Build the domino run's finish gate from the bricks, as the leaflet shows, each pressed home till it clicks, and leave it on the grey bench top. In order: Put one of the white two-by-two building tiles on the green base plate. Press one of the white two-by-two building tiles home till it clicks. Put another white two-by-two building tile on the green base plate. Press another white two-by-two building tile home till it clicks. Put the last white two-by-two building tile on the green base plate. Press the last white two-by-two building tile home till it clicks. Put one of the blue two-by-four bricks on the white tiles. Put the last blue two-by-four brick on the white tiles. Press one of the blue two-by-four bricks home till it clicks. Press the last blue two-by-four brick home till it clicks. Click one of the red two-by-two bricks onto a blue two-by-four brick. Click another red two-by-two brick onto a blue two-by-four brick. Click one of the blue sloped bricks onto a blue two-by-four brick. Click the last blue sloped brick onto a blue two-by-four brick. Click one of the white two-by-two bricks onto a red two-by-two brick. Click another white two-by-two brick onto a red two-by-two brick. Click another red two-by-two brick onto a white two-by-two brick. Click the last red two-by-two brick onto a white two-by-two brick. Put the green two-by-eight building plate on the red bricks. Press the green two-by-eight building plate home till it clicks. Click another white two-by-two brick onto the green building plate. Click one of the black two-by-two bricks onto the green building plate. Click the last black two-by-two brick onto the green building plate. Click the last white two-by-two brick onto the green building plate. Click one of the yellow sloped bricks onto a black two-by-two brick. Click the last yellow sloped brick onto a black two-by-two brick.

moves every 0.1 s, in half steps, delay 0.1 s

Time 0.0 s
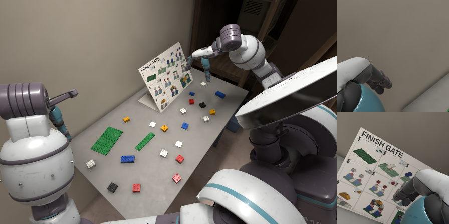C548 R543635443500600500429500571119t521487652i530630654m506630655e651646456 L403627345500600500571500429119t521513652i530370654m506370654e433664260

hold
R500496500 L500496500
R500484500e507478497 L500484500e501482496
R501470498e512458496 L501468498e503466492
R503454499e515442496 L502454497e504452491
R502446497e508444496 L502446497502500501500e502448494
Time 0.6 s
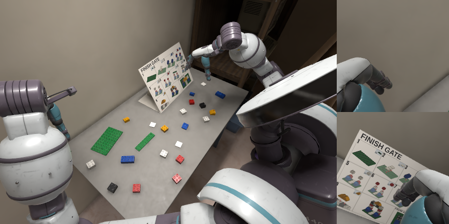C548 R543632443500600500429500571119t521487652i530630654m506630655e652642456 L403624345500600500571500429119t521513652i530370654m506370654e433660260

R500438500502500501500e501440498 L500438500e500440500
R497444501e501446498 L499444502e500444500
R499454502e505452496 L499456502e502452497
R500460500e506456495 L500460500e503456495
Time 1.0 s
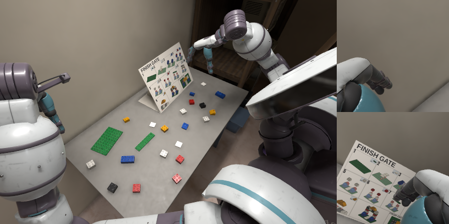C548 R543620443500600501430499571119t521487652i530630654m506630655e653630455 L403612345499600501571501429119t521513652i530370654m506370654e433649260

R500458500e506454495 L501456498e502454497
R500456500e505454496 L500454500e504454498
R500452500e505452496 L500452500e504452498
R500452500e505448496 L500452500e504450498
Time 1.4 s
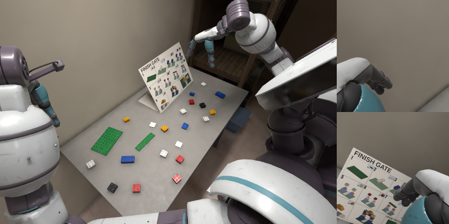C548 R543612443500600501429499571119t521487652i530630654m506630655e653621454 L403604345500600501571501429119t521513652i530370654m506370654e434640259

R500454500e506450495 L500454500e503450495
R500456500e506450495 L500456500e503452495
R500456500e506452495 L499456502e505452496
R500464500e510452492 L499466502e507456493
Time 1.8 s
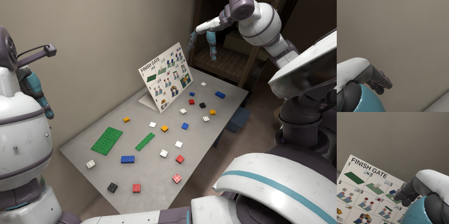C548 R543602443500600501429499571119t521487652i530630654m506630655e654610454 L403594345500600501571501429119t521513652i530370654m506370654e435630258

R500478500e513462492 L499480502498500499500e507468490
R499494502498500499500 L500496500
R499502502 L500502500
L499502502
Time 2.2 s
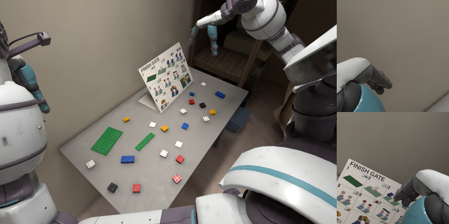C548 R543597443500600500429500571119t521487652i530630654m506630655e656603452 L403590345500600500571500429119t521513652i530370654m506370654e436623257

hold
hold
hold
B499502500
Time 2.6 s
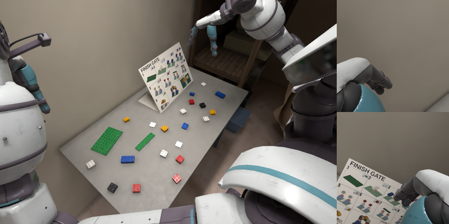C548 R543598443500600500429500571119t521487652i530630654m506630655e656603452 L403590345500600500571500429119t521513652i530370654m506370654e436624257

B497506500
B494513500
B491520500
B488526500
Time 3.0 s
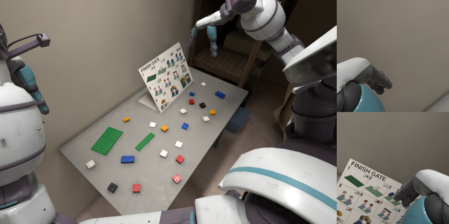C548 R543598442500600500429500571119t521487652i530630654m506630655e655603450 L402590344500600499571500429119t521513652i530370654m506370654e435623255

B486531500
B484535500
B483537500
L498500499 B482537500
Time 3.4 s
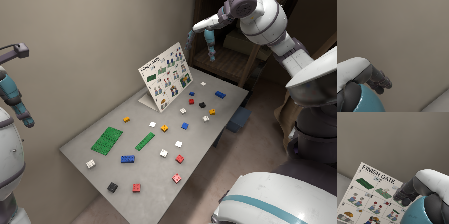C548 R538597429500600500429500571119t521487652i530630654m506630655e650603438 L397590331500600500571500429119t521513652i530370654m506370654e430623242

B483536500
B484535500
B486531499
B488526499
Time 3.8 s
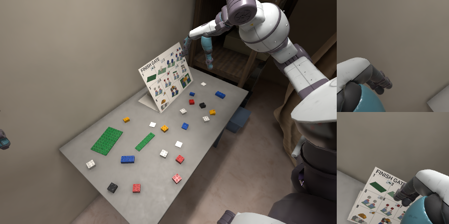C548 R532597413500600500429500571119t521487652i530630654m506630655e645603423 L392590315500600500571500429119t521513652i530370654m506370654e425623227

B491520500
B493514501
hold
hold
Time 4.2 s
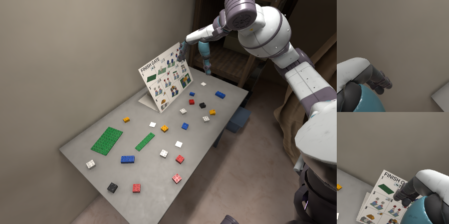C548 R529597404500600500429500571119t521487652i530630654m506630655e642603414 L388590306500600500571500429119t521513652i530370654m506370654e421623218

hold
hold
hold
hold
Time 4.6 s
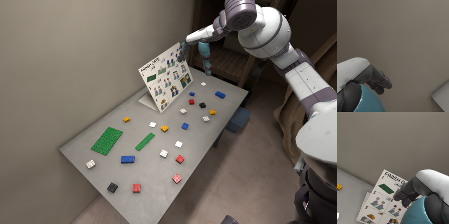C548 R529598404500600500429500571119t521487652i530630654m506630655e642603413 L389590307500600500571500429119t521513652i530370654m506370654e421623218

hold
hold
hold
hold
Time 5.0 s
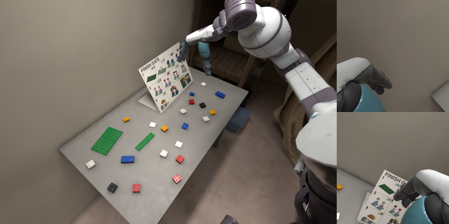C548 R529597404500600500429500571119t521487652i530630654m506630655e641603413 L388590306500600500571500429119t521513652i530370654m506370654e421623218

hold
R498502496497500501500
R496504492494500501500
R494508488491500503500
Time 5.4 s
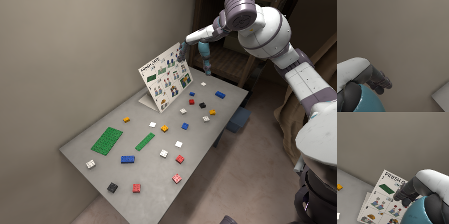C548 R529597404500600500429500571119t521487652i530630654m506630655e642603413 L388590306500600500571500429119t521513652i530370654m506370654e421623218

R491510484487500505500e508502498
R490512479481498506500
R489512473478500507500e511502495
R488512468475500507500
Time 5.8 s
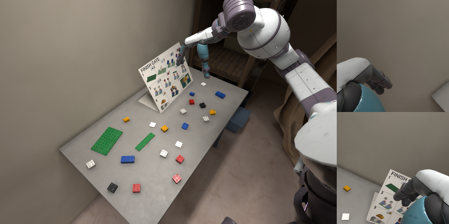C548 R527599400497600491429504570119t521487652i530630654m506630655e642604413 L388590306500600500571500429119t521513652i530370654m506370654e421624218

R486512464470500508500e513504495
R485514458464502509500
R485508455460504509500e515504496
R484504450456504511500
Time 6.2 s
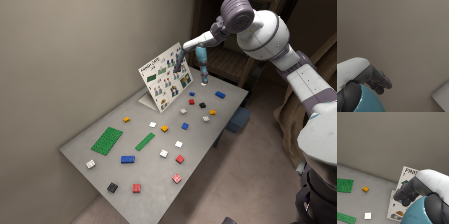C548 R524602392492595471429514569119t521487652i530630654m506630655e644606412 L388590306500600500571500429119t521513652i530370654m506370654e422623217

R485498448452506510500e519504494
R485494444447508510500
R487486445441510508500e522506493
R486478447437512507500
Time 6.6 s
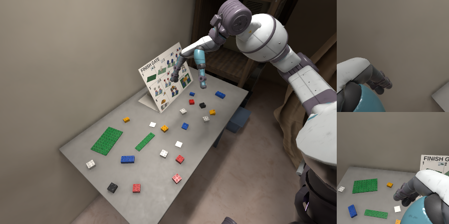C548 R521601380484581443430531564119t521487652i530630654m506630655e647607411 L388590306500600500571500429119t521513652i530370654m506370654e421623218

R487468452432514507500e524506490
R487460455429516504500e524506490
R486452464424518501500e527504489
R487444474421520499500
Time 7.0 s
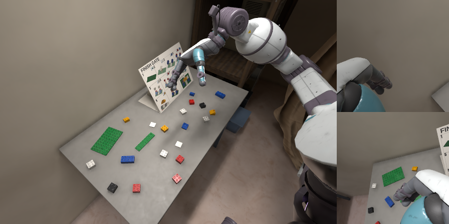C548 R517594369475548416434555551119t521486652i530630654m506630654e651609409 L388590306500600500571500429119t521513652i530370654m506370654e421623218

R485434487417522497500e525506488
R486432500412522493500
R484430516409522491500e528504488
R483430535406524489500
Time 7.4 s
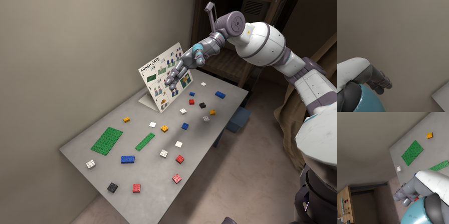C548 R514579365463498407441578522119t521486652i530630654m506630654e655610408 L388590306500600500571500429119t521513652i530370654m506370654e421623218

R483432554404524485500e528502488
R483440571400524482500
R483448588399524481500e528502488
R485462599397522480500
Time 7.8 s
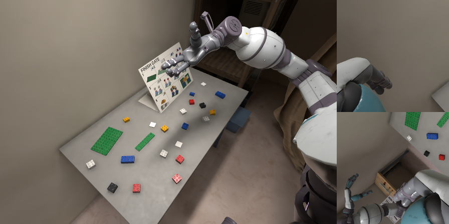C548 R510564375446448433449583476119t521486652i530630654m506630654e660611405 L388590306500600500571500429119t521513652i530370654m506370654e421623218

R487474610395520479500e526500487
R489486619395520479500
R494500622398518478500
R496514619399518481500e522500489
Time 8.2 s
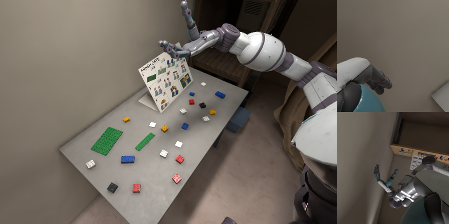C548 R506557399431429488453556432119t521486652i530630654m506630654e665611403 L388590306500600500571500429119t521513652i530370654m506370654e421623218

R501524615400516482500
R502538606403516482500
R506546597406514484500
R509556586409514484500e518496491
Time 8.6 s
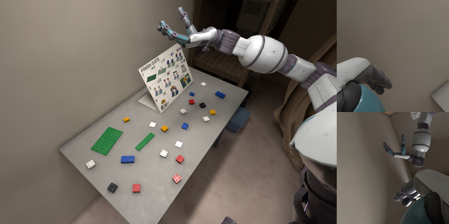C548 R506562424424449540449508414119t521486652i530630654m506630654e669611401 L388590306500600500571500429119t521513652i530370654m506370654e421624218

R513564577412514483500
R517574570413516481500
R524586567412518480500
R534598570410520479500e524484487
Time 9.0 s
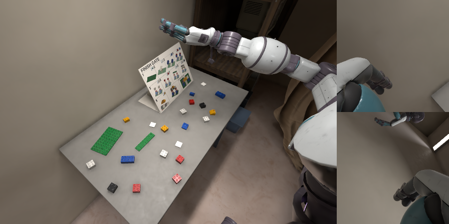C548 R508576441425493566440464429119t521486652i530630654m506630654e673610399 L388590306500600500571500429119t521513652i530370654m506370654e421624218

R551606574412524476500
R565610574416530474500e530476484
R581608573422534473500
R590602567428536474500e527474485
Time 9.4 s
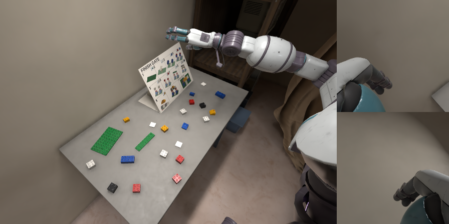C548 R518599456440545566424442470119t521486652i530630654m506630654e678605396 L388590306500600500571500429119t521513652i530370654m506370654e421623218

R599588564437538476500
R601580555441538476500
R602566549447538478500
R599556539453536480500
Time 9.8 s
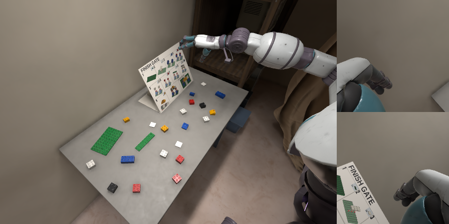C548 R538620468465580548414452516119t521486652i530630654m506630654e684598393 L388590306500600500571500429119t521513652i530370654m506370654e421624218

R596548530458534480500
R591538524461532483500
R582530518466530486500
R573524514470528487500
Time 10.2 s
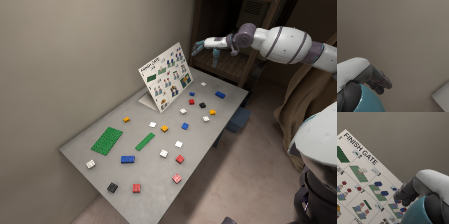C548 R559631473484595526417473548119t521486652i530630654m506630654e688591390 L388590306500600500571500429119t521513652i530370654m506370654e421624218

R565518508475526487500
R557514505478522490500
R547510503481518492500
R539506503484514491500
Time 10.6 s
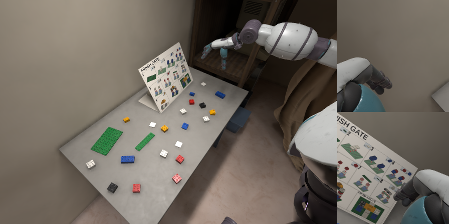C548 R573635475495599510426490566119t521486652i530630654m506630654e690586389 L388590306500600500571500429119t521513652i530370654m506370654e421624218

R529504500487512494500
R519502501493508495500e501488498 Le500498500
R512502501497504498500
hold
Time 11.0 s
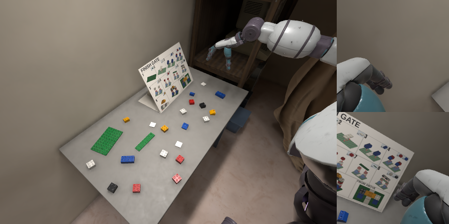C548 R579636475499600501431499573119t521486652i530630654m506630654e690584388 L388590306500600500571500429119t521513652i530370654m506370654e421623218

hold
hold
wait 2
Li499500500m500508500
Li496500500m500532494
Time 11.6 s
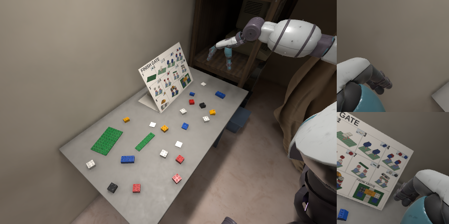C548 R580636475500600500432500573119t521486652i530630654m506630654e690583388 L388590306500600500571500429119t521513652i530370654m506370654e421623218

Li493500499m501561471
Li493500499m502563446
Lm502538453
hold
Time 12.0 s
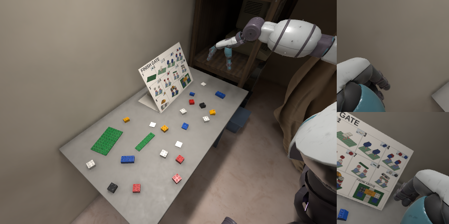C548 R580636475500600500432500573119t521486652i530630654m506630654e690583388 L388590306500600500571500429092t521514652i523371653m507433624e421623218

Lm501503491
Lm501501493
hold
Lm500500497
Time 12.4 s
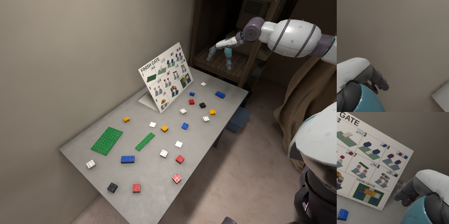C548 R580636475500600500432500573119t521486652i530630654m506630654e690583388 L388590306500600500571500429085t521514652i522371653m509446596e421623218

hold
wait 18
L511512512500504500500t500497501i500505502e501496488
L524526529500510500500t500495501i500506502e500492476
L541542546500516500500i500506501e498484460
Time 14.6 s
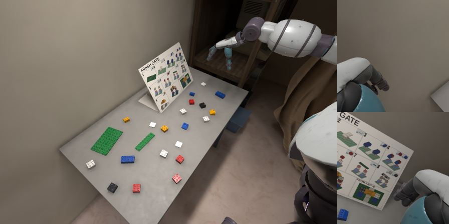C548 R580636475500600500432500573119t521486652i530630654m506630654e690583388 L390591308500600500569500428083t521512652i522373654m509446593e421623217

L552550555500518500500t500496501i500505501e497480459
L557554559501520498500t500494500i500504500e500496478
L558556560503522499500t500493501i500506501m500500499
L560558561503522499500t499500500i500501500m500499500
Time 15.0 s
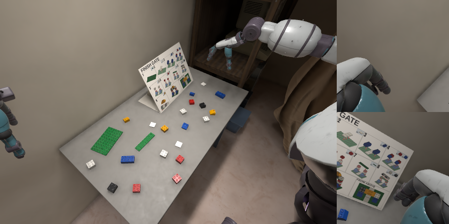C548 R580636474500600500432499573119t521486652i530630654m506630654e690583388 L400601318500600499560499420072t522505654i522381655m509446593e421620211

L563558560501522498500t500499500i500502500m500499500
L561556559501520498500t500497499i500503499m500500501
L561556559501520498500t500495500
L560556561500520500500t500497500i500504500
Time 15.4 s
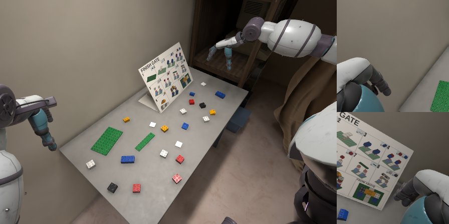C548 R580636475500600500432500573119t521486652i530630654m506630654e690583388 L412612330500600500548500412066t522501653i522385655m509445593e423627217

L558556560500522500500t500495500i500505500
L557556561501522498500i500505500m500500499
L556558560501520498500t500496500i500505500
L556556560501520498500t500496500i500504500
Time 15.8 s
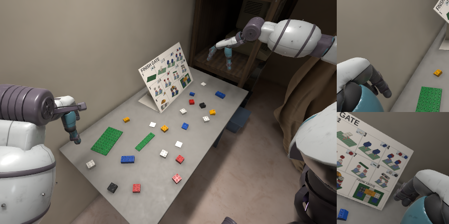C548 R580636475500600500432500573119t521486652i530630654m506630654e690583388 L424624342500600499534499406058t522496653i522390654m509445593e425634224

L554556559502520501500t500496500i500504500
L554556559502520501500t500496500i500504499
L555556562500522500500t500496500i500505496
L555556562501522498500t500496500i500504495
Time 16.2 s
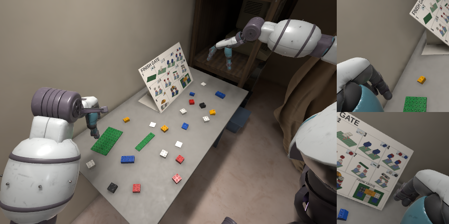C548 R580636475500600500432500573119t521486652i530630654m506630654e690583388 L435635354500600499521500402051t522492653i522396654m509445593e429641233

L555556562501520498500t500496499i500503494
L556554560502520501500t500496496i500502494
L558552560502520501500t500495492i501503493
L560554558501520498500t500496493i501503494
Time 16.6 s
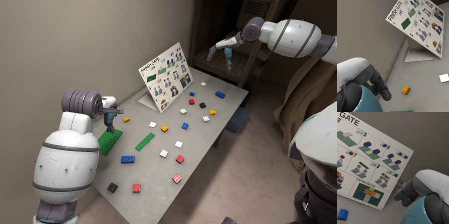C548 R580636475500600500432500573119t521486652i530630654m506630654e690583388 L446646367499600499506499400043t522486651i522401646m509445593e433647242

L559556555501520498500t501496492i502504493
L556556556502522501500t502495490i501503494
L555556557502520501500t502495491i501503495e523518540
L553558556500518500500t501496492
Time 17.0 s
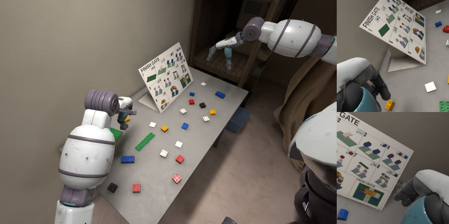C548 R580636475500600500432500573119t521486652i530630654m506630654e690583388 L457657378499600499491499400033t523479639i524406637m509445593e438652251

L552558555501516498500t500498501i501503499
L551562557501514498500t500500499i500501500
L551562557502514501500t500497498i500502500
L549564556502512501500t500497498i500502499
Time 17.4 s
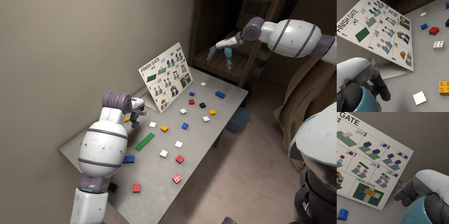C548 R580636475500600500432500573119t521486652i530630654m506630654e690583388 L468669390500600499480499402029t524477636i525409635m509445593e444656260

L549564553502512501500t500500498
L542562548503510499500t500502501
L537554542503510499500t500499500i500502500m500500499
L527542531500508500500t500500499i500500501m500500501
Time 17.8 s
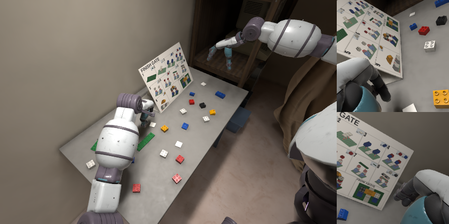C548 R580636475500600500432500573119t521486652i530630654m506630654e690583388 L477682400500600499472499404027t524476634i525411634m509445593e451660268

L520530524t500500499m500500501
L509516511502502501500t501499499
Lt500499500i500499500
L500498500t500499500
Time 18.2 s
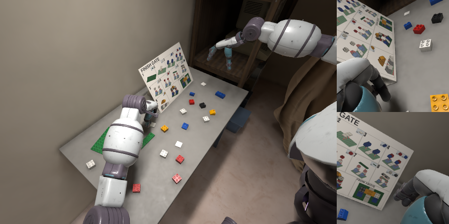C548 R580637475500600500432500573119t521486652i530630654m506630654e690583388 L481687404499600499469499405026t524474633i525411635m509445593e455661273

hold
hold
L502508501
L502516501
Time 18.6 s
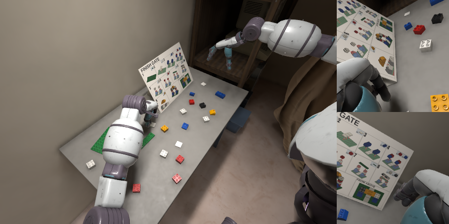C548 R580636475500600500432500573119t521486652i530630654m506630654e690583388 L481687404499600500469500405026t524474633i525410635m509445593e455661272

L502528501
L502532501501500498500
L502538501
L499536502
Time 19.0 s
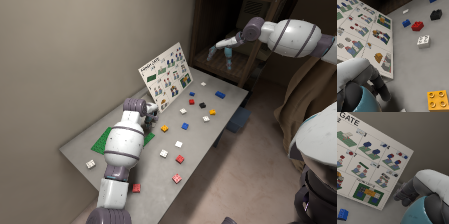C548 R580636475500600500432500573119t521486652i530630654m506630654e690583388 L481693404500600500469500405026t524474633i525410635m509445593e456663272

L499532502
L501530498
L503524499
L503518499
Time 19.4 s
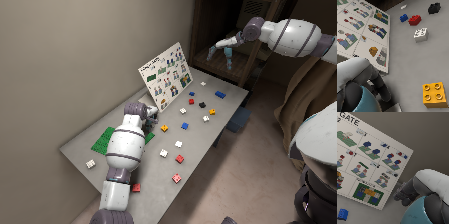C548 R580636475500600500432500573119t521486652i530630654m506630654e690583388 L481699404500600500469500405026t524474633i525410635m509445593e458666270

hold
hold
hold
Lt500497500i500503501
Lt500495500i500504501
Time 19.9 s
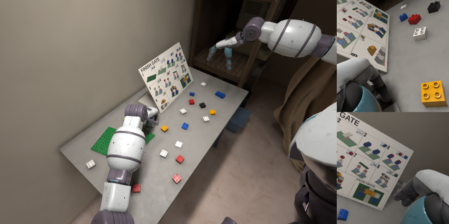C548 R580636474500600500432499573119t521486652i530630654m506630654e690583388 L481700405500600501469501405025t524474633i525411635m509445593e458667270

Li500504501
Lt500497500i501505500
Lt500498500i501505500
Lt500498500i501505500
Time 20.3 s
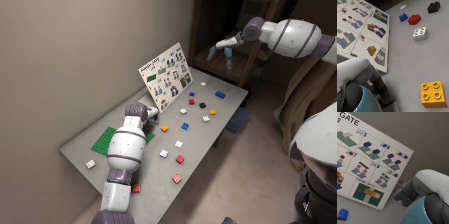C548 R580636475500600500432499573119t521486652i530630654m506630654e690583388 L482700405500600501469501405018t524469633i526416635m509445593e458667270

L498504499t500498500i500504501
Lt500497500i500504501
Lt500501500i499500500m500500499
Lt500499499i500501499m500500497
Lt500498499m500501496
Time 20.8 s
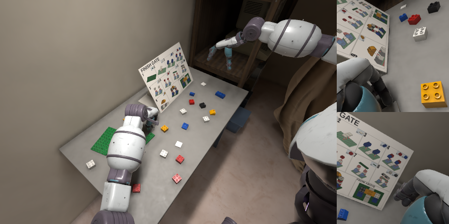C548 R580636474500600500432499573119t521486652i530630654m506630654e690583388 L482700405500600501469501405015t524468633i526420635m509445593e458667270

Lt500496499i500503500m500500496
Lt500497499m500500496
L498502499m500500496
L498496499m500500496
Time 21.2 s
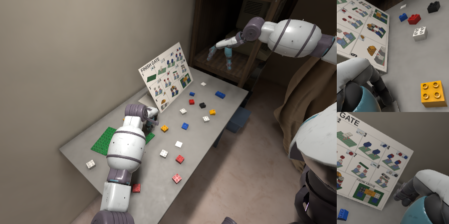C548 R580636474500600500432499573119t521486652i530630654m506630654e690583388 L481700405500600501469501405013t524466633i526420635m509446587e458667270

L500488500t500498499m500500496
L500482500
L500480500t500496499i501506498m500499497
L500480500
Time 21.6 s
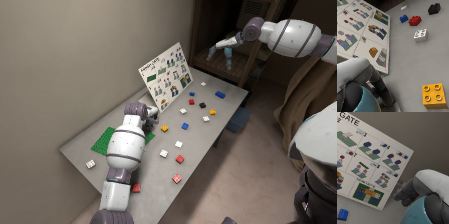C548 R580636475500600500432500573119t521486652i530630654m506630654e690583388 L481698405500600500469500405013t524466633i526420636m509446583e458666270

L500480500m500499497
hold
hold
L500500500
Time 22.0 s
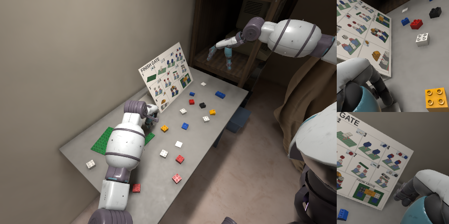C548 R580636475500600500432500573119t521486652i530630654m506630654e690583388 L481695405500600500469500405014t524466634i526420635m509444580e457665271

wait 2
L491486499
L483470496
L470454491
L459454486498500499500
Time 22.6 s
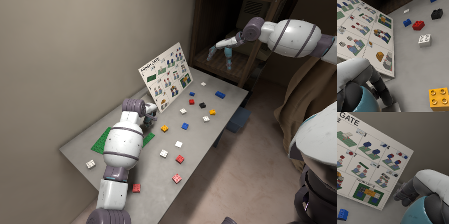C548 R580636475500600500432499573119t521486652i530630654m506630654e690583388 L479691404500600500469500405014t524466634i526420635m509444580e456664271

L446466480498500496500e469474486
L438482477497502493500
L432494472496502492500
L427498472496502492500
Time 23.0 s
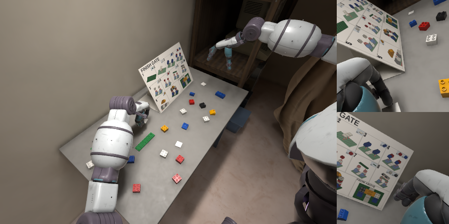C548 R580636475500600500432499573119t521486652i530630654m506630654e690583388 L469685400503600499469500405014t524466634i526420635m509444580e450659268

L427504472496504492500
L426504473498504492500
L426504473497502491500
L428502474496502492500
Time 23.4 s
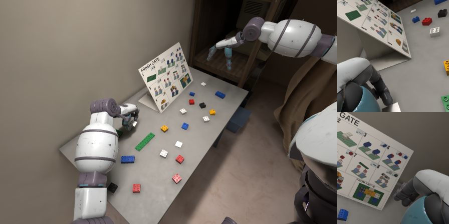C548 R580636475500600500432499573119t521486652i530630654m506630654e690583388 L454685394509600497466500406014t524466634i526420635m509444580e446657264

L427502476497502493500
L427504476497502493500
L427504476497502493500
L427504476496502492500
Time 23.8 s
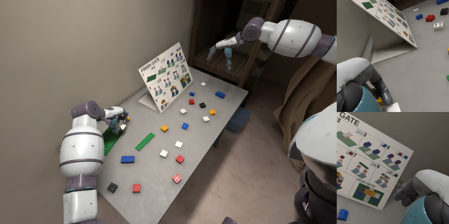C548 R580636475500600500432499573119t521486652i530630654m506630654e690583388 L440686389514599495465500406014t524466634i526420635m509444580e443654261

L425504475495502494500
L426506473496502495500
L431510474497502493500
L435520475
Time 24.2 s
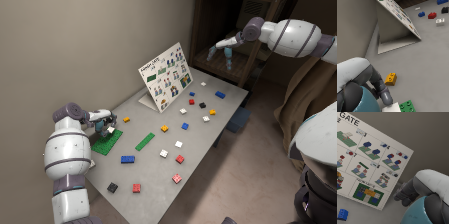C548 R580636475500600500432499573119t521486652i530630654m506630654e690583388 L425687384518598492464500407014t524466634i526420635m509444580e441650262

L448530481498502496500
L461536483
L475532490
L483526493
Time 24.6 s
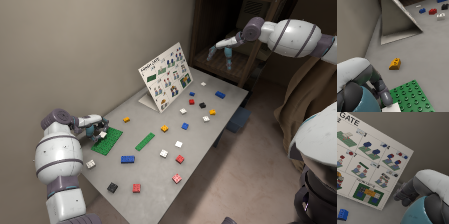C548 R580636475500600500432500573119t521486652i530630654m506630654e690583388 L415693380521597491462500407014t524466634i526420635m509444580e440648263

L492514497
hold
hold
L502502501
L503506502
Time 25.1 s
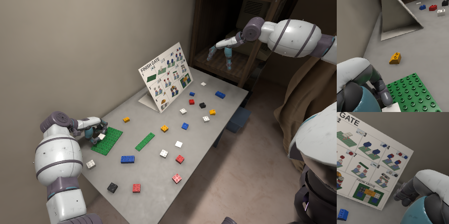C548 R580636475500600500432499573119t521486652i530630654m506630654e690583388 L414695379521597491463500407014t524466634i526420635m509444580e440649263

L503506502499500497500
L501506503
L501504503499500497500
L502506501
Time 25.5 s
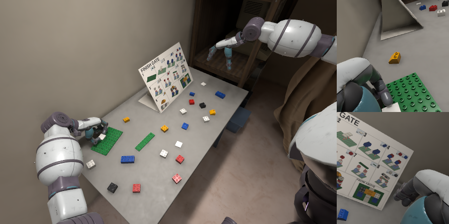C548 R580636475500600500432500573119t521486652i530630654m506630654e690583388 L414696380522597491463500407014t524466634i526420635m509444580e441649264

hold
hold
hold
hold
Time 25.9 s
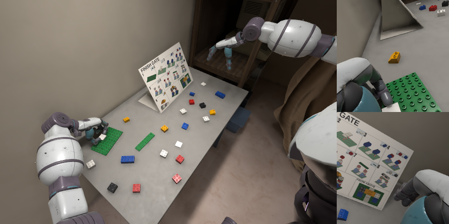C548 R580636475500600500432500573119t521486652i530630654m506630654e690583388 L414697380523597491463500407014t524466634i526420635m509444580e441649264

L498500499
hold
L498502499
hold
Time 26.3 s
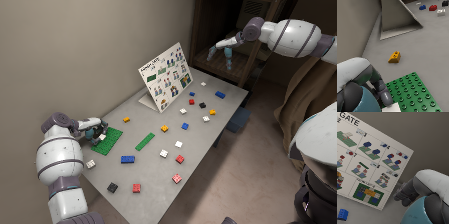C548 R580636475500600500432500573119t521486652i530630654m506630654e690583388 L414697380523597491463500407014t524466634i526420635m509444580e441649264

hold
hold
Lt500498500i501503499
Lt500499500i500501500
Lt500501500i500499500
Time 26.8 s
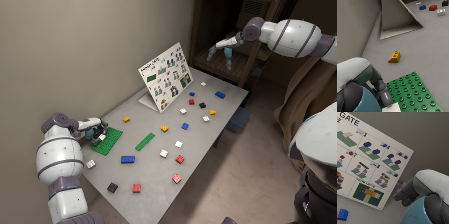C548 R580636475500600500432500573119t521486652i530630654m506630654e690583388 L414697380523597491463500407014t524466634i526420635m509444580e441649264

hold
Lt500502500i500498500
Lt500502500i499497500m500500501
Lt500505500i499494500m500501506
Lt500505500i499493500m500502509
Lt500503500m500501509
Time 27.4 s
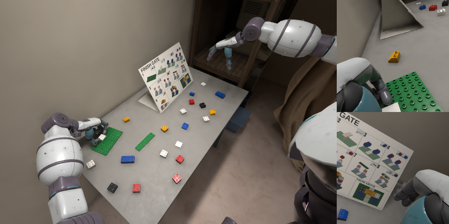C548 R580636475500600500432500573119t521486652i530630654m506630654e690583388 L414697380523597491463500407019t524469634i525416636m509445581e441649264

Lm500500507
hold
hold
L501494503m500500501e494492501
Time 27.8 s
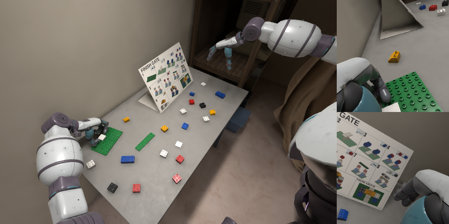C548 R580636475500600500432500573119t521486652i530630654m506630654e690583388 L414697380523597491463500407024t524472634i525411636m509446592e441649264

L501488503
L499480502501500503500
L501478498503500507500
L500476500505500513500
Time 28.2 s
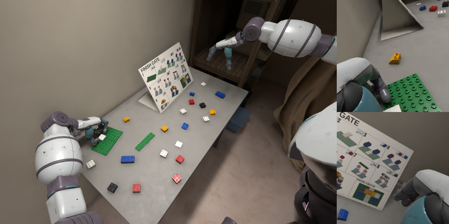C548 R580636475500600500432500573119t521486652i530630654m506630654e690583388 L414695380522597491463500407024t524472634i525411636m509446592e440648264

L498478499507500517500
L500480500507500517500
L502480501507500517500
L502482501506500516500
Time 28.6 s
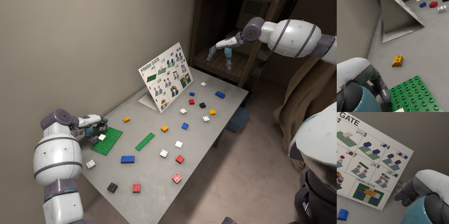C548 R580636475500600500432499573119t521486652i530630654m506630654e690583388 L414691380512599495463500407024t524472634i525411636m509446593e438649259

L502484501505502513500
L502490501505502511500
L500494500503500507500
L498496499502500504500
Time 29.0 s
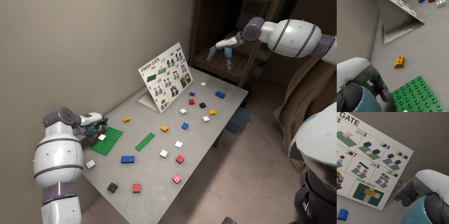C548 R580636475500600500432499573119t521486652i530630654m506630654e690583388 L414688381502600499462499408024t524472634i525411636m509446593e438649255

hold
hold
hold
hold
Lt516491503i500490503m500499507
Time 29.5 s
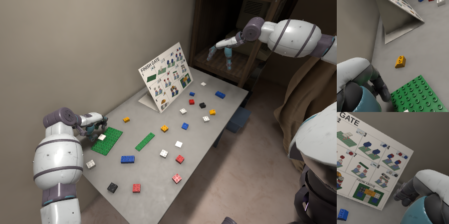C548 R580636475500600500432500573119t521486652i530630654m506630654e690583388 L413687380500600500462500408024t524472634i525411636m509446593e437649254

Lt545469500i501463509m498487538
Lt559446486i503433499m496434561
Lt544430467i511428481m498381534
Lt507429457i510457480m500382491
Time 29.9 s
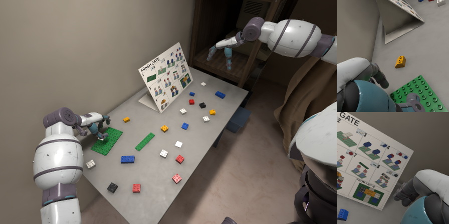C548 R580636475500600500432500573119t521486652i530630654m506630654e690583388 L413687380500600500462500408031t580434630i526356642m505408650e437649254

L500500500t492453467i508486489
Lt484475483i504494494m501486490
Lt491495500i498509509m500507506
Lt494516513i490546529m499556525
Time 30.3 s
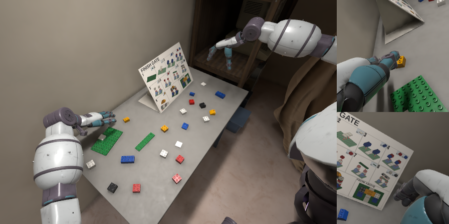C548 R580636475500600500432500573119t521486652i530630654m506630654e690583388 L413687380500600500462500408032t578374590i537327624m506316632e437649254

Lt487535518i488585534m500608502
Lt474550511i494593517m502612456
Lt460555495i500568500m503568444
Lt471538493i501531495
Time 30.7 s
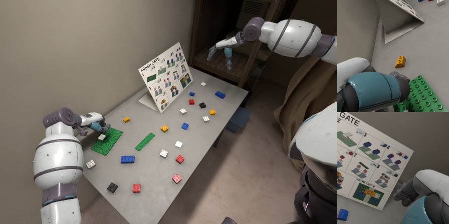C548 R580636475500600500432500573119t521486652i530630654m506630654e690583388 L413687380500600500462500408000t555414609i525422658m507438619e437649254

Lt483521496i500507498
Lt489507495i499497501m500501493
L500502500t487508497i499495502m500500494
L499508502t487505494i499495502
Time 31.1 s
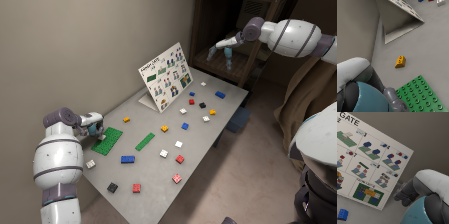C548 R580636475500600500432500573119t521486652i530630654m506630654e690583388 L413687380500600500462500408000t544436605i527449650m508446596e437649254

L499516502t486508497
L501522503t487508496
L501522503t487506496
L499518502t487508496
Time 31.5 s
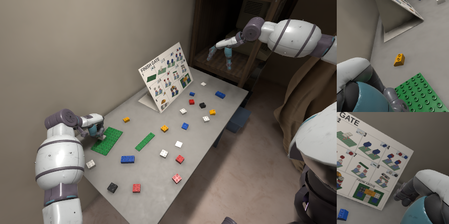C548 R580636475500600500432500573119t521486652i530630654m506630654e690583388 L413690381500600500462500408000t544436605i528450650m508446593e438650255

L500512500t487508497
L500508500t487505494
L500510500t487508497i499493503
L500512500t487508496i499492503
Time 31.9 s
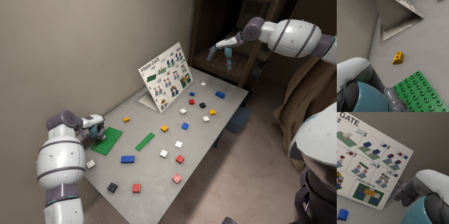C548 R580636474500600500432499573119t521486652i530630654m506630654e690583388 L413692381500600500462500408000t544436605i528450650m508446593e439651255

L500514500t487505496i498491504
L501518498t487508496i498488504
L499518497t487508497
L500516500t487505494i497486505
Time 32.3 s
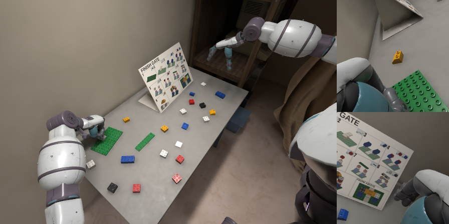C548 R580636474500600500432499573119t521486652i530630654m506630654e690583388 L413693381500600500462500408000t544437605i528450650m508446593e439651255

Lt487505496i497484506
Lt487507495
Lt487508497i497482506
Lt489506496
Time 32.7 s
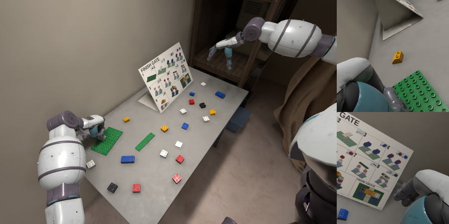C548 R580636474500600500432499573119t521486652i530630654m506630654e690583388 L413693381500600500462500408000t544435605i528451649m508446593e439651255

Lt487510497i497480507
Lt487509495i496478507
L501508498t487510497i496477507
L502496501t489507496i496475507
L503482502t488506494i496477506
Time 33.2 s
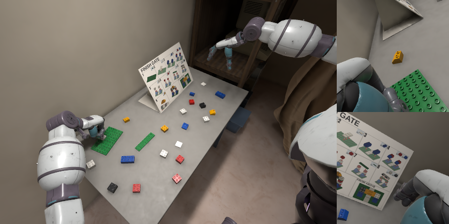C548 R580636474500600500432499573119t521486652i530630654m506630654e690583388 L413693381500600500462500408000t544435606i527447651m508446593e439651255

L507462500t489508497i496476506
L517450497t488508496i499492503
L532454496t489509496i499496501e490490486
L542464495t489509497i500498501
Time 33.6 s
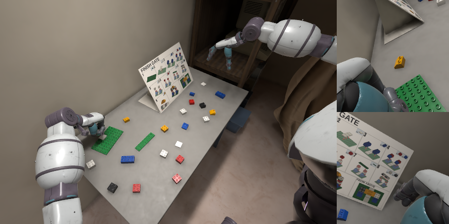C548 R580636475500600500432500573119t521486652i530630654m506630654e690583388 L415687381500600500462500408000t544434606i526444652m508446593e438650254

L542472495t489508495i500498501
L534478497t487509497i500498501
L524484497t489507495
L514490497t487508494
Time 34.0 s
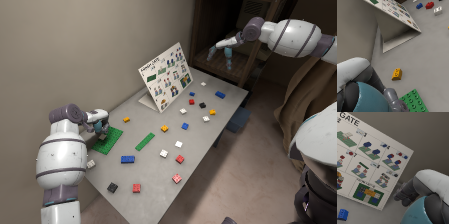C548 R580636475500600500432500573119t521486652i530630654m506630654e690583388 L422680380499600500462500407000t544436606i527448651m508446593e437649252

Lt488505493
Lt487508495
L500500500t487508496
Lt488505493
Lt491506497i498491503
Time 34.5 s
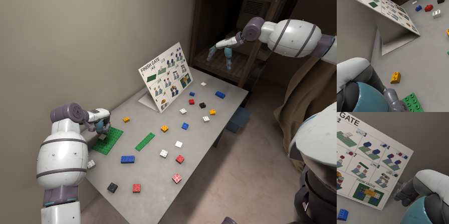C548 R580636475500600500432500573119t521486652i530630654m506630654e690583388 L424679380500600500462500408000t544437606i527449650m508446593e437649251

Lt492506502i497484505
Lt490515525i495459508
Lt487541545i494443506
Lt483570541i495438498
Lt486562520i499457495
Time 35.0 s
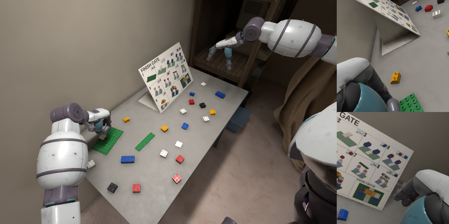C548 R580636475500600500432500573119t521486652i530630654m506630654e690583388 L424679380500600500462500408000t536451632i523415659m508446593e437649251

Lt491534501
Lt496512497i501488496
Lt498505499
Lt499499500i500501500
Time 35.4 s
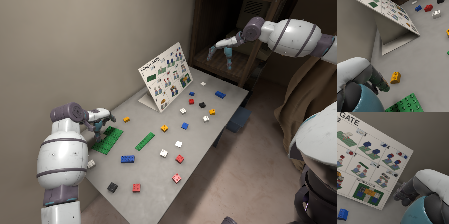C548 R580636475500600500432500573119t521486652i530630654m506630654e690583388 L424679380500600500462500408080t522510653i522373654m508446593e437649251

L516500499t500499500i500498499
L537500496t500498501i499500500
L563502493t500496501
L583502492500502500500t500496501i500501500m500500499
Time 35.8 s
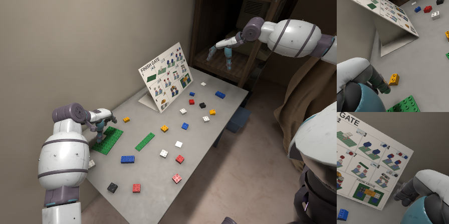C548 R580636475500600500432500573119t521486652i530630654m506630654e690583388 L428679379500600500462500408079t521511652i522378655m508446593e437650250

L598500492t500499501i500499500
L601498494t500498500i500502499
L598500495498502499500t500495500i500504500
L597502494t500492500
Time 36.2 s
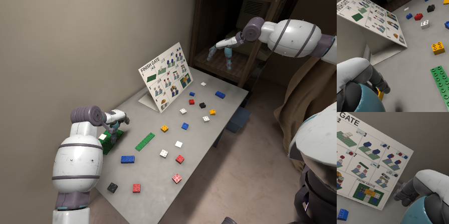C548 R580636475500600500432500573119t521486652i530630654m506630654e690583388 L446679378500600500461500408075t521507654i521378655m508446593e439655248

L596504491t500490500i500506500
L595502493501502498500t500490500i500508500
L597500494t500490500i500510500
L597498494500504500500t500499500i500501500
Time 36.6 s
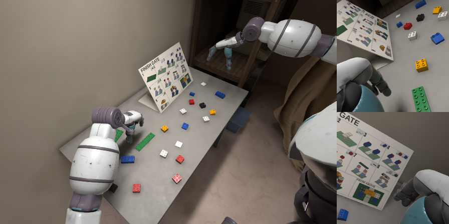C548 R580636475500600500432500573119t521486652i530630654m506630654e690583388 L465679376500600500460499408060t522496654i521387655m508446593e443660247

L597498494t500492500i501509500m500500498
L598500492t500501500i500501500m500500501
L599502490499502497500t500498500i500504500m500500501
L598502492t500498498i500504495
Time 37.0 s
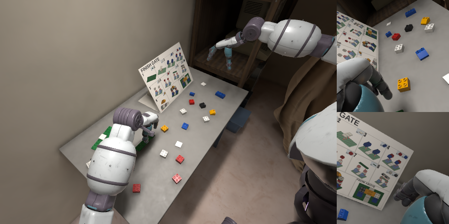C548 R580636475500600500432500573119t521486652i530630654m506630654e690583388 L484679375499600500459499409049t522489654i522395655m508446592e447664250

L595504493500504500500t501493492i501508490e522516520
L592506493t502489484i502509485
L585520493t502490482i502508485
L578542493t501496490i501503492
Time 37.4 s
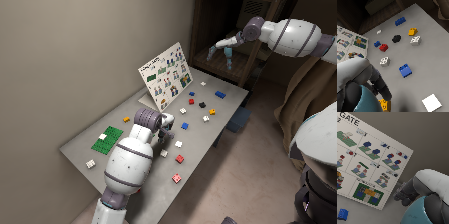C548 R580636475500600500432500573119t521486652i530630654m506630654e690583388 L503680373499600500457500410037t523482646i523404645m508446593e452668254

L562556494t500496494i501503496
L545558495t500494497i500501501m500500499
L524550497t500499499i500499500m501500500
L511542498t500500499i500501499
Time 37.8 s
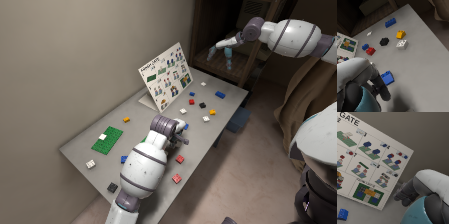C548 R580636475500600500432500573119t521486652i530630654m506630654e690583388 L516689372500600500457499410027t524474633i525409636m508446593e458674254

L501532498t500499500i501504497m500500499
L500528500t500499500i500499500m499500500
L500524500t500500501i500500501
L500520500t500501500m500500501
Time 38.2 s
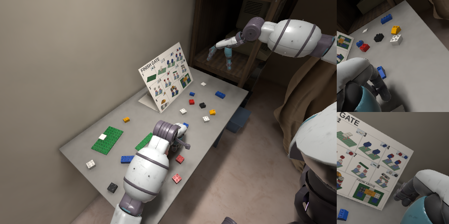C548 R580636475500600500432500573119t521486652i530630654m506630654e690583388 L518697372500600500457499410025t524473633i525410635m508446592e460677251

L498514499i500501500
L500510500
L500508500
hold
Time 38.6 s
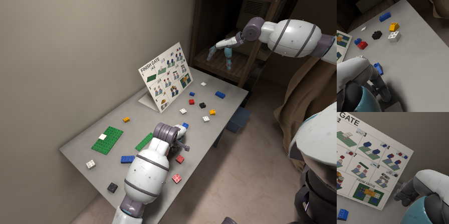C548 R580636475500600500432500573119t521486652i530630654m506630654e690583388 L518700372500600500457500410026t524474633i525410636m508446593e461678250

L499504497
hold
hold
L500504500i500501500
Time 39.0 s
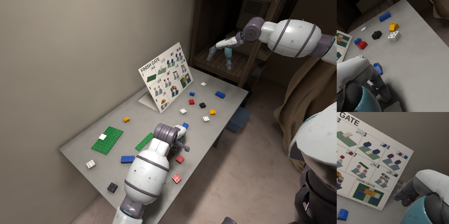C548 R580636475500600500432500573119t521486652i530630654m506630654e690583388 L518700372500600500457500410026t524474633i525410635m508446593e461678250

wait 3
Lt500497500i500503500
Lt500495500i500505500
hold
Lt500497500i500504500
Lt500498500i500504501
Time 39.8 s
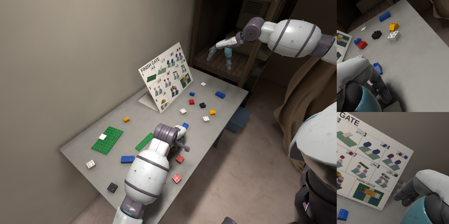C548 R580636475500600500432500573119t521486652i530630654m506630654e690583388 L518700372500600500457500410019t524469633i525414635m508446593e461678250

Li500504501
Lt500498500i500504501
Lt500497500i500505500
Lt500496500i501505500
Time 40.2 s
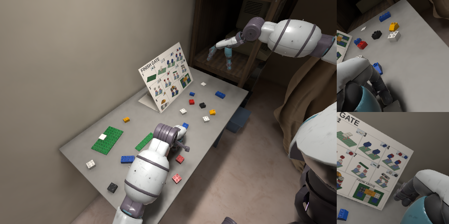C548 R580636475500600500432499573119t521486652i530630654m506630654e690583388 L518700372500600500457500410015t524467633i526419635m508446593e461678250

Lt500500499i500501500
Lt500499499i500502499m500500497
Lt500498499m500501496
Lt500496499i500503499
Lm500500496
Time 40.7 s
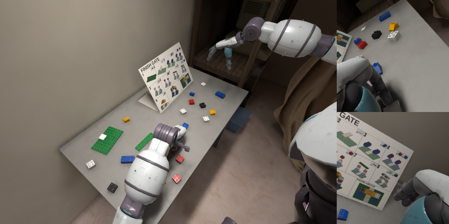C548 R580636474500600500432499573119t521486652i530630654m506630654e690583388 L518700372500600500457500410013t524466633i526420635m508446590e461678250

Lm500500496
Lm500500496
Lt500498499m500500496
L500502500
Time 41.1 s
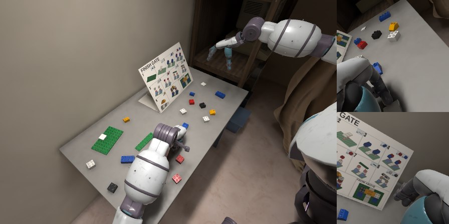C548 R580636474500600500432499573119t521486652i530630654m506630654e690583388 L518700372500600500457500410013t524466633i526420635m508446585e461678250

L500494500
L500486500
L499480502
L501478503t501496499i501505499m500499498
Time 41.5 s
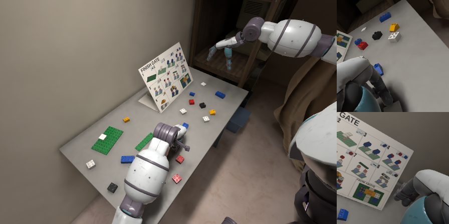C548 R580636475500600500432500573119t521486652i530630654m506630654e690583388 L518699372500600500457500410013t524466633i526420635m508446583e461678250

L500476500
L500478500i501505498m500499497
hold
L500496500
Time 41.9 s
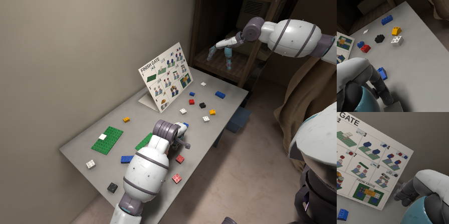C548 R580636475500600500432499573119t521486652i530630654m506630654e690583388 L518694372500600500457500410013t525466634i526420636m509445580e460676252

hold
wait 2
L497484501
L492468502
L473460503498500499500
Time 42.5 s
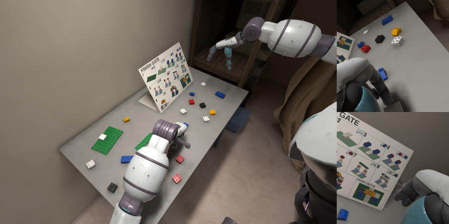C548 R580636475500600500432500573119t521486652i530630654m506630654e690583388 L518693372500600500457500410014t525466634i526420635m509445580e460676252

L452468506498500496500
L429480507498498496500
L416494505498498496500
L412500505498498496500
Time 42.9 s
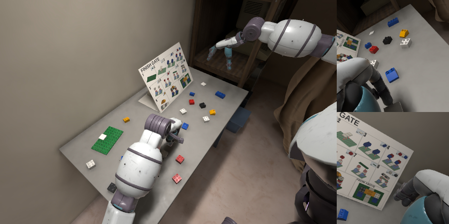C548 R580636475500600500432499573119t521486652i530630654m506630654e690583388 L509687373501600499457500410014t525466634i526420635m509445580e455672253

L412500505498498496500
L412498505498498496500
L411498506498498496500
L408498507
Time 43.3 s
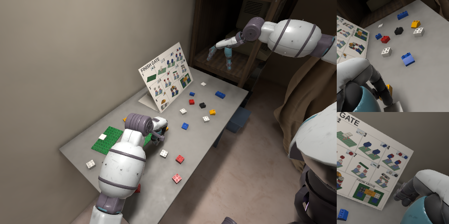C548 R580636475500600500432499573119t521486652i530630654m506630654e690583388 L492686374504600497458499409014t525466634i526420635m509445580e450668249

L406498506498498496500
L409496505
L411496506498498496500
L412496508
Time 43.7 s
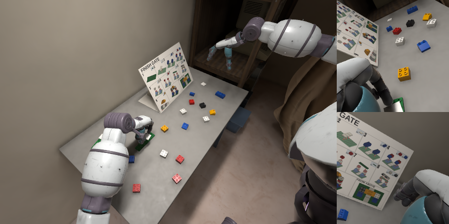C548 R580636475500600500432499573119t521486652i530630654m506630654e690583388 L473686375507600496459499409014t525466634i526420635m509445580e446663247

L412496508498498499500
L413500506497498498500
L413500506498498496500
L412498508498498496500
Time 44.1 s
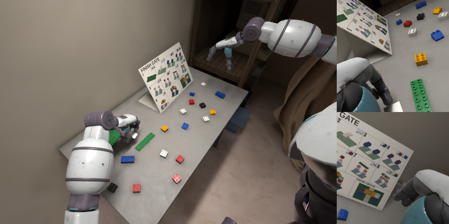C548 R580636475500600500432499573119t521486652i530630654m506630654e690583388 L456685376509599495460499408014t525466634i526420635m509445580e442659248

L413496506
L412494505498498499500
L412498505499498497500
L415502504498498496500
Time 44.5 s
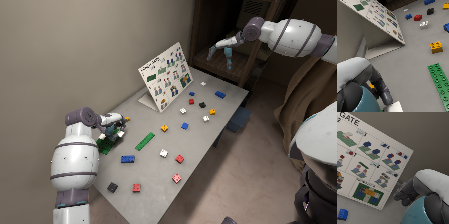C548 R580636475500600500432499573119t521486652i530630654m506630654e690583388 L438685377512599494461499408014t525466634i526420635m509445580e440654251

L423508503
L442520504498498499500e493482517
L463532504
L484538501
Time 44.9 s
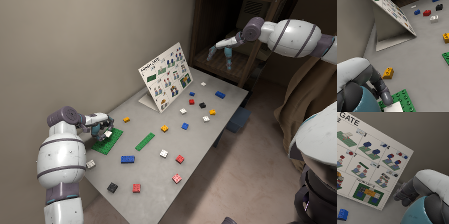C548 R580636475500600500432500573119t521486652i530630654m506630654e690583388 L423686378515599493462499407014t525466634i526420635m509445580e438650255

L494534498
L501526498
L502518501
L502512501
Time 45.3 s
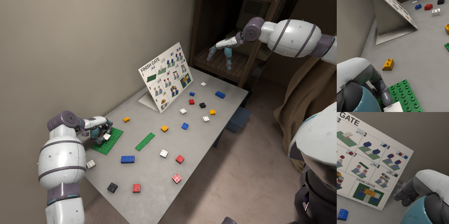C548 R580636475500600500432500573119t521486652i530630654m506630654e690583388 L421693378515599492462499407014t525466634i526420635m509445580e439651256

L500510500
L501510498
L500508500
L502504501
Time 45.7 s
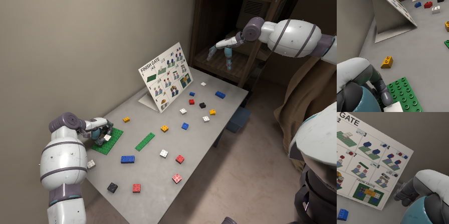C548 R580636475500600500432500573119t521486652i530630654m506630654e690583388 L421695378515599493463499407014t525466634i526420635m509445580e440652256

L502502501
hold
hold
hold
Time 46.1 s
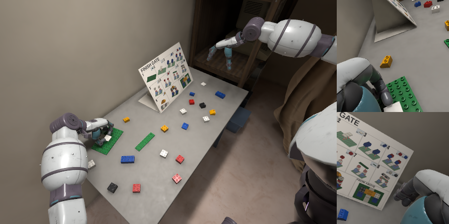C548 R580636475500600500432500573119t521486652i530630654m506630654e690583388 L421696378515599493462499407014t525466634i526420635m509445580e440652256

L497500501495500494500
L497500501491500489500
L496502502
L497506501
hold
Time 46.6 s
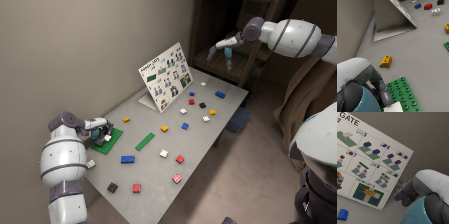C548 R580636475500600500432500573119t521486652i530630654m506630654e690583388 L421696378519597489462497407014t525466634i526420635m509445580e440651259

L500502500
hold
hold
L500502500
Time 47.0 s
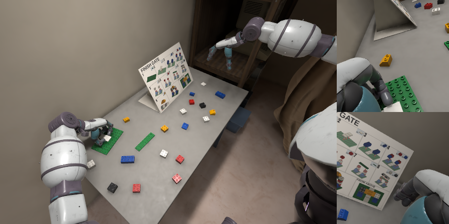C548 R580636474500600500432499573119t521486652i530630654m506630654e690583388 L421697378519597489462497407014t525466634i526420635m509445580e440651259

L501502498
L501502498
hold
hold
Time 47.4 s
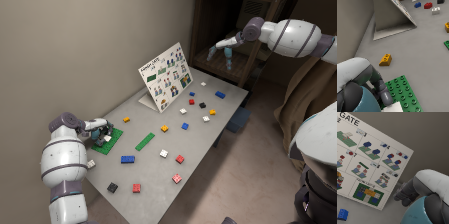C548 R580636475500600500432500573119t521486652i530630654m506630654e690583388 L421697378519597489462497407014t525466634i526420635m509445580e440651259

Lt499498499i500502499
Lt501500500i500501500
Lt500501500i500499500
hold
Lt500502500i500498500
Lt500503500i500496500m500501503
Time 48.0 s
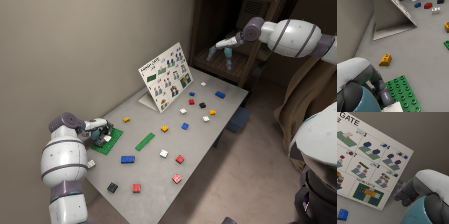C548 R580636475500600500432500573119t521486652i530630654m506630654e690583388 L421697378519597489462497407015t525467634i526419635m509445580e440651259

Lt500506500i499493500m500500507
Li499493500m500501509
Lt499502500i499496500m500500508
Lm500500506
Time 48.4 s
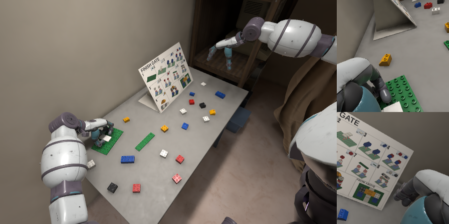C548 R580636475500600500432500573119t521486652i530630654m506630654e690583388 L421697378519597489462497407024t525473634i525412635m509446588e440651259

hold
Lm500500502
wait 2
L499492502
L499484502
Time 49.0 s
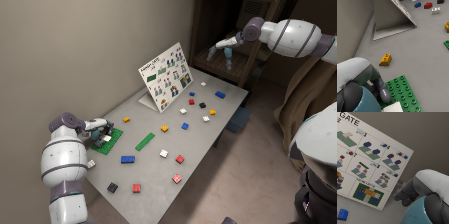C548 R580636475500600500432500573119t521486652i530630654m506630654e690583388 L421697378519597489462497407024t524472634i525412635m509446592e440651259

L499476502501502506500
L502474501506502512500
L505472503510500517500
L506476502512500518500
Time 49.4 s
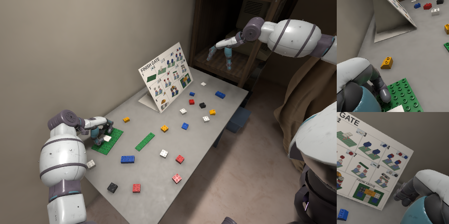C548 R580636475500600500432500573119t521486652i530630654m506630654e690583388 L421693378516598490462497408024t524472634i525412635m508446592e439650258

L505480503510500517500
L503484502509500516500
L501486503506500512500
L502488501504500508500
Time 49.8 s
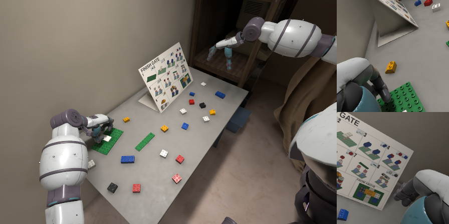C548 R580636474500600500432499573119t521486652i530630654m506630654e690583388 L421689379504600497462499407024t524472634i525412635m508446592e438651253

hold
L500498500502500501500
hold
hold
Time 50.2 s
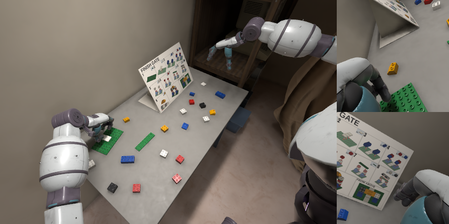C548 R580636475500600500432500573119t521486652i530630654m506630654e690583388 L421687379500600499462499407024t524472634i525412635m509446592e438652251

hold
Lt505498501i500496502m500500502
Lt532481503i499475508m499501518
Lt555458494i501442504m497464555
Lt555436476i506430490m497400552
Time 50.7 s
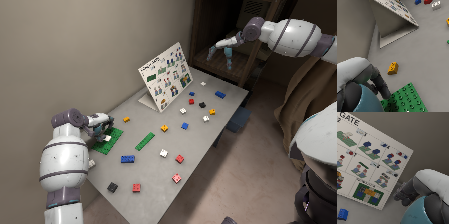C548 R580636475500600500432500573119t521486652i530630654m506630654e690583388 L421687379500600499462499407022t544463638i524395642m508447606e438652251

Lt527428461i510447482m499376515
Lt495439462i510474484m501409481
Lt483463476i507489490m501462478
Lt487486491i502499500m500492494
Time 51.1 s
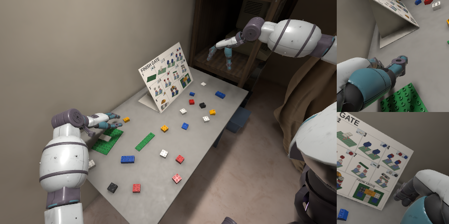C548 R580636475500600500432500573119t521486652i530630654m506630654e690583388 L421687380500600499462499407035t584381596i534330626m506321636e438652251

Lt495507506i494526521m499525516
Lt494526515i489568534m499583520
Lt482543515i492597525m501618479
Lt467553504i497580508m503593445
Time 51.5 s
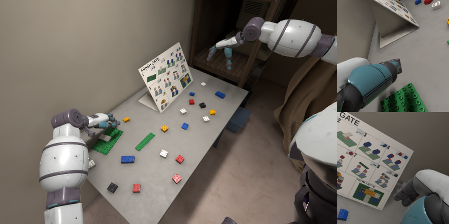C548 R580636475500600500432500573119t521486652i530630654m506630654e690583388 L421687379500600499462499407000t570390605i527374654m505378655e438652251

Lt465543495i500543497m502542445
Lt475529492i501518496m501508474
Lt489512495i500506498m501501492
Lt496503496
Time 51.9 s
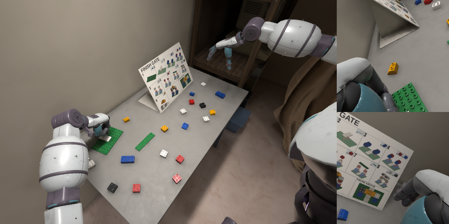C548 R580636475500600500432500573119t521486652i530630654m506630654e690583388 L421687379500600499462500407000t533443604i525434655m508446595e438652251

L500504500t498501498i500504499
L500512500i500502499m500500499
L500520500i500502500
L500522500t499499498
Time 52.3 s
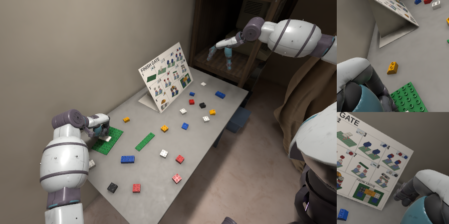C548 R580636475500600500432500573119t521486652i530630654m506630654e690583388 L421689379500600499462500407000t531446601i526439654m509446593e438652251

L501520498e499502494
L501514498
L498510499i500499501
L498512499
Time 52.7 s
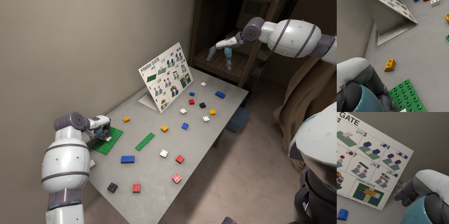C548 R580636475500600500432500573119t521486652i530630654m506630654e690583388 L421692379500600500462500407000t530445600i526440653m509446593e438653251

L498514499i500502500
L498516499i500502499
L498518499i500499500
L498520499
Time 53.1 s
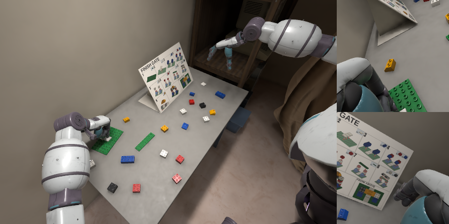C548 R580636474500600500432499573119t521486652i530630654m506630654e690583388 L421692380500600500462500407000t530446600i526442653m509446593e439653251

L498522499
Li499497501
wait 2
L498516499i499496501
L498510499
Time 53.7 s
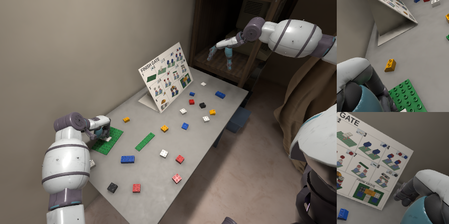C548 R580636474499600500432499573119t521486652i530630654m506630654e690583388 L421692380500600500462500407000t530446600i526442653m509446593e439653251

L498506499i499495501
L500500500
L499496497i499495502
L497494493i499495502
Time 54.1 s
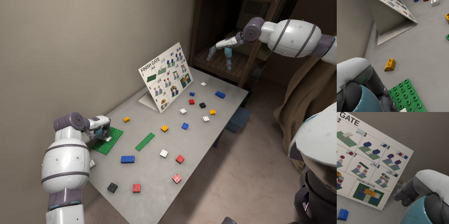C548 R580636475500600500432500573119t521486652i530630654m506630654e690583388 L421692379500600499462500407000t530446600i526440654m509446593e439653251

L495494489i500499500
L495496487i500503499
L495502489
L498506496
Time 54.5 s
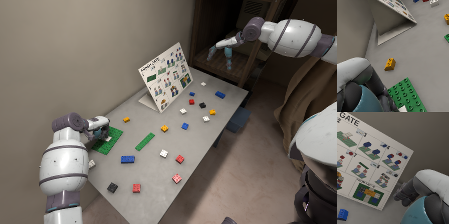C548 R580636475500600500432499573119t521486652i530630654m506630654e690583388 L420691377500600499462499407000t530446600i526440654m509446593e438653249

L500510500
L502510501
L500514500
L500518500
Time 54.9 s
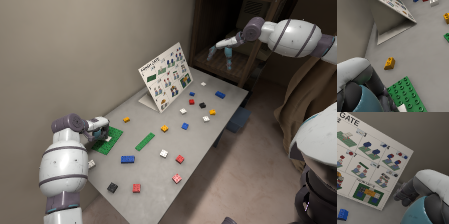C548 R580636474500600500432499573119t521486652i530630654m506630654e690583388 L420692377500600500462500407000t530446600i526441653m509446593e438653248

L498520499i500499500
L498522499
L498520499
L499522497i499497501
hold
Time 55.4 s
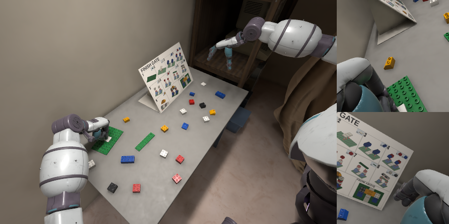C548 R580636474500600500432499573119t521486652i530630654m506630654e690583388 L420692377500600500462500407000t530447600i526442653m509446593e438653249

hold
Li499496501
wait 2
L498518499i499495502
L498512499
L498508499
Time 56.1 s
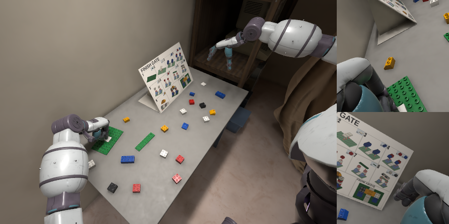C548 R580636474500600500432499573119t521486652i530630654m506630654e690583388 L420692377500600500462500407000t530446600i526441653m509446593e438653249

L499504497i499497501
L499500497i499496501
L500496500
L499488502
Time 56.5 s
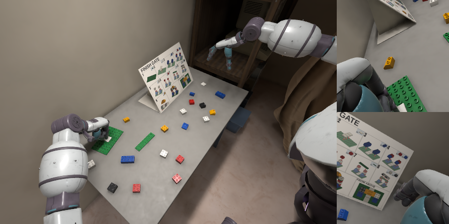C548 R580636475500600500432499573119t521486652i530630654m506630654e690583388 L420692377500600499462500407000t530445600i526439654m509446593e438653248

L501476503i500499500
L500464500i500501500
L501458498
L498470499
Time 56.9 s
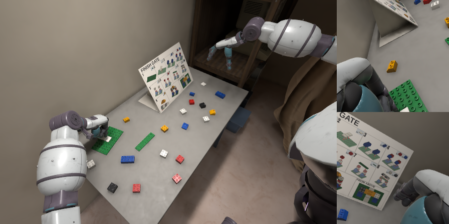C548 R580636475500600500432499573119t521486652i530630654m506630654e690583388 L420687377500600500462500407000t530446600i526440654m509446593e437652249

L500486500i500501500
hold
hold
L500502500
hold
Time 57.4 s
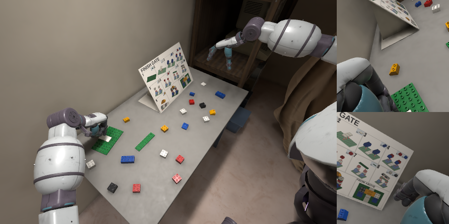C548 R580636475500600500432500573119t521486652i530630654m506630654e690583388 L420684377500600499462500407000t530446600i526440654m509446593e436650249

hold
L500502500
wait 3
Rm500499500
Ri497500500m500482500
Ri495500500m501443481
Ri493500499m502434457
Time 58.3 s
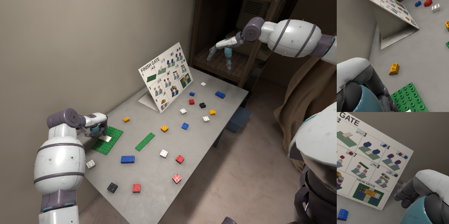C548 R580636475500600500432499573117t521486652i528629654m506618654e690583388 L420684377500600499462500407000t530446600i526440654m509446593e437650249

Rm502450443
Rm502480459
Ri499500500
Rm500499494
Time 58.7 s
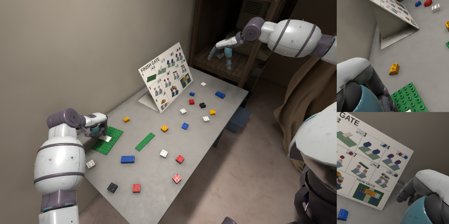C548 R580636475500600500432499573086t521486652i522630653m508555596e690583388 L420684377500600499462500407000t530446600i526440654m509446593e437650249

hold
R499504502t500503501i499497501 L501498496
R499514509 L503490485
R497528515t500502501i500493502 L505482472
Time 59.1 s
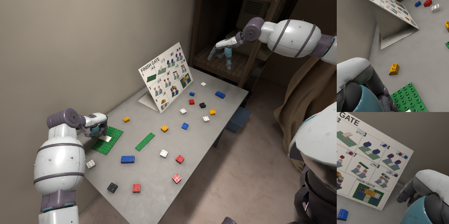C548 R580637475500600500432499573084t522488652i521628653m508554593e690584388 L420684376500600499462499407000t530446600i526440654m509446593e437650249

R496544524t500503501i500496501 L508474457
R492552529t500506501i500495501 L509470445
R488558531i500495500 L509470441
R488558531t500506500i500493500 L508476440500496500500
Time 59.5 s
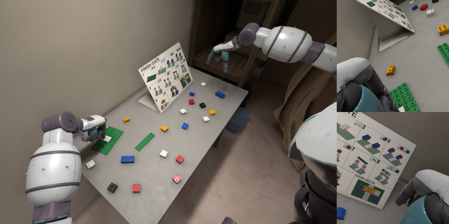C548 R579646480499600500432500573075t522493654i521621655m508554593e688592390 L422678367499600500462500407000t530446600i526440654m509446593e435650241

R490558532t500507500i500492500 L506480439498492499500
R491558530t500509500i500491500 L505484436499488497500e493494429
R491560530t500510500i500490500 L505486436499486497500
R491560530t500509499i500491497 L505490433500484500500
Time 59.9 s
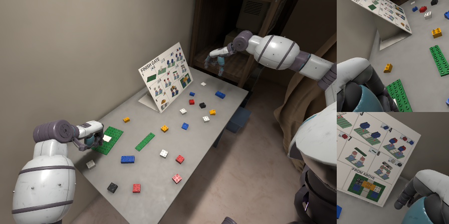C548 R577657486499600500432500573059t522503654i522610655m508554593e682605393 L423674355500600500468500405000t530446600i526440654m509446593e433650228

R492560533t499508499i500491492 L505492433500484500500
R492558533t500508494i500496496 L504492430498486499500
R492560533t502510487i501496493 L503492432499486497500
R490560532t502510483i502495490 L503492432499486497500
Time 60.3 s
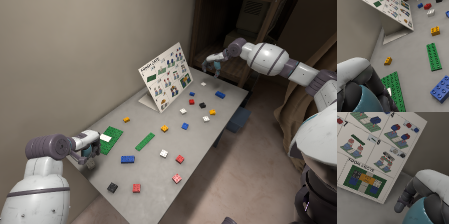C548 R575669493499600500432500573042t522515650i522600649m508554593e676616395 L424672341500600499478499402000t530446600i526440654m509446593e433649212

R487558533t501505489 L502492433500484500500
R487556533t500504492i501497492 L504492435500484500500
R488556531t500504496i501496495 L504490437498484499500
R488556528t500500501i500499500 L504490437498486499500
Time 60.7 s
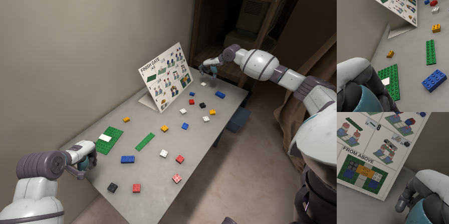C548 R573681499499600500432500573030t524524635i524593637m508554593e668625397 L425671328500600500490500401000t530446600i526440654m509446593e435646197

R491552523t500504500i500495500m500500498 L504492442498488499500
R493546514t500499499i500499499m501500500 L505494447500490500500
R497534508t500499500i500500499m500500501 L503496461500492500500
R499528502t500500499i500501499 L503498471500494500500
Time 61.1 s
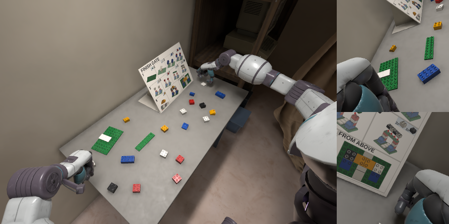C548 R571691503499600500432500573026t524526634i525590636m509554592e662632397 L426669317500600500498500400000t530446600i526440654m509446593e436641183

R500522500i500499499
R500520500
R500516500
R500512500
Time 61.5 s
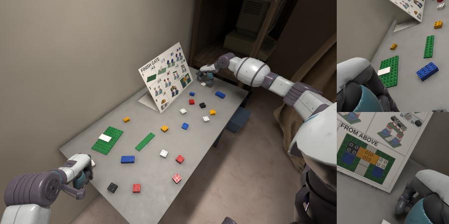C548 R571695503500600500432499573026t524526633i525590635m508554593e661634397 L426669314500600500500500400000t530446600i526440654m509446593e437639179

R499506497
hold
hold
hold
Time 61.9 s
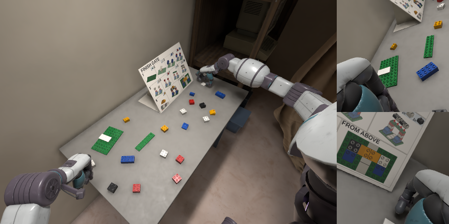C548 R571696503500600500432499573026t524526633i525590635m508554593e661635397 L426669314500600500500500400000t530446600i526440654m509446593e437639179

R502508501
R502516501
R502520501
R500518500
R500512500
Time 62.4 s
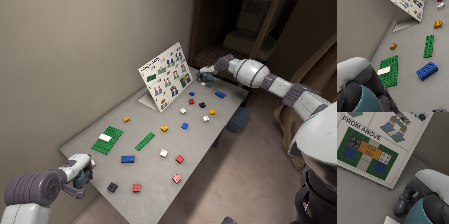C548 R571699503500600500432500573026t524526633i525590635m508554593e660636397 L426669314500600500500500400000t530446600i526440654m509446593e437639179

R500508500
hold
hold
Ri500501501
L500500500
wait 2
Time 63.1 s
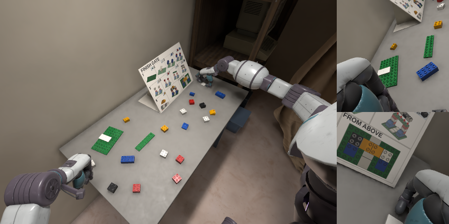C548 R571700503499600501432499573026t524526633i525590635m508554593e660636396 L426669314500600500500500400000t530446600i526440654m509446593e437639179

Rt501504500i500497501
Rt500505500i500496501
Rt500505500i500495500
Rt500503500i501495500
Ri500495500
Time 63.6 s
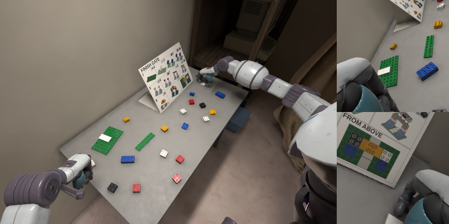C548 R571700503499600501432499573020t524530633i525586635m508554593e660636396 L426669314500600500500500400000t530446600i526440654m509446593e437639179

Rt500502500i500495501
Rt500502500i500496501
Rt500503500i500495501
Rt500499499i500499499
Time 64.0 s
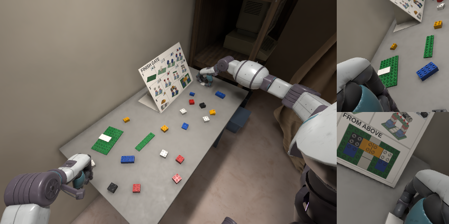C548 R571700503499600501432499573014t524533634i526581635m508554593e660636396 L426669314500600500500500400000t530446600i526440654m509446593e437639179

Rt500501499i500498499m500500498
Rm500499496
Rt500503499i500497499
Rm500500496
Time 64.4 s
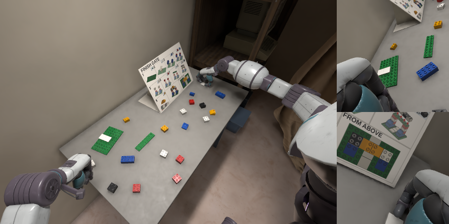C548 R571700503499600500432499573013t524533633i526580635m508554590e660636396 L426669314500600500500500400000t530446600i526440654m509446593e437639179

R500502500m501500496
R500494500m501500496e502490504
R500486500m500500496
R499478502
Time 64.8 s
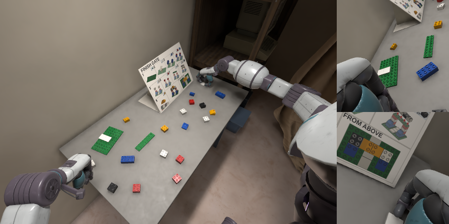C548 R571700503500600500432500573013t524534633i526580635m509554585e660636396 L426669314500600500500500400000t530446600i526440654m509446593e437639179

R498478499t501503499i501495499m500501497
R500476500
R500480500t500503499m500501497
R500486500
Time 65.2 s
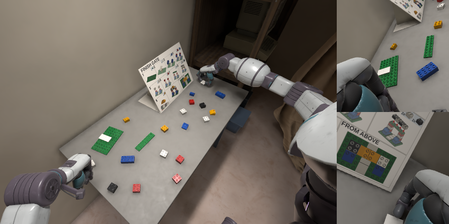C548 R571695503500600500432499573013t525534633i526580636m509555582e661634397 L426669314500600500500500400000t530446600i526440654m509446593e437639179

hold
Rm500501498
hold
hold
R499482494
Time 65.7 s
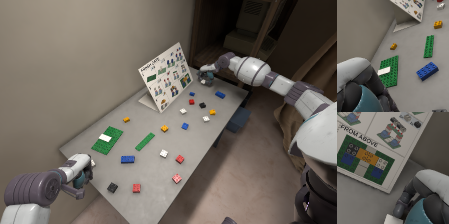C548 R571694503500600500432499573014t524534634i526580636m509556579e661633397 L426669314500600500500500400000t530446600i526440654m509446593e437639179

R497464486
R490452462498490499500
R482456434496480499500
R478462412494474498500
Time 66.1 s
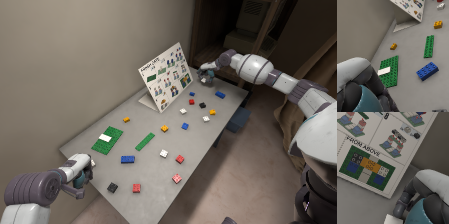C548 R570687498500600500429500570014t524534634i526580636m509556579e664630397 L426669314500600500500500400000t530446600i526440654m509446593e437639179

R477468404494472498500
R476472401494470498500
R475474403493470500500
R468478405493470500500e522474496
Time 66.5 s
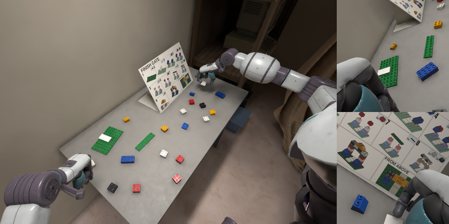C548 R565681479502600498417503555014t524534634i526580636m509556579e672624395 L426669314500600500500500400000t530446600i526440654m509446593e437639179

R459482408493470500500
R445488414493470500500
R436494420493470500500
R431500421491470499500
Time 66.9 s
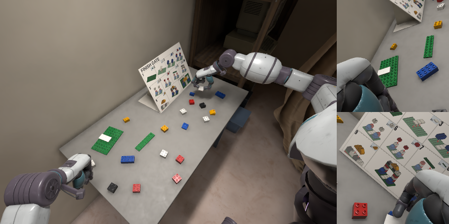C548 R556677461503600495407505537014t524534634i526580636m509556579e675621394 L426669314500600500500500400000t530446600i526440654m509446593e437639179

R426500420494470498500
R427500418494470498500
R429500417494470498500
R430500418493470500500
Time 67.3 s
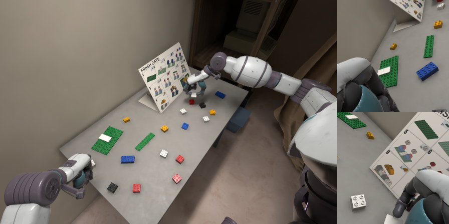C548 R542677445506600492402507517014t524534634i526580636m509556579e667629396 L426669314500600500500500400000t530446600i526440654m509446593e437639179

R427502418494470498500
R426502420494470498500
R427502418494470498500e433532512
R429500420494472498500
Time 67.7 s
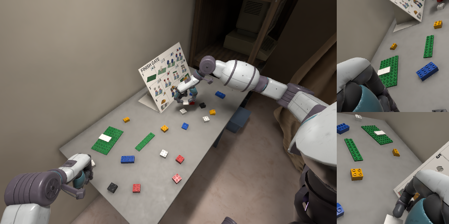C548 R528678428509599490400508496014t524534634i526580636m509556579e655637399 L426669314500600500500500400000t530446600i526440654m509446593e437639179

R429498420496472499500
R424502423494470501500
R421502428493468500500
R413506435494466498500
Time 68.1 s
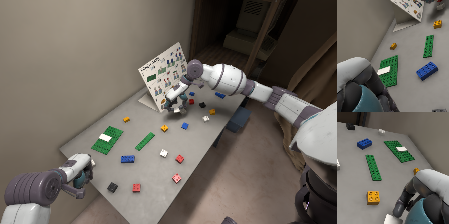C548 R513678412511599489403508475014t524534634i526580636m509556579e640643401 L426669314500600500500500400000t530446600i526440654m509446593e437639179

R410508440494466498500
R408508444494466498500
R409506445494466498500
R409506445496466499500
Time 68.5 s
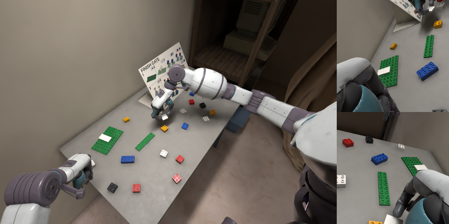C548 R496679400515598488412508453014t524534634i526580636m509556579e618649401 L426669314500600500500500400000t530446600i526440654m509446593e437639179

R409508445496466499500
R410506448496466499500
R410504448494466498500e379490485
R409504449496466499500
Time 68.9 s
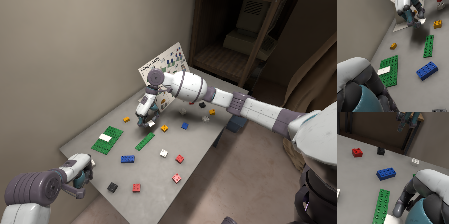C548 R478680390519597488426506433014t524534634i526580636m509556579e594651399 L426669314500600500500500400000t530446600i526440654m509446593e437639179

R405508451496466499500
R401508461496472499500
R398508468497478501500
R395506476497480501500
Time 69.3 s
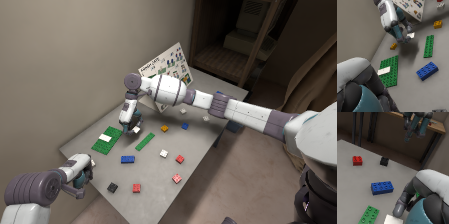C548 R458682381523597489442504418014t524534634i526580636m509556579e569648393 L426669314500600500500500400000t530446600i526440654m509446593e437639179

R395508479500480500500
R396506482500480500500
R401508485500482500500
R420520489500486500500
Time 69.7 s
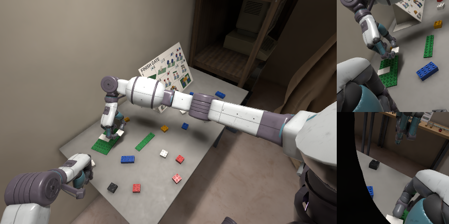C548 R438683377525596490455502411014t524534634i526580636m509556579e543639383 L426669314500600499500499400000t530446600i526440654m509446593e437639179

R445532491502492501500
R475540497
R492536502
R501530503
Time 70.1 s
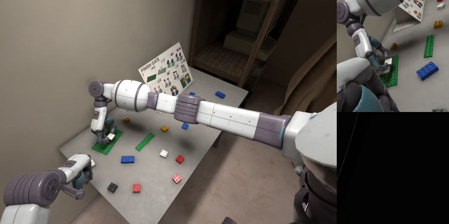C548 R428689375526596491459502409014t524534634i526580636m509556579e525630371 L426669314500600500500500400000t530446600i526440654m509446593e437639179

R502520501
R500514500
R500512500
R501510498
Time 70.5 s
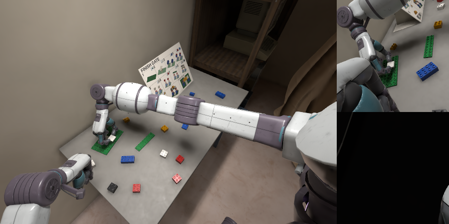C548 R428693375525596491459502409014t524534634i526580636m509556579e525631370 L426669314500600500500500400000t530446600i526440654m509446593e437639179

R501508498
hold
R500504500
hold
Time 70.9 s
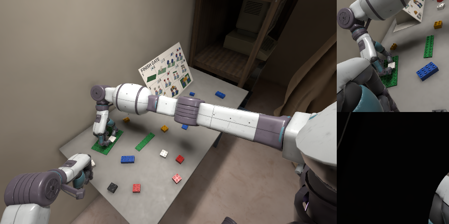C548 R428695375525596491459502409014t524534634i526580636m509556579e525632370 L426669314500600500500500400000t530446600i526440654m509446593e437639179

hold
hold
R502500497500498500500
R502500494
R502502494
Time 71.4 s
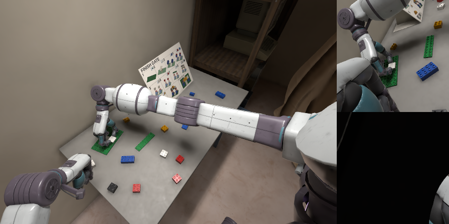C548 R429695375525596492460502408014t524534634i526580636m509556579e525632370 L426669314500600500500500400000t530446600i526440654m509446593e437639179

R501504496
R501506498
hold
hold
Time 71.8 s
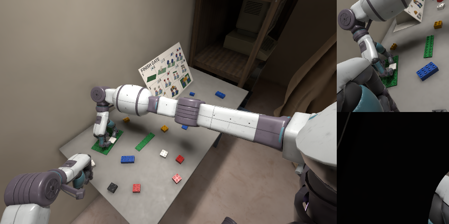C548 R429696374525596492460502408014t524534634i526580636m509556579e526633370 L426669314500600500500500400000t530446600i526440654m509446593e437639179

R500500500
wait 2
R500502500
R500504500
hold
R498502499
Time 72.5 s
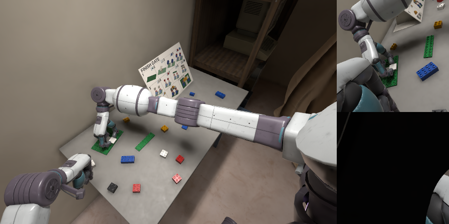C548 R429696374525596491460502408014t524534634i526580636m509556579e525633370 L426669314500600500500500400000t530446600i526440654m509446593e437639179

R498502499
hold
R499504502
hold
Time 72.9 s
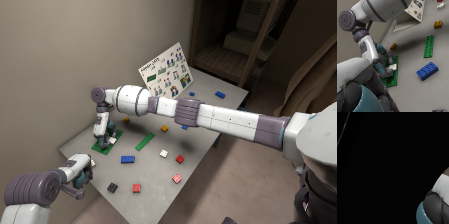C548 R429697374525596492460502408014t524534634i526580636m509556579e525633369 L426669314500600500500500400000t530446600i526440654m509446593e437639179

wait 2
Rt500502499i500498499
Rt499500500i500499500
Rt500499500i500501500
hold
Rt500498500i500502500
Rt500498500i500502500
Rt500495500i499506500m500499503
Rt500495500i499507500m500498508
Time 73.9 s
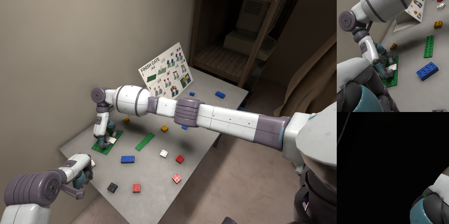C548 R428697374525596492460502408017t524532634i526581636m509556579e525633369 L426669314500600500500500400000t530446600i526440654m509446593e437639179

Rt500497500m500498509
Rm500499509
Rm500500506
Rm500501504
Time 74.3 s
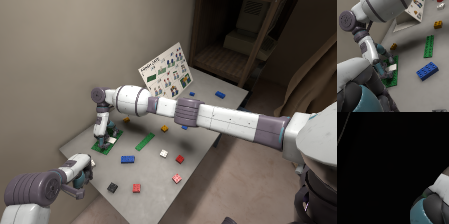C548 R428697374525596492460502408023t524528634i525588636m509554588e525633369 L426669314500600500500500400000t530446600i526440654m509446593e437639179

hold
Rm500500501
Rm500500501
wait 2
R500494500
R500486500500502500500
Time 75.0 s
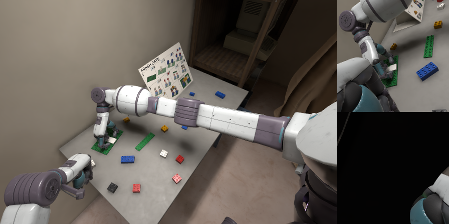C548 R428697374525596492460502408024t524528634i525588636m509554593e525633369 L426669314500600500500500400000t530446600i526440654m509446593e437639179

R502480501502506501500e521504522
R502480501502512504500
R502484504505520506500
R503488502506528509500
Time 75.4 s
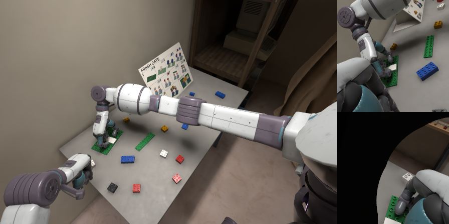C548 R428694374524597492456503410024t524528634i525588636m509555593e528634373 L426669314500600500500500400000t530446600i526440654m509446593e437639179

R505490503506530509500
R506490502505532511500
R503488502506532509500
R503490502508532510500
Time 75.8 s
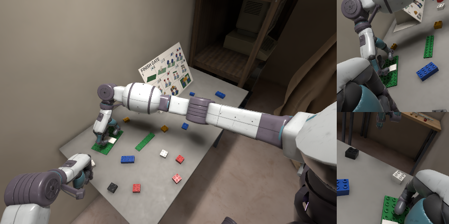C548 R429691375517598493439504421024t524528634i525588636m509555593e541641380 L426669314500600500500500400000t530446600i526440654m509446593e437639179

R502488501508530510500
R503490502506530512500e555524523
R503490502505530511500
R503490502506532509500
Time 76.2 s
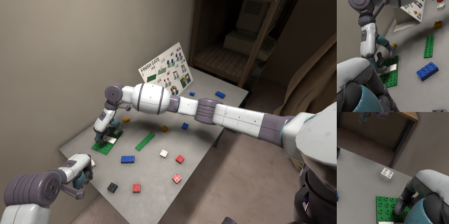C548 R429689375509600495423504436024t524528634i525588636m509555593e551647384 L426669314500600500500500400000t530446600i526440654m509446593e437639179

R503492499506528509500
R503492499506524509500
R502494501504518508500
R502496501504514505500
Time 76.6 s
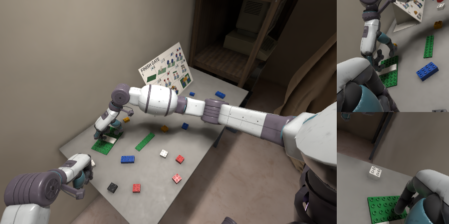C548 R429687375502600498412501452024t524528634i525588636m509555593e560651387 L426669314500600500500500400000t530446600i526440654m509446593e437639179

hold
hold
R500500500
hold
hold
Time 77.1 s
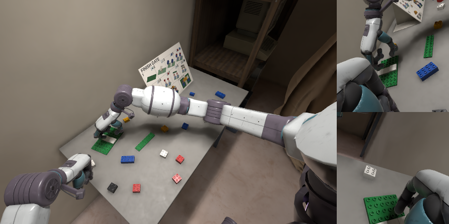C548 R429687376500600500409500458024t524528634i525588636m509555593e562652387 L426669314500600500500500400000t530446600i526440654m509446593e437639179

Rt505502501i499504502m500500501
Rt532519503i499521509m499499518
Rt555543494i502552506m497536555
Rt555564476i506570490m497601552
Rt527572461i512563475m499624515
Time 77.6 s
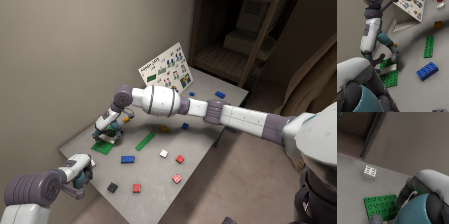C548 R429687376500600500409500458023t569555635i525627645m506570636e562652387 L426669314500600500500500400000t530446600i526440654m509446593e437639179

Rt495560462i510531482m501591481
Rt482537476i507511490
Rt488514491i501498503m500507494
Rt496494505i493473522m499477514
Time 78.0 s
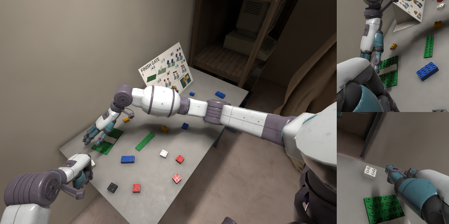C548 R429687376500600500409500458032t577625592i537673623m506683633e562652387 L426669314500600500500500400000t530446600i526440654m509446593e437639179

Rt494474515i489433535m499418519
Rt482457516i491402525m501383480
Rt467447504i496421508m503406448
Rt464454494i500457497m502457449
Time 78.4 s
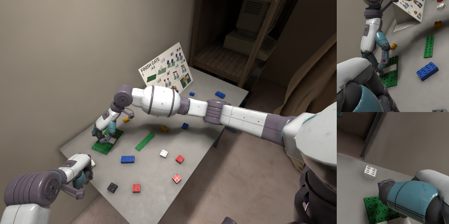C548 R429687376500600500409500458000t562594609i524591659m507575636e562652387 L426669314500600500500500400000t530446600i526440654m509446593e437639179

Rt477472493m501491476
Rt487487495i500495499m501497491
Rt495496497i500497500m500500494
R503502499t497497498i501495499
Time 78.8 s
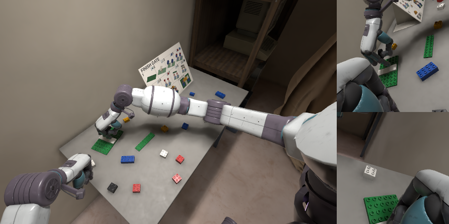C548 R429687376500600500409500458000t532557601i525565655m508554596e562652387 L426669314500600500500500400000t530446600i526440654m509446593e437639179

R506508502i501494498
R509516501
R511520502
R509518501
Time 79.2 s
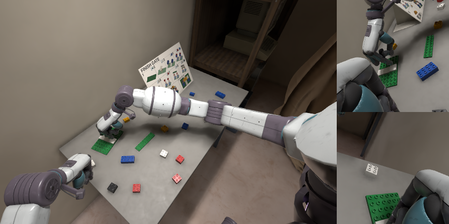C548 R430689376500600500409500458000t530555600i526559653m508555593e563653387 L426669314500600500500500400000t530446600i526440654m509446593e437639179

R503512502
R500508500
R498506499
R499508497
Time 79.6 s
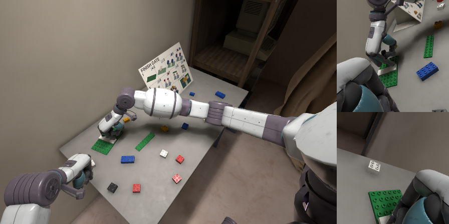C548 R431691376500600500409500458000t530555600i526559653m508555593e564654387 L426669314500600500500500400000t530446600i526440654m509446593e437639179

R501508498i500501501
R500510500
R500512500
R498512499
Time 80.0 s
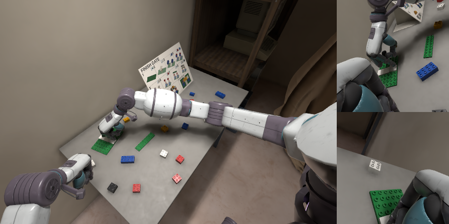C548 R431692376500600500409500458000t530554600i526558653m508555593e565654387 L426669314500600500500500400000t530446600i526440654m509446593e437639179

R498514499
R498516499i499503501
R500516500i499504501
hold
Ri499506502
Ri499505502
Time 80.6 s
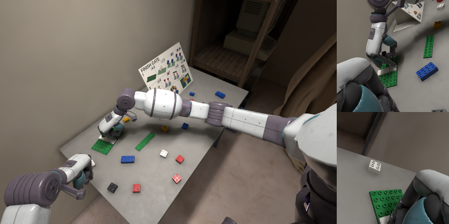C548 R431692376499600500409499458000t530553600i526557653m508555593e564654387 L426669314500600500500500400000t530446600i526440654m509446593e437639179

Ri499506502
Ri499507502
Ri499506502
R500510500i498508502
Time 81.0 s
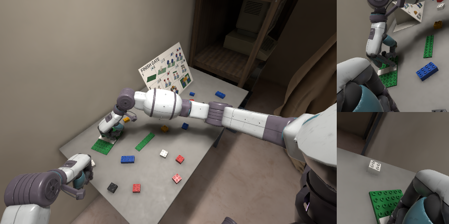C548 R431692376499600500409499458000t530554600i526557653m508555593e564654387 L426669314500600500500500400000t530446600i526440654m509446593e437639179

R500506500
R498500499i498508502
R498496499
R494492498i498507502
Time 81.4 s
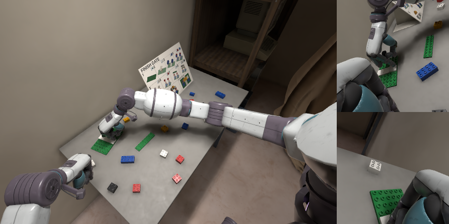C548 R431692376500600500409500458000t530554600i526560654m508555593e564654387 L426669314500600500500500400000t530446600i526440654m509446593e437639179

R490488500i499505501
R481492499i500499500
R478498500i501496499
R484506499
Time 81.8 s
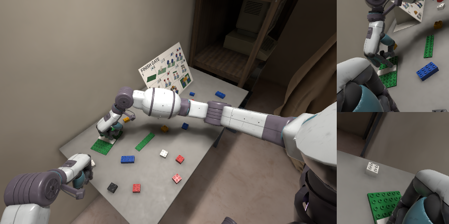C548 R429690376500600500409500458000t530554600i525562654m508555593e562653386 L426669314500600500500500400000t530446600i526440654m509446593e437639179

R493508500
R500510500
R502510501
R502512501
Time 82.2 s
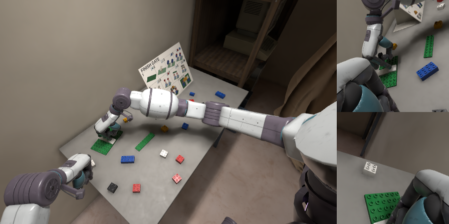C548 R427691376500600500409500458000t530554600i526560654m508555593e560653385 L426669314500600500500500400000t530446600i526440654m509446593e437639179

R502516501
R502518501
R502520501
hold
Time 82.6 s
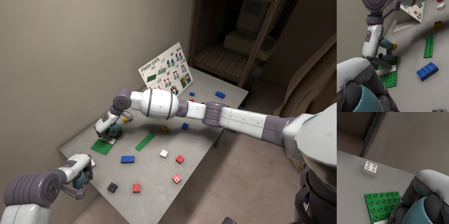C548 R427692376499600500409499458000t530554600i526560654m508555593e560654385 L426669314500600500500500400000t530446600i526440654m509446593e437639179

R504522501i499500500
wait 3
R503516502
R503512502
R502506501
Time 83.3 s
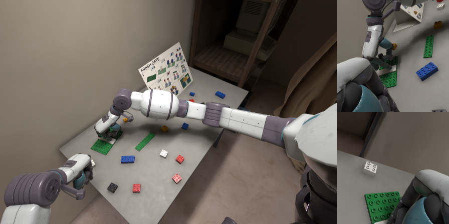C548 R427692375499600500409499458000t530554600i526559654m508555593e561654385 L426669314500600500500500400000t530446600i526440654m509446593e437639179

R502502501
R502496501
R502490501
R500480500e500486510
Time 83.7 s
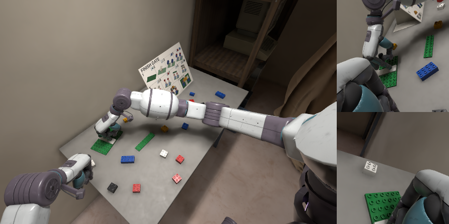C548 R427692376500600500409500458000t530554600i526560654m508555593e560654385 L426669314500600500500500400000t530446600i526440654m509446593e437639179

R503474499
R511460502
R522450503
R538444509
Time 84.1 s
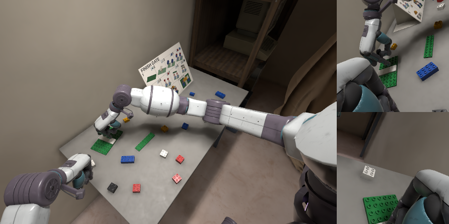C548 R428685376500600500409500458000t530554600i526560654m508555593e561651387 L426669314500600500500500400000t530446600i526440654m509446593e437639179

R551452511
R539472507
R518490502
hold
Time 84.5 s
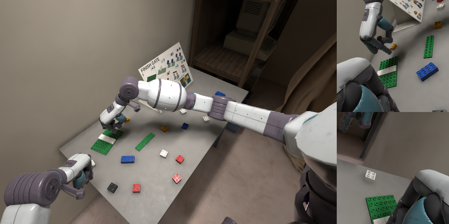C548 R436677377499600500409499458000t530554600i526560654m508555593e568649392 L426669314500600500500500400000t530446600i526440654m509446593e437639179

hold
hold
Rt500501502i500503501
Rt499498521i498518504m500501512
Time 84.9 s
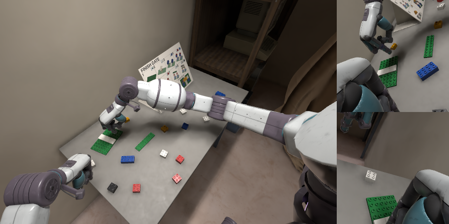C548 R436677377500600500409500458000t530554600i526560654m508555593e568649392 L426669314500600500500500400000t530446600i526440654m509446593e437639179

Rt495478546i499541505m498516540
Rt492449549i503553501m497553557
Rt494437529i504549497m498569545
Rt497454507i505529496m500557519
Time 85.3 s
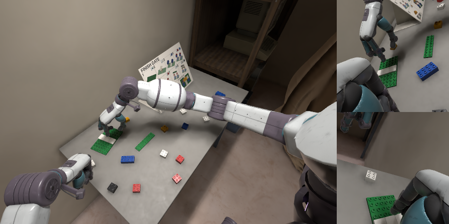C548 R436677377500600500409500458055t523521652i526606659m505587647e568649392 L426669314500600500500500400000t530446600i526440654m509446593e437639179

Rt499480498i503515496m501524503
Rt500493498i502507498m500510499
hold
Lt500499502i500497501
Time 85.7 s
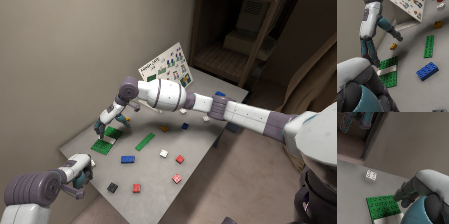C548 R436677377500600500409500458119t522488652i530629654m506628655e568649392 L426669314500600500500500400000t530446600i526440654m509446593e437639179

Rt500499500 Lt499501519i498483504m499498509
Lt496520544i499460505m498488536
Lt492554550i500447501m497454556
Lt493560532i503452497m498437548
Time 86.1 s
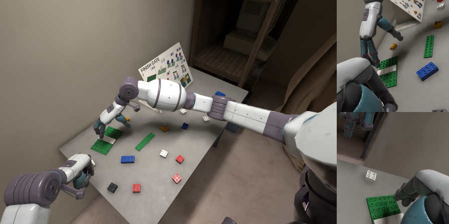C548 R436677377500600500409500458119t522486652i530630654m506630655e568649392 L426669314500600500500500400007t527454633i524414659m507441619e437639179

Lt496545509i505471496m499447523
Lt499522497i504484496m500473504
Li503492498m500483500
Lt500505499
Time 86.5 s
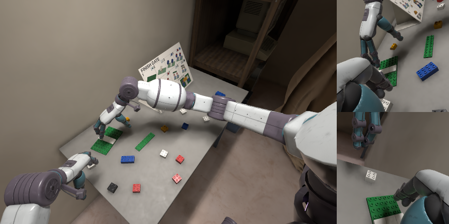C548 R436677377500600500409500458119t522486652i530630654m506630655e568649392 L426669314500600500500500400114t522511653i529374655m505379655e437639179

R503500502
R523498509500504500500t500501500i500499500m500499500
R547494516500510500500i500498501m500498500
R576490523500516500500t500505501i500496501m500496500
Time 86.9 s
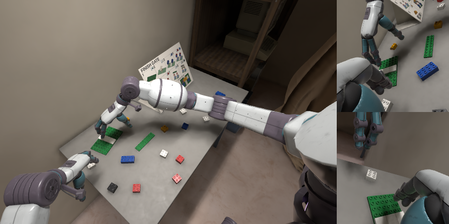C548 R439677378500600500409500460119t522487652i530628654m506630655e569650392 L426669314500600500500500400119t522514652i530370654m505370655e437639179

R593488528500518500500t500503501m500499500
R600488530498520499500t500503501i500498500
R601488530498520499500t500502501i500498500m500498500
R598486531498520499500i499500500m500500499e603494523
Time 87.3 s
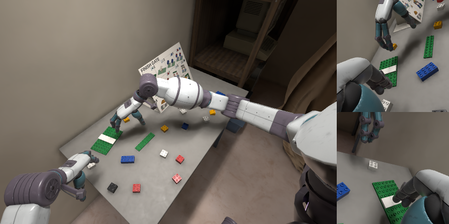C548 R457674384499600500404499472115t522491653i530625655m506628655e587652397 L426669314500600500500500400119t522514652i530370654m505370655e437639179

R599488529498518499500t500506501i500497501m500498500
R598486531500518500500t499500500i500498500
R596490530499520497500t499502499i500496499m500495500
R594488533499520497500t500501499i500497499m500495500
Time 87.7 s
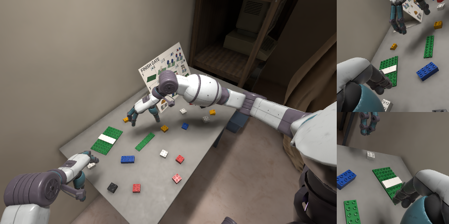C548 R477672390499600500401499485110t521494654i530622655m506626654e608651400 L426669314500600500500500400119t522514652i530370654m505370655e437639179

R594488536498520499500i500497500m500495500
R595488539498520499500t500502500i500497500m500498500
R593488542500520500500t500507501i500493501m500497500
R588494549501518498500t500502500i500499500m500498500
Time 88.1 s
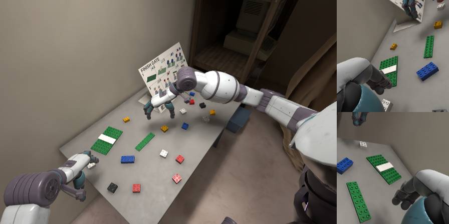C548 R496669397499600500400499499102t522497653i530617655m506620654e629647401 L426669314500600500500500400119t522514652i530370654m505370655e437639179

R586500555499518497500t500503500i500499500m500495500
R584500558498520499500t500503500i500497500m500498500
R586502559498520499500t499500500i500499500 L501502503t500498501i500502501m500503500
R586502559500520500500t500499500m500499500e591442488 L508502510
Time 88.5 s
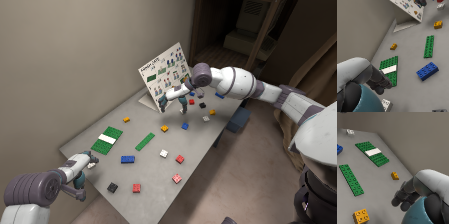C548 R513669408499600500401499513093t522501654i530613655m506616654e648640400 L426669314500600500500500400119t522514652i530370654m505370655e437639179

R586502562501520498500t500504500i500498500m500497500 L516504519t500494501i500504501m500502499
R587500565501520498500t500500499i500499500m500498500 L526506530500498500500i500504500m500503499
R588500563500520500500t500503500i500498500m500496500 L533510537t500494501i500504500m500504500
R586500562500520500500i500498500m500498500 L535510541i500503498m500506500
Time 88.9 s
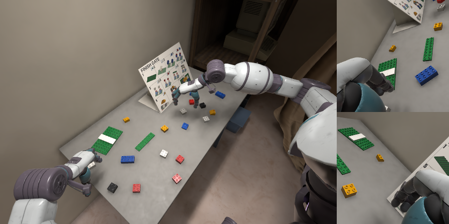C548 R531669420500600500404500526091t521502653i530612655m506614654e666628397 L430670319500600500501500400111t522509653i530380656m505374654e437641182

R586500559500520500500t500509501i500494500m500496500 L536508539t500495500i500502498m500507500
R586500559500520500500t500502500i500498500 L535506541500498500500t500493500i500502498
R584498561500520500500t500503500i500498500 L534508543t500494499i500504499m500506500
R584500561500520500500t500510500i500493500m500495500 L537508542t499494499m500506501
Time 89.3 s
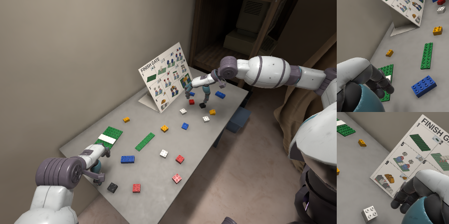C548 R548669432499600500408499540082t521507654i530609655m506610654e681611393 L437671327500600500502500400097t522500654i530384655m506381654e437647191

R585504561500520500500t500500499i500499500m500498500 L537506542500498500500t499493500i500505500m500507501
R583506562500518500500t500501500i500499500m500498500 L535508541t500491500i500505500m500508500
R579510564500516500500t500495500i500504500m500501500 L535510541t500490500i500506500m500509500
R577512565500516500500 L535510541t500491500i500508500m500510500
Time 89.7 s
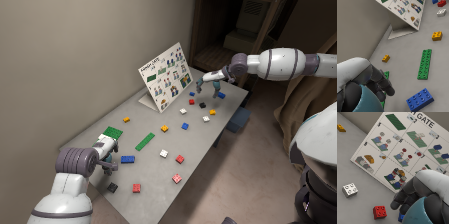C548 R565670445499600500414499551076t521510654i530606655m506607654e689590389 L444673335500600500503500400080t521491654i530391655m506391655e437652200

R576514567500516500500 L535510541500498500500t500492500i500510500m500511500
R577514565500516500500e508458488 L535510541t500492500i500511500m500506500
R578516563501514498500 L534514535500498500500t500492500i500510500m500505500e504516539
R578518563501514498500 L528518529t500493500i500505500m500506500
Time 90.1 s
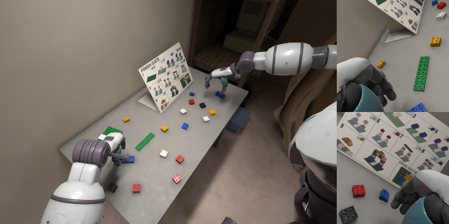C548 R580672458499600500420500560080t521508654i530608655m506608654e691577387 L451675343501600499504499400058t521481654i530403655m506402655e439657209

R576522559501514498500 L520524524t500498500i500504500
R558534547500512500500 L513532516t500502500i500501500m500501500
R539540532 L508532510t500496499i500505499m500502499
R519542515 L505528503t500499500i500501500m500502500
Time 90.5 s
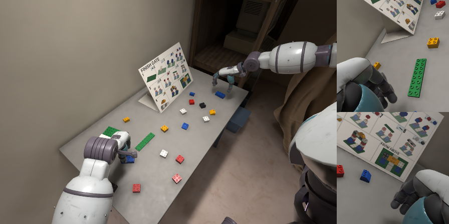C548 R593678468499600500426500567080t521508654i530608655m506608654e692574386 L455680348500600499504499400051t521478654i530408655m506406655e440660214

R507534507 L502522501t500497500i500502500m500502500
R500530500 L499520497t500493499i500505500m500503500
R500524500 L498518499t500500499i500499500m500501500
R500518500 L500516500t500502500i500498500
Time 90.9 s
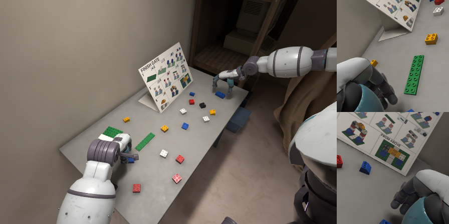C548 R595685470500600500426500567080t521508654i530608655m506608654e692579387 L455685348501600499504499400041t522472653i530412654m506409655e442662214

R500512500 L502512501m500499500
R500508500 L501508498
R502504501
L498502499
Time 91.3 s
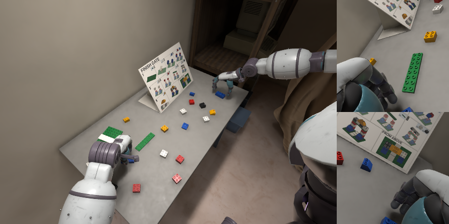C548 R595687470500600500426500567080t521508654i530608655m506608654e691581387 L455687348500600499504499400046t521475653i530409654m506409655e443663213

R500500500
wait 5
L500498500
hold
hold
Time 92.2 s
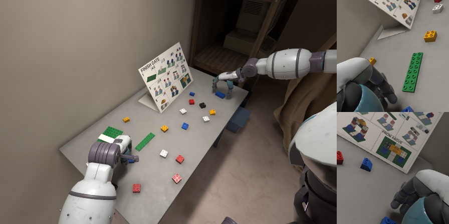C548 R595687470500600500426500567080t521508654i530608655m506608654e691581387 L455687348500600499504499400046t521475653i530409654m506409655e443663213

hold
R500510500 L500510500
R500520500 L500520500
R500528500 L500526500
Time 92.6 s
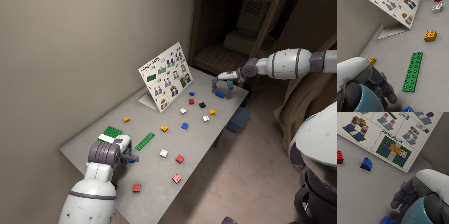C548 R595688470500600500426500567080t521508654i530608655m506608654e691581387 L455688348500600499504499400046t521475653i530409654m506409655e443663213

R502524501 L497524501
R502520501 L497520501
R500516500 L498518499
R500512500 L500512500
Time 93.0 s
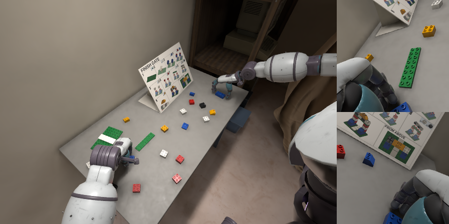C548 R595693470500600500426500567080t521508654i530608655m506608654e691584388 L455693348501600499504499400046t521475653i530409654m506409655e444664212

R500508500
hold
hold
hold
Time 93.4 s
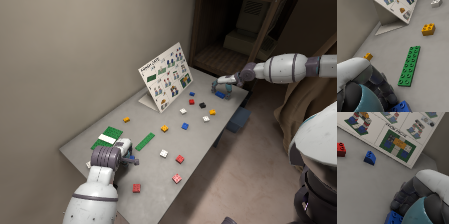C548 R595694470500600500426500567080t521508654i530608655m506608654e691586388 L455694348500600499504499400046t521475653i530409654m506409655e444665211

Ri500499500m500498500 Lt500498500i500501500m500502500
Rt500503500i500496500m500495500 Lt500494500i500505500m500505500
Lm500505500
Ri500496500m500495500 Lt500495500i500505500m500505500
Rt500502500i500496500m500495500 Lt500496500i500505500m500505500
Rt500503500i500496500m500495500 Lt500497500i500505500m500505500
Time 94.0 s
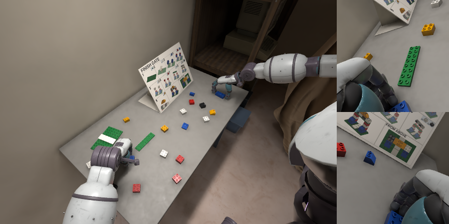C548 R595694470500600500426500567073t522510654i530604655m506603654e691586388 L455694348500600499504499400035t522470653i530414654m506414655e444665211

Ri500495500m500495500 Lt500496500i500505500m500505500
Rt500503500i500495500m500495500 Lt500501500i500505500m500505500
Rt500503500i500495500m500495500 Lt500494499i500503499m500502499
Rt500503500i500495500m500495500 L500502500t501482495i500510497m500504498
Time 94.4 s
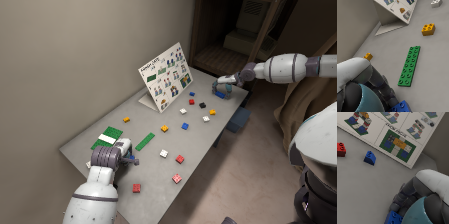C548 R595694470500600500426500567064t522513654i529598655m506597654e691586388 L455694348500600499504499400029t522468654i530419655m506419655e444665211

Rt500499500i500495500m499500500 Lt503469490i500516494m500507496
Ri500499500m500499500 Lt503469490i500518494m501509496
Rt500512499i500493499m500496499 Lt503469490i500520494m501511496
Rt501526496i500486497m500492498 Lt503470490
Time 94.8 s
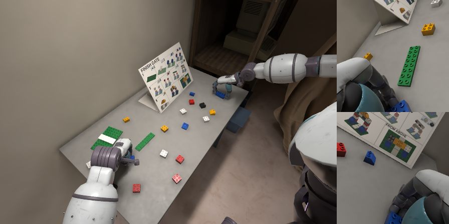C548 R595694470500600500426500567062t522512654i529594655m506595655e691586388 L455694348500600499504499400026t522465653i530420654m506419654e444665211

Rt502534494i500480496m500489497
Li499519493
Rt502534494i500478495m501486497
hold
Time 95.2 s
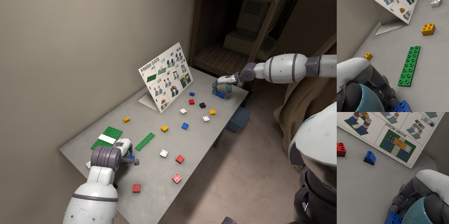C548 R595694470500600500426500567058t522516653i530594655m506594654e691586388 L455694348500600500504500400026t522466653i531420655m506419654e444665211

hold
hold
L500484500
L497466501
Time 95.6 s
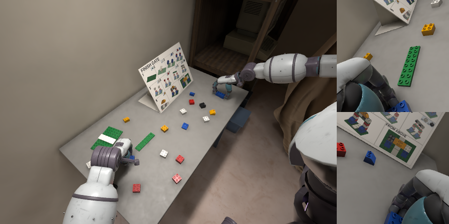C548 R595694470500600500426500567057t522516653i530593654m506593655e691586388 L455694348500600500504500400026t521466653i530420654m506419654e444665211

L489452505
L480454511500504500500
L465464519500512500500
L449478525500518500500
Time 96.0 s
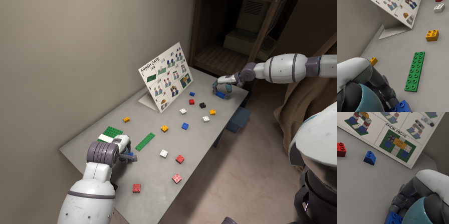C548 R595694470500600500426500567057t522516653i530593654m506593655e691586388 L453686349500600500503500400026t521466653i530420654m506419654e442662214

L440488531500522500500
L436492533500522500500
L435494535500522500500
L433496534501522498500
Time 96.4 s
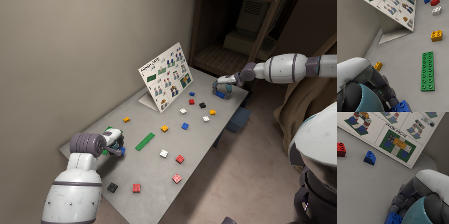C548 R595694470500600500426500567057t522516653i530593654m506593655e691586388 L442683354500600499489499401026t521466653i530420654m506419654e438657220

L432496531501522498500
Rt503534493 L431496530500520500500
L435498531502520501500
L442502528502520501500
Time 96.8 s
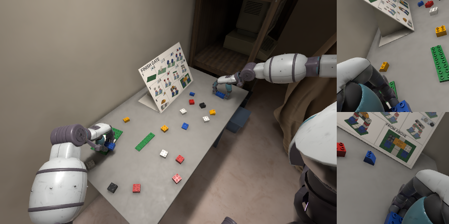C548 R595694470500600500426500567057t522515653i530593654m506593655e691586388 L428682361501600499474500403026t521466653i530420654m506419654e435653229

L454510521500516500500t504469490
L465516515499510502500
L480522508
L493522503
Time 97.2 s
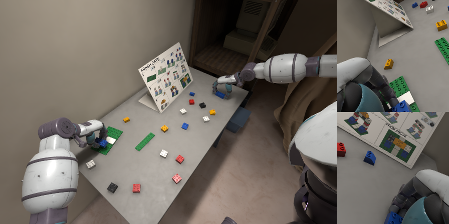C548 R595694470500600500426500567057t522516653i530593654m506593655e691586388 L418684365501600499463500407026t522466653i530420654m506419654e434651237

L500520500
L500518500
L500516500
L500512500
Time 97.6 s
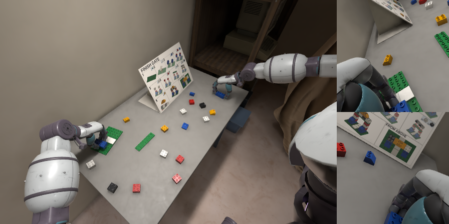C548 R595694470500600500426500567057t522516653i530593654m506593655e691586388 L417688366500600500463500407026t522466653i530420654m506419654e435652238

L500508500500502500500
L500506500
L500506500
hold
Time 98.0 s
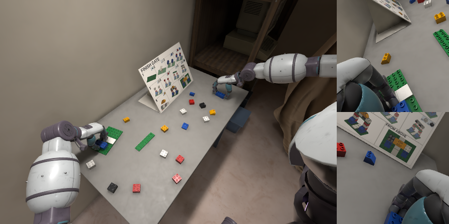C548 R595694470500600500426500567057t522516653i530593654m506593655e691586388 L417690366500600500462500408026t522466653i530420654m506419654e436653238

hold
hold
L498502499
L498504499501500498500
L497504501
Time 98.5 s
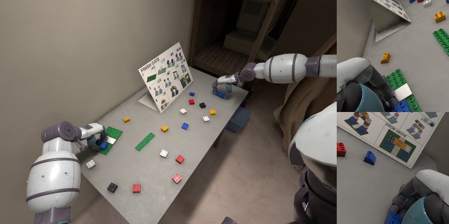C548 R595694470500600500426500567057t522516653i530593654m506593655e691586388 L417691366500600500462500408026t522466653i530420654m506419654e436653238

L497504501
hold
L500504500
L500504500
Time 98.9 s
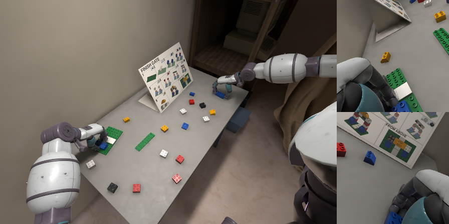C548 R595694470500600500426500567057t522516653i530593654m506593655e691586388 L417691366501600500462500408026t522465653i530420654m506419654e436653238

L500506500
L500510500
L500512500
L501516498t505470489
L501518498
L500520500
L500522500
hold
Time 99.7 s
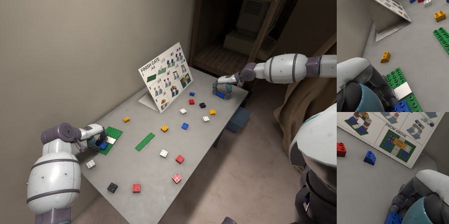C548 R595694470500600500426500567057t522516653i530593654m506593655e691586388 L417692366501600501462501408025t522465652i530420654m506420654e436653238

Lt503470490
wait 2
L500518500
L500512500
L500510500
L500506500
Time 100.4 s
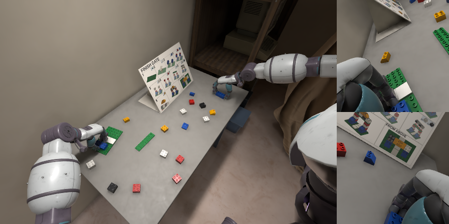C548 R595694470500600500426500567057t522516653i530593654m506593655e691586388 L417692366501600500462501408026t522466652i530420654m506420654e436653238

R499500502 L500502500
L501500498
hold
L500498500
hold
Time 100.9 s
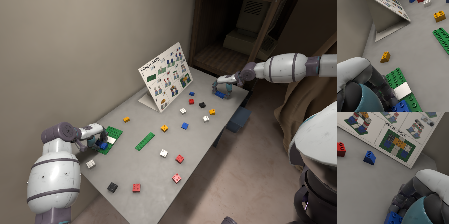C548 R595694470500600500426500567057t522516653i530593654m506593655e691586388 L417691366501600500462500408026t522466652i530420654m506420654e436653238

hold
hold
L503500499
hold
hold
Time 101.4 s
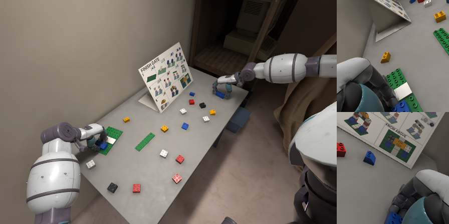C548 R595694470500600500426500567057t522516653i530593654m506593655e691586388 L417691366501600500462500408026t522466652i530420654m506420654e436653238

L500502500
L500504500
hold
L500504500
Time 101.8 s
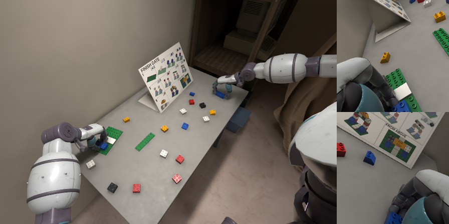C548 R595694470500600500426500567057t522516653i530593654m506593655e691586388 L417691366501600500462500408026t522466652i530420654m506420654e436653238

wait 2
L502506501
L502508501
L500510500
L500514500
L501516498
L501518498
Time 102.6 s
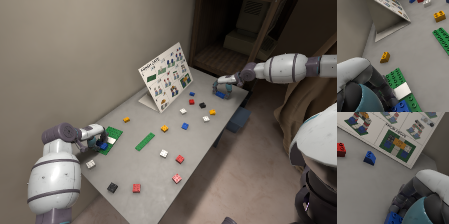C548 R595694470500600500426500567057t522516653i530593654m506593655e691586388 L417692366501600500462501408026t522466652i530420654m506420654e436654238

L500520500
L500522500e500500500
L500524500
L500526500
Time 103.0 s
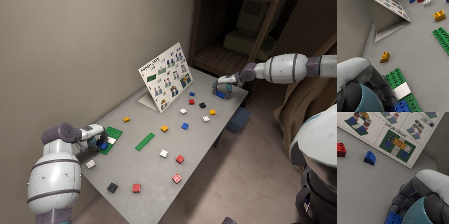C548 R595694470500600500426500567057t522516653i530593654m506593655e691586388 L417692366501600501462501407025t522466652i530420654m506420654e436653238

L500530500
L500532500
hold
hold
hold
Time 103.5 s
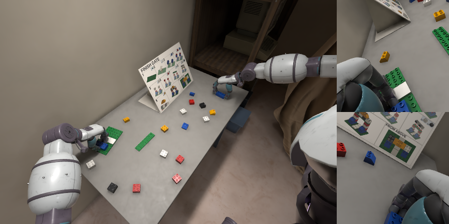C548 R595694470500600500426500567057t522516653i530593654m506593655e691586388 L417692366501600500462501407025t522466652i530420654m506420654e436653238

L500526500
L500520500
Rt503534494m500486496 L500516500
L500512500
L498506499
L498504499t502477494i499514496m500508498
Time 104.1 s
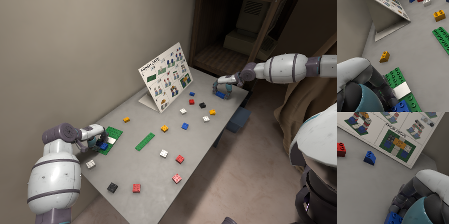C548 R595694470500600500426500567057t523515653i530593654m506593655e691586388 L417692366501600500462500407026t522466652i530420654m506420654e436653238

L500502500t501492498i500505499m500503499
Lt500501500i501500500m500500499
Li500499500m500499500
hold
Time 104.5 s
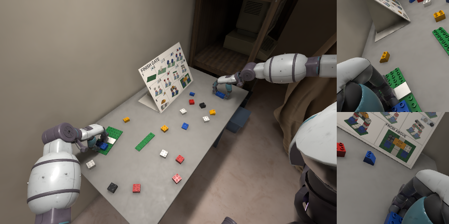C548 R595694470500600500426500567057t523515653i530593654m506593655e691586388 L417692366501600500462500408029t522468653i531419654m506419654e436653237

Lt500501500i500499500m500499500
Lt500502500i500498500m500497500
Lt500504500i500496500m500496500
hold
Lt500501500m500499500
hold
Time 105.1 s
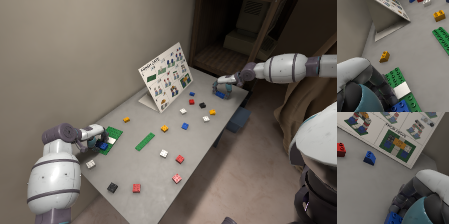C548 R595694470500600500426500567057t523515653i530593654m506593655e691586388 L417692366501600500462500408036t522471653i530415654m506415654e436653237

Li500501500
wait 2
L498494499
L498486499
L498478499m500499500
L500476500i500499500
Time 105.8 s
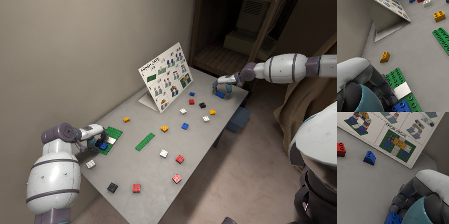C548 R595694470500600500426500567057t523515653i530593654m506593655e691586388 L417691366501600500462500408036t522471653i530415654m506415654e436653237

L502476501499500502500i500498500m500499500
L501480503m500499500
Rt501534494 L501488503
hold
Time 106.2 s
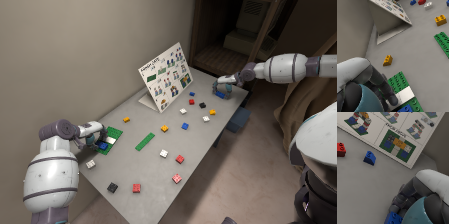C548 R595694470500600500426500567057t523515653i530593654m506593655e691586388 L417687366500600500462500408037t522471653i530413654m506413654e435651238

hold
Li500501500m500501500
Lt500496500i500504500m500505500
hold
Li500504500m500505500
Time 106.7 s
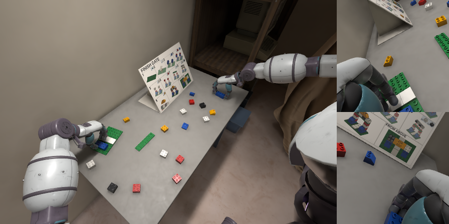C548 R595694470500600500426500567057t523515653i530593654m506593655e691586388 L417686366500600500462500408036t522470653i530414654m506415654e435651238

Lt500497500i500504500m500505500
Li500504500m500505500
Lt500497500i500504500m500505500
Li500504500m500505500
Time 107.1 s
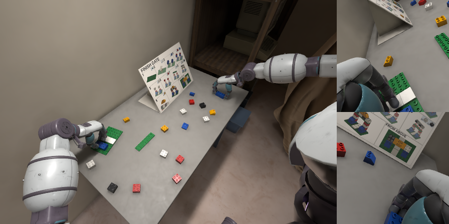C548 R595694470500600500426500567057t523515653i530593654m506593655e691586388 L417686366500600500462500408025t522466653i530420654m506421654e435651238

Lt499497500i500505500m500505500
Lt499497500i500505500m500505500
Lt500497500i500505500m500505500
Lt500497500i500505500m500505500
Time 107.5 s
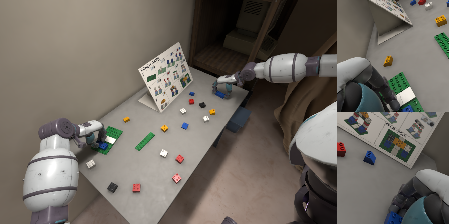C548 R595694470500600500426500567057t523515653i530593654m506593655e691586388 L417686366500600500462500408016t521463653i530425655m506428654e435651238

Lt500497500i500505500m500505500
Lt500496500i500505500m500505500
Li500505500
Lt500496501i500504500
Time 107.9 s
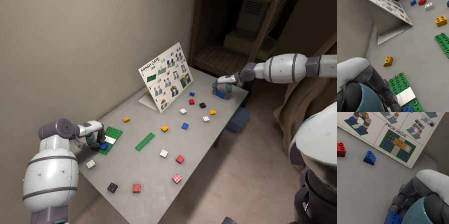C548 R595694470500600500426500567057t523515653i530593654m506593655e691586388 L417686366500600500462500408006t521459653i530431655m506434655e435651238

Lt500496501
Lt500495500
Lt500493500
L500504500t500496499i500502499m500501500
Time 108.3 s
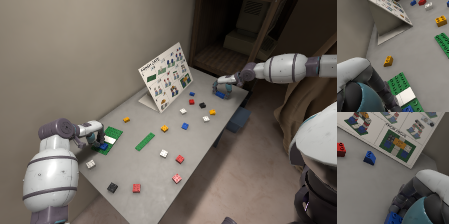C548 R595694470500600500426500567057t523515653i530593654m506593655e691586388 L417686366500600500462500408000t522454654i530435655m506436654e435651238

L500508500t501488496i499508497m500504498
L502512501t502478491i499515494m500507496
L502514501t504470487i499520491m501509495
L502514501
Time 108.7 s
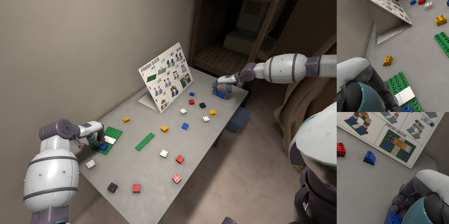C548 R595694470500600500426500567057t523515653i530593654m506593655e691586388 L417687366500600500462500408000t521449652i530436654m506439653e435651238

L499518497
L498522499t506472487m500506497
L497526498
L497528498
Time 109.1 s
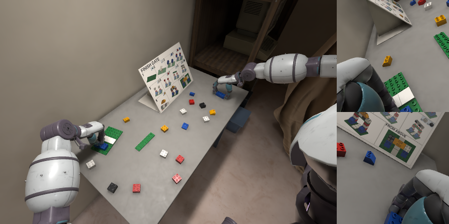C548 R595694470500600500426500567057t523515653i530593654m506593655e691586388 L418688366500600500462501408000t519449652i526437654m507439653e435652238

L497532498
L497536498
L495540497
hold
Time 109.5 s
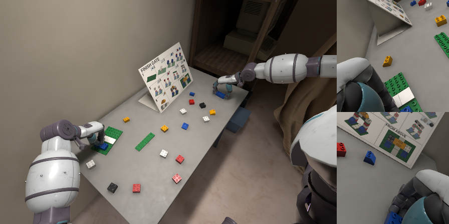C548 R595694470500600500426500567057t523515653i530593654m506593655e691586388 L418688366501600501462501408000t519449652i526437654m506440652e436652238

hold
Rt500534494i500479496
hold
hold
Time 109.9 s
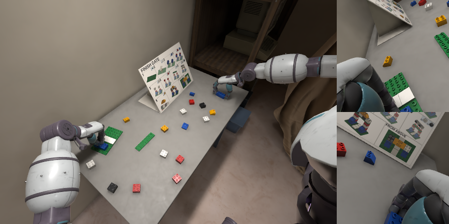C548 R596694470499600500426500567057t522515653i530593654m506593655e691586388 L418688366501600501462501408000t519449652i526437654m506440652e436652238

L495534497
L497528498
L497522498
L497516498
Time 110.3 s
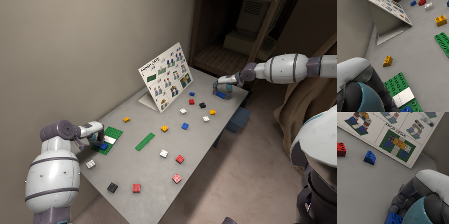C548 R595694470500600500426500567057t521515653i530593655m506593655e691586388 L418688366501600501462501408000t519449652i526437654m506440652e436652238

L497510498
Rt503534494 L498504496
L496498495
L496496492
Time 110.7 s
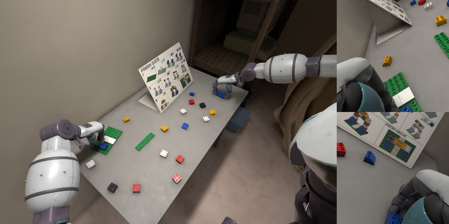C548 R595694470500600500426500567057t521515653i530593655m506593655e691586388 L418688366501600500462500408000t519449652i526437654m506440653e435652238

L494496488
L495498487
L497502491
L499508497
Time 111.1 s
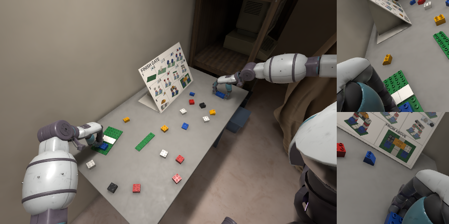C548 R595694470500600500426500567057t521515653i530593655m506593655e691586388 L416687364500600500462500408000t519449652i526437654m506440653e435651236

L500512500
L500512500
L500512500
L500516500
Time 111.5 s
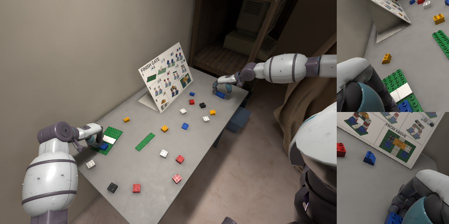C548 R595694470500600500426500567057t521515653i530593655m506593655e691586388 L416688364500600500462500408000t519449652i526437654m507440652e435652236

L500520500
L500524500
L500526500
L500528500i503519491
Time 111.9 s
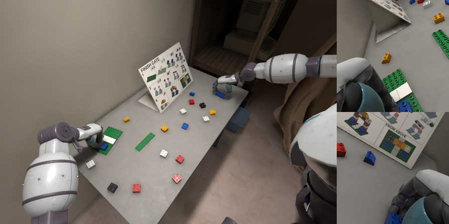C548 R595694470500600500426500567057t521515653i530593655m506593655e691586388 L416688364500600500462500407000t519449652i526437654m507441652e435652236

L500530500
Rt504535493m500486495
hold
hold
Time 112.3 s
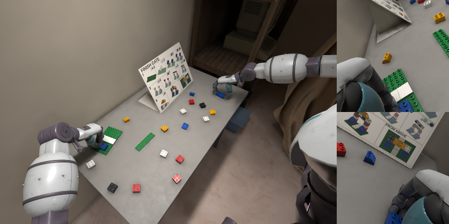C548 R595694470500600500426500567057t522515653i530593655m506593654e691586388 L416689364500600501462501407000t520449652i527438654m507441651e435652236

L501532498
L501536498
L501540498
Rt501535493 L500542500
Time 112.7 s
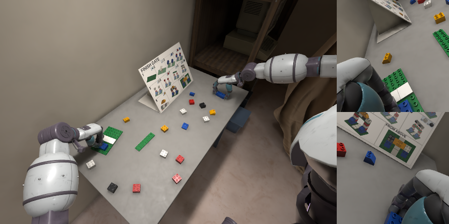C548 R595694470500600500426500567057t523515653i530593655m506592654e691586388 L416689364500600501462501407000t520449652i527438653m507441651e435652236

hold
L499542497
L499542497
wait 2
L499536497
L501530498
L501522498
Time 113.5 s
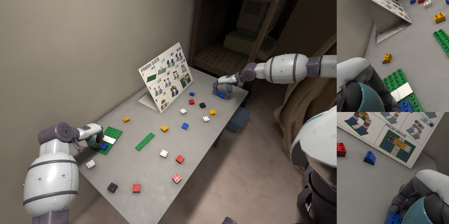C548 R596694470500600500426500567057t523515653i530593655m506592654e691586388 L416689364500600501462501407000t520450652i528438653m507442651e436652236

L501516498
L501510498
L501504498
L502498501e495492497
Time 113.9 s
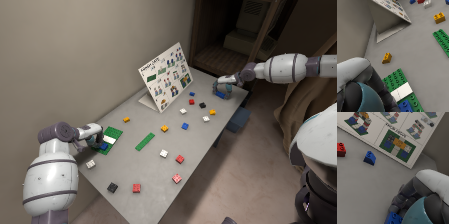C548 R595694470500600500426500567057t523515653i530593655m506592654e691586388 L416688364500600500462500407000t520449652i528438654m507441652e435652236

L502492501
L500478500
L501466498
Rt500534493i499479495m501487496 L501456498
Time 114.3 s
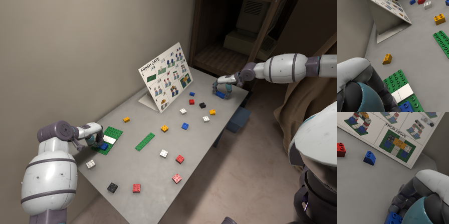C548 R595694470500600500426500567057t523515653i530593655m506592654e691586388 L416687364500600500462500408000t520449652i528437654m507440652e434651236

L501458498
L498474499
L500492500
L500502500
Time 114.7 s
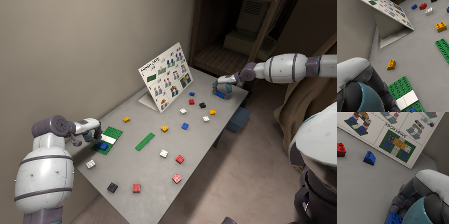C548 R595694470500600500426500567057t522515653i530592654m506592654e691586388 L417679364500600500462500408000t520449652i528437654m507440652e433648236

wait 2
Lt503482493i501512495m500505497
Lt503492498i501497501m499494501
Lt501525505i501464505m500471506
Lt501553503i503452504m501447506
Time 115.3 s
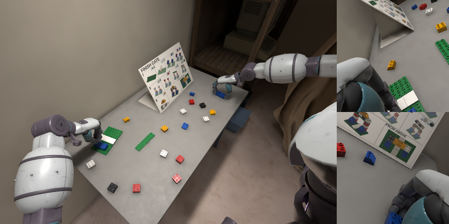C548 R595694470500600500426500567057t522515653i530592654m506592654e691586388 L417679364500600500462500408000t520448652i529433655m506437653e433648236

Lt501561500i504452500m503445502
Lt501538497i504472497
Lt500520495i502483496
Lt500508498i501488497m501490497
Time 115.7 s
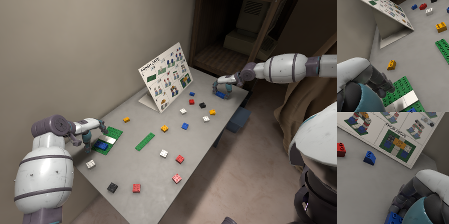C548 R595694470500600500426500567057t522515653i530592654m506592654e691586388 L416679364500600500462500408109t522508653i533380656m508378657e433648236

hold
R500488500 L506500495500498500500t500500501i501498499m500497498
R498468499 L515500486500496500500
R488450492 L527498475500494500500t500496501i500503500m500503500
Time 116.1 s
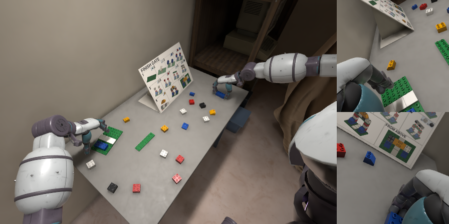C548 R595693470500600500426500567057t522515653i530592654m506592654e691585388 L417679363500600500463500407119t522513652i533374655m509371654e433648236

R470446477 L537498465500492500500t500495501i500498499m500501500
R448454459 L543500459500490500500t500488503i499500500m500505501
R428470446t502535494 L544502457500488500500t500497500i500496498m500503500
R418482439 L544500457500490500500t500497499i501499498m500505500
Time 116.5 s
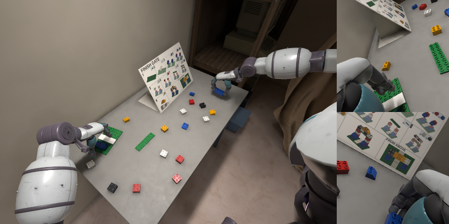C548 R588683465500600500426500567057t522515653i530592654m506592654e691580387 L424678356500600500468500405107t521504654i533379656m509375655e433650227

R415486437 L543500455500490500500t500500499i501503498m500504500
R414482438 L545500453498490499500t500497499i501506498m500505500
R413484435 L546500454499490497500t500495500i500501499m500505500
R415484437 L545500456499490497500t500495500i500502500m500505500
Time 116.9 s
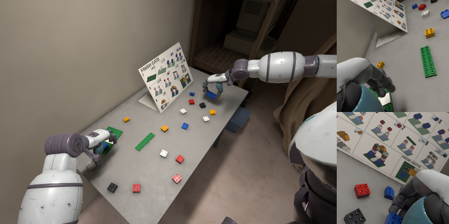C548 R571679452500600500426500567057t522515653i530592654m506592654e690588388 L433678347499600499476499403100t522502653i534384654m509380655e435652216

R413490435500498500500 L545500456500490500500t500495500i500505500m500505500
R414492438500494500500 L545498456500490500500t500495500m500505500
R414496441500490500500 L547498457500490500500t500495500i500505500m500505500
R415498444500490500500 L547498457498488499500t500495500i500506500m500505500
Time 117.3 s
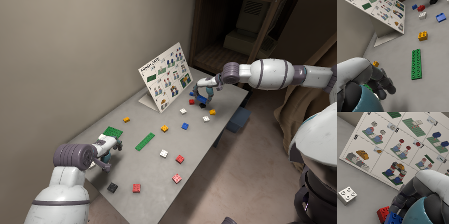C548 R554677440500600500424500565057t522515653i530592654m506592654e685605391 L443678338500600500483500401088t522495653i534388654m509387655e436652205

R413502440498490499500e440590517 L548498458498490499500t500495500i500506500m500505500
R412502437498490499500 L548500458498490499500t500495500i500506500m500505500
R413502440500488500500 L547500460501490498500t500495500i500506500m501505500
R414504438500490500500 L546500459501490498500t500496500i500505500m501507500
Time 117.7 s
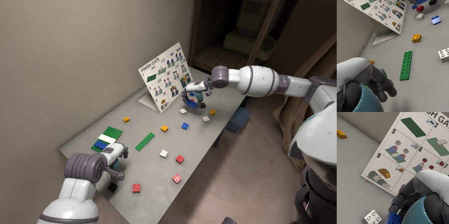C548 R536677428500600500420500560057t522515653i530592654m506592654e673623394 L452678330500600499491499400075t522490653i534395654m509393655e438652196

R414502438500490500500 L547500457500490500500t500496500i500505500m500505500
R414498438502490501500 L545498456498490499500t500496500i500505500m500505500
R414500438502488501500 L547498457498490499500t500496500i500505500m500505500e507488458
R414500441500490500500 L543502459500490500500t500494500i500505500m500505500
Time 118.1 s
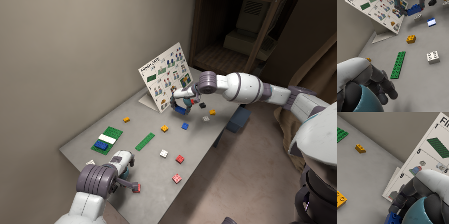C548 R519678415500600500416500554057t522515653i530592654m506592654e658638396 L462677321500600500498500400064t522485653i534402654m509400655e441651188

R410500448500492500500 L538512463500490500500t500496500i500505500m500505500
R404498453500494500500t503535494e395544508 L528522470500492500500t500496500i500505500m500505500
R400500458500494500500 L518528481t500496500i500503500m500505500
R398500461500494500500 L508530491
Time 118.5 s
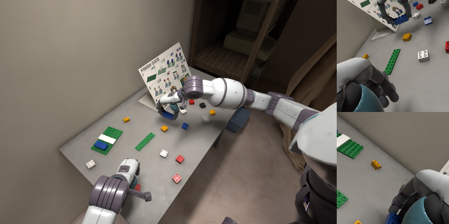C548 R501677405500600500413500549057t522515653i530592654m506592654e638649398 L468680314499600500504500400052t522480653i534408654m509406655e443650180

R395502462500494500500 L502526497t500499500i500501500
R397500463502494501500 L501522498t500494499i500504500m500503499
R398500464502494501500 L501520498t499500500i500500501m500500499
R401498464502494501500e399512491 L501518498t500499500i500499500m500501500
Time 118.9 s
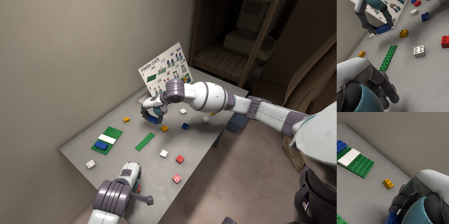C548 R480678398500600500411500545057t522515653i530592654m506592654e616655397 L469685314500600500504500400044t522475653i534411655m509410654e445651178

R401500464500494500500 L500516500m500499501
R402502466 L500512500
R400504470501496503500 L500508500m500499500
R398504476502494501500 L500504500
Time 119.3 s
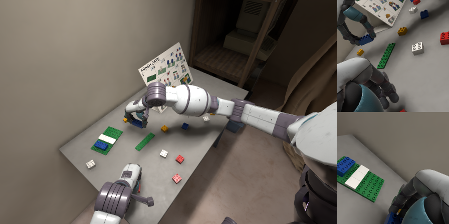C548 R460678391501600500409501543057t522515653i530592654m506592654e595657395 L469688314500600500504500400046t522476653i534409654m509409655e446652177

R397506487502494501500e408490482
R396506496502496501500
R396512499503496502500
R406516499503496502500
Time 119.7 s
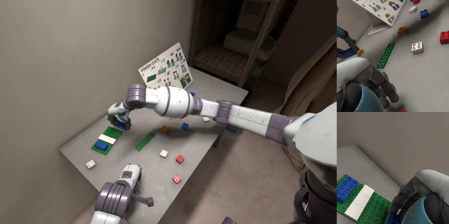C548 R439679388501600500408501539057t522515653i530592654m506592654e575656391 L469688314499600500504500400047t522476653i534409654m509409654e446653177

R425524499503496502500
R451532500
R477536501
R496534502501500503500
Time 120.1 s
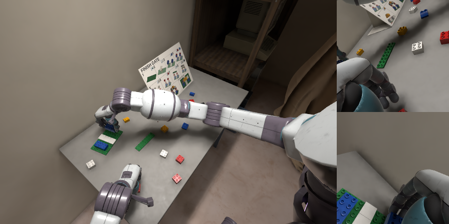C548 R425684388501600501407501537057t522515653i530592654m506592654e561654386 L469688314500600500504500400047t522476653i534409654m509409654e446653177

R502526501 L500500500
R501516503
R499514502
R500512500
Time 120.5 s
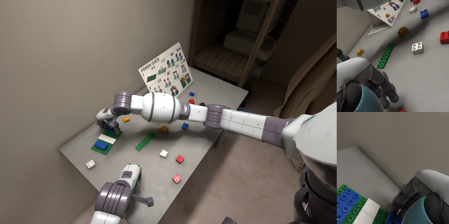C548 R425689388500600502407500537057t522515653i530592654m506592654e562656384 L469688314500600500504500400047t522476653i534409654m509409654e446653177

R500510500
R500506500m500488497
R500504500
hold
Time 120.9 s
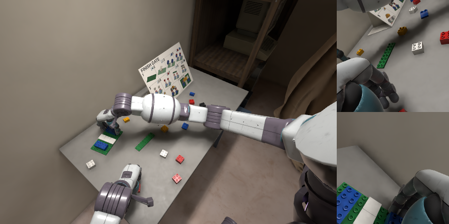C548 R425691388500600502407500537057t522515653i530592654m506592654e562657384 L469688314500600500504500400047t522476653i534409654m509409654e446653177

hold
R500502500497498501500
R499504497
R498504499
R497502498
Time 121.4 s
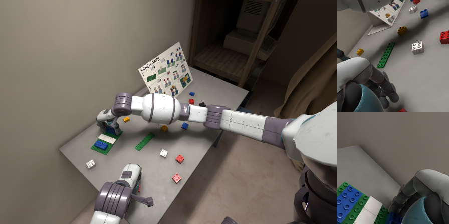C548 R425691388500600500407500536057t522515653i529592654m506592654e562657384 L469688314500600500504500400047t522476653i534409654m509409654e446653177

R498502499
hold
hold
R500502500
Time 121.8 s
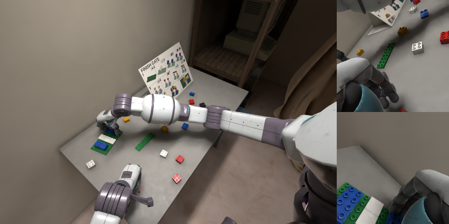C548 R425692387500600500407500536057t522515653i529592654m506592654e562657383 L469688314500600500504500400047t522476653i534409654m509409654e446653177

hold
R500502500
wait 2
R502506501
R502510501
R502512501e503498502
R502514501
R502518501
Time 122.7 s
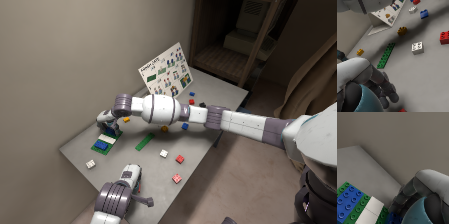C548 R425692387500600500407499536057t522515653i529592654m506592654e562657383 L469688313500600500504500400047t522476653i534409654m509409654e446653177

R502520501
R500524500
R500526500
R502526501
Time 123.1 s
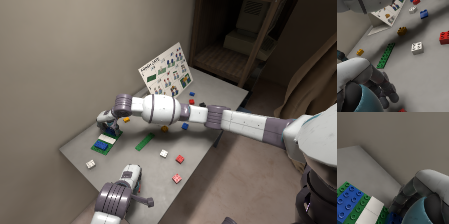C548 R425692387499600501407499536057t522515653i529592654m506592654e562657383 L469688313500600500504500400047t522476653i534409654m509409654e446652177

R501524503
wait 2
R502518501
R502512501
R502506501
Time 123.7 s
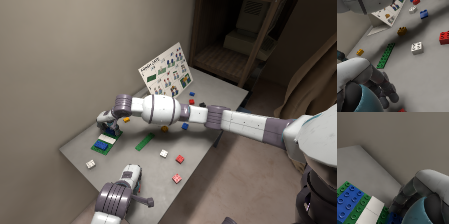C548 R425692387499600501407499536057t522515653i529592654m506592654e562657383 L469688313500600500504500400047t522476653i534409654m509409654e446653177

R502500501t501527496i500484497m500492498
R502500501t500509499i500495499m500497499
Rt500499500i500501500m500501500
hold
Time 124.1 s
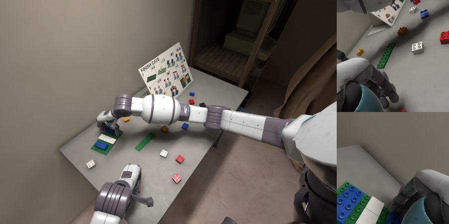C548 R425692388500600501407500536059t522514653i530593654m506593654e562657384 L469688314500600500504500400047t522476653i534409654m509409654e446653177

hold
Rt501500500i500501500m500501500
Rt500498500i500503500m500503500
Rt500495500i500509500m500509500
Rt499497500
Rt499500500
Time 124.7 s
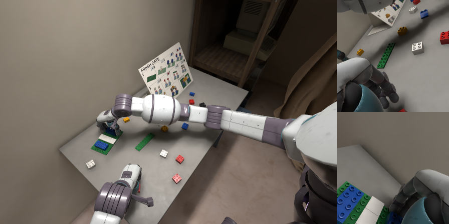C548 R425692388500600500407500536067t522510653i530598654m506597654e563657384 L469688314500600500504500400047t522476653i534409654m509409654e446652177

Rt499503500m500502501
Rt500504500
Rt500503500
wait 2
R500494500
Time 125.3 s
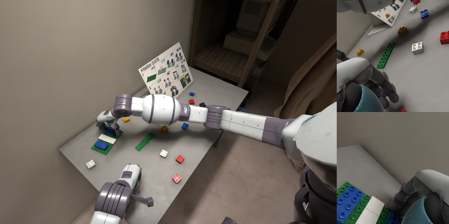C548 R425692388500600500407500536071t522512653i530603654m506603655e563657384 L469688314500600500504500400047t522476653i534409654m509409654e446652177

R500486500
R500478500
R500476500
R502478501500502500500
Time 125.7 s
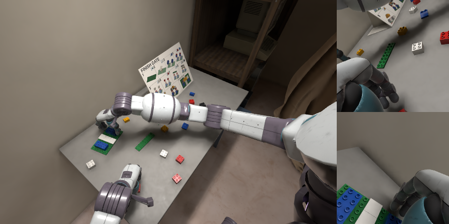C548 R425689388500600500407500536071t522512653i530603654m506603655e562656384 L469688314500600500504500400047t522476653i534409654m509409654e446652177

R506482502498504499500
R506490502498504499500
R502494501500502500500
hold
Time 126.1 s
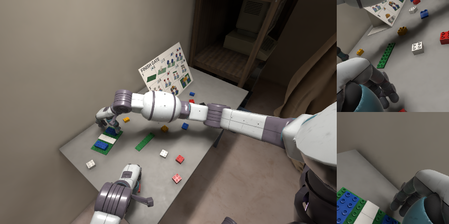C548 R426686388500600500407500538071t522512653i530603654m506603655e562655385 L469688314500600500504500400047t522476653i534409654m509409654e446652177

Rt500502500i500498500m500498500
Rt500505500i500495500m500495500
Ri500495500m500495500
Rt500504500i500495500m500495500
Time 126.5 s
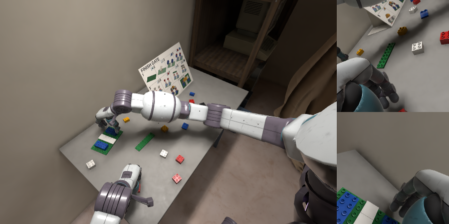C548 R425686388500600500408500538065t522515653i530600654m506600655e562655385 L469688314500600500504500400047t522476653i534409654m509409654e446652177

Rt499504500i500495500m500495500
Rt499504500i500495500m500495500
Rt500504500i500495500m500494500
Rt500504500i500495500m500494500
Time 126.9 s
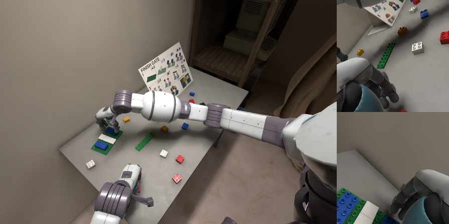C548 R425686388500600500408500538054t521520653i529594654m506594655e562655385 L469688314500600500504500400047t522476653i534409654m509409654e446652177

Rt500504500i500495500m500494500
Rt500504500i500496500m500494500
Rt500505500i500496500m500494500
Rt500505500i500496500m500494500
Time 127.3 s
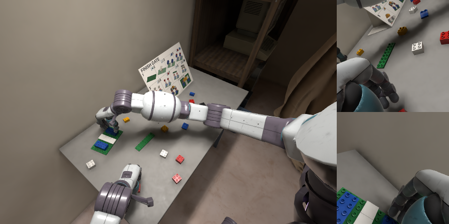C548 R425686388500600500408500538042t521524653i529588654m506586655e562655385 L469688314500600500504500400047t522476653i534409654m509409654e446652177

Rt500505500i500496500m500494500
Rt500505500i500496500m500494500
Rt500505500i500496500m500494500
Rt500505500i500496500m500494500
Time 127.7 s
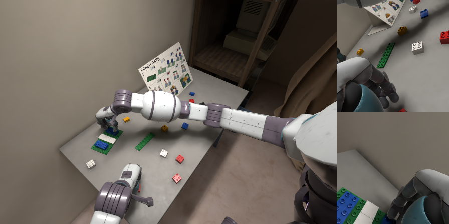C548 R425686388500600500408500538030t522530653i529583654m506578655e562655385 L469688314500600500504500400047t522476653i534409654m509409654e446652177

Rt500505500i500496500m500494500
Rt500505500i500496500m500494500
Rt500506500i500495500m500494500
Rt500506500i500495500m500494500
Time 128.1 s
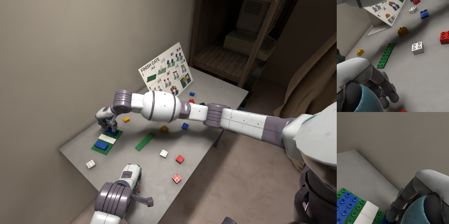C548 R425686388500600500408500538018t522536654i529578654m506571655e562655385 L469688314500600500504500400047t522476653i534409654m509409654e446652177

Rt500506500i500495500m500494500
Rt500506500i500495500m500496499
Rt499506500i500495500
Rt499506500i500495500
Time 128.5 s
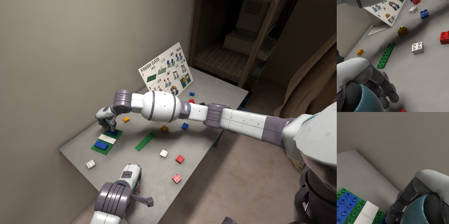C548 R425686388500600500408500538004t522544654i529571655m506564655e562655385 L469688314500600500504500400047t522476653i534409654m509409654e446652177

R500502500t500506500i501495500
R500504500t500502499i500498500
R500508500t501508497i500495498m500498499
R500512500t502519493i499488495m500494497
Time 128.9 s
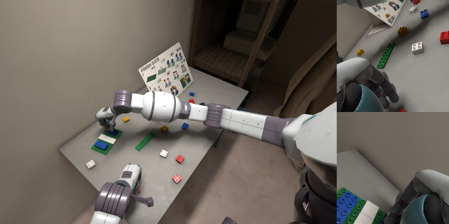C548 R425687388500600500408500538000t521549653i530567655m506564654e562656385 L469688314500600500504500400047t522476653i534409654m509409654e446652177

R502514501t503528488i499482492m500491496
R502514501t504528488i499481492m501492496
R501518503
R501522503t505527488
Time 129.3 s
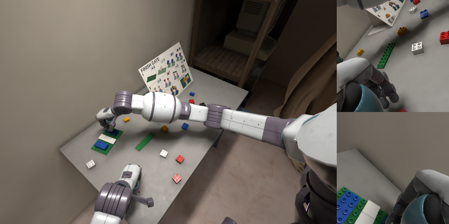C548 R425687387499600500407499538000t520553652i527565654m506561653e562656384 L469688313500600500504500400047t522476653i534409654m509409654e446652177

R502526504
R502528504
R502532504i503481491
R502536504
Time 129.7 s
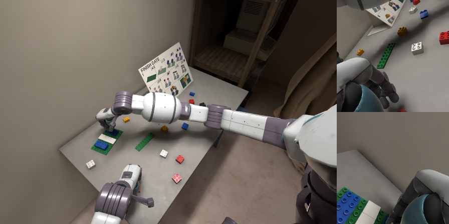C548 R425688387499600500407499538000t520553652i527565654m507561653e562656384 L469688313499600500504500400047t522476653i534409654m509409654e446652177

R501540503
R498542503i493488494m500493496
R497546505
R497546505
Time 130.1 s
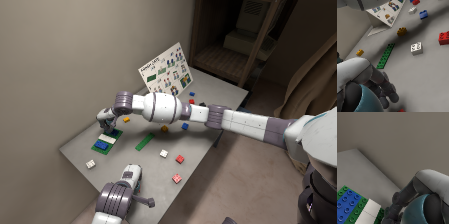C548 R426688387499600500407499538000t519557651i533561653m506562653e563657384 L470688313499600500504500400047t522476653i534409654m509409654e446652177

Rt506523489i498485493
hold
hold
hold
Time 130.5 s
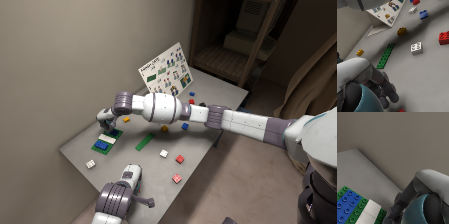C548 R425688387499600500407499538000t518557651i531561652m506563653e562657384 L470688313499600500504500400047t522476653i534409654m509409654e446652177

hold
Ri498488494
R502538504 L495504504
R503532502i497488494 L495506504
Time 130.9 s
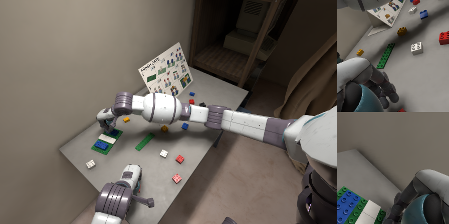C548 R425688388498600500408498538000t519556651i532559652m506562653e562657384 L470688313499600500504500400047t522476653i534409654m509409654e446652177

R502524501e505500503 L495512504
R503518502 L498516503
R503512507 L498518503
R501506506 L498518503
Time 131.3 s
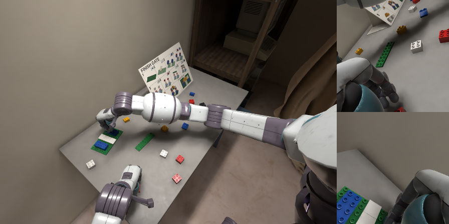C548 R425688387499600500407499538000t517556650i529561652m506563653e563656384 L469690313500600500504500400047t522476653i534409654m509409654e447653177

R501500506i500485493 L498518503
R501496503 L497516501
R500486500 L498512499
R498470499 L500508500
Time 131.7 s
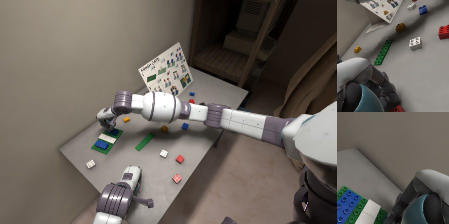C548 R426688388500600500408500538000t517557650i529562653m506563654e563656385 L469693314500600500504500400047t522476653i534409654m509409654e448654177

R498458499 L502506501
R500454500 L500504500
R500464500 L500504500
R500482500
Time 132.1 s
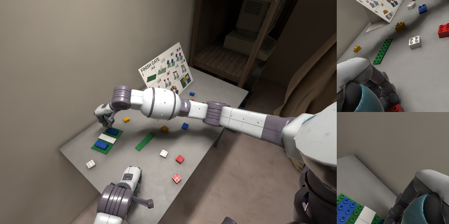C548 R425679388500600500407500538000t517557650i529562653m506563654e561653386 L469694314500600500504500400047t522476653i534409654m509409654e448654176

hold
R500502500
hold
Lt500499500i500501500m500502500
Lt500495500i500505500m500505500
hold
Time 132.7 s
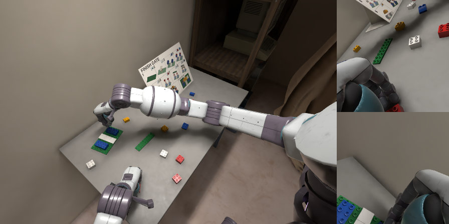C548 R425678388500600500408500538000t517557650i529562653m506563654e561652386 L469695314500600500504500400045t522475653i534410654m509410654e448655176

Lt500496500i500505500m500505500
Lt500497500i500505500m500505500
Lt500497500i500505500m500505500
Lt500497500i500505500m500505500
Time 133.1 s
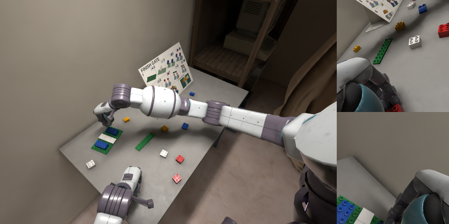C548 R425678388500600500408500538000t517557650i529562653m506563654e561652386 L469695314500600500504500400033t522470653i534417655m509417654e448655176

Lt500496500i500505500m500505500
Lt499501500i500501500m500502500
Lt500489498i499504499m500504498
Lt502477494i499510497m499509496
Lt503468490i498514495m499513494
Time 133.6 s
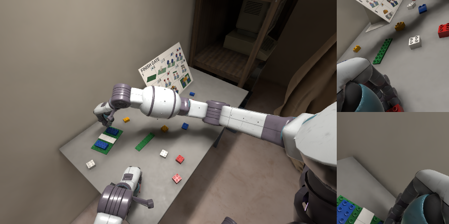C548 R425678388500600500408500538000t517557650i529562653m506563654e561652386 L469695314500600500504500400028t522468653i533420655m509420654e448655176

Lm499514494
Lt503470490i498516495m499516494
Rt506517493i500489495 Lt503470490
Rt505503500i499508503m501489489 Lm499515494
Rt501475506i499535506m502484468
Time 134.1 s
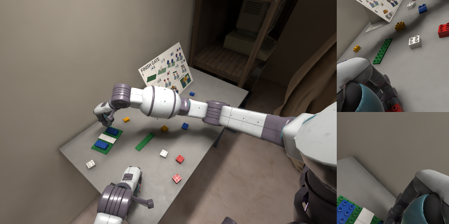C548 R425678388500600500408500538000t518557650i530562653m506563654e561652386 L469695314500600500504500400026t522466653i534421654m509421654e448655176

Rt499449505i496556503m503487450
Rt499445502i495548499m503497451
Rt500461498i493529495m500504474
Rt503477496i495516495
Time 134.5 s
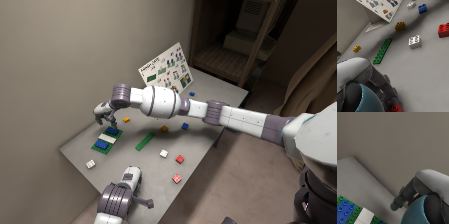C548 R425678388500600500408500538048t519513656i527613658m509550604e561652386 L469695314500600500504500400026t522466653i534421654m509421654e448655176

Rt502485497m500501496
Rt501490497
R509500501t500498500i499498501 L500494500
R529498503t500501500i500499501 L500480500
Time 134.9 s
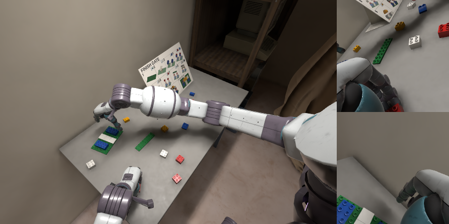C548 R425678388500600500408500538083t522488652i522629653m509554594e561652386 L469695314500600500504500400026t522466653i534421654m509421654e448655176

R556494507t500505501i500496501 L499464502
R584490512t500503501e574508529 L498450503
R601488516t500503501 L490446510498502499500
R608486516498502499500t500504500i500500499 L482456519498504499500
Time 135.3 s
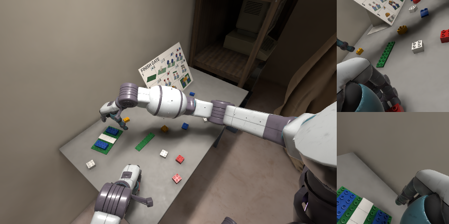C548 R435677389500600500408500538077t521491653i522621655m509554593e570654390 L468688314500600500504500400026t522466653i534421654m509421654e446653177

R607490513498502499500i500499499 L470470533500508500500
R607492513t500503500i500500499 L459484542500510500500
R606492515t500504500i500500498e601496523 L451492546500510500500
R604492518t500505500i499499498 L451498546500510500500
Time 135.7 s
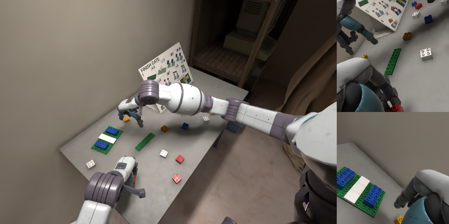C548 R457675392499600501408499539069t522495653i522614657m509554593e590656395 L463681320500600500499500400026t522466653i534421654m509421654e442652184

R601492523t500506500i500497498 L451498546500510500500
R600498535498502499500i500494499 L450496548500510500500
R598500548t500505500i500497500 L449494550500512500500
R593498555499502497500t500507500i500496500e600470513 L448494551500512500500
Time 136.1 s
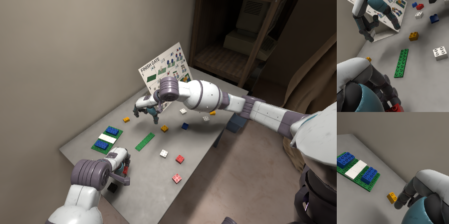C548 R477673396499600500408499539061t522502653i522611655m509554593e611654398 L453681329500600500492500400026t522466653i534421654m509421654e439653194

R588496556499502497500t500510500i500494500 L446494553502510501500
R587498557498502499500t500511500i500491500 L448494551502510501500
R591502558498502499500t500504500i500495500m500500499 L447494549502510501500
R593500559t500498500i499500500 L450494548500510500500
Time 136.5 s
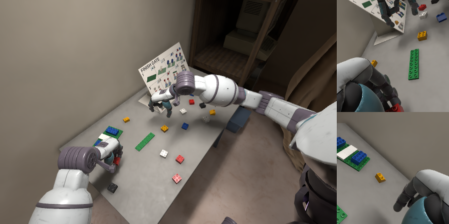C548 R495673407500600500409500541047t522512654i522604655m509554593e630649400 L443680340500600500484500401026t522466653i534421654m509421654e437653205

R593498559500502500500t500499500i500499500 L450496548500510500500
R589498561t500504500i500495500e594444497 L450496548500512500500
R583502567498504499500t499509500i500491500m500500501 L450496548502512501500
R569504577t500511500i500495500 L452494549502510501500
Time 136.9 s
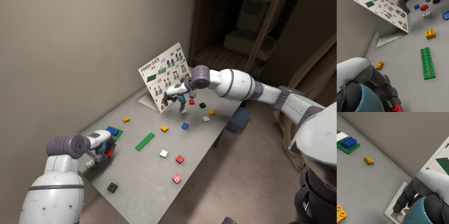C548 R514673419500600501409499542044t522513654i522601655m509554592e650639399 L433679349501600500476500403026t522466653i534421654m509421654e435652216

R559508584t500509500i500495500 L452496549500510500500
R551508591t500503500i500496500 L452498549500510500500
R550510593t500499500i500498500 L453502550502510501500
R550510593502502501500t500507499i501491499m500500497 L455502547501510503500
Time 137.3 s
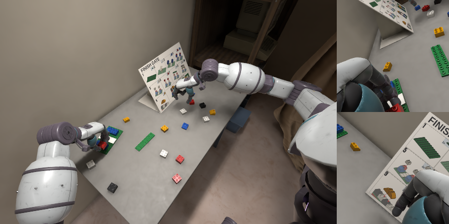C548 R526674435500600500410500543030t521523654i522593655m509554593e661631398 L423678359502600500469500405026t522466653i534421654m509421654e433650229

R550510593t500500499i500499500m500501500 L459504542501510503500
R551510596t500501500 L467512533500508500500
R550508597500502500500m500500501 L478520521500504500500
R548506596 L489524509
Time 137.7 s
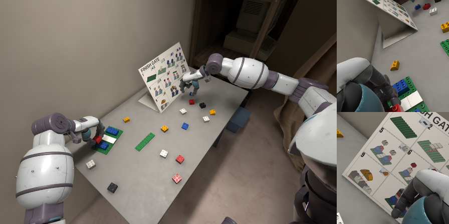C548 R536676454500600500410500543028t521525653i522591655m509555592e664628398 L415679368501600500462501407026t522466653i534421654m509421654e433648240

R545510587 L496522502
R535522565e496498502 L501520498
R525534541 L501514498
R512538518 L501512498
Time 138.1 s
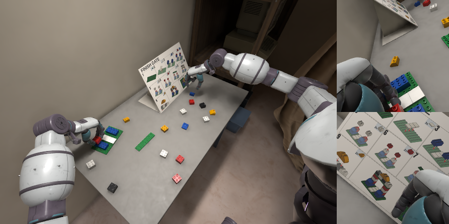C548 R545678471500600499410500544028t521525653i522591655m509554593e663628399 L413684369501600500462501408026t522466653i534421654m509421654e434649242

R505536503 L498512499
R501530498 L498510499
R500522500 L500506500
R499516502 L502504501
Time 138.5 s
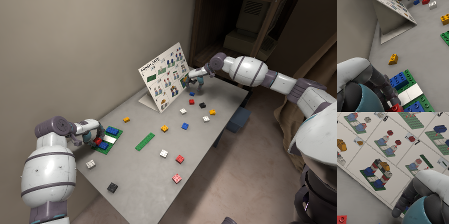C548 R547686473500600500410500544028t521525653i522591655m509554593e663629398 L413686369501600500462500408026t522466653i534421654m509421654e435650241

R500512500
R500508500
R498504499
hold
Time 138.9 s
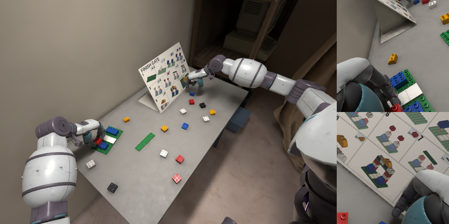C548 R547688474500600500410500544028t521525653i522591655m509554593e663630398 L413686369501600500462501408026t522466653i534421654m509421654e435650242

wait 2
L501502498
L501502498502500501500
L499504497
L498502499
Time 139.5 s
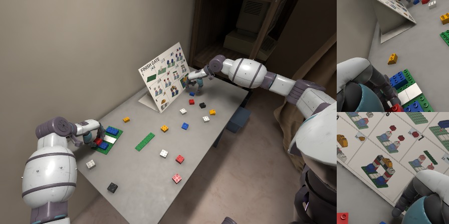C548 R547688474500600500410500544028t521525653i522591655m509554593e662631398 L413687369501600500462501407026t522466653i534421654m509421654e435650241

hold
hold
L502502501
Le497496498
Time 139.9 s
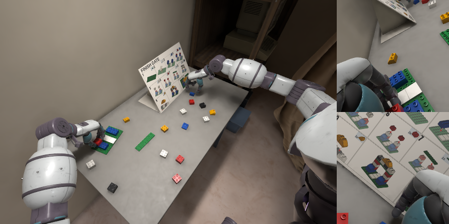C548 R547688474500600500410500544028t521525653i522591655m509554593e662631398 L413687368500600501462501407026t522466653i534421654m509421654e435650241

L502504501
hold
R500500500
L500502500
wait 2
L500506500
L500510500
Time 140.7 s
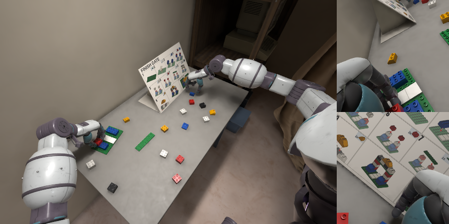C548 R547688473500600500410500544028t521525653i522591655m509554593e663631398 L413687369500600501462501407026t522466653i534421654m509421654e435650241

L500512500
L500514500
L500516500t504469490
L498520499
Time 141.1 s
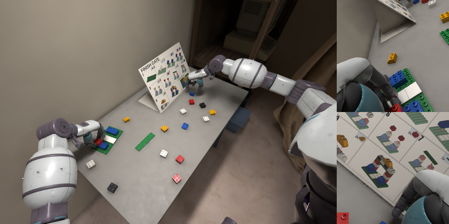C548 R547688473500600500410500544028t521525653i522591655m509554593e662631398 L413688369500600501462501407026t522466653i534421654m509421654e435650241

L500520500
L500520500
hold
R499502502
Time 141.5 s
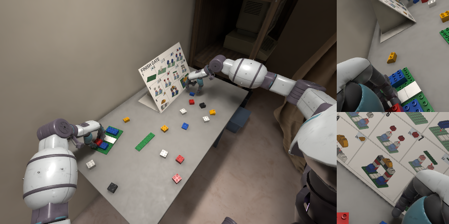C548 R547688473500600500410500544028t521525653i522591655m509554593e662631398 L413688369500600501462501407025t522466653i534421654m509421654e435650241

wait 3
L500514500
L500510500
L500506500
L500502500
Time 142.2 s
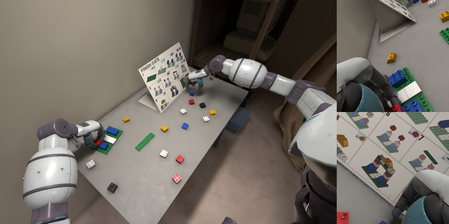C548 R547688473500600500410500544028t521525653i522591655m509554593e663631398 L413688369500600501462501408026t522466653i534421654m509421654e435650241

L500500500
hold
L501498498
L501496498
hold
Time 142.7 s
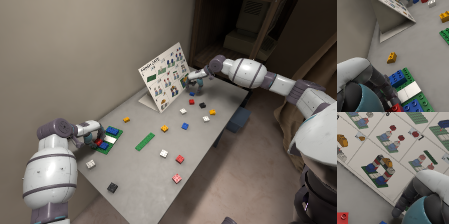C548 R547688474500600500410500544028t521525653i522591655m509554593e663631398 L414688368500600501462501408026t522466653i534421654m509421654e435650241

hold
hold
L500502500
L500506500t502477493i498512496m499511495
Lt500492498i499504499m500504499
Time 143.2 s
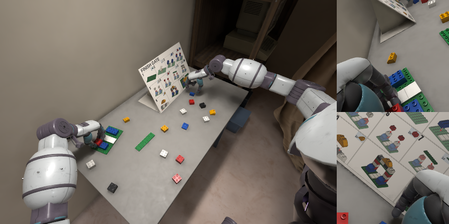C548 R547688474500600500410500544028t521525653i522591655m509554593e663631398 L413688368500600501462501407026t522466653i534420654m509421654e435650240

Lt500501500i500499500m500499500
hold
Li500499500m500499500
Lt501500500i500499500m500499500
Lt500502500i500497500m500497500
Lt500506500i500492500m500492500
Lt499508500i500492500m500492500
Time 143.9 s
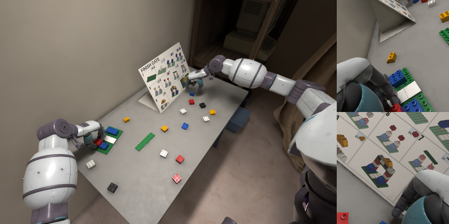C548 R547688473500600500410500544028t521525653i522591655m509554593e663631398 L414689368500600501462501407031t522469653i534418655m509418654e435651240

Lt500504500
Lt500501500
Lt500499500
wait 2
L499480502
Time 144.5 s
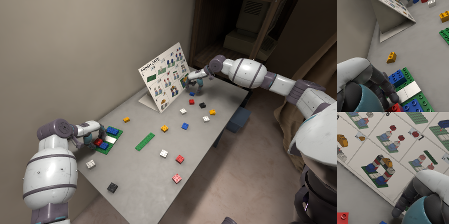C548 R547688473500600500410500544028t521525653i522591655m509554593e663631398 L414689368500600501462501407045t522475653i534410655m509410655e435651240

L504460501
L522448496
L547458489500504500500
L571474488500506500500
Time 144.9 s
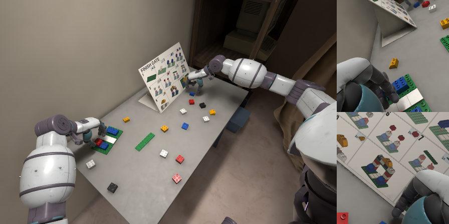C548 R547688474500600500410500544028t521525653i522591655m509554593e663631398 L416681368500600501462501408045t522475653i534410655m509410655e434649240

L590488486498508499500
L599500483498508499500
L597500479498508499500e505514475
L594500480498508499500
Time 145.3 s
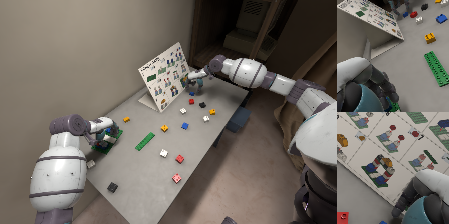C548 R547689474500600500410500544028t521525653i522591655m509554593e663631398 L434679365500600501457501410045t522475653i534410655m509410655e435651236

L593496481498508499500
L597498482499508497500
L600502482499508497500
L598500480500508500500
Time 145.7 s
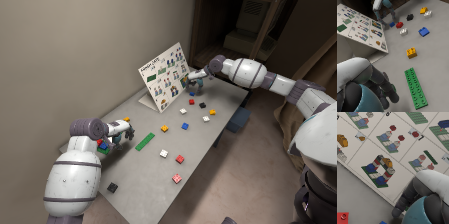C548 R547688474500600500410500544028t521525653i522591655m509554593e663631398 L453679361500600500452500412045t522475653i534410655m509410655e436654232

L596496481500508500500m500499500
L595496483498508499500
L595496483499508497500
L595500483498508499500
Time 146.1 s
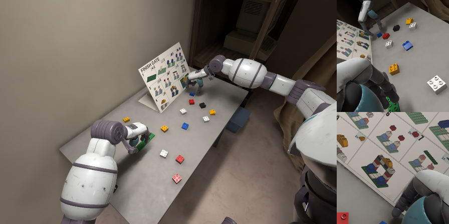C548 R547688473500600500410500544028t521525653i522591655m509554593e663631398 L473678357500600500448500415045t522475653i534410655m509409655e439658231

L596502481500508500500
L597500482498510499500
L597498482499510497500
L597498482499508497500
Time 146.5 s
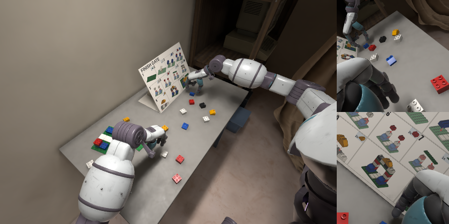C548 R547688473500600500410500544028t521525653i522591655m509554593e663631398 L492678353500600500443500418045t522475653i534410655m509409655e442662233

L598500480500508500500t500501500i500499500
L596500481500508500500
L586504484500508500500
L564520488
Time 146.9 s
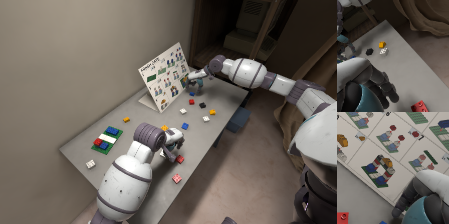C548 R547688473500600500410500544028t521525653i522591655m509554593e663631398 L511678350500600500439500421046t521475653i534409655m509409655e446666237

L539536493498504499500
L518542495
L507538497
L501530498
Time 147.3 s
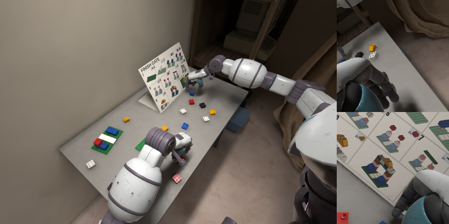C548 R547688474500600500410500544028t521525653i522591655m509554593e663631398 L519684348500600499437499423046t521475653i534409655m509409655e450670238

L500526500
L498524499
L498524499
L500524500
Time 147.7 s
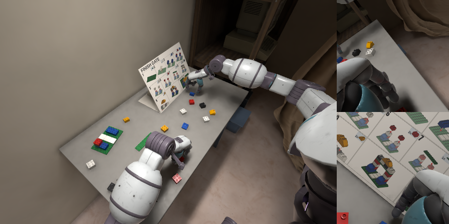C548 R547688474500600500410500544028t521525653i522591655m509554593e663631398 L519690348500600499437499423046t521475653i534409655m509409655e451672236

L500522500
L500516500
L500512500
L500508500
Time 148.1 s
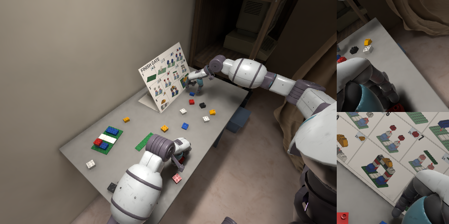C548 R547688474500600500410500544028t521525653i522591655m509554593e663631398 L519694348500600499437499423046t521475653i534409655m509409655e452673234

L501506498
hold
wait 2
Lt500497500i500504500m500504500
Lt500495500i500505500m500505500
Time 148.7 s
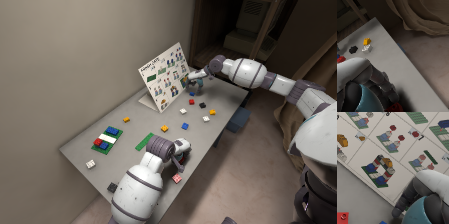C548 R547688473500600500410500544028t521525653i522591655m509554593e663631398 L519695348500600499437500423046t521475653i534409655m509409655e452674233

Li500505500m500505500
Lt500496500i500505500m500505500
Lt500497500i500505500m500505500
Lt500496500i500505500m500505500
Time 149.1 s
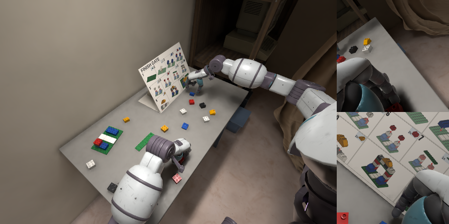C548 R547688473500600500410500544028t521525653i522591655m509554593e663631398 L519695348500600499437500423035t522470653i534415655m509415655e452674233

Lt500496500i500506500m500505500
Lt500501500i500506500m500505500
Lt500490498i499505499m500505498
Lt502477494i498509497m499509496
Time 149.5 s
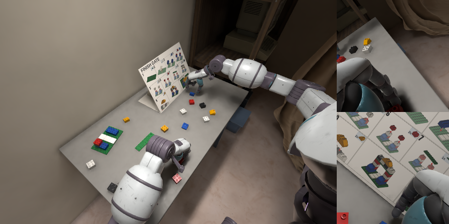C548 R547688473500600500410500544028t521525653i522591655m509554593e663631398 L519695348500600499437500423029t522469654i534420655m509420655e452674233

Lt503466489i498512495m499512494
Lt503469490i498513495
Lt503468490i498516495m499515494
L500496500t503469490
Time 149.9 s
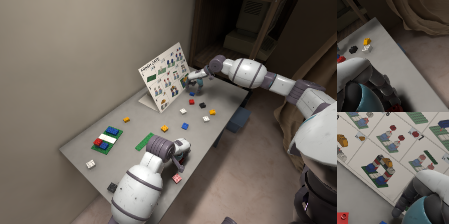C548 R547688473500600500410500544028t521525653i522591655m509554593e663631398 L519695348500600499437500423026t522466653i533420654m509420654e452674233

L502478501
L499458502
L490442508
L475442515500498500500
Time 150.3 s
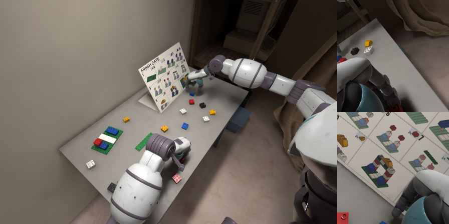C548 R547688473500600500410500544028t521525653i522591655m509554593e663631398 L519691348500600499437500423026t522466653i533420655m509420654e452672235

L450456526500494500500
L427478532500492500500
L415492536500492500500
L411496538500492500500
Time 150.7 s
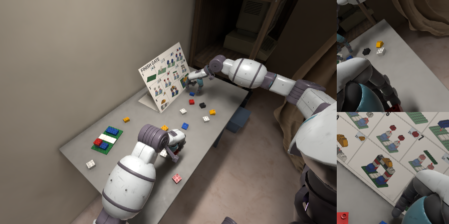C548 R547688474500600500410500544028t521525653i522591655m509554593e663631398 L510682352500600500439500421026t522466653i533420655m509420654e447668238

L409494537500494500500
L408494539500494500500
L408494539500492500500
L410494540500492500500
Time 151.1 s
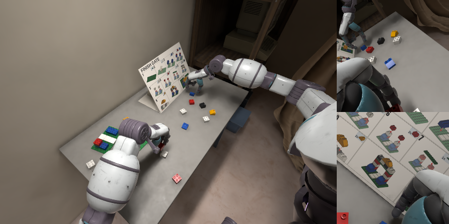C548 R547688473500600500410500544028t521525653i522591655m509554593e663631398 L492681360501600499443500418026t522466653i533420655m509420654e444663239

L411494538502492501500
L412494539502492501500
L415494539500492500500
L415494539500492500500
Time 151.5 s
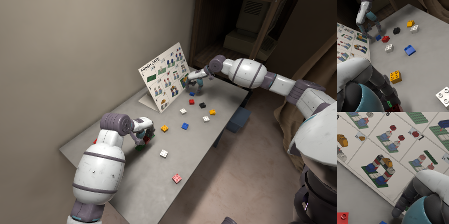C548 R547688473500600500410500544028t521525653i522591655m509554593e663631398 L474680368501600500447500415026t522466653i533420655m509420654e441659242

L413494537502492501500e487474523
L411496538502492501500
L412494539502492501500
L414496540502492501500
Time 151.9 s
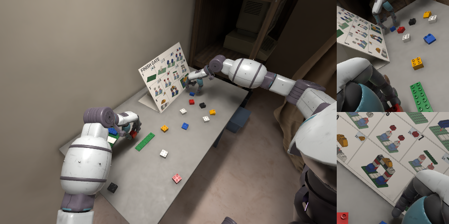C548 R547688474500600500410500544028t521525653i522591655m509554593e663630398 L456678376502600500452500412026t522466653i533420655m509420654e439654247

L413494542501492503500
L411498541499492502500
L412498539500492500500
L416500537502492501500
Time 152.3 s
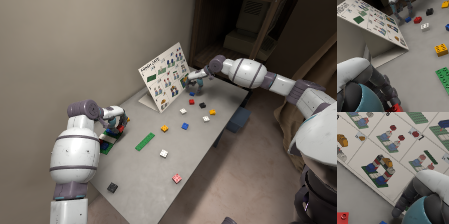C548 R547688473500600500410500544028t521525653i522591655m509554593e663631398 L439678384502600499457500410026t522466653i533420655m509420654e438650255

L428506531
L448516522501496503500
L470528511
L489532505
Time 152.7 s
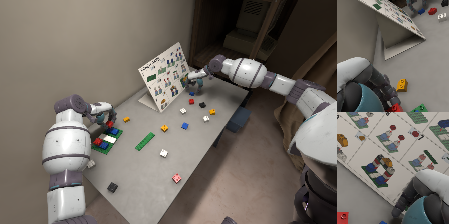C548 R547688474500600500410500544028t521525653i522591655m509554593e663631398 L424679390502600500460500408026t522466653i533420655m509420654e438646262

L500526500
L501518498
L501512498
L500512500
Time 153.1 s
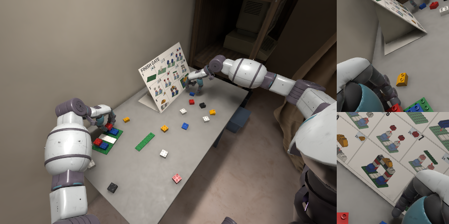C548 R547688473500600500410500544028t521525653i522591655m509554593e663631398 L423684391502600500461500408026t522466653i533420655m509420654e439647262

L500510500
L502508501
hold
L500502500
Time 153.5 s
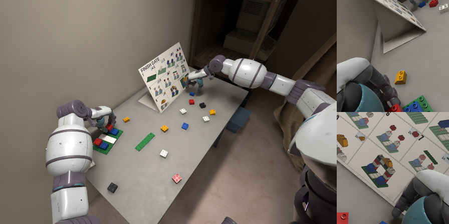C548 R547688474500600500410500544028t521525653i522591655m509554593e663631398 L423686390501600500461500408026t522466653i533420655m509420654e439648262

hold
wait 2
L499500502503498499500t502469490
hold
L498502499
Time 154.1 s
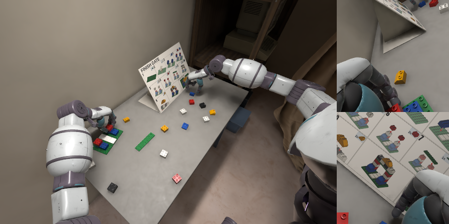C548 R547688474500600500410500544028t521525653i522591655m509554593e663631398 L423686391501600500461501408026t522466653i533420655m509420654e440648262

L500504500
hold
hold
L500502500
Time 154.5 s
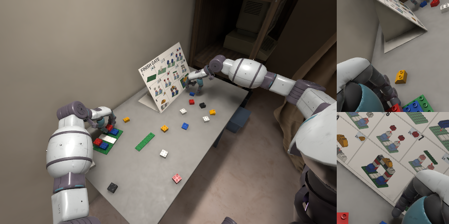C548 R547688473500600500410500544028t521525653i522591655m509554593e663631398 L423687391502600501461501408026t521466653i533420655m509420654e440649262

hold
hold
L500502500
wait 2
L499502497
L499500497500498500500
hold
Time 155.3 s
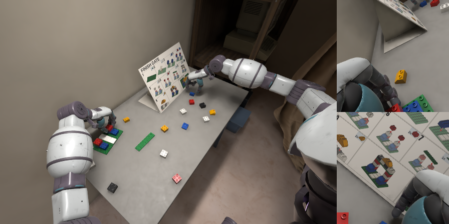C548 R547688473500600500410500544028t521525653i522591655m509554593e663631398 L423687391502600501461501408026t521466653i533420655m509420654e440649262

L500500500
hold
hold
hold
L500502500
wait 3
L500504500
L500508500
L500510500e498498499
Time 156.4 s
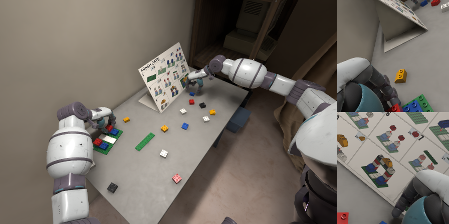C548 R547688473500600500410500544028t521525653i522591655m509554593e663631398 L422687390502600501462501407026t521466653i533420655m509420654e440649261

L500514500
L500516500
L501520498
L500518500
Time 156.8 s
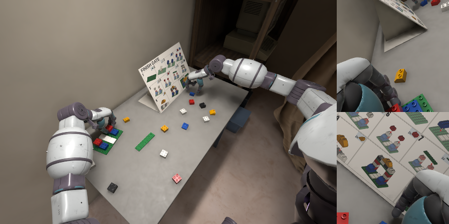C548 R547688473500600500410500544028t521525653i522591655m509554593e663630398 L423688390501600501462502407025t521466653i533420655m509420654e440649261

L501520498
hold
hold
L500520500498500499500
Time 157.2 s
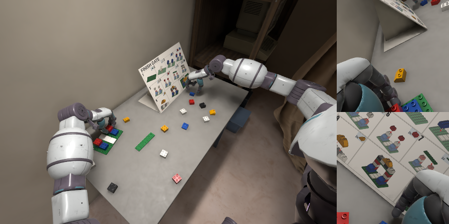C548 R547688473500600500410500544028t521525653i522591655m509554593e663630398 L423688390501600501462502407025t521466653i533420655m509420654e440649261

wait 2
L500516500
L501510498
L500506500
L500502500t503476493i499512496m500512496
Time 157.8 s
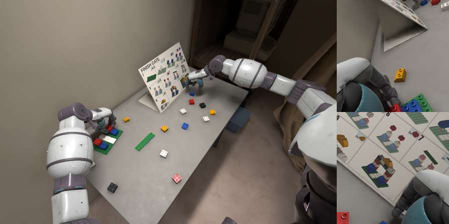C548 R547688473500600500410500544028t521525653i522591655m509554593e663631398 L423688390502600501463501407025t521466653i533420655m509420654e440649261

Lt501492498i500504499m500504499
L500502500t500501500i500499500m499500500
Lm499500500
Lm500499500
Lt500500499i500499500
Lt500502500i500497500m500497500
Lt500506500i500492500m500492499
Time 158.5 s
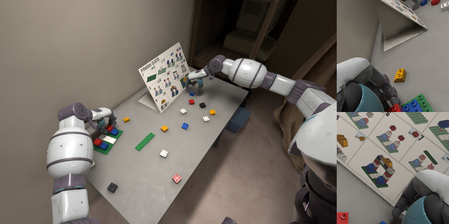C548 R547688473500600500410500544028t521525653i522591655m509554593e663630398 L423688390502600501462501407030t521469653i533418655m509418655e440649261

Lt500508500i500491499m500490499
Lt501504500i500494500m501494500
Li500498500
hold
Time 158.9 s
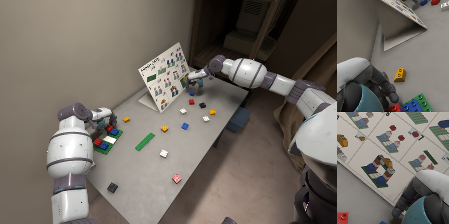C548 R547688474500600500410500544028t521525653i522591655m509554593e663630398 L423689390502600501462501407046t521475653i533409655m509409654e440649261

L500498500m500501500
L500492500
L500484500
L500474500
L498466499
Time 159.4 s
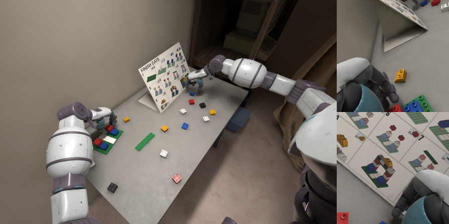C548 R547688474500600500410500544028t521525653i522591655m509554593e663630398 L423687390502600501462501407045t521475653i533409655m509410655e439649261

L500460500
L500462500
L502476501
hold
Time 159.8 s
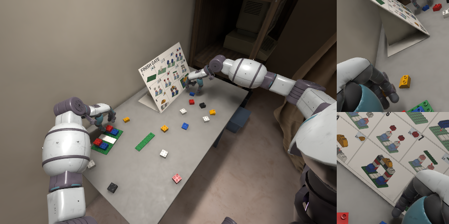C548 R547688473500600500410500544028t521525653i522591655m509554593e663630398 L423680390502600501462501407045t521475653i533409655m509410655e438646261

hold
hold
hold
Lt500501501i500498501
Lt500509502i498489502m499512493
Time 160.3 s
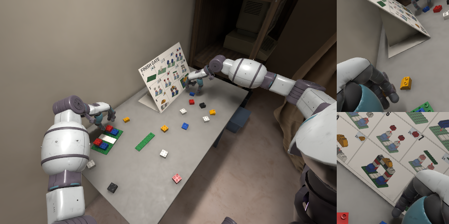C548 R547688473500600500410500544028t521525653i522591655m509554593e663630398 L423679390502600501462501407045t521475653i533409655m509410655e438646261

Lt500523502i495475502m498530472
Lt500529500i491469498m499531455
Lt500528497i493475496m499520452
Lt500518496i496486496m500505472
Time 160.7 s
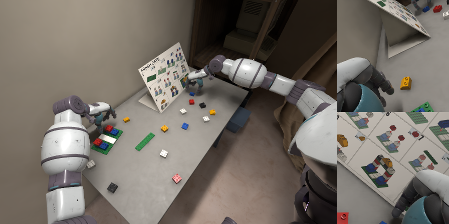C548 R547688474500600500410500544028t521525653i522591655m509554593e663630398 L423679390502600501462501407069t521501655i527380656m507442616e438646261

Lt500509498i496494498m501501486
Lm501501494
hold
Lt500496501i499505501
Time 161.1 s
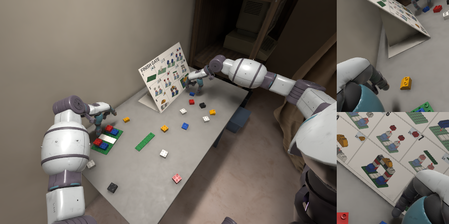C548 R547688474500600500410500544028t521525653i522591655m509554593e663630398 L423679390502600501462501407086t521514652i522370653m508445594e438646261

L516498499500506500500t500497501i500504501
L534498499500514500500t500495501i500506501
L559496499500524500500t500493501i500507501
L573494499500532500500t500493501i500507501
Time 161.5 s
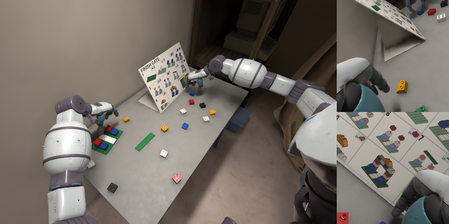C548 R547688473500600500410500544028t521525653i522591655m509554593e663630398 L427678390502600501457501410077t521509653i522377654m509446593e438646262

L582492498500536500500t500492500i500507500
L584492497499536502500t500491500i500506500e506500516
L585492496499536502500t500491499i500508500
L588492495498536499500t500491499i500509500
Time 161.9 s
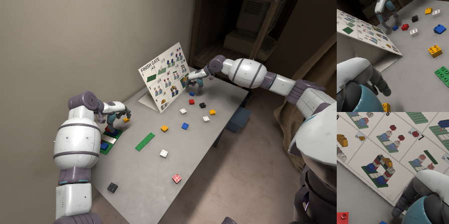C548 R547689474500600500410500544028t521525653i522591655m509554593e663631398 L443677390500600501436501423062t522498654i522386654m509446593e440647264

L588492495498534499500t500490500i500510500
L590492496498534499500t500489500i500510500
L586494499498536499500t500489500i500511500
L584496502498536499500t500490500i500511500
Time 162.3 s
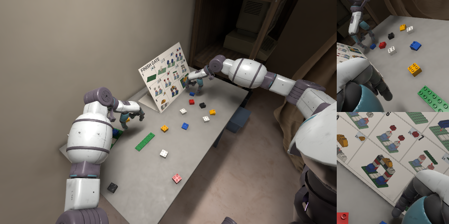C548 R547688473500600500410500544028t521525653i522591655m509554593e663631398 L461675389500600500420500440043t522485653i522399655m509446593e442648268

L580500507498536499500t500492500i500505500
L577502512498536499500t500498500i500505500
L575502515498536499500t500498500i500503500
L575504515500534500500i500503500
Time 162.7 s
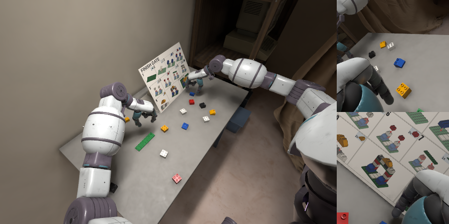C548 R547688473500600500410500544028t521525653i522591655m509554593e663631398 L477675390500600500407500462030t521477653i522407655m509446593e446648276

L573502514500534500500t500492499i501508499m500500497e526490547
L571502513500534500500t500499500i500501500m500499500
L570500514498536499500i500498500m500500501
L571502513498536499500e525480551
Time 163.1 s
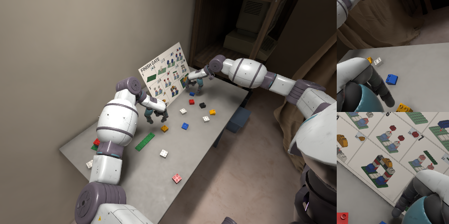C548 R547688474500600500410500544028t521525653i522591655m509554593e663630398 L491676393500600500401500485025t521473653i522412654m509445592e452647286

L572500516500536500500e518464551
L572500516500534500500
L572502516500534500500e531474553
L572506516498534499500e529466554
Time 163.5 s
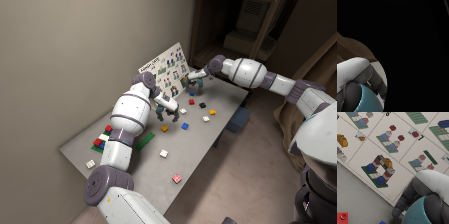C548 R547688474500600500410500544028t521525653i522591655m509554593e663630398 L506676396500600500401500510028t521475653i522409654m509446593e457642296

L569504516500536500500
L569500516500536500500e540470554
L569504513500534500500e539464553
L564508513500532500500e531448550
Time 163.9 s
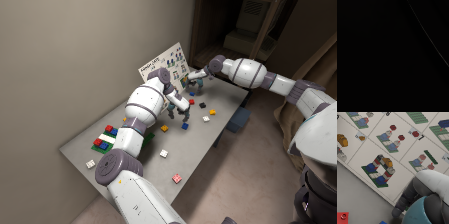C548 R547689474500600500410500544028t521525653i522591655m509554593e663631398 L520677399500600500406500535028t521475653i522409654m509446593e464636307

L549522510500524500500e522456539
L532538507501514498500e513470524
L512544504e502482511
L504536501501502498500e495480507
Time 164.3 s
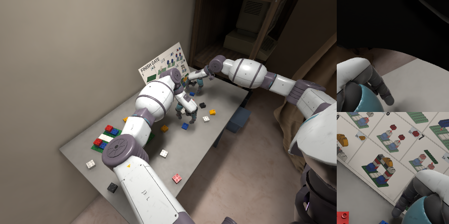C548 R547689473500600500410500544028t521525653i522591655m509554593e663631398 L529682400500600500412500548028t521475653i522409654m509446593e469628315

L499532497e493486503
L498528499500500500500
L497524501e500500500
L501526498
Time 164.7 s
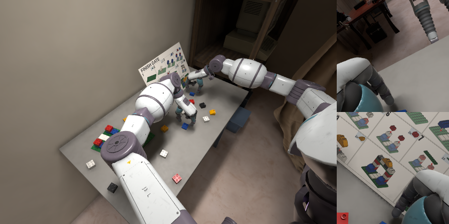C548 R547688474500600500410500544028t521525653i522591655m509554593e663630398 L529689400500600500413500548028t521475653i522409654m509446593e468625316

L502522501
L503522499
L502518501
L500514500
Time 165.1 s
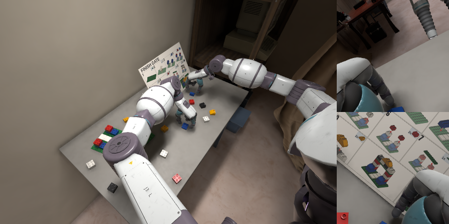C548 R547688474500600500410500544028t521525653i522591655m509554593e663631398 L529693400500600500413500548028t521475653i522409654m509446593e469627316

L500508500
L498506499
hold
hold
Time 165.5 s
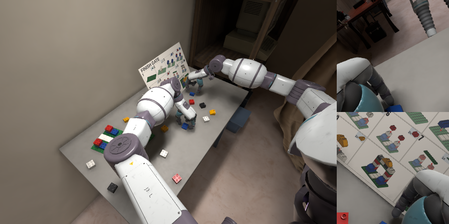C548 R547688474500600500410500544028t521525653i522591655m509554593e663630398 L529695400500600500413500548028t521475653i522409654m509446593e470628316

hold
Lt500497500i500502500
Lt500495500i500504500
hold
Lt500496500i500504500
Lt500496500i500504500
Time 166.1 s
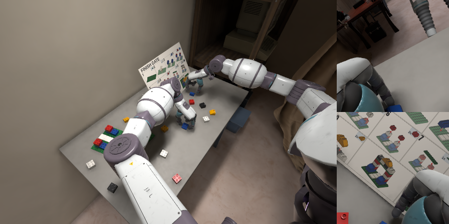C548 R547688473500600500410500544028t521525653i522591655m509554593e663631398 L529695400500600500413500548022t521471653i522412655m509446593e470628315

Lt500496500i501504500
Lt500496500i501504500
L500498500t500496500i501504500
L500482500t500496500i500504500
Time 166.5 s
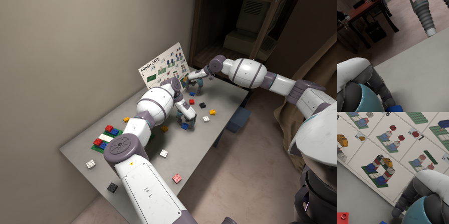C548 R547688473500600500410500544028t521525653i522591655m509554593e663631398 L529695400500600500413500548016t522467653i523416655m509446593e470628315

L497462501t500497499e489478502
L488446496500496500500t501486496i502514496m500500497
L475444490500490500500t502475492i504525492m500501496
L455460481500480500500t503470490i505529489m500501496
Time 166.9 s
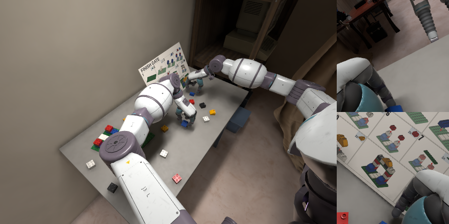C548 R547689474500600500410500544028t521525653i522591655m509554593e663631398 L527687400500600500412500547013t522465653i523418655m509446591e467624315

L435478477500470500500t503470490i505530489m500500496e435494446
L423494474500466500500m500500496
L422496473501464498500m500500496
L422498473501464498500m500500496e435504429
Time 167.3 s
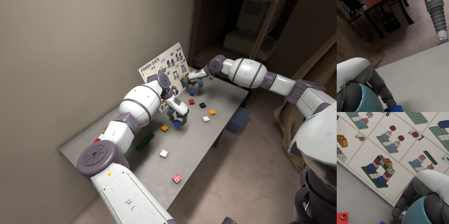C548 R547688474500600500410500544028t521525653i522591655m509554593e663630398 L515683395499600500404499528011t520464653i524419654m509446586e456623306

L421494474500464500500
L421494474500466500500t505470490m500500496
L422496475500466500500
L422496476500466500500e451496430
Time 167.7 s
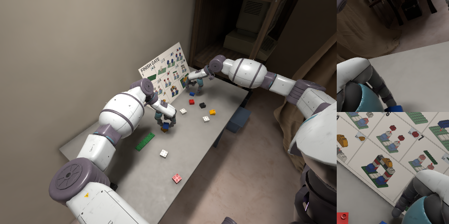C548 R547688474500600500410500544028t521525653i522591655m509554593e663630398 L499682390499600500400499504011t520464653i524419654m509446582e443623291

L422496475500466500500m500499498
L424496472502466501500
L426494471503466499500e461494427
L424494472503464499500
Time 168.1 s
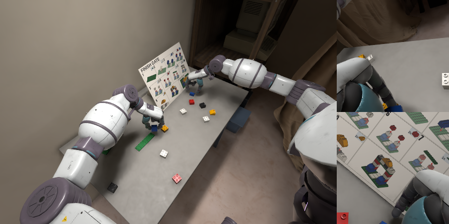C548 R547688474500600500410500544028t521525653i522591655m509554593e663631398 L484681385498600501402499480012t521464653i524419654m509445579e434623278

L423494474500464500500
L424496472500464500500
L424492472502466501500e472488432
L422494473502466501500
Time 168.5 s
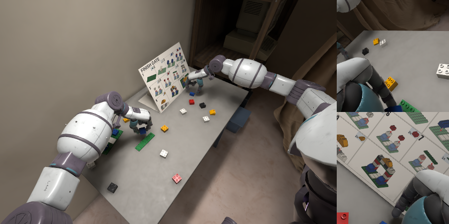C548 R547689474500600500410500544028t521525653i522591655m509554593e663631398 L468680380498600501410499456012t521464653i524419654m509445579e428622263

L423494474502466501500t506470490i504529490m500499499
L423496474500464500500
L422496473502464501500e482486439
L421496474502466501500
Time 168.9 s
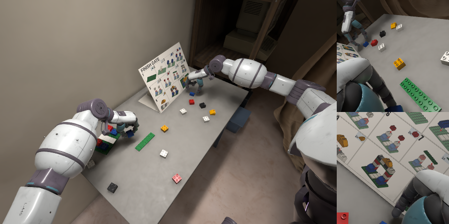C548 R547688473500600500410500544028t521525653i522591655m509554593e663631398 L453679374498600501424499436012t522464653i524419655m509444578e423620251

L421494474502466501500
L422494475502466501500
L423494474502464501500e489484449
L425496475502464501500
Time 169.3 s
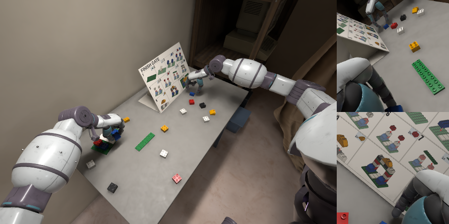C548 R547688473500600500410500544028t521525653i522591655m509554593e663631398 L437677369497600501441499419012t522464653i524419655m509444578e421617239

L427498479502466501500
L440510481500474500500
L457518485499482502500
L477528491499490502500
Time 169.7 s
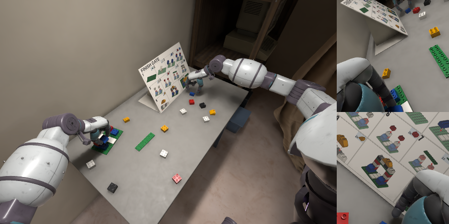C548 R547688473500600500410500544028t521525653i522591655m509554593e663631398 L424678365497600500459499409012t522464653i524419655m509444578e419615231

L492530497
L501526498
L501518498502500501500e499500497
L501512498
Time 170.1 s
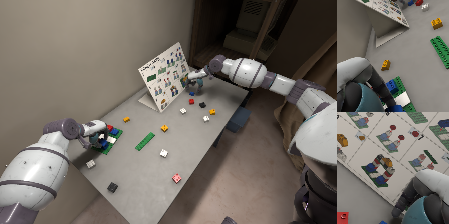C548 R547689474500600500410500544028t521525653i522591655m509554593e663631398 L422683364496600500462499407012t522464653i524419655m509444578e420617230

L500510500
L500508500
L500508500
hold
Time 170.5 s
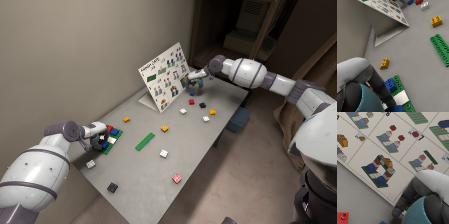C548 R547688473500600500410500544028t521525653i522591655m509554593e663631398 L422686364496600501462499407012t522464653i524419655m509444578e420617230

L500504500
hold
hold
hold
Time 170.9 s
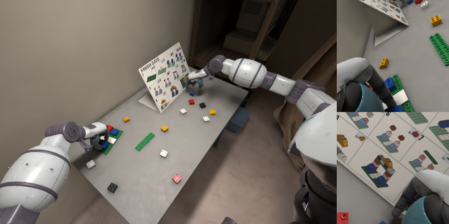C548 R547688473500600500410500544028t521525653i522591655m509554593e663631398 L422686364496600501462499407012t522464653i524419655m509444578e420618230

L498500499502496497500
L498502499505492493500
L496502499
L497502501
L499502502
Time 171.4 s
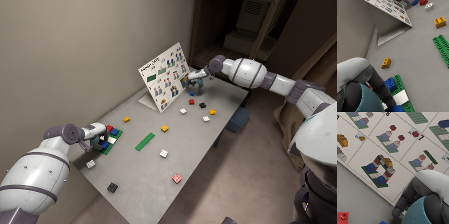C548 R547688473500600500410500544028t521525653i522591655m509554593e663631398 L421687364499600502466502406012t522464653i524419655m509444578e420619228

L499504502
hold
L497502501
L500504500
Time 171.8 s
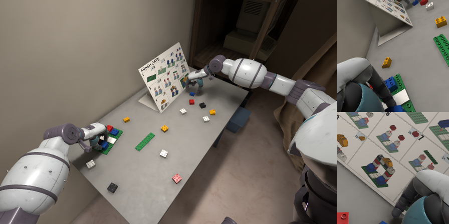C548 R547689474500600500410500544028t521525653i522591655m509554593e663631398 L421687364499600503466502406012t522464653i524419655m509444578e420619228

hold
hold
L500502500
hold
hold
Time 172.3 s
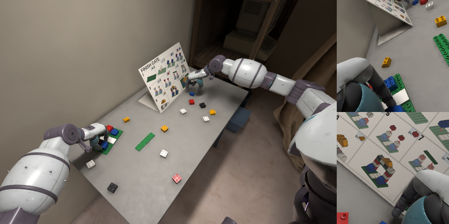C548 R547688473500600500410500544028t521525653i522591655m509554593e663631398 L421687364499600503466502406012t522464653i524419655m509444578e420619228

L499500502
hold
hold
hold
hold
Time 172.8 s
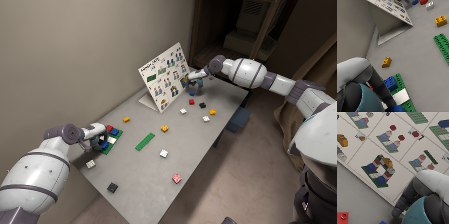C548 R547689474500600500410500544028t521525653i522591655m509554593e663631398 L421688365499600503466502406012t522464653i524419655m509444578e420620229

L500502500
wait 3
L500504500
L500508500
L500512500
L500514500
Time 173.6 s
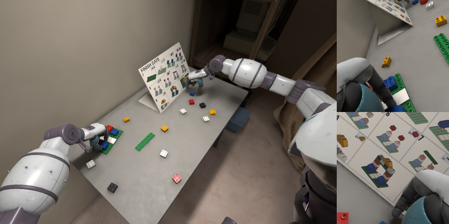C548 R547688473500600500410500544028t521525653i522591655m509554593e663631398 L421688365499600503466502406012t522464653i524419655m509444578e420620229

L500518500500498500500
L500520500
L500522500
L500520500
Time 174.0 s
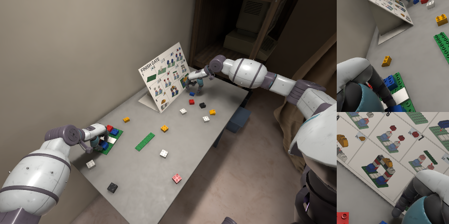C548 R547688473500600500410500544028t521525653i522591655m509554593e663631398 L421689365499600503466502406012t522464653i524419655m509444578e420620229

hold
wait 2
L499516502
L501512503
L501506503t506470489
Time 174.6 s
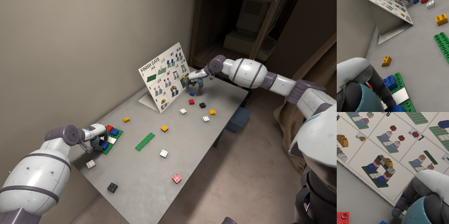C548 R547688473500600500410500544028t521525653i522591655m509554593e663631398 L421689365499600503466502406012t522464653i524419655m509444578e420620229

L499504502t505477493i503522493
L499502502t502492498i501508498
Lt499500500i501500500
Lt499501500i500499500
hold
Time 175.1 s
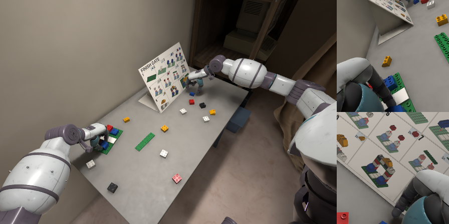C548 R547688474500600500410500544028t521525653i522591655m509554593e663631398 L421688365499600503466502406015t522466653i524418655m509444578e420620229

Lt500501500i499500500
Lt500502500i499498500
Lt500507500i499493500m500501504
Lt500508500i499491500m500502508
Lt500506500i499495500m500501510
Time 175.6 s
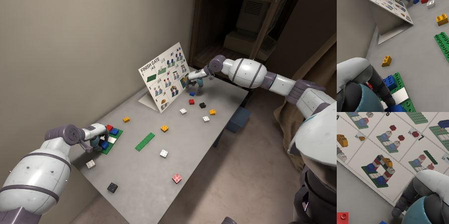C548 R547688474500600500410500544028t521525653i522591655m509554593e663631398 L421689365499600503466502406022t522471653i523412655m509445581e420620229

Lt500502500m500500509
Li500501500m500500506
Lm500500504
hold
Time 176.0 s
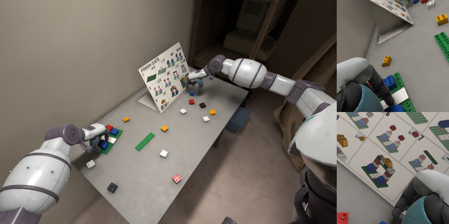C548 R547688474500600500410500544028t521525653i522591655m509554593e663631398 L421689365499600503466502406027t522475653i522409655m509446591e420620229

hold
L500488500
L500474500
L499460497
L498456492500502500500e492476490
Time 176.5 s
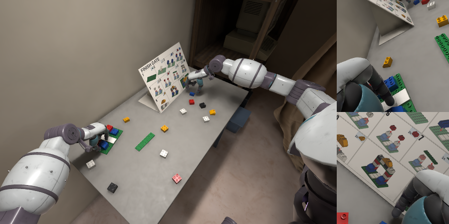C548 R547688474500600500410500544028t521525653i522591655m509554593e663631398 L421686365499600503466502406027t522475653i522409655m509446593e420620229

L494458481500512500500
L487468469498522499500
L481484458498528499500
L478492451497532498500
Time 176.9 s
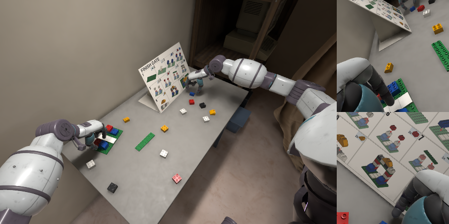C548 R547688473500600500410500544028t521525653i522591655m509554593e663631398 L420679361499600503459502409027t522474653i522409655m509446593e419616226

L479498446497534498500
L477498445497534498500t500501500i500499500e501496488
L477502445496534499500
L479504446496534499500
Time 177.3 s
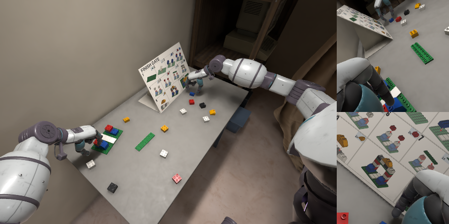C548 R547688473500600500410500544028t521525653i522591655m509554593e663631398 L416677351500600502440502420027t522475653i522409655m509446593e419616222

L485516455496530499500
L487522467497522501500
L492532480497512501500
L496536488
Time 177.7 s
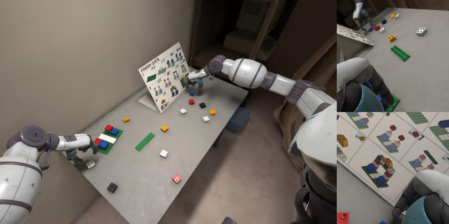C548 R547688473500600500410500544028t521525653i522591655m509554593e663630398 L412680342500600501425500434028t521475653i522409655m509446593e419617221

R501504498 L501534496
R502506497 L500526500e501504506
R502510497 L499522502
R501514498 L499522502500500500500
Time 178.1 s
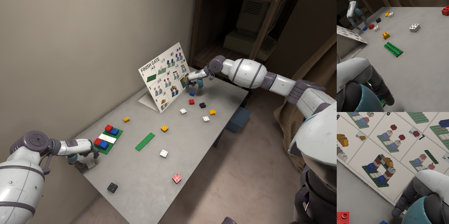C548 R547689473500600500410500544028t521525653i522591655m509554593e663631398 L412686340500600500424500435028t521475653i522409655m509446593e420619221

R501518498 L500524500
R500516500 L499524502
R500514500 L500522500
R500514500 L500522500
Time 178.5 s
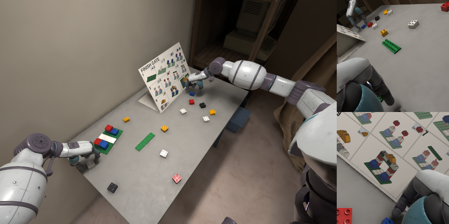C548 R547692473500600500410500544028t521525653i522591655m509554593e663631397 L411690341500600500424500435028t521475653i522409655m509446593e421621222

R500512500 L500516500
R500508500 L500512500
L500508500
R500502500 L501506498
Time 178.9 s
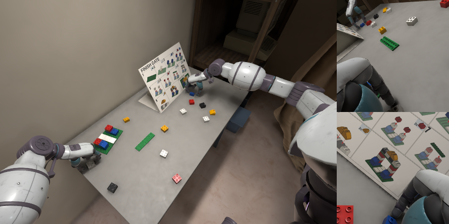C548 R547694473500600500410500544028t521525653i522591655m509554593e663632397 L411694341500600500424500435028t521475653i522409655m509446593e421622223

R500502500
hold
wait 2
Rt500505500i501496500 Lt500496500i500504500
Rt500506500i501494500 Lt500495500i500506500
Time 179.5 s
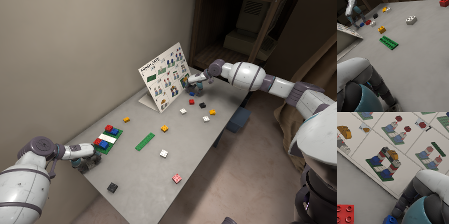C548 R547695473500600500410500544028t521525653i522591655m509554593e662633397 L412695340500600500424500435028t521475653i522409655m509446593e421623222

Rt500506500i501494500 Lt500495500i500506500
Rt500505500i500494500 Lt500496500i501506500
Rt500504500i500494500 Lt500496500i501506500
Rt500504500i501494500 Lt500496500i501506500
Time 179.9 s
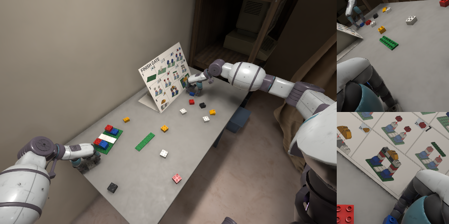C548 R547695473500600500410500544018t522531653i523585655m509554592e662633397 L412695340500600500424500435019t522470653i523415655m509446593e421623222

Rt500501500i500499500 Lt499496500i500506500
Rt501511497i502489497m500500499 Lt500495499i501506499
Rt502522493i504478492m500500496 Lt501484496i502517495m500500497
Rt503531489i505469488 Lt503472491i505527490m500501496
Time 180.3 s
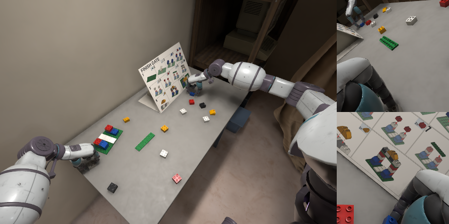C548 R547695473500600500410500544014t522534653i523582655m509554592e662632397 L412695340500600500424500435015t521468654i523419656m509446593e421623222

Rm500500496 Lt503469489i505530488
Ri505471489m500500496 Lt503468489i505531488m500500496
Rm500500496 Lm500500496
Rm500500496 Lm500500496
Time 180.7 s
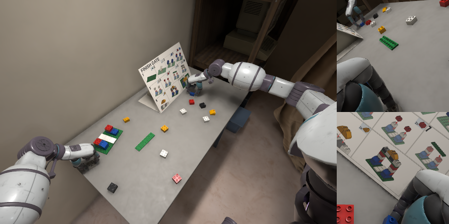C548 R547695473500600500410500544012t521535653i523580654m509554587e662633397 L411695340500600500424500435012t521466653i523421655m509447588e421623222

Lt505469489m500500496
R500496500m500500496
R500478500 L497490501m500500496
R501454496500502500500 L496478499
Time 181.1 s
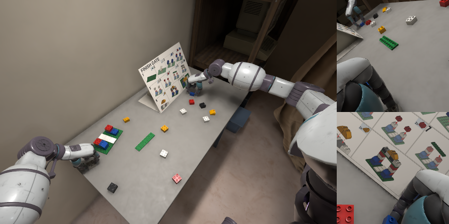C548 R547695473500600500410500544012t521535653i524580654m509554583e662632397 L411695340500600500424500435012t521466653i523421655m509446583e421623222

R502436480500506500500t504530490m500501498 L495464497
R502430458500512500500 L494460491m500499498e492478490
R503438432500518500500 L493458485
R501454413500524500500 L493460478500498500500
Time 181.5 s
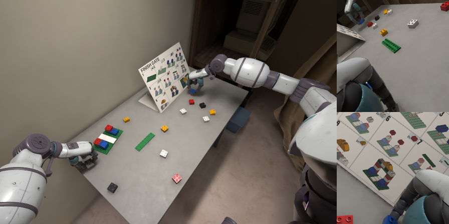C548 R547684469500600500412500548012t521535653i524580654m509555579e667627397 L411689340500600500424500435012t521466653i523421655m509446580e420620221

R487470406500528500500 L491464474500492500500
R469480408498528499500 L489468470498488499500
R448490413497528501500 L489472470499486497500
R436496417498528499500e458546508 L489472470501486498500
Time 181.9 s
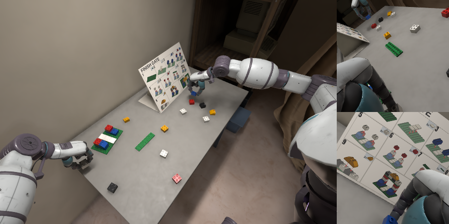C548 R545676451500600501422499563012t521535653i524580654m509555579e673622395 L409681335500600499427499432012t521466653i523421655m509445579e420617215

R430500418500528500500 L488474468500486500500
R427496418500528500500 L488476465500486500500
R430500415498528499500 L488480468500486500500
R430498415499528497500 L490480472500488500500
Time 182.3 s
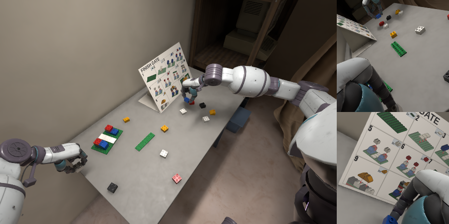C548 R532676435499600500436499577012t521535653i524580654m509555579e663633396 L407676329500600500434500425012t521466653i523421655m509445579e420613206

R428500414499528497500t505530489 L490482479500492500500
R424496416501528498500 L494488484500494500500
R425496419501528498500e378564501 L496494492
R424494423501528498500 Le498492496
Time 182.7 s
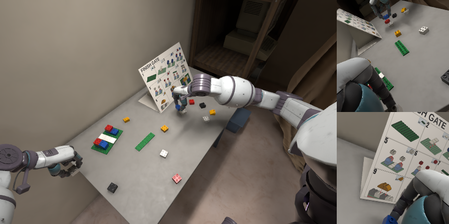C548 R518675418499600500453500588012t522535653i524580654m509555579e644648396 L405673324500600500439500421012t521466653i523421655m509445579e421611200

R417498433499528497500
R406500443499528497500
R399502452499528497500
R397500458499528497500e353522477
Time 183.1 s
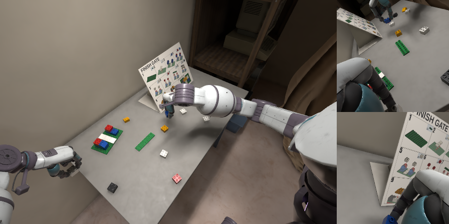C548 R502674405499600500472500596012t522535653i524580654m509555579e618659395 L405672323500600500440500420012t521466653i523421655m509445579e420610200

R407500465499524497500e375494491
R419498473501520498500e404442526
R431502477501518498500e423408552
R430498478500520500500e420386556
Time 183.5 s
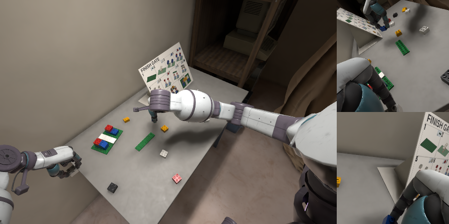C548 R484674397500600500488500599012t522535653i524580654m509555579e593658394 L405673323500600500440500420012t521466653i523421655m509445579e420610200

R423500474499522502500e410390540
R414494473499524502500t505530490e396394521 Lt506469490m500499500
R406494471498528499500e384406500
R399498474498528499500e376416483
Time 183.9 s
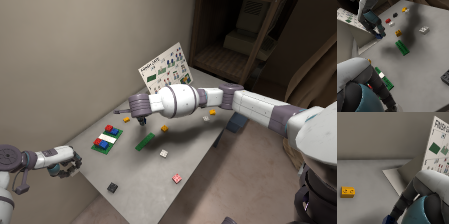C548 R468674392500600501504499600012t522535653i524580654m509555579e575637402 L405672324500600500440500420013t521466653i523421655m509445579e420610200

R393502479500528500500e373420469
R391506486500530500500e377420459
R393510489500530500500e378420448
R404516495500526500500e393430443
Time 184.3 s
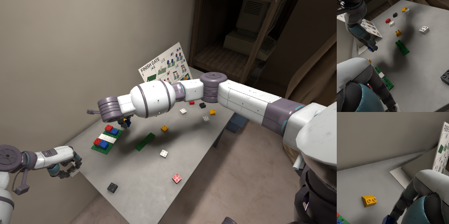C548 R447675388501600500525500597012t523535653i524580654m509555579e549620396 L405673324500600500440500420013t522466653i523421655m509444579e420610200

R423522498502520501500e414442445
R450530499501514503500e444468459
R477534499
R496534499
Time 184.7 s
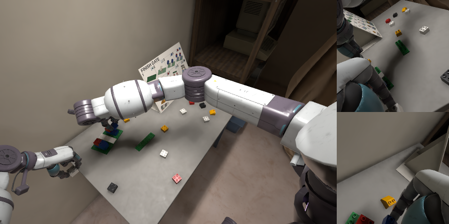C548 R431679387501600500539499592012t523535653i524580654m509555579e531608385 L404672323500600500440500420013t522466653i523421655m509444579e420610200

R503528499
R500516500
R501512498
R501510498
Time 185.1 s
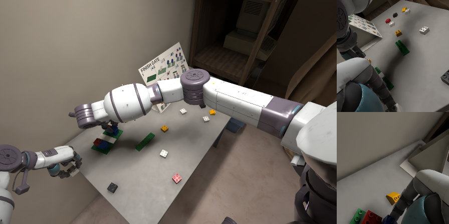C548 R431685387500600500540500592012t523535653i524580654m509555579e530611384 L405672324500600500440500420013t522466653i523421655m509444579e420610200

R500508500
R501506503
R502504501
hold
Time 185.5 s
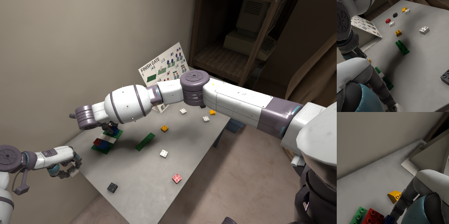C548 R431686387500600500540500592012t523535653i524580654m509555579e530612384 L405672323500600500440500420013t522466653i524421655m509444579e420610200

R500502500
hold
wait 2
R498500499501498498500
R496500499502498497500
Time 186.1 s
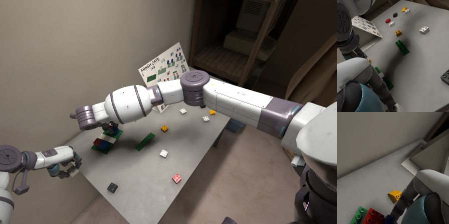C548 R431687387500600500540500592012t523535653i524580654m509555579e530612384 L405672323500600500440500420013t522466653i524421655m509444579e420610200

R496500499502498497500
R496502499
hold
R500502500
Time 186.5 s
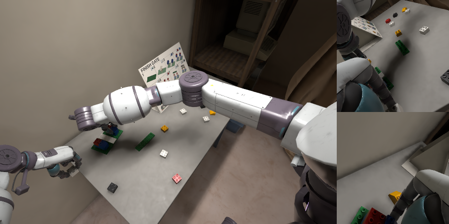C548 R430687387502600501538498592012t523535653i524580654m509555579e529612383 L405672323500600500440500420013t522466653i524421655m509444579e420610200

R500502500
hold
Lt503469489
hold
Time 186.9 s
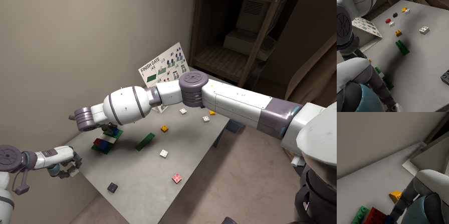C548 R430687387502600501538498592012t523535653i524580654m509555579e529612382 L405672324500600500440500420013t522466653i524421655m509444579e420610200

R500502500
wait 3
R500504500
R500508500
R500510500
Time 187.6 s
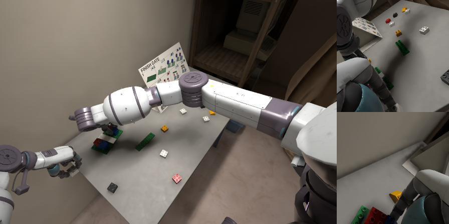C548 R430688387502600501538498592012t523535653i524580654m509555579e529613382 L405672323500600500440500420013t522466653i524421655m509444579e420610200

R499514502
R499516502e497500498
R501518503t506530490
R499518502
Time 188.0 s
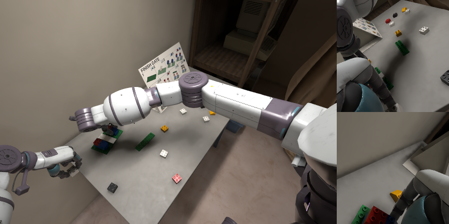C548 R430688387502600501538498592012t522535653i524580654m509555579e528613382 L405672323500600500440500420013t522466653i524421655m509444579e420610200

R499520502
R499520502
hold
Rt502529490i504470489
hold
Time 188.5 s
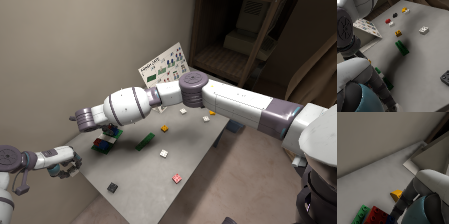C548 R430689387502600501538498592012t522535653i524580654m509555579e528613382 L405672323500600500440500420013t522466653i524421655m509444579e420610200

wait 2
R502514501
R502510501
R500506500
R501500498t502522494i504477493
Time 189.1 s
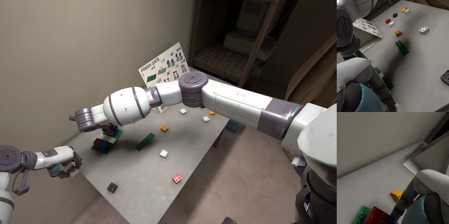C548 R430689387502600501539498592012t521535652i523580654m509555579e528613382 L405672323500600500440500420013t522466653i524421655m509444579e420610200

Rt501508498i501492498 L500500500
Rt500499500i500500499
Ri500501500
hold
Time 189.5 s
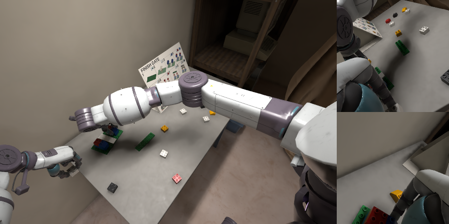C548 R430688387502600501539498592014t521534653i523581654m509555579e528612382 L405672323500600500440500420013t522466653i524421655m509444579e420610200

Rt500499500i499500500
Rt500497500i499502500
Rt500493500i499506500m500499504
Rt500492500i499508500m500499508
Rt500495500i499505500m500498509
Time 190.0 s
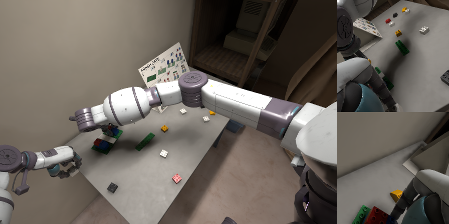C548 R430689387502600501538498592022t521529653i522587655m509555581e528612382 L405672323500600500440500420013t522466653i524421655m509444579e420610200

Ri500502500m500500508
Rm500500506
Rm500500503
Rm500501502
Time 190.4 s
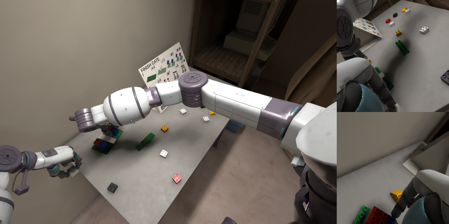C548 R430689387502600501538498592027t521525653i522590655m509554592e528612382 L405672323500600500440500420013t522466653i524421655m509444579e420610200

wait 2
R500478500
R503456499 Lt505469490
R516438501500494500500
R535440502500488500500e538462543
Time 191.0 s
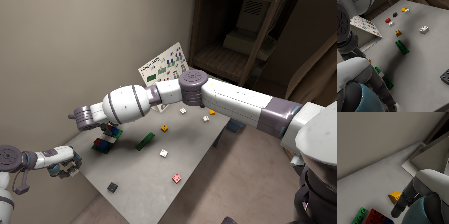C548 R430684387502600501539498592027t521525653i522590655m509555593e529611383 L405673323500600500440500420013t522466653i524421655m509444579e420610200

R560452508499478502500
R582472508497470501500i500501500
R594486509497466501500
R594488509497464501500e607478571
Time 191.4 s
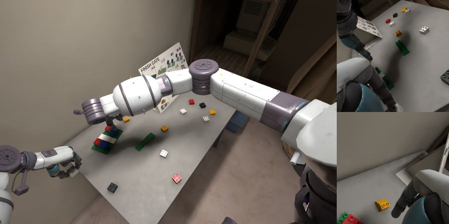C548 R440675388501600502525498597027t521525653i522591655m509555593e541605395 L405673323500600500440500420013t522466653i524421655m509444579e420610200

R592488510497464501500
R590490514496464499500
R585496522497464498500e610480549
R578504527498464499500
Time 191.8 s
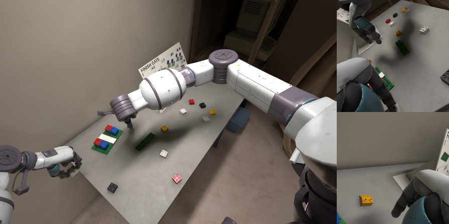C548 R459672390499600501501499600028t521525653i522591655m509555593e563601408 L405672323500600500440500420013t522466653i524421655m509444579e420610200

R574508529498464499500
R574506529498464499500e612486531
R575500532498464499500
R577498533499464502500
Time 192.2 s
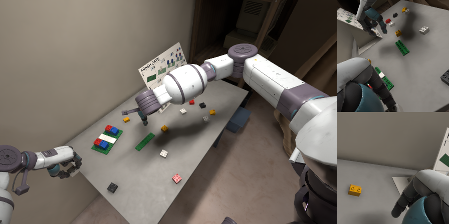C548 R474673396500600501476499597028t521525653i522591655m509555593e585598415 L405673323500600500440500420013t522466653i524421655m509444579e420610200

R579500533497466501500e625484513
R579502533497466501500
R578502534500464500500
R581508531500464500500
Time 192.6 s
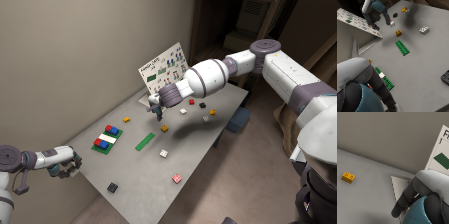C548 R489673402500600501453499588028t521525653i522591655m509555593e609594418 L405672324500600500440500420013t522466653i524421655m509444579e420610200

R578502532499464502500e622486489
R576500531497464501500 L499498502
R573500536497464501500 L502500511500498500500
R568500542498464499500 L505498525500494500500
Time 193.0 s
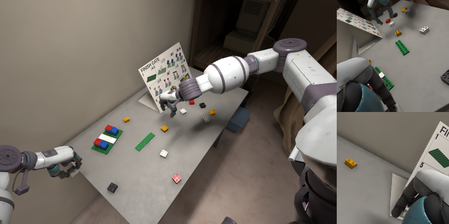C548 R505674408500600501432499573028t521525653i522591655m509555593e633592416 L405673323500600500440500420013t522466653i524421655m509444579e420611200

R560504551498466499500 L510502541498492499500
R552506558499466502500e573488475 L511502551500490500500
R549508563499464502500 L511502558500488500500
R549508563497464501500 L511500558500488500500
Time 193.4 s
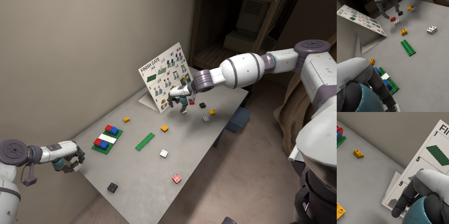C548 R517674417500600501416500554028t521525653i522591655m509555593e651591411 L406672331501600499444500417013t522466653i524421655m509444579e420611205

R547508562498464499500 L512500560501488498500
R546504563500464500500 L511498558502488501500
R547504562500464500500 L509500557502488501500
R549506563497466501500 L510500556502488501500e497498539
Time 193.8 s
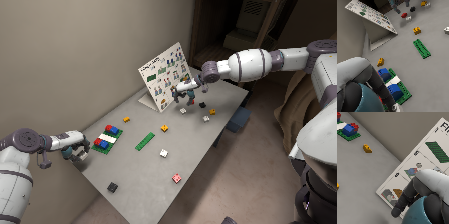C548 R527675430500600501405500531028t521525653i522591655m509555593e661589407 L409672343501600499451500413013t522466653i524421655m509444579e419613214

R547508562497464501500 L512502557503488499500
R545508562500464500500 L511500558502488501500
R542510558500464500500 L512502560500488500500
R540512554500466500500e492504504 L512500560500488500500
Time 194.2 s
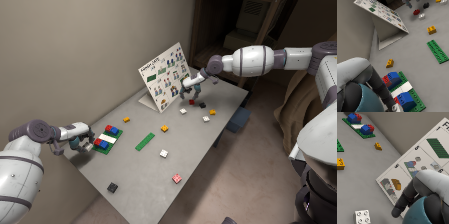C548 R537677442500600500400500507028t521525653i522591655m509555593e664590406 L411673354501600500458501409013t522466653i524421655m509444579e419613222

R532528542500474500500 L511506554500488500500e502500540
R521538526500486500500 L509510547502488501500
R512544511501494498500 L507514536502492501500
R505538503501498498500 L507522525
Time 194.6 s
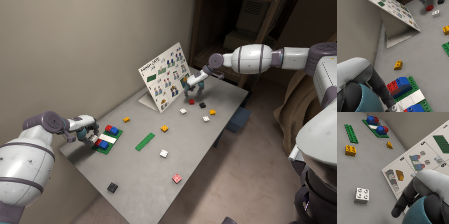C548 R543681451499600500401499489028t521525653i522591655m509555593e662591407 L413673365501600500466500406013t522466653i524421655m509444579e419613231

R500532500 L504522512502498501500
R499526502 L499520504
R500526500 L499520497
R500522500 L501516498
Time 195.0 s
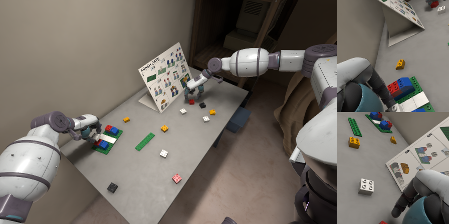C548 R544688451500600500401500488028t521525653i522591655m509555593e661594407 L414678368501600500468500405013t522466653i524421655m509444579e420615234

R500522500 L501514498
R500520500 L500510500
R500516500 L500508500
R500512500 L499506502
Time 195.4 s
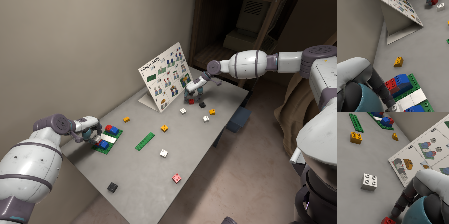C548 R544693451500600500401500488028t521525653i522591655m509555593e660595408 L414681368501600500468501405013t522466653i524421655m509444579e420617234

R500508500 L500506500
R500506500 L500504500
hold
hold
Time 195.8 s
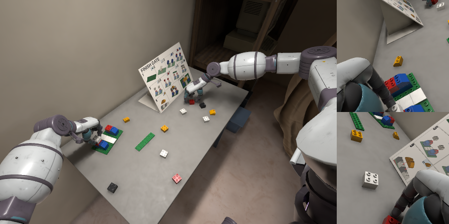C548 R543695451500600500401500488028t521525653i522591655m509555593e659596408 L414682368501600500468501405013t522466653i524421655m509444579e420618234

hold
L500502500500504500500
L501502498502508501500
Ri499499500
hold
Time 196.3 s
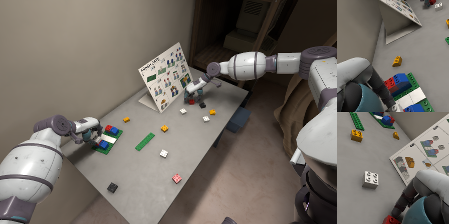C548 R543695451500600500401500488028t521525653i522591655m509555593e659596408 L414682368501600501466501406013t522466653i524421655m509444579e420618234

hold
L500502500
hold
L498502499
L498502499
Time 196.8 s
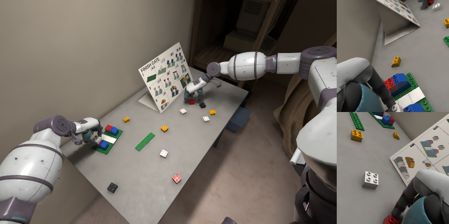C548 R543695451500600500401500488028t521525653i522591655m509555593e659596408 L414682368501600501465501406013t522466653i524421655m509444579e420618234

hold
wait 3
Ri500500499 L502500501500502500500
hold
hold
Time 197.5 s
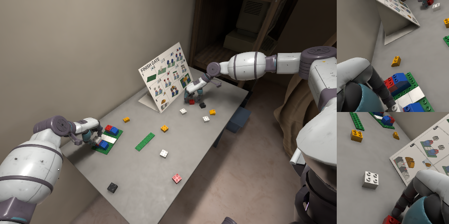C548 R543695451500600500401500488027t521525653i522591655m509555593e659596408 L414682368501600501465501406013t522466653i524421655m509444579e420618234

Ri500500501
L500502500
Le497492501
hold
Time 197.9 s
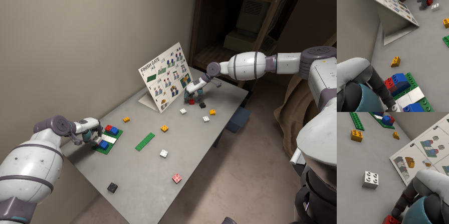C548 R544695451500600500401500488027t521525653i522591655m509555593e659596408 L414683368501600501464501407013t523466653i524421655m509444579e420618234

Ri500501500
Lt503469490
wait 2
L500504500
L500508500
L502512501
L502514501
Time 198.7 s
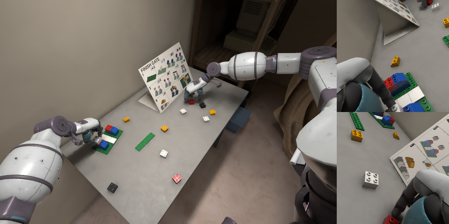C548 R544695451500600500401500488028t521525653i522591655m509555593e659596408 L414683368501600501464501407013t522466653i524421655m509444579e420618234

L500516500
L500518500
L500518500
L500520500
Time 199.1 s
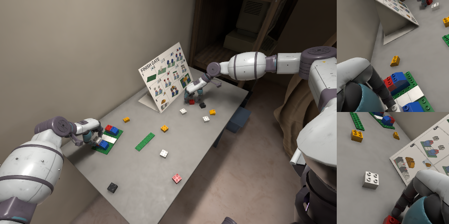C548 R544695451500600500401500488028t521525653i522591655m509555593e659596408 L414684368500600501464501407013t522466653i524421655m509444579e420618234

hold
L500520500
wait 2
L500516500
L500512500
L500508500
L500504500t502476493i504524492
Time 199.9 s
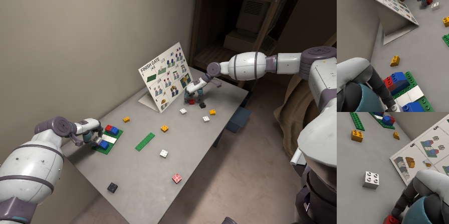C548 R544695451500600500401500488028t521525653i522591655m509555593e659596408 L414684368500600501464501407013t522466653i524421655m509444579e420618235

Lt500492498i501508498
Lt500501500i499500500
Li500499500
hold
L500504500t501500500i500499500
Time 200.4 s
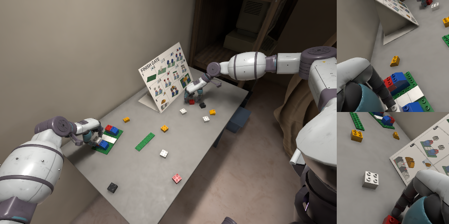C548 R544695451500600500401500488028t521525653i522591655m509555593e659596408 L414684368501600501464501407016t522468653i523419655m509444579e420618234

Lt500502500i499498500
Lt500506500i499493500m500501504
Lt499509499i499491499m500501508
Lt499505500i499494500m500502509
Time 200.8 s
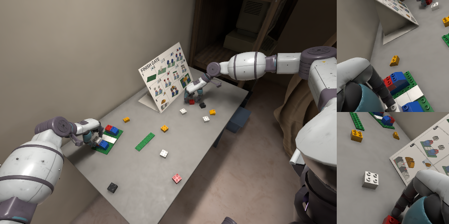C548 R543695451500600500401500488028t521525653i522591655m509555593e659596408 L414684368501600501464501407020t522470653i523416655m509445580e420618234

Ri500500499 Lt500501500m500500508
Lt500499500m500500506
Lt500499500m500500503
Lm499500502
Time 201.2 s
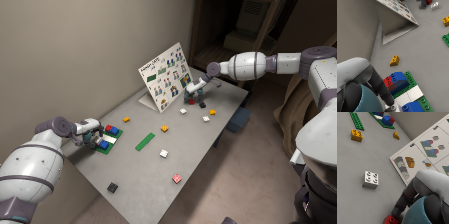C548 R543695451500600500401500488028t521525653i522591654m509555593e659596408 L414684368501600501464501407027t522475653i522409655m509446591e420618234

Ri500500501
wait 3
L500480500
L506458499
Ri499500500 L520446499
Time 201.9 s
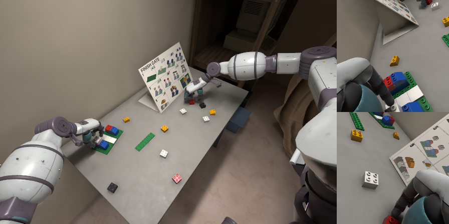C548 R543695451500600500401500488027t521525653i522591655m509555593e659596408 L414683368501600501464501407027t522475653i522409655m508446592e420618234

L541456497
L566478492500502500500e494484484
L585496486500504500500
L595504483500504500500
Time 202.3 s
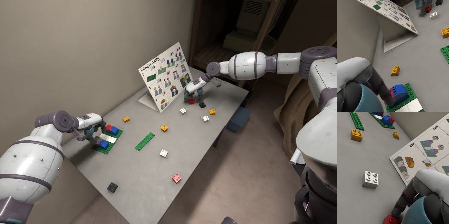C548 R543695451500600500401500488028t521525653i522591655m509555593e659596408 L421675367500600501464501407027t522475653i522409655m508446592e419614232

Ri500500499 L597502482498504499500
L598504485498504499500e500498493
L597504487498504499500
L597502487500504500500
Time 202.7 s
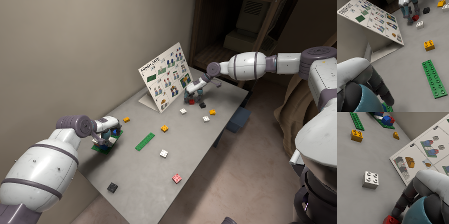C548 R544695451500600500401500488027t521525653i522591654m509555593e659596408 L441675364500600501461501408027t522475653i522409655m508446592e419614228

Ri500500501 L598504485498504499500
L598502485498504499500
L598504485499504497500e502504511
L598504488501504498500
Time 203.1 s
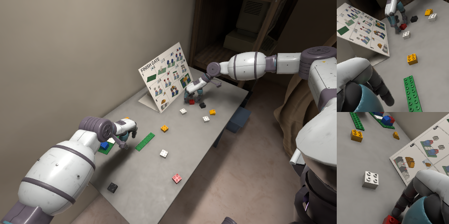C548 R544695451500600500401500488027t521525653i522591655m509555593e659596408 L460676361500600500459500409027t522475653i522409655m508446592e419615229

L598504488500504500500
L598504488498504499500
L597504487498504499500t500501500i500499499
L594506487e505514528
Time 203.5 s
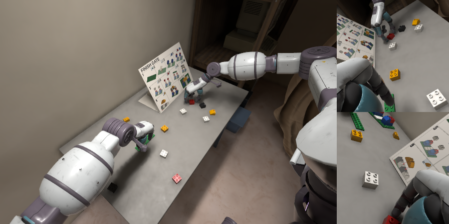C548 R543695451500600500401500488027t521525653i522591655m509555593e659596408 L480677358500600500457500410027t522475653i522409655m508446592e420617232

L588512485500504500500i500499500
L564526488
L539538493
L516542499
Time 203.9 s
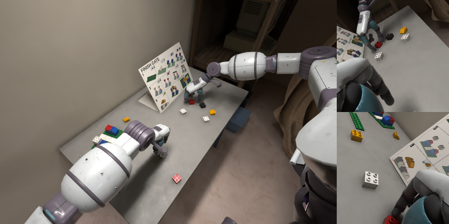C548 R544695451500600500401500488027t521525653i522591655m509555593e659596408 L497679356500600500455500411028t522475653i522408655m508446592e421621238

Ri500500499 L504538501
L500532500
L500528500
L499524502
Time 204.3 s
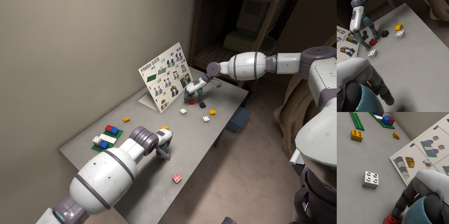C548 R543695451500600500401500488027t521525653i522591654m509555593e659596408 L499687355500600499455500411028t522475653i522408655m508446592e423626238

Ri500500501 L499524502
L500524500
L500520500e502504501
L500516500
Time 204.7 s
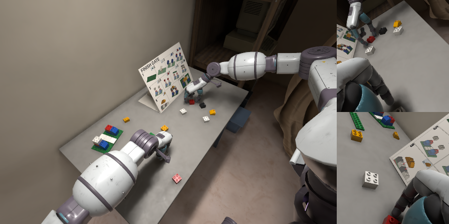C548 R543695451500600500401500488027t521525653i522591655m509555593e659596408 L499692355500600500455500411028t522475653i522408655m508446592e424628238

L500512500
L500508500
L500504500
hold
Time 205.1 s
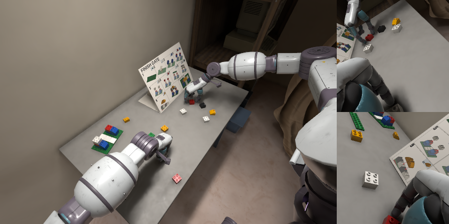C548 R543695451500600500401500488027t521525653i522591655m509555593e659596408 L499694355500600500455500411028t522475653i522408655m508446592e424629238

Ri499501499
hold
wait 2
Rt500502501i500498501 Lt500497500i500504500
Rt500504501i500497501 Lt500495500i501506500
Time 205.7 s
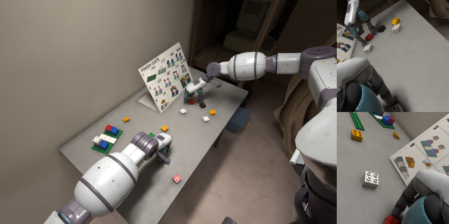C548 R543695451500600500401500488028t521525653i522591654m509555593e659596408 L499695355500600500455500411028t522475653i522408655m508446592e424629238

Rt500504500i500496500 Li501506500
Rt501505500i501494500 Lt500496500i501506500
Rt501505500i501494500 Lt499497500i500506500
Rt500504500i501495500 Lt499497500i500506500
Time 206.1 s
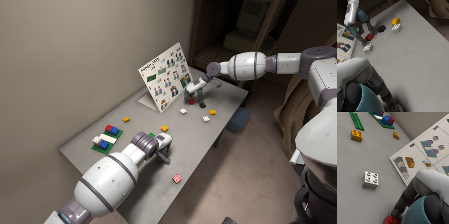C548 R543695451500600500401500488020t521530653i522587655m509555593e659596408 L499695355500600500455500411019t522470653i523416655m508446592e424629238

Rt500504500i501494500 Lt500497500i500506500
Rt500504500i501494500 Lt501500500i500503500
Rt500500499i500499500 Lt501490498i502511497m500500499
Rt501511497i502489497m500500498 Lt502478494i504522492m501500496
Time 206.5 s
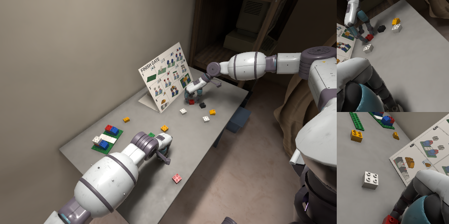C548 R543695451500600500401500488015t522533654i523583655m509555593e659596408 L499695355500600500455500411016t521469653i523420655m508446592e424629238

Rt502523493i503478492m500499496 Lt503468490i505530488
Rt503531490i505470489 Lm500500496
Rm500500496 Lt504468490i505529489m500500496
Rm500500496 Lm500500496
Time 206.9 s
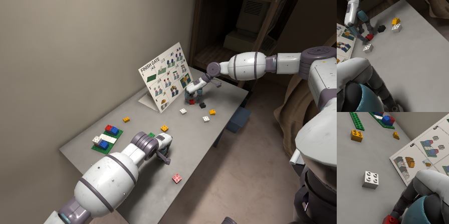C548 R544695451500600500401500488012t521535653i524580654m509554589e659596408 L499695355500600500455500411013t521467653i523422654m509446588e424629238

Ri504471489m500500496 Lm500500496
Rm500500496
Lm500500496
Rt505530489m500500496 L500496500
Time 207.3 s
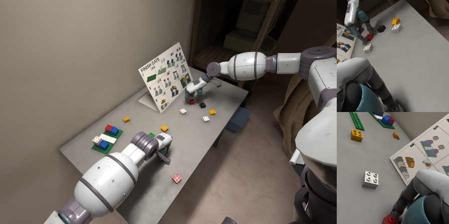C548 R544695451500600500401500488012t520535653i525580654m509554584e659596408 L499695355500600500455500411013t521467653i523422655m509446583e424629238

L500482500
Rt505530490m500500497 L497462501m500499498
Rm500501498 L495442504
L485434507
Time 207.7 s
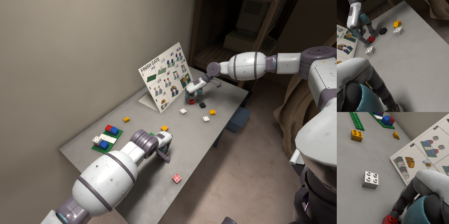C548 R543695451500600500401500488012t520536653i525581655m509554580e659596408 L499690355500600500455500411013t521467653i523422655m509445580e423628238

L465446515e489462502
L444466525501498498500
Rt506530490m500501499 L428484533501496498500
L422490536501496498500
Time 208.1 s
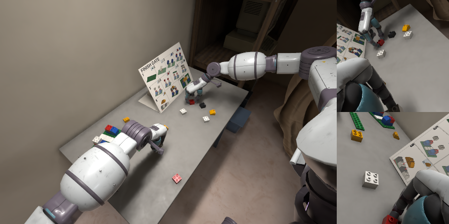C548 R544695451500600500401500488012t521536653i525580654m509555579e659596408 L491680359501600500456501410013t521467653i523422655m509445579e421621238

L418490538501496498500e494482501
L419490536503496499500
L421490538502496501500
L422492539502496501500
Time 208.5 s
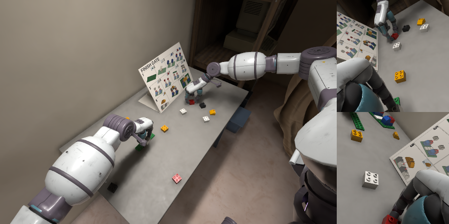C548 R543695451500600500401500488013t521535653i525580655m509556578e659596408 L475678367501600502458502409013t521467653i523422655m509445579e420618237

L421492538502496501500e499490512
L419492536503496499500
L419490536503496499500
Rt506530489 L419492536503496499500
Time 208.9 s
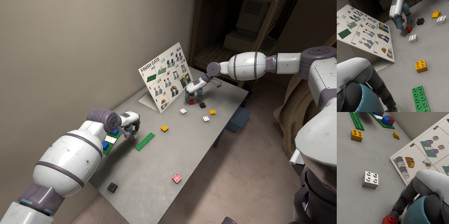C548 R543695451500600500401500488013t521535653i525580655m509556578e659596408 L459676374502600503460503408013t521467653i523422655m509445579e420617239

L419492536e501492520
L420494535502496501500
L420492535502496501500
L417492535502496501500
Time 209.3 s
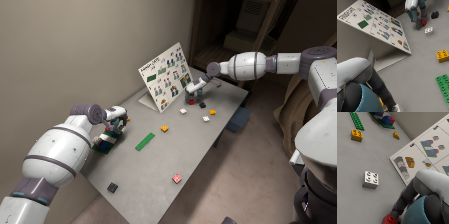C548 R543695451500600500401500488013t523536653i525581655m509556578e659596408 L443675381502600504462504407013t521467653i523422655m509445579e421616243

L417492535503496499500
L421496533e506496531
Re496494502 L437506527502496501500
L455514523
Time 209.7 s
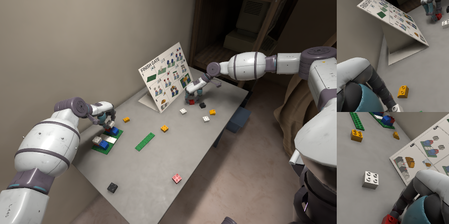C548 R543695451500600500401500488013t523536653i525581655m509556578e659596408 L427674388503600505464505407013t521467653i523422655m509445579e422616250

L476524513
L494528505
L500524500
L500518500
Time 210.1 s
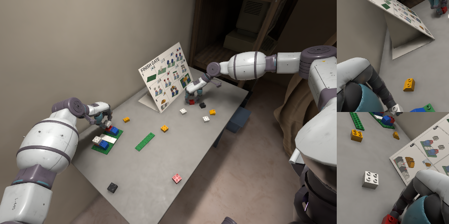C548 R543695451500600500401500488013t523536653i525581655m509556578e659595408 L422678391502600505465505406013t521467653i523422655m509445579e423618254

L500512500
L502512501
L503510499
L503508499
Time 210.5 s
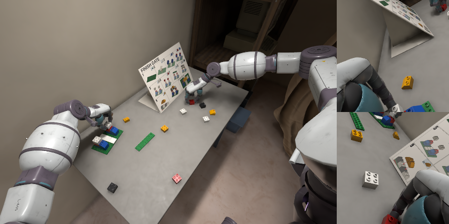C548 R544695451500600500401500488013t523536653i525581655m509556578e659595408 L423681391502600505465505406013t521467653i523422655m509445579e424619254

L502504501
hold
L500502500
Rt506530490
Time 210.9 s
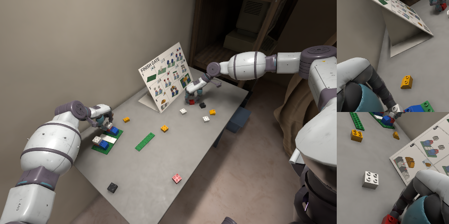C548 R543695451500600500401500488013t523536653i525581655m509556578e659596408 L423682391502600505465505406013t521467653i523422655m509445579e424620254

Lt505469490i505529489m500499499
hold
hold
L501500503494498501500
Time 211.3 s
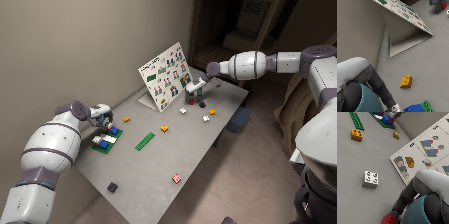C548 R543695451500600500401500488013t525535653i525581654m509556578e659596408 L423682391502600505465505406014t521467653i523422655m509444578e424620254

L501500503491494503500
hold
L502500501496498502500
hold
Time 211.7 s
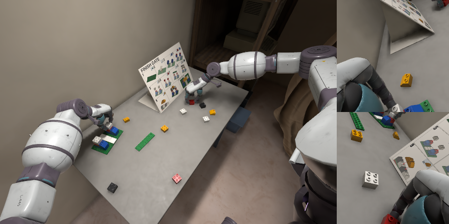C548 R543695451500600500401500488013t525535653i525581654m509556578e659595408 L423682391500600501468501405014t521467653i523422655m509444578e424618255

L499500502
L497502501
hold
Rt502530489 L500502500
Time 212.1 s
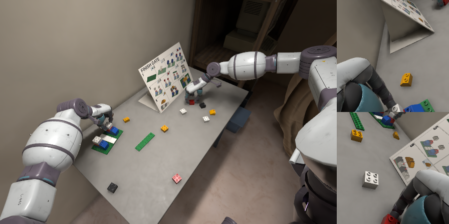C548 R543695451500600500401500488013t525535653i525580654m509556578e659596408 L423682391500600500468500405014t521467653i523422655m509444578e424618256

L500502500
hold
hold
hold
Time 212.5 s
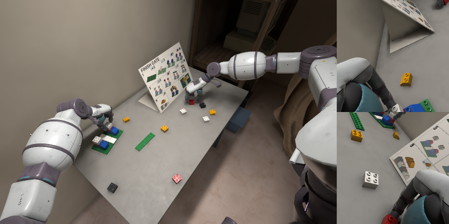C548 R544695451500600500401500488013t524535653i525581655m509556578e659595408 L423682391500600500468500405014t521467653i523422655m509444578e424618256

L501498498
L499500497
hold
L500502500
L502502501
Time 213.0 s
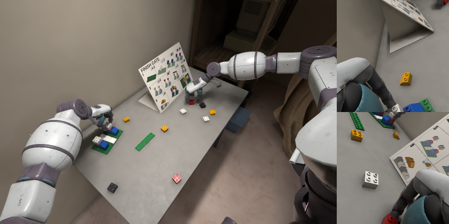C548 R543695451500600500401500488013t524535653i525581654m509556578e659596408 L423682391500600500468500405014t521467653i523422655m509444578e424618255

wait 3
L500504500
L500508500
L500510500
L500512500
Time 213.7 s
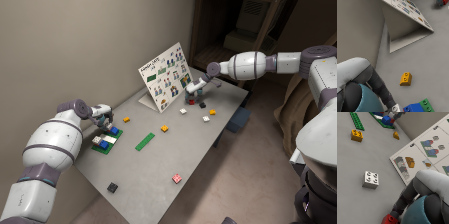C548 R544695451500600500401500488013t524535653i525581655m509556578e659595408 L423683391500600500468500405014t521467653i523422655m509444578e424619256

L500516500
L500518500
L500522500
L500520500
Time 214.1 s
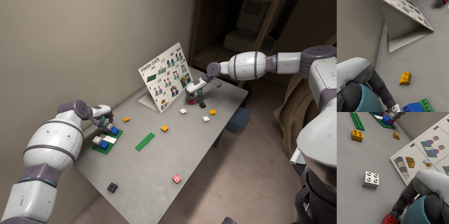C548 R544695451500600500401500488013t524535653i525581655m509556578e659596408 L423684391500600501468500405014t521467653i523422655m509444578e424619256

L500520500
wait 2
L500516500
L500512500
L500506500
L500504500t504476493i503522493
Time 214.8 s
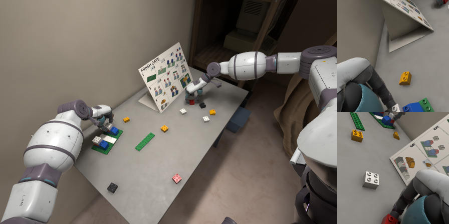C548 R544695451500600500401500488013t524535653i525581655m509556578e659596408 L423684391500600500468500405014t521467653i523422655m509444578e425619256

L500502500t501492498i501508498
Lt500501500i500499500
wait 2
Lt500501500i500500499
Lt500502500i499498500
Lt501506500i499492500m500501504
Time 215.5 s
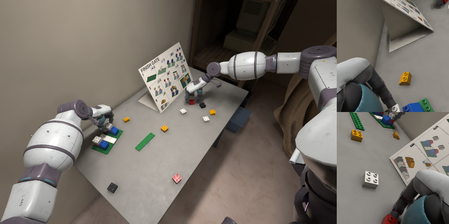C548 R544695451500600500401500488013t524535653i525581655m509556578e659596408 L423684391500600500468500405017t521469653i523419655m509444578e424619256

Lt501507500i499489500m500502509
Lt500504500i499493500m500502509
Lm500500509
Lt500499500
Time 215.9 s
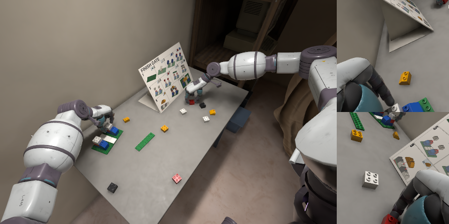C548 R543695451500600500401500488013t524535653i525581655m509556578e659595408 L423684391500600500468500405028t521475653i522409655m509446586e424619256

Lm500500503
Lm500500502
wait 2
L500480500e496484502
L503460499500502500500
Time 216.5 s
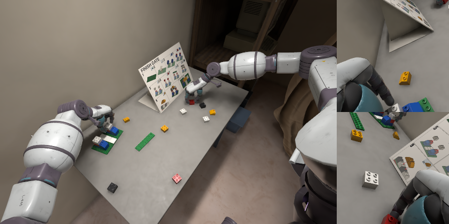C548 R543695451500600500401500488013t524535653i525581655m509556578e659595408 L423684391500600500468500405027t521475653i522409655m509446592e424619256

L516446491500504500500
L532456478500506500500
Rt502529490 L551472462500508500500e486486461
L565490448498512499500
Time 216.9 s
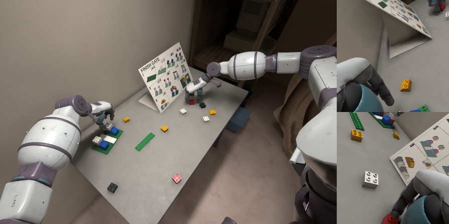C548 R543695451500600500401500488013t524535653i525581655m509556578e659595408 L426675389500600500465500406027t521474653i522409655m509446592e423615253

L577502441498514499500
L579502442499514497500e492502451
L579504445499514497500
R500498500 L578504447499514497500
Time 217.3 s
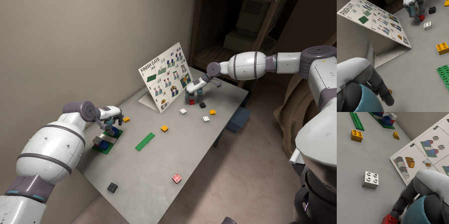C548 R543695451500600500401500488013t523535653i525581655m509556578e659595408 L440674378499600500458500409027t521474653i522409655m509446592e420615243

R500480500 L577506444498514499500e494504462
R498456499 L579502442498514499500
R492438490500502500500 L579500442498514499500
R484436474500504500500 L579500442499512497500e498500467
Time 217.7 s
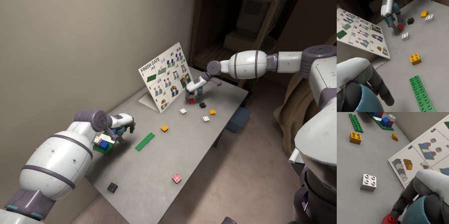C548 R543691451500600500401500488013t523535653i525581655m509556578e660594408 L456675367499600500449500414027t521474653i522409655m509446592e419615235

R465448452500508500500 L577502444499514497500
R451464434498512499500 L577506444498514499500
R441478423498514499500e488484506 L579508445498514499500e499504477
R439480424500516500500 L579506445498514499500
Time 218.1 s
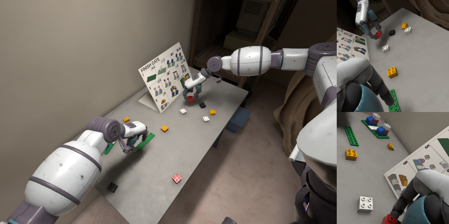C548 R538680443500600500400500494013t523535653i525581655m509556578e662591407 L471675355500600500442500419027t521474653i522409655m509446592e419616229

R439480424500516500500 L577502444498514499500
R440480425499516502500 L577502444498514499500
R441482423499514502500 L577502444498514499500e501504484
R441482423500514500500 L576502446498514499500
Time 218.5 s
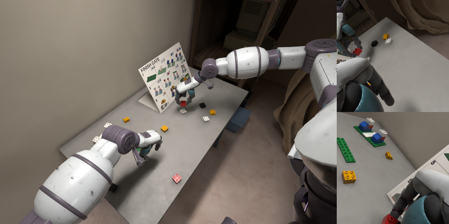C548 R525676428500600500400500505013t523535653i525581655m509556578e658589409 L487676344500600500434500425027t521474653i522409655m509446592e419617225

R439482426500514500500 L576502443501514498500
R440484429500516500500e449494518 L574506442499512497500t500501500e502508489
R433486439499514502500 L573506443498512499500
R424488448502512501500 L568510450498512499500
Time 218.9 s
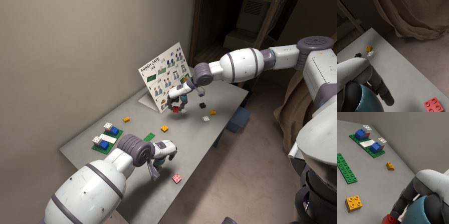C548 R513673413500600500401500515013t523535653i525581655m509556578e649587412 L502677333500600500428500431027t521475653i522409655m509446592e420618222

R416494459500510500500e412498522 L552526463498510499500
R408494464500508500500 L531538480
R405492469500508500500 L513542492
R406494467502508501500e402502512 L505540496
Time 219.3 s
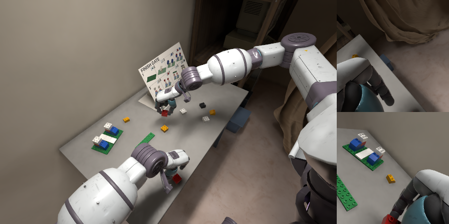C548 R497671404500600500403500522013t523535653i525581655m509556578e632587416 L513681325500600500423500436028t521475653i522409655m509446592e421621222

R408488468502508501500 L501530498
R411490468502508501500 L502526501
R412492466500510500500e402502501 L500526500
R410492465501510503500 L500526500
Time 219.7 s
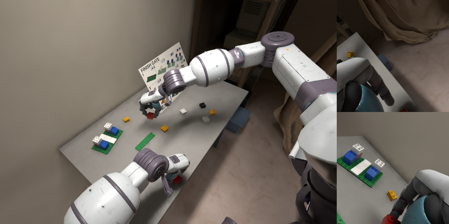C548 R478669398500600500404501528013t523535653i525581655m509556578e612587418 L514688324500600499423500436028t521475653i522409655m509446592e422625222

R406492467501508503500e401500492 L499522497
R404494473502508501500 L501518498502502501500
R404496485502508501500 L503516499
R404498495502508501500e404504480 L502512501e499500502
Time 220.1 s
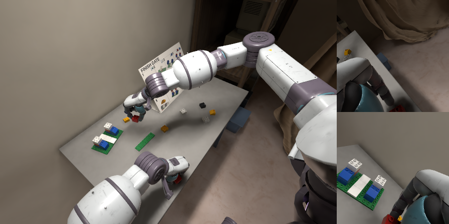C548 R460668391500600500406500534013t523535653i525581655m509556578e592587417 L514693324500600499423500436028t521475653i522409655m509446592e423628221

R404500502502508501500 L500508500
R402500501503508502500 L500504500
R404502502503508502500e411508470
R408502502503508502500
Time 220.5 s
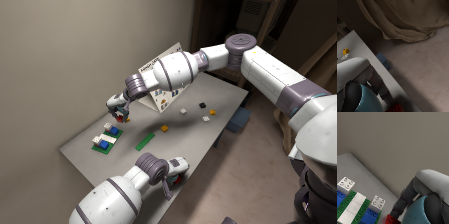C548 R440668391500600500408500539013t523535653i525581655m509556578e573589412 L514694324500600500423500437028t521475653i522409655m509446592e423628222

R422508504501506503500
R441516501501506503500
R467526502
R487528501e484512491
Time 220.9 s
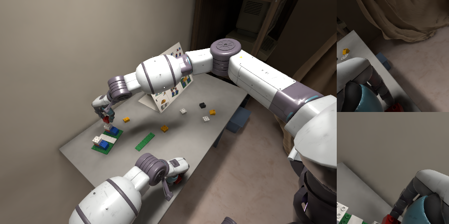C548 R424669391500600500410500544013t523535653i525581655m509556578e558591406 L514695324500600500423500436028t521475653i522409655m509446592e423628222

R502528501
R502518501
R503516499 L500502500
R500512500
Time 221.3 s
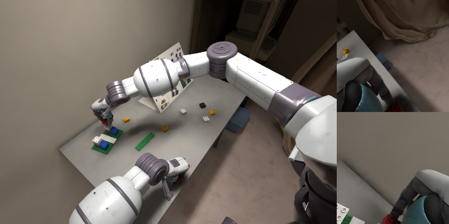C548 R423674391499600501410499544013t523535653i525581655m509556578e557593405 L514694324500600500423500437028t521475653i522409655m509446592e423628222

R500510500
R500508500
R500506500t504529490
hold
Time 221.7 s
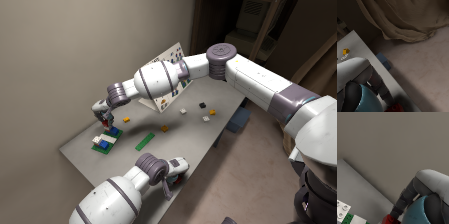C548 R422676391499600501410499544013t523535653i525581655m509556578e556595405 L514695324500600500423500437028t521475653i522409655m509446592e423628222

hold
hold
R502502501503492499500
R502504501506484499500
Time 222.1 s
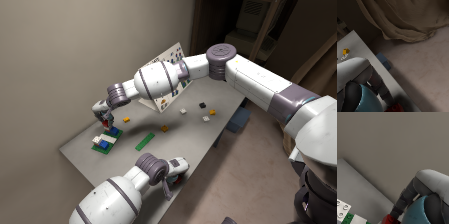C548 R422677391499600501410498544013t523535653i525581655m509556578e556595405 L514695324500600500423500437028t521475653i522409655m509446592e423628222

R502504501506486499500
R500504500
hold
hold
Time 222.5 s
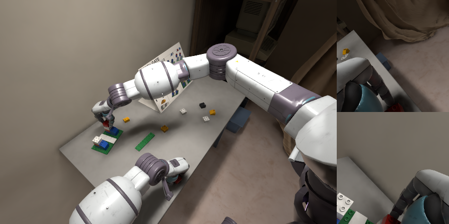C548 R423678391499600504407498537013t523535653i525581655m509556578e557595405 L514695324500600500423500437028t521475653i522409655m509446592e423628222

hold
R501502498
hold
R500504500
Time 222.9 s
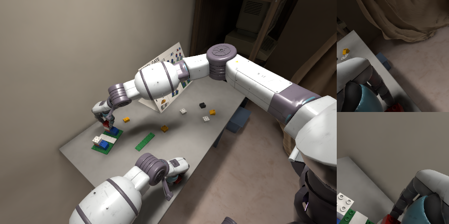C548 R423678391499600504407498537013t523535653i525581655m509556578e557595405 L514695324500600500423500437028t521475653i522409655m509446592e423628222

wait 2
R500506500
R500508500
R500512500
R500514500
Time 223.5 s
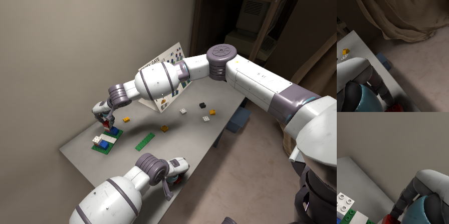C548 R423678391499600504407498537013t523535653i525581654m509556578e557596405 L514695324500600500423500437028t521475653i522409655m509446592e423628222

R500518500
R500520500
R499522502e497504498
R500520500
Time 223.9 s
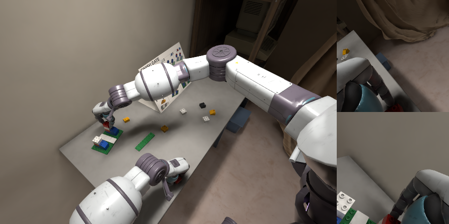C548 R423679391499600504407497537013t523536653i525581654m509556578e557596405 L514695324500600500423500437028t521475653i522409655m509446592e423628222

hold
R500522500
hold
Rt502529490
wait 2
R499516502
R499510502
R499506502
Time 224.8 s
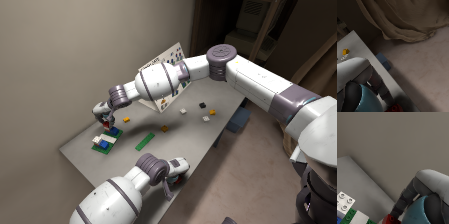C548 R423679391499600504407497537012t523536653i525581654m509556578e556596405 L514694324500600500423500437028t521475653i522409655m509446592e423628222

R499502502
R499500502
hold
hold
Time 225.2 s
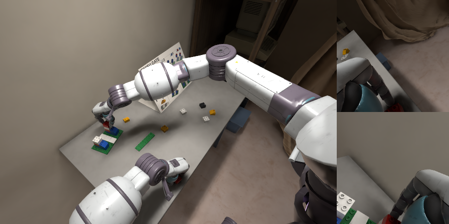C548 R423679391499600504407498537013t523536653i525581654m509556578e556596405 L514695324500600500423500436028t521475653i522409655m509446592e423628222

Rt501523493i502477492 Lt500498500i500502500
Rt500508498i500492498 Lt500495500i501505500
Rt501500500i501500500 Li501505500
Rt501499500i501500500 Lt500496500i501505500
Ri501500500 Lt500497500i500505500
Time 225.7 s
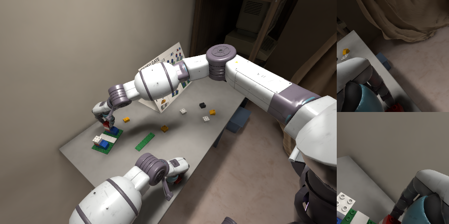C548 R423679391499600504407498537014t522534653i524582655m509556578e557596405 L514695324500600500423500437022t521471653i523413655m509446592e423628222

Rt500499500i500501500 Lt500497500i500505500
Rt500498500i500502500 Lt500496500i500505500
Rt500493500i499507500m500499504 Lt500496500i501505500
Rt500492500i498507500m500498509 Lt500496499i501506499
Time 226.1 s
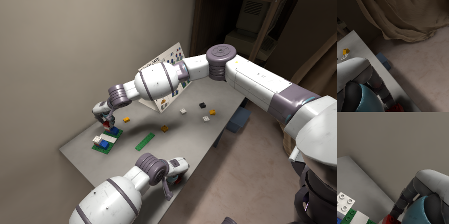C548 R423679391499600504407498537017t522532653i525584655m509556578e557596405 L514695324500600500423500437016t521468653i523418655m509446592e423628222

Rt499495500i498505500m500498509 Lt501484496i502517495m500500497
Rm500499509 Lt503473492i505527490m500501496
Ri499500500 Lt503470490i505529488
Rm500501504 Lt503469489i505530488m500500496
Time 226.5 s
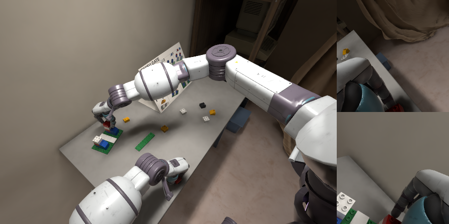C548 R423679391499600504407498537026t522526653i523590655m509554589e557596405 L514695324500600500423500437013t521467653i524421655m509446590e423628222

Lt504469490m500500496
Lm500500496
Lm500500496
hold
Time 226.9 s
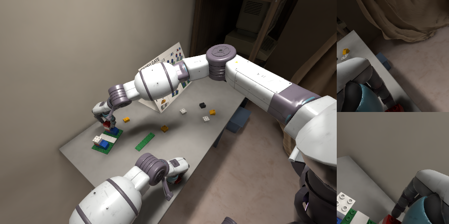C548 R423679391499600504407498537027t521525653i522590655m509555592e557596405 L514695324500600500423500437013t521466653i523421654m509446585e423628222

Lm500500496
R502490501
R503470499
R513452499e516468509 Li505529489m500499498
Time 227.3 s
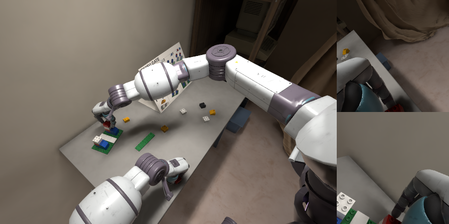C548 R423679391499600504407498537027t521525653i522590655m509555592e557596405 L514695324500600500423500436013t521466653i523421654m509446581e423628222

R530446502498504499500
R554458506498506499500
R579480508497510501500
R595496510496512499500e581490531 L500490500
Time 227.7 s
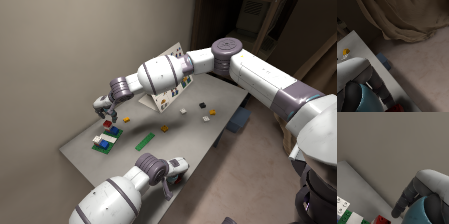C548 R428669391499600504408498539027t521525653i522590655m509555592e562590408 L514695324500600500423500437013t521466653i523421654m509445579e423628221

R599500512497512498500 L500472500
R597496511497512498500t500499500i500501500 L496450502
R597498511497512498500e583494523 L488436504
R594496511498512499500 L470436508500496500500
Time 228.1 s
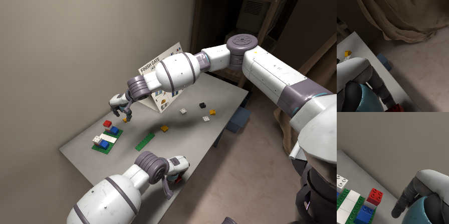C548 R447668393499600502411498546027t521525653i522590655m509555592e579589414 L514690324500600500423500437013t521466653i523421654m509445579e422625221

R595498514498512499500 L448452508498492499500
R591500519497514498500e584496512 L430466510498490499500t505469490m500499500
R590508528497516498500 L419476512500490500500
R589512537499516497500 L414480516500490500500
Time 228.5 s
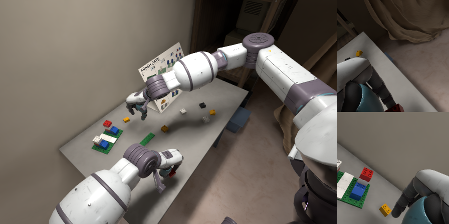C548 R466668396499600501416499554028t521525653i522591655m509555592e597588418 L505679326500600500426500433013t521466653i523421654m509445579e420619217

R591518544499516497500e584504505 L412486515500490500500
R588512549498516499500 L412482515500490500500e496474471
R584512548498518499500 L410482514499488502500
R581508548501518498500 L409478515499488502500
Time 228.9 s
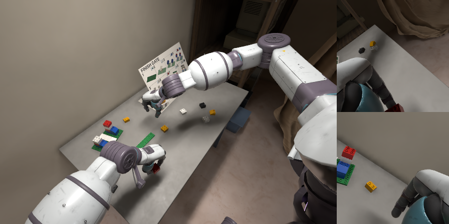C548 R484671404499600500423500563028t521525653i522591655m509555592e614589418 L488676329501600500430501428014t521466653i523421654m509444579e419614210

R584516548501518498500 L410484514499490502500
R584514548500516500500e578502488 L411480516500490500500
R585514546500516500500 L413478518500490500500t506469489
R586516547499516497500 L414480516500488500500e498482492
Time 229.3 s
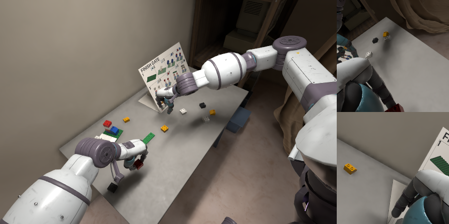C548 R501673414499600500431499572028t521525653i522591655m509555593e631590417 L469671332501600500436500423014t521466653i523421654m509444579e419610206

R589518551499518497500 L415484517499488502500
R586518552500518500500 L420488525499488502500
R581520548500518500500e571504478 L424492540501488503500
R566526538500514500500 L428496552502486501500
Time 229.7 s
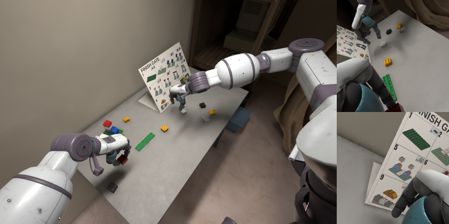C548 R518676424500600500440500580028t521525653i522591655m509555592e647591413 L452668336501600499442500418013t523466653i523421655m509444579e419608205

R542536527501508498500 L429502560502484501500e494498547
R520544514501504498500 L431504564499484502500
R505542506 L431502564501484503500
R502536501 L431500564501484503500
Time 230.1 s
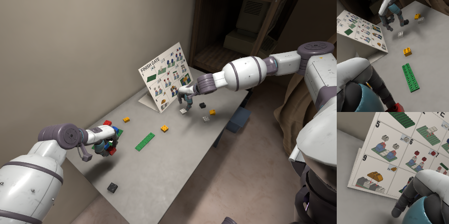C548 R528682429500600500446500584028t521525653i522591655m509555592e654593410 L438668347501600499451500413013t523466653i523421655m509444579e418608214

R501528498500500500500 L431500564502484501500e499500555
R501524498 L432500563502484501500
R500526500 L430502559501484503500
R500526500 L439508553501486503500t503470490
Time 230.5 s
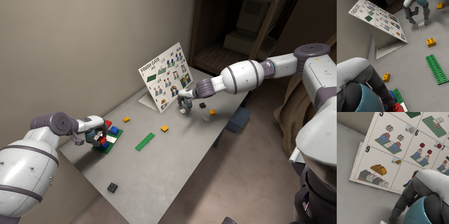C548 R528688429500600500446500584028t521525653i522591655m509555592e652595411 L424668360501600499461500408013t523466653i523421655m509444579e418609225

R498524499 L453512543501490503500
R498518499 L472522527501494503500e502504526
R498512499e493498503 L486526513
R500508500 L498528503
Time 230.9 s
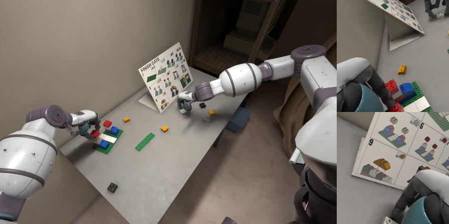C548 R528693430500600500446500584028t521525653i522591655m509555593e651597411 L414670368501600499467499405013t523466653i523421655m509444579e418610234

R500504500 L500520500
L499520497
L500514500
L500510500
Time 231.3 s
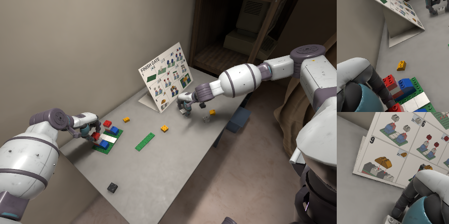C548 R528695429500600500446500584028t521525653i522591655m509555593e650597411 L414675369500600499468499405013t523466653i523421655m509444579e419611235

L500508500
L500506500
hold
L500502500
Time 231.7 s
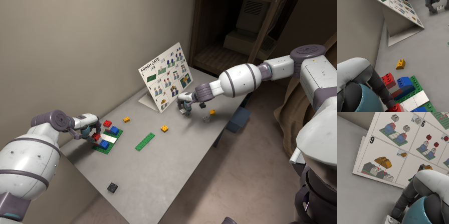C548 R528695429500600500446500584028t521525653i522591655m509555593e650597411 L414676369500600499468499405013t523466653i523421655m509444579e419612235

hold
hold
L500502500503504499500
L500502500504508498500
L498504499
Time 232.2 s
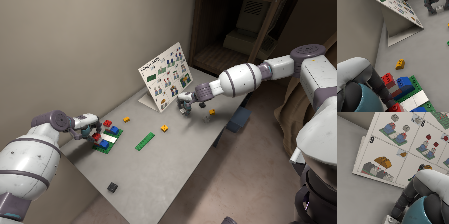C548 R528695429500600500446500584028t521525653i522591655m509555593e650596411 L414677369500600501466500406013t523466653i523421655m509444579e419613235

L500502500
L500502500
L502502501
L500502500
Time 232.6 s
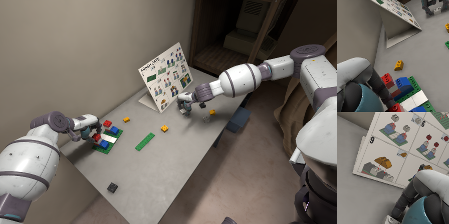C548 R528695429500600500446500584028t521525653i522591655m509555593e650597411 L414677369501600501464501407013t523466653i523421655m509444579e419614235

L500502500
L498502499
hold
L500502500
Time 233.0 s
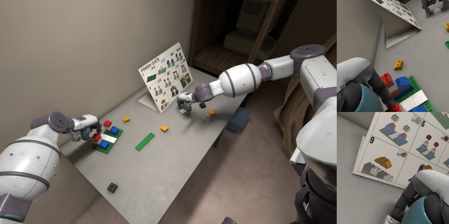C548 R528695429500600500446500584028t521525653i522591655m509555593e650597411 L414678369501600501464501407013t523466653i523421655m509444579e419614235

Lt502470490
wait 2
L500506500
L500508500
L500512500
L500514500
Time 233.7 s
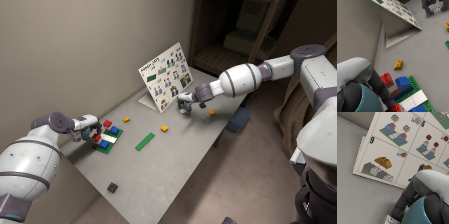C548 R528695429500600500446500584028t521525653i522591655m509555593e650596411 L414678369500600501465501406013t522466653i523421655m509444579e419614235

R499502502 L500516500
L500518500
L501518498
L501520498
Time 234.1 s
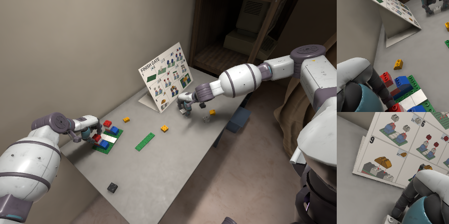C548 R528695429500600500446500584028t521525653i522591655m509555593e650597411 L414679369500600501465502406013t522466653i523421655m509444579e419615235

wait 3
L500516500
L500512500
L500508500
L500506500t502477493i504523492
L500504500t500492498i501508498
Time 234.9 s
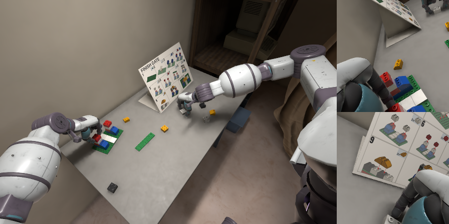C548 R528695429500600500446500584028t521525653i522591655m509555593e650597411 L414679369500600501465501406013t522466653i523421655m509444579e419615235

Lt500501500i500499500
hold
hold
Lt500501500i500500499
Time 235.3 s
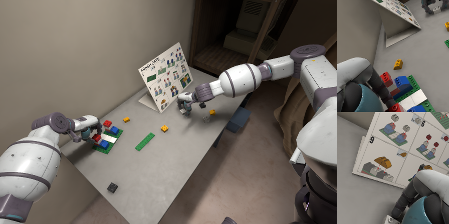C548 R528695429500600500446500584028t521525653i522591655m509555593e650597411 L414679369500600501465501407016t522468653i523419655m509444579e419615235

Lt500502500i500498500
Lt500506500i499493500m500501504
Lt500508500i499490500m500500507
Lt500505500i499493500m500500507
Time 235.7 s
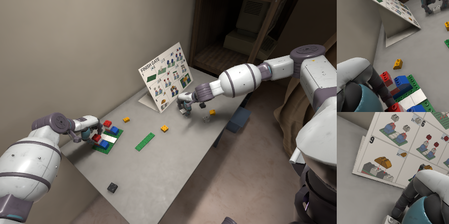C548 R528695430500600500446500584028t521525653i522591655m509555593e650597411 L414679369501600501465501407022t522472653i522414655m509445581e420615235

Lt500501500i500498500m499500507
Lm499501506
Lm500501506
Lm500500503
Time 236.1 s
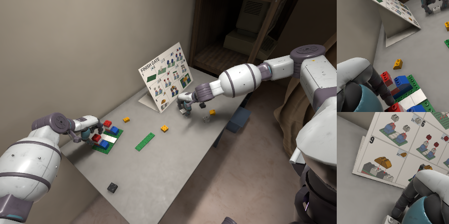C548 R528695430500600500446500584028t521525653i522591655m509555593e650597411 L414679369501600501464501407027t522475653i522409655m508446590e420615235

Lm500500502
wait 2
L498484499
L498466499e495480497
L504448501500498500500
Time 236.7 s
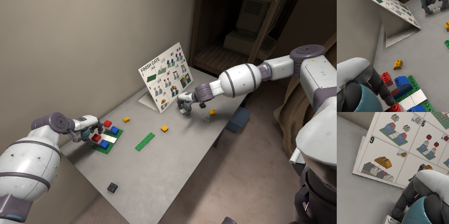C548 R528695430500600500446500584028t521525653i522591655m509555593e650597411 L414677369501600501464501407026t522474653i522410655m508446593e419615234

L517448500500492500500
L537462499500482500500
L554480499500472500500
L566492497498466499500
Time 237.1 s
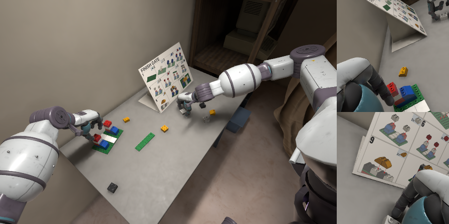C548 R528695430500600500446500584028t521525653i522591655m509555593e650597411 L418669368500600501472501404026t522474653i522410655m508446593e418610232

L568496496498464499500e496478485
L563496497500468500500
L554498499500472500500
L543500498498478499500
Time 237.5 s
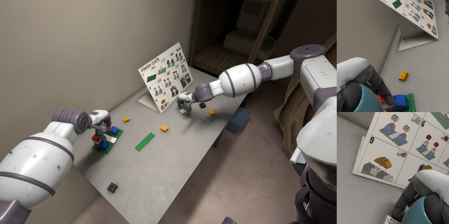C548 R528695430500600500446500584028t521525653i522591655m509555593e650596411 L431668368500600501496501400026t522474653i522410655m508446593e417606229

L530500499498484499500
hold
L506500499500498500500
hold
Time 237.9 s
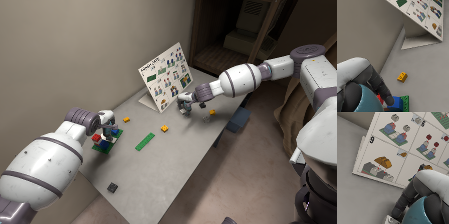C548 R528695430500600500446500584028t521525653i522591655m509555593e650597411 L436668368501600500505500400026t522474653i522410655m508446593e417606229

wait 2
Lt500501501i500498501m500500501
Lt500509502i501488502m499498514
Lt500523502i503476502m498488538
Lt500529500i507469499m499453555
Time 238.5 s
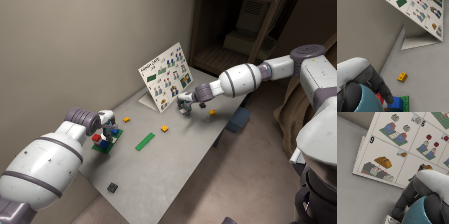C548 R528695430500600500446500584028t521525653i522591655m509555593e650596411 L436668368500600500505500400036t521480654i523401656m508446602e417606229

Lt500528497i509475497m501427544
Lt500518497i508486497
Lt500510498m502471502
Lm501490499
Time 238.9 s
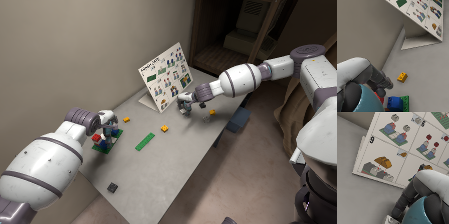C548 R528695430500600500446500584028t521525653i522591655m509555593e650597411 L436668368500600500505500400119t521512652i533372654m508375655e417606229

hold
L506502502500496500500t500498500i500501500m500501500
L518506502500488500500t500493502i500504501m500506500
L534510504500478500500t500495501i500501500m500501500
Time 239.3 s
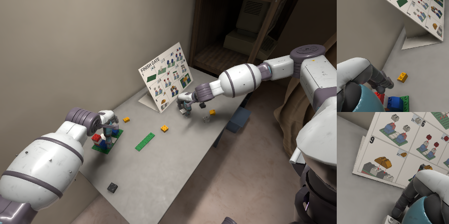C548 R528695429500600500446500584028t521525653i522591655m509555593e650596411 L437668368501600500507500400119t521512652i533374655m509372654e417606229

L545514505499468502500t500494501i501501499m500502500
L553516507499464502500t500495500i501502498m500505500e504514529
L555516509500462500500t500495500i500505498m500509500
L553514507500462500500t500494500m500510500
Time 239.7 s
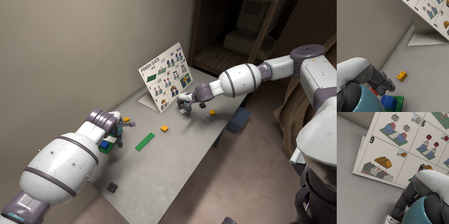C548 R528695429500600500446500584028t521525653i522591655m509555593e650597411 L446671369501600500528500404105t522504653i534381656m509377654e418609232

L553514505499462502500t500492500i500505499m500511500
L551514506499462502500t500490500i500507500m500511500
L553516507499462502500t500489500i500510500m500511500e514522558
L553516507499462502500t500489500i500511500m500511500
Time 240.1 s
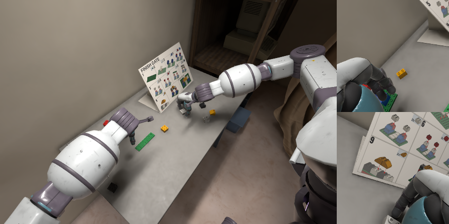C548 R528695429500600500446500584028t521525653i522591655m509555592e650597411 L456673370501600500553500415084t522494653i533389654m509391654e420614240

L555516509499462502500t500490500i500511500m500510500
L552520509499462502500t500491500i500511500m500510500
L548526509499464502500t500491500i500506500m500505500
L539534507499474502500t500492500i500505500m500505500e522528552
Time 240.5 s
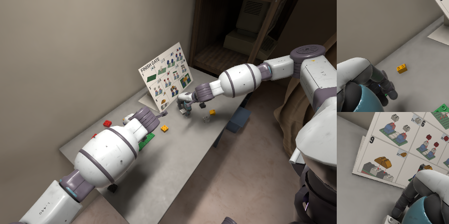C548 R528695430500600500446500584028t521525653i522591655m509555593e650597411 L467677372501600501574500432058t522482653i533403654m509404654e424620252

L527544507t500498500i500505500m500504500
L515542506497496501500t500497500
L509536504t500495499m500502500
L505528503500500500500t500499500
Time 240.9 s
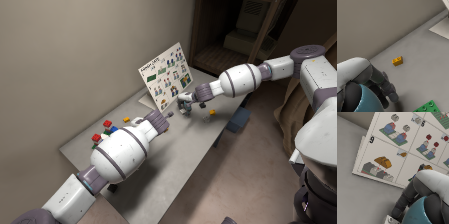C548 R528695430500600500446500584028t521525653i522591655m509555592e651597411 L471685373500600500580499439048t522476653i533409654m509408654e428626260

L501526503t500498500i500501500m500501500
L499526502t500501500i501500500m501500500e503506499
L502526501
L503524499m500499500
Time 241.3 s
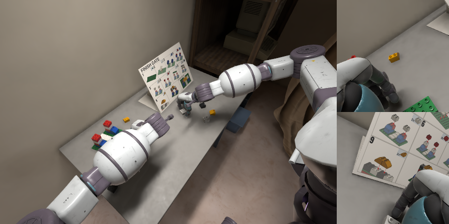C548 R528695429500600500446500584028t521525653i522591655m509555593e650597411 L472690373500600500579500439045t522474653i534409654m509409654e429628260

L503522499
L500518500i499500500
L500514500
L500510500
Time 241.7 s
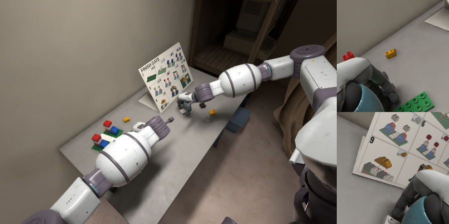C548 R528695429500600500446500584028t521525653i522591655m509555593e650597411 L472694373500600500579500439046t522475653i534409654m509408654e430630260

L500508500
hold
hold
Li501500500
L500504500
hold
Lt499500500
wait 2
Lt500497500i500503500m500503500
Lt500496500i500504500m500504500
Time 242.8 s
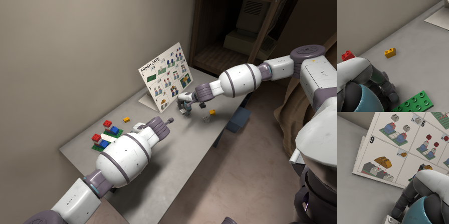C548 R528695429500600500446500584028t521525653i522591655m509555593e650597411 L472695373500600500579500439046t521475653i534409654m509408654e430631260

Li500504500m500504500
L498506499t500496500i500504500m500504500
Lt500496500i500504500m500504500
Lt500496500i500504500m500504500
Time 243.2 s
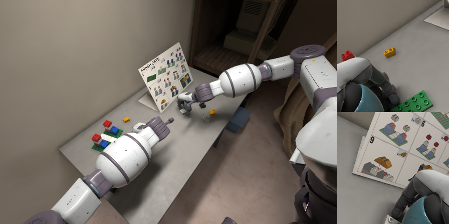C548 R528695429500600500446500584028t521525653i522591655m509555593e650597411 L472695373501600500579500439040t521473653i534413654m509413654e430631260

Lt500495500i500505500m500504500
Lt500495500i500505500m500504500
Lt500494500i500505500m500504500
Lt500493499i500505500m500504500
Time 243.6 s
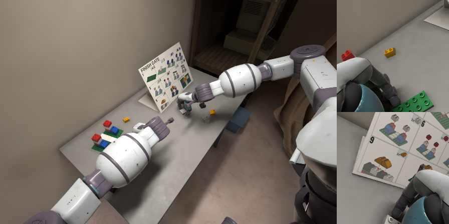C548 R528695429500600500446500584028t521525653i522591655m509555593e650597411 L472695373501600500579499439033t522471654i534419655m509418654e430631260

Lt500493499i500505500m500504500
L497506501t500493499i500505500m500504500
Lt500499500i499500500m500499500
Lt500493499i499502499m500502499
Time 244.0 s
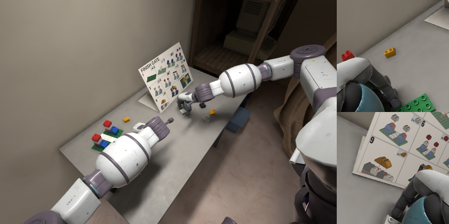C548 R528695429500600500446500584028t521525653i522591655m509555593e650597411 L472695373501600500579500439024t521468653i534424655m509423655e430631260

hold
Li500504499m500503499
hold
L500504500
L498500499
L498494499
L498486499
L500482500t501494499m500503500
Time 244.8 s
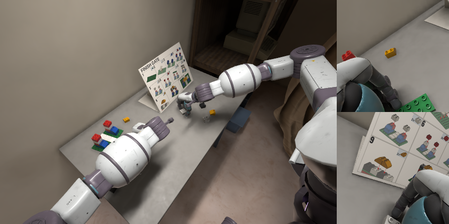C548 R528695430500600500446500584028t521525653i522591655m509555593e650597411 L472695373500600500579500439022t521466653i534425654m509423654e430631260

L500480500i499502500e495484504
L500484500t500496499i499502500m500502500
Lt500496499i500503500m500502499
Lt499501501i501500501m500501501
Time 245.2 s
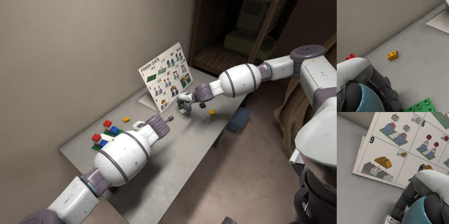C548 R528695430500600500446500584028t521525653i522591655m509555592e650597411 L472691373500600500579500439013t522460652i533428654m509426654e429629260

Lt499500502i501503501m500503501
Lt499499501i500504500m500503501
Lt500495500i500506500m500505500
Lt500494500i500505500m500505500
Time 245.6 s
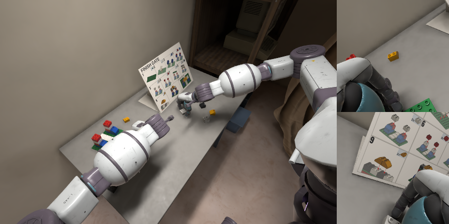C548 R528695430500600500446500584028t521525653i522591655m509555593e650597411 L472691373500600500579500439009t521459653i534431655m509429655e429628260

Lt500495500m500505500
Lt500500501i500496501m500504499
Lt499517503i501477504m498511487
Lt500535503i497457503m498517465
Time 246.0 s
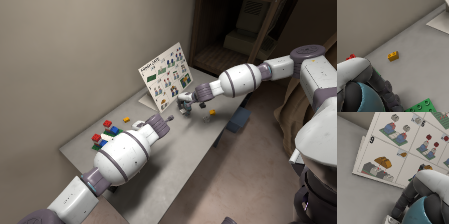C548 R528695430500600500446500584028t521525653i522591655m509555593e650597411 L472691373500600500579500439000t521453654i534434655m509435654e429628260

Lt501548500i491455500m500511449
Lt501537497i491464496m501501459
Lt500526495i493476494
Lt500514497i495487496
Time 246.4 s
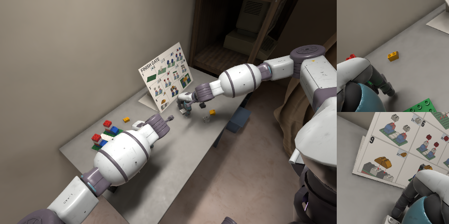C548 R528695430500600500446500584028t521525653i522591655m509555593e650597411 L472691373500600500579500439063t522500655i527383657m508450602e429629260

Lm500498496
Lm500498496
Li499498499
hold
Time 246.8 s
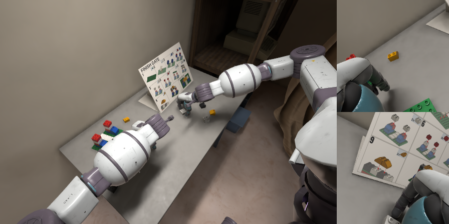C548 R528695430500600500446500584028t521525653i522591655m509555593e650597411 L472691373500600500579500439084t522513652i522372653m508446594e429629260

hold
hold
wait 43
L500500500504502498500t500494501i500501500
L500500500506502495500t500490502i500505501
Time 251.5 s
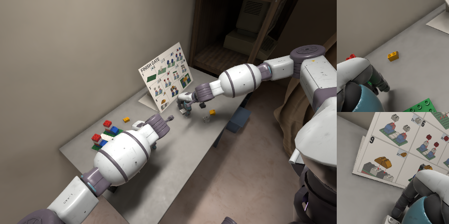C548 R528695430500600500446500584028t521525653i522591655m509555593e650597411 L472691373500600500579500439083t522513652i522374654m508446593e429629260

L500500500507502493500t500488501i500507500
L500502500507502493500t499488500i499506499
L501502498509502494500t499489500i499507499
L501502498509504494500t500489500i500508499
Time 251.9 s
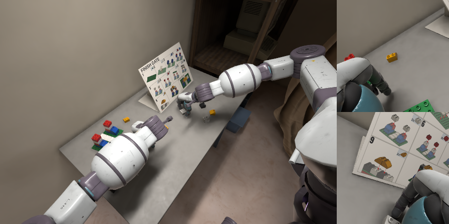C548 R528695429500600500446500584028t521525653i522591655m509555593e650597411 L472691374504600504578499438065t522500653i522384655m508446593e428630256

L501500498509504494500t500491499i500509500
L498502499507502493500t501490493i500510496
L500502500507502493500t502489485i501510490
L500502500507502493500t502490482i502510485
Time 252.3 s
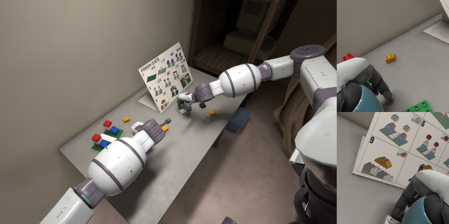C548 R528695429500600500446500584028t521525653i522591655m509555593e651597411 L472691373508599510577500436046t522487651i521395654m508446593e427631252

L501502498509502494500t501496490i503509485
L499504497509502494500t501496494i502503492
L499504497507504493500t500496498i501503496
L500504500507504493500t500496498i499500501
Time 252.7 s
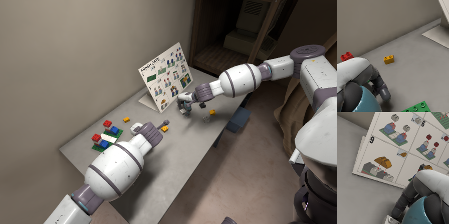C548 R528695430500600500446500584028t521525653i522591655m509555593e651597411 L473691373513598515576500435030t524477635i524408636m508446593e427633247

L500508500t500495498i500504500m501500497
L500514500t500501499i500502499m501500500e502502494
L500518500t500501500
L500522500i500500499m500500501
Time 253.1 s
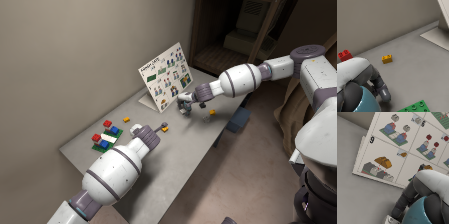C548 R528695429500600500446500584028t521525653i522591655m509555593e650597411 L473693373516597518575500434024t524472633i525411636m509446592e427634245

L501526498
L500520500
L500518500
L498516499
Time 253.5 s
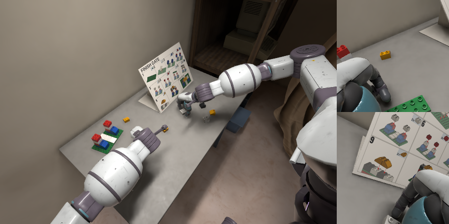C548 R528695429500600500446500584028t521525653i522591655m509555593e650597411 L473697373516597518575500434025t524474633i525411635m509446593e428636244

L498514499
L497510501
L500508500
hold
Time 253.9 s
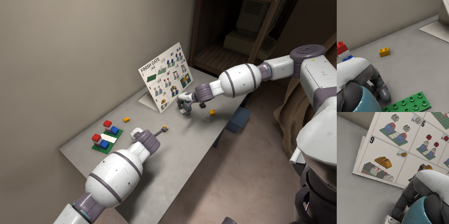C548 R528695429500600500446500584028t521525653i522591655m509555593e650596411 L473700373516597518575500434025t524474633i525411635m509446593e428637244

hold
Lt500497500i500503500
Lt500495500i500505500
hold
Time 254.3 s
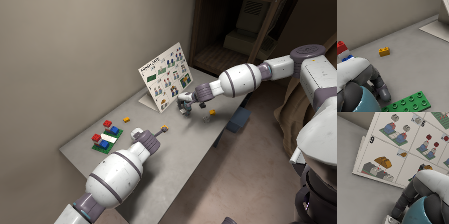C548 R528695429500600500446500584028t521525653i522591655m509555593e650596411 L473700373516597518575500434023t524472633i525412635m509446593e429637244

L500502500t500497500i500505500
Lt500498500i500505500
Lt500498500
Lt500497500i500505500
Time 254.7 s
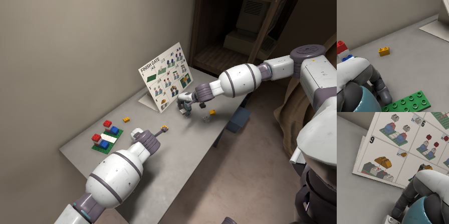C548 R528695429500600500446500584028t521525653i522591655m509555593e650596411 L473700373516597518575500434016t524468633i526418635m509446593e429637244

Lt500497500i500505500
Lt500501500i500501500
Lt500498499i500502499m500500498
Lm500501496
Lt500496499i500503499
Li501504499m500500496
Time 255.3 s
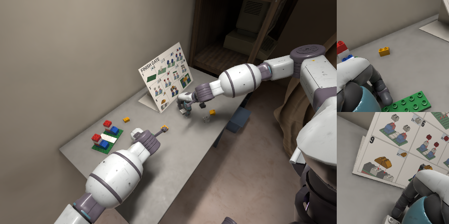C548 R528695429500600500446500584028t521525653i522591655m509555593e650596411 L473700373516597518575500434014t524467633i526420635m509446591e429637244

Lm500500496
Li501505498m500500496
Lt500497499m500500496
hold
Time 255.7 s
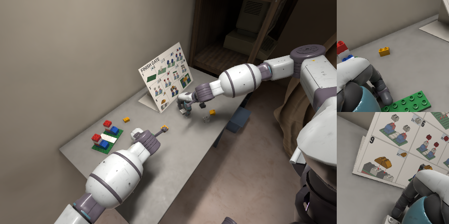C548 R528695429500600500446500584028t521525653i522591655m509555593e650596411 L473700373516597518575500434013t524466633i526420635m509446586e429637244

L499500502t500496499m500500496
L500494500e495492504
L500488500
L502482501t500498499i500504499m500498498
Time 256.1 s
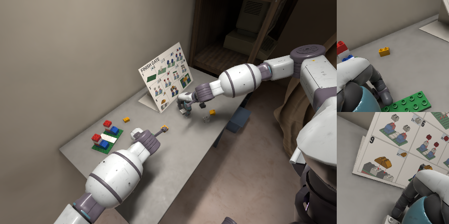C548 R528695429500600500446500584028t521525653i522591655m509555593e650597411 L473700373516597518575500434013t524466634i526420635m509446581e428637244

L502478501t500499499i500502499m500498500
L502478501m500499502
L499480502m500501504
L497480501
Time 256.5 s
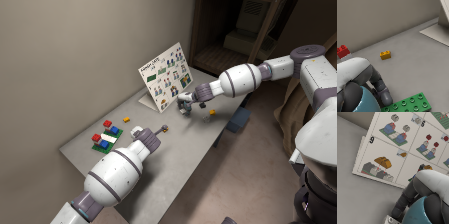C548 R528695430500600500446500584028t521525653i522591655m509555593e650597411 L473696373516597518575500434014t524466634i526420635m509445581e427635244

L498486499
hold
L500498500
hold
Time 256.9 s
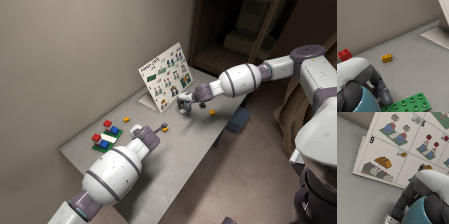C548 R528695429500600500446500584028t521525653i522591655m509555593e650597411 L473693373516597518575500434013t524466634i526420635m509446584e427634244

hold
L500486500
L500472500m500500501e493482503
L500454500
L500446500
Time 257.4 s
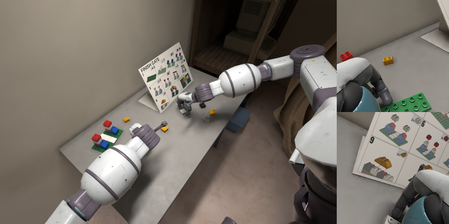C548 R528695430500600500446500584028t521525653i522591655m509555593e650597411 L473690373516597518575500434013t524466634i526420635m509446584e426633244

L497442501e491470503
L492446502
L482454502500498500500
L472468502499494497500
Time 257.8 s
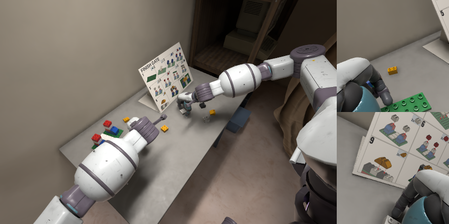C548 R528695429500600500446500584028t521525653i522591655m509555593e650596411 L472678374516597518575500434013t524466634i526420635m509446584e425627245

L457478507499490497500
L448486508499488497500e493484493
L441492508499488497500
L439490507501488498500
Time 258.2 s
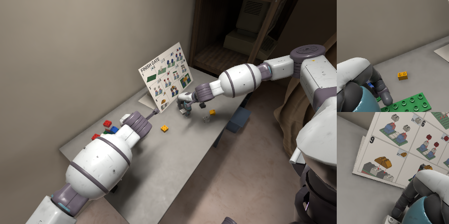C548 R528695429500600500446500584028t521525653i522591655m509555592e650597411 L463674375516597519579498439013t524466634i526420635m509446584e423624244

L439492504501488498500
L441492505501488498500
L441494505501488498500e496488492
L439492507501488498500
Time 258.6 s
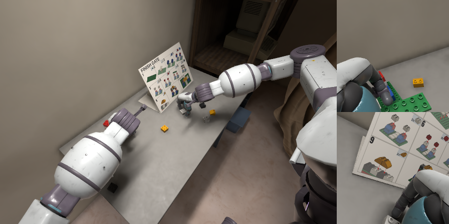C548 R528695429500600500446500584028t521525653i522591655m509555593e650597411 L451673376517596521584497446013t524466634i526420635m509446584e422623241

L438492506501488498500
L441494505499488497500
L440496502498488499500
L439494504500488500500
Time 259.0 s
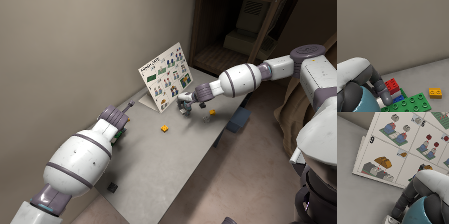C548 R528695429500600500446500584028t521525653i522591655m509555592e650596411 L439671377517596522588495453013t524466634i526420635m509446584e422621240

L441492505501488498500e495488497
L441492505501488498500
L443496505501488498500
L448498505501490498500
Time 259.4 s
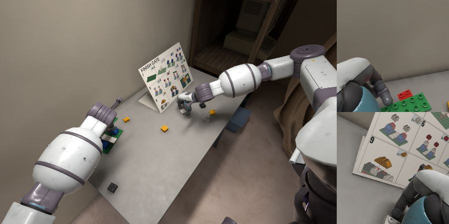C548 R528695430500600500446500584028t521525653i522591655m509555593e650597411 L426670378516596523592494460013t524466634i526420635m509446584e421619240

L457504507501492498500
L465508505500494500500
L482514502500496500500
L491516499
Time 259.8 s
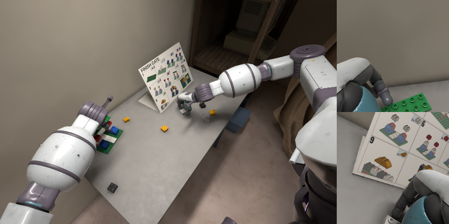C548 R528695430500600500446500584028t521525653i522591655m509555593e650597411 L418671379516596524593493465013t524466634i526420635m509446584e421619240

L500518500
L500516500
L500514500e500500500
L500510500
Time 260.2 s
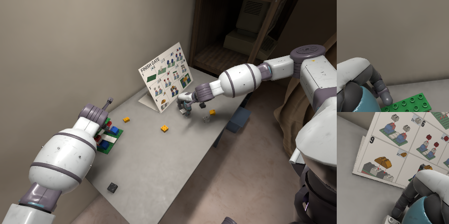C548 R528695429500600500446500584028t521525653i522591655m509555593e650597411 L418674379516596525594493465013t524466634i526420635m509446584e422621240

L499508502
L502508501
hold
L500502500
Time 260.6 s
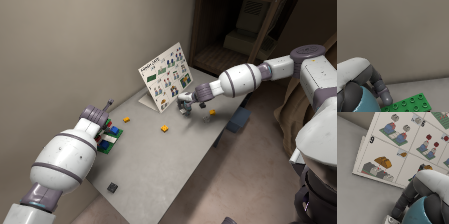C548 R528695430500600500446500584028t521525653i522591655m509555592e650597411 L418676379516596525594493466013t524466634i526420635m509446584e422621241

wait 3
L501502498503500499500
L499504497506498499500
L499506497
L500506500
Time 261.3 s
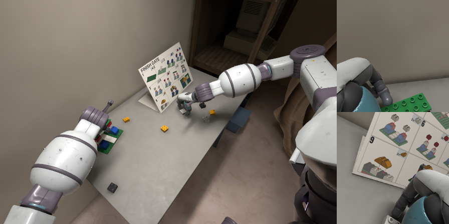C548 R528695430500600500446500584028t521525653i522591655m509555593e650597411 L418677379516595526594494466013t524466634i526420635m509446584e422622239

L502506501
hold
L500502500
L500502500
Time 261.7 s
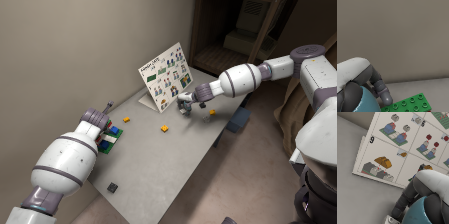C548 R528695430500600500446500584028t521525653i522591655m509555592e650597411 L418678379516595527594494466013t524466634i526420635m509446584e422623239

L500504500
hold
hold
L500502500
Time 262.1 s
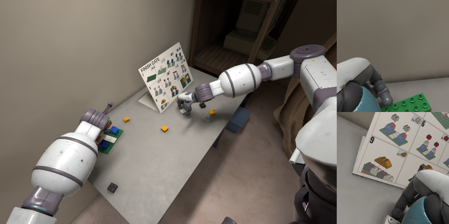C548 R528695430500600500446500584028t521525653i522591655m509555592e650597411 L418678379516595527594494466013t524466634i526420635m509446584e422623239

hold
hold
hold
L500500500
hold
hold
hold
L500502500
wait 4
Lt500498499
Li501503499m500500499
L499504502t500497498m500499498
Li501504499m500499497
L500504500i500504499m500499497
hold
L500506500t500496498i500505499m500500498
hold
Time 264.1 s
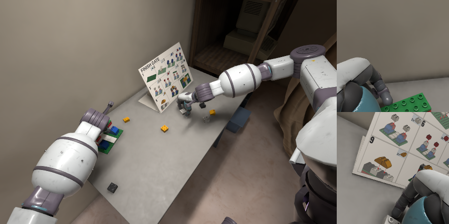C548 R528695429500600500446500584028t521525653i522591655m509555593e650597411 L418678379516595527594494466014t524466633i526420635m509444580e422623239

hold
L500504500t501492496i502510496m500500501
hold
Lt500497499i500503499m500500501
Lt500501500i499500500m500500499
Li500499500
Lt500502500i500498500
hold
Lt500504501i499496500
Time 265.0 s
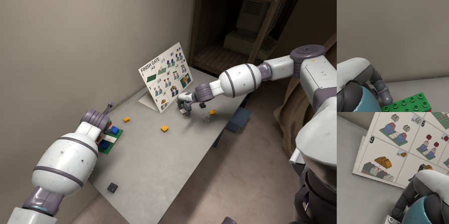C548 R528695430500600500446500584028t521525653i522591655m509555593e650597411 L418679379516595527594494466015t525467633i526418636m509445580e422623239

Lt500507501i499492500m500501504
Lt500506500m500500507
Lt500503500m500500507
Lm500500507
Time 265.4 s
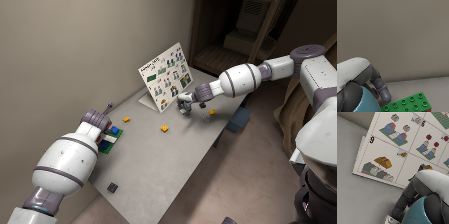C548 R528695430500600500446500584028t521525653i522591655m509555593e650597411 L418679379516595527594494466025t525473634i525411636m509445583e422623239

Lm500501506
Lm500501505
hold
hold
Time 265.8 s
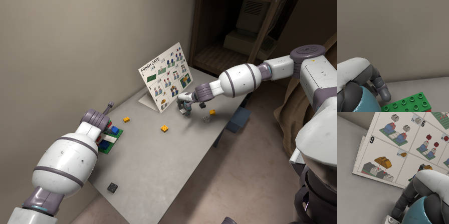C548 R528695430500600500446500584028t521525653i522591655m509555592e650597411 L418679379516595527594494466026t524474634i525410636m509446592e422623239

L499494502
L499486502
L497478501
L500474500
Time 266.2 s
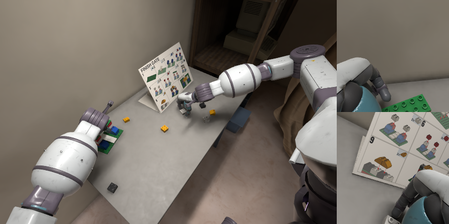C548 R528695430500600500446500584028t521525653i522591655m509555593e650597411 L418677379516595527594494466026t524474634i525410636m509446593e422623239

L501468506497502501500e496478509
L504464512493502503500
L509466523487502508500
L516480530479500512500
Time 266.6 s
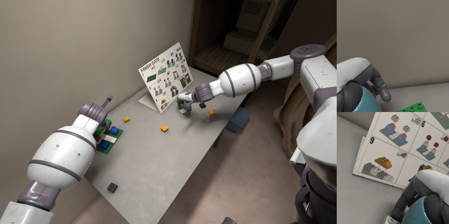C548 R528695429500600500446500584028t521525653i522591655m509555592e650596411 L418670381515596525594494466026t525474634i525410636m509446593e421619241

L517484539475502515500
L518488541475502515500
L516488537479502512500
L513492531482502512500e515474566
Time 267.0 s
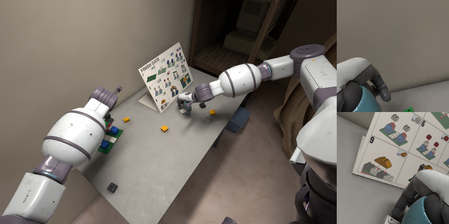C548 R528695430500600500446500584028t521525653i522591655m509555592e650596411 L421668387506599509594497465026t525474634i525410636m509446593e423615256

L509492523486500510500
L506496516490500508500
hold
L501500503
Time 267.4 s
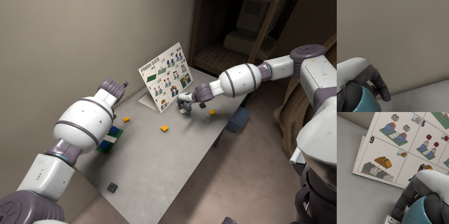C548 R528695430500600500446500584028t521525653i522591655m509555592e650596411 L422667391500600500594500465026t525474634i525410636m509446593e426611266

L500500500
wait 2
Lt500500501i500499502
Lt500506509i498491511
Lt501520518i497477518
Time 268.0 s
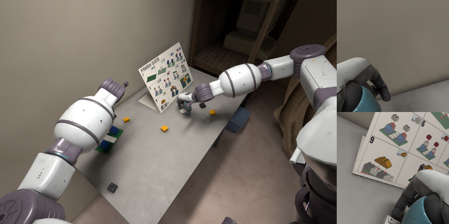C548 R528695430500600500446500584028t521525653i522591655m509555592e650596411 L422666391500600500594500465026t525474634i525409636m509446593e426611267

Lt501530517i497469514
Lt500531508i499476505
Lt497519501
Lt496508499i500494499
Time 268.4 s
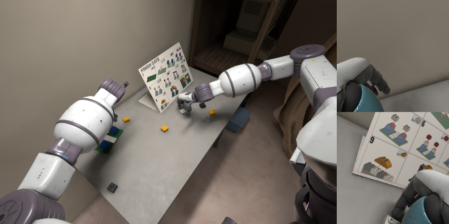C548 R528695430500600500446500584028t521525653i522591655m509555592e650596411 L422667391500600500594500465072t525504653i521376654m509446593e426611267

Lt497504499
hold
L500502500t500494501i500509502
L500510500t500489501i500513502
L500516500t500492501i500509501
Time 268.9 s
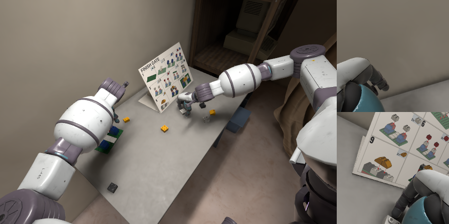C548 R528695430500600500446500584028t521525653i522591655m509555593e650596411 L422667391500600500594500465082t521512652i521373653m509446593e426611267

L501520498t500495500i500505500
L500516500t500495500i500504500
L500510500t500495500i500505500
Lt500495500i500505500
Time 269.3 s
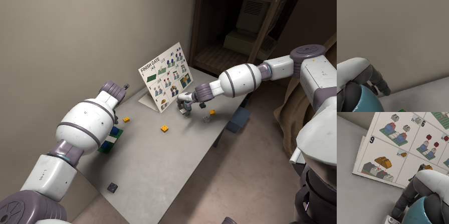C548 R528695430500600500446500584028t521525653i522591655m509555593e650596411 L422670391500600500594500465066t522501653i521385655m509446593e427613267

Lt500495500i500505500
Lt500495500i500505500
Lt500495500i500505500
Lt500495500i500505500
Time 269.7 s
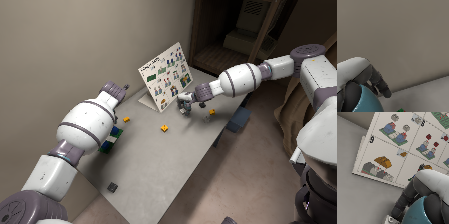C548 R528695430500600500446500584028t521525653i522591655m509555592e650596411 L422670391500600500594500465056t522495653i521391655m509446593e427613267

Lt500495500i500505500
Lt500495500i500505500
Lt500495500i500505500
Lt500495500i500505500
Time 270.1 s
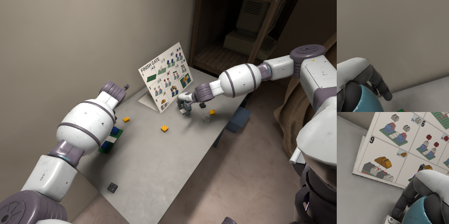C548 R528695430500600500446500584028t521525653i522591655m509555592e650596411 L422670391500600500594500465047t522489653i521398655m509446593e427613267

Lt500495500i500505500
Lt500496500i500505500
Lt500496500i500505500
Lt499496500i500505500
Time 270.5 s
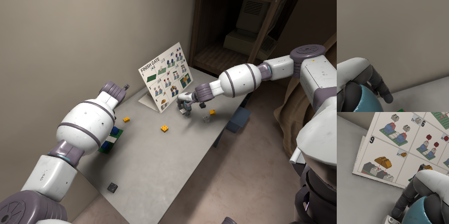C548 R528695430500600500446500584028t521525653i522591655m509555593e650596411 L422670391500600500594500465038t522484653i521404655m509446593e427613267

Lt500496500i501505500
Lt500496500i501505500
Lt500496500i500505500
Lt500496500i500505500
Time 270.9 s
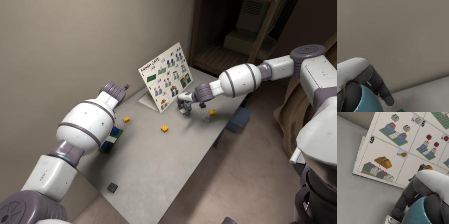C548 R528695430500600500446500584028t521525653i522591655m509555593e650596411 L422670391500600500594500465031t521479653i522410655m509446593e427613267

Lt500496500i500505500
Lt500496500i501505500
Lt500495500i501505500
Lt500495500i501505500
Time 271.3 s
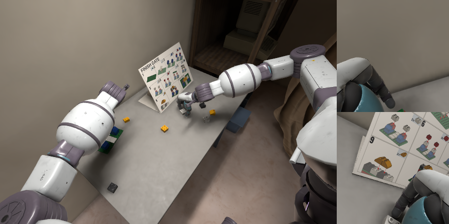C548 R528695430500600500446500584028t521525653i522591655m509555592e650596411 L422670391500600500594500465023t521474653i523416655m509446593e427613267

Lt500495500i500505500
Lt500495500i500505500
Lt500495500i500505500
Lt500495500i501505500
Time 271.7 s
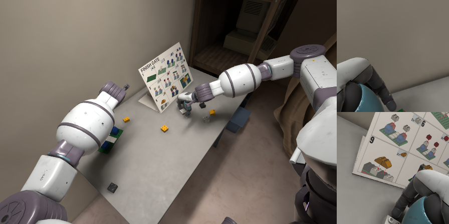C548 R528695430500600500446500584028t521525653i522591655m509555592e650596411 L422670391500600500594500465014t522469653i523422655m509446593e427613267

Lt500495500i501505500
Lt500495500i501505500
Lt499495500i500505500
Lt499495500i500505500
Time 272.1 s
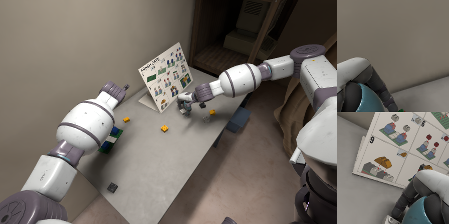C548 R528695430500600500446500584028t521525653i522591655m509555593e650596411 L422670391500600500594500465005t522462653i524428655m509446593e427613267

Lt500495500i501505500
Lt500495500
Lt500495500i500503500
L500502500t500495500
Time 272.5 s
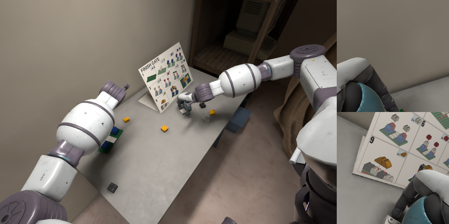C548 R528695430500600500446500584028t521525653i522591655m509555593e650596411 L422670391500600500594500465000t521456653i525434655m509446593e427613267

L502504501t500495500
Lt500498500
Lt501492497i502509497m500500499
Lt500494498i501508498m500500498
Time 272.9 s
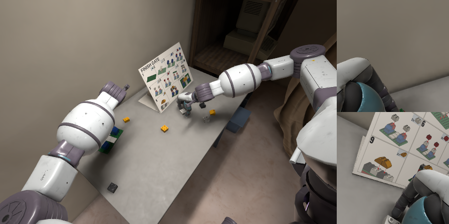C548 R528695429500600500446500584028t521525653i522591655m509555593e650596411 L422671391500600500594500465000t521452654i525434655m509446593e427613267

Lm500500497
hold
Lt500495499i500502500
Li500501500m500500501
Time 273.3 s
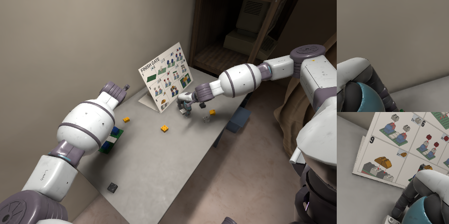C548 R528695430500600500446500584028t521525653i522591655m509555592e650596411 L422671391500600500594500465000t521452654i525437655m509446590e427613267

Lt501491497i501506498
Lt502489497i502511497m500500499
L499500497t501488496i502514495m500500497
L498498496t502488496i503515495
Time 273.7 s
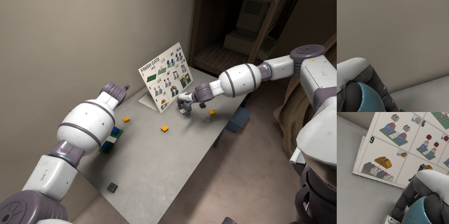C548 R528695430500600500446500584028t521525653i522591655m509555592e650596411 L423671391500600500594500465000t521451653i525435655m509446590e427613267

L496498495t501498499i500499500m500500497
L496500495t501497499i500499500m500500501
Lt502488497i501509497
L500506500t502485496i502514496m500499500
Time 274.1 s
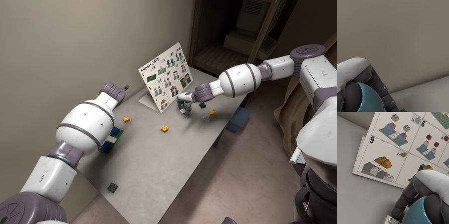C548 R528695429500600500446500584028t521525653i522591655m509555592e650596411 L422671391500600500594500465000t521451653i525435655m509446587e427613266

L500506500t502485495i502515495m500499497
L500510500t501490497i501510497
L498514499t502491497i501509497
L498518499t501497499i500503499m500501501
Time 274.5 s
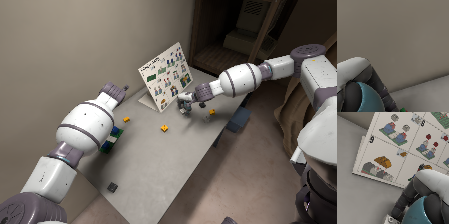C548 R528695429500600500446500584028t521525653i522591655m509555592e650596411 L422671391500600501594500465000t520450653i525436655m509445586e427614266

L497518501t503481493i504520492m500501503
L498522499497500501500t501499500i500499500m500500505
L498526499t503479492i504521491
L498530499t503483494i503517493m500500499
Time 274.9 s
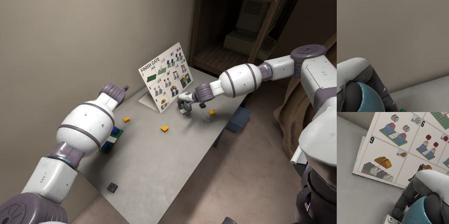C548 R528694429500600500446500584028t521525653i522591655m509555592e650596411 L422671391500600501594500465000t520451653i525437655m509446589e427614266

L497532498t503483494i503520492m500500496
Lt504482494i504520492
Li504521492m500500497
Lt504481493i504522491m500500497
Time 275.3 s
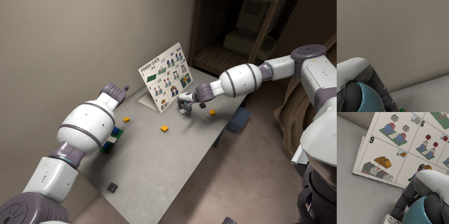C548 R529694429500600500446500584028t521525653i522591655m509555592e650596411 L422671391500600500594500465000t519449653i525435655m509446587e427614267

Lt503481493i503523490
Lt503494498i501506498m499500500
Lt504479492i504524490
L497530498t504478492i504526489m500500499
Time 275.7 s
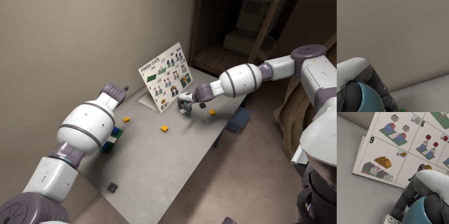C548 R529694429500600500446500584028t521525653i522591655m509555592e650597411 L422672391500600500594500465000t520449653i526435655m508446584e427614267

L497524498t505477491i505527488e498500496
L497518498t505476490i505526488m501500500
L495510497t505475490i505527488m500499500
L496504495t505474490i505528487m500499499
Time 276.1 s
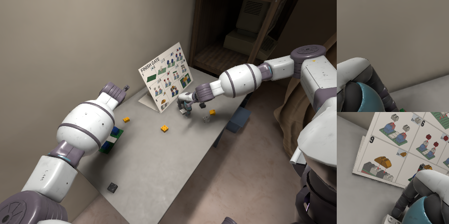C548 R528695429500600500446500584028t521525653i522591655m509555592e650597411 L422672391500600500594500465000t519449653i525437655m509446584e427613267

L496498495t505473489i505529486m500499497
L499494497t506472488i505529486
L500492500t503500500i499498500m500500499
L500492500m500501504
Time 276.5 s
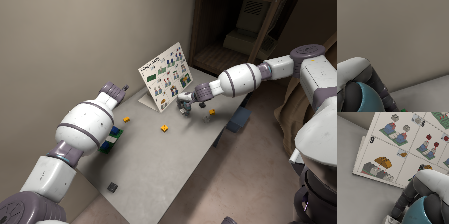C548 R528695429500600500446500584028t521525653i522591655m509555592e650597411 L422671390500600500594500465000t518449653i526438655m509444581e426613266

L498488496t505478492i503521491m500501506
L496484488t506468486i506532485m500500501
L492486473m500500497
L486492457t506472488i504529486
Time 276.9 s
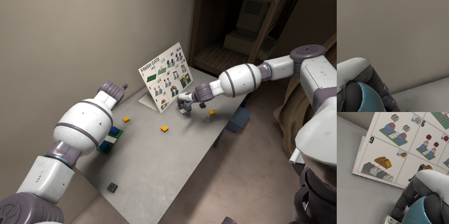C548 R528695430500600500446500584028t521525653i522591655m509555593e650597411 L421668389500600500594500465000t518448652i526437655m509445584e426612265

L483496447t507474489i504527488m500500497e481494446
L483496444501502498500t507475489i505526488m500499498
L483498444t505494499i501506498m500499499
L483502444t504501501i499498501m500501505
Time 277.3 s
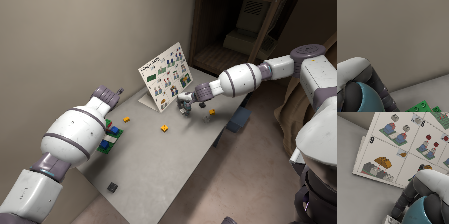C548 R528695429500600500446500584028t521525653i522591655m509555592e650597411 L418667379500600500593500464000t517449653i526438655m509445581e422611256

L482502451t505490497i501509497m500501506e487494452
L485502458t504494499i500505499
L490504472t503498500i500501500m500500504
L494508484t503499500i500499500m500500504
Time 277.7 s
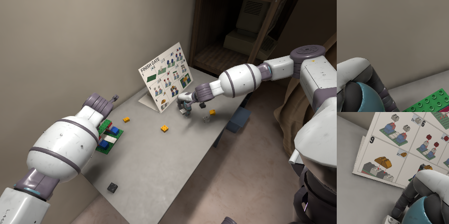C548 R528695430500600500446500584028t521525653i522591655m509555592e651597411 L415667369500600500593500464000t518450653i525436655m509446586e420610245

L497508493m500500504
Lt505481493i503519493m500500501
Lt506473489i505527488m500500497
Lt506476490i505525489m500500496
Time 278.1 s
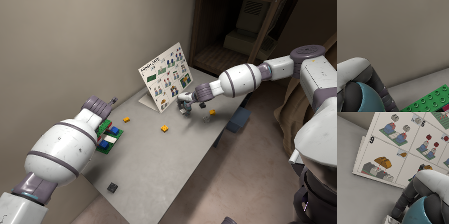C548 R528695430500600500446500584028t521525653i522591655m509555592e651597411 L414668368500600500593500464000t518449653i525436655m509446590e419611243

Lt504493498i501506498m500500496
Lt505494498
Lt527483495i498481504m499502513
Lt550467483i499438499m497482551
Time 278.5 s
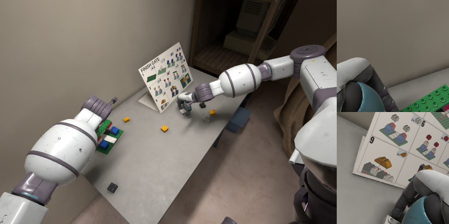C548 R528695430500600500446500584028t521525653i522591655m509555593e651597411 L414668368500600500593500464000t519449653i525435655m509446586e420611243

Lt558452466i507405478m496423567
Lt535449454i509415465m498372528
Lt503451452i510453471m500392492
Lt492469470i508484486
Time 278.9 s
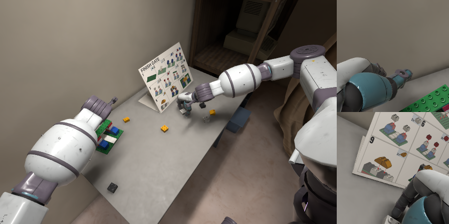C548 R528695430500600500446500584028t521525653i522591655m509555592e651597411 L414668368500600500593500464033t583394613i531336633m505346651e420611243

Lt496489487i504499499
Lt503508506i497517515m500517511
Lt498526516i489556531m499573521
Lt483541517i491593527m501615487
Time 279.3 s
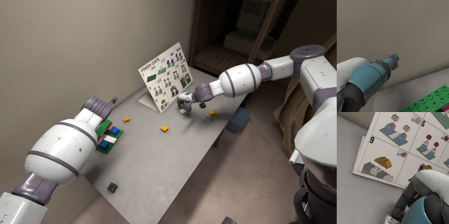C548 R528695430500600500446500584028t521525653i522591655m509555593e651597411 L414668368500600500593500464024t577379597i533339636m506331642e420611243

Lt465550505i495585512m503599447
Lt461548492i499550499m505550443
Lt473531491
Lt488514496m500502490
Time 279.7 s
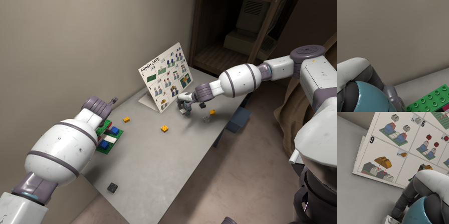C548 R528695430500600500446500584028t521525653i522591655m509555593e651597411 L414668368500600500593500464000t541437607i524431656m509445598e420611243

Lt496502497i501504499
L500502500t498502498i500504499
L500508500i500504499
L500512500i501504499
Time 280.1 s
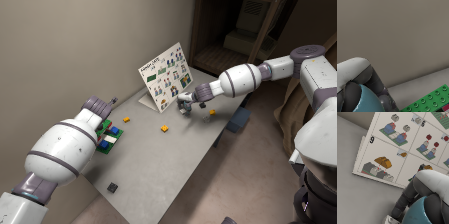C548 R528695430500600500446500584028t521525653i522591655m509555592e651597411 L414668368500600500593500464000t532445601i525436655m508446593e420611243

L500512500t499500499i501504499
L500508500
L500506500
L500504500
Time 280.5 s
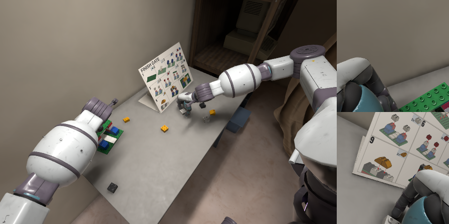C548 R528695430500600500446500584028t521525653i522591655m509555593e651597411 L414670368500600500593500464000t530446600i526439654m508446593e420612243

hold
hold
L498500496
L496502495
hold
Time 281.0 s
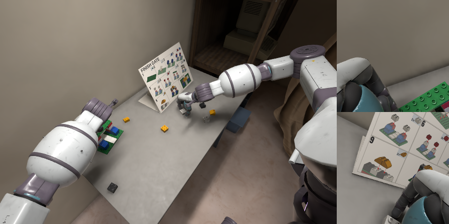C548 R528695430500600500446500584028t521525653i522591655m509555593e651597411 L414671367500600500593500464000t530446600i526439654m508446593e420612243

L498504499
L500506500
L500508500
L500512500
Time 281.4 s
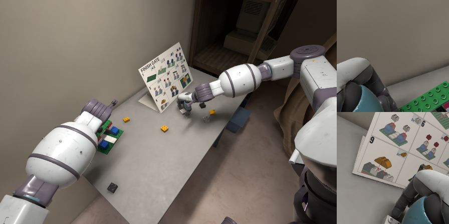C548 R528695430500600500446500584028t521525653i522591655m509555592e651597411 L414671367500600500593500464000t530446600i526440654m508446593e420613242

L500516500
L500520500
L502522501
L500520500
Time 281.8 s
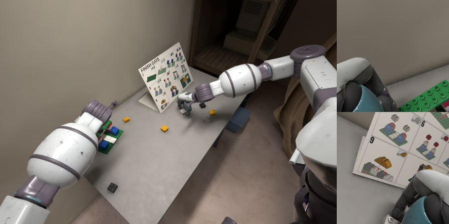C548 R528695429500600500446500584028t521525653i522591655m509555592e650597411 L414673367500600500593500464000t530446600i526441654m508446593e420613242

L500520500i499499500
L500524500
L502526501
L503528499i500501500
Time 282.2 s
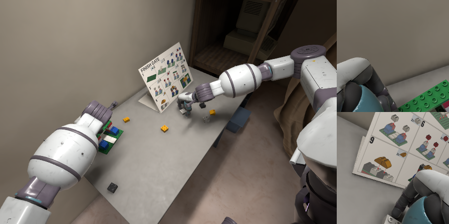C548 R528695429500600500446500584028t521525653i522591655m509555593e650597411 L413673367500600501593501464000t530446600i526442653m508446593e420614242

hold
hold
L503522499i499497501e502498504
L503516499i499496501
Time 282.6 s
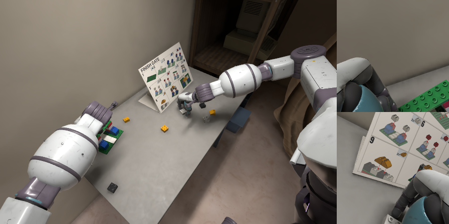C548 R528695429500600500446500584028t521525653i522591655m509555592e650597411 L413673367500600502593501464000t530446600i526443653m508446593e420614242

L502512501
L502506501
L499502502i499496501
L499496502
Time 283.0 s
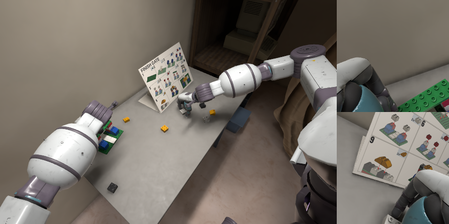C548 R528695429500600500446500584028t521525653i522591655m509555592e650597411 L414673367500600501593500464000t530446600i526441653m508446593e420613242

L499492502i499496501
L499490502i499496501
L500492500i499498501
L500494500i500499500
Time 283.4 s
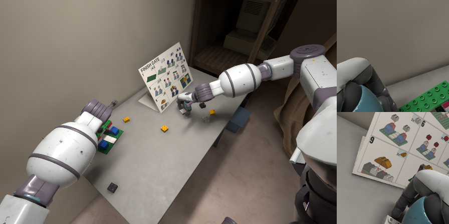C548 R528695430500600500446500584028t521525653i522591655m509555593e650596411 L414672367500600500593500464000t530446600i526440654m508446593e420613242

L501488503i500501500
L503482509
L511482527
L517490543
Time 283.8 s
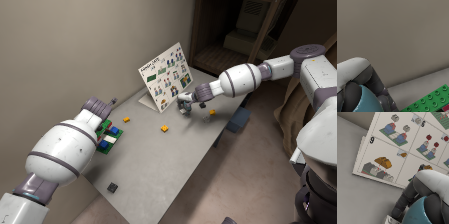C548 R528695429500600500446500584028t521525653i522591655m509555592e650596411 L414669369500600500593500464000t530446600i526440654m508446593e420612243

L523496555e511496558
L525500559
L524500560
L521500558
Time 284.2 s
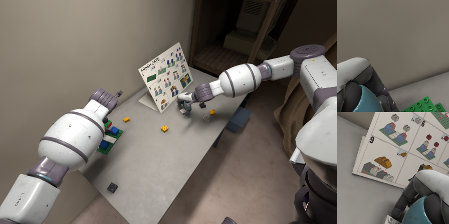C548 R528695430500600500446500584028t521525653i522591655m509555592e650597411 L418668379501600500593499464000t530446600i526440654m508446593e422611253

L519502550
L516506540e513498541
L510512524
L505512511
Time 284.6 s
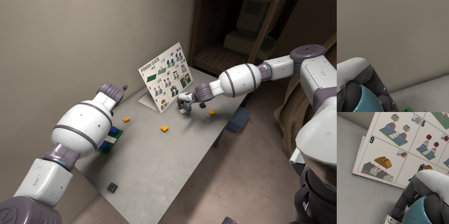C548 R528695430500600500446500584028t521525653i522591655m509555592e650597411 L422669389501600500593499464000t530446600i526440654m508446593e425612264

L502512501
hold
hold
hold
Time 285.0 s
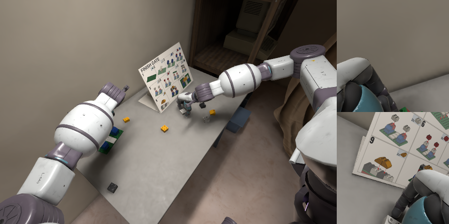C548 R528695430500600500446500584028t521525653i522591655m509555592e650597411 L422670389500600500593500464000t530446600i526440654m508446593e426613265

hold
L503502499
L503506499
L502508501
L499508502
L499508502
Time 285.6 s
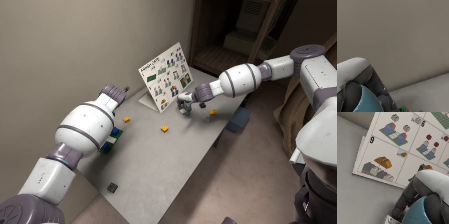C548 R528695429500600500446500584028t521525653i522591655m509555593e650597411 L423671389500600500593500464000t530446600i526440654m508446593e426613265

L500508500
L503510499i500501500
L503510499
L502512501
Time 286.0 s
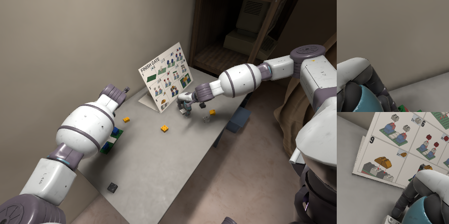C548 R528695429500600500446500584028t521525653i522591655m509555592e650597411 L423673390500600500593500464000t530446600i526440654m508446593e426614265

L500516500
L500520500
L500522500i500499500
L500524500
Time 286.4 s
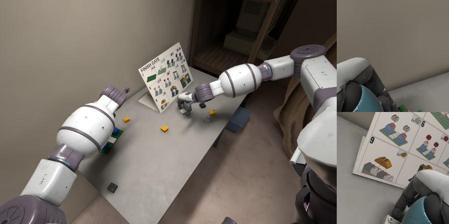C548 R528695429500600500446500584028t521525653i522591655m509555593e650597411 L423673390500600501593500464000t530446600i526441653m508446593e426614265

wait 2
Li499497501
hold
Li499496501
L503524499
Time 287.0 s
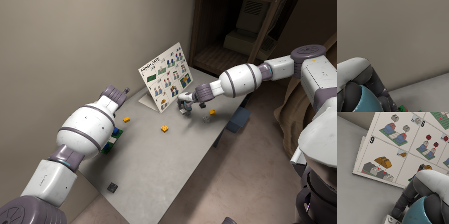C548 R528695429500600500446500584028t521525653i522591655m509555593e650597411 L422673390500600501593501464000t530447600i526442653m508446593e426615265

Li499495501
L503520499
L500512500i499494502
L500506500
L500500500
L503494499
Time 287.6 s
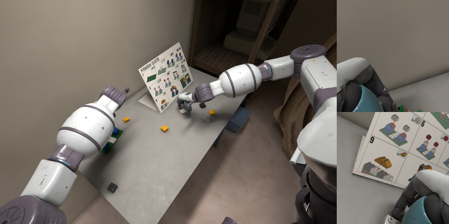C548 R528695429500600500446500584028t521525653i522591655m509555592e650597411 L423673390500600501593500464000t530446600i526441654m508446593e426615265

L500486500
L500476500i500499500e496480502
L500468500i500503499
L500466500
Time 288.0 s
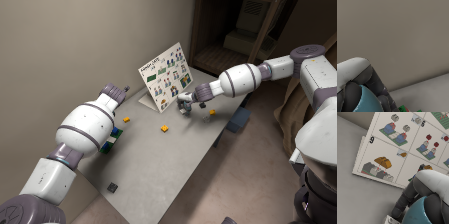C548 R528695430500600500446500584028t521525653i522591655m509555592e650597411 L423670390500600500593500464000t530446600i525437655m508446593e426613265

L500472500i500503499
L500480500
Li500501500
hold
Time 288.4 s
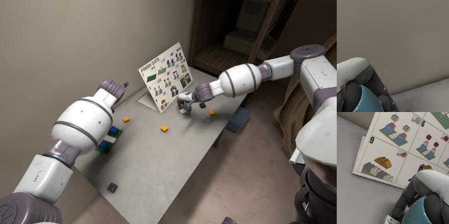C548 R528695430500600500446500584028t521525653i522591655m509555592e650597411 L423665390500600500593500464000t530446600i526440654m508446593e425610265

hold
hold
Lt499499507i498490503
Lt497510535i497470505
Lt494539552i496447502
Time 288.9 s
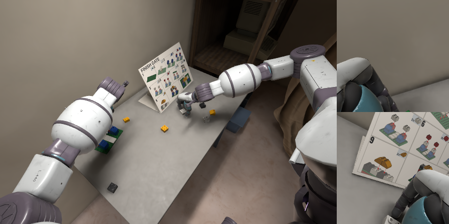C548 R528695430500600500446500584028t521525653i522591655m509555592e650597411 L423664390500600500593500464000t530446601i525438654m508446593e425610265

Lt493561542i498448499
Lt495556517
Lt498528501
Lt499512497i499486496
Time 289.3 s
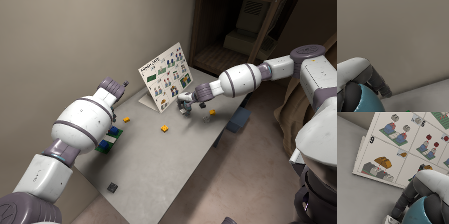C548 R528695430500600500446500584028t521525653i522591655m509555593e650597411 L423664390500600500593500464066t522501655i522384657m508446593e425610265

Lt499506498
Ri500499500 Lt499500500i499497499
Rt500503500i500496500 L504500488i500502501
Rt500505500i500495500 L510500468i500501500
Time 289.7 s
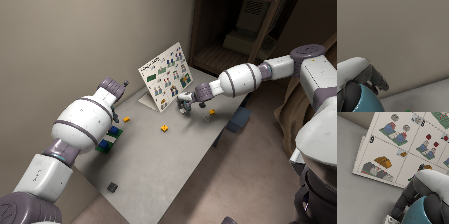C548 R528695430500600500446500584028t521525653i522591655m509555592e650597411 L423664390500600500593500464084t521513652i521372653m508446593e425610265

Ri501495500 L518500439t500494500i500501500
Rt500504500i501494500 L522500418t500495500i500503500e479498432
Rt500503500i501494500 L527502404t500493500i500505500
Rt500503500i500495500 L528502403t500492500i500506499
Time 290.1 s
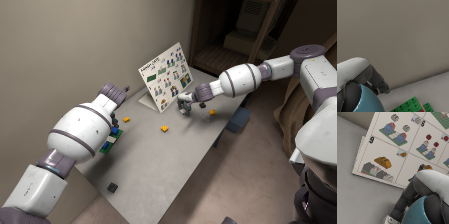C548 R528695430500600500446500584020t522530653i523585655m509555592e650597411 L426664379500600501593500464072t521505653i522380656m508446593e423611256

Rt500503500i501495500 L529506401t500490500i500504498e484502418
Rt500504500i500499500 L528506400t500489500
Rt500506499i501493498 L526512399497502498500t500489500i500504499
Rt501518495i502481494m500500496 L526520399t500490500i500507500e494502413
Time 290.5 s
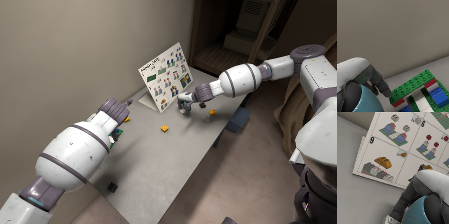C548 R528695430500600500446500584016t522532653i523581655m509555592e651597411 L432665360500600501593501464057t521494653i522388655m508446593e419611239

Rt503528491i505471489 L524528402498504499500t500491500i500510500
Rt503529490i505470488m500500496 L523532404498504499500t500497500i500510500
Rt503530490i505469488m500500496 L521536403498504499500t500498500i500510500
Rm500500496 L521530405498504499500t500498500i500505500e505498411
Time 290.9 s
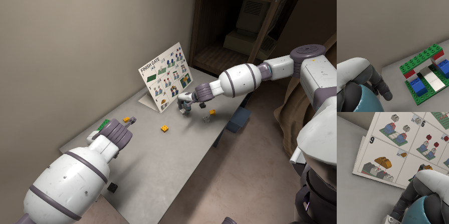C548 R528695429500600500446500584013t521534653i523579654m509555589e650596411 L436669340500600501592500462041t521484653i522398655m508446593e418612221

Rm500500496 L521530405498506499500t500494500i500505500
Rm500500496 L522528408t500496500i500505500
L516536424498504499500t500496500i500505500
Rm500500496 L512546450t500496500
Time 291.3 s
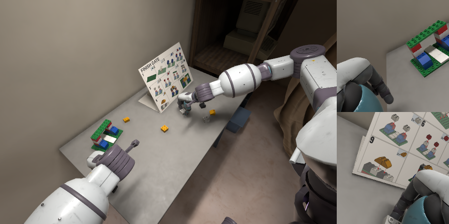C548 R528695430500600500446500584013t521534653i523579654m509555583e650597411 L441675321500600500591500459034t521480653i522406655m508446593e420612203

L505550475t500496500e508510478
L504546491t500496499i500505499
Rt504529490m500501498 L501536498t500499500i500501500
L500530500
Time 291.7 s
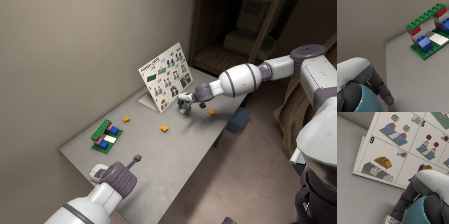C548 R528695430500600500446500584013t521534653i523579654m509555580e650597411 L442684314500600500591500458028t521475653i522409654m508446593e422614196

L498520499
Li500499500
hold
hold
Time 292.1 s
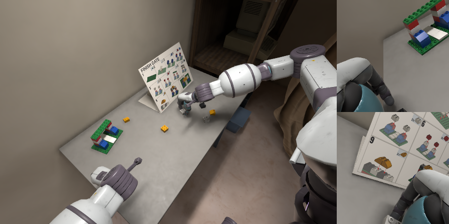C548 R528695429500600500446500584013t521534653i523579654m509556578e650597411 L442689314500600500591500458028t521476653i522409655m508446593e423616196

R500480500 L500510500
R498458499 L501520498
R489438488 L501524498
R479436474 L501520498
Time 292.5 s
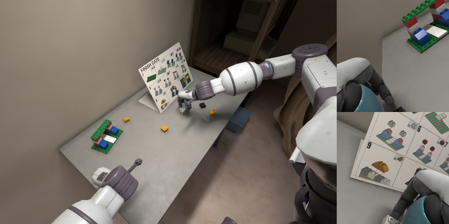C548 R528690429500600500446500584013t521534653i523579654m509556578e651595411 L443691314500600500591500458028t521476653i522409655m508446593e423617196

R463440458e473480511 L500516500
R453450445 L500514500e499500504
R445458438 L499510502
R445460438
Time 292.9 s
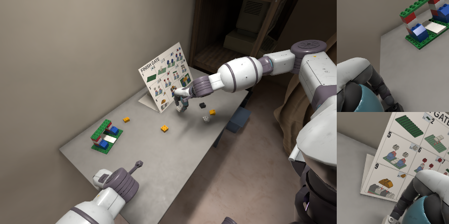C548 R521678420500600500446500584013t521534653i523579654m509556578e647592413 L443694314500600500591500458028t521476653i522409655m508446593e423619196

R440464442500498500500
R437468447500494500500e428488516 Lt500498500i500501500
R427474454498490499500 Lt500494500i500505500
R420478462498484499500
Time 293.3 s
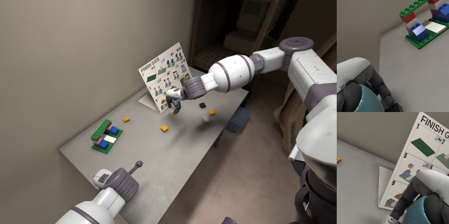C548 R509671409499600500444499583013t521534653i523579654m509556578e635591416 L443695314500600500591500458027t521475653i522409655m508446593e423618197

R415482465498482499500e420490510 Lt500495500i500505500
R415484465500482500500 Lt500496500i500505500
R412484466502482501500 Lt500496500i500505500
R413488464500480500500e418494502 Lt500496500i501505500
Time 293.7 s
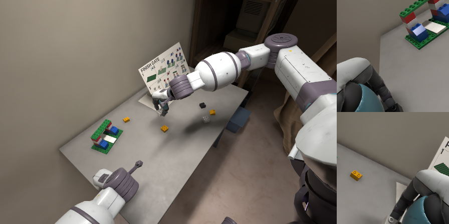C548 R491667402500600500435500576013t521534653i523579654m509556578e619589418 L443695314500600500591500458017t521468653i523416655m508446593e423618197

R412488466499480502500 Lt500495500i501505500
R413486467499482502500e425490497 Lt501495499i501505499
R415486468499482502500 Lt501484495i502516495m500500497
R415484468502482501500t505529490i505470489 Lt503473490i504527490m500501496
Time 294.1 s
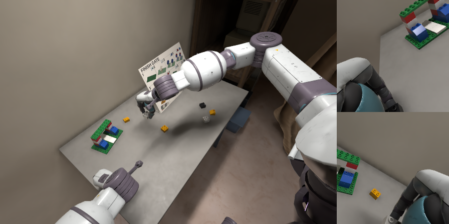C548 R474665395501600500425501566013t521534653i523579654m509556578e602588418 L443695314500600500591500458014t521466654i523418655m508446592e423618197

R417488469502482501500e426494491 Lt503470489i505529489m500500496
R414488470501482503500 Lt503469489i505529489m500500496
R413490471499484502500 Lt503470490m500500496
R413494471499488502500e423498481 Lm500500496
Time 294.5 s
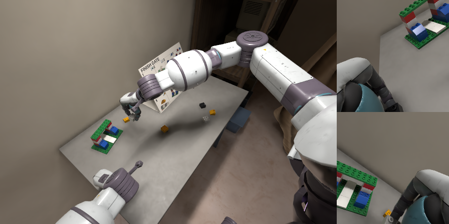C548 R457663389500600500417500556013t522534653i523580655m509556578e587586416 L443695314500600500591500458012t521464653i523419654m508446587e423619197

R413496471501488503500 Lt504470490m500500496
R411498470501488503500
R411498470501488503500e423504471 Lm500500496
R412500473501488503500
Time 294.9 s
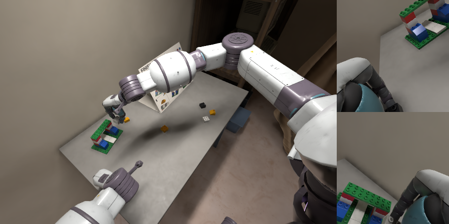C548 R439662383500600500413500549013t522535653i523580655m509556578e571587412 L443695314500600500591500458012t521465653i523419654m509446583e423619197

R411498475501488503500
R415502475502488501500e429508466 Lm500498498
R429506480502490501500
R449514486501492503500
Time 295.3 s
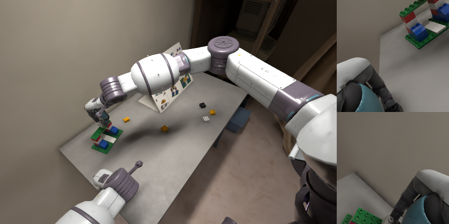C548 R421662378500600500409500541013t522535653i523580655m509556578e555588405 L443695314500600500591500458012t521465653i523419654m509445579e423618197

R476528493
R491528499
R501526503
R500520500e498504499
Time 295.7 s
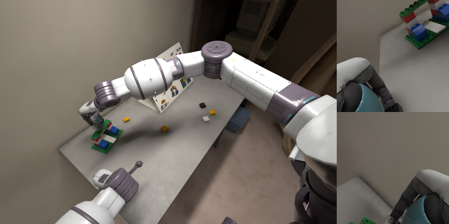C548 R416666377499600500408499539013t522535653i523580655m509556578e550591401 L443695314500600500591500458013t521465653i523419654m509444579e423618197

R500514500
R500510500502500501500
R502510501
R502508501
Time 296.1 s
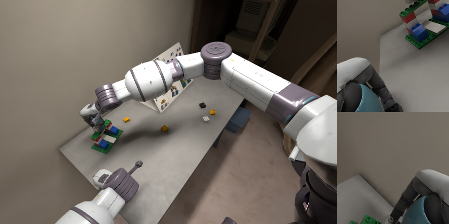C548 R416669377499600500408499539013t522535653i523580655m509556578e549592401 L443695314500600500591500458013t521465653i523419654m509444579e423618197

hold
R500504500
hold
Lt505470490
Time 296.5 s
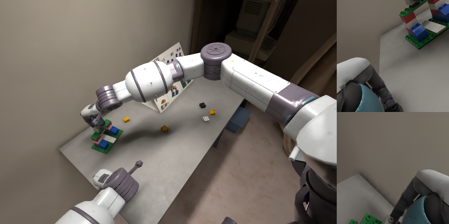C548 R416670377499600500408499539013t522535653i523580655m509556578e549592401 L443695314500600500591500458013t521465653i523419654m509444579e423618197

hold
hold
R500502500500498500500
R499504497500494500500
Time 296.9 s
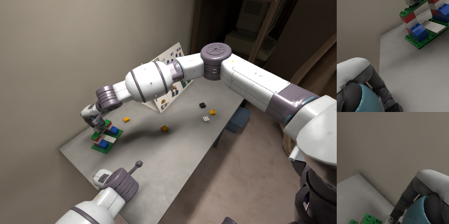C548 R416670377499600501408499539013t522535653i523580655m509556578e549592401 L443695314500600500591500458013t521465653i523419654m509444579e423618197

hold
R500502500
R500502500
hold
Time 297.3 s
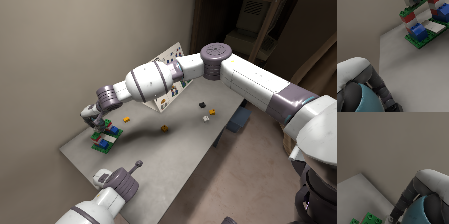C548 R416671377499600501407499537013t522535653i523580655m509556578e550593401 L443695314500600500591500458013t521465653i523419654m509444579e423618197

R500504500
hold
R502504501
hold
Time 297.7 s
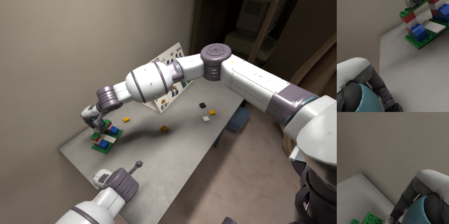C548 R416671377499600500407499537013t522535653i523580655m509556578e550593401 L443695314500600500591500458013t521465653i523419654m509444579e423618197

hold
R500502500
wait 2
R500504500
R500506500
R500510500
R500512500
R500514500
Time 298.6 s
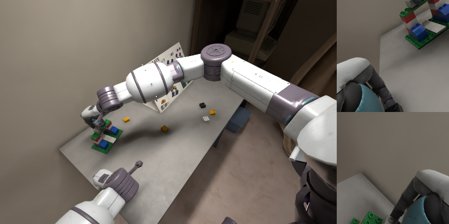C548 R416672377498600501407498537013t522535652i523580655m509556578e550594401 L443695314500600500591500458013t521465653i523419654m509444579e423618197

R500518500500500500500
R500520500
R500522500
R500520500
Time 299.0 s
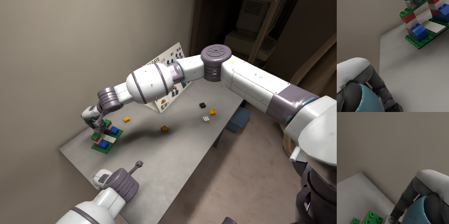C548 R416673377498600501407498537013t522535652i523580655m509556578e550594401 L443695314500600500591500458013t521465653i523419654m509444579e423618197

R500522500
hold
Rt503529490
R500522500
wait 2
R500518500
R499512502
R500506500
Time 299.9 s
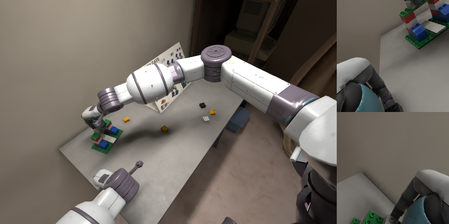C548 R416673376498600501407498537013t522535652i523580655m509556578e550595401 L443694314500600500591500458013t521465653i523419654m509444579e423618197

R500502500t502522494i504476492
R500502500t500508498i501492498
Rt500500499i500501500
Rt500500499
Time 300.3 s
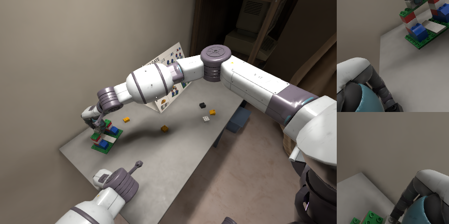C548 R416672376498600501407498537014t522534653i523580655m509556578e550595401 L443695314500600500591500458013t521465653i523419654m509444579e423618197

R500502500t500499500
Ri500500499
Rt500498500i499502499
Rt500494501i499507500m500499504
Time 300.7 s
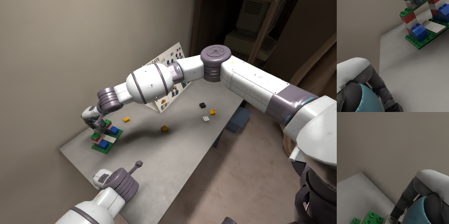C548 R416673376498600501407498537017t521532652i523582654m509556578e550595401 L443695314500600500591500458013t521465653i523419654m509444579e423618197

Rt500492500i499509500m500498508
Rt500495501i499506501m499499510
Ri500502500m499499509
Rm500500506
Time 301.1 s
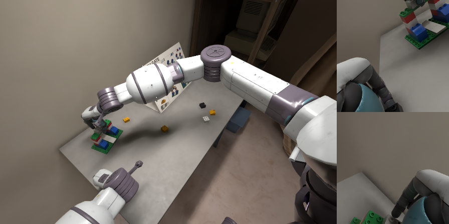C548 R416673376498600501407498537027t521525653i522591655m509554587e550595401 L443695314500600500591500458013t521465653i523419654m509444579e423618197

Rt500501500
Rm500501502
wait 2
R502478501e502482504
R506458502
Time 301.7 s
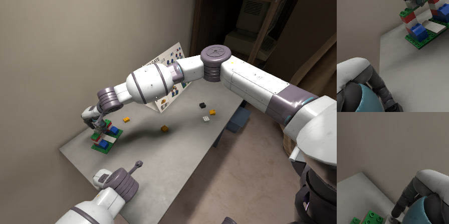C548 R416673376498600501407498537027t521526653i522591655m509555592e550595401 L443695314500600500591500458013t521465653i523419654m509444579e423618197

R523446509500504500500 Lt506470490
R546454515500508500500
R572474523498512499500e562476530
R587490529498514499500
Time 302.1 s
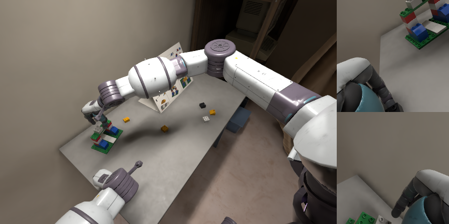C548 R421664378498600501408498539027t521526653i522591655m509555592e554590404 L442695314500600500591500458013t523465653i523420654m509444579e423619197

R597498533498514499500
R599502532499514497500e582494532
R597498533499516497500
R595498531499516497500e579488526 L500496500
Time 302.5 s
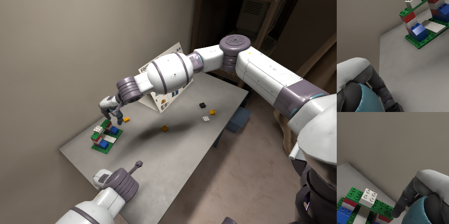C548 R439663384498600500412498548027t521526653i522591655m509555592e571588411 L443695314500600500591500458013t524465653i523420654m509444579e423618197

R598506531498516496500 L500484500t502470490
R598506531498516496500 L501464503
R598504534499516497500e586496516 L493442514
R598512534499516497500 L489438526
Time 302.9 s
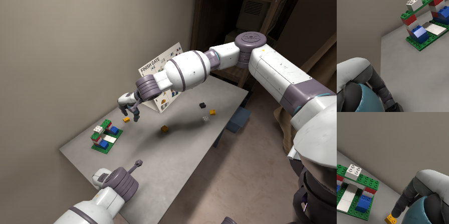C548 R459663390499600500418499558027t521526653i522591655m509555592e588587416 L443691314500600500591500458013t523465653i523419654m509444579e423618196

R597514535501516498500 L479440544e487476537
R597520535499516497500 L473448557
R596518537499516497500e588502502 L467452565
R594516536498518499500 L467456565
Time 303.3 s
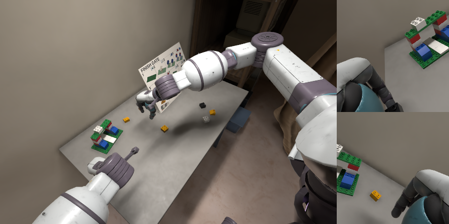C548 R478665397499600500425499566027t521526653i522591655m509555592e606588418 L439680322500600500591500458013t523465653i523419654m509444579e420613202

R594514533500518500500 L466454564
R597518533500516500500e591506492 L467456562
R594516536501516498500 L466456564
R593516538499516497500 L466462567e492484558
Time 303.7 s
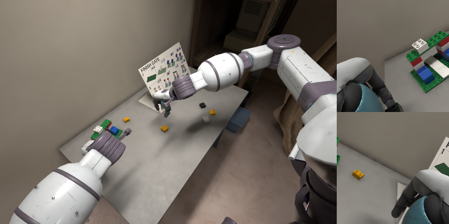C548 R498669404499600500434499575027t521526653i522591655m509555592e624589418 L432670334501600500591499458013t523465653i523419654m509444579e419611213

R592518539499516497500e587506482 L462472569501496503500
R589516544500516500500 L460480572501494503500
R582510550500516500500 L457482573502492501500
R582516554498514499500 L458492571502492501500
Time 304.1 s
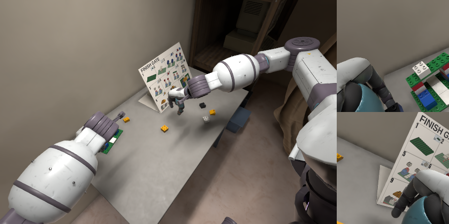C548 R516671412499600500442499582027t521526653i522591655m509555592e642590414 L425664348500600500591500460013t522465653i523419654m509444579e418608225

R581508558500514500500e580496472 L457492570502492501500
R586508559501514498500 L460494569501494503500e505498564
R586508559501514498500 L467502558501494503500
R583508560500512500500t500499500 L478510543
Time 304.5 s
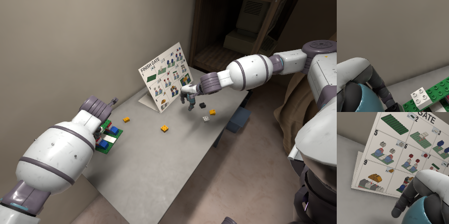C548 R533674423500600500451500587027t521526653i522591655m509555592e659590408 L416663362500600499593500464013t522465653i523419654m509444579e418609239

R583514560500512500500 L490526522502498501500
R580512560500514500500 L497528508
R580516557500514500500 L500524500
R575518554500514500500 L498518499
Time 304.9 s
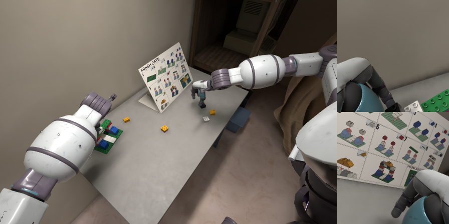C548 R549676435500600500459500591027t521525653i522591655m509555592e672591401 L413666369500600500594500466013t523465653i523419654m509444579e420610244

R558530540 L500514500
R535542527501506498500 L500514500
R515546513 L500514500
R504540505 L499512502
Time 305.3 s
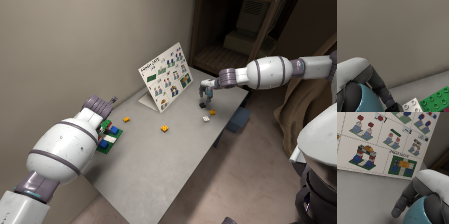C548 R561682443500600500465500594027t521525653i522591655m509555592e679592397 L413669368499600500594501466013t522465653i523419654m509444579e420612244

R500530500 L499506502
R499524497
R500514500
R500506500
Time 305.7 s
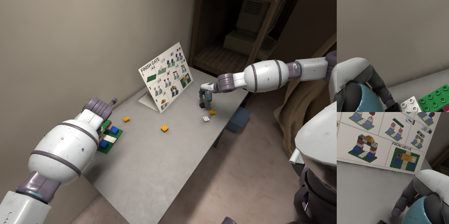C548 R562688444500600500466500594027t521525653i522591655m509555592e678593398 L413670369499600500594501466013t522465653i523419654m509444579e420613244

hold
hold
hold
L500502500502502501500e498492496
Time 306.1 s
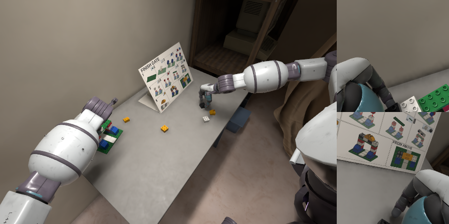C548 R562689444500600500466500594027t521525653i522591655m509555592e678593398 L413670369499600500594501466013t522465653i523419654m509444579e420613244

L500502500502506501500
L499504497
L499504497
L500504500
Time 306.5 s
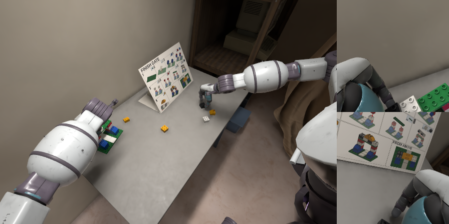C548 R562689444500600500466500594027t521525653i522591655m509555592e678593398 L413671368499600501593502464013t522465653i523419654m509444579e420612243

hold
L500502500
L500502500
L500504500
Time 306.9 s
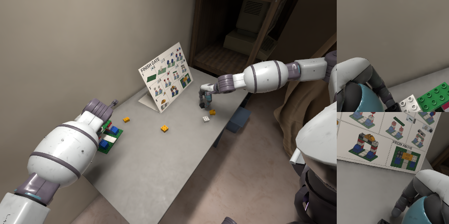C548 R562689444500600500466500594027t521525653i522591655m509555592e678593398 L413671368499600501593502464013t522465653i523419654m509444579e420612243

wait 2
L500506500
L500508500
L500512500
L500514500
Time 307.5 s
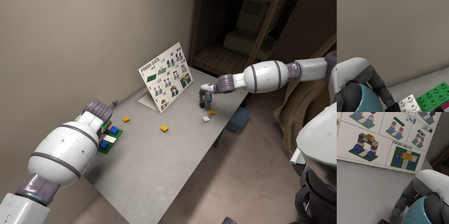C548 R562689444500600500466500594027t521525653i522591655m509555592e678593398 L413672368499600501593502464013t522465653i523419654m509444579e420612243

L500516500
L500518500
L500520500
L500518500
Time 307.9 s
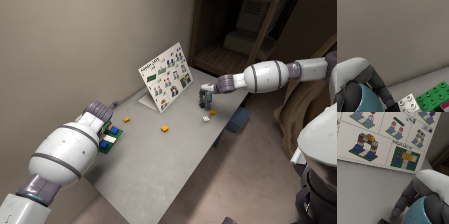C548 R562689444500600500466500594027t521525653i522591655m509555592e678593398 L413673369498600501593502464013t522465653i523419654m509444579e420613243

L500520500
L500522500
L500524500
hold
hold
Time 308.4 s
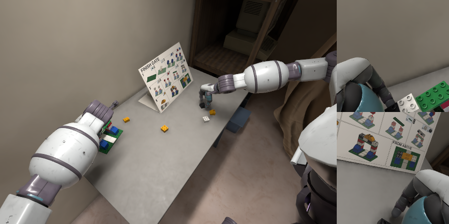C548 R562689444500600500466500594027t521525653i522591655m509555592e677593398 L413673369498600502593502464012t522464653i523419654m509444579e420613243

R496502502 L500518500
L500514500
L500508500
L500504500t502477493i504523493
L500504500t500492498i501508498
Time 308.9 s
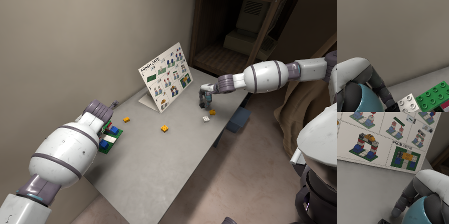C548 R562689444500600500466500594027t521525653i522591655m509555592e677593398 L413673369499600501593502464013t522464653i523419654m509444579e420613243

Lt500501500i500499500
hold
hold
Lt500501500i500500499
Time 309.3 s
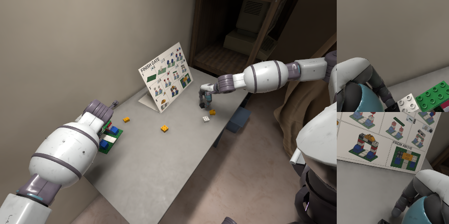C548 R562689444500600500466500594027t521525653i522591655m509555592e677593398 L413673369499600501593502464016t522466653i523417655m509444579e420613243

Lt500503500i500498500
Lt500508500i499493500m500501504
Lt500508500i499491500m500502508
Lt500505500i499495500m500502509
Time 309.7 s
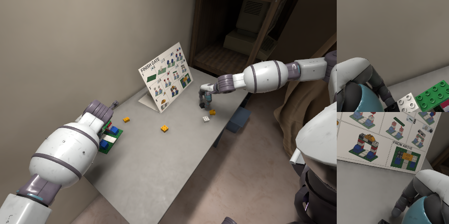C548 R562689444500600500466500594027t521525653i522591655m509555592e677593398 L413673368499600501593501464023t521472653i522412654m509445581e420613243

Li500499500m500500509
hold
Lm500500503
Lm500500502
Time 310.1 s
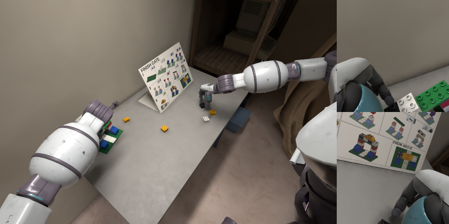C548 R562689444500600500466500594027t521525653i522591655m509555592e677593398 L413673369499600501593502464027t521475653i522409654m509446591e420613243

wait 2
R500510500 L500482500
R500518500e494496505 L498464499
R500522500 L499448494499504502500e493470493
R500516500 L500450486497510501500
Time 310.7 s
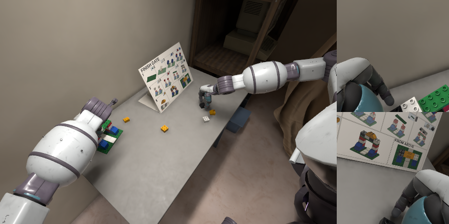C548 R562692444500600500466500594027t521525653i522591655m509555592e677593398 L413668368499600501593502463027t521475653i522409654m509446592e420612243

R501516498 L499462470500520500500
R501514498 L498482457499528497500
R498508499 L495494451498534499500
L496496453501536498500
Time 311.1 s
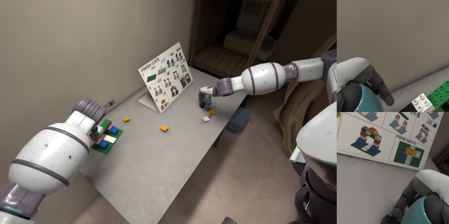C548 R562695444500600500466500594027t521525653i522591655m509555592e675593399 L413662362498600500587501450027t521475653i522409654m509446592e418607235

R498502499 L497500452501536498500e496486422
Rt500502500i500499500 L497498452499534497500
Rt500505500i500496500 L497496452498534499500
L494496452499536497500
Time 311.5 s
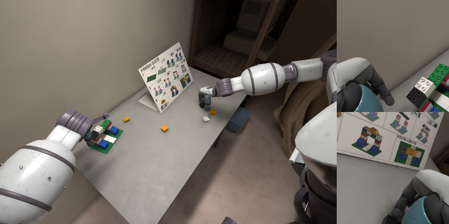C548 R562695444500600500466500594026t521526653i522590655m509555592e675594399 L412661353499600500572501430027t521475653i522409654m509446592e417605220

Rt500504500i500496500 L495498451501536498500
Rt500504500i500496500 L495498451501534498500
Rt500504500i501496500 L497500452499534497500
Rt500504500i501496500 L499498453499536497500
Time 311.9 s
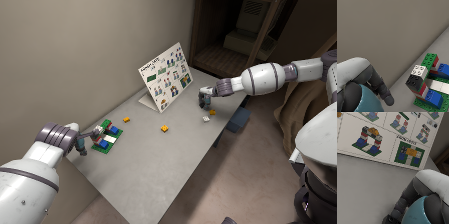C548 R561695444500600500466500594018t521531653i522585655m509555592e675594399 L412661343499600500553501415027t521475653i522409654m509446592e418603206

Rt500504500i501496500 L499496453499536497500
Rt500501500i500496500 L499496453499534497500e510482446
Rt501510498i501490498m500500499 L496496456499530497500
Rt502521494i503479494m500499496 L494498462499528497500
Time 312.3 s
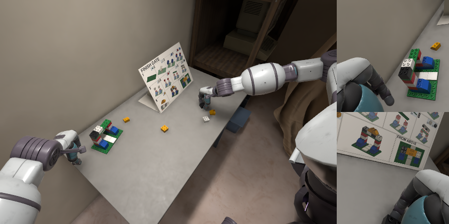C548 R561695444500600500466500594015t522533653i523582655m509555592e675594399 L412660333499600500531500405027t521475653i522409654m509446592e420601195

Rt503531489i505471489 L498500472499522497500
Rm500500496 L498502482500514500500
Rt503531490i505470489m500500496 L500502490500508500500
Rm500500496
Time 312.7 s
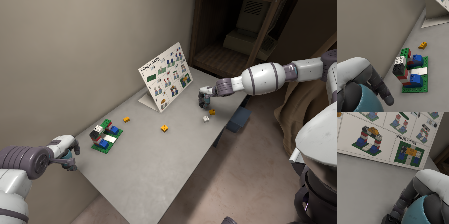C548 R561695444500600500466500594011t521536653i524581655m509554588e675594399 L411660328499600500518500402027t521475653i522409654m509446592e422599189

Rm500500496
hold
Rt506530489m500500496
R500490500
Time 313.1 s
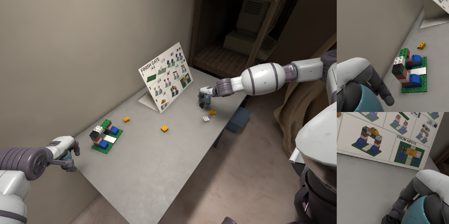C548 R562695444500600500466500594011t519536653i526581655m509554583e675594399 L411660328500600500517500401027t521475653i522409654m509446592e422599188

R500472500
R493454493m500501498
R480446484
R462450471t507530490m500501498
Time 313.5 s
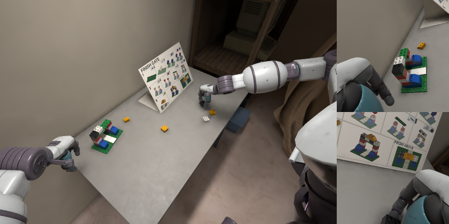C548 R561688443500600500466500594011t520537653i526581655m509555580e677593399 L411660328500600500517500401027t521475653i522409654m509446592e422599188

R443464459
R432476451
R427482447e442496535
R426480449
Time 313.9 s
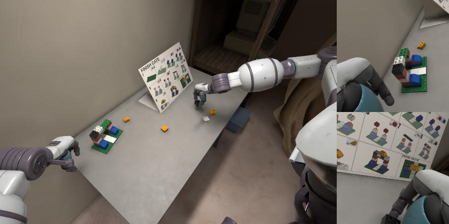C548 R549681435500600500466500594012t521536653i526581655m509555578e671592402 L411660328500600500517500401027t521475653i522409654m509446592e422599188

R426476449
R427476447
R428476446e425494531
R428478446t507530489
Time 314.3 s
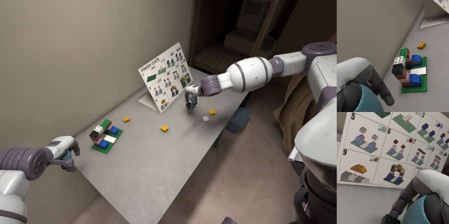C548 R535677424500600500466500594012t521536653i526581655m509555578e658592409 L411660328500600500517500401027t521475653i522409654m509446592e422599188

R427478447
R426482449500498500500e417496525
R422480451500494500500
R419480456500490500500
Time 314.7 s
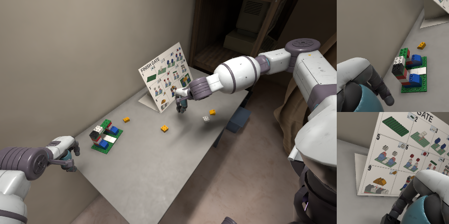C548 R520673414500600500465500594012t523536653i526581655m509555578e641591414 L411660328500600500517500401027t521475653i522409654m509446592e422599188

R417480462500484500500e422492514
R416484467500480500500
R415484468500476500500e427488508
R412486469499476502500
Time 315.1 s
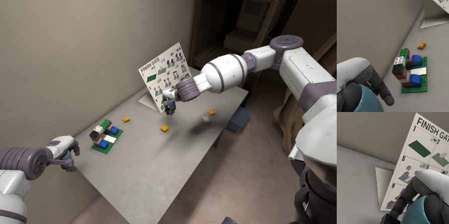C548 R503669406500600500455500589012t524536653i526581655m509555578e625590417 L411660328500600500517500401027t521475653i522409654m509446592e422599188

R413482471499478502500
R414484470499478502500e428490502
R414482470500478500500
R414484470500478500500
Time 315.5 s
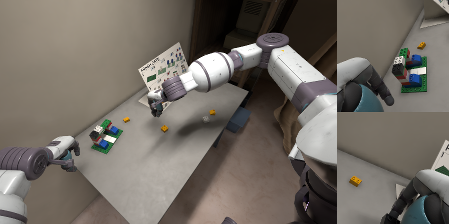C548 R486666400500600500441500581012t524536653i526581655m509555578e610588418 L411660328500600500517500401027t521475653i522409654m509446592e422599188

R414486470499478502500e431494494
R416490471499478502500
R416488471501478503500
R414490473501478503500e432498490
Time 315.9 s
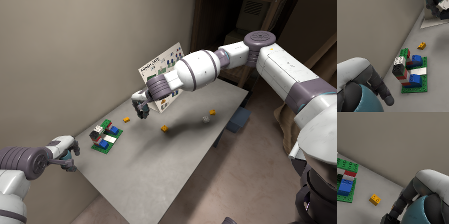C548 R468663394501600500429501571012t524536653i526581655m509555578e595586417 L411660328500600500517500401027t521475653i522409654m509446592e422599188

R412490476501482503500
R410494482501484503500
R408494485501486503500e427498479
R409496488501488503500
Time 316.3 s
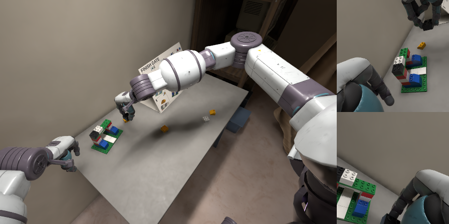C548 R450661389500600500421500561012t524536653i526581655m509555578e580587415 L411660328500600500517500401027t521475653i522409654m509446592e422600188

R410496486501488503500
R413504486499488502500
R409502488501488503500e427506472
R416506491501490503500
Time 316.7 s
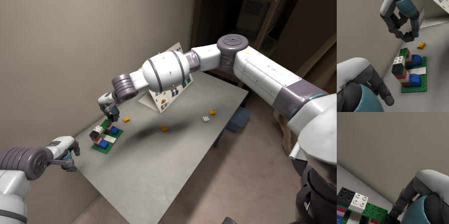C548 R432661387500600500416500554012t524536653i526581655m509555578e565587409 L411660328500600500517500401027t521475653i522409654m509446592e422599188

R434512493501492503500
R459518496501494503500
R484526499
R498530499t506530489
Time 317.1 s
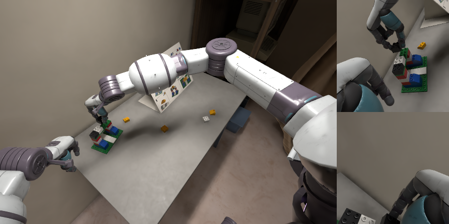C548 R420664385499600500413500549012t524536653i526581655m509555578e554589404 L411660328500600500517500401027t521475653i522409654m509446592e422600188

R501522503e501506498
R502516501
R500512500
R503516499
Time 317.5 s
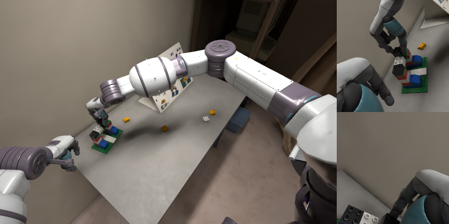C548 R420668385499600500413499549012t526536653i526581655m509555578e554591404 L411660328500600500517500401027t521475653i522409654m509446592e422599188

R502510501
hold
R500510500t502529490
hold
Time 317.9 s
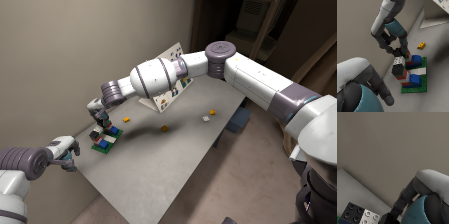C548 R420669385498600500413499549012t526537653i526582655m509555578e554592404 L411660328500600500517500401027t521475653i522409654m509446592e422599188

hold
hold
R502500501
R502494504503500499500
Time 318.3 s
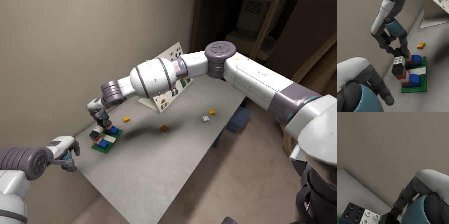C548 R420669385498600500413499549012t526537653i526582655m509555578e554592404 L411660328500600500517500401027t521475653i522409654m509446592e422599188

R501492503506498499500
R500494500509494497500
R498494496515490496500
R499498494518488495500
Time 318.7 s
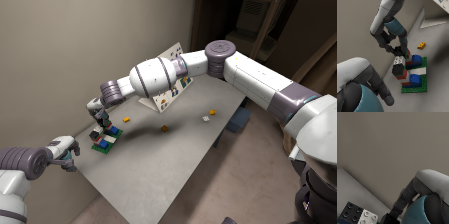C548 R421668386500600504412498547012t526536653i526581655m509555578e554591404 L411660328500600500517500401027t521475653i522409654m509446592e422599188

R497498493518488495500
R499498494518488495500
R498496496518488495500
R498498496515490496500e486480493
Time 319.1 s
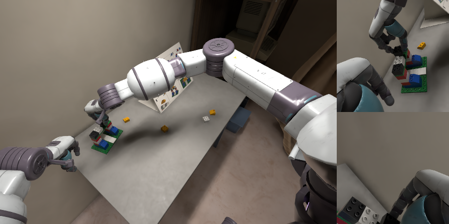C548 R420667385502599517408495539012t526536653i526581655m509555578e551589402 L411660328500600500517500401027t521475653i522409654m509446592e422599188

R498498496511492495500
R499500497508494496500
hold
hold
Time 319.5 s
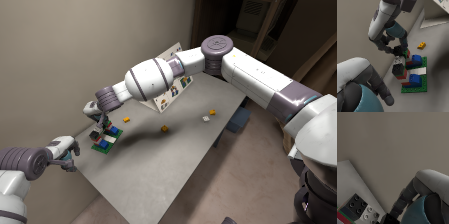C548 R420667385503597524406495533012t526536653i526581655m509555578e549586401 L411660328500600500517500401027t521475653i522409654m509446592e422599188

R500500500
hold
hold
R500500500491500503500
R502500504479500505500
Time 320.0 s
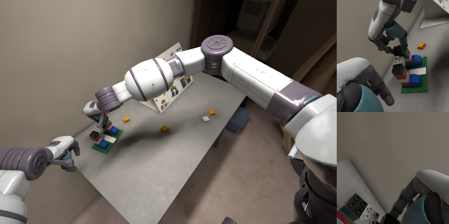C548 R420667385504597524406495533012t526536653i526581655m509555578e549585401 L411660328500600500517500401027t521475653i522409654m509446592e422599188

R503500509474502506500
R503500509474502506500
R501504503482500505500
R500508500
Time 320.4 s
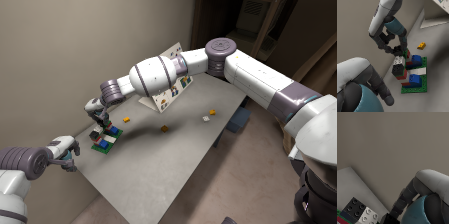C548 R420667385500600508406497535012t526536653i526581655m509555578e553589404 L411660328500600500517500401027t521475653i522409654m509446592e422599188

R498510499
R500512500t501529490i502469488
R500510500
R500508500
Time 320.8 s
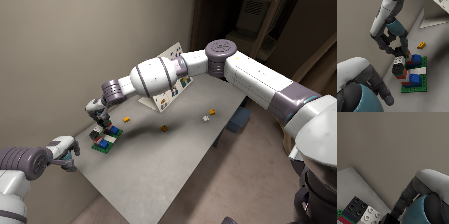C548 R420669385499600506406497535012t525536653i523581655m509555578e554591404 L411660328500600500517500401027t521475653i522409654m509446592e422599188

hold
R501504498
hold
hold
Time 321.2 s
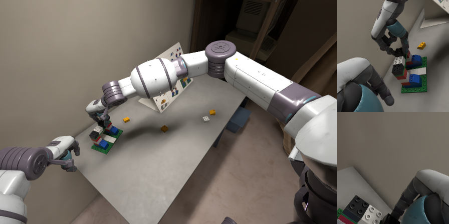C548 R420670385499600506406497535012t525536653i523581655m509555578e554592404 L411660328500600500517500401027t521475653i522409654m509446592e422599188

hold
R497502501497494501500
R496504499494488501500e503498502
R497504498496490499500t500529490
R498502496
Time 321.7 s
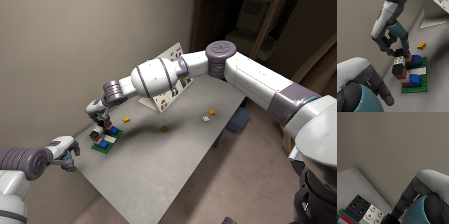C548 R420670385499600504405498530012t525536653i523581655m509555578e555592404 L411660328500600500517500401027t521475653i522409654m509446592e422599188

R499504497
hold
R500504500
R500504500
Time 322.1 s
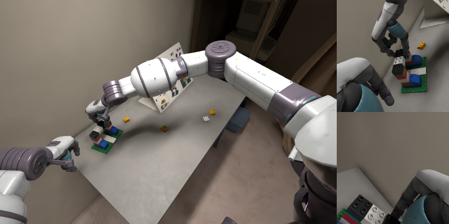C548 R420671384499600504404498529012t523536653i523581655m509555578e554592404 L411660328500600500517500401027t521475653i522409654m509446592e422599188

R500504500
hold
R500504500
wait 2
R500502500500504500500
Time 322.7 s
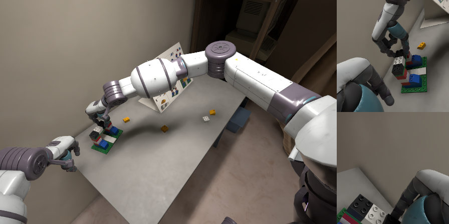C548 R420671384499600504404498529012t523536653i523581655m509555578e554592404 L411660328500600500517500401027t521475653i522409654m509446592e422599188

R500500500500510500500
R499500497
hold
hold
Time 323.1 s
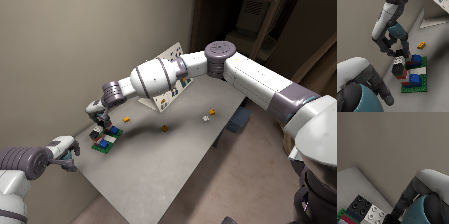C548 R420671384499600503406498533012t523536653i523581655m509555578e554592404 L411660328500600500517500401027t521475653i522409654m509446592e422599188

R500502500t501529490i506469488
hold
R500504500
hold
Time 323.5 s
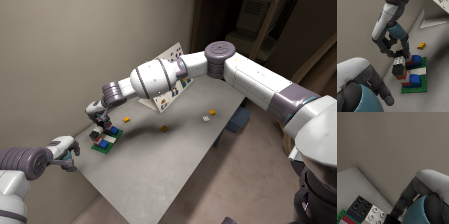C548 R420671384499600504406498534012t522536653i526581655m509555578e554592404 L411660328500600500517500401027t521475653i522409654m509446592e422599188

hold
hold
R498504499500504500500
R498502499500506500500t505529490
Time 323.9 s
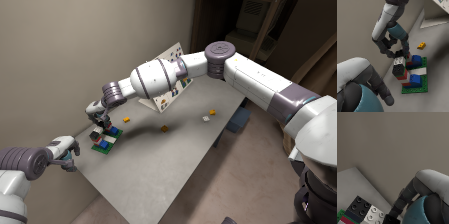C548 R420671384499600504406498534011t520537653i527581655m509555578e554592404 L411660328500600500517500401027t521475653i522409654m509446592e422599188

R501500498500510500500
R501500498500514500500
R501498498500514500500
R500498500500512500500
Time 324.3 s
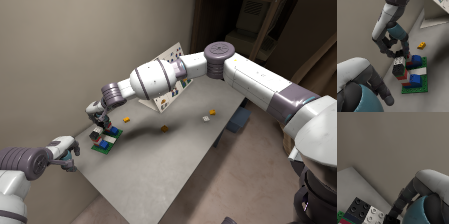C548 R420671384499600503408498540011t520537653i527581655m509555578e553593404 L411660328500600500517500401027t521475653i522409654m509446592e422599188

R500498500500510500500t507529490
hold
hold
hold
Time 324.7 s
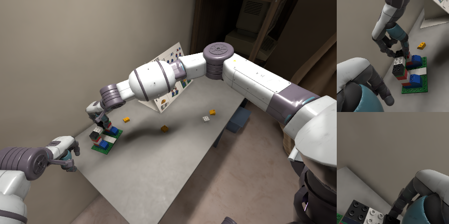C548 R420671384499600503411498546012t521536653i527581655m509555578e552593403 L411660328500600500517500401027t521475653i522409654m509446592e422599188

R500500500504504501500
R499500497506506502500
R501500496503506502500t507529490
hold
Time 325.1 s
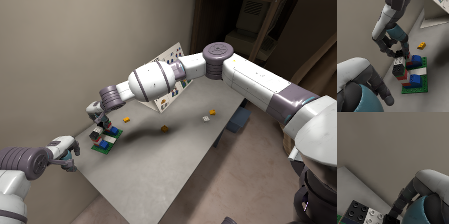C548 R420671384499600506412496548012t521536653i527581655m509555578e552593403 L411660328500600500517500401027t521475653i522409654m509446592e422599188

R502502501
hold
R500502500
R500502500
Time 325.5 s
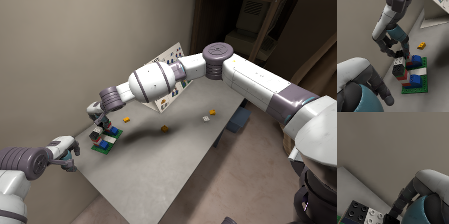C548 R420671384498600506413496549012t523536653i527581655m509555578e552593403 L411660328500600500517500401027t521475653i522409654m509446592e422599188

hold
R500504500t506530490i501469488
hold
hold
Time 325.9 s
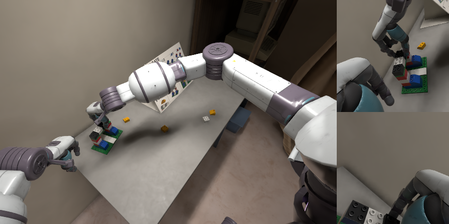C548 R420671384498600506413496549012t523536653i525581655m509555578e552593403 L411660328500600500517500401027t521475653i522409654m509446592e422599188

Ri505471489
hold
hold
R498502499500498500500t504524492i504476492e498492499
R500500500500494500500t503520494i503480494
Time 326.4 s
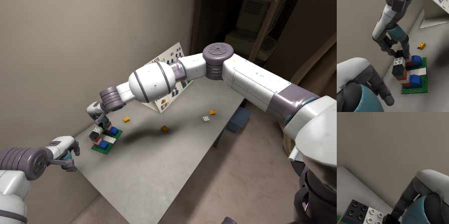C548 R420671384498600506413496549012t524536653i523581654m509555578e552593403 L411660328500600500517500401027t521475653i522409654m509446592e422599188

R498498499500490500500t503517495i502483495
R499500502500486500500t501514496i502485496
R499498502500486500500t500513497i501487497
R501498503500488500500t500512497i501488497
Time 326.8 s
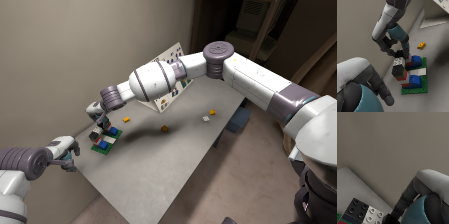C548 R420671383498600506410496544013t526535653i523581654m509555578e552592403 L411660328500600500517500401027t521475653i522409654m509446592e422599188

R500498500500492500500t499511498i501489497
R500500500
R500500500500498500500t500510498i501490497
hold
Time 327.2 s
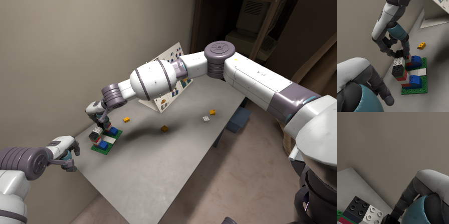C548 R420671384498600506408496538014t524534654i523581655m509555578e553592404 L411660328500600500517500401027t521475653i522409654m509446592e422599188

hold
Rt500510498
Ri501491498
hold
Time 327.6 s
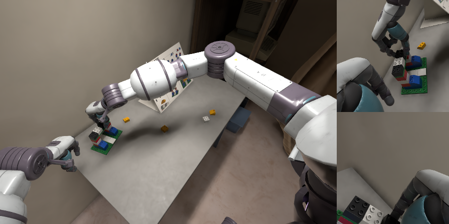C548 R420671384498600506407496538014t524534654i523581654m509555578e554592404 L411660328500600500517500401027t521475653i522409654m509446592e422599188

Rt500510498
R499502502498496496500
R496502499496486492500
R493500500493484493500
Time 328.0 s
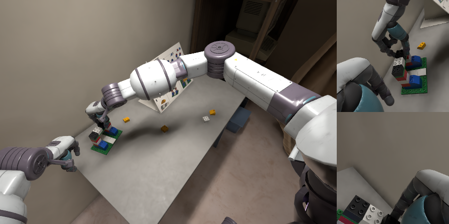C548 R420671384499600505407498536014t524534654i523581654m509555578e553592404 L411660328500600500517500401027t521475653i522409654m509446592e422599188

R495500497
R498500499498498499500
R499500497t499509498
R499500497
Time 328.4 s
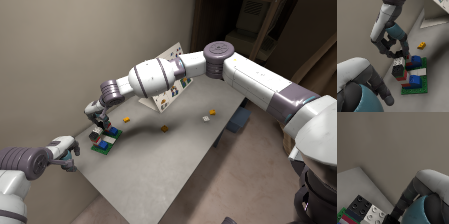C548 R419671383502600503405501530014t524534654i523581654m509555578e552592403 L411660328500600500517500401027t521475653i522409654m509446592e422599188

hold
hold
hold
R500498500500504500500
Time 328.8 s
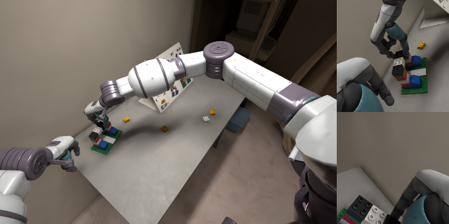C548 R419671383502600503405501530014t522535654i523582654m509555578e552592403 L411660328500600500517500401027t521475653i522409654m509446592e422599188

R498498499500508500500
R498498499500508500500
hold
R500502500
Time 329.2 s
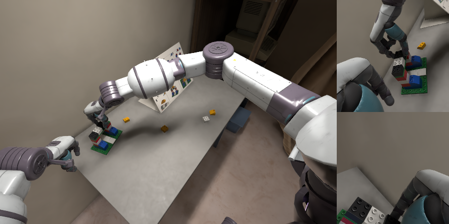C548 R419671383502600502406501534014t522535654i523582654m509555578e552592403 L411660328500600500517500401027t521475653i522409654m509446592e422599188

hold
R500502500e498494499
R500502500
hold
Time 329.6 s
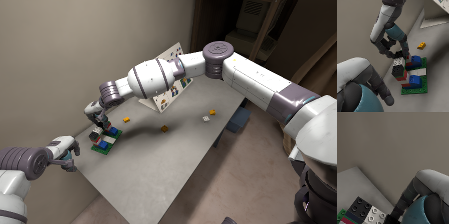C548 R419671383502600502406501534014t522535654i523582654m509555578e552592403 L411660328500600500517500401027t521475653i522409654m509446592e422599188

hold
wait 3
R501500498500502500500
hold
hold
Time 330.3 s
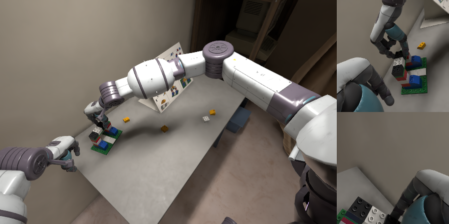C548 R419671383502600502406501535014t522535654i523582654m509555578e551591403 L411660328500600500517500401027t521475653i522409654m509446592e422599188

Rt499509498
R502502501
hold
R500502500
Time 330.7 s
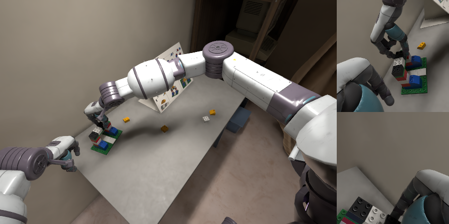C548 R419671383502600502406501535014t522535654i523582654m509555578e551591403 L411660328500600500517500401027t521475653i522409654m509446592e422599188

hold
R499502502
hold
hold
R500502500
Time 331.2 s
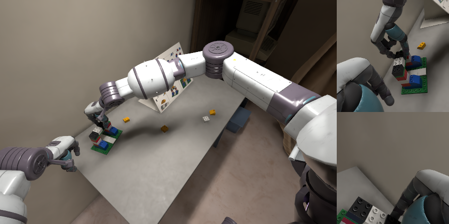C548 R419671383502600502406501535014t521535654i523582654m509555578e551591403 L411660328500600500517500401027t521475653i522409654m509446592e422599188

Rt501517495i503483495m500500502
Rt502527491i505473491
R498504499t502531489i505469489m500500501
hold
R498504499m500500499
R500506500
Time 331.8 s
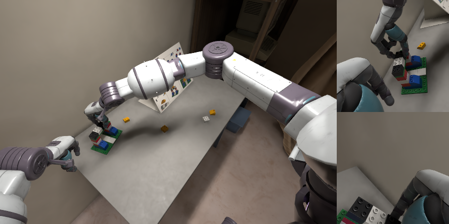C548 R419672383502600502406501535012t521536653i523581654m509555579e551592403 L411660328500600500517500401027t521475653i522409654m509446592e422599188

R500510500t503530489
R500512500
R500514500
R500518500
R500518500
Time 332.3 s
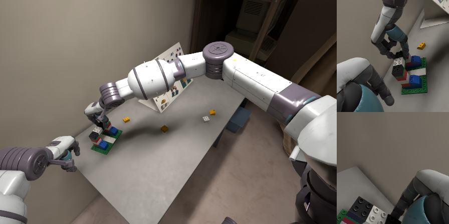C548 R419672383502600502406501535012t521536653i523581654m509555579e551592403 L411660328500600500517500401027t521475653i522409654m509446592e422599188

R500516500
R500518500
R500520500
R500522500
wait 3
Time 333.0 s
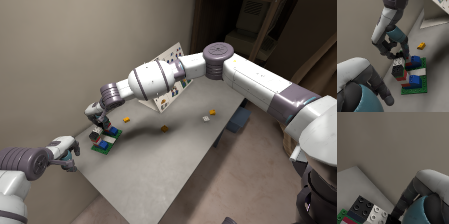C548 R419673383501600503406500535012t521536653i523581654m509555579e551593402 L411660328500600500517500401027t521475653i522409654m509446592e422599188

R500514500
R500508500
R498502499
R499498497t503524493i504477493
R499498497t501508498i501492498
Rt500499500i500501500
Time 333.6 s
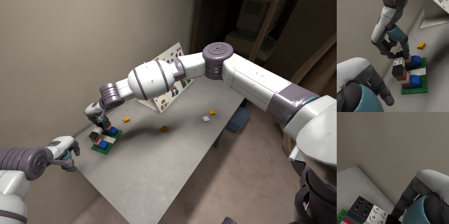C548 R419672383502600503406501535012t521536653i523581654m509555579e552593403 L411660328500600500517500401027t521475653i522409654m509446592e422599188

hold
hold
Rt500500499i500500499
Rt500498500i500502500
Rt500493500i499507500m500499504
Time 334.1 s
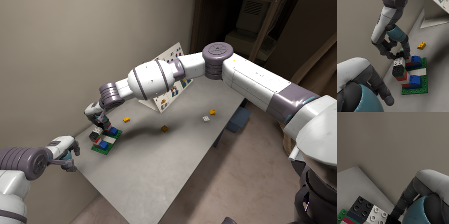C548 R419672382502600502406501535016t521533653i523583654m509555579e551593403 L411660328500600500517500401027t521475653i522409654m509446592e422599188

Rt501491500i499508500m500499508
Rt500494500i499505500m500498509
Rt500498500i500501500m500500508
Rm500501506
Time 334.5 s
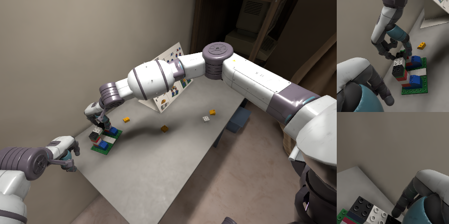C548 R419672382502600502406501535027t521525653i522591654m509553588e551592403 L411660328500600500517500401027t521475653i522409654m509446592e422599188

Rm500500503
Rm500500502
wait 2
R499480502e500482500
R503460502
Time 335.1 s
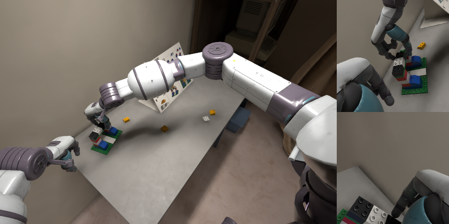C548 R419672382502600502406501535027t521525653i522591654m509554592e551592403 L411660328500600500517500401027t521475653i522409654m509446592e422599188

R519446504500498500500
R545458505498496499500
R570472512499494502500e568480535
R589490512499492502500
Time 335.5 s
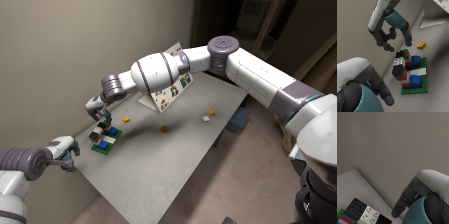C548 R424663383502600502406501533027t521525653i522591654m509554592e556587405 L411660328500600500517500401027t521475653i522409654m509446592e422599188

R600504513497492501500
R600500513496492499500e597494535
R601500516496492499500
R600500518497490501500
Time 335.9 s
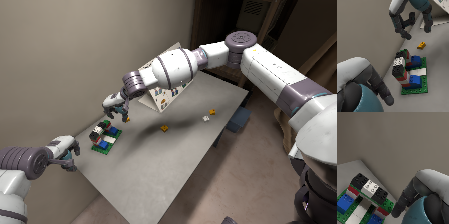C548 R443662386500600501404500528027t521525653i522591654m509554592e574586413 L411660328500600500517500401027t521475653i522409654m509446592e422599188

R601504519498490499500e603498523
R601508519497490498500
R600510520497488498500
R598514524498486499500e604500508
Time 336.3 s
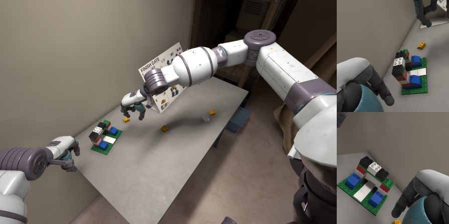C548 R463663389499600500402499522027t521525653i522591654m509554592e595585417 L411660328500600500517500401027t521475653i522409654m509446592e422600188

R596516523498486499500
R596516523498486499500
R596518523498486499500e598500495
R595518524498486499500
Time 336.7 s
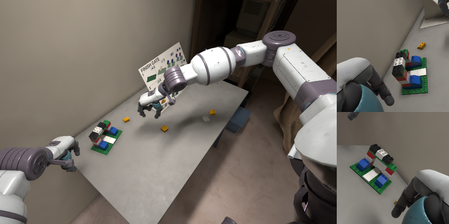C548 R483666394499600500401499512027t521525653i522591654m509554592e615586418 L411660328500600500517500401027t521475653i522409654m509446592e422600188

R592516525498486499500
R594516526499486497500
R594512526499486497500
R597512528498486499500e595496475
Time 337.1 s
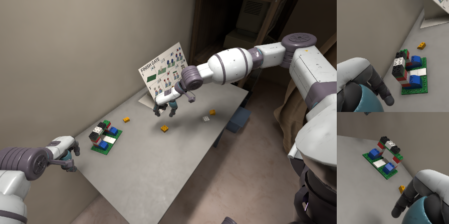C548 R501669399499600501400499502027t521525653i522591654m509554592e635587416 L411660328500600500517500401027t521475653i522409654m509446592e422599188

R597512528498486499500
R597512528498486499500
R595514524498486499500
R595518524498486499500
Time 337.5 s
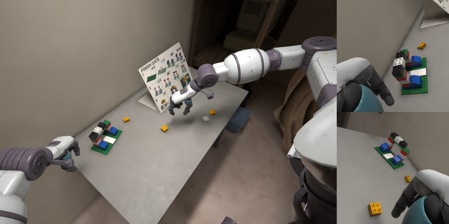C548 R521671404499600500400499492027t521525653i522591654m509554592e654587410 L411660328500600500517500401027t521475653i522409654m509446592e422600188

R595518524499486497500
R597516528499486497500
R597516528498486499500e571502457
R596518527498486499500t500499500i500501500
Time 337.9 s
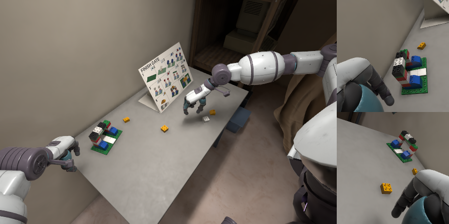C548 R540674409500600500402500482027t521525653i522591654m509554592e671590402 L411660328500600500517500401027t521475653i522409654m509446592e422600188

R592518525500486500500
R588526520499486497500
R566532517499490497500
R539540510
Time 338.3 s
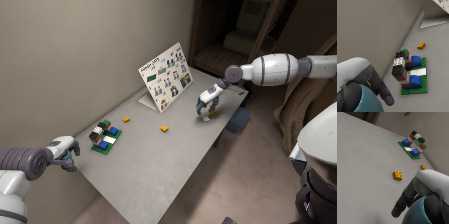C548 R558679413499600500404499473028t521525653i522591654m509554592e684590393 L411660328500600500517500401027t521475653i522409654m509446592e422599188

R515542506
R503538502
R497530501500500500500
R498524499
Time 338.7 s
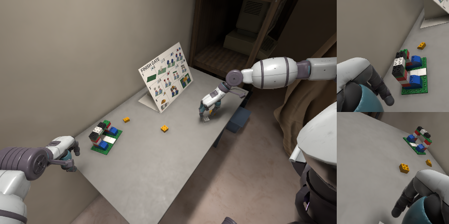C548 R562686414500600500404500472028t521525653i522591654m509554592e685591392 L411660328500600500517500401027t521475653i522409654m509446592e422599188

R500514500
hold
hold
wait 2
R500508500
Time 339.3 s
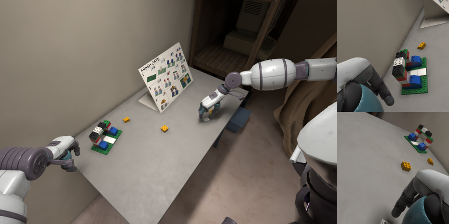C548 R562689414500600500404500472028t521525653i522591654m509554592e684591393 L411660328500600500517500401027t521475653i522409654m509446592e422599188

R500518500
R503524499
R503522499
R502516501
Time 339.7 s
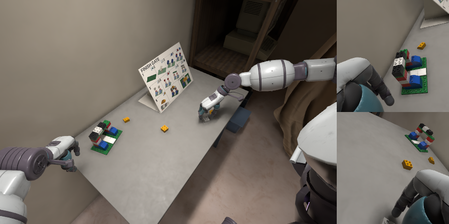C548 R562692414500600500404500472028t521525653i522591654m509554592e684592394 L411660328500600500517500401027t521475653i522409654m509446592e422599188

R500512500
R500508500
R499506497
hold
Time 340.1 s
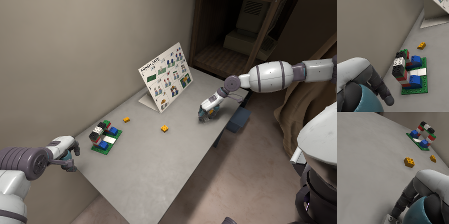C548 R562694414500600500404500472028t521525653i522591654m509554592e683592394 L411660328500600500517500401027t521475653i522409654m509446592e422599188

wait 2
Rt500503500i500497500
Rt500505500i500496500
Ri500496500
Rt500504500i500496500
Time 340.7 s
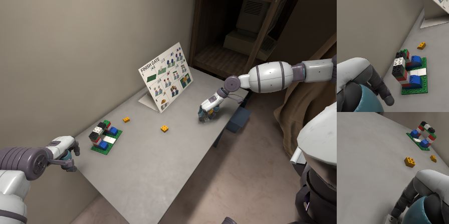C548 R562695414500600500404500472023t521528653i522589655m509554592e683592394 L411660328500600500517500401027t521475653i522409654m509446592e422599188

Rt500503500i500496500
Rt500503500i500496500
Rt500503500i500496500
Rt500503500i501496500
Rt500503500i501496500
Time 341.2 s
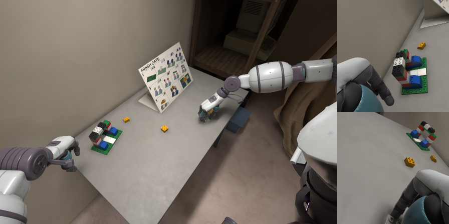C548 R562695414500600500404500472016t521532653i523584655m509554592e683592394 L411660328500600500517500401027t521475653i522409654m509446592e422599188

Rt500501500i500499500
Rt500504499i500496499m500500499
Rt501508498i501492498m500499496
Rt501510498i501490498
Rt501510498i502490498m500500496
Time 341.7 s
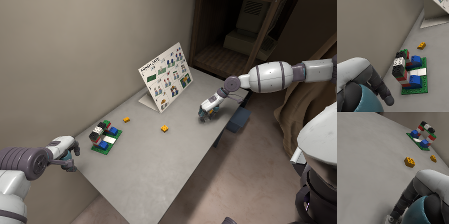C548 R562695414500600500404500472014t522534653i523582655m509554591e683592394 L411660328500600500517500401027t521475653i522409654m509446592e422599188

Rm500500496
Rm500500496
Rm500500496
R500498500
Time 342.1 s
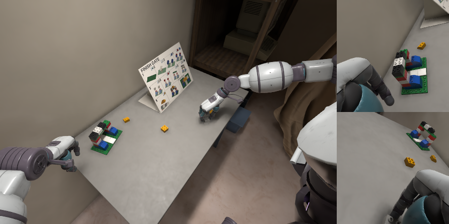C548 R562695414500600500404500472013t522534653i524581655m509553586e683592394 L411660328500600500517500401027t521475653i522409654m509446592e422599188

R500482500m500500496
R497462501
R485448497500502500500
R466448493500504500500m500501498
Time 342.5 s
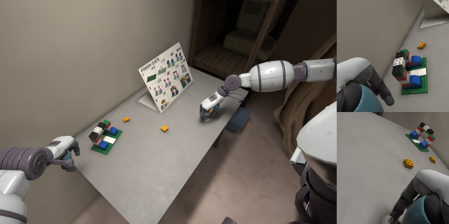C548 R562691414500600500404500472013t522534653i524581655m509554581e684592393 L411660328500600500517500401027t521475653i522409654m509446592e422599188

R443458487500508500500
R425470485500510500500e456494533
R415478483500512500500m500502499
R410478482500512500500
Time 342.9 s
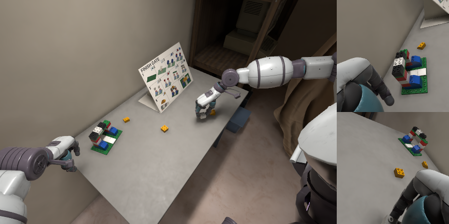C548 R552683412500600500403500477013t522534653i524581655m509554579e680591396 L411660328500600500517500401027t521475653i522409654m509446592e422599188

R412482480500512500500
R412482480502514501500e432490538
R413484479502514501500
R413482479502512501500
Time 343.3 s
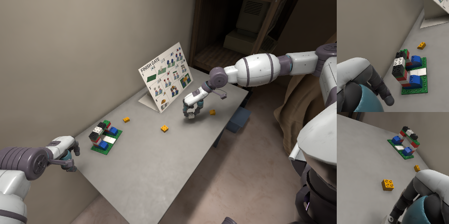C548 R534679408500600500401500486014t522534653i524581655m509556578e666590405 L411660328500600500517500401027t521475653i522409654m509446592e422599188

R414482480500512500500
R415480483499512502500e424488530
R415480483501512503500
R415480483502512501500
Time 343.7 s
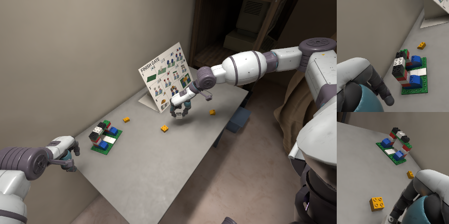C548 R517675404501600499400501494014t522534653i524581655m509556578e651588411 L411660328500600500517500401027t521475653i522409654m509446592e422599188

R414482480502514501500
R414484480502514501500
R415482478502512501500e417492515
R415482478502512501500
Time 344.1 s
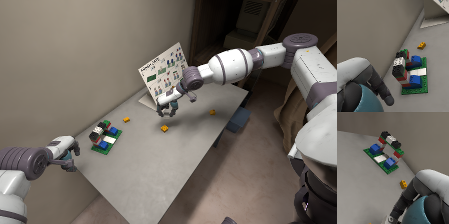C548 R499672401500600500400500504014t522534653i524581655m509556578e635587416 L411660328500600500517500401027t521475653i522409654m509446592e422599188

R414480480502512501500
R416484481500514500500e412496508
R416478481500512500500t502510498i500490497
R418478482502512501500
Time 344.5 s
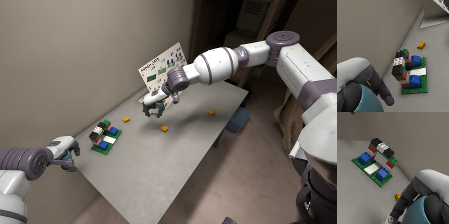C548 R482668396500600500401500512014t522534653i524581655m509556578e617586418 L411660328500600500517500401027t521475653i522409654m509446592e422599188

R415480483502512501500e415494497
R412484483501514503500
R411490488502512501500
R412494490502510501500e413500489
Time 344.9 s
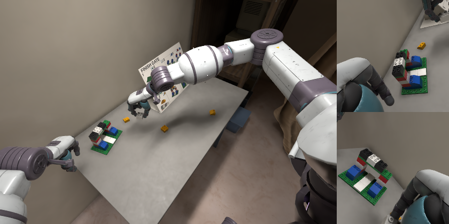C548 R465664393500600499402500521014t522534653i523581654m509556578e599584418 L411660328500600500517500401027t521475653i522409654m509446592e422599188

R410492496502510501500
R411492499501510503500
R411490502501510503500e418500478
R413494503502510501500
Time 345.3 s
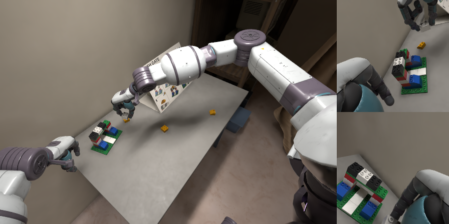C548 R447662392500600499404500528014t522534653i523581654m509556578e582585415 L411660328500600500517500401027t521475653i522409654m509446592e422600188

R411494502502510501500
R417504501502510501500
R428508502501508503500e435508475
R447516500
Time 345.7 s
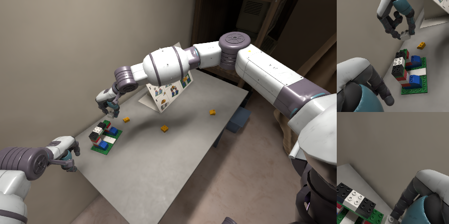C548 R430661392500600499406500534014t522534653i523581654m509556578e565586409 L411660328500600500517500401027t521475653i522409654m509446592e422599188

R471524500
R490524500
R502524501
R503520499
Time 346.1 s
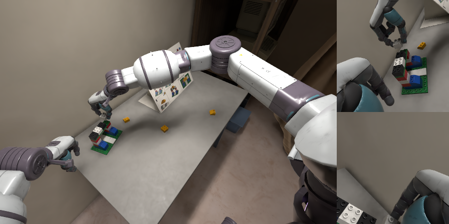C548 R422665392499600500407500536014t522534653i523581654m509556578e558588406 L411660328500600500517500401027t521475653i522409654m509446592e422599188

R500514500
R498512499
R498510499
R501508498500502500500
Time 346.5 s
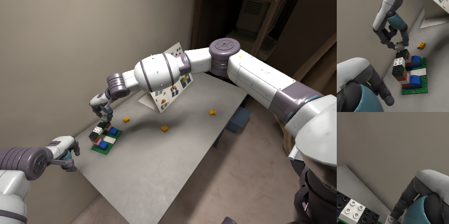C548 R422669392499600500407499536014t522534653i523581654m509556578e558590406 L411660328500600500517500401027t521475653i522409654m509446592e422599188

R500506500
hold
R500502500
hold
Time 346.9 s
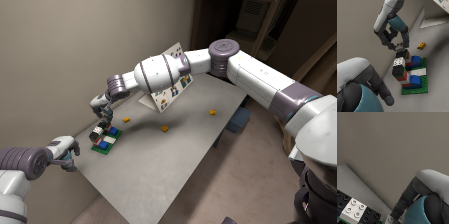C548 R422670392499600500407499537014t522534653i523581654m509556578e558591406 L411660328500600500517500401027t521475653i522409654m509446592e422599188

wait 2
R499502497501494498500
R497502493501490498500
R497502491
R497502493e497494498
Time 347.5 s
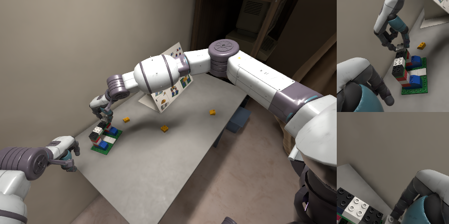C548 R422670391500600500406500533014t522534653i523581654m509556578e557591406 L411660328500600500517500401027t521475653i522409654m509446592e422599188

R498504496
R499502497
R501504498
R500502500
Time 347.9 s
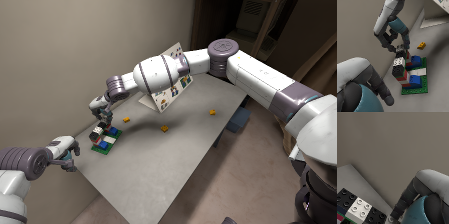C548 R422671390500600500406500533014t522534653i523581654m509556578e557590405 L411660328500600500517500401027t521475653i522409654m509446592e422599188

hold
R500502500t500510498
R500502500
hold
R500502500
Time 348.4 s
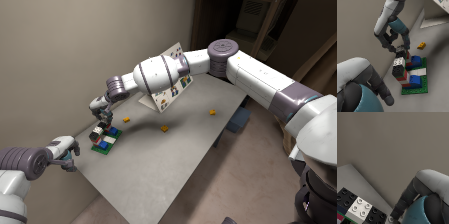C548 R422671390500600500406500533014t522534653i523581654m509556578e557591405 L411660328500600500517500401027t521475653i522409654m509446592e422599188

R500502500
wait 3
R498502499500502500500
R498500499500504500500
R497500501
hold
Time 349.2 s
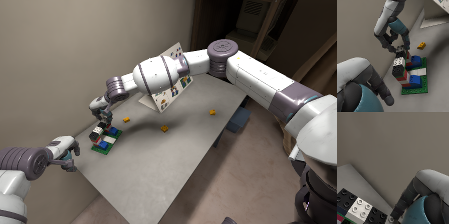C548 R421671390500600500406500535014t522534653i523581654m509556578e556591405 L411660328500600500517500401027t521475653i522409654m509446592e422599188

hold
R500502500
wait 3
R500502500t502518495i503483495m500499502
Rt503528491i505473491
Rt503531490i505471490m500500501
R500504500m500500499
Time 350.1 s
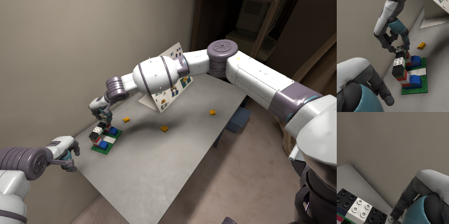C548 R421672390500600500406500535013t522535653i524580654m509555580e556591405 L411660328500600500517500401027t521475653i522409654m509446592e422599188

R501506498i504471489
R500508500m500500499
R500512500
R500514500
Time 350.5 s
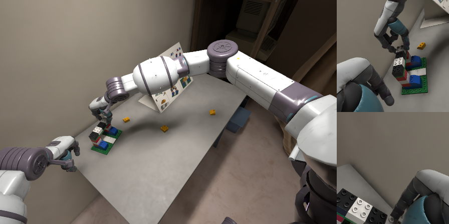C548 R421672390499600500406499535013t521535653i523580654m509556579e556591405 L411660328500600500517500401027t521475653i522409654m509446592e422599188

R500516500
R500520500
R500522500
R501518503
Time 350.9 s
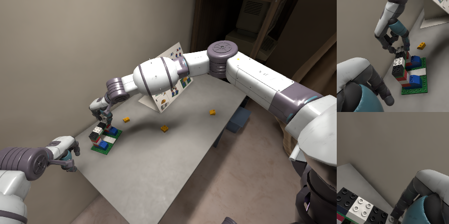C548 R421673390499600500406499535013t521535653i523580654m509556579e556592405 L411660328500600500517500401027t521475653i522409654m509446592e422599188

R501522503
hold
R502524501
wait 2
R499518502
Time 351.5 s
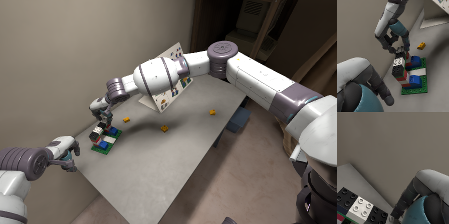C548 R421673390499600500406499535012t521535653i523580654m509556579e556592405 L411660328500600500517500401027t521475653i522409654m509446592e422599188

R499514502
R499510502
R499506502
R499502502
R499500502t503523493i504477493
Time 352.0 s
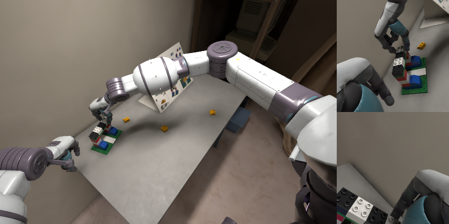C548 R421673390500600500406500535013t521535653i523580654m509556579e556592405 L411660328500600500517500401027t521475653i522409654m509446592e422599188

Rt501508498i501492498
Rt500499500i500501500
R500500500
Re498492499
Rt500500499i500500499
Rt500497500i500502500
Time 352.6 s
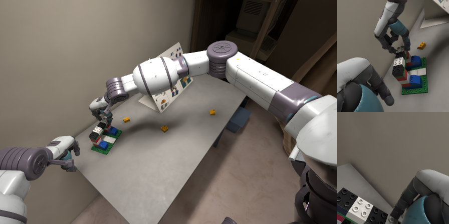C548 R421672390500600500406500535016t521533653i523583655m509556579e556592405 L411660328500600500517500401027t521475653i522409654m509446592e422599188

Rt500493500i499507500m500499504
Rt500492500i498509500m500500507 L500500500
Rt500495500i499505500m500500507
Rm500500508
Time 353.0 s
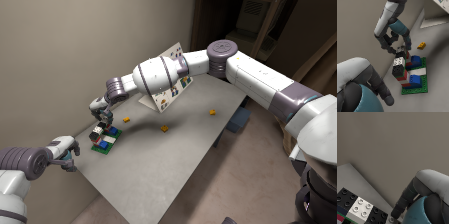C548 R421672390500600500406500534025t521527653i522589654m509555583e556591405 L411660328500600500517500401027t521475653i522409654m509446592e422599188

Rm500499506
Rt500501500m500499505
Rm500500503
hold
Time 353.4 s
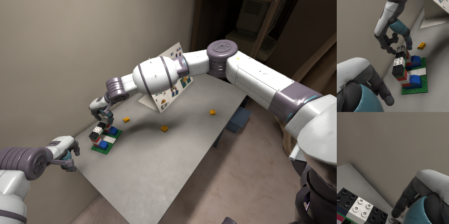C548 R421672390500600500406500534027t521525653i522590654m509554591e556591405 L411660328500600500517500401027t521475653i522409654m509446592e422599188

hold
R500478500
R504458501
R523446499500494500500
R547456496500486500500
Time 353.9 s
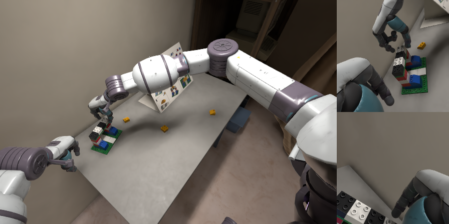C548 R421668390499600500406499535026t521526653i522590654m509554593e557589405 L411660328500600500517500401027t521475653i522409654m509446592e422599188

R573470497500480500500e572476533
R593486496500474500500
R604500494498472499500
R604498494498470499500e599492529
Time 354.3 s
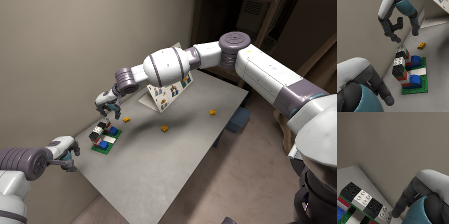C548 R434662389499600501403499522026t521526653i522590654m509554593e570585411 L411660328500600500517500401027t521475653i522409654m509446592e422600188

R602502493497470498500
R601502494497470498500
R602506500497470498500
R600506510498468499500e596500513
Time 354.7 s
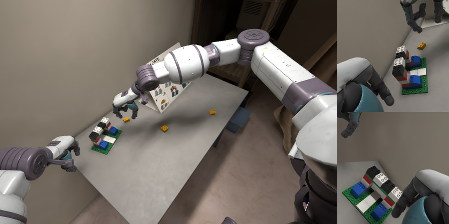C548 R454662388499600501400499502026t521526653i522590654m509554593e590585416 L411660328500600500517500401027t521475653i522409654m509446592e422599188

R598508524498466499500
R597512533498464496500 L502500504
R595512539498462496500 L510498521500508500500
R595516539498462499500e584520497 L520500541498516499500
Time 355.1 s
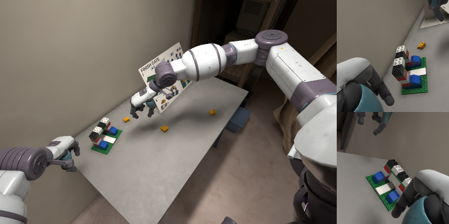C548 R474663392499600501402499479026t521526653i522590654m509554593e609586418 L411660328500600500517500401027t521475653i522409654m509446592e422600188

R596516540498464499500 L531500565498526499500
R596516540498464499500 L538498582500532500500e482504582
R595516539497462498500 L542496590500534500500
R593514537498462499500 L541494592500536500500
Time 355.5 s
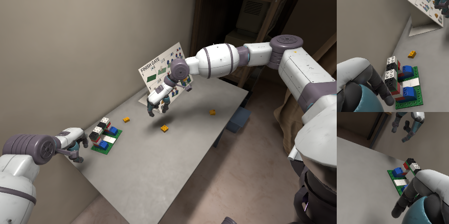C548 R493666399499600501410500455026t521526653i522590654m509554593e626590417 L417660339500600500501500400027t521475653i522409654m509446592e419601200

R593514535499464497500e557514488 L544496588500536500500
R594514536499464497500 L544494588500536500500
R596514537499464497500 L542492590500534500500
R599516536499462497500t500499500e548506487 L542498590500536500500e502512606
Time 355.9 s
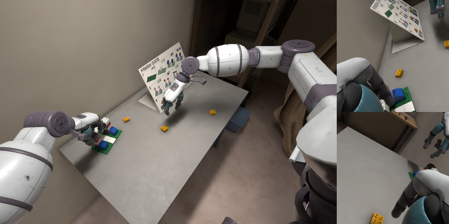C548 R512668406499600501425500434026t521526653i522590654m509554593e639593415 L425658357500600499476499403027t521475653i522409654m509446592e417603220

R598516538499462497500 L541498592502536501500
R596514537498464496500 L538498589502536501500
R597514535499464497500e538500487 L534502592501534498500e521510614
R597516535499464497500 L529506595500534500500
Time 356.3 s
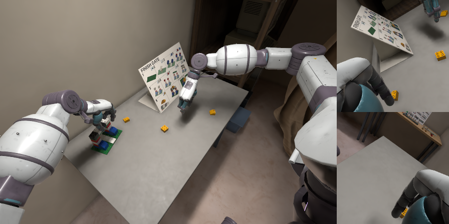C548 R531671413499600500444500417027t521525653i522590654m509554593e649595412 L434658375500600500453500412027t521475653i522409654m509446592e418606242

R598514534499462497500 L523508596500534500500
R598514534499462497500 L522506595500534500500
R597512533499464497500e531494487 L522506595500534500500
R597514533499464497500i500501500 L523508594502534501500t500499500
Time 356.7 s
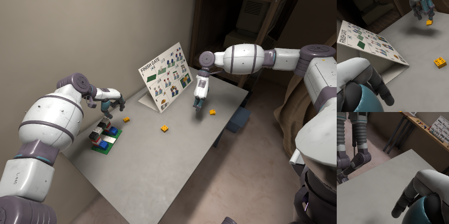C548 R550674420499600500467500406027t521525653i522590654m509554593e657595409 L439659394501600499433500426027t521475653i522409654m509446592e426608267

R593518535499462497500 L516526579501528503500t500496500i500504500m500500499
R587526536499464497500 L508552559501520503500t500501500i500499500m500500501
R564534527499474497500 L499574536i500499500m500500501e539522553
R539544517501486496500 L496588517
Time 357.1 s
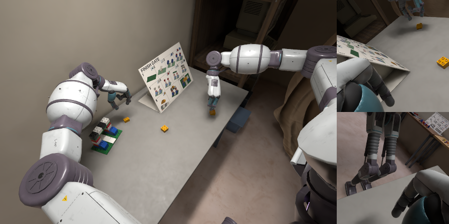C548 R569677426498600499491499400027t521525653i522591655m509554593e662595407 L442664410501600500419501441024t522473653i522411654m509446592e438610289

R518548505502494497500 L492588504
R506542502 L494580501
R502532501e489502505 L499558502
R500526500 L501544498
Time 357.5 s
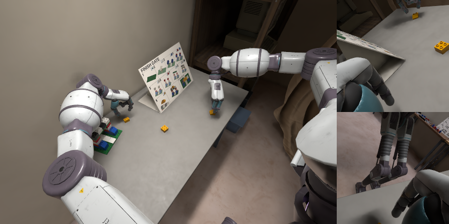C548 R574685429500600500497500400027t521525653i522591655m509554593e662597406 L441681413501600500419500442028t521475653i522409654m509446593e443617294

R497514501500500500500 L501530498
L499526497
L500514500
hold
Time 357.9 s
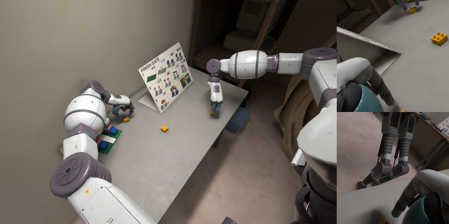C548 R574689429500600500497500400027t521525653i522591655m509554593e661597407 L441688413500600500419500441028t521475653i522409654m509446593e445620294

hold
hold
hold
R503510499 L499510497
R506518499 L499520497
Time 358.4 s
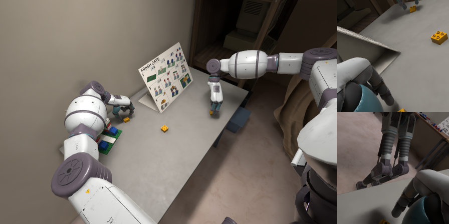C548 R574689429500600500497500400027t521525653i522591655m509554593e661597407 L441689413500600500419500441028t521475653i522409654m509446593e445621294

R507524497 L502528497e503508502
R504522498 L503522499
R501520498 L501518498
R500514500 L500514500
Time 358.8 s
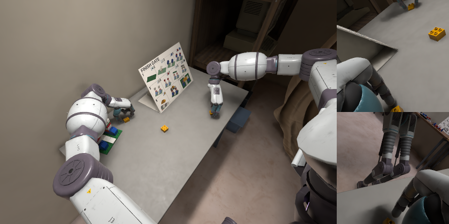C548 R575693428500600500497500400027t521525653i522591655m509554593e661598407 L442693412500600500419500442028t521475653i522409654m509446593e445622294

R500508500 L500510500
hold
R501502498
hold
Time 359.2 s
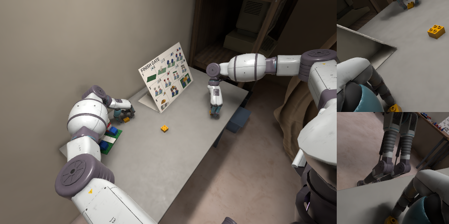C548 R575695428500600500497500400027t521525653i522591654m509554593e660599407 L442695412500600500419500441028t521475653i522409654m509446593e446623295

Li499499501
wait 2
Rt500503500i500498500 Lt500497501i500503500
Rt500504500i500496500 Lt500496501i501506500
Rt500504500 Lt500495500i501507500
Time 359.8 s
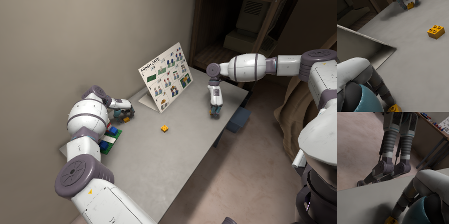C548 R575695428500600500497500400027t521526653i522591654m509554593e660599407 L442695412500600500419501442027t521475653i522410655m509446593e446623294

Rt500503500i500496500 Lt500494500i501507500
Rt500503500i500496500 Lt500494500i501507500
Rt500503500i500496500 Lt500495500i501507500
Rt500503500i500495500 Lt500495500i501508500
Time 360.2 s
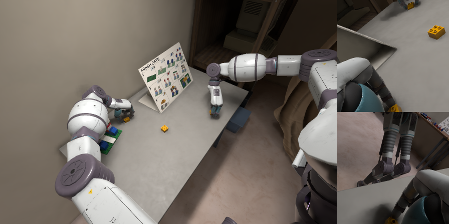C548 R575695428500600500497500400021t521530653i522588655m509554593e660599407 L442695412500600500419501442017t521469654i523416655m509446593e446623295

Rt500503500i500495500 Lt500498499i501505499
Rt500503500i501495500 Lt500494498i501509497m500500498
Rt500503500i501494500 Lt501489497i502512496m500501496
Rt500500501i500497500 L497506501t501487497i502513496
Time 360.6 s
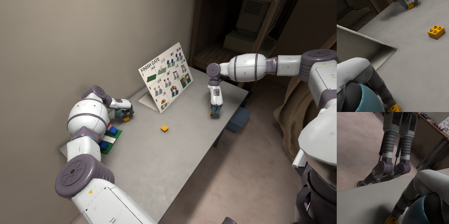C548 R575695428500600500497500400016t521533653i523584655m509554593e660599407 L442695412500600500419501441015t521467653i523419655m509446593e446623295

Rt500502500i500495499m500500499 Lm500500496
R501504503t501508498i501491497m500500496 Lm500500496
Rt501512497i502488497 Lm500500496
Rm500500496 Lt501488497m500500496
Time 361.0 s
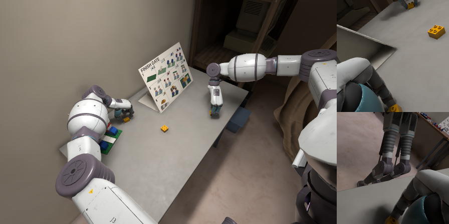C548 R575695428500600500497500400014t521534653i523582655m509555591e660599407 L442695412500600500419501442013t521467653i524420655m509446587e446623295

Rt501512497i502488497m500500496
Rm500500496 Lm500500496
Rm500500496
Lm500499497
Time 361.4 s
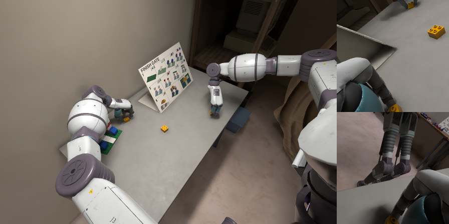C548 R575695428500600500497500400013t521535653i523582655m509555586e660599407 L442695412500600500419501442013t521467653i524420655m509446583e446623295

Rm500500496 L498502499
L498486499
Rm500500496 L500466500t502488497m500499498
L502446501500492500500
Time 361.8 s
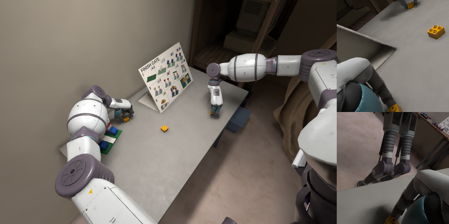C548 R575695428500600500497500400013t521535653i523582655m509555581e660599407 L442694412500600500419500442014t521467653i524420655m509445580e446623294

L503442499500482500500e466472469
L499446497500472500500
L499452497498466499500
L498458499498464499500
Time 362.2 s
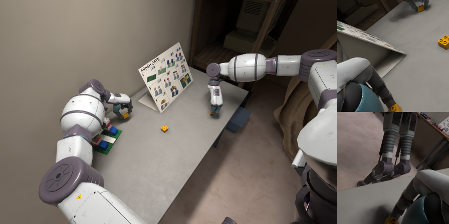C548 R575695428500600500497500400013t521535653i523581655m509555579e660599407 L442683412500600500426500433014t522467653i524420655m509444578e440618289

L497458498501464498500
L498460496503464499500
L496462495503462499500
L493464493500462500500e470466462
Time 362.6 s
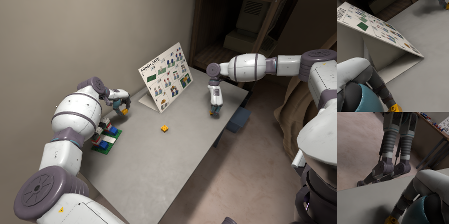C548 R575695428500600500497500400013t521535653i523581655m509555579e660599407 L442675411500600500445500417014t522467653i524420655m509444578e434614281

Re499498502 L490468486500464500500
L487470484500464500500
L485470483501464498500
L485472480501464498500
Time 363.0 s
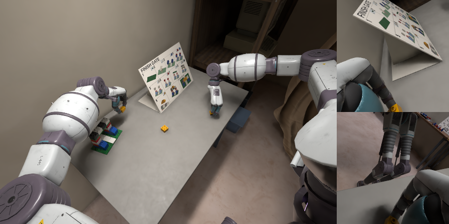C548 R575695428500600500497500400013t521535653i523581655m509555579e660598407 L440668409500600500468500405014t522467653i524420655m509444578e428607273

L486474478500464500500e481464465
L485472480500462500500
L485470483500462500500
L483474479500464500500
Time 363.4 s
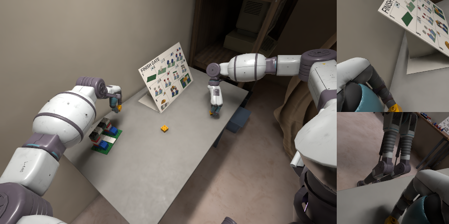C548 R575695428500600500497500400013t521535653i523581655m509555579e660598407 L437663405500600500494500400014t522467653i524420655m509444578e424600266

L483480479499464502500
L481488475499464502500
L479494474500462500500e493482478
L479498471500462500500
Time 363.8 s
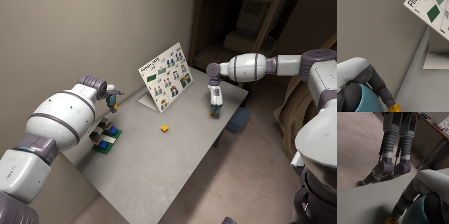C548 R575695428500600500497500400013t521535653i523581655m509555579e660598407 L433658401500600500519500402014t522467653i524420655m509444578e422596261

L479496471500464500500
L482502470499464502500
L482500470499464502500
L482498470499462502500
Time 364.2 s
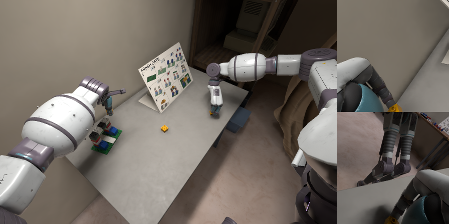C548 R575695428500600500497500400013t521534653i523581654m509555579e660598407 L429658395500600500544500410014t522467653i524420655m509444578e421594257

L478498468497462501500e497490491
Rt502512498i501489498m500501500 L480500469497464501500
L479500471499464502500
L480498472499464502500
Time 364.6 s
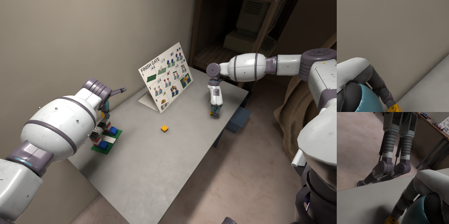C548 R575695428500600500497500400013t521534653i523581655m509555579e660598407 L425657388500600500566500425014t522467653i524420655m509444578e420593254

L478496472499464502500
L478498472497462501500e499492502
L479500471497462501500
L482500470497464501500
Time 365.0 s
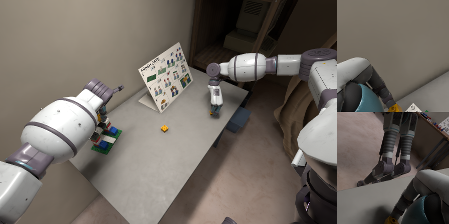C548 R575695428500600500497500400014t522534654i523581655m509556579e660598407 L420657382500600500583500444014t522467653i524420655m509444578e420593253

L483498471499466502500t502488497i501511497
L485508475499470502500
L488518482498478499500
L493528493498488499500e503506507
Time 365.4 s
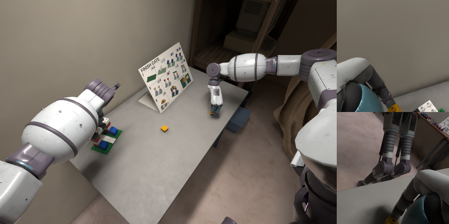C548 R575695428500600500497500400014t522534654i523581655m509556579e660598407 L417657377500600500594500465014t522467653i523420655m509444578e420594253

L497530501
L501526503
L500522500
L500516500499500502500
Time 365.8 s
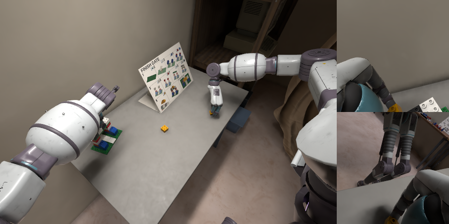C548 R575695428500600500497500400014t522534654i523581655m509556579e660598407 L416663376500600500595500470014t522466653i523420655m509444578e420596254

L500512500
L500510500
L500508500
hold
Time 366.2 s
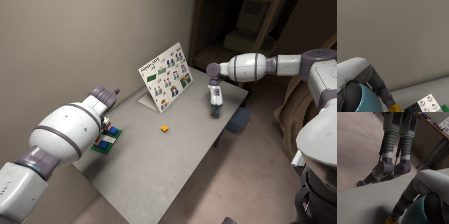C548 R575695428500600500497500400014t522534654i523581655m509556579e660598407 L416665375500600499595500470014t522466653i523420655m509444578e420597254

L501502503
hold
hold
hold
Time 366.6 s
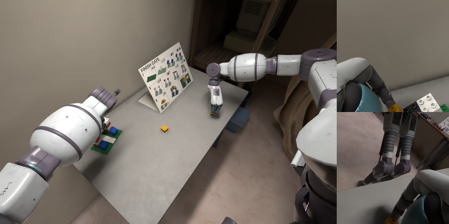C548 R575695428500600500497500400014t522534654i523581655m509556579e660598407 L416666376499600499595500470014t522466653i523420655m509444578e420597254

L499502497501502498500
L498504496503504499500
L498504496502504501500
L498504499
hold
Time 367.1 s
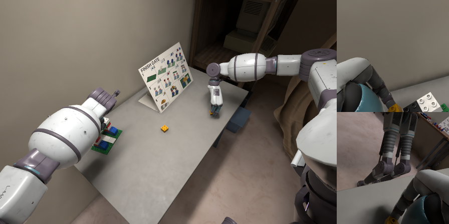C548 R575695428500600500497500400014t522534654i523581655m509556579e660598407 L415666375499600500595501468014t522466653i523420655m509444578e420598253

hold
L502504501
hold
L500504500
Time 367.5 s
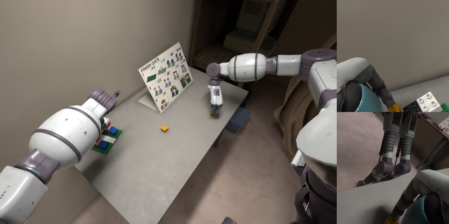C548 R575695428500600500497500400014t522534654i523581655m509556579e660598407 L416667375499600500595501468014t522466653i523420655m509444578e420598253

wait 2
L500504500t502480495i503519494m500500501
Lt503470491i505529490
L499506502t503469490i505530489
hold
L499508502
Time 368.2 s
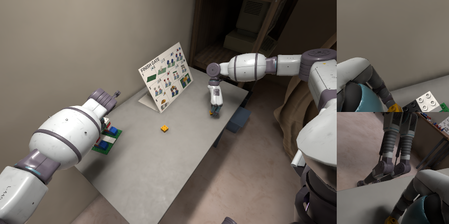C548 R575695428500600500497500400014t522534654i523581655m509556579e660598407 L416667375499600500595501468013t522466653i523420655m509445579e420598253

L500510500
L500512500
L500514500
L500516500
L498520499
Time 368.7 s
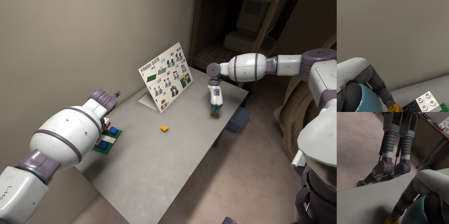C548 R575695428500600500497500400014t522534654i523581655m509556579e660598407 L416667375499600500595501468013t522465653i523420655m509445579e420599253

L498520499
L498520499
L498522499
L498524499
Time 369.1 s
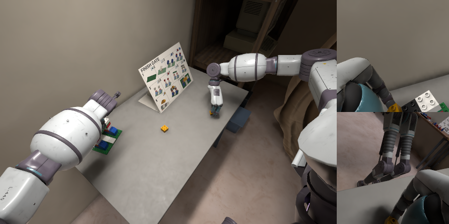C548 R575695428500600500497500400014t522534654i523581655m509556579e660598407 L416668375499600501595501468013t522465653i523420655m509444579e420599253

hold
Lt503470490i506531488m500500499
hold
hold
hold
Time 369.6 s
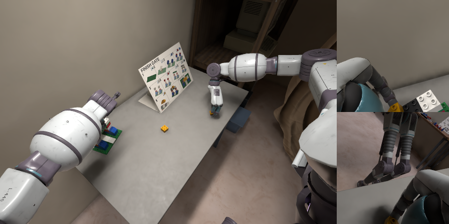C548 R575695428500600500497500400014t522534654i523581655m509556579e660598407 L415668375499600501595501469013t524465653i529420655m509444578e420599253

Rt502513496i501490497 L499524504498502499500
hold
L501522503
L501516503e501498503
L502510504
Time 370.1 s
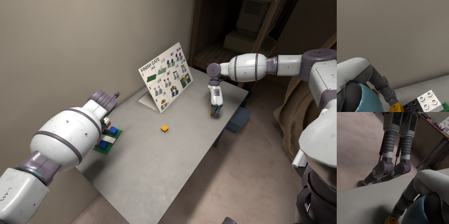C548 R575695428500600500497500400013t522535653i523582655m509556579e660598407 L415668375499600501595501469013t524465653i530421655m509445578e420599253

L502504504
L503502502t500485496i498517495
Lt501500500i499500500
L500502500t502501500
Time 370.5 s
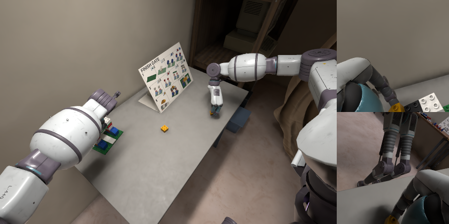C548 R575695428500600500497500400013t522535653i523582655m509556579e660598407 L416668375499600500595501469013t522465653i530420655m509445578e420598253

Li501500500
Lt502500500i501500500
Lt501501500i501499500
Lt501504500i500495500m500500501
Lt499508500i496490499m500501507
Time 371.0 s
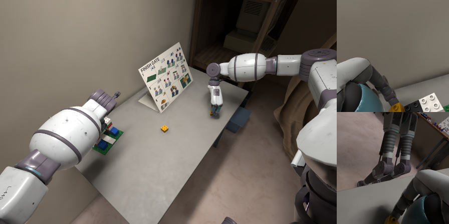C548 R575695428500600500497500400013t522535653i523582655m509556579e660598407 L416668375499600500595501468017t524468653i530418656m509445578e420598253

Lt498507500i495492499m500502509
Lt498503500m500502509
Lt498500500i496500500m500500507
Li497501500m500499505
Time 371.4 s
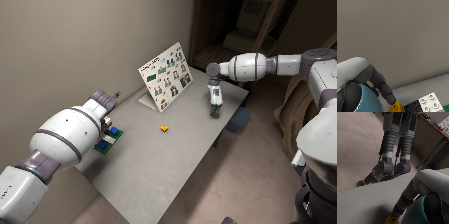C548 R575695428500600500497500400013t522535653i523582655m509556579e660598407 L416668375499600500595501468027t523475653i526409655m509447587e420598253

Li497501500
hold
Lm500500501
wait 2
R499482502t501511497 L501482503
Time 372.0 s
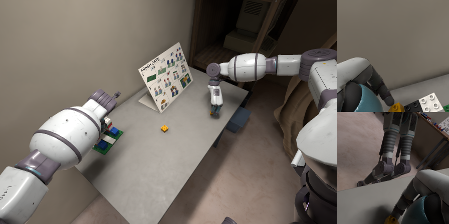C548 R575695428500600500497500400013t522535653i523582655m509556579e660598407 L416668375499600500595501468026t522474653i522410655m509446593e420598253

R497462501 L500462500i500499500
R485446497500506500500 L499446487500504500500e493470483
R469448488500514500500 L498450467500508500500t500502500i500498500
R443456480500526500500 L495464443500514500500
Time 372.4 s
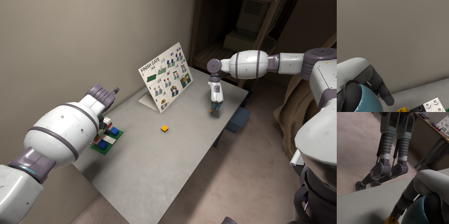C548 R574687428500600500495500400013t522535653i523582655m509556579e662597407 L415661374499600500594501466027t522474653i522409655m509446593e419595252

R425468478500534500500e483492507 L495480423498520499500
R416480474500536500500 L492492409499524497500t500502500i500498500
R413480474500536500500 L492494409499524497500
R417482472499538502500 L493498408499524497500t500503500i500498500
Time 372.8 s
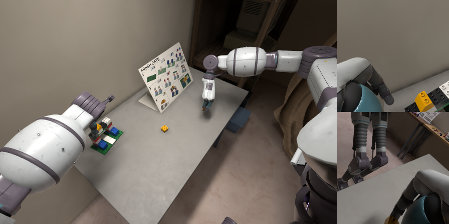C548 R559681424501600500473501404013t522535653i523582655m509556579e659596408 L414656359499600500589501454030t521477653i522407655m509446593e416592235

R416478471499538502500 L495492412500524500500t500502500i499499500e501492389
R417480472501538503500 L494492411500524500500t500503500i499497500
R416478471501538503500e476492510 L494492413499524497500t500501500i500499500
R416480471501538503500 L492496419499522497500t500503500i500497500
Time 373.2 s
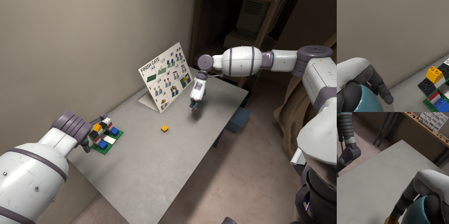C548 R542677418501600500449501414013t522535653i523582655m509556579e654596410 L413655341499600500580501440034t521479653i521404655m509446593e416591212

R414480470501536503500 L493496429499520497500t500501500i500499500
R414480473501536503500 L494496445499516497500t500502500i500498500
R414480473501538503500e468490512 L497498462499510497500
R416480474501538503500 L498498482e506492477
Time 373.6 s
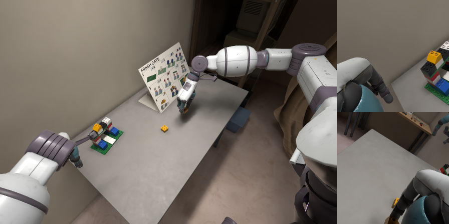C548 R525672412501600500429501430013t522535653i523582655m509556579e648595412 L412654327500600500571500430037t521481653i521403655m509446593e419591194

R416482474501538503500t500511497 Lt500501500
R414480473501538503500
R417484469501538503500
R416482471501538503500
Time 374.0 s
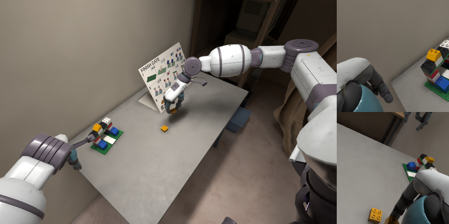C548 R508669407501600500413501451013t521535652i523582655m509556579e640592415 L412654326501600500571499429038t521482653i521402655m509446593e420590191

R416482471501536503500e443478512 L501500498
R414480473501536503500
R414478473502538501500
R414480470502538501500
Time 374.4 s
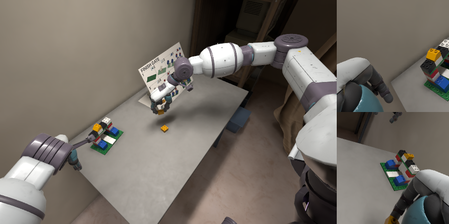C548 R492665401500600499403500475013t521535652i523582655m509556579e628588417 L412654326501600500571499429038t521482653i521402655m509446593e420590191

R414480470502538501500e423478505
R414480470502538501500
R414478473502536501500
R414484473502534501500e412488498
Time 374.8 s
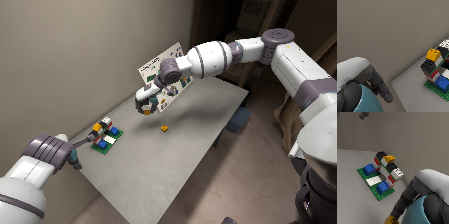C548 R474660395501600499400501501013t521535652i523582655m509556579e613584418 L412654326501600500571499429038t521482653i521402655m509446593e420590191

R414488477503532502500
R413496479503528502500
R410496482503522502500e405498486
R408496485503520499500
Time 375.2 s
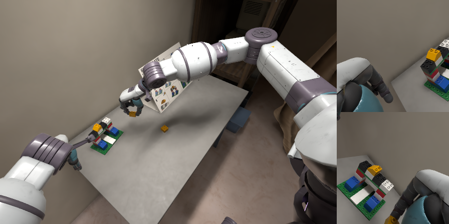C548 R457658390500600499402500521013t521535652i523582655m509556579e595583417 L412654326501600500571499429038t521482653i521402655m509446593e420590191

R406492484503518499500
R408494482502518501500e404500473
R409494484503520502500
R409494484504520501500
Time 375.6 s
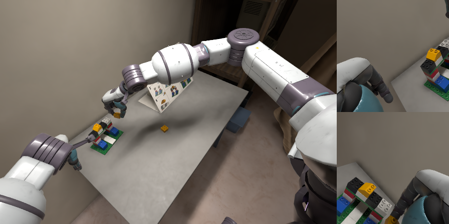C548 R439657387500600499406501533013t521535652i523582655m509556579e575583413 L412654326501600500571499429038t521482653i521402655m509446593e420590191

R410500482504518501500e405502461 L500502500
R423508485503514502500
R444518490502512501500
R471526497
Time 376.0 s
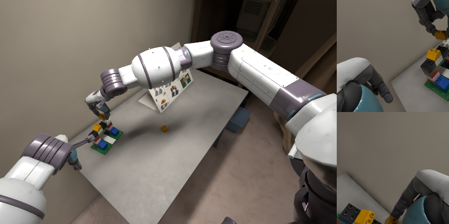C548 R423657384500600501410500544013t521535652i523582655m509556579e557583406 L412654326501600500571499429038t521482653i521402655m509446593e420590192

R490530500502502501500
R501528503
R501520503
R501514503e498502499
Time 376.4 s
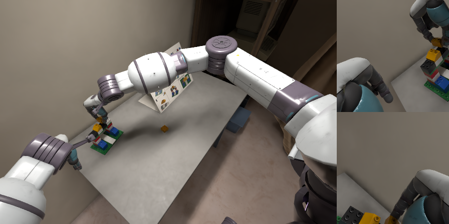C548 R420662384500600501411500546013t521535652i523582655m509556579e553587404 L412654326501600500571499429038t521482653i521402655m509446593e420590192

R500514500
R500510500
R501510498
hold
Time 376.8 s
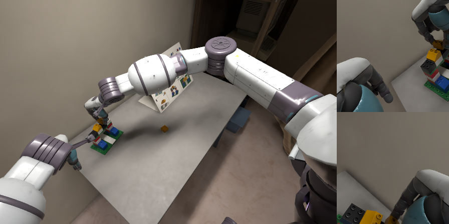C548 R420665384500600501411500546013t521535652i523582655m509556579e553587403 L412654326501600500571499429038t521482653i521402655m509446593e420590191

R500502500
hold
hold
R496502495502500504500
R496504492503498507500
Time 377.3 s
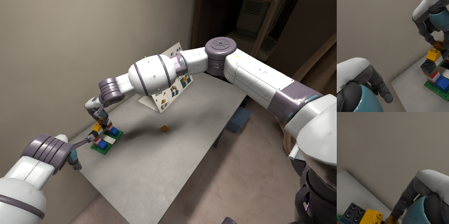C548 R420665384500600501411499546013t521535652i523582655m509556579e553588403 L412654326501600500571499429038t521482653i521402655m509446593e420590191

R495506489
R497504493
R497504493
hold
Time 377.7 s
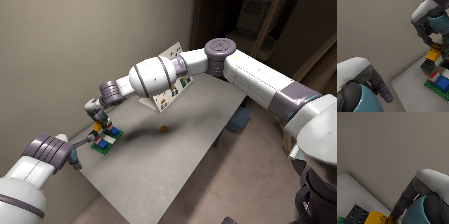C548 R419666382497600503411496545013t521535652i523582655m509556579e553589403 L412654326501600500571499429038t521482653i521402655m509446593e420590191

R499502497
hold
R501502498
hold
R500502500
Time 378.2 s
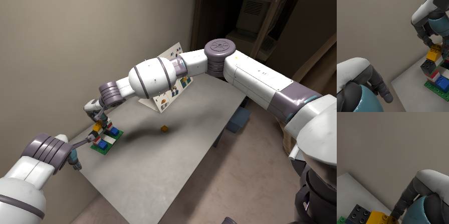C548 R419667382497600503411496545013t521535652i523582655m509556579e553589403 L412654326501600500571499429038t521482653i521402655m509446593e420590191

hold
R500504500
hold
hold
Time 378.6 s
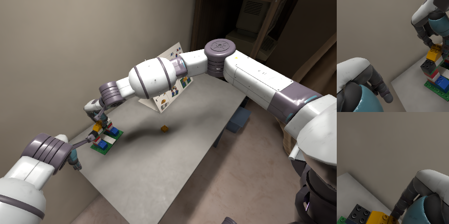C548 R419667382497600503411496545013t521536652i523582655m509556579e553590403 L412654326501600500571499429038t521482653i521402655m509446593e420590191

R500502500
R500500500
hold
R500502500
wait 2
R500504500
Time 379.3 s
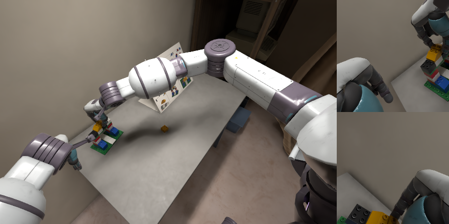C548 R419667382497600503411496545013t521536652i523582655m509556579e553590403 L412654326501600500571499429038t521482653i521402655m509446593e420590191

hold
hold
R500502500
R500500500t502511498
hold
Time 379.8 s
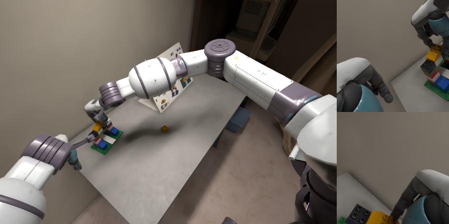C548 R419667382497600503411496545013t521536652i523582655m509556579e553590403 L412654326501600500571499429038t521482653i521402655m509446593e420590191

R503500499
hold
hold
R500502500
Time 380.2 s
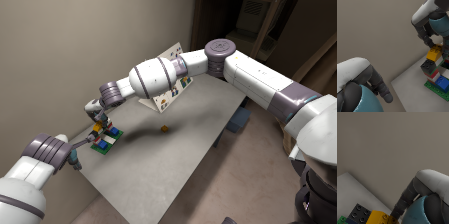C548 R420667382497600503411496545013t522536653i523582655m509556579e553590404 L412654326501600500571499429038t521482653i521402655m509446593e420590191

hold
hold
R500504500
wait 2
R499504502t502514496i502485496
Rt503524493i504476493m500500501
Rt504530490i505470490
R499504502t504530489
R499508502i505470489m500500499
R500510500
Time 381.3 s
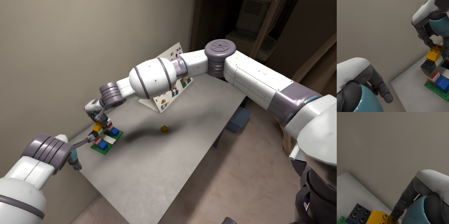C548 R419667382497600503411496545012t522536653i523581655m509556580e553590403 L412654326501600500571499429038t521482653i521402655m509446593e420590191

R500512500
R500516500e497500498
R500518500
R499518502
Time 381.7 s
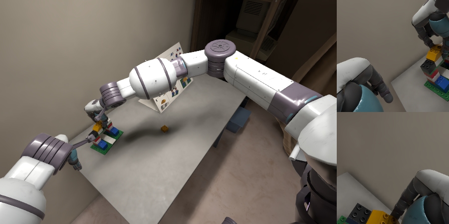C548 R419667382497600503411496545012t522537652i523581655m509556579e553590403 L413654326501600500571499429038t521482653i521402655m509446593e420590192

R500520500
R500520500
R500522500
R499524502
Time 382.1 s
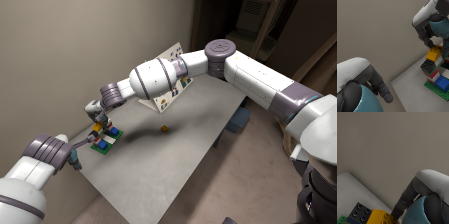C548 R419668382496600503411496545012t522537652i523581655m509556579e553590403 L413654326500600500571500429038t521482653i521402655m509446593e420589192

Rt503529490i506469488
hold
hold
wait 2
R499518497
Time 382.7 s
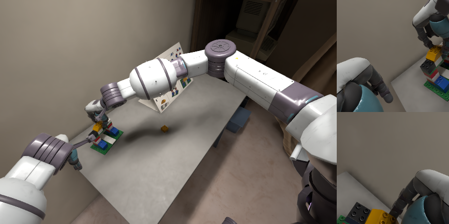C548 R420668382497600503411496546012t523536652i527581655m509556579e553590403 L413654326500600500571500429038t521482653i521402655m509446593e420589192

R499514497t501527492i501472490
R498510499t501522494i501476492
R500506500t500516496i501483495
R502504501t501506499i502494499
R502502501500500500500t501501500i501500500
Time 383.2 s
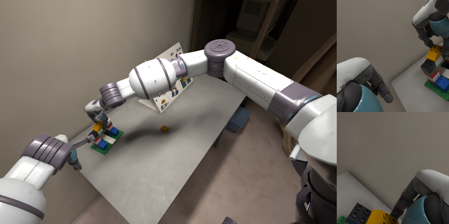C548 R419668382497600502411496545013t522535653i524581655m509556579e553590403 L412654326501600500571499429038t521482653i521402655m509446593e420590191

Rt501500500i502500500
Ri502500500
Rt500500499i501500500
Rt500498500i500502500
Rt499493500i498506500m500499504
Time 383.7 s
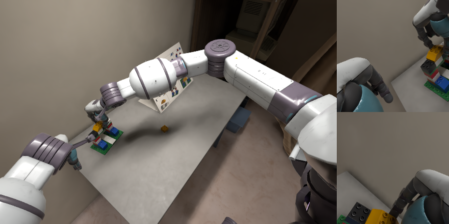C548 R420668382497600502411496545016t523534653i526584655m509556579e553590403 L412654326501600500571499429038t521482653i521402655m509446593e420589191

Rt499489500i498509499m500500507
Rt499492500i497506499m500500507
Rt499497501i497502500m499500508
Rm499500507
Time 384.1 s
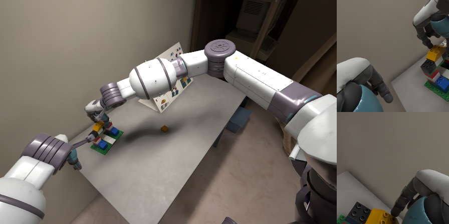C548 R420668382497600503411496545029t522524653i523592654m509555586e553590403 L412654326501600500571499429038t521482653i521402655m509446593e420589191

Rm500499505
Rm500500502
Rm500500502
hold
Rm500500501
hold
R498490499
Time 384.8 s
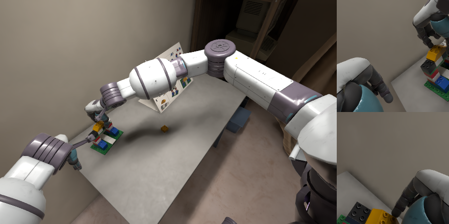C548 R420668382497600503411496545028t521525654i522592655m508554593e553590403 L412654326501600500571499429038t521482653i521402655m509446593e420589191

R498472499
R504452501e507470505
R515440503
R536446511498504499500t500498500i500501500
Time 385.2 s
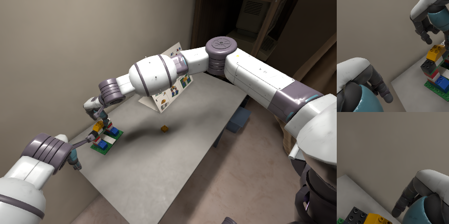C548 R420662382497600503411496545028t521525654i522592655m508554593e554588404 L412654326501600500571499429038t521482653i521402655m509446593e420590192

R561466518498506499500e555476526
R581488524498508499500i500501500
R589496525498508499500t500498500i500502500
R591500524499508497500e579492530
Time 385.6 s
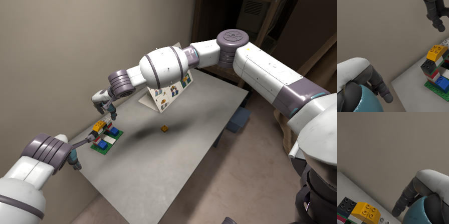C548 R433655386497600502413496549030t521523654i522593655m508554593e564582408 L412654326501600500571499429038t521482653i521402655m509446593e420589191

R590500521499508497500t500497500i499503500
R588498520499508497500t500499500i499501500
R590494521497508498500t500497500i499503500e583490521
R591494524497508498500t500499500i500501500
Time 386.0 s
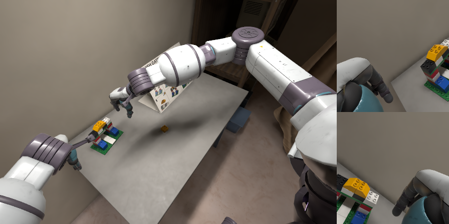C548 R451655390497600502416497554034t521521654i521595655m508554593e580582414 L412654326501600500571499429038t521482653i521402655m509446593e420590191

R591494526498508496500t500496500i500503500
R587498526499508497500t500499500i500501500e581496512
R585496525499508497500t500496499i500503499
R586496523499508497500t500499500i500501500
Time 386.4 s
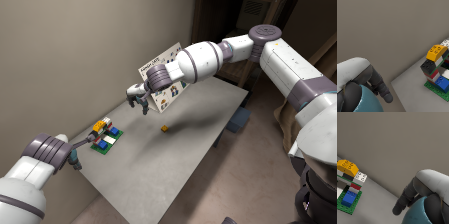C548 R469654395498600501419498558037t521518654i521598655m508554593e597580417 L412654326501600500571499429038t521482653i521402655m509446593e420590191

R591492524498508499500t500496500i500504500e587494501
R587496521497506498500t500498500i500502500
R580496518497506498500t500497500i500503500
R563496514499504497500
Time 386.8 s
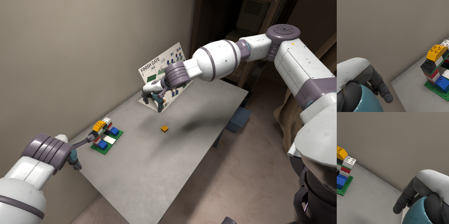C548 R486653399499600500422499562042t521515653i521601655m508554593e615580418 L412654326501600500571499429038t521482653i521402655m509446593e420590191

R546498510499504497500t500498500i500502500
R527500507
R512500504
hold
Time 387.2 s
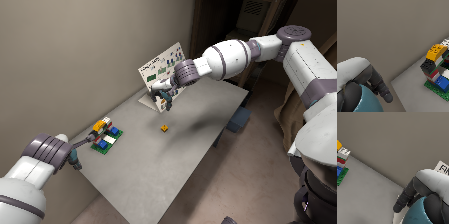C548 R495652401500600500423500564045t521513653i521603655m508554593e625581417 L412654326501600500571499429038t521482653i521402655m509446593e420590191

R500500500
hold
hold
hold
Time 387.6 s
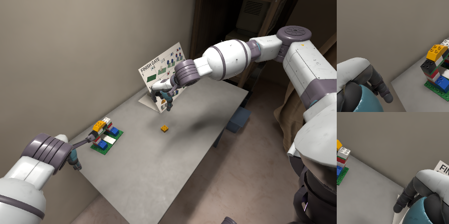C548 R495652401500600500423500564045t521513653i521603655m508554593e626581417 L412654326501600500571499429038t521482653i521402655m509446593e420590191

hold
hold
hold
hold
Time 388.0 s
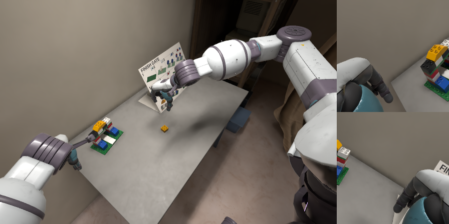C548 R495652401500600500423500564045t521513653i521603655m508554593e626581417 L412654326501600500571499429038t521482653i521402655m509446593e420590191

done
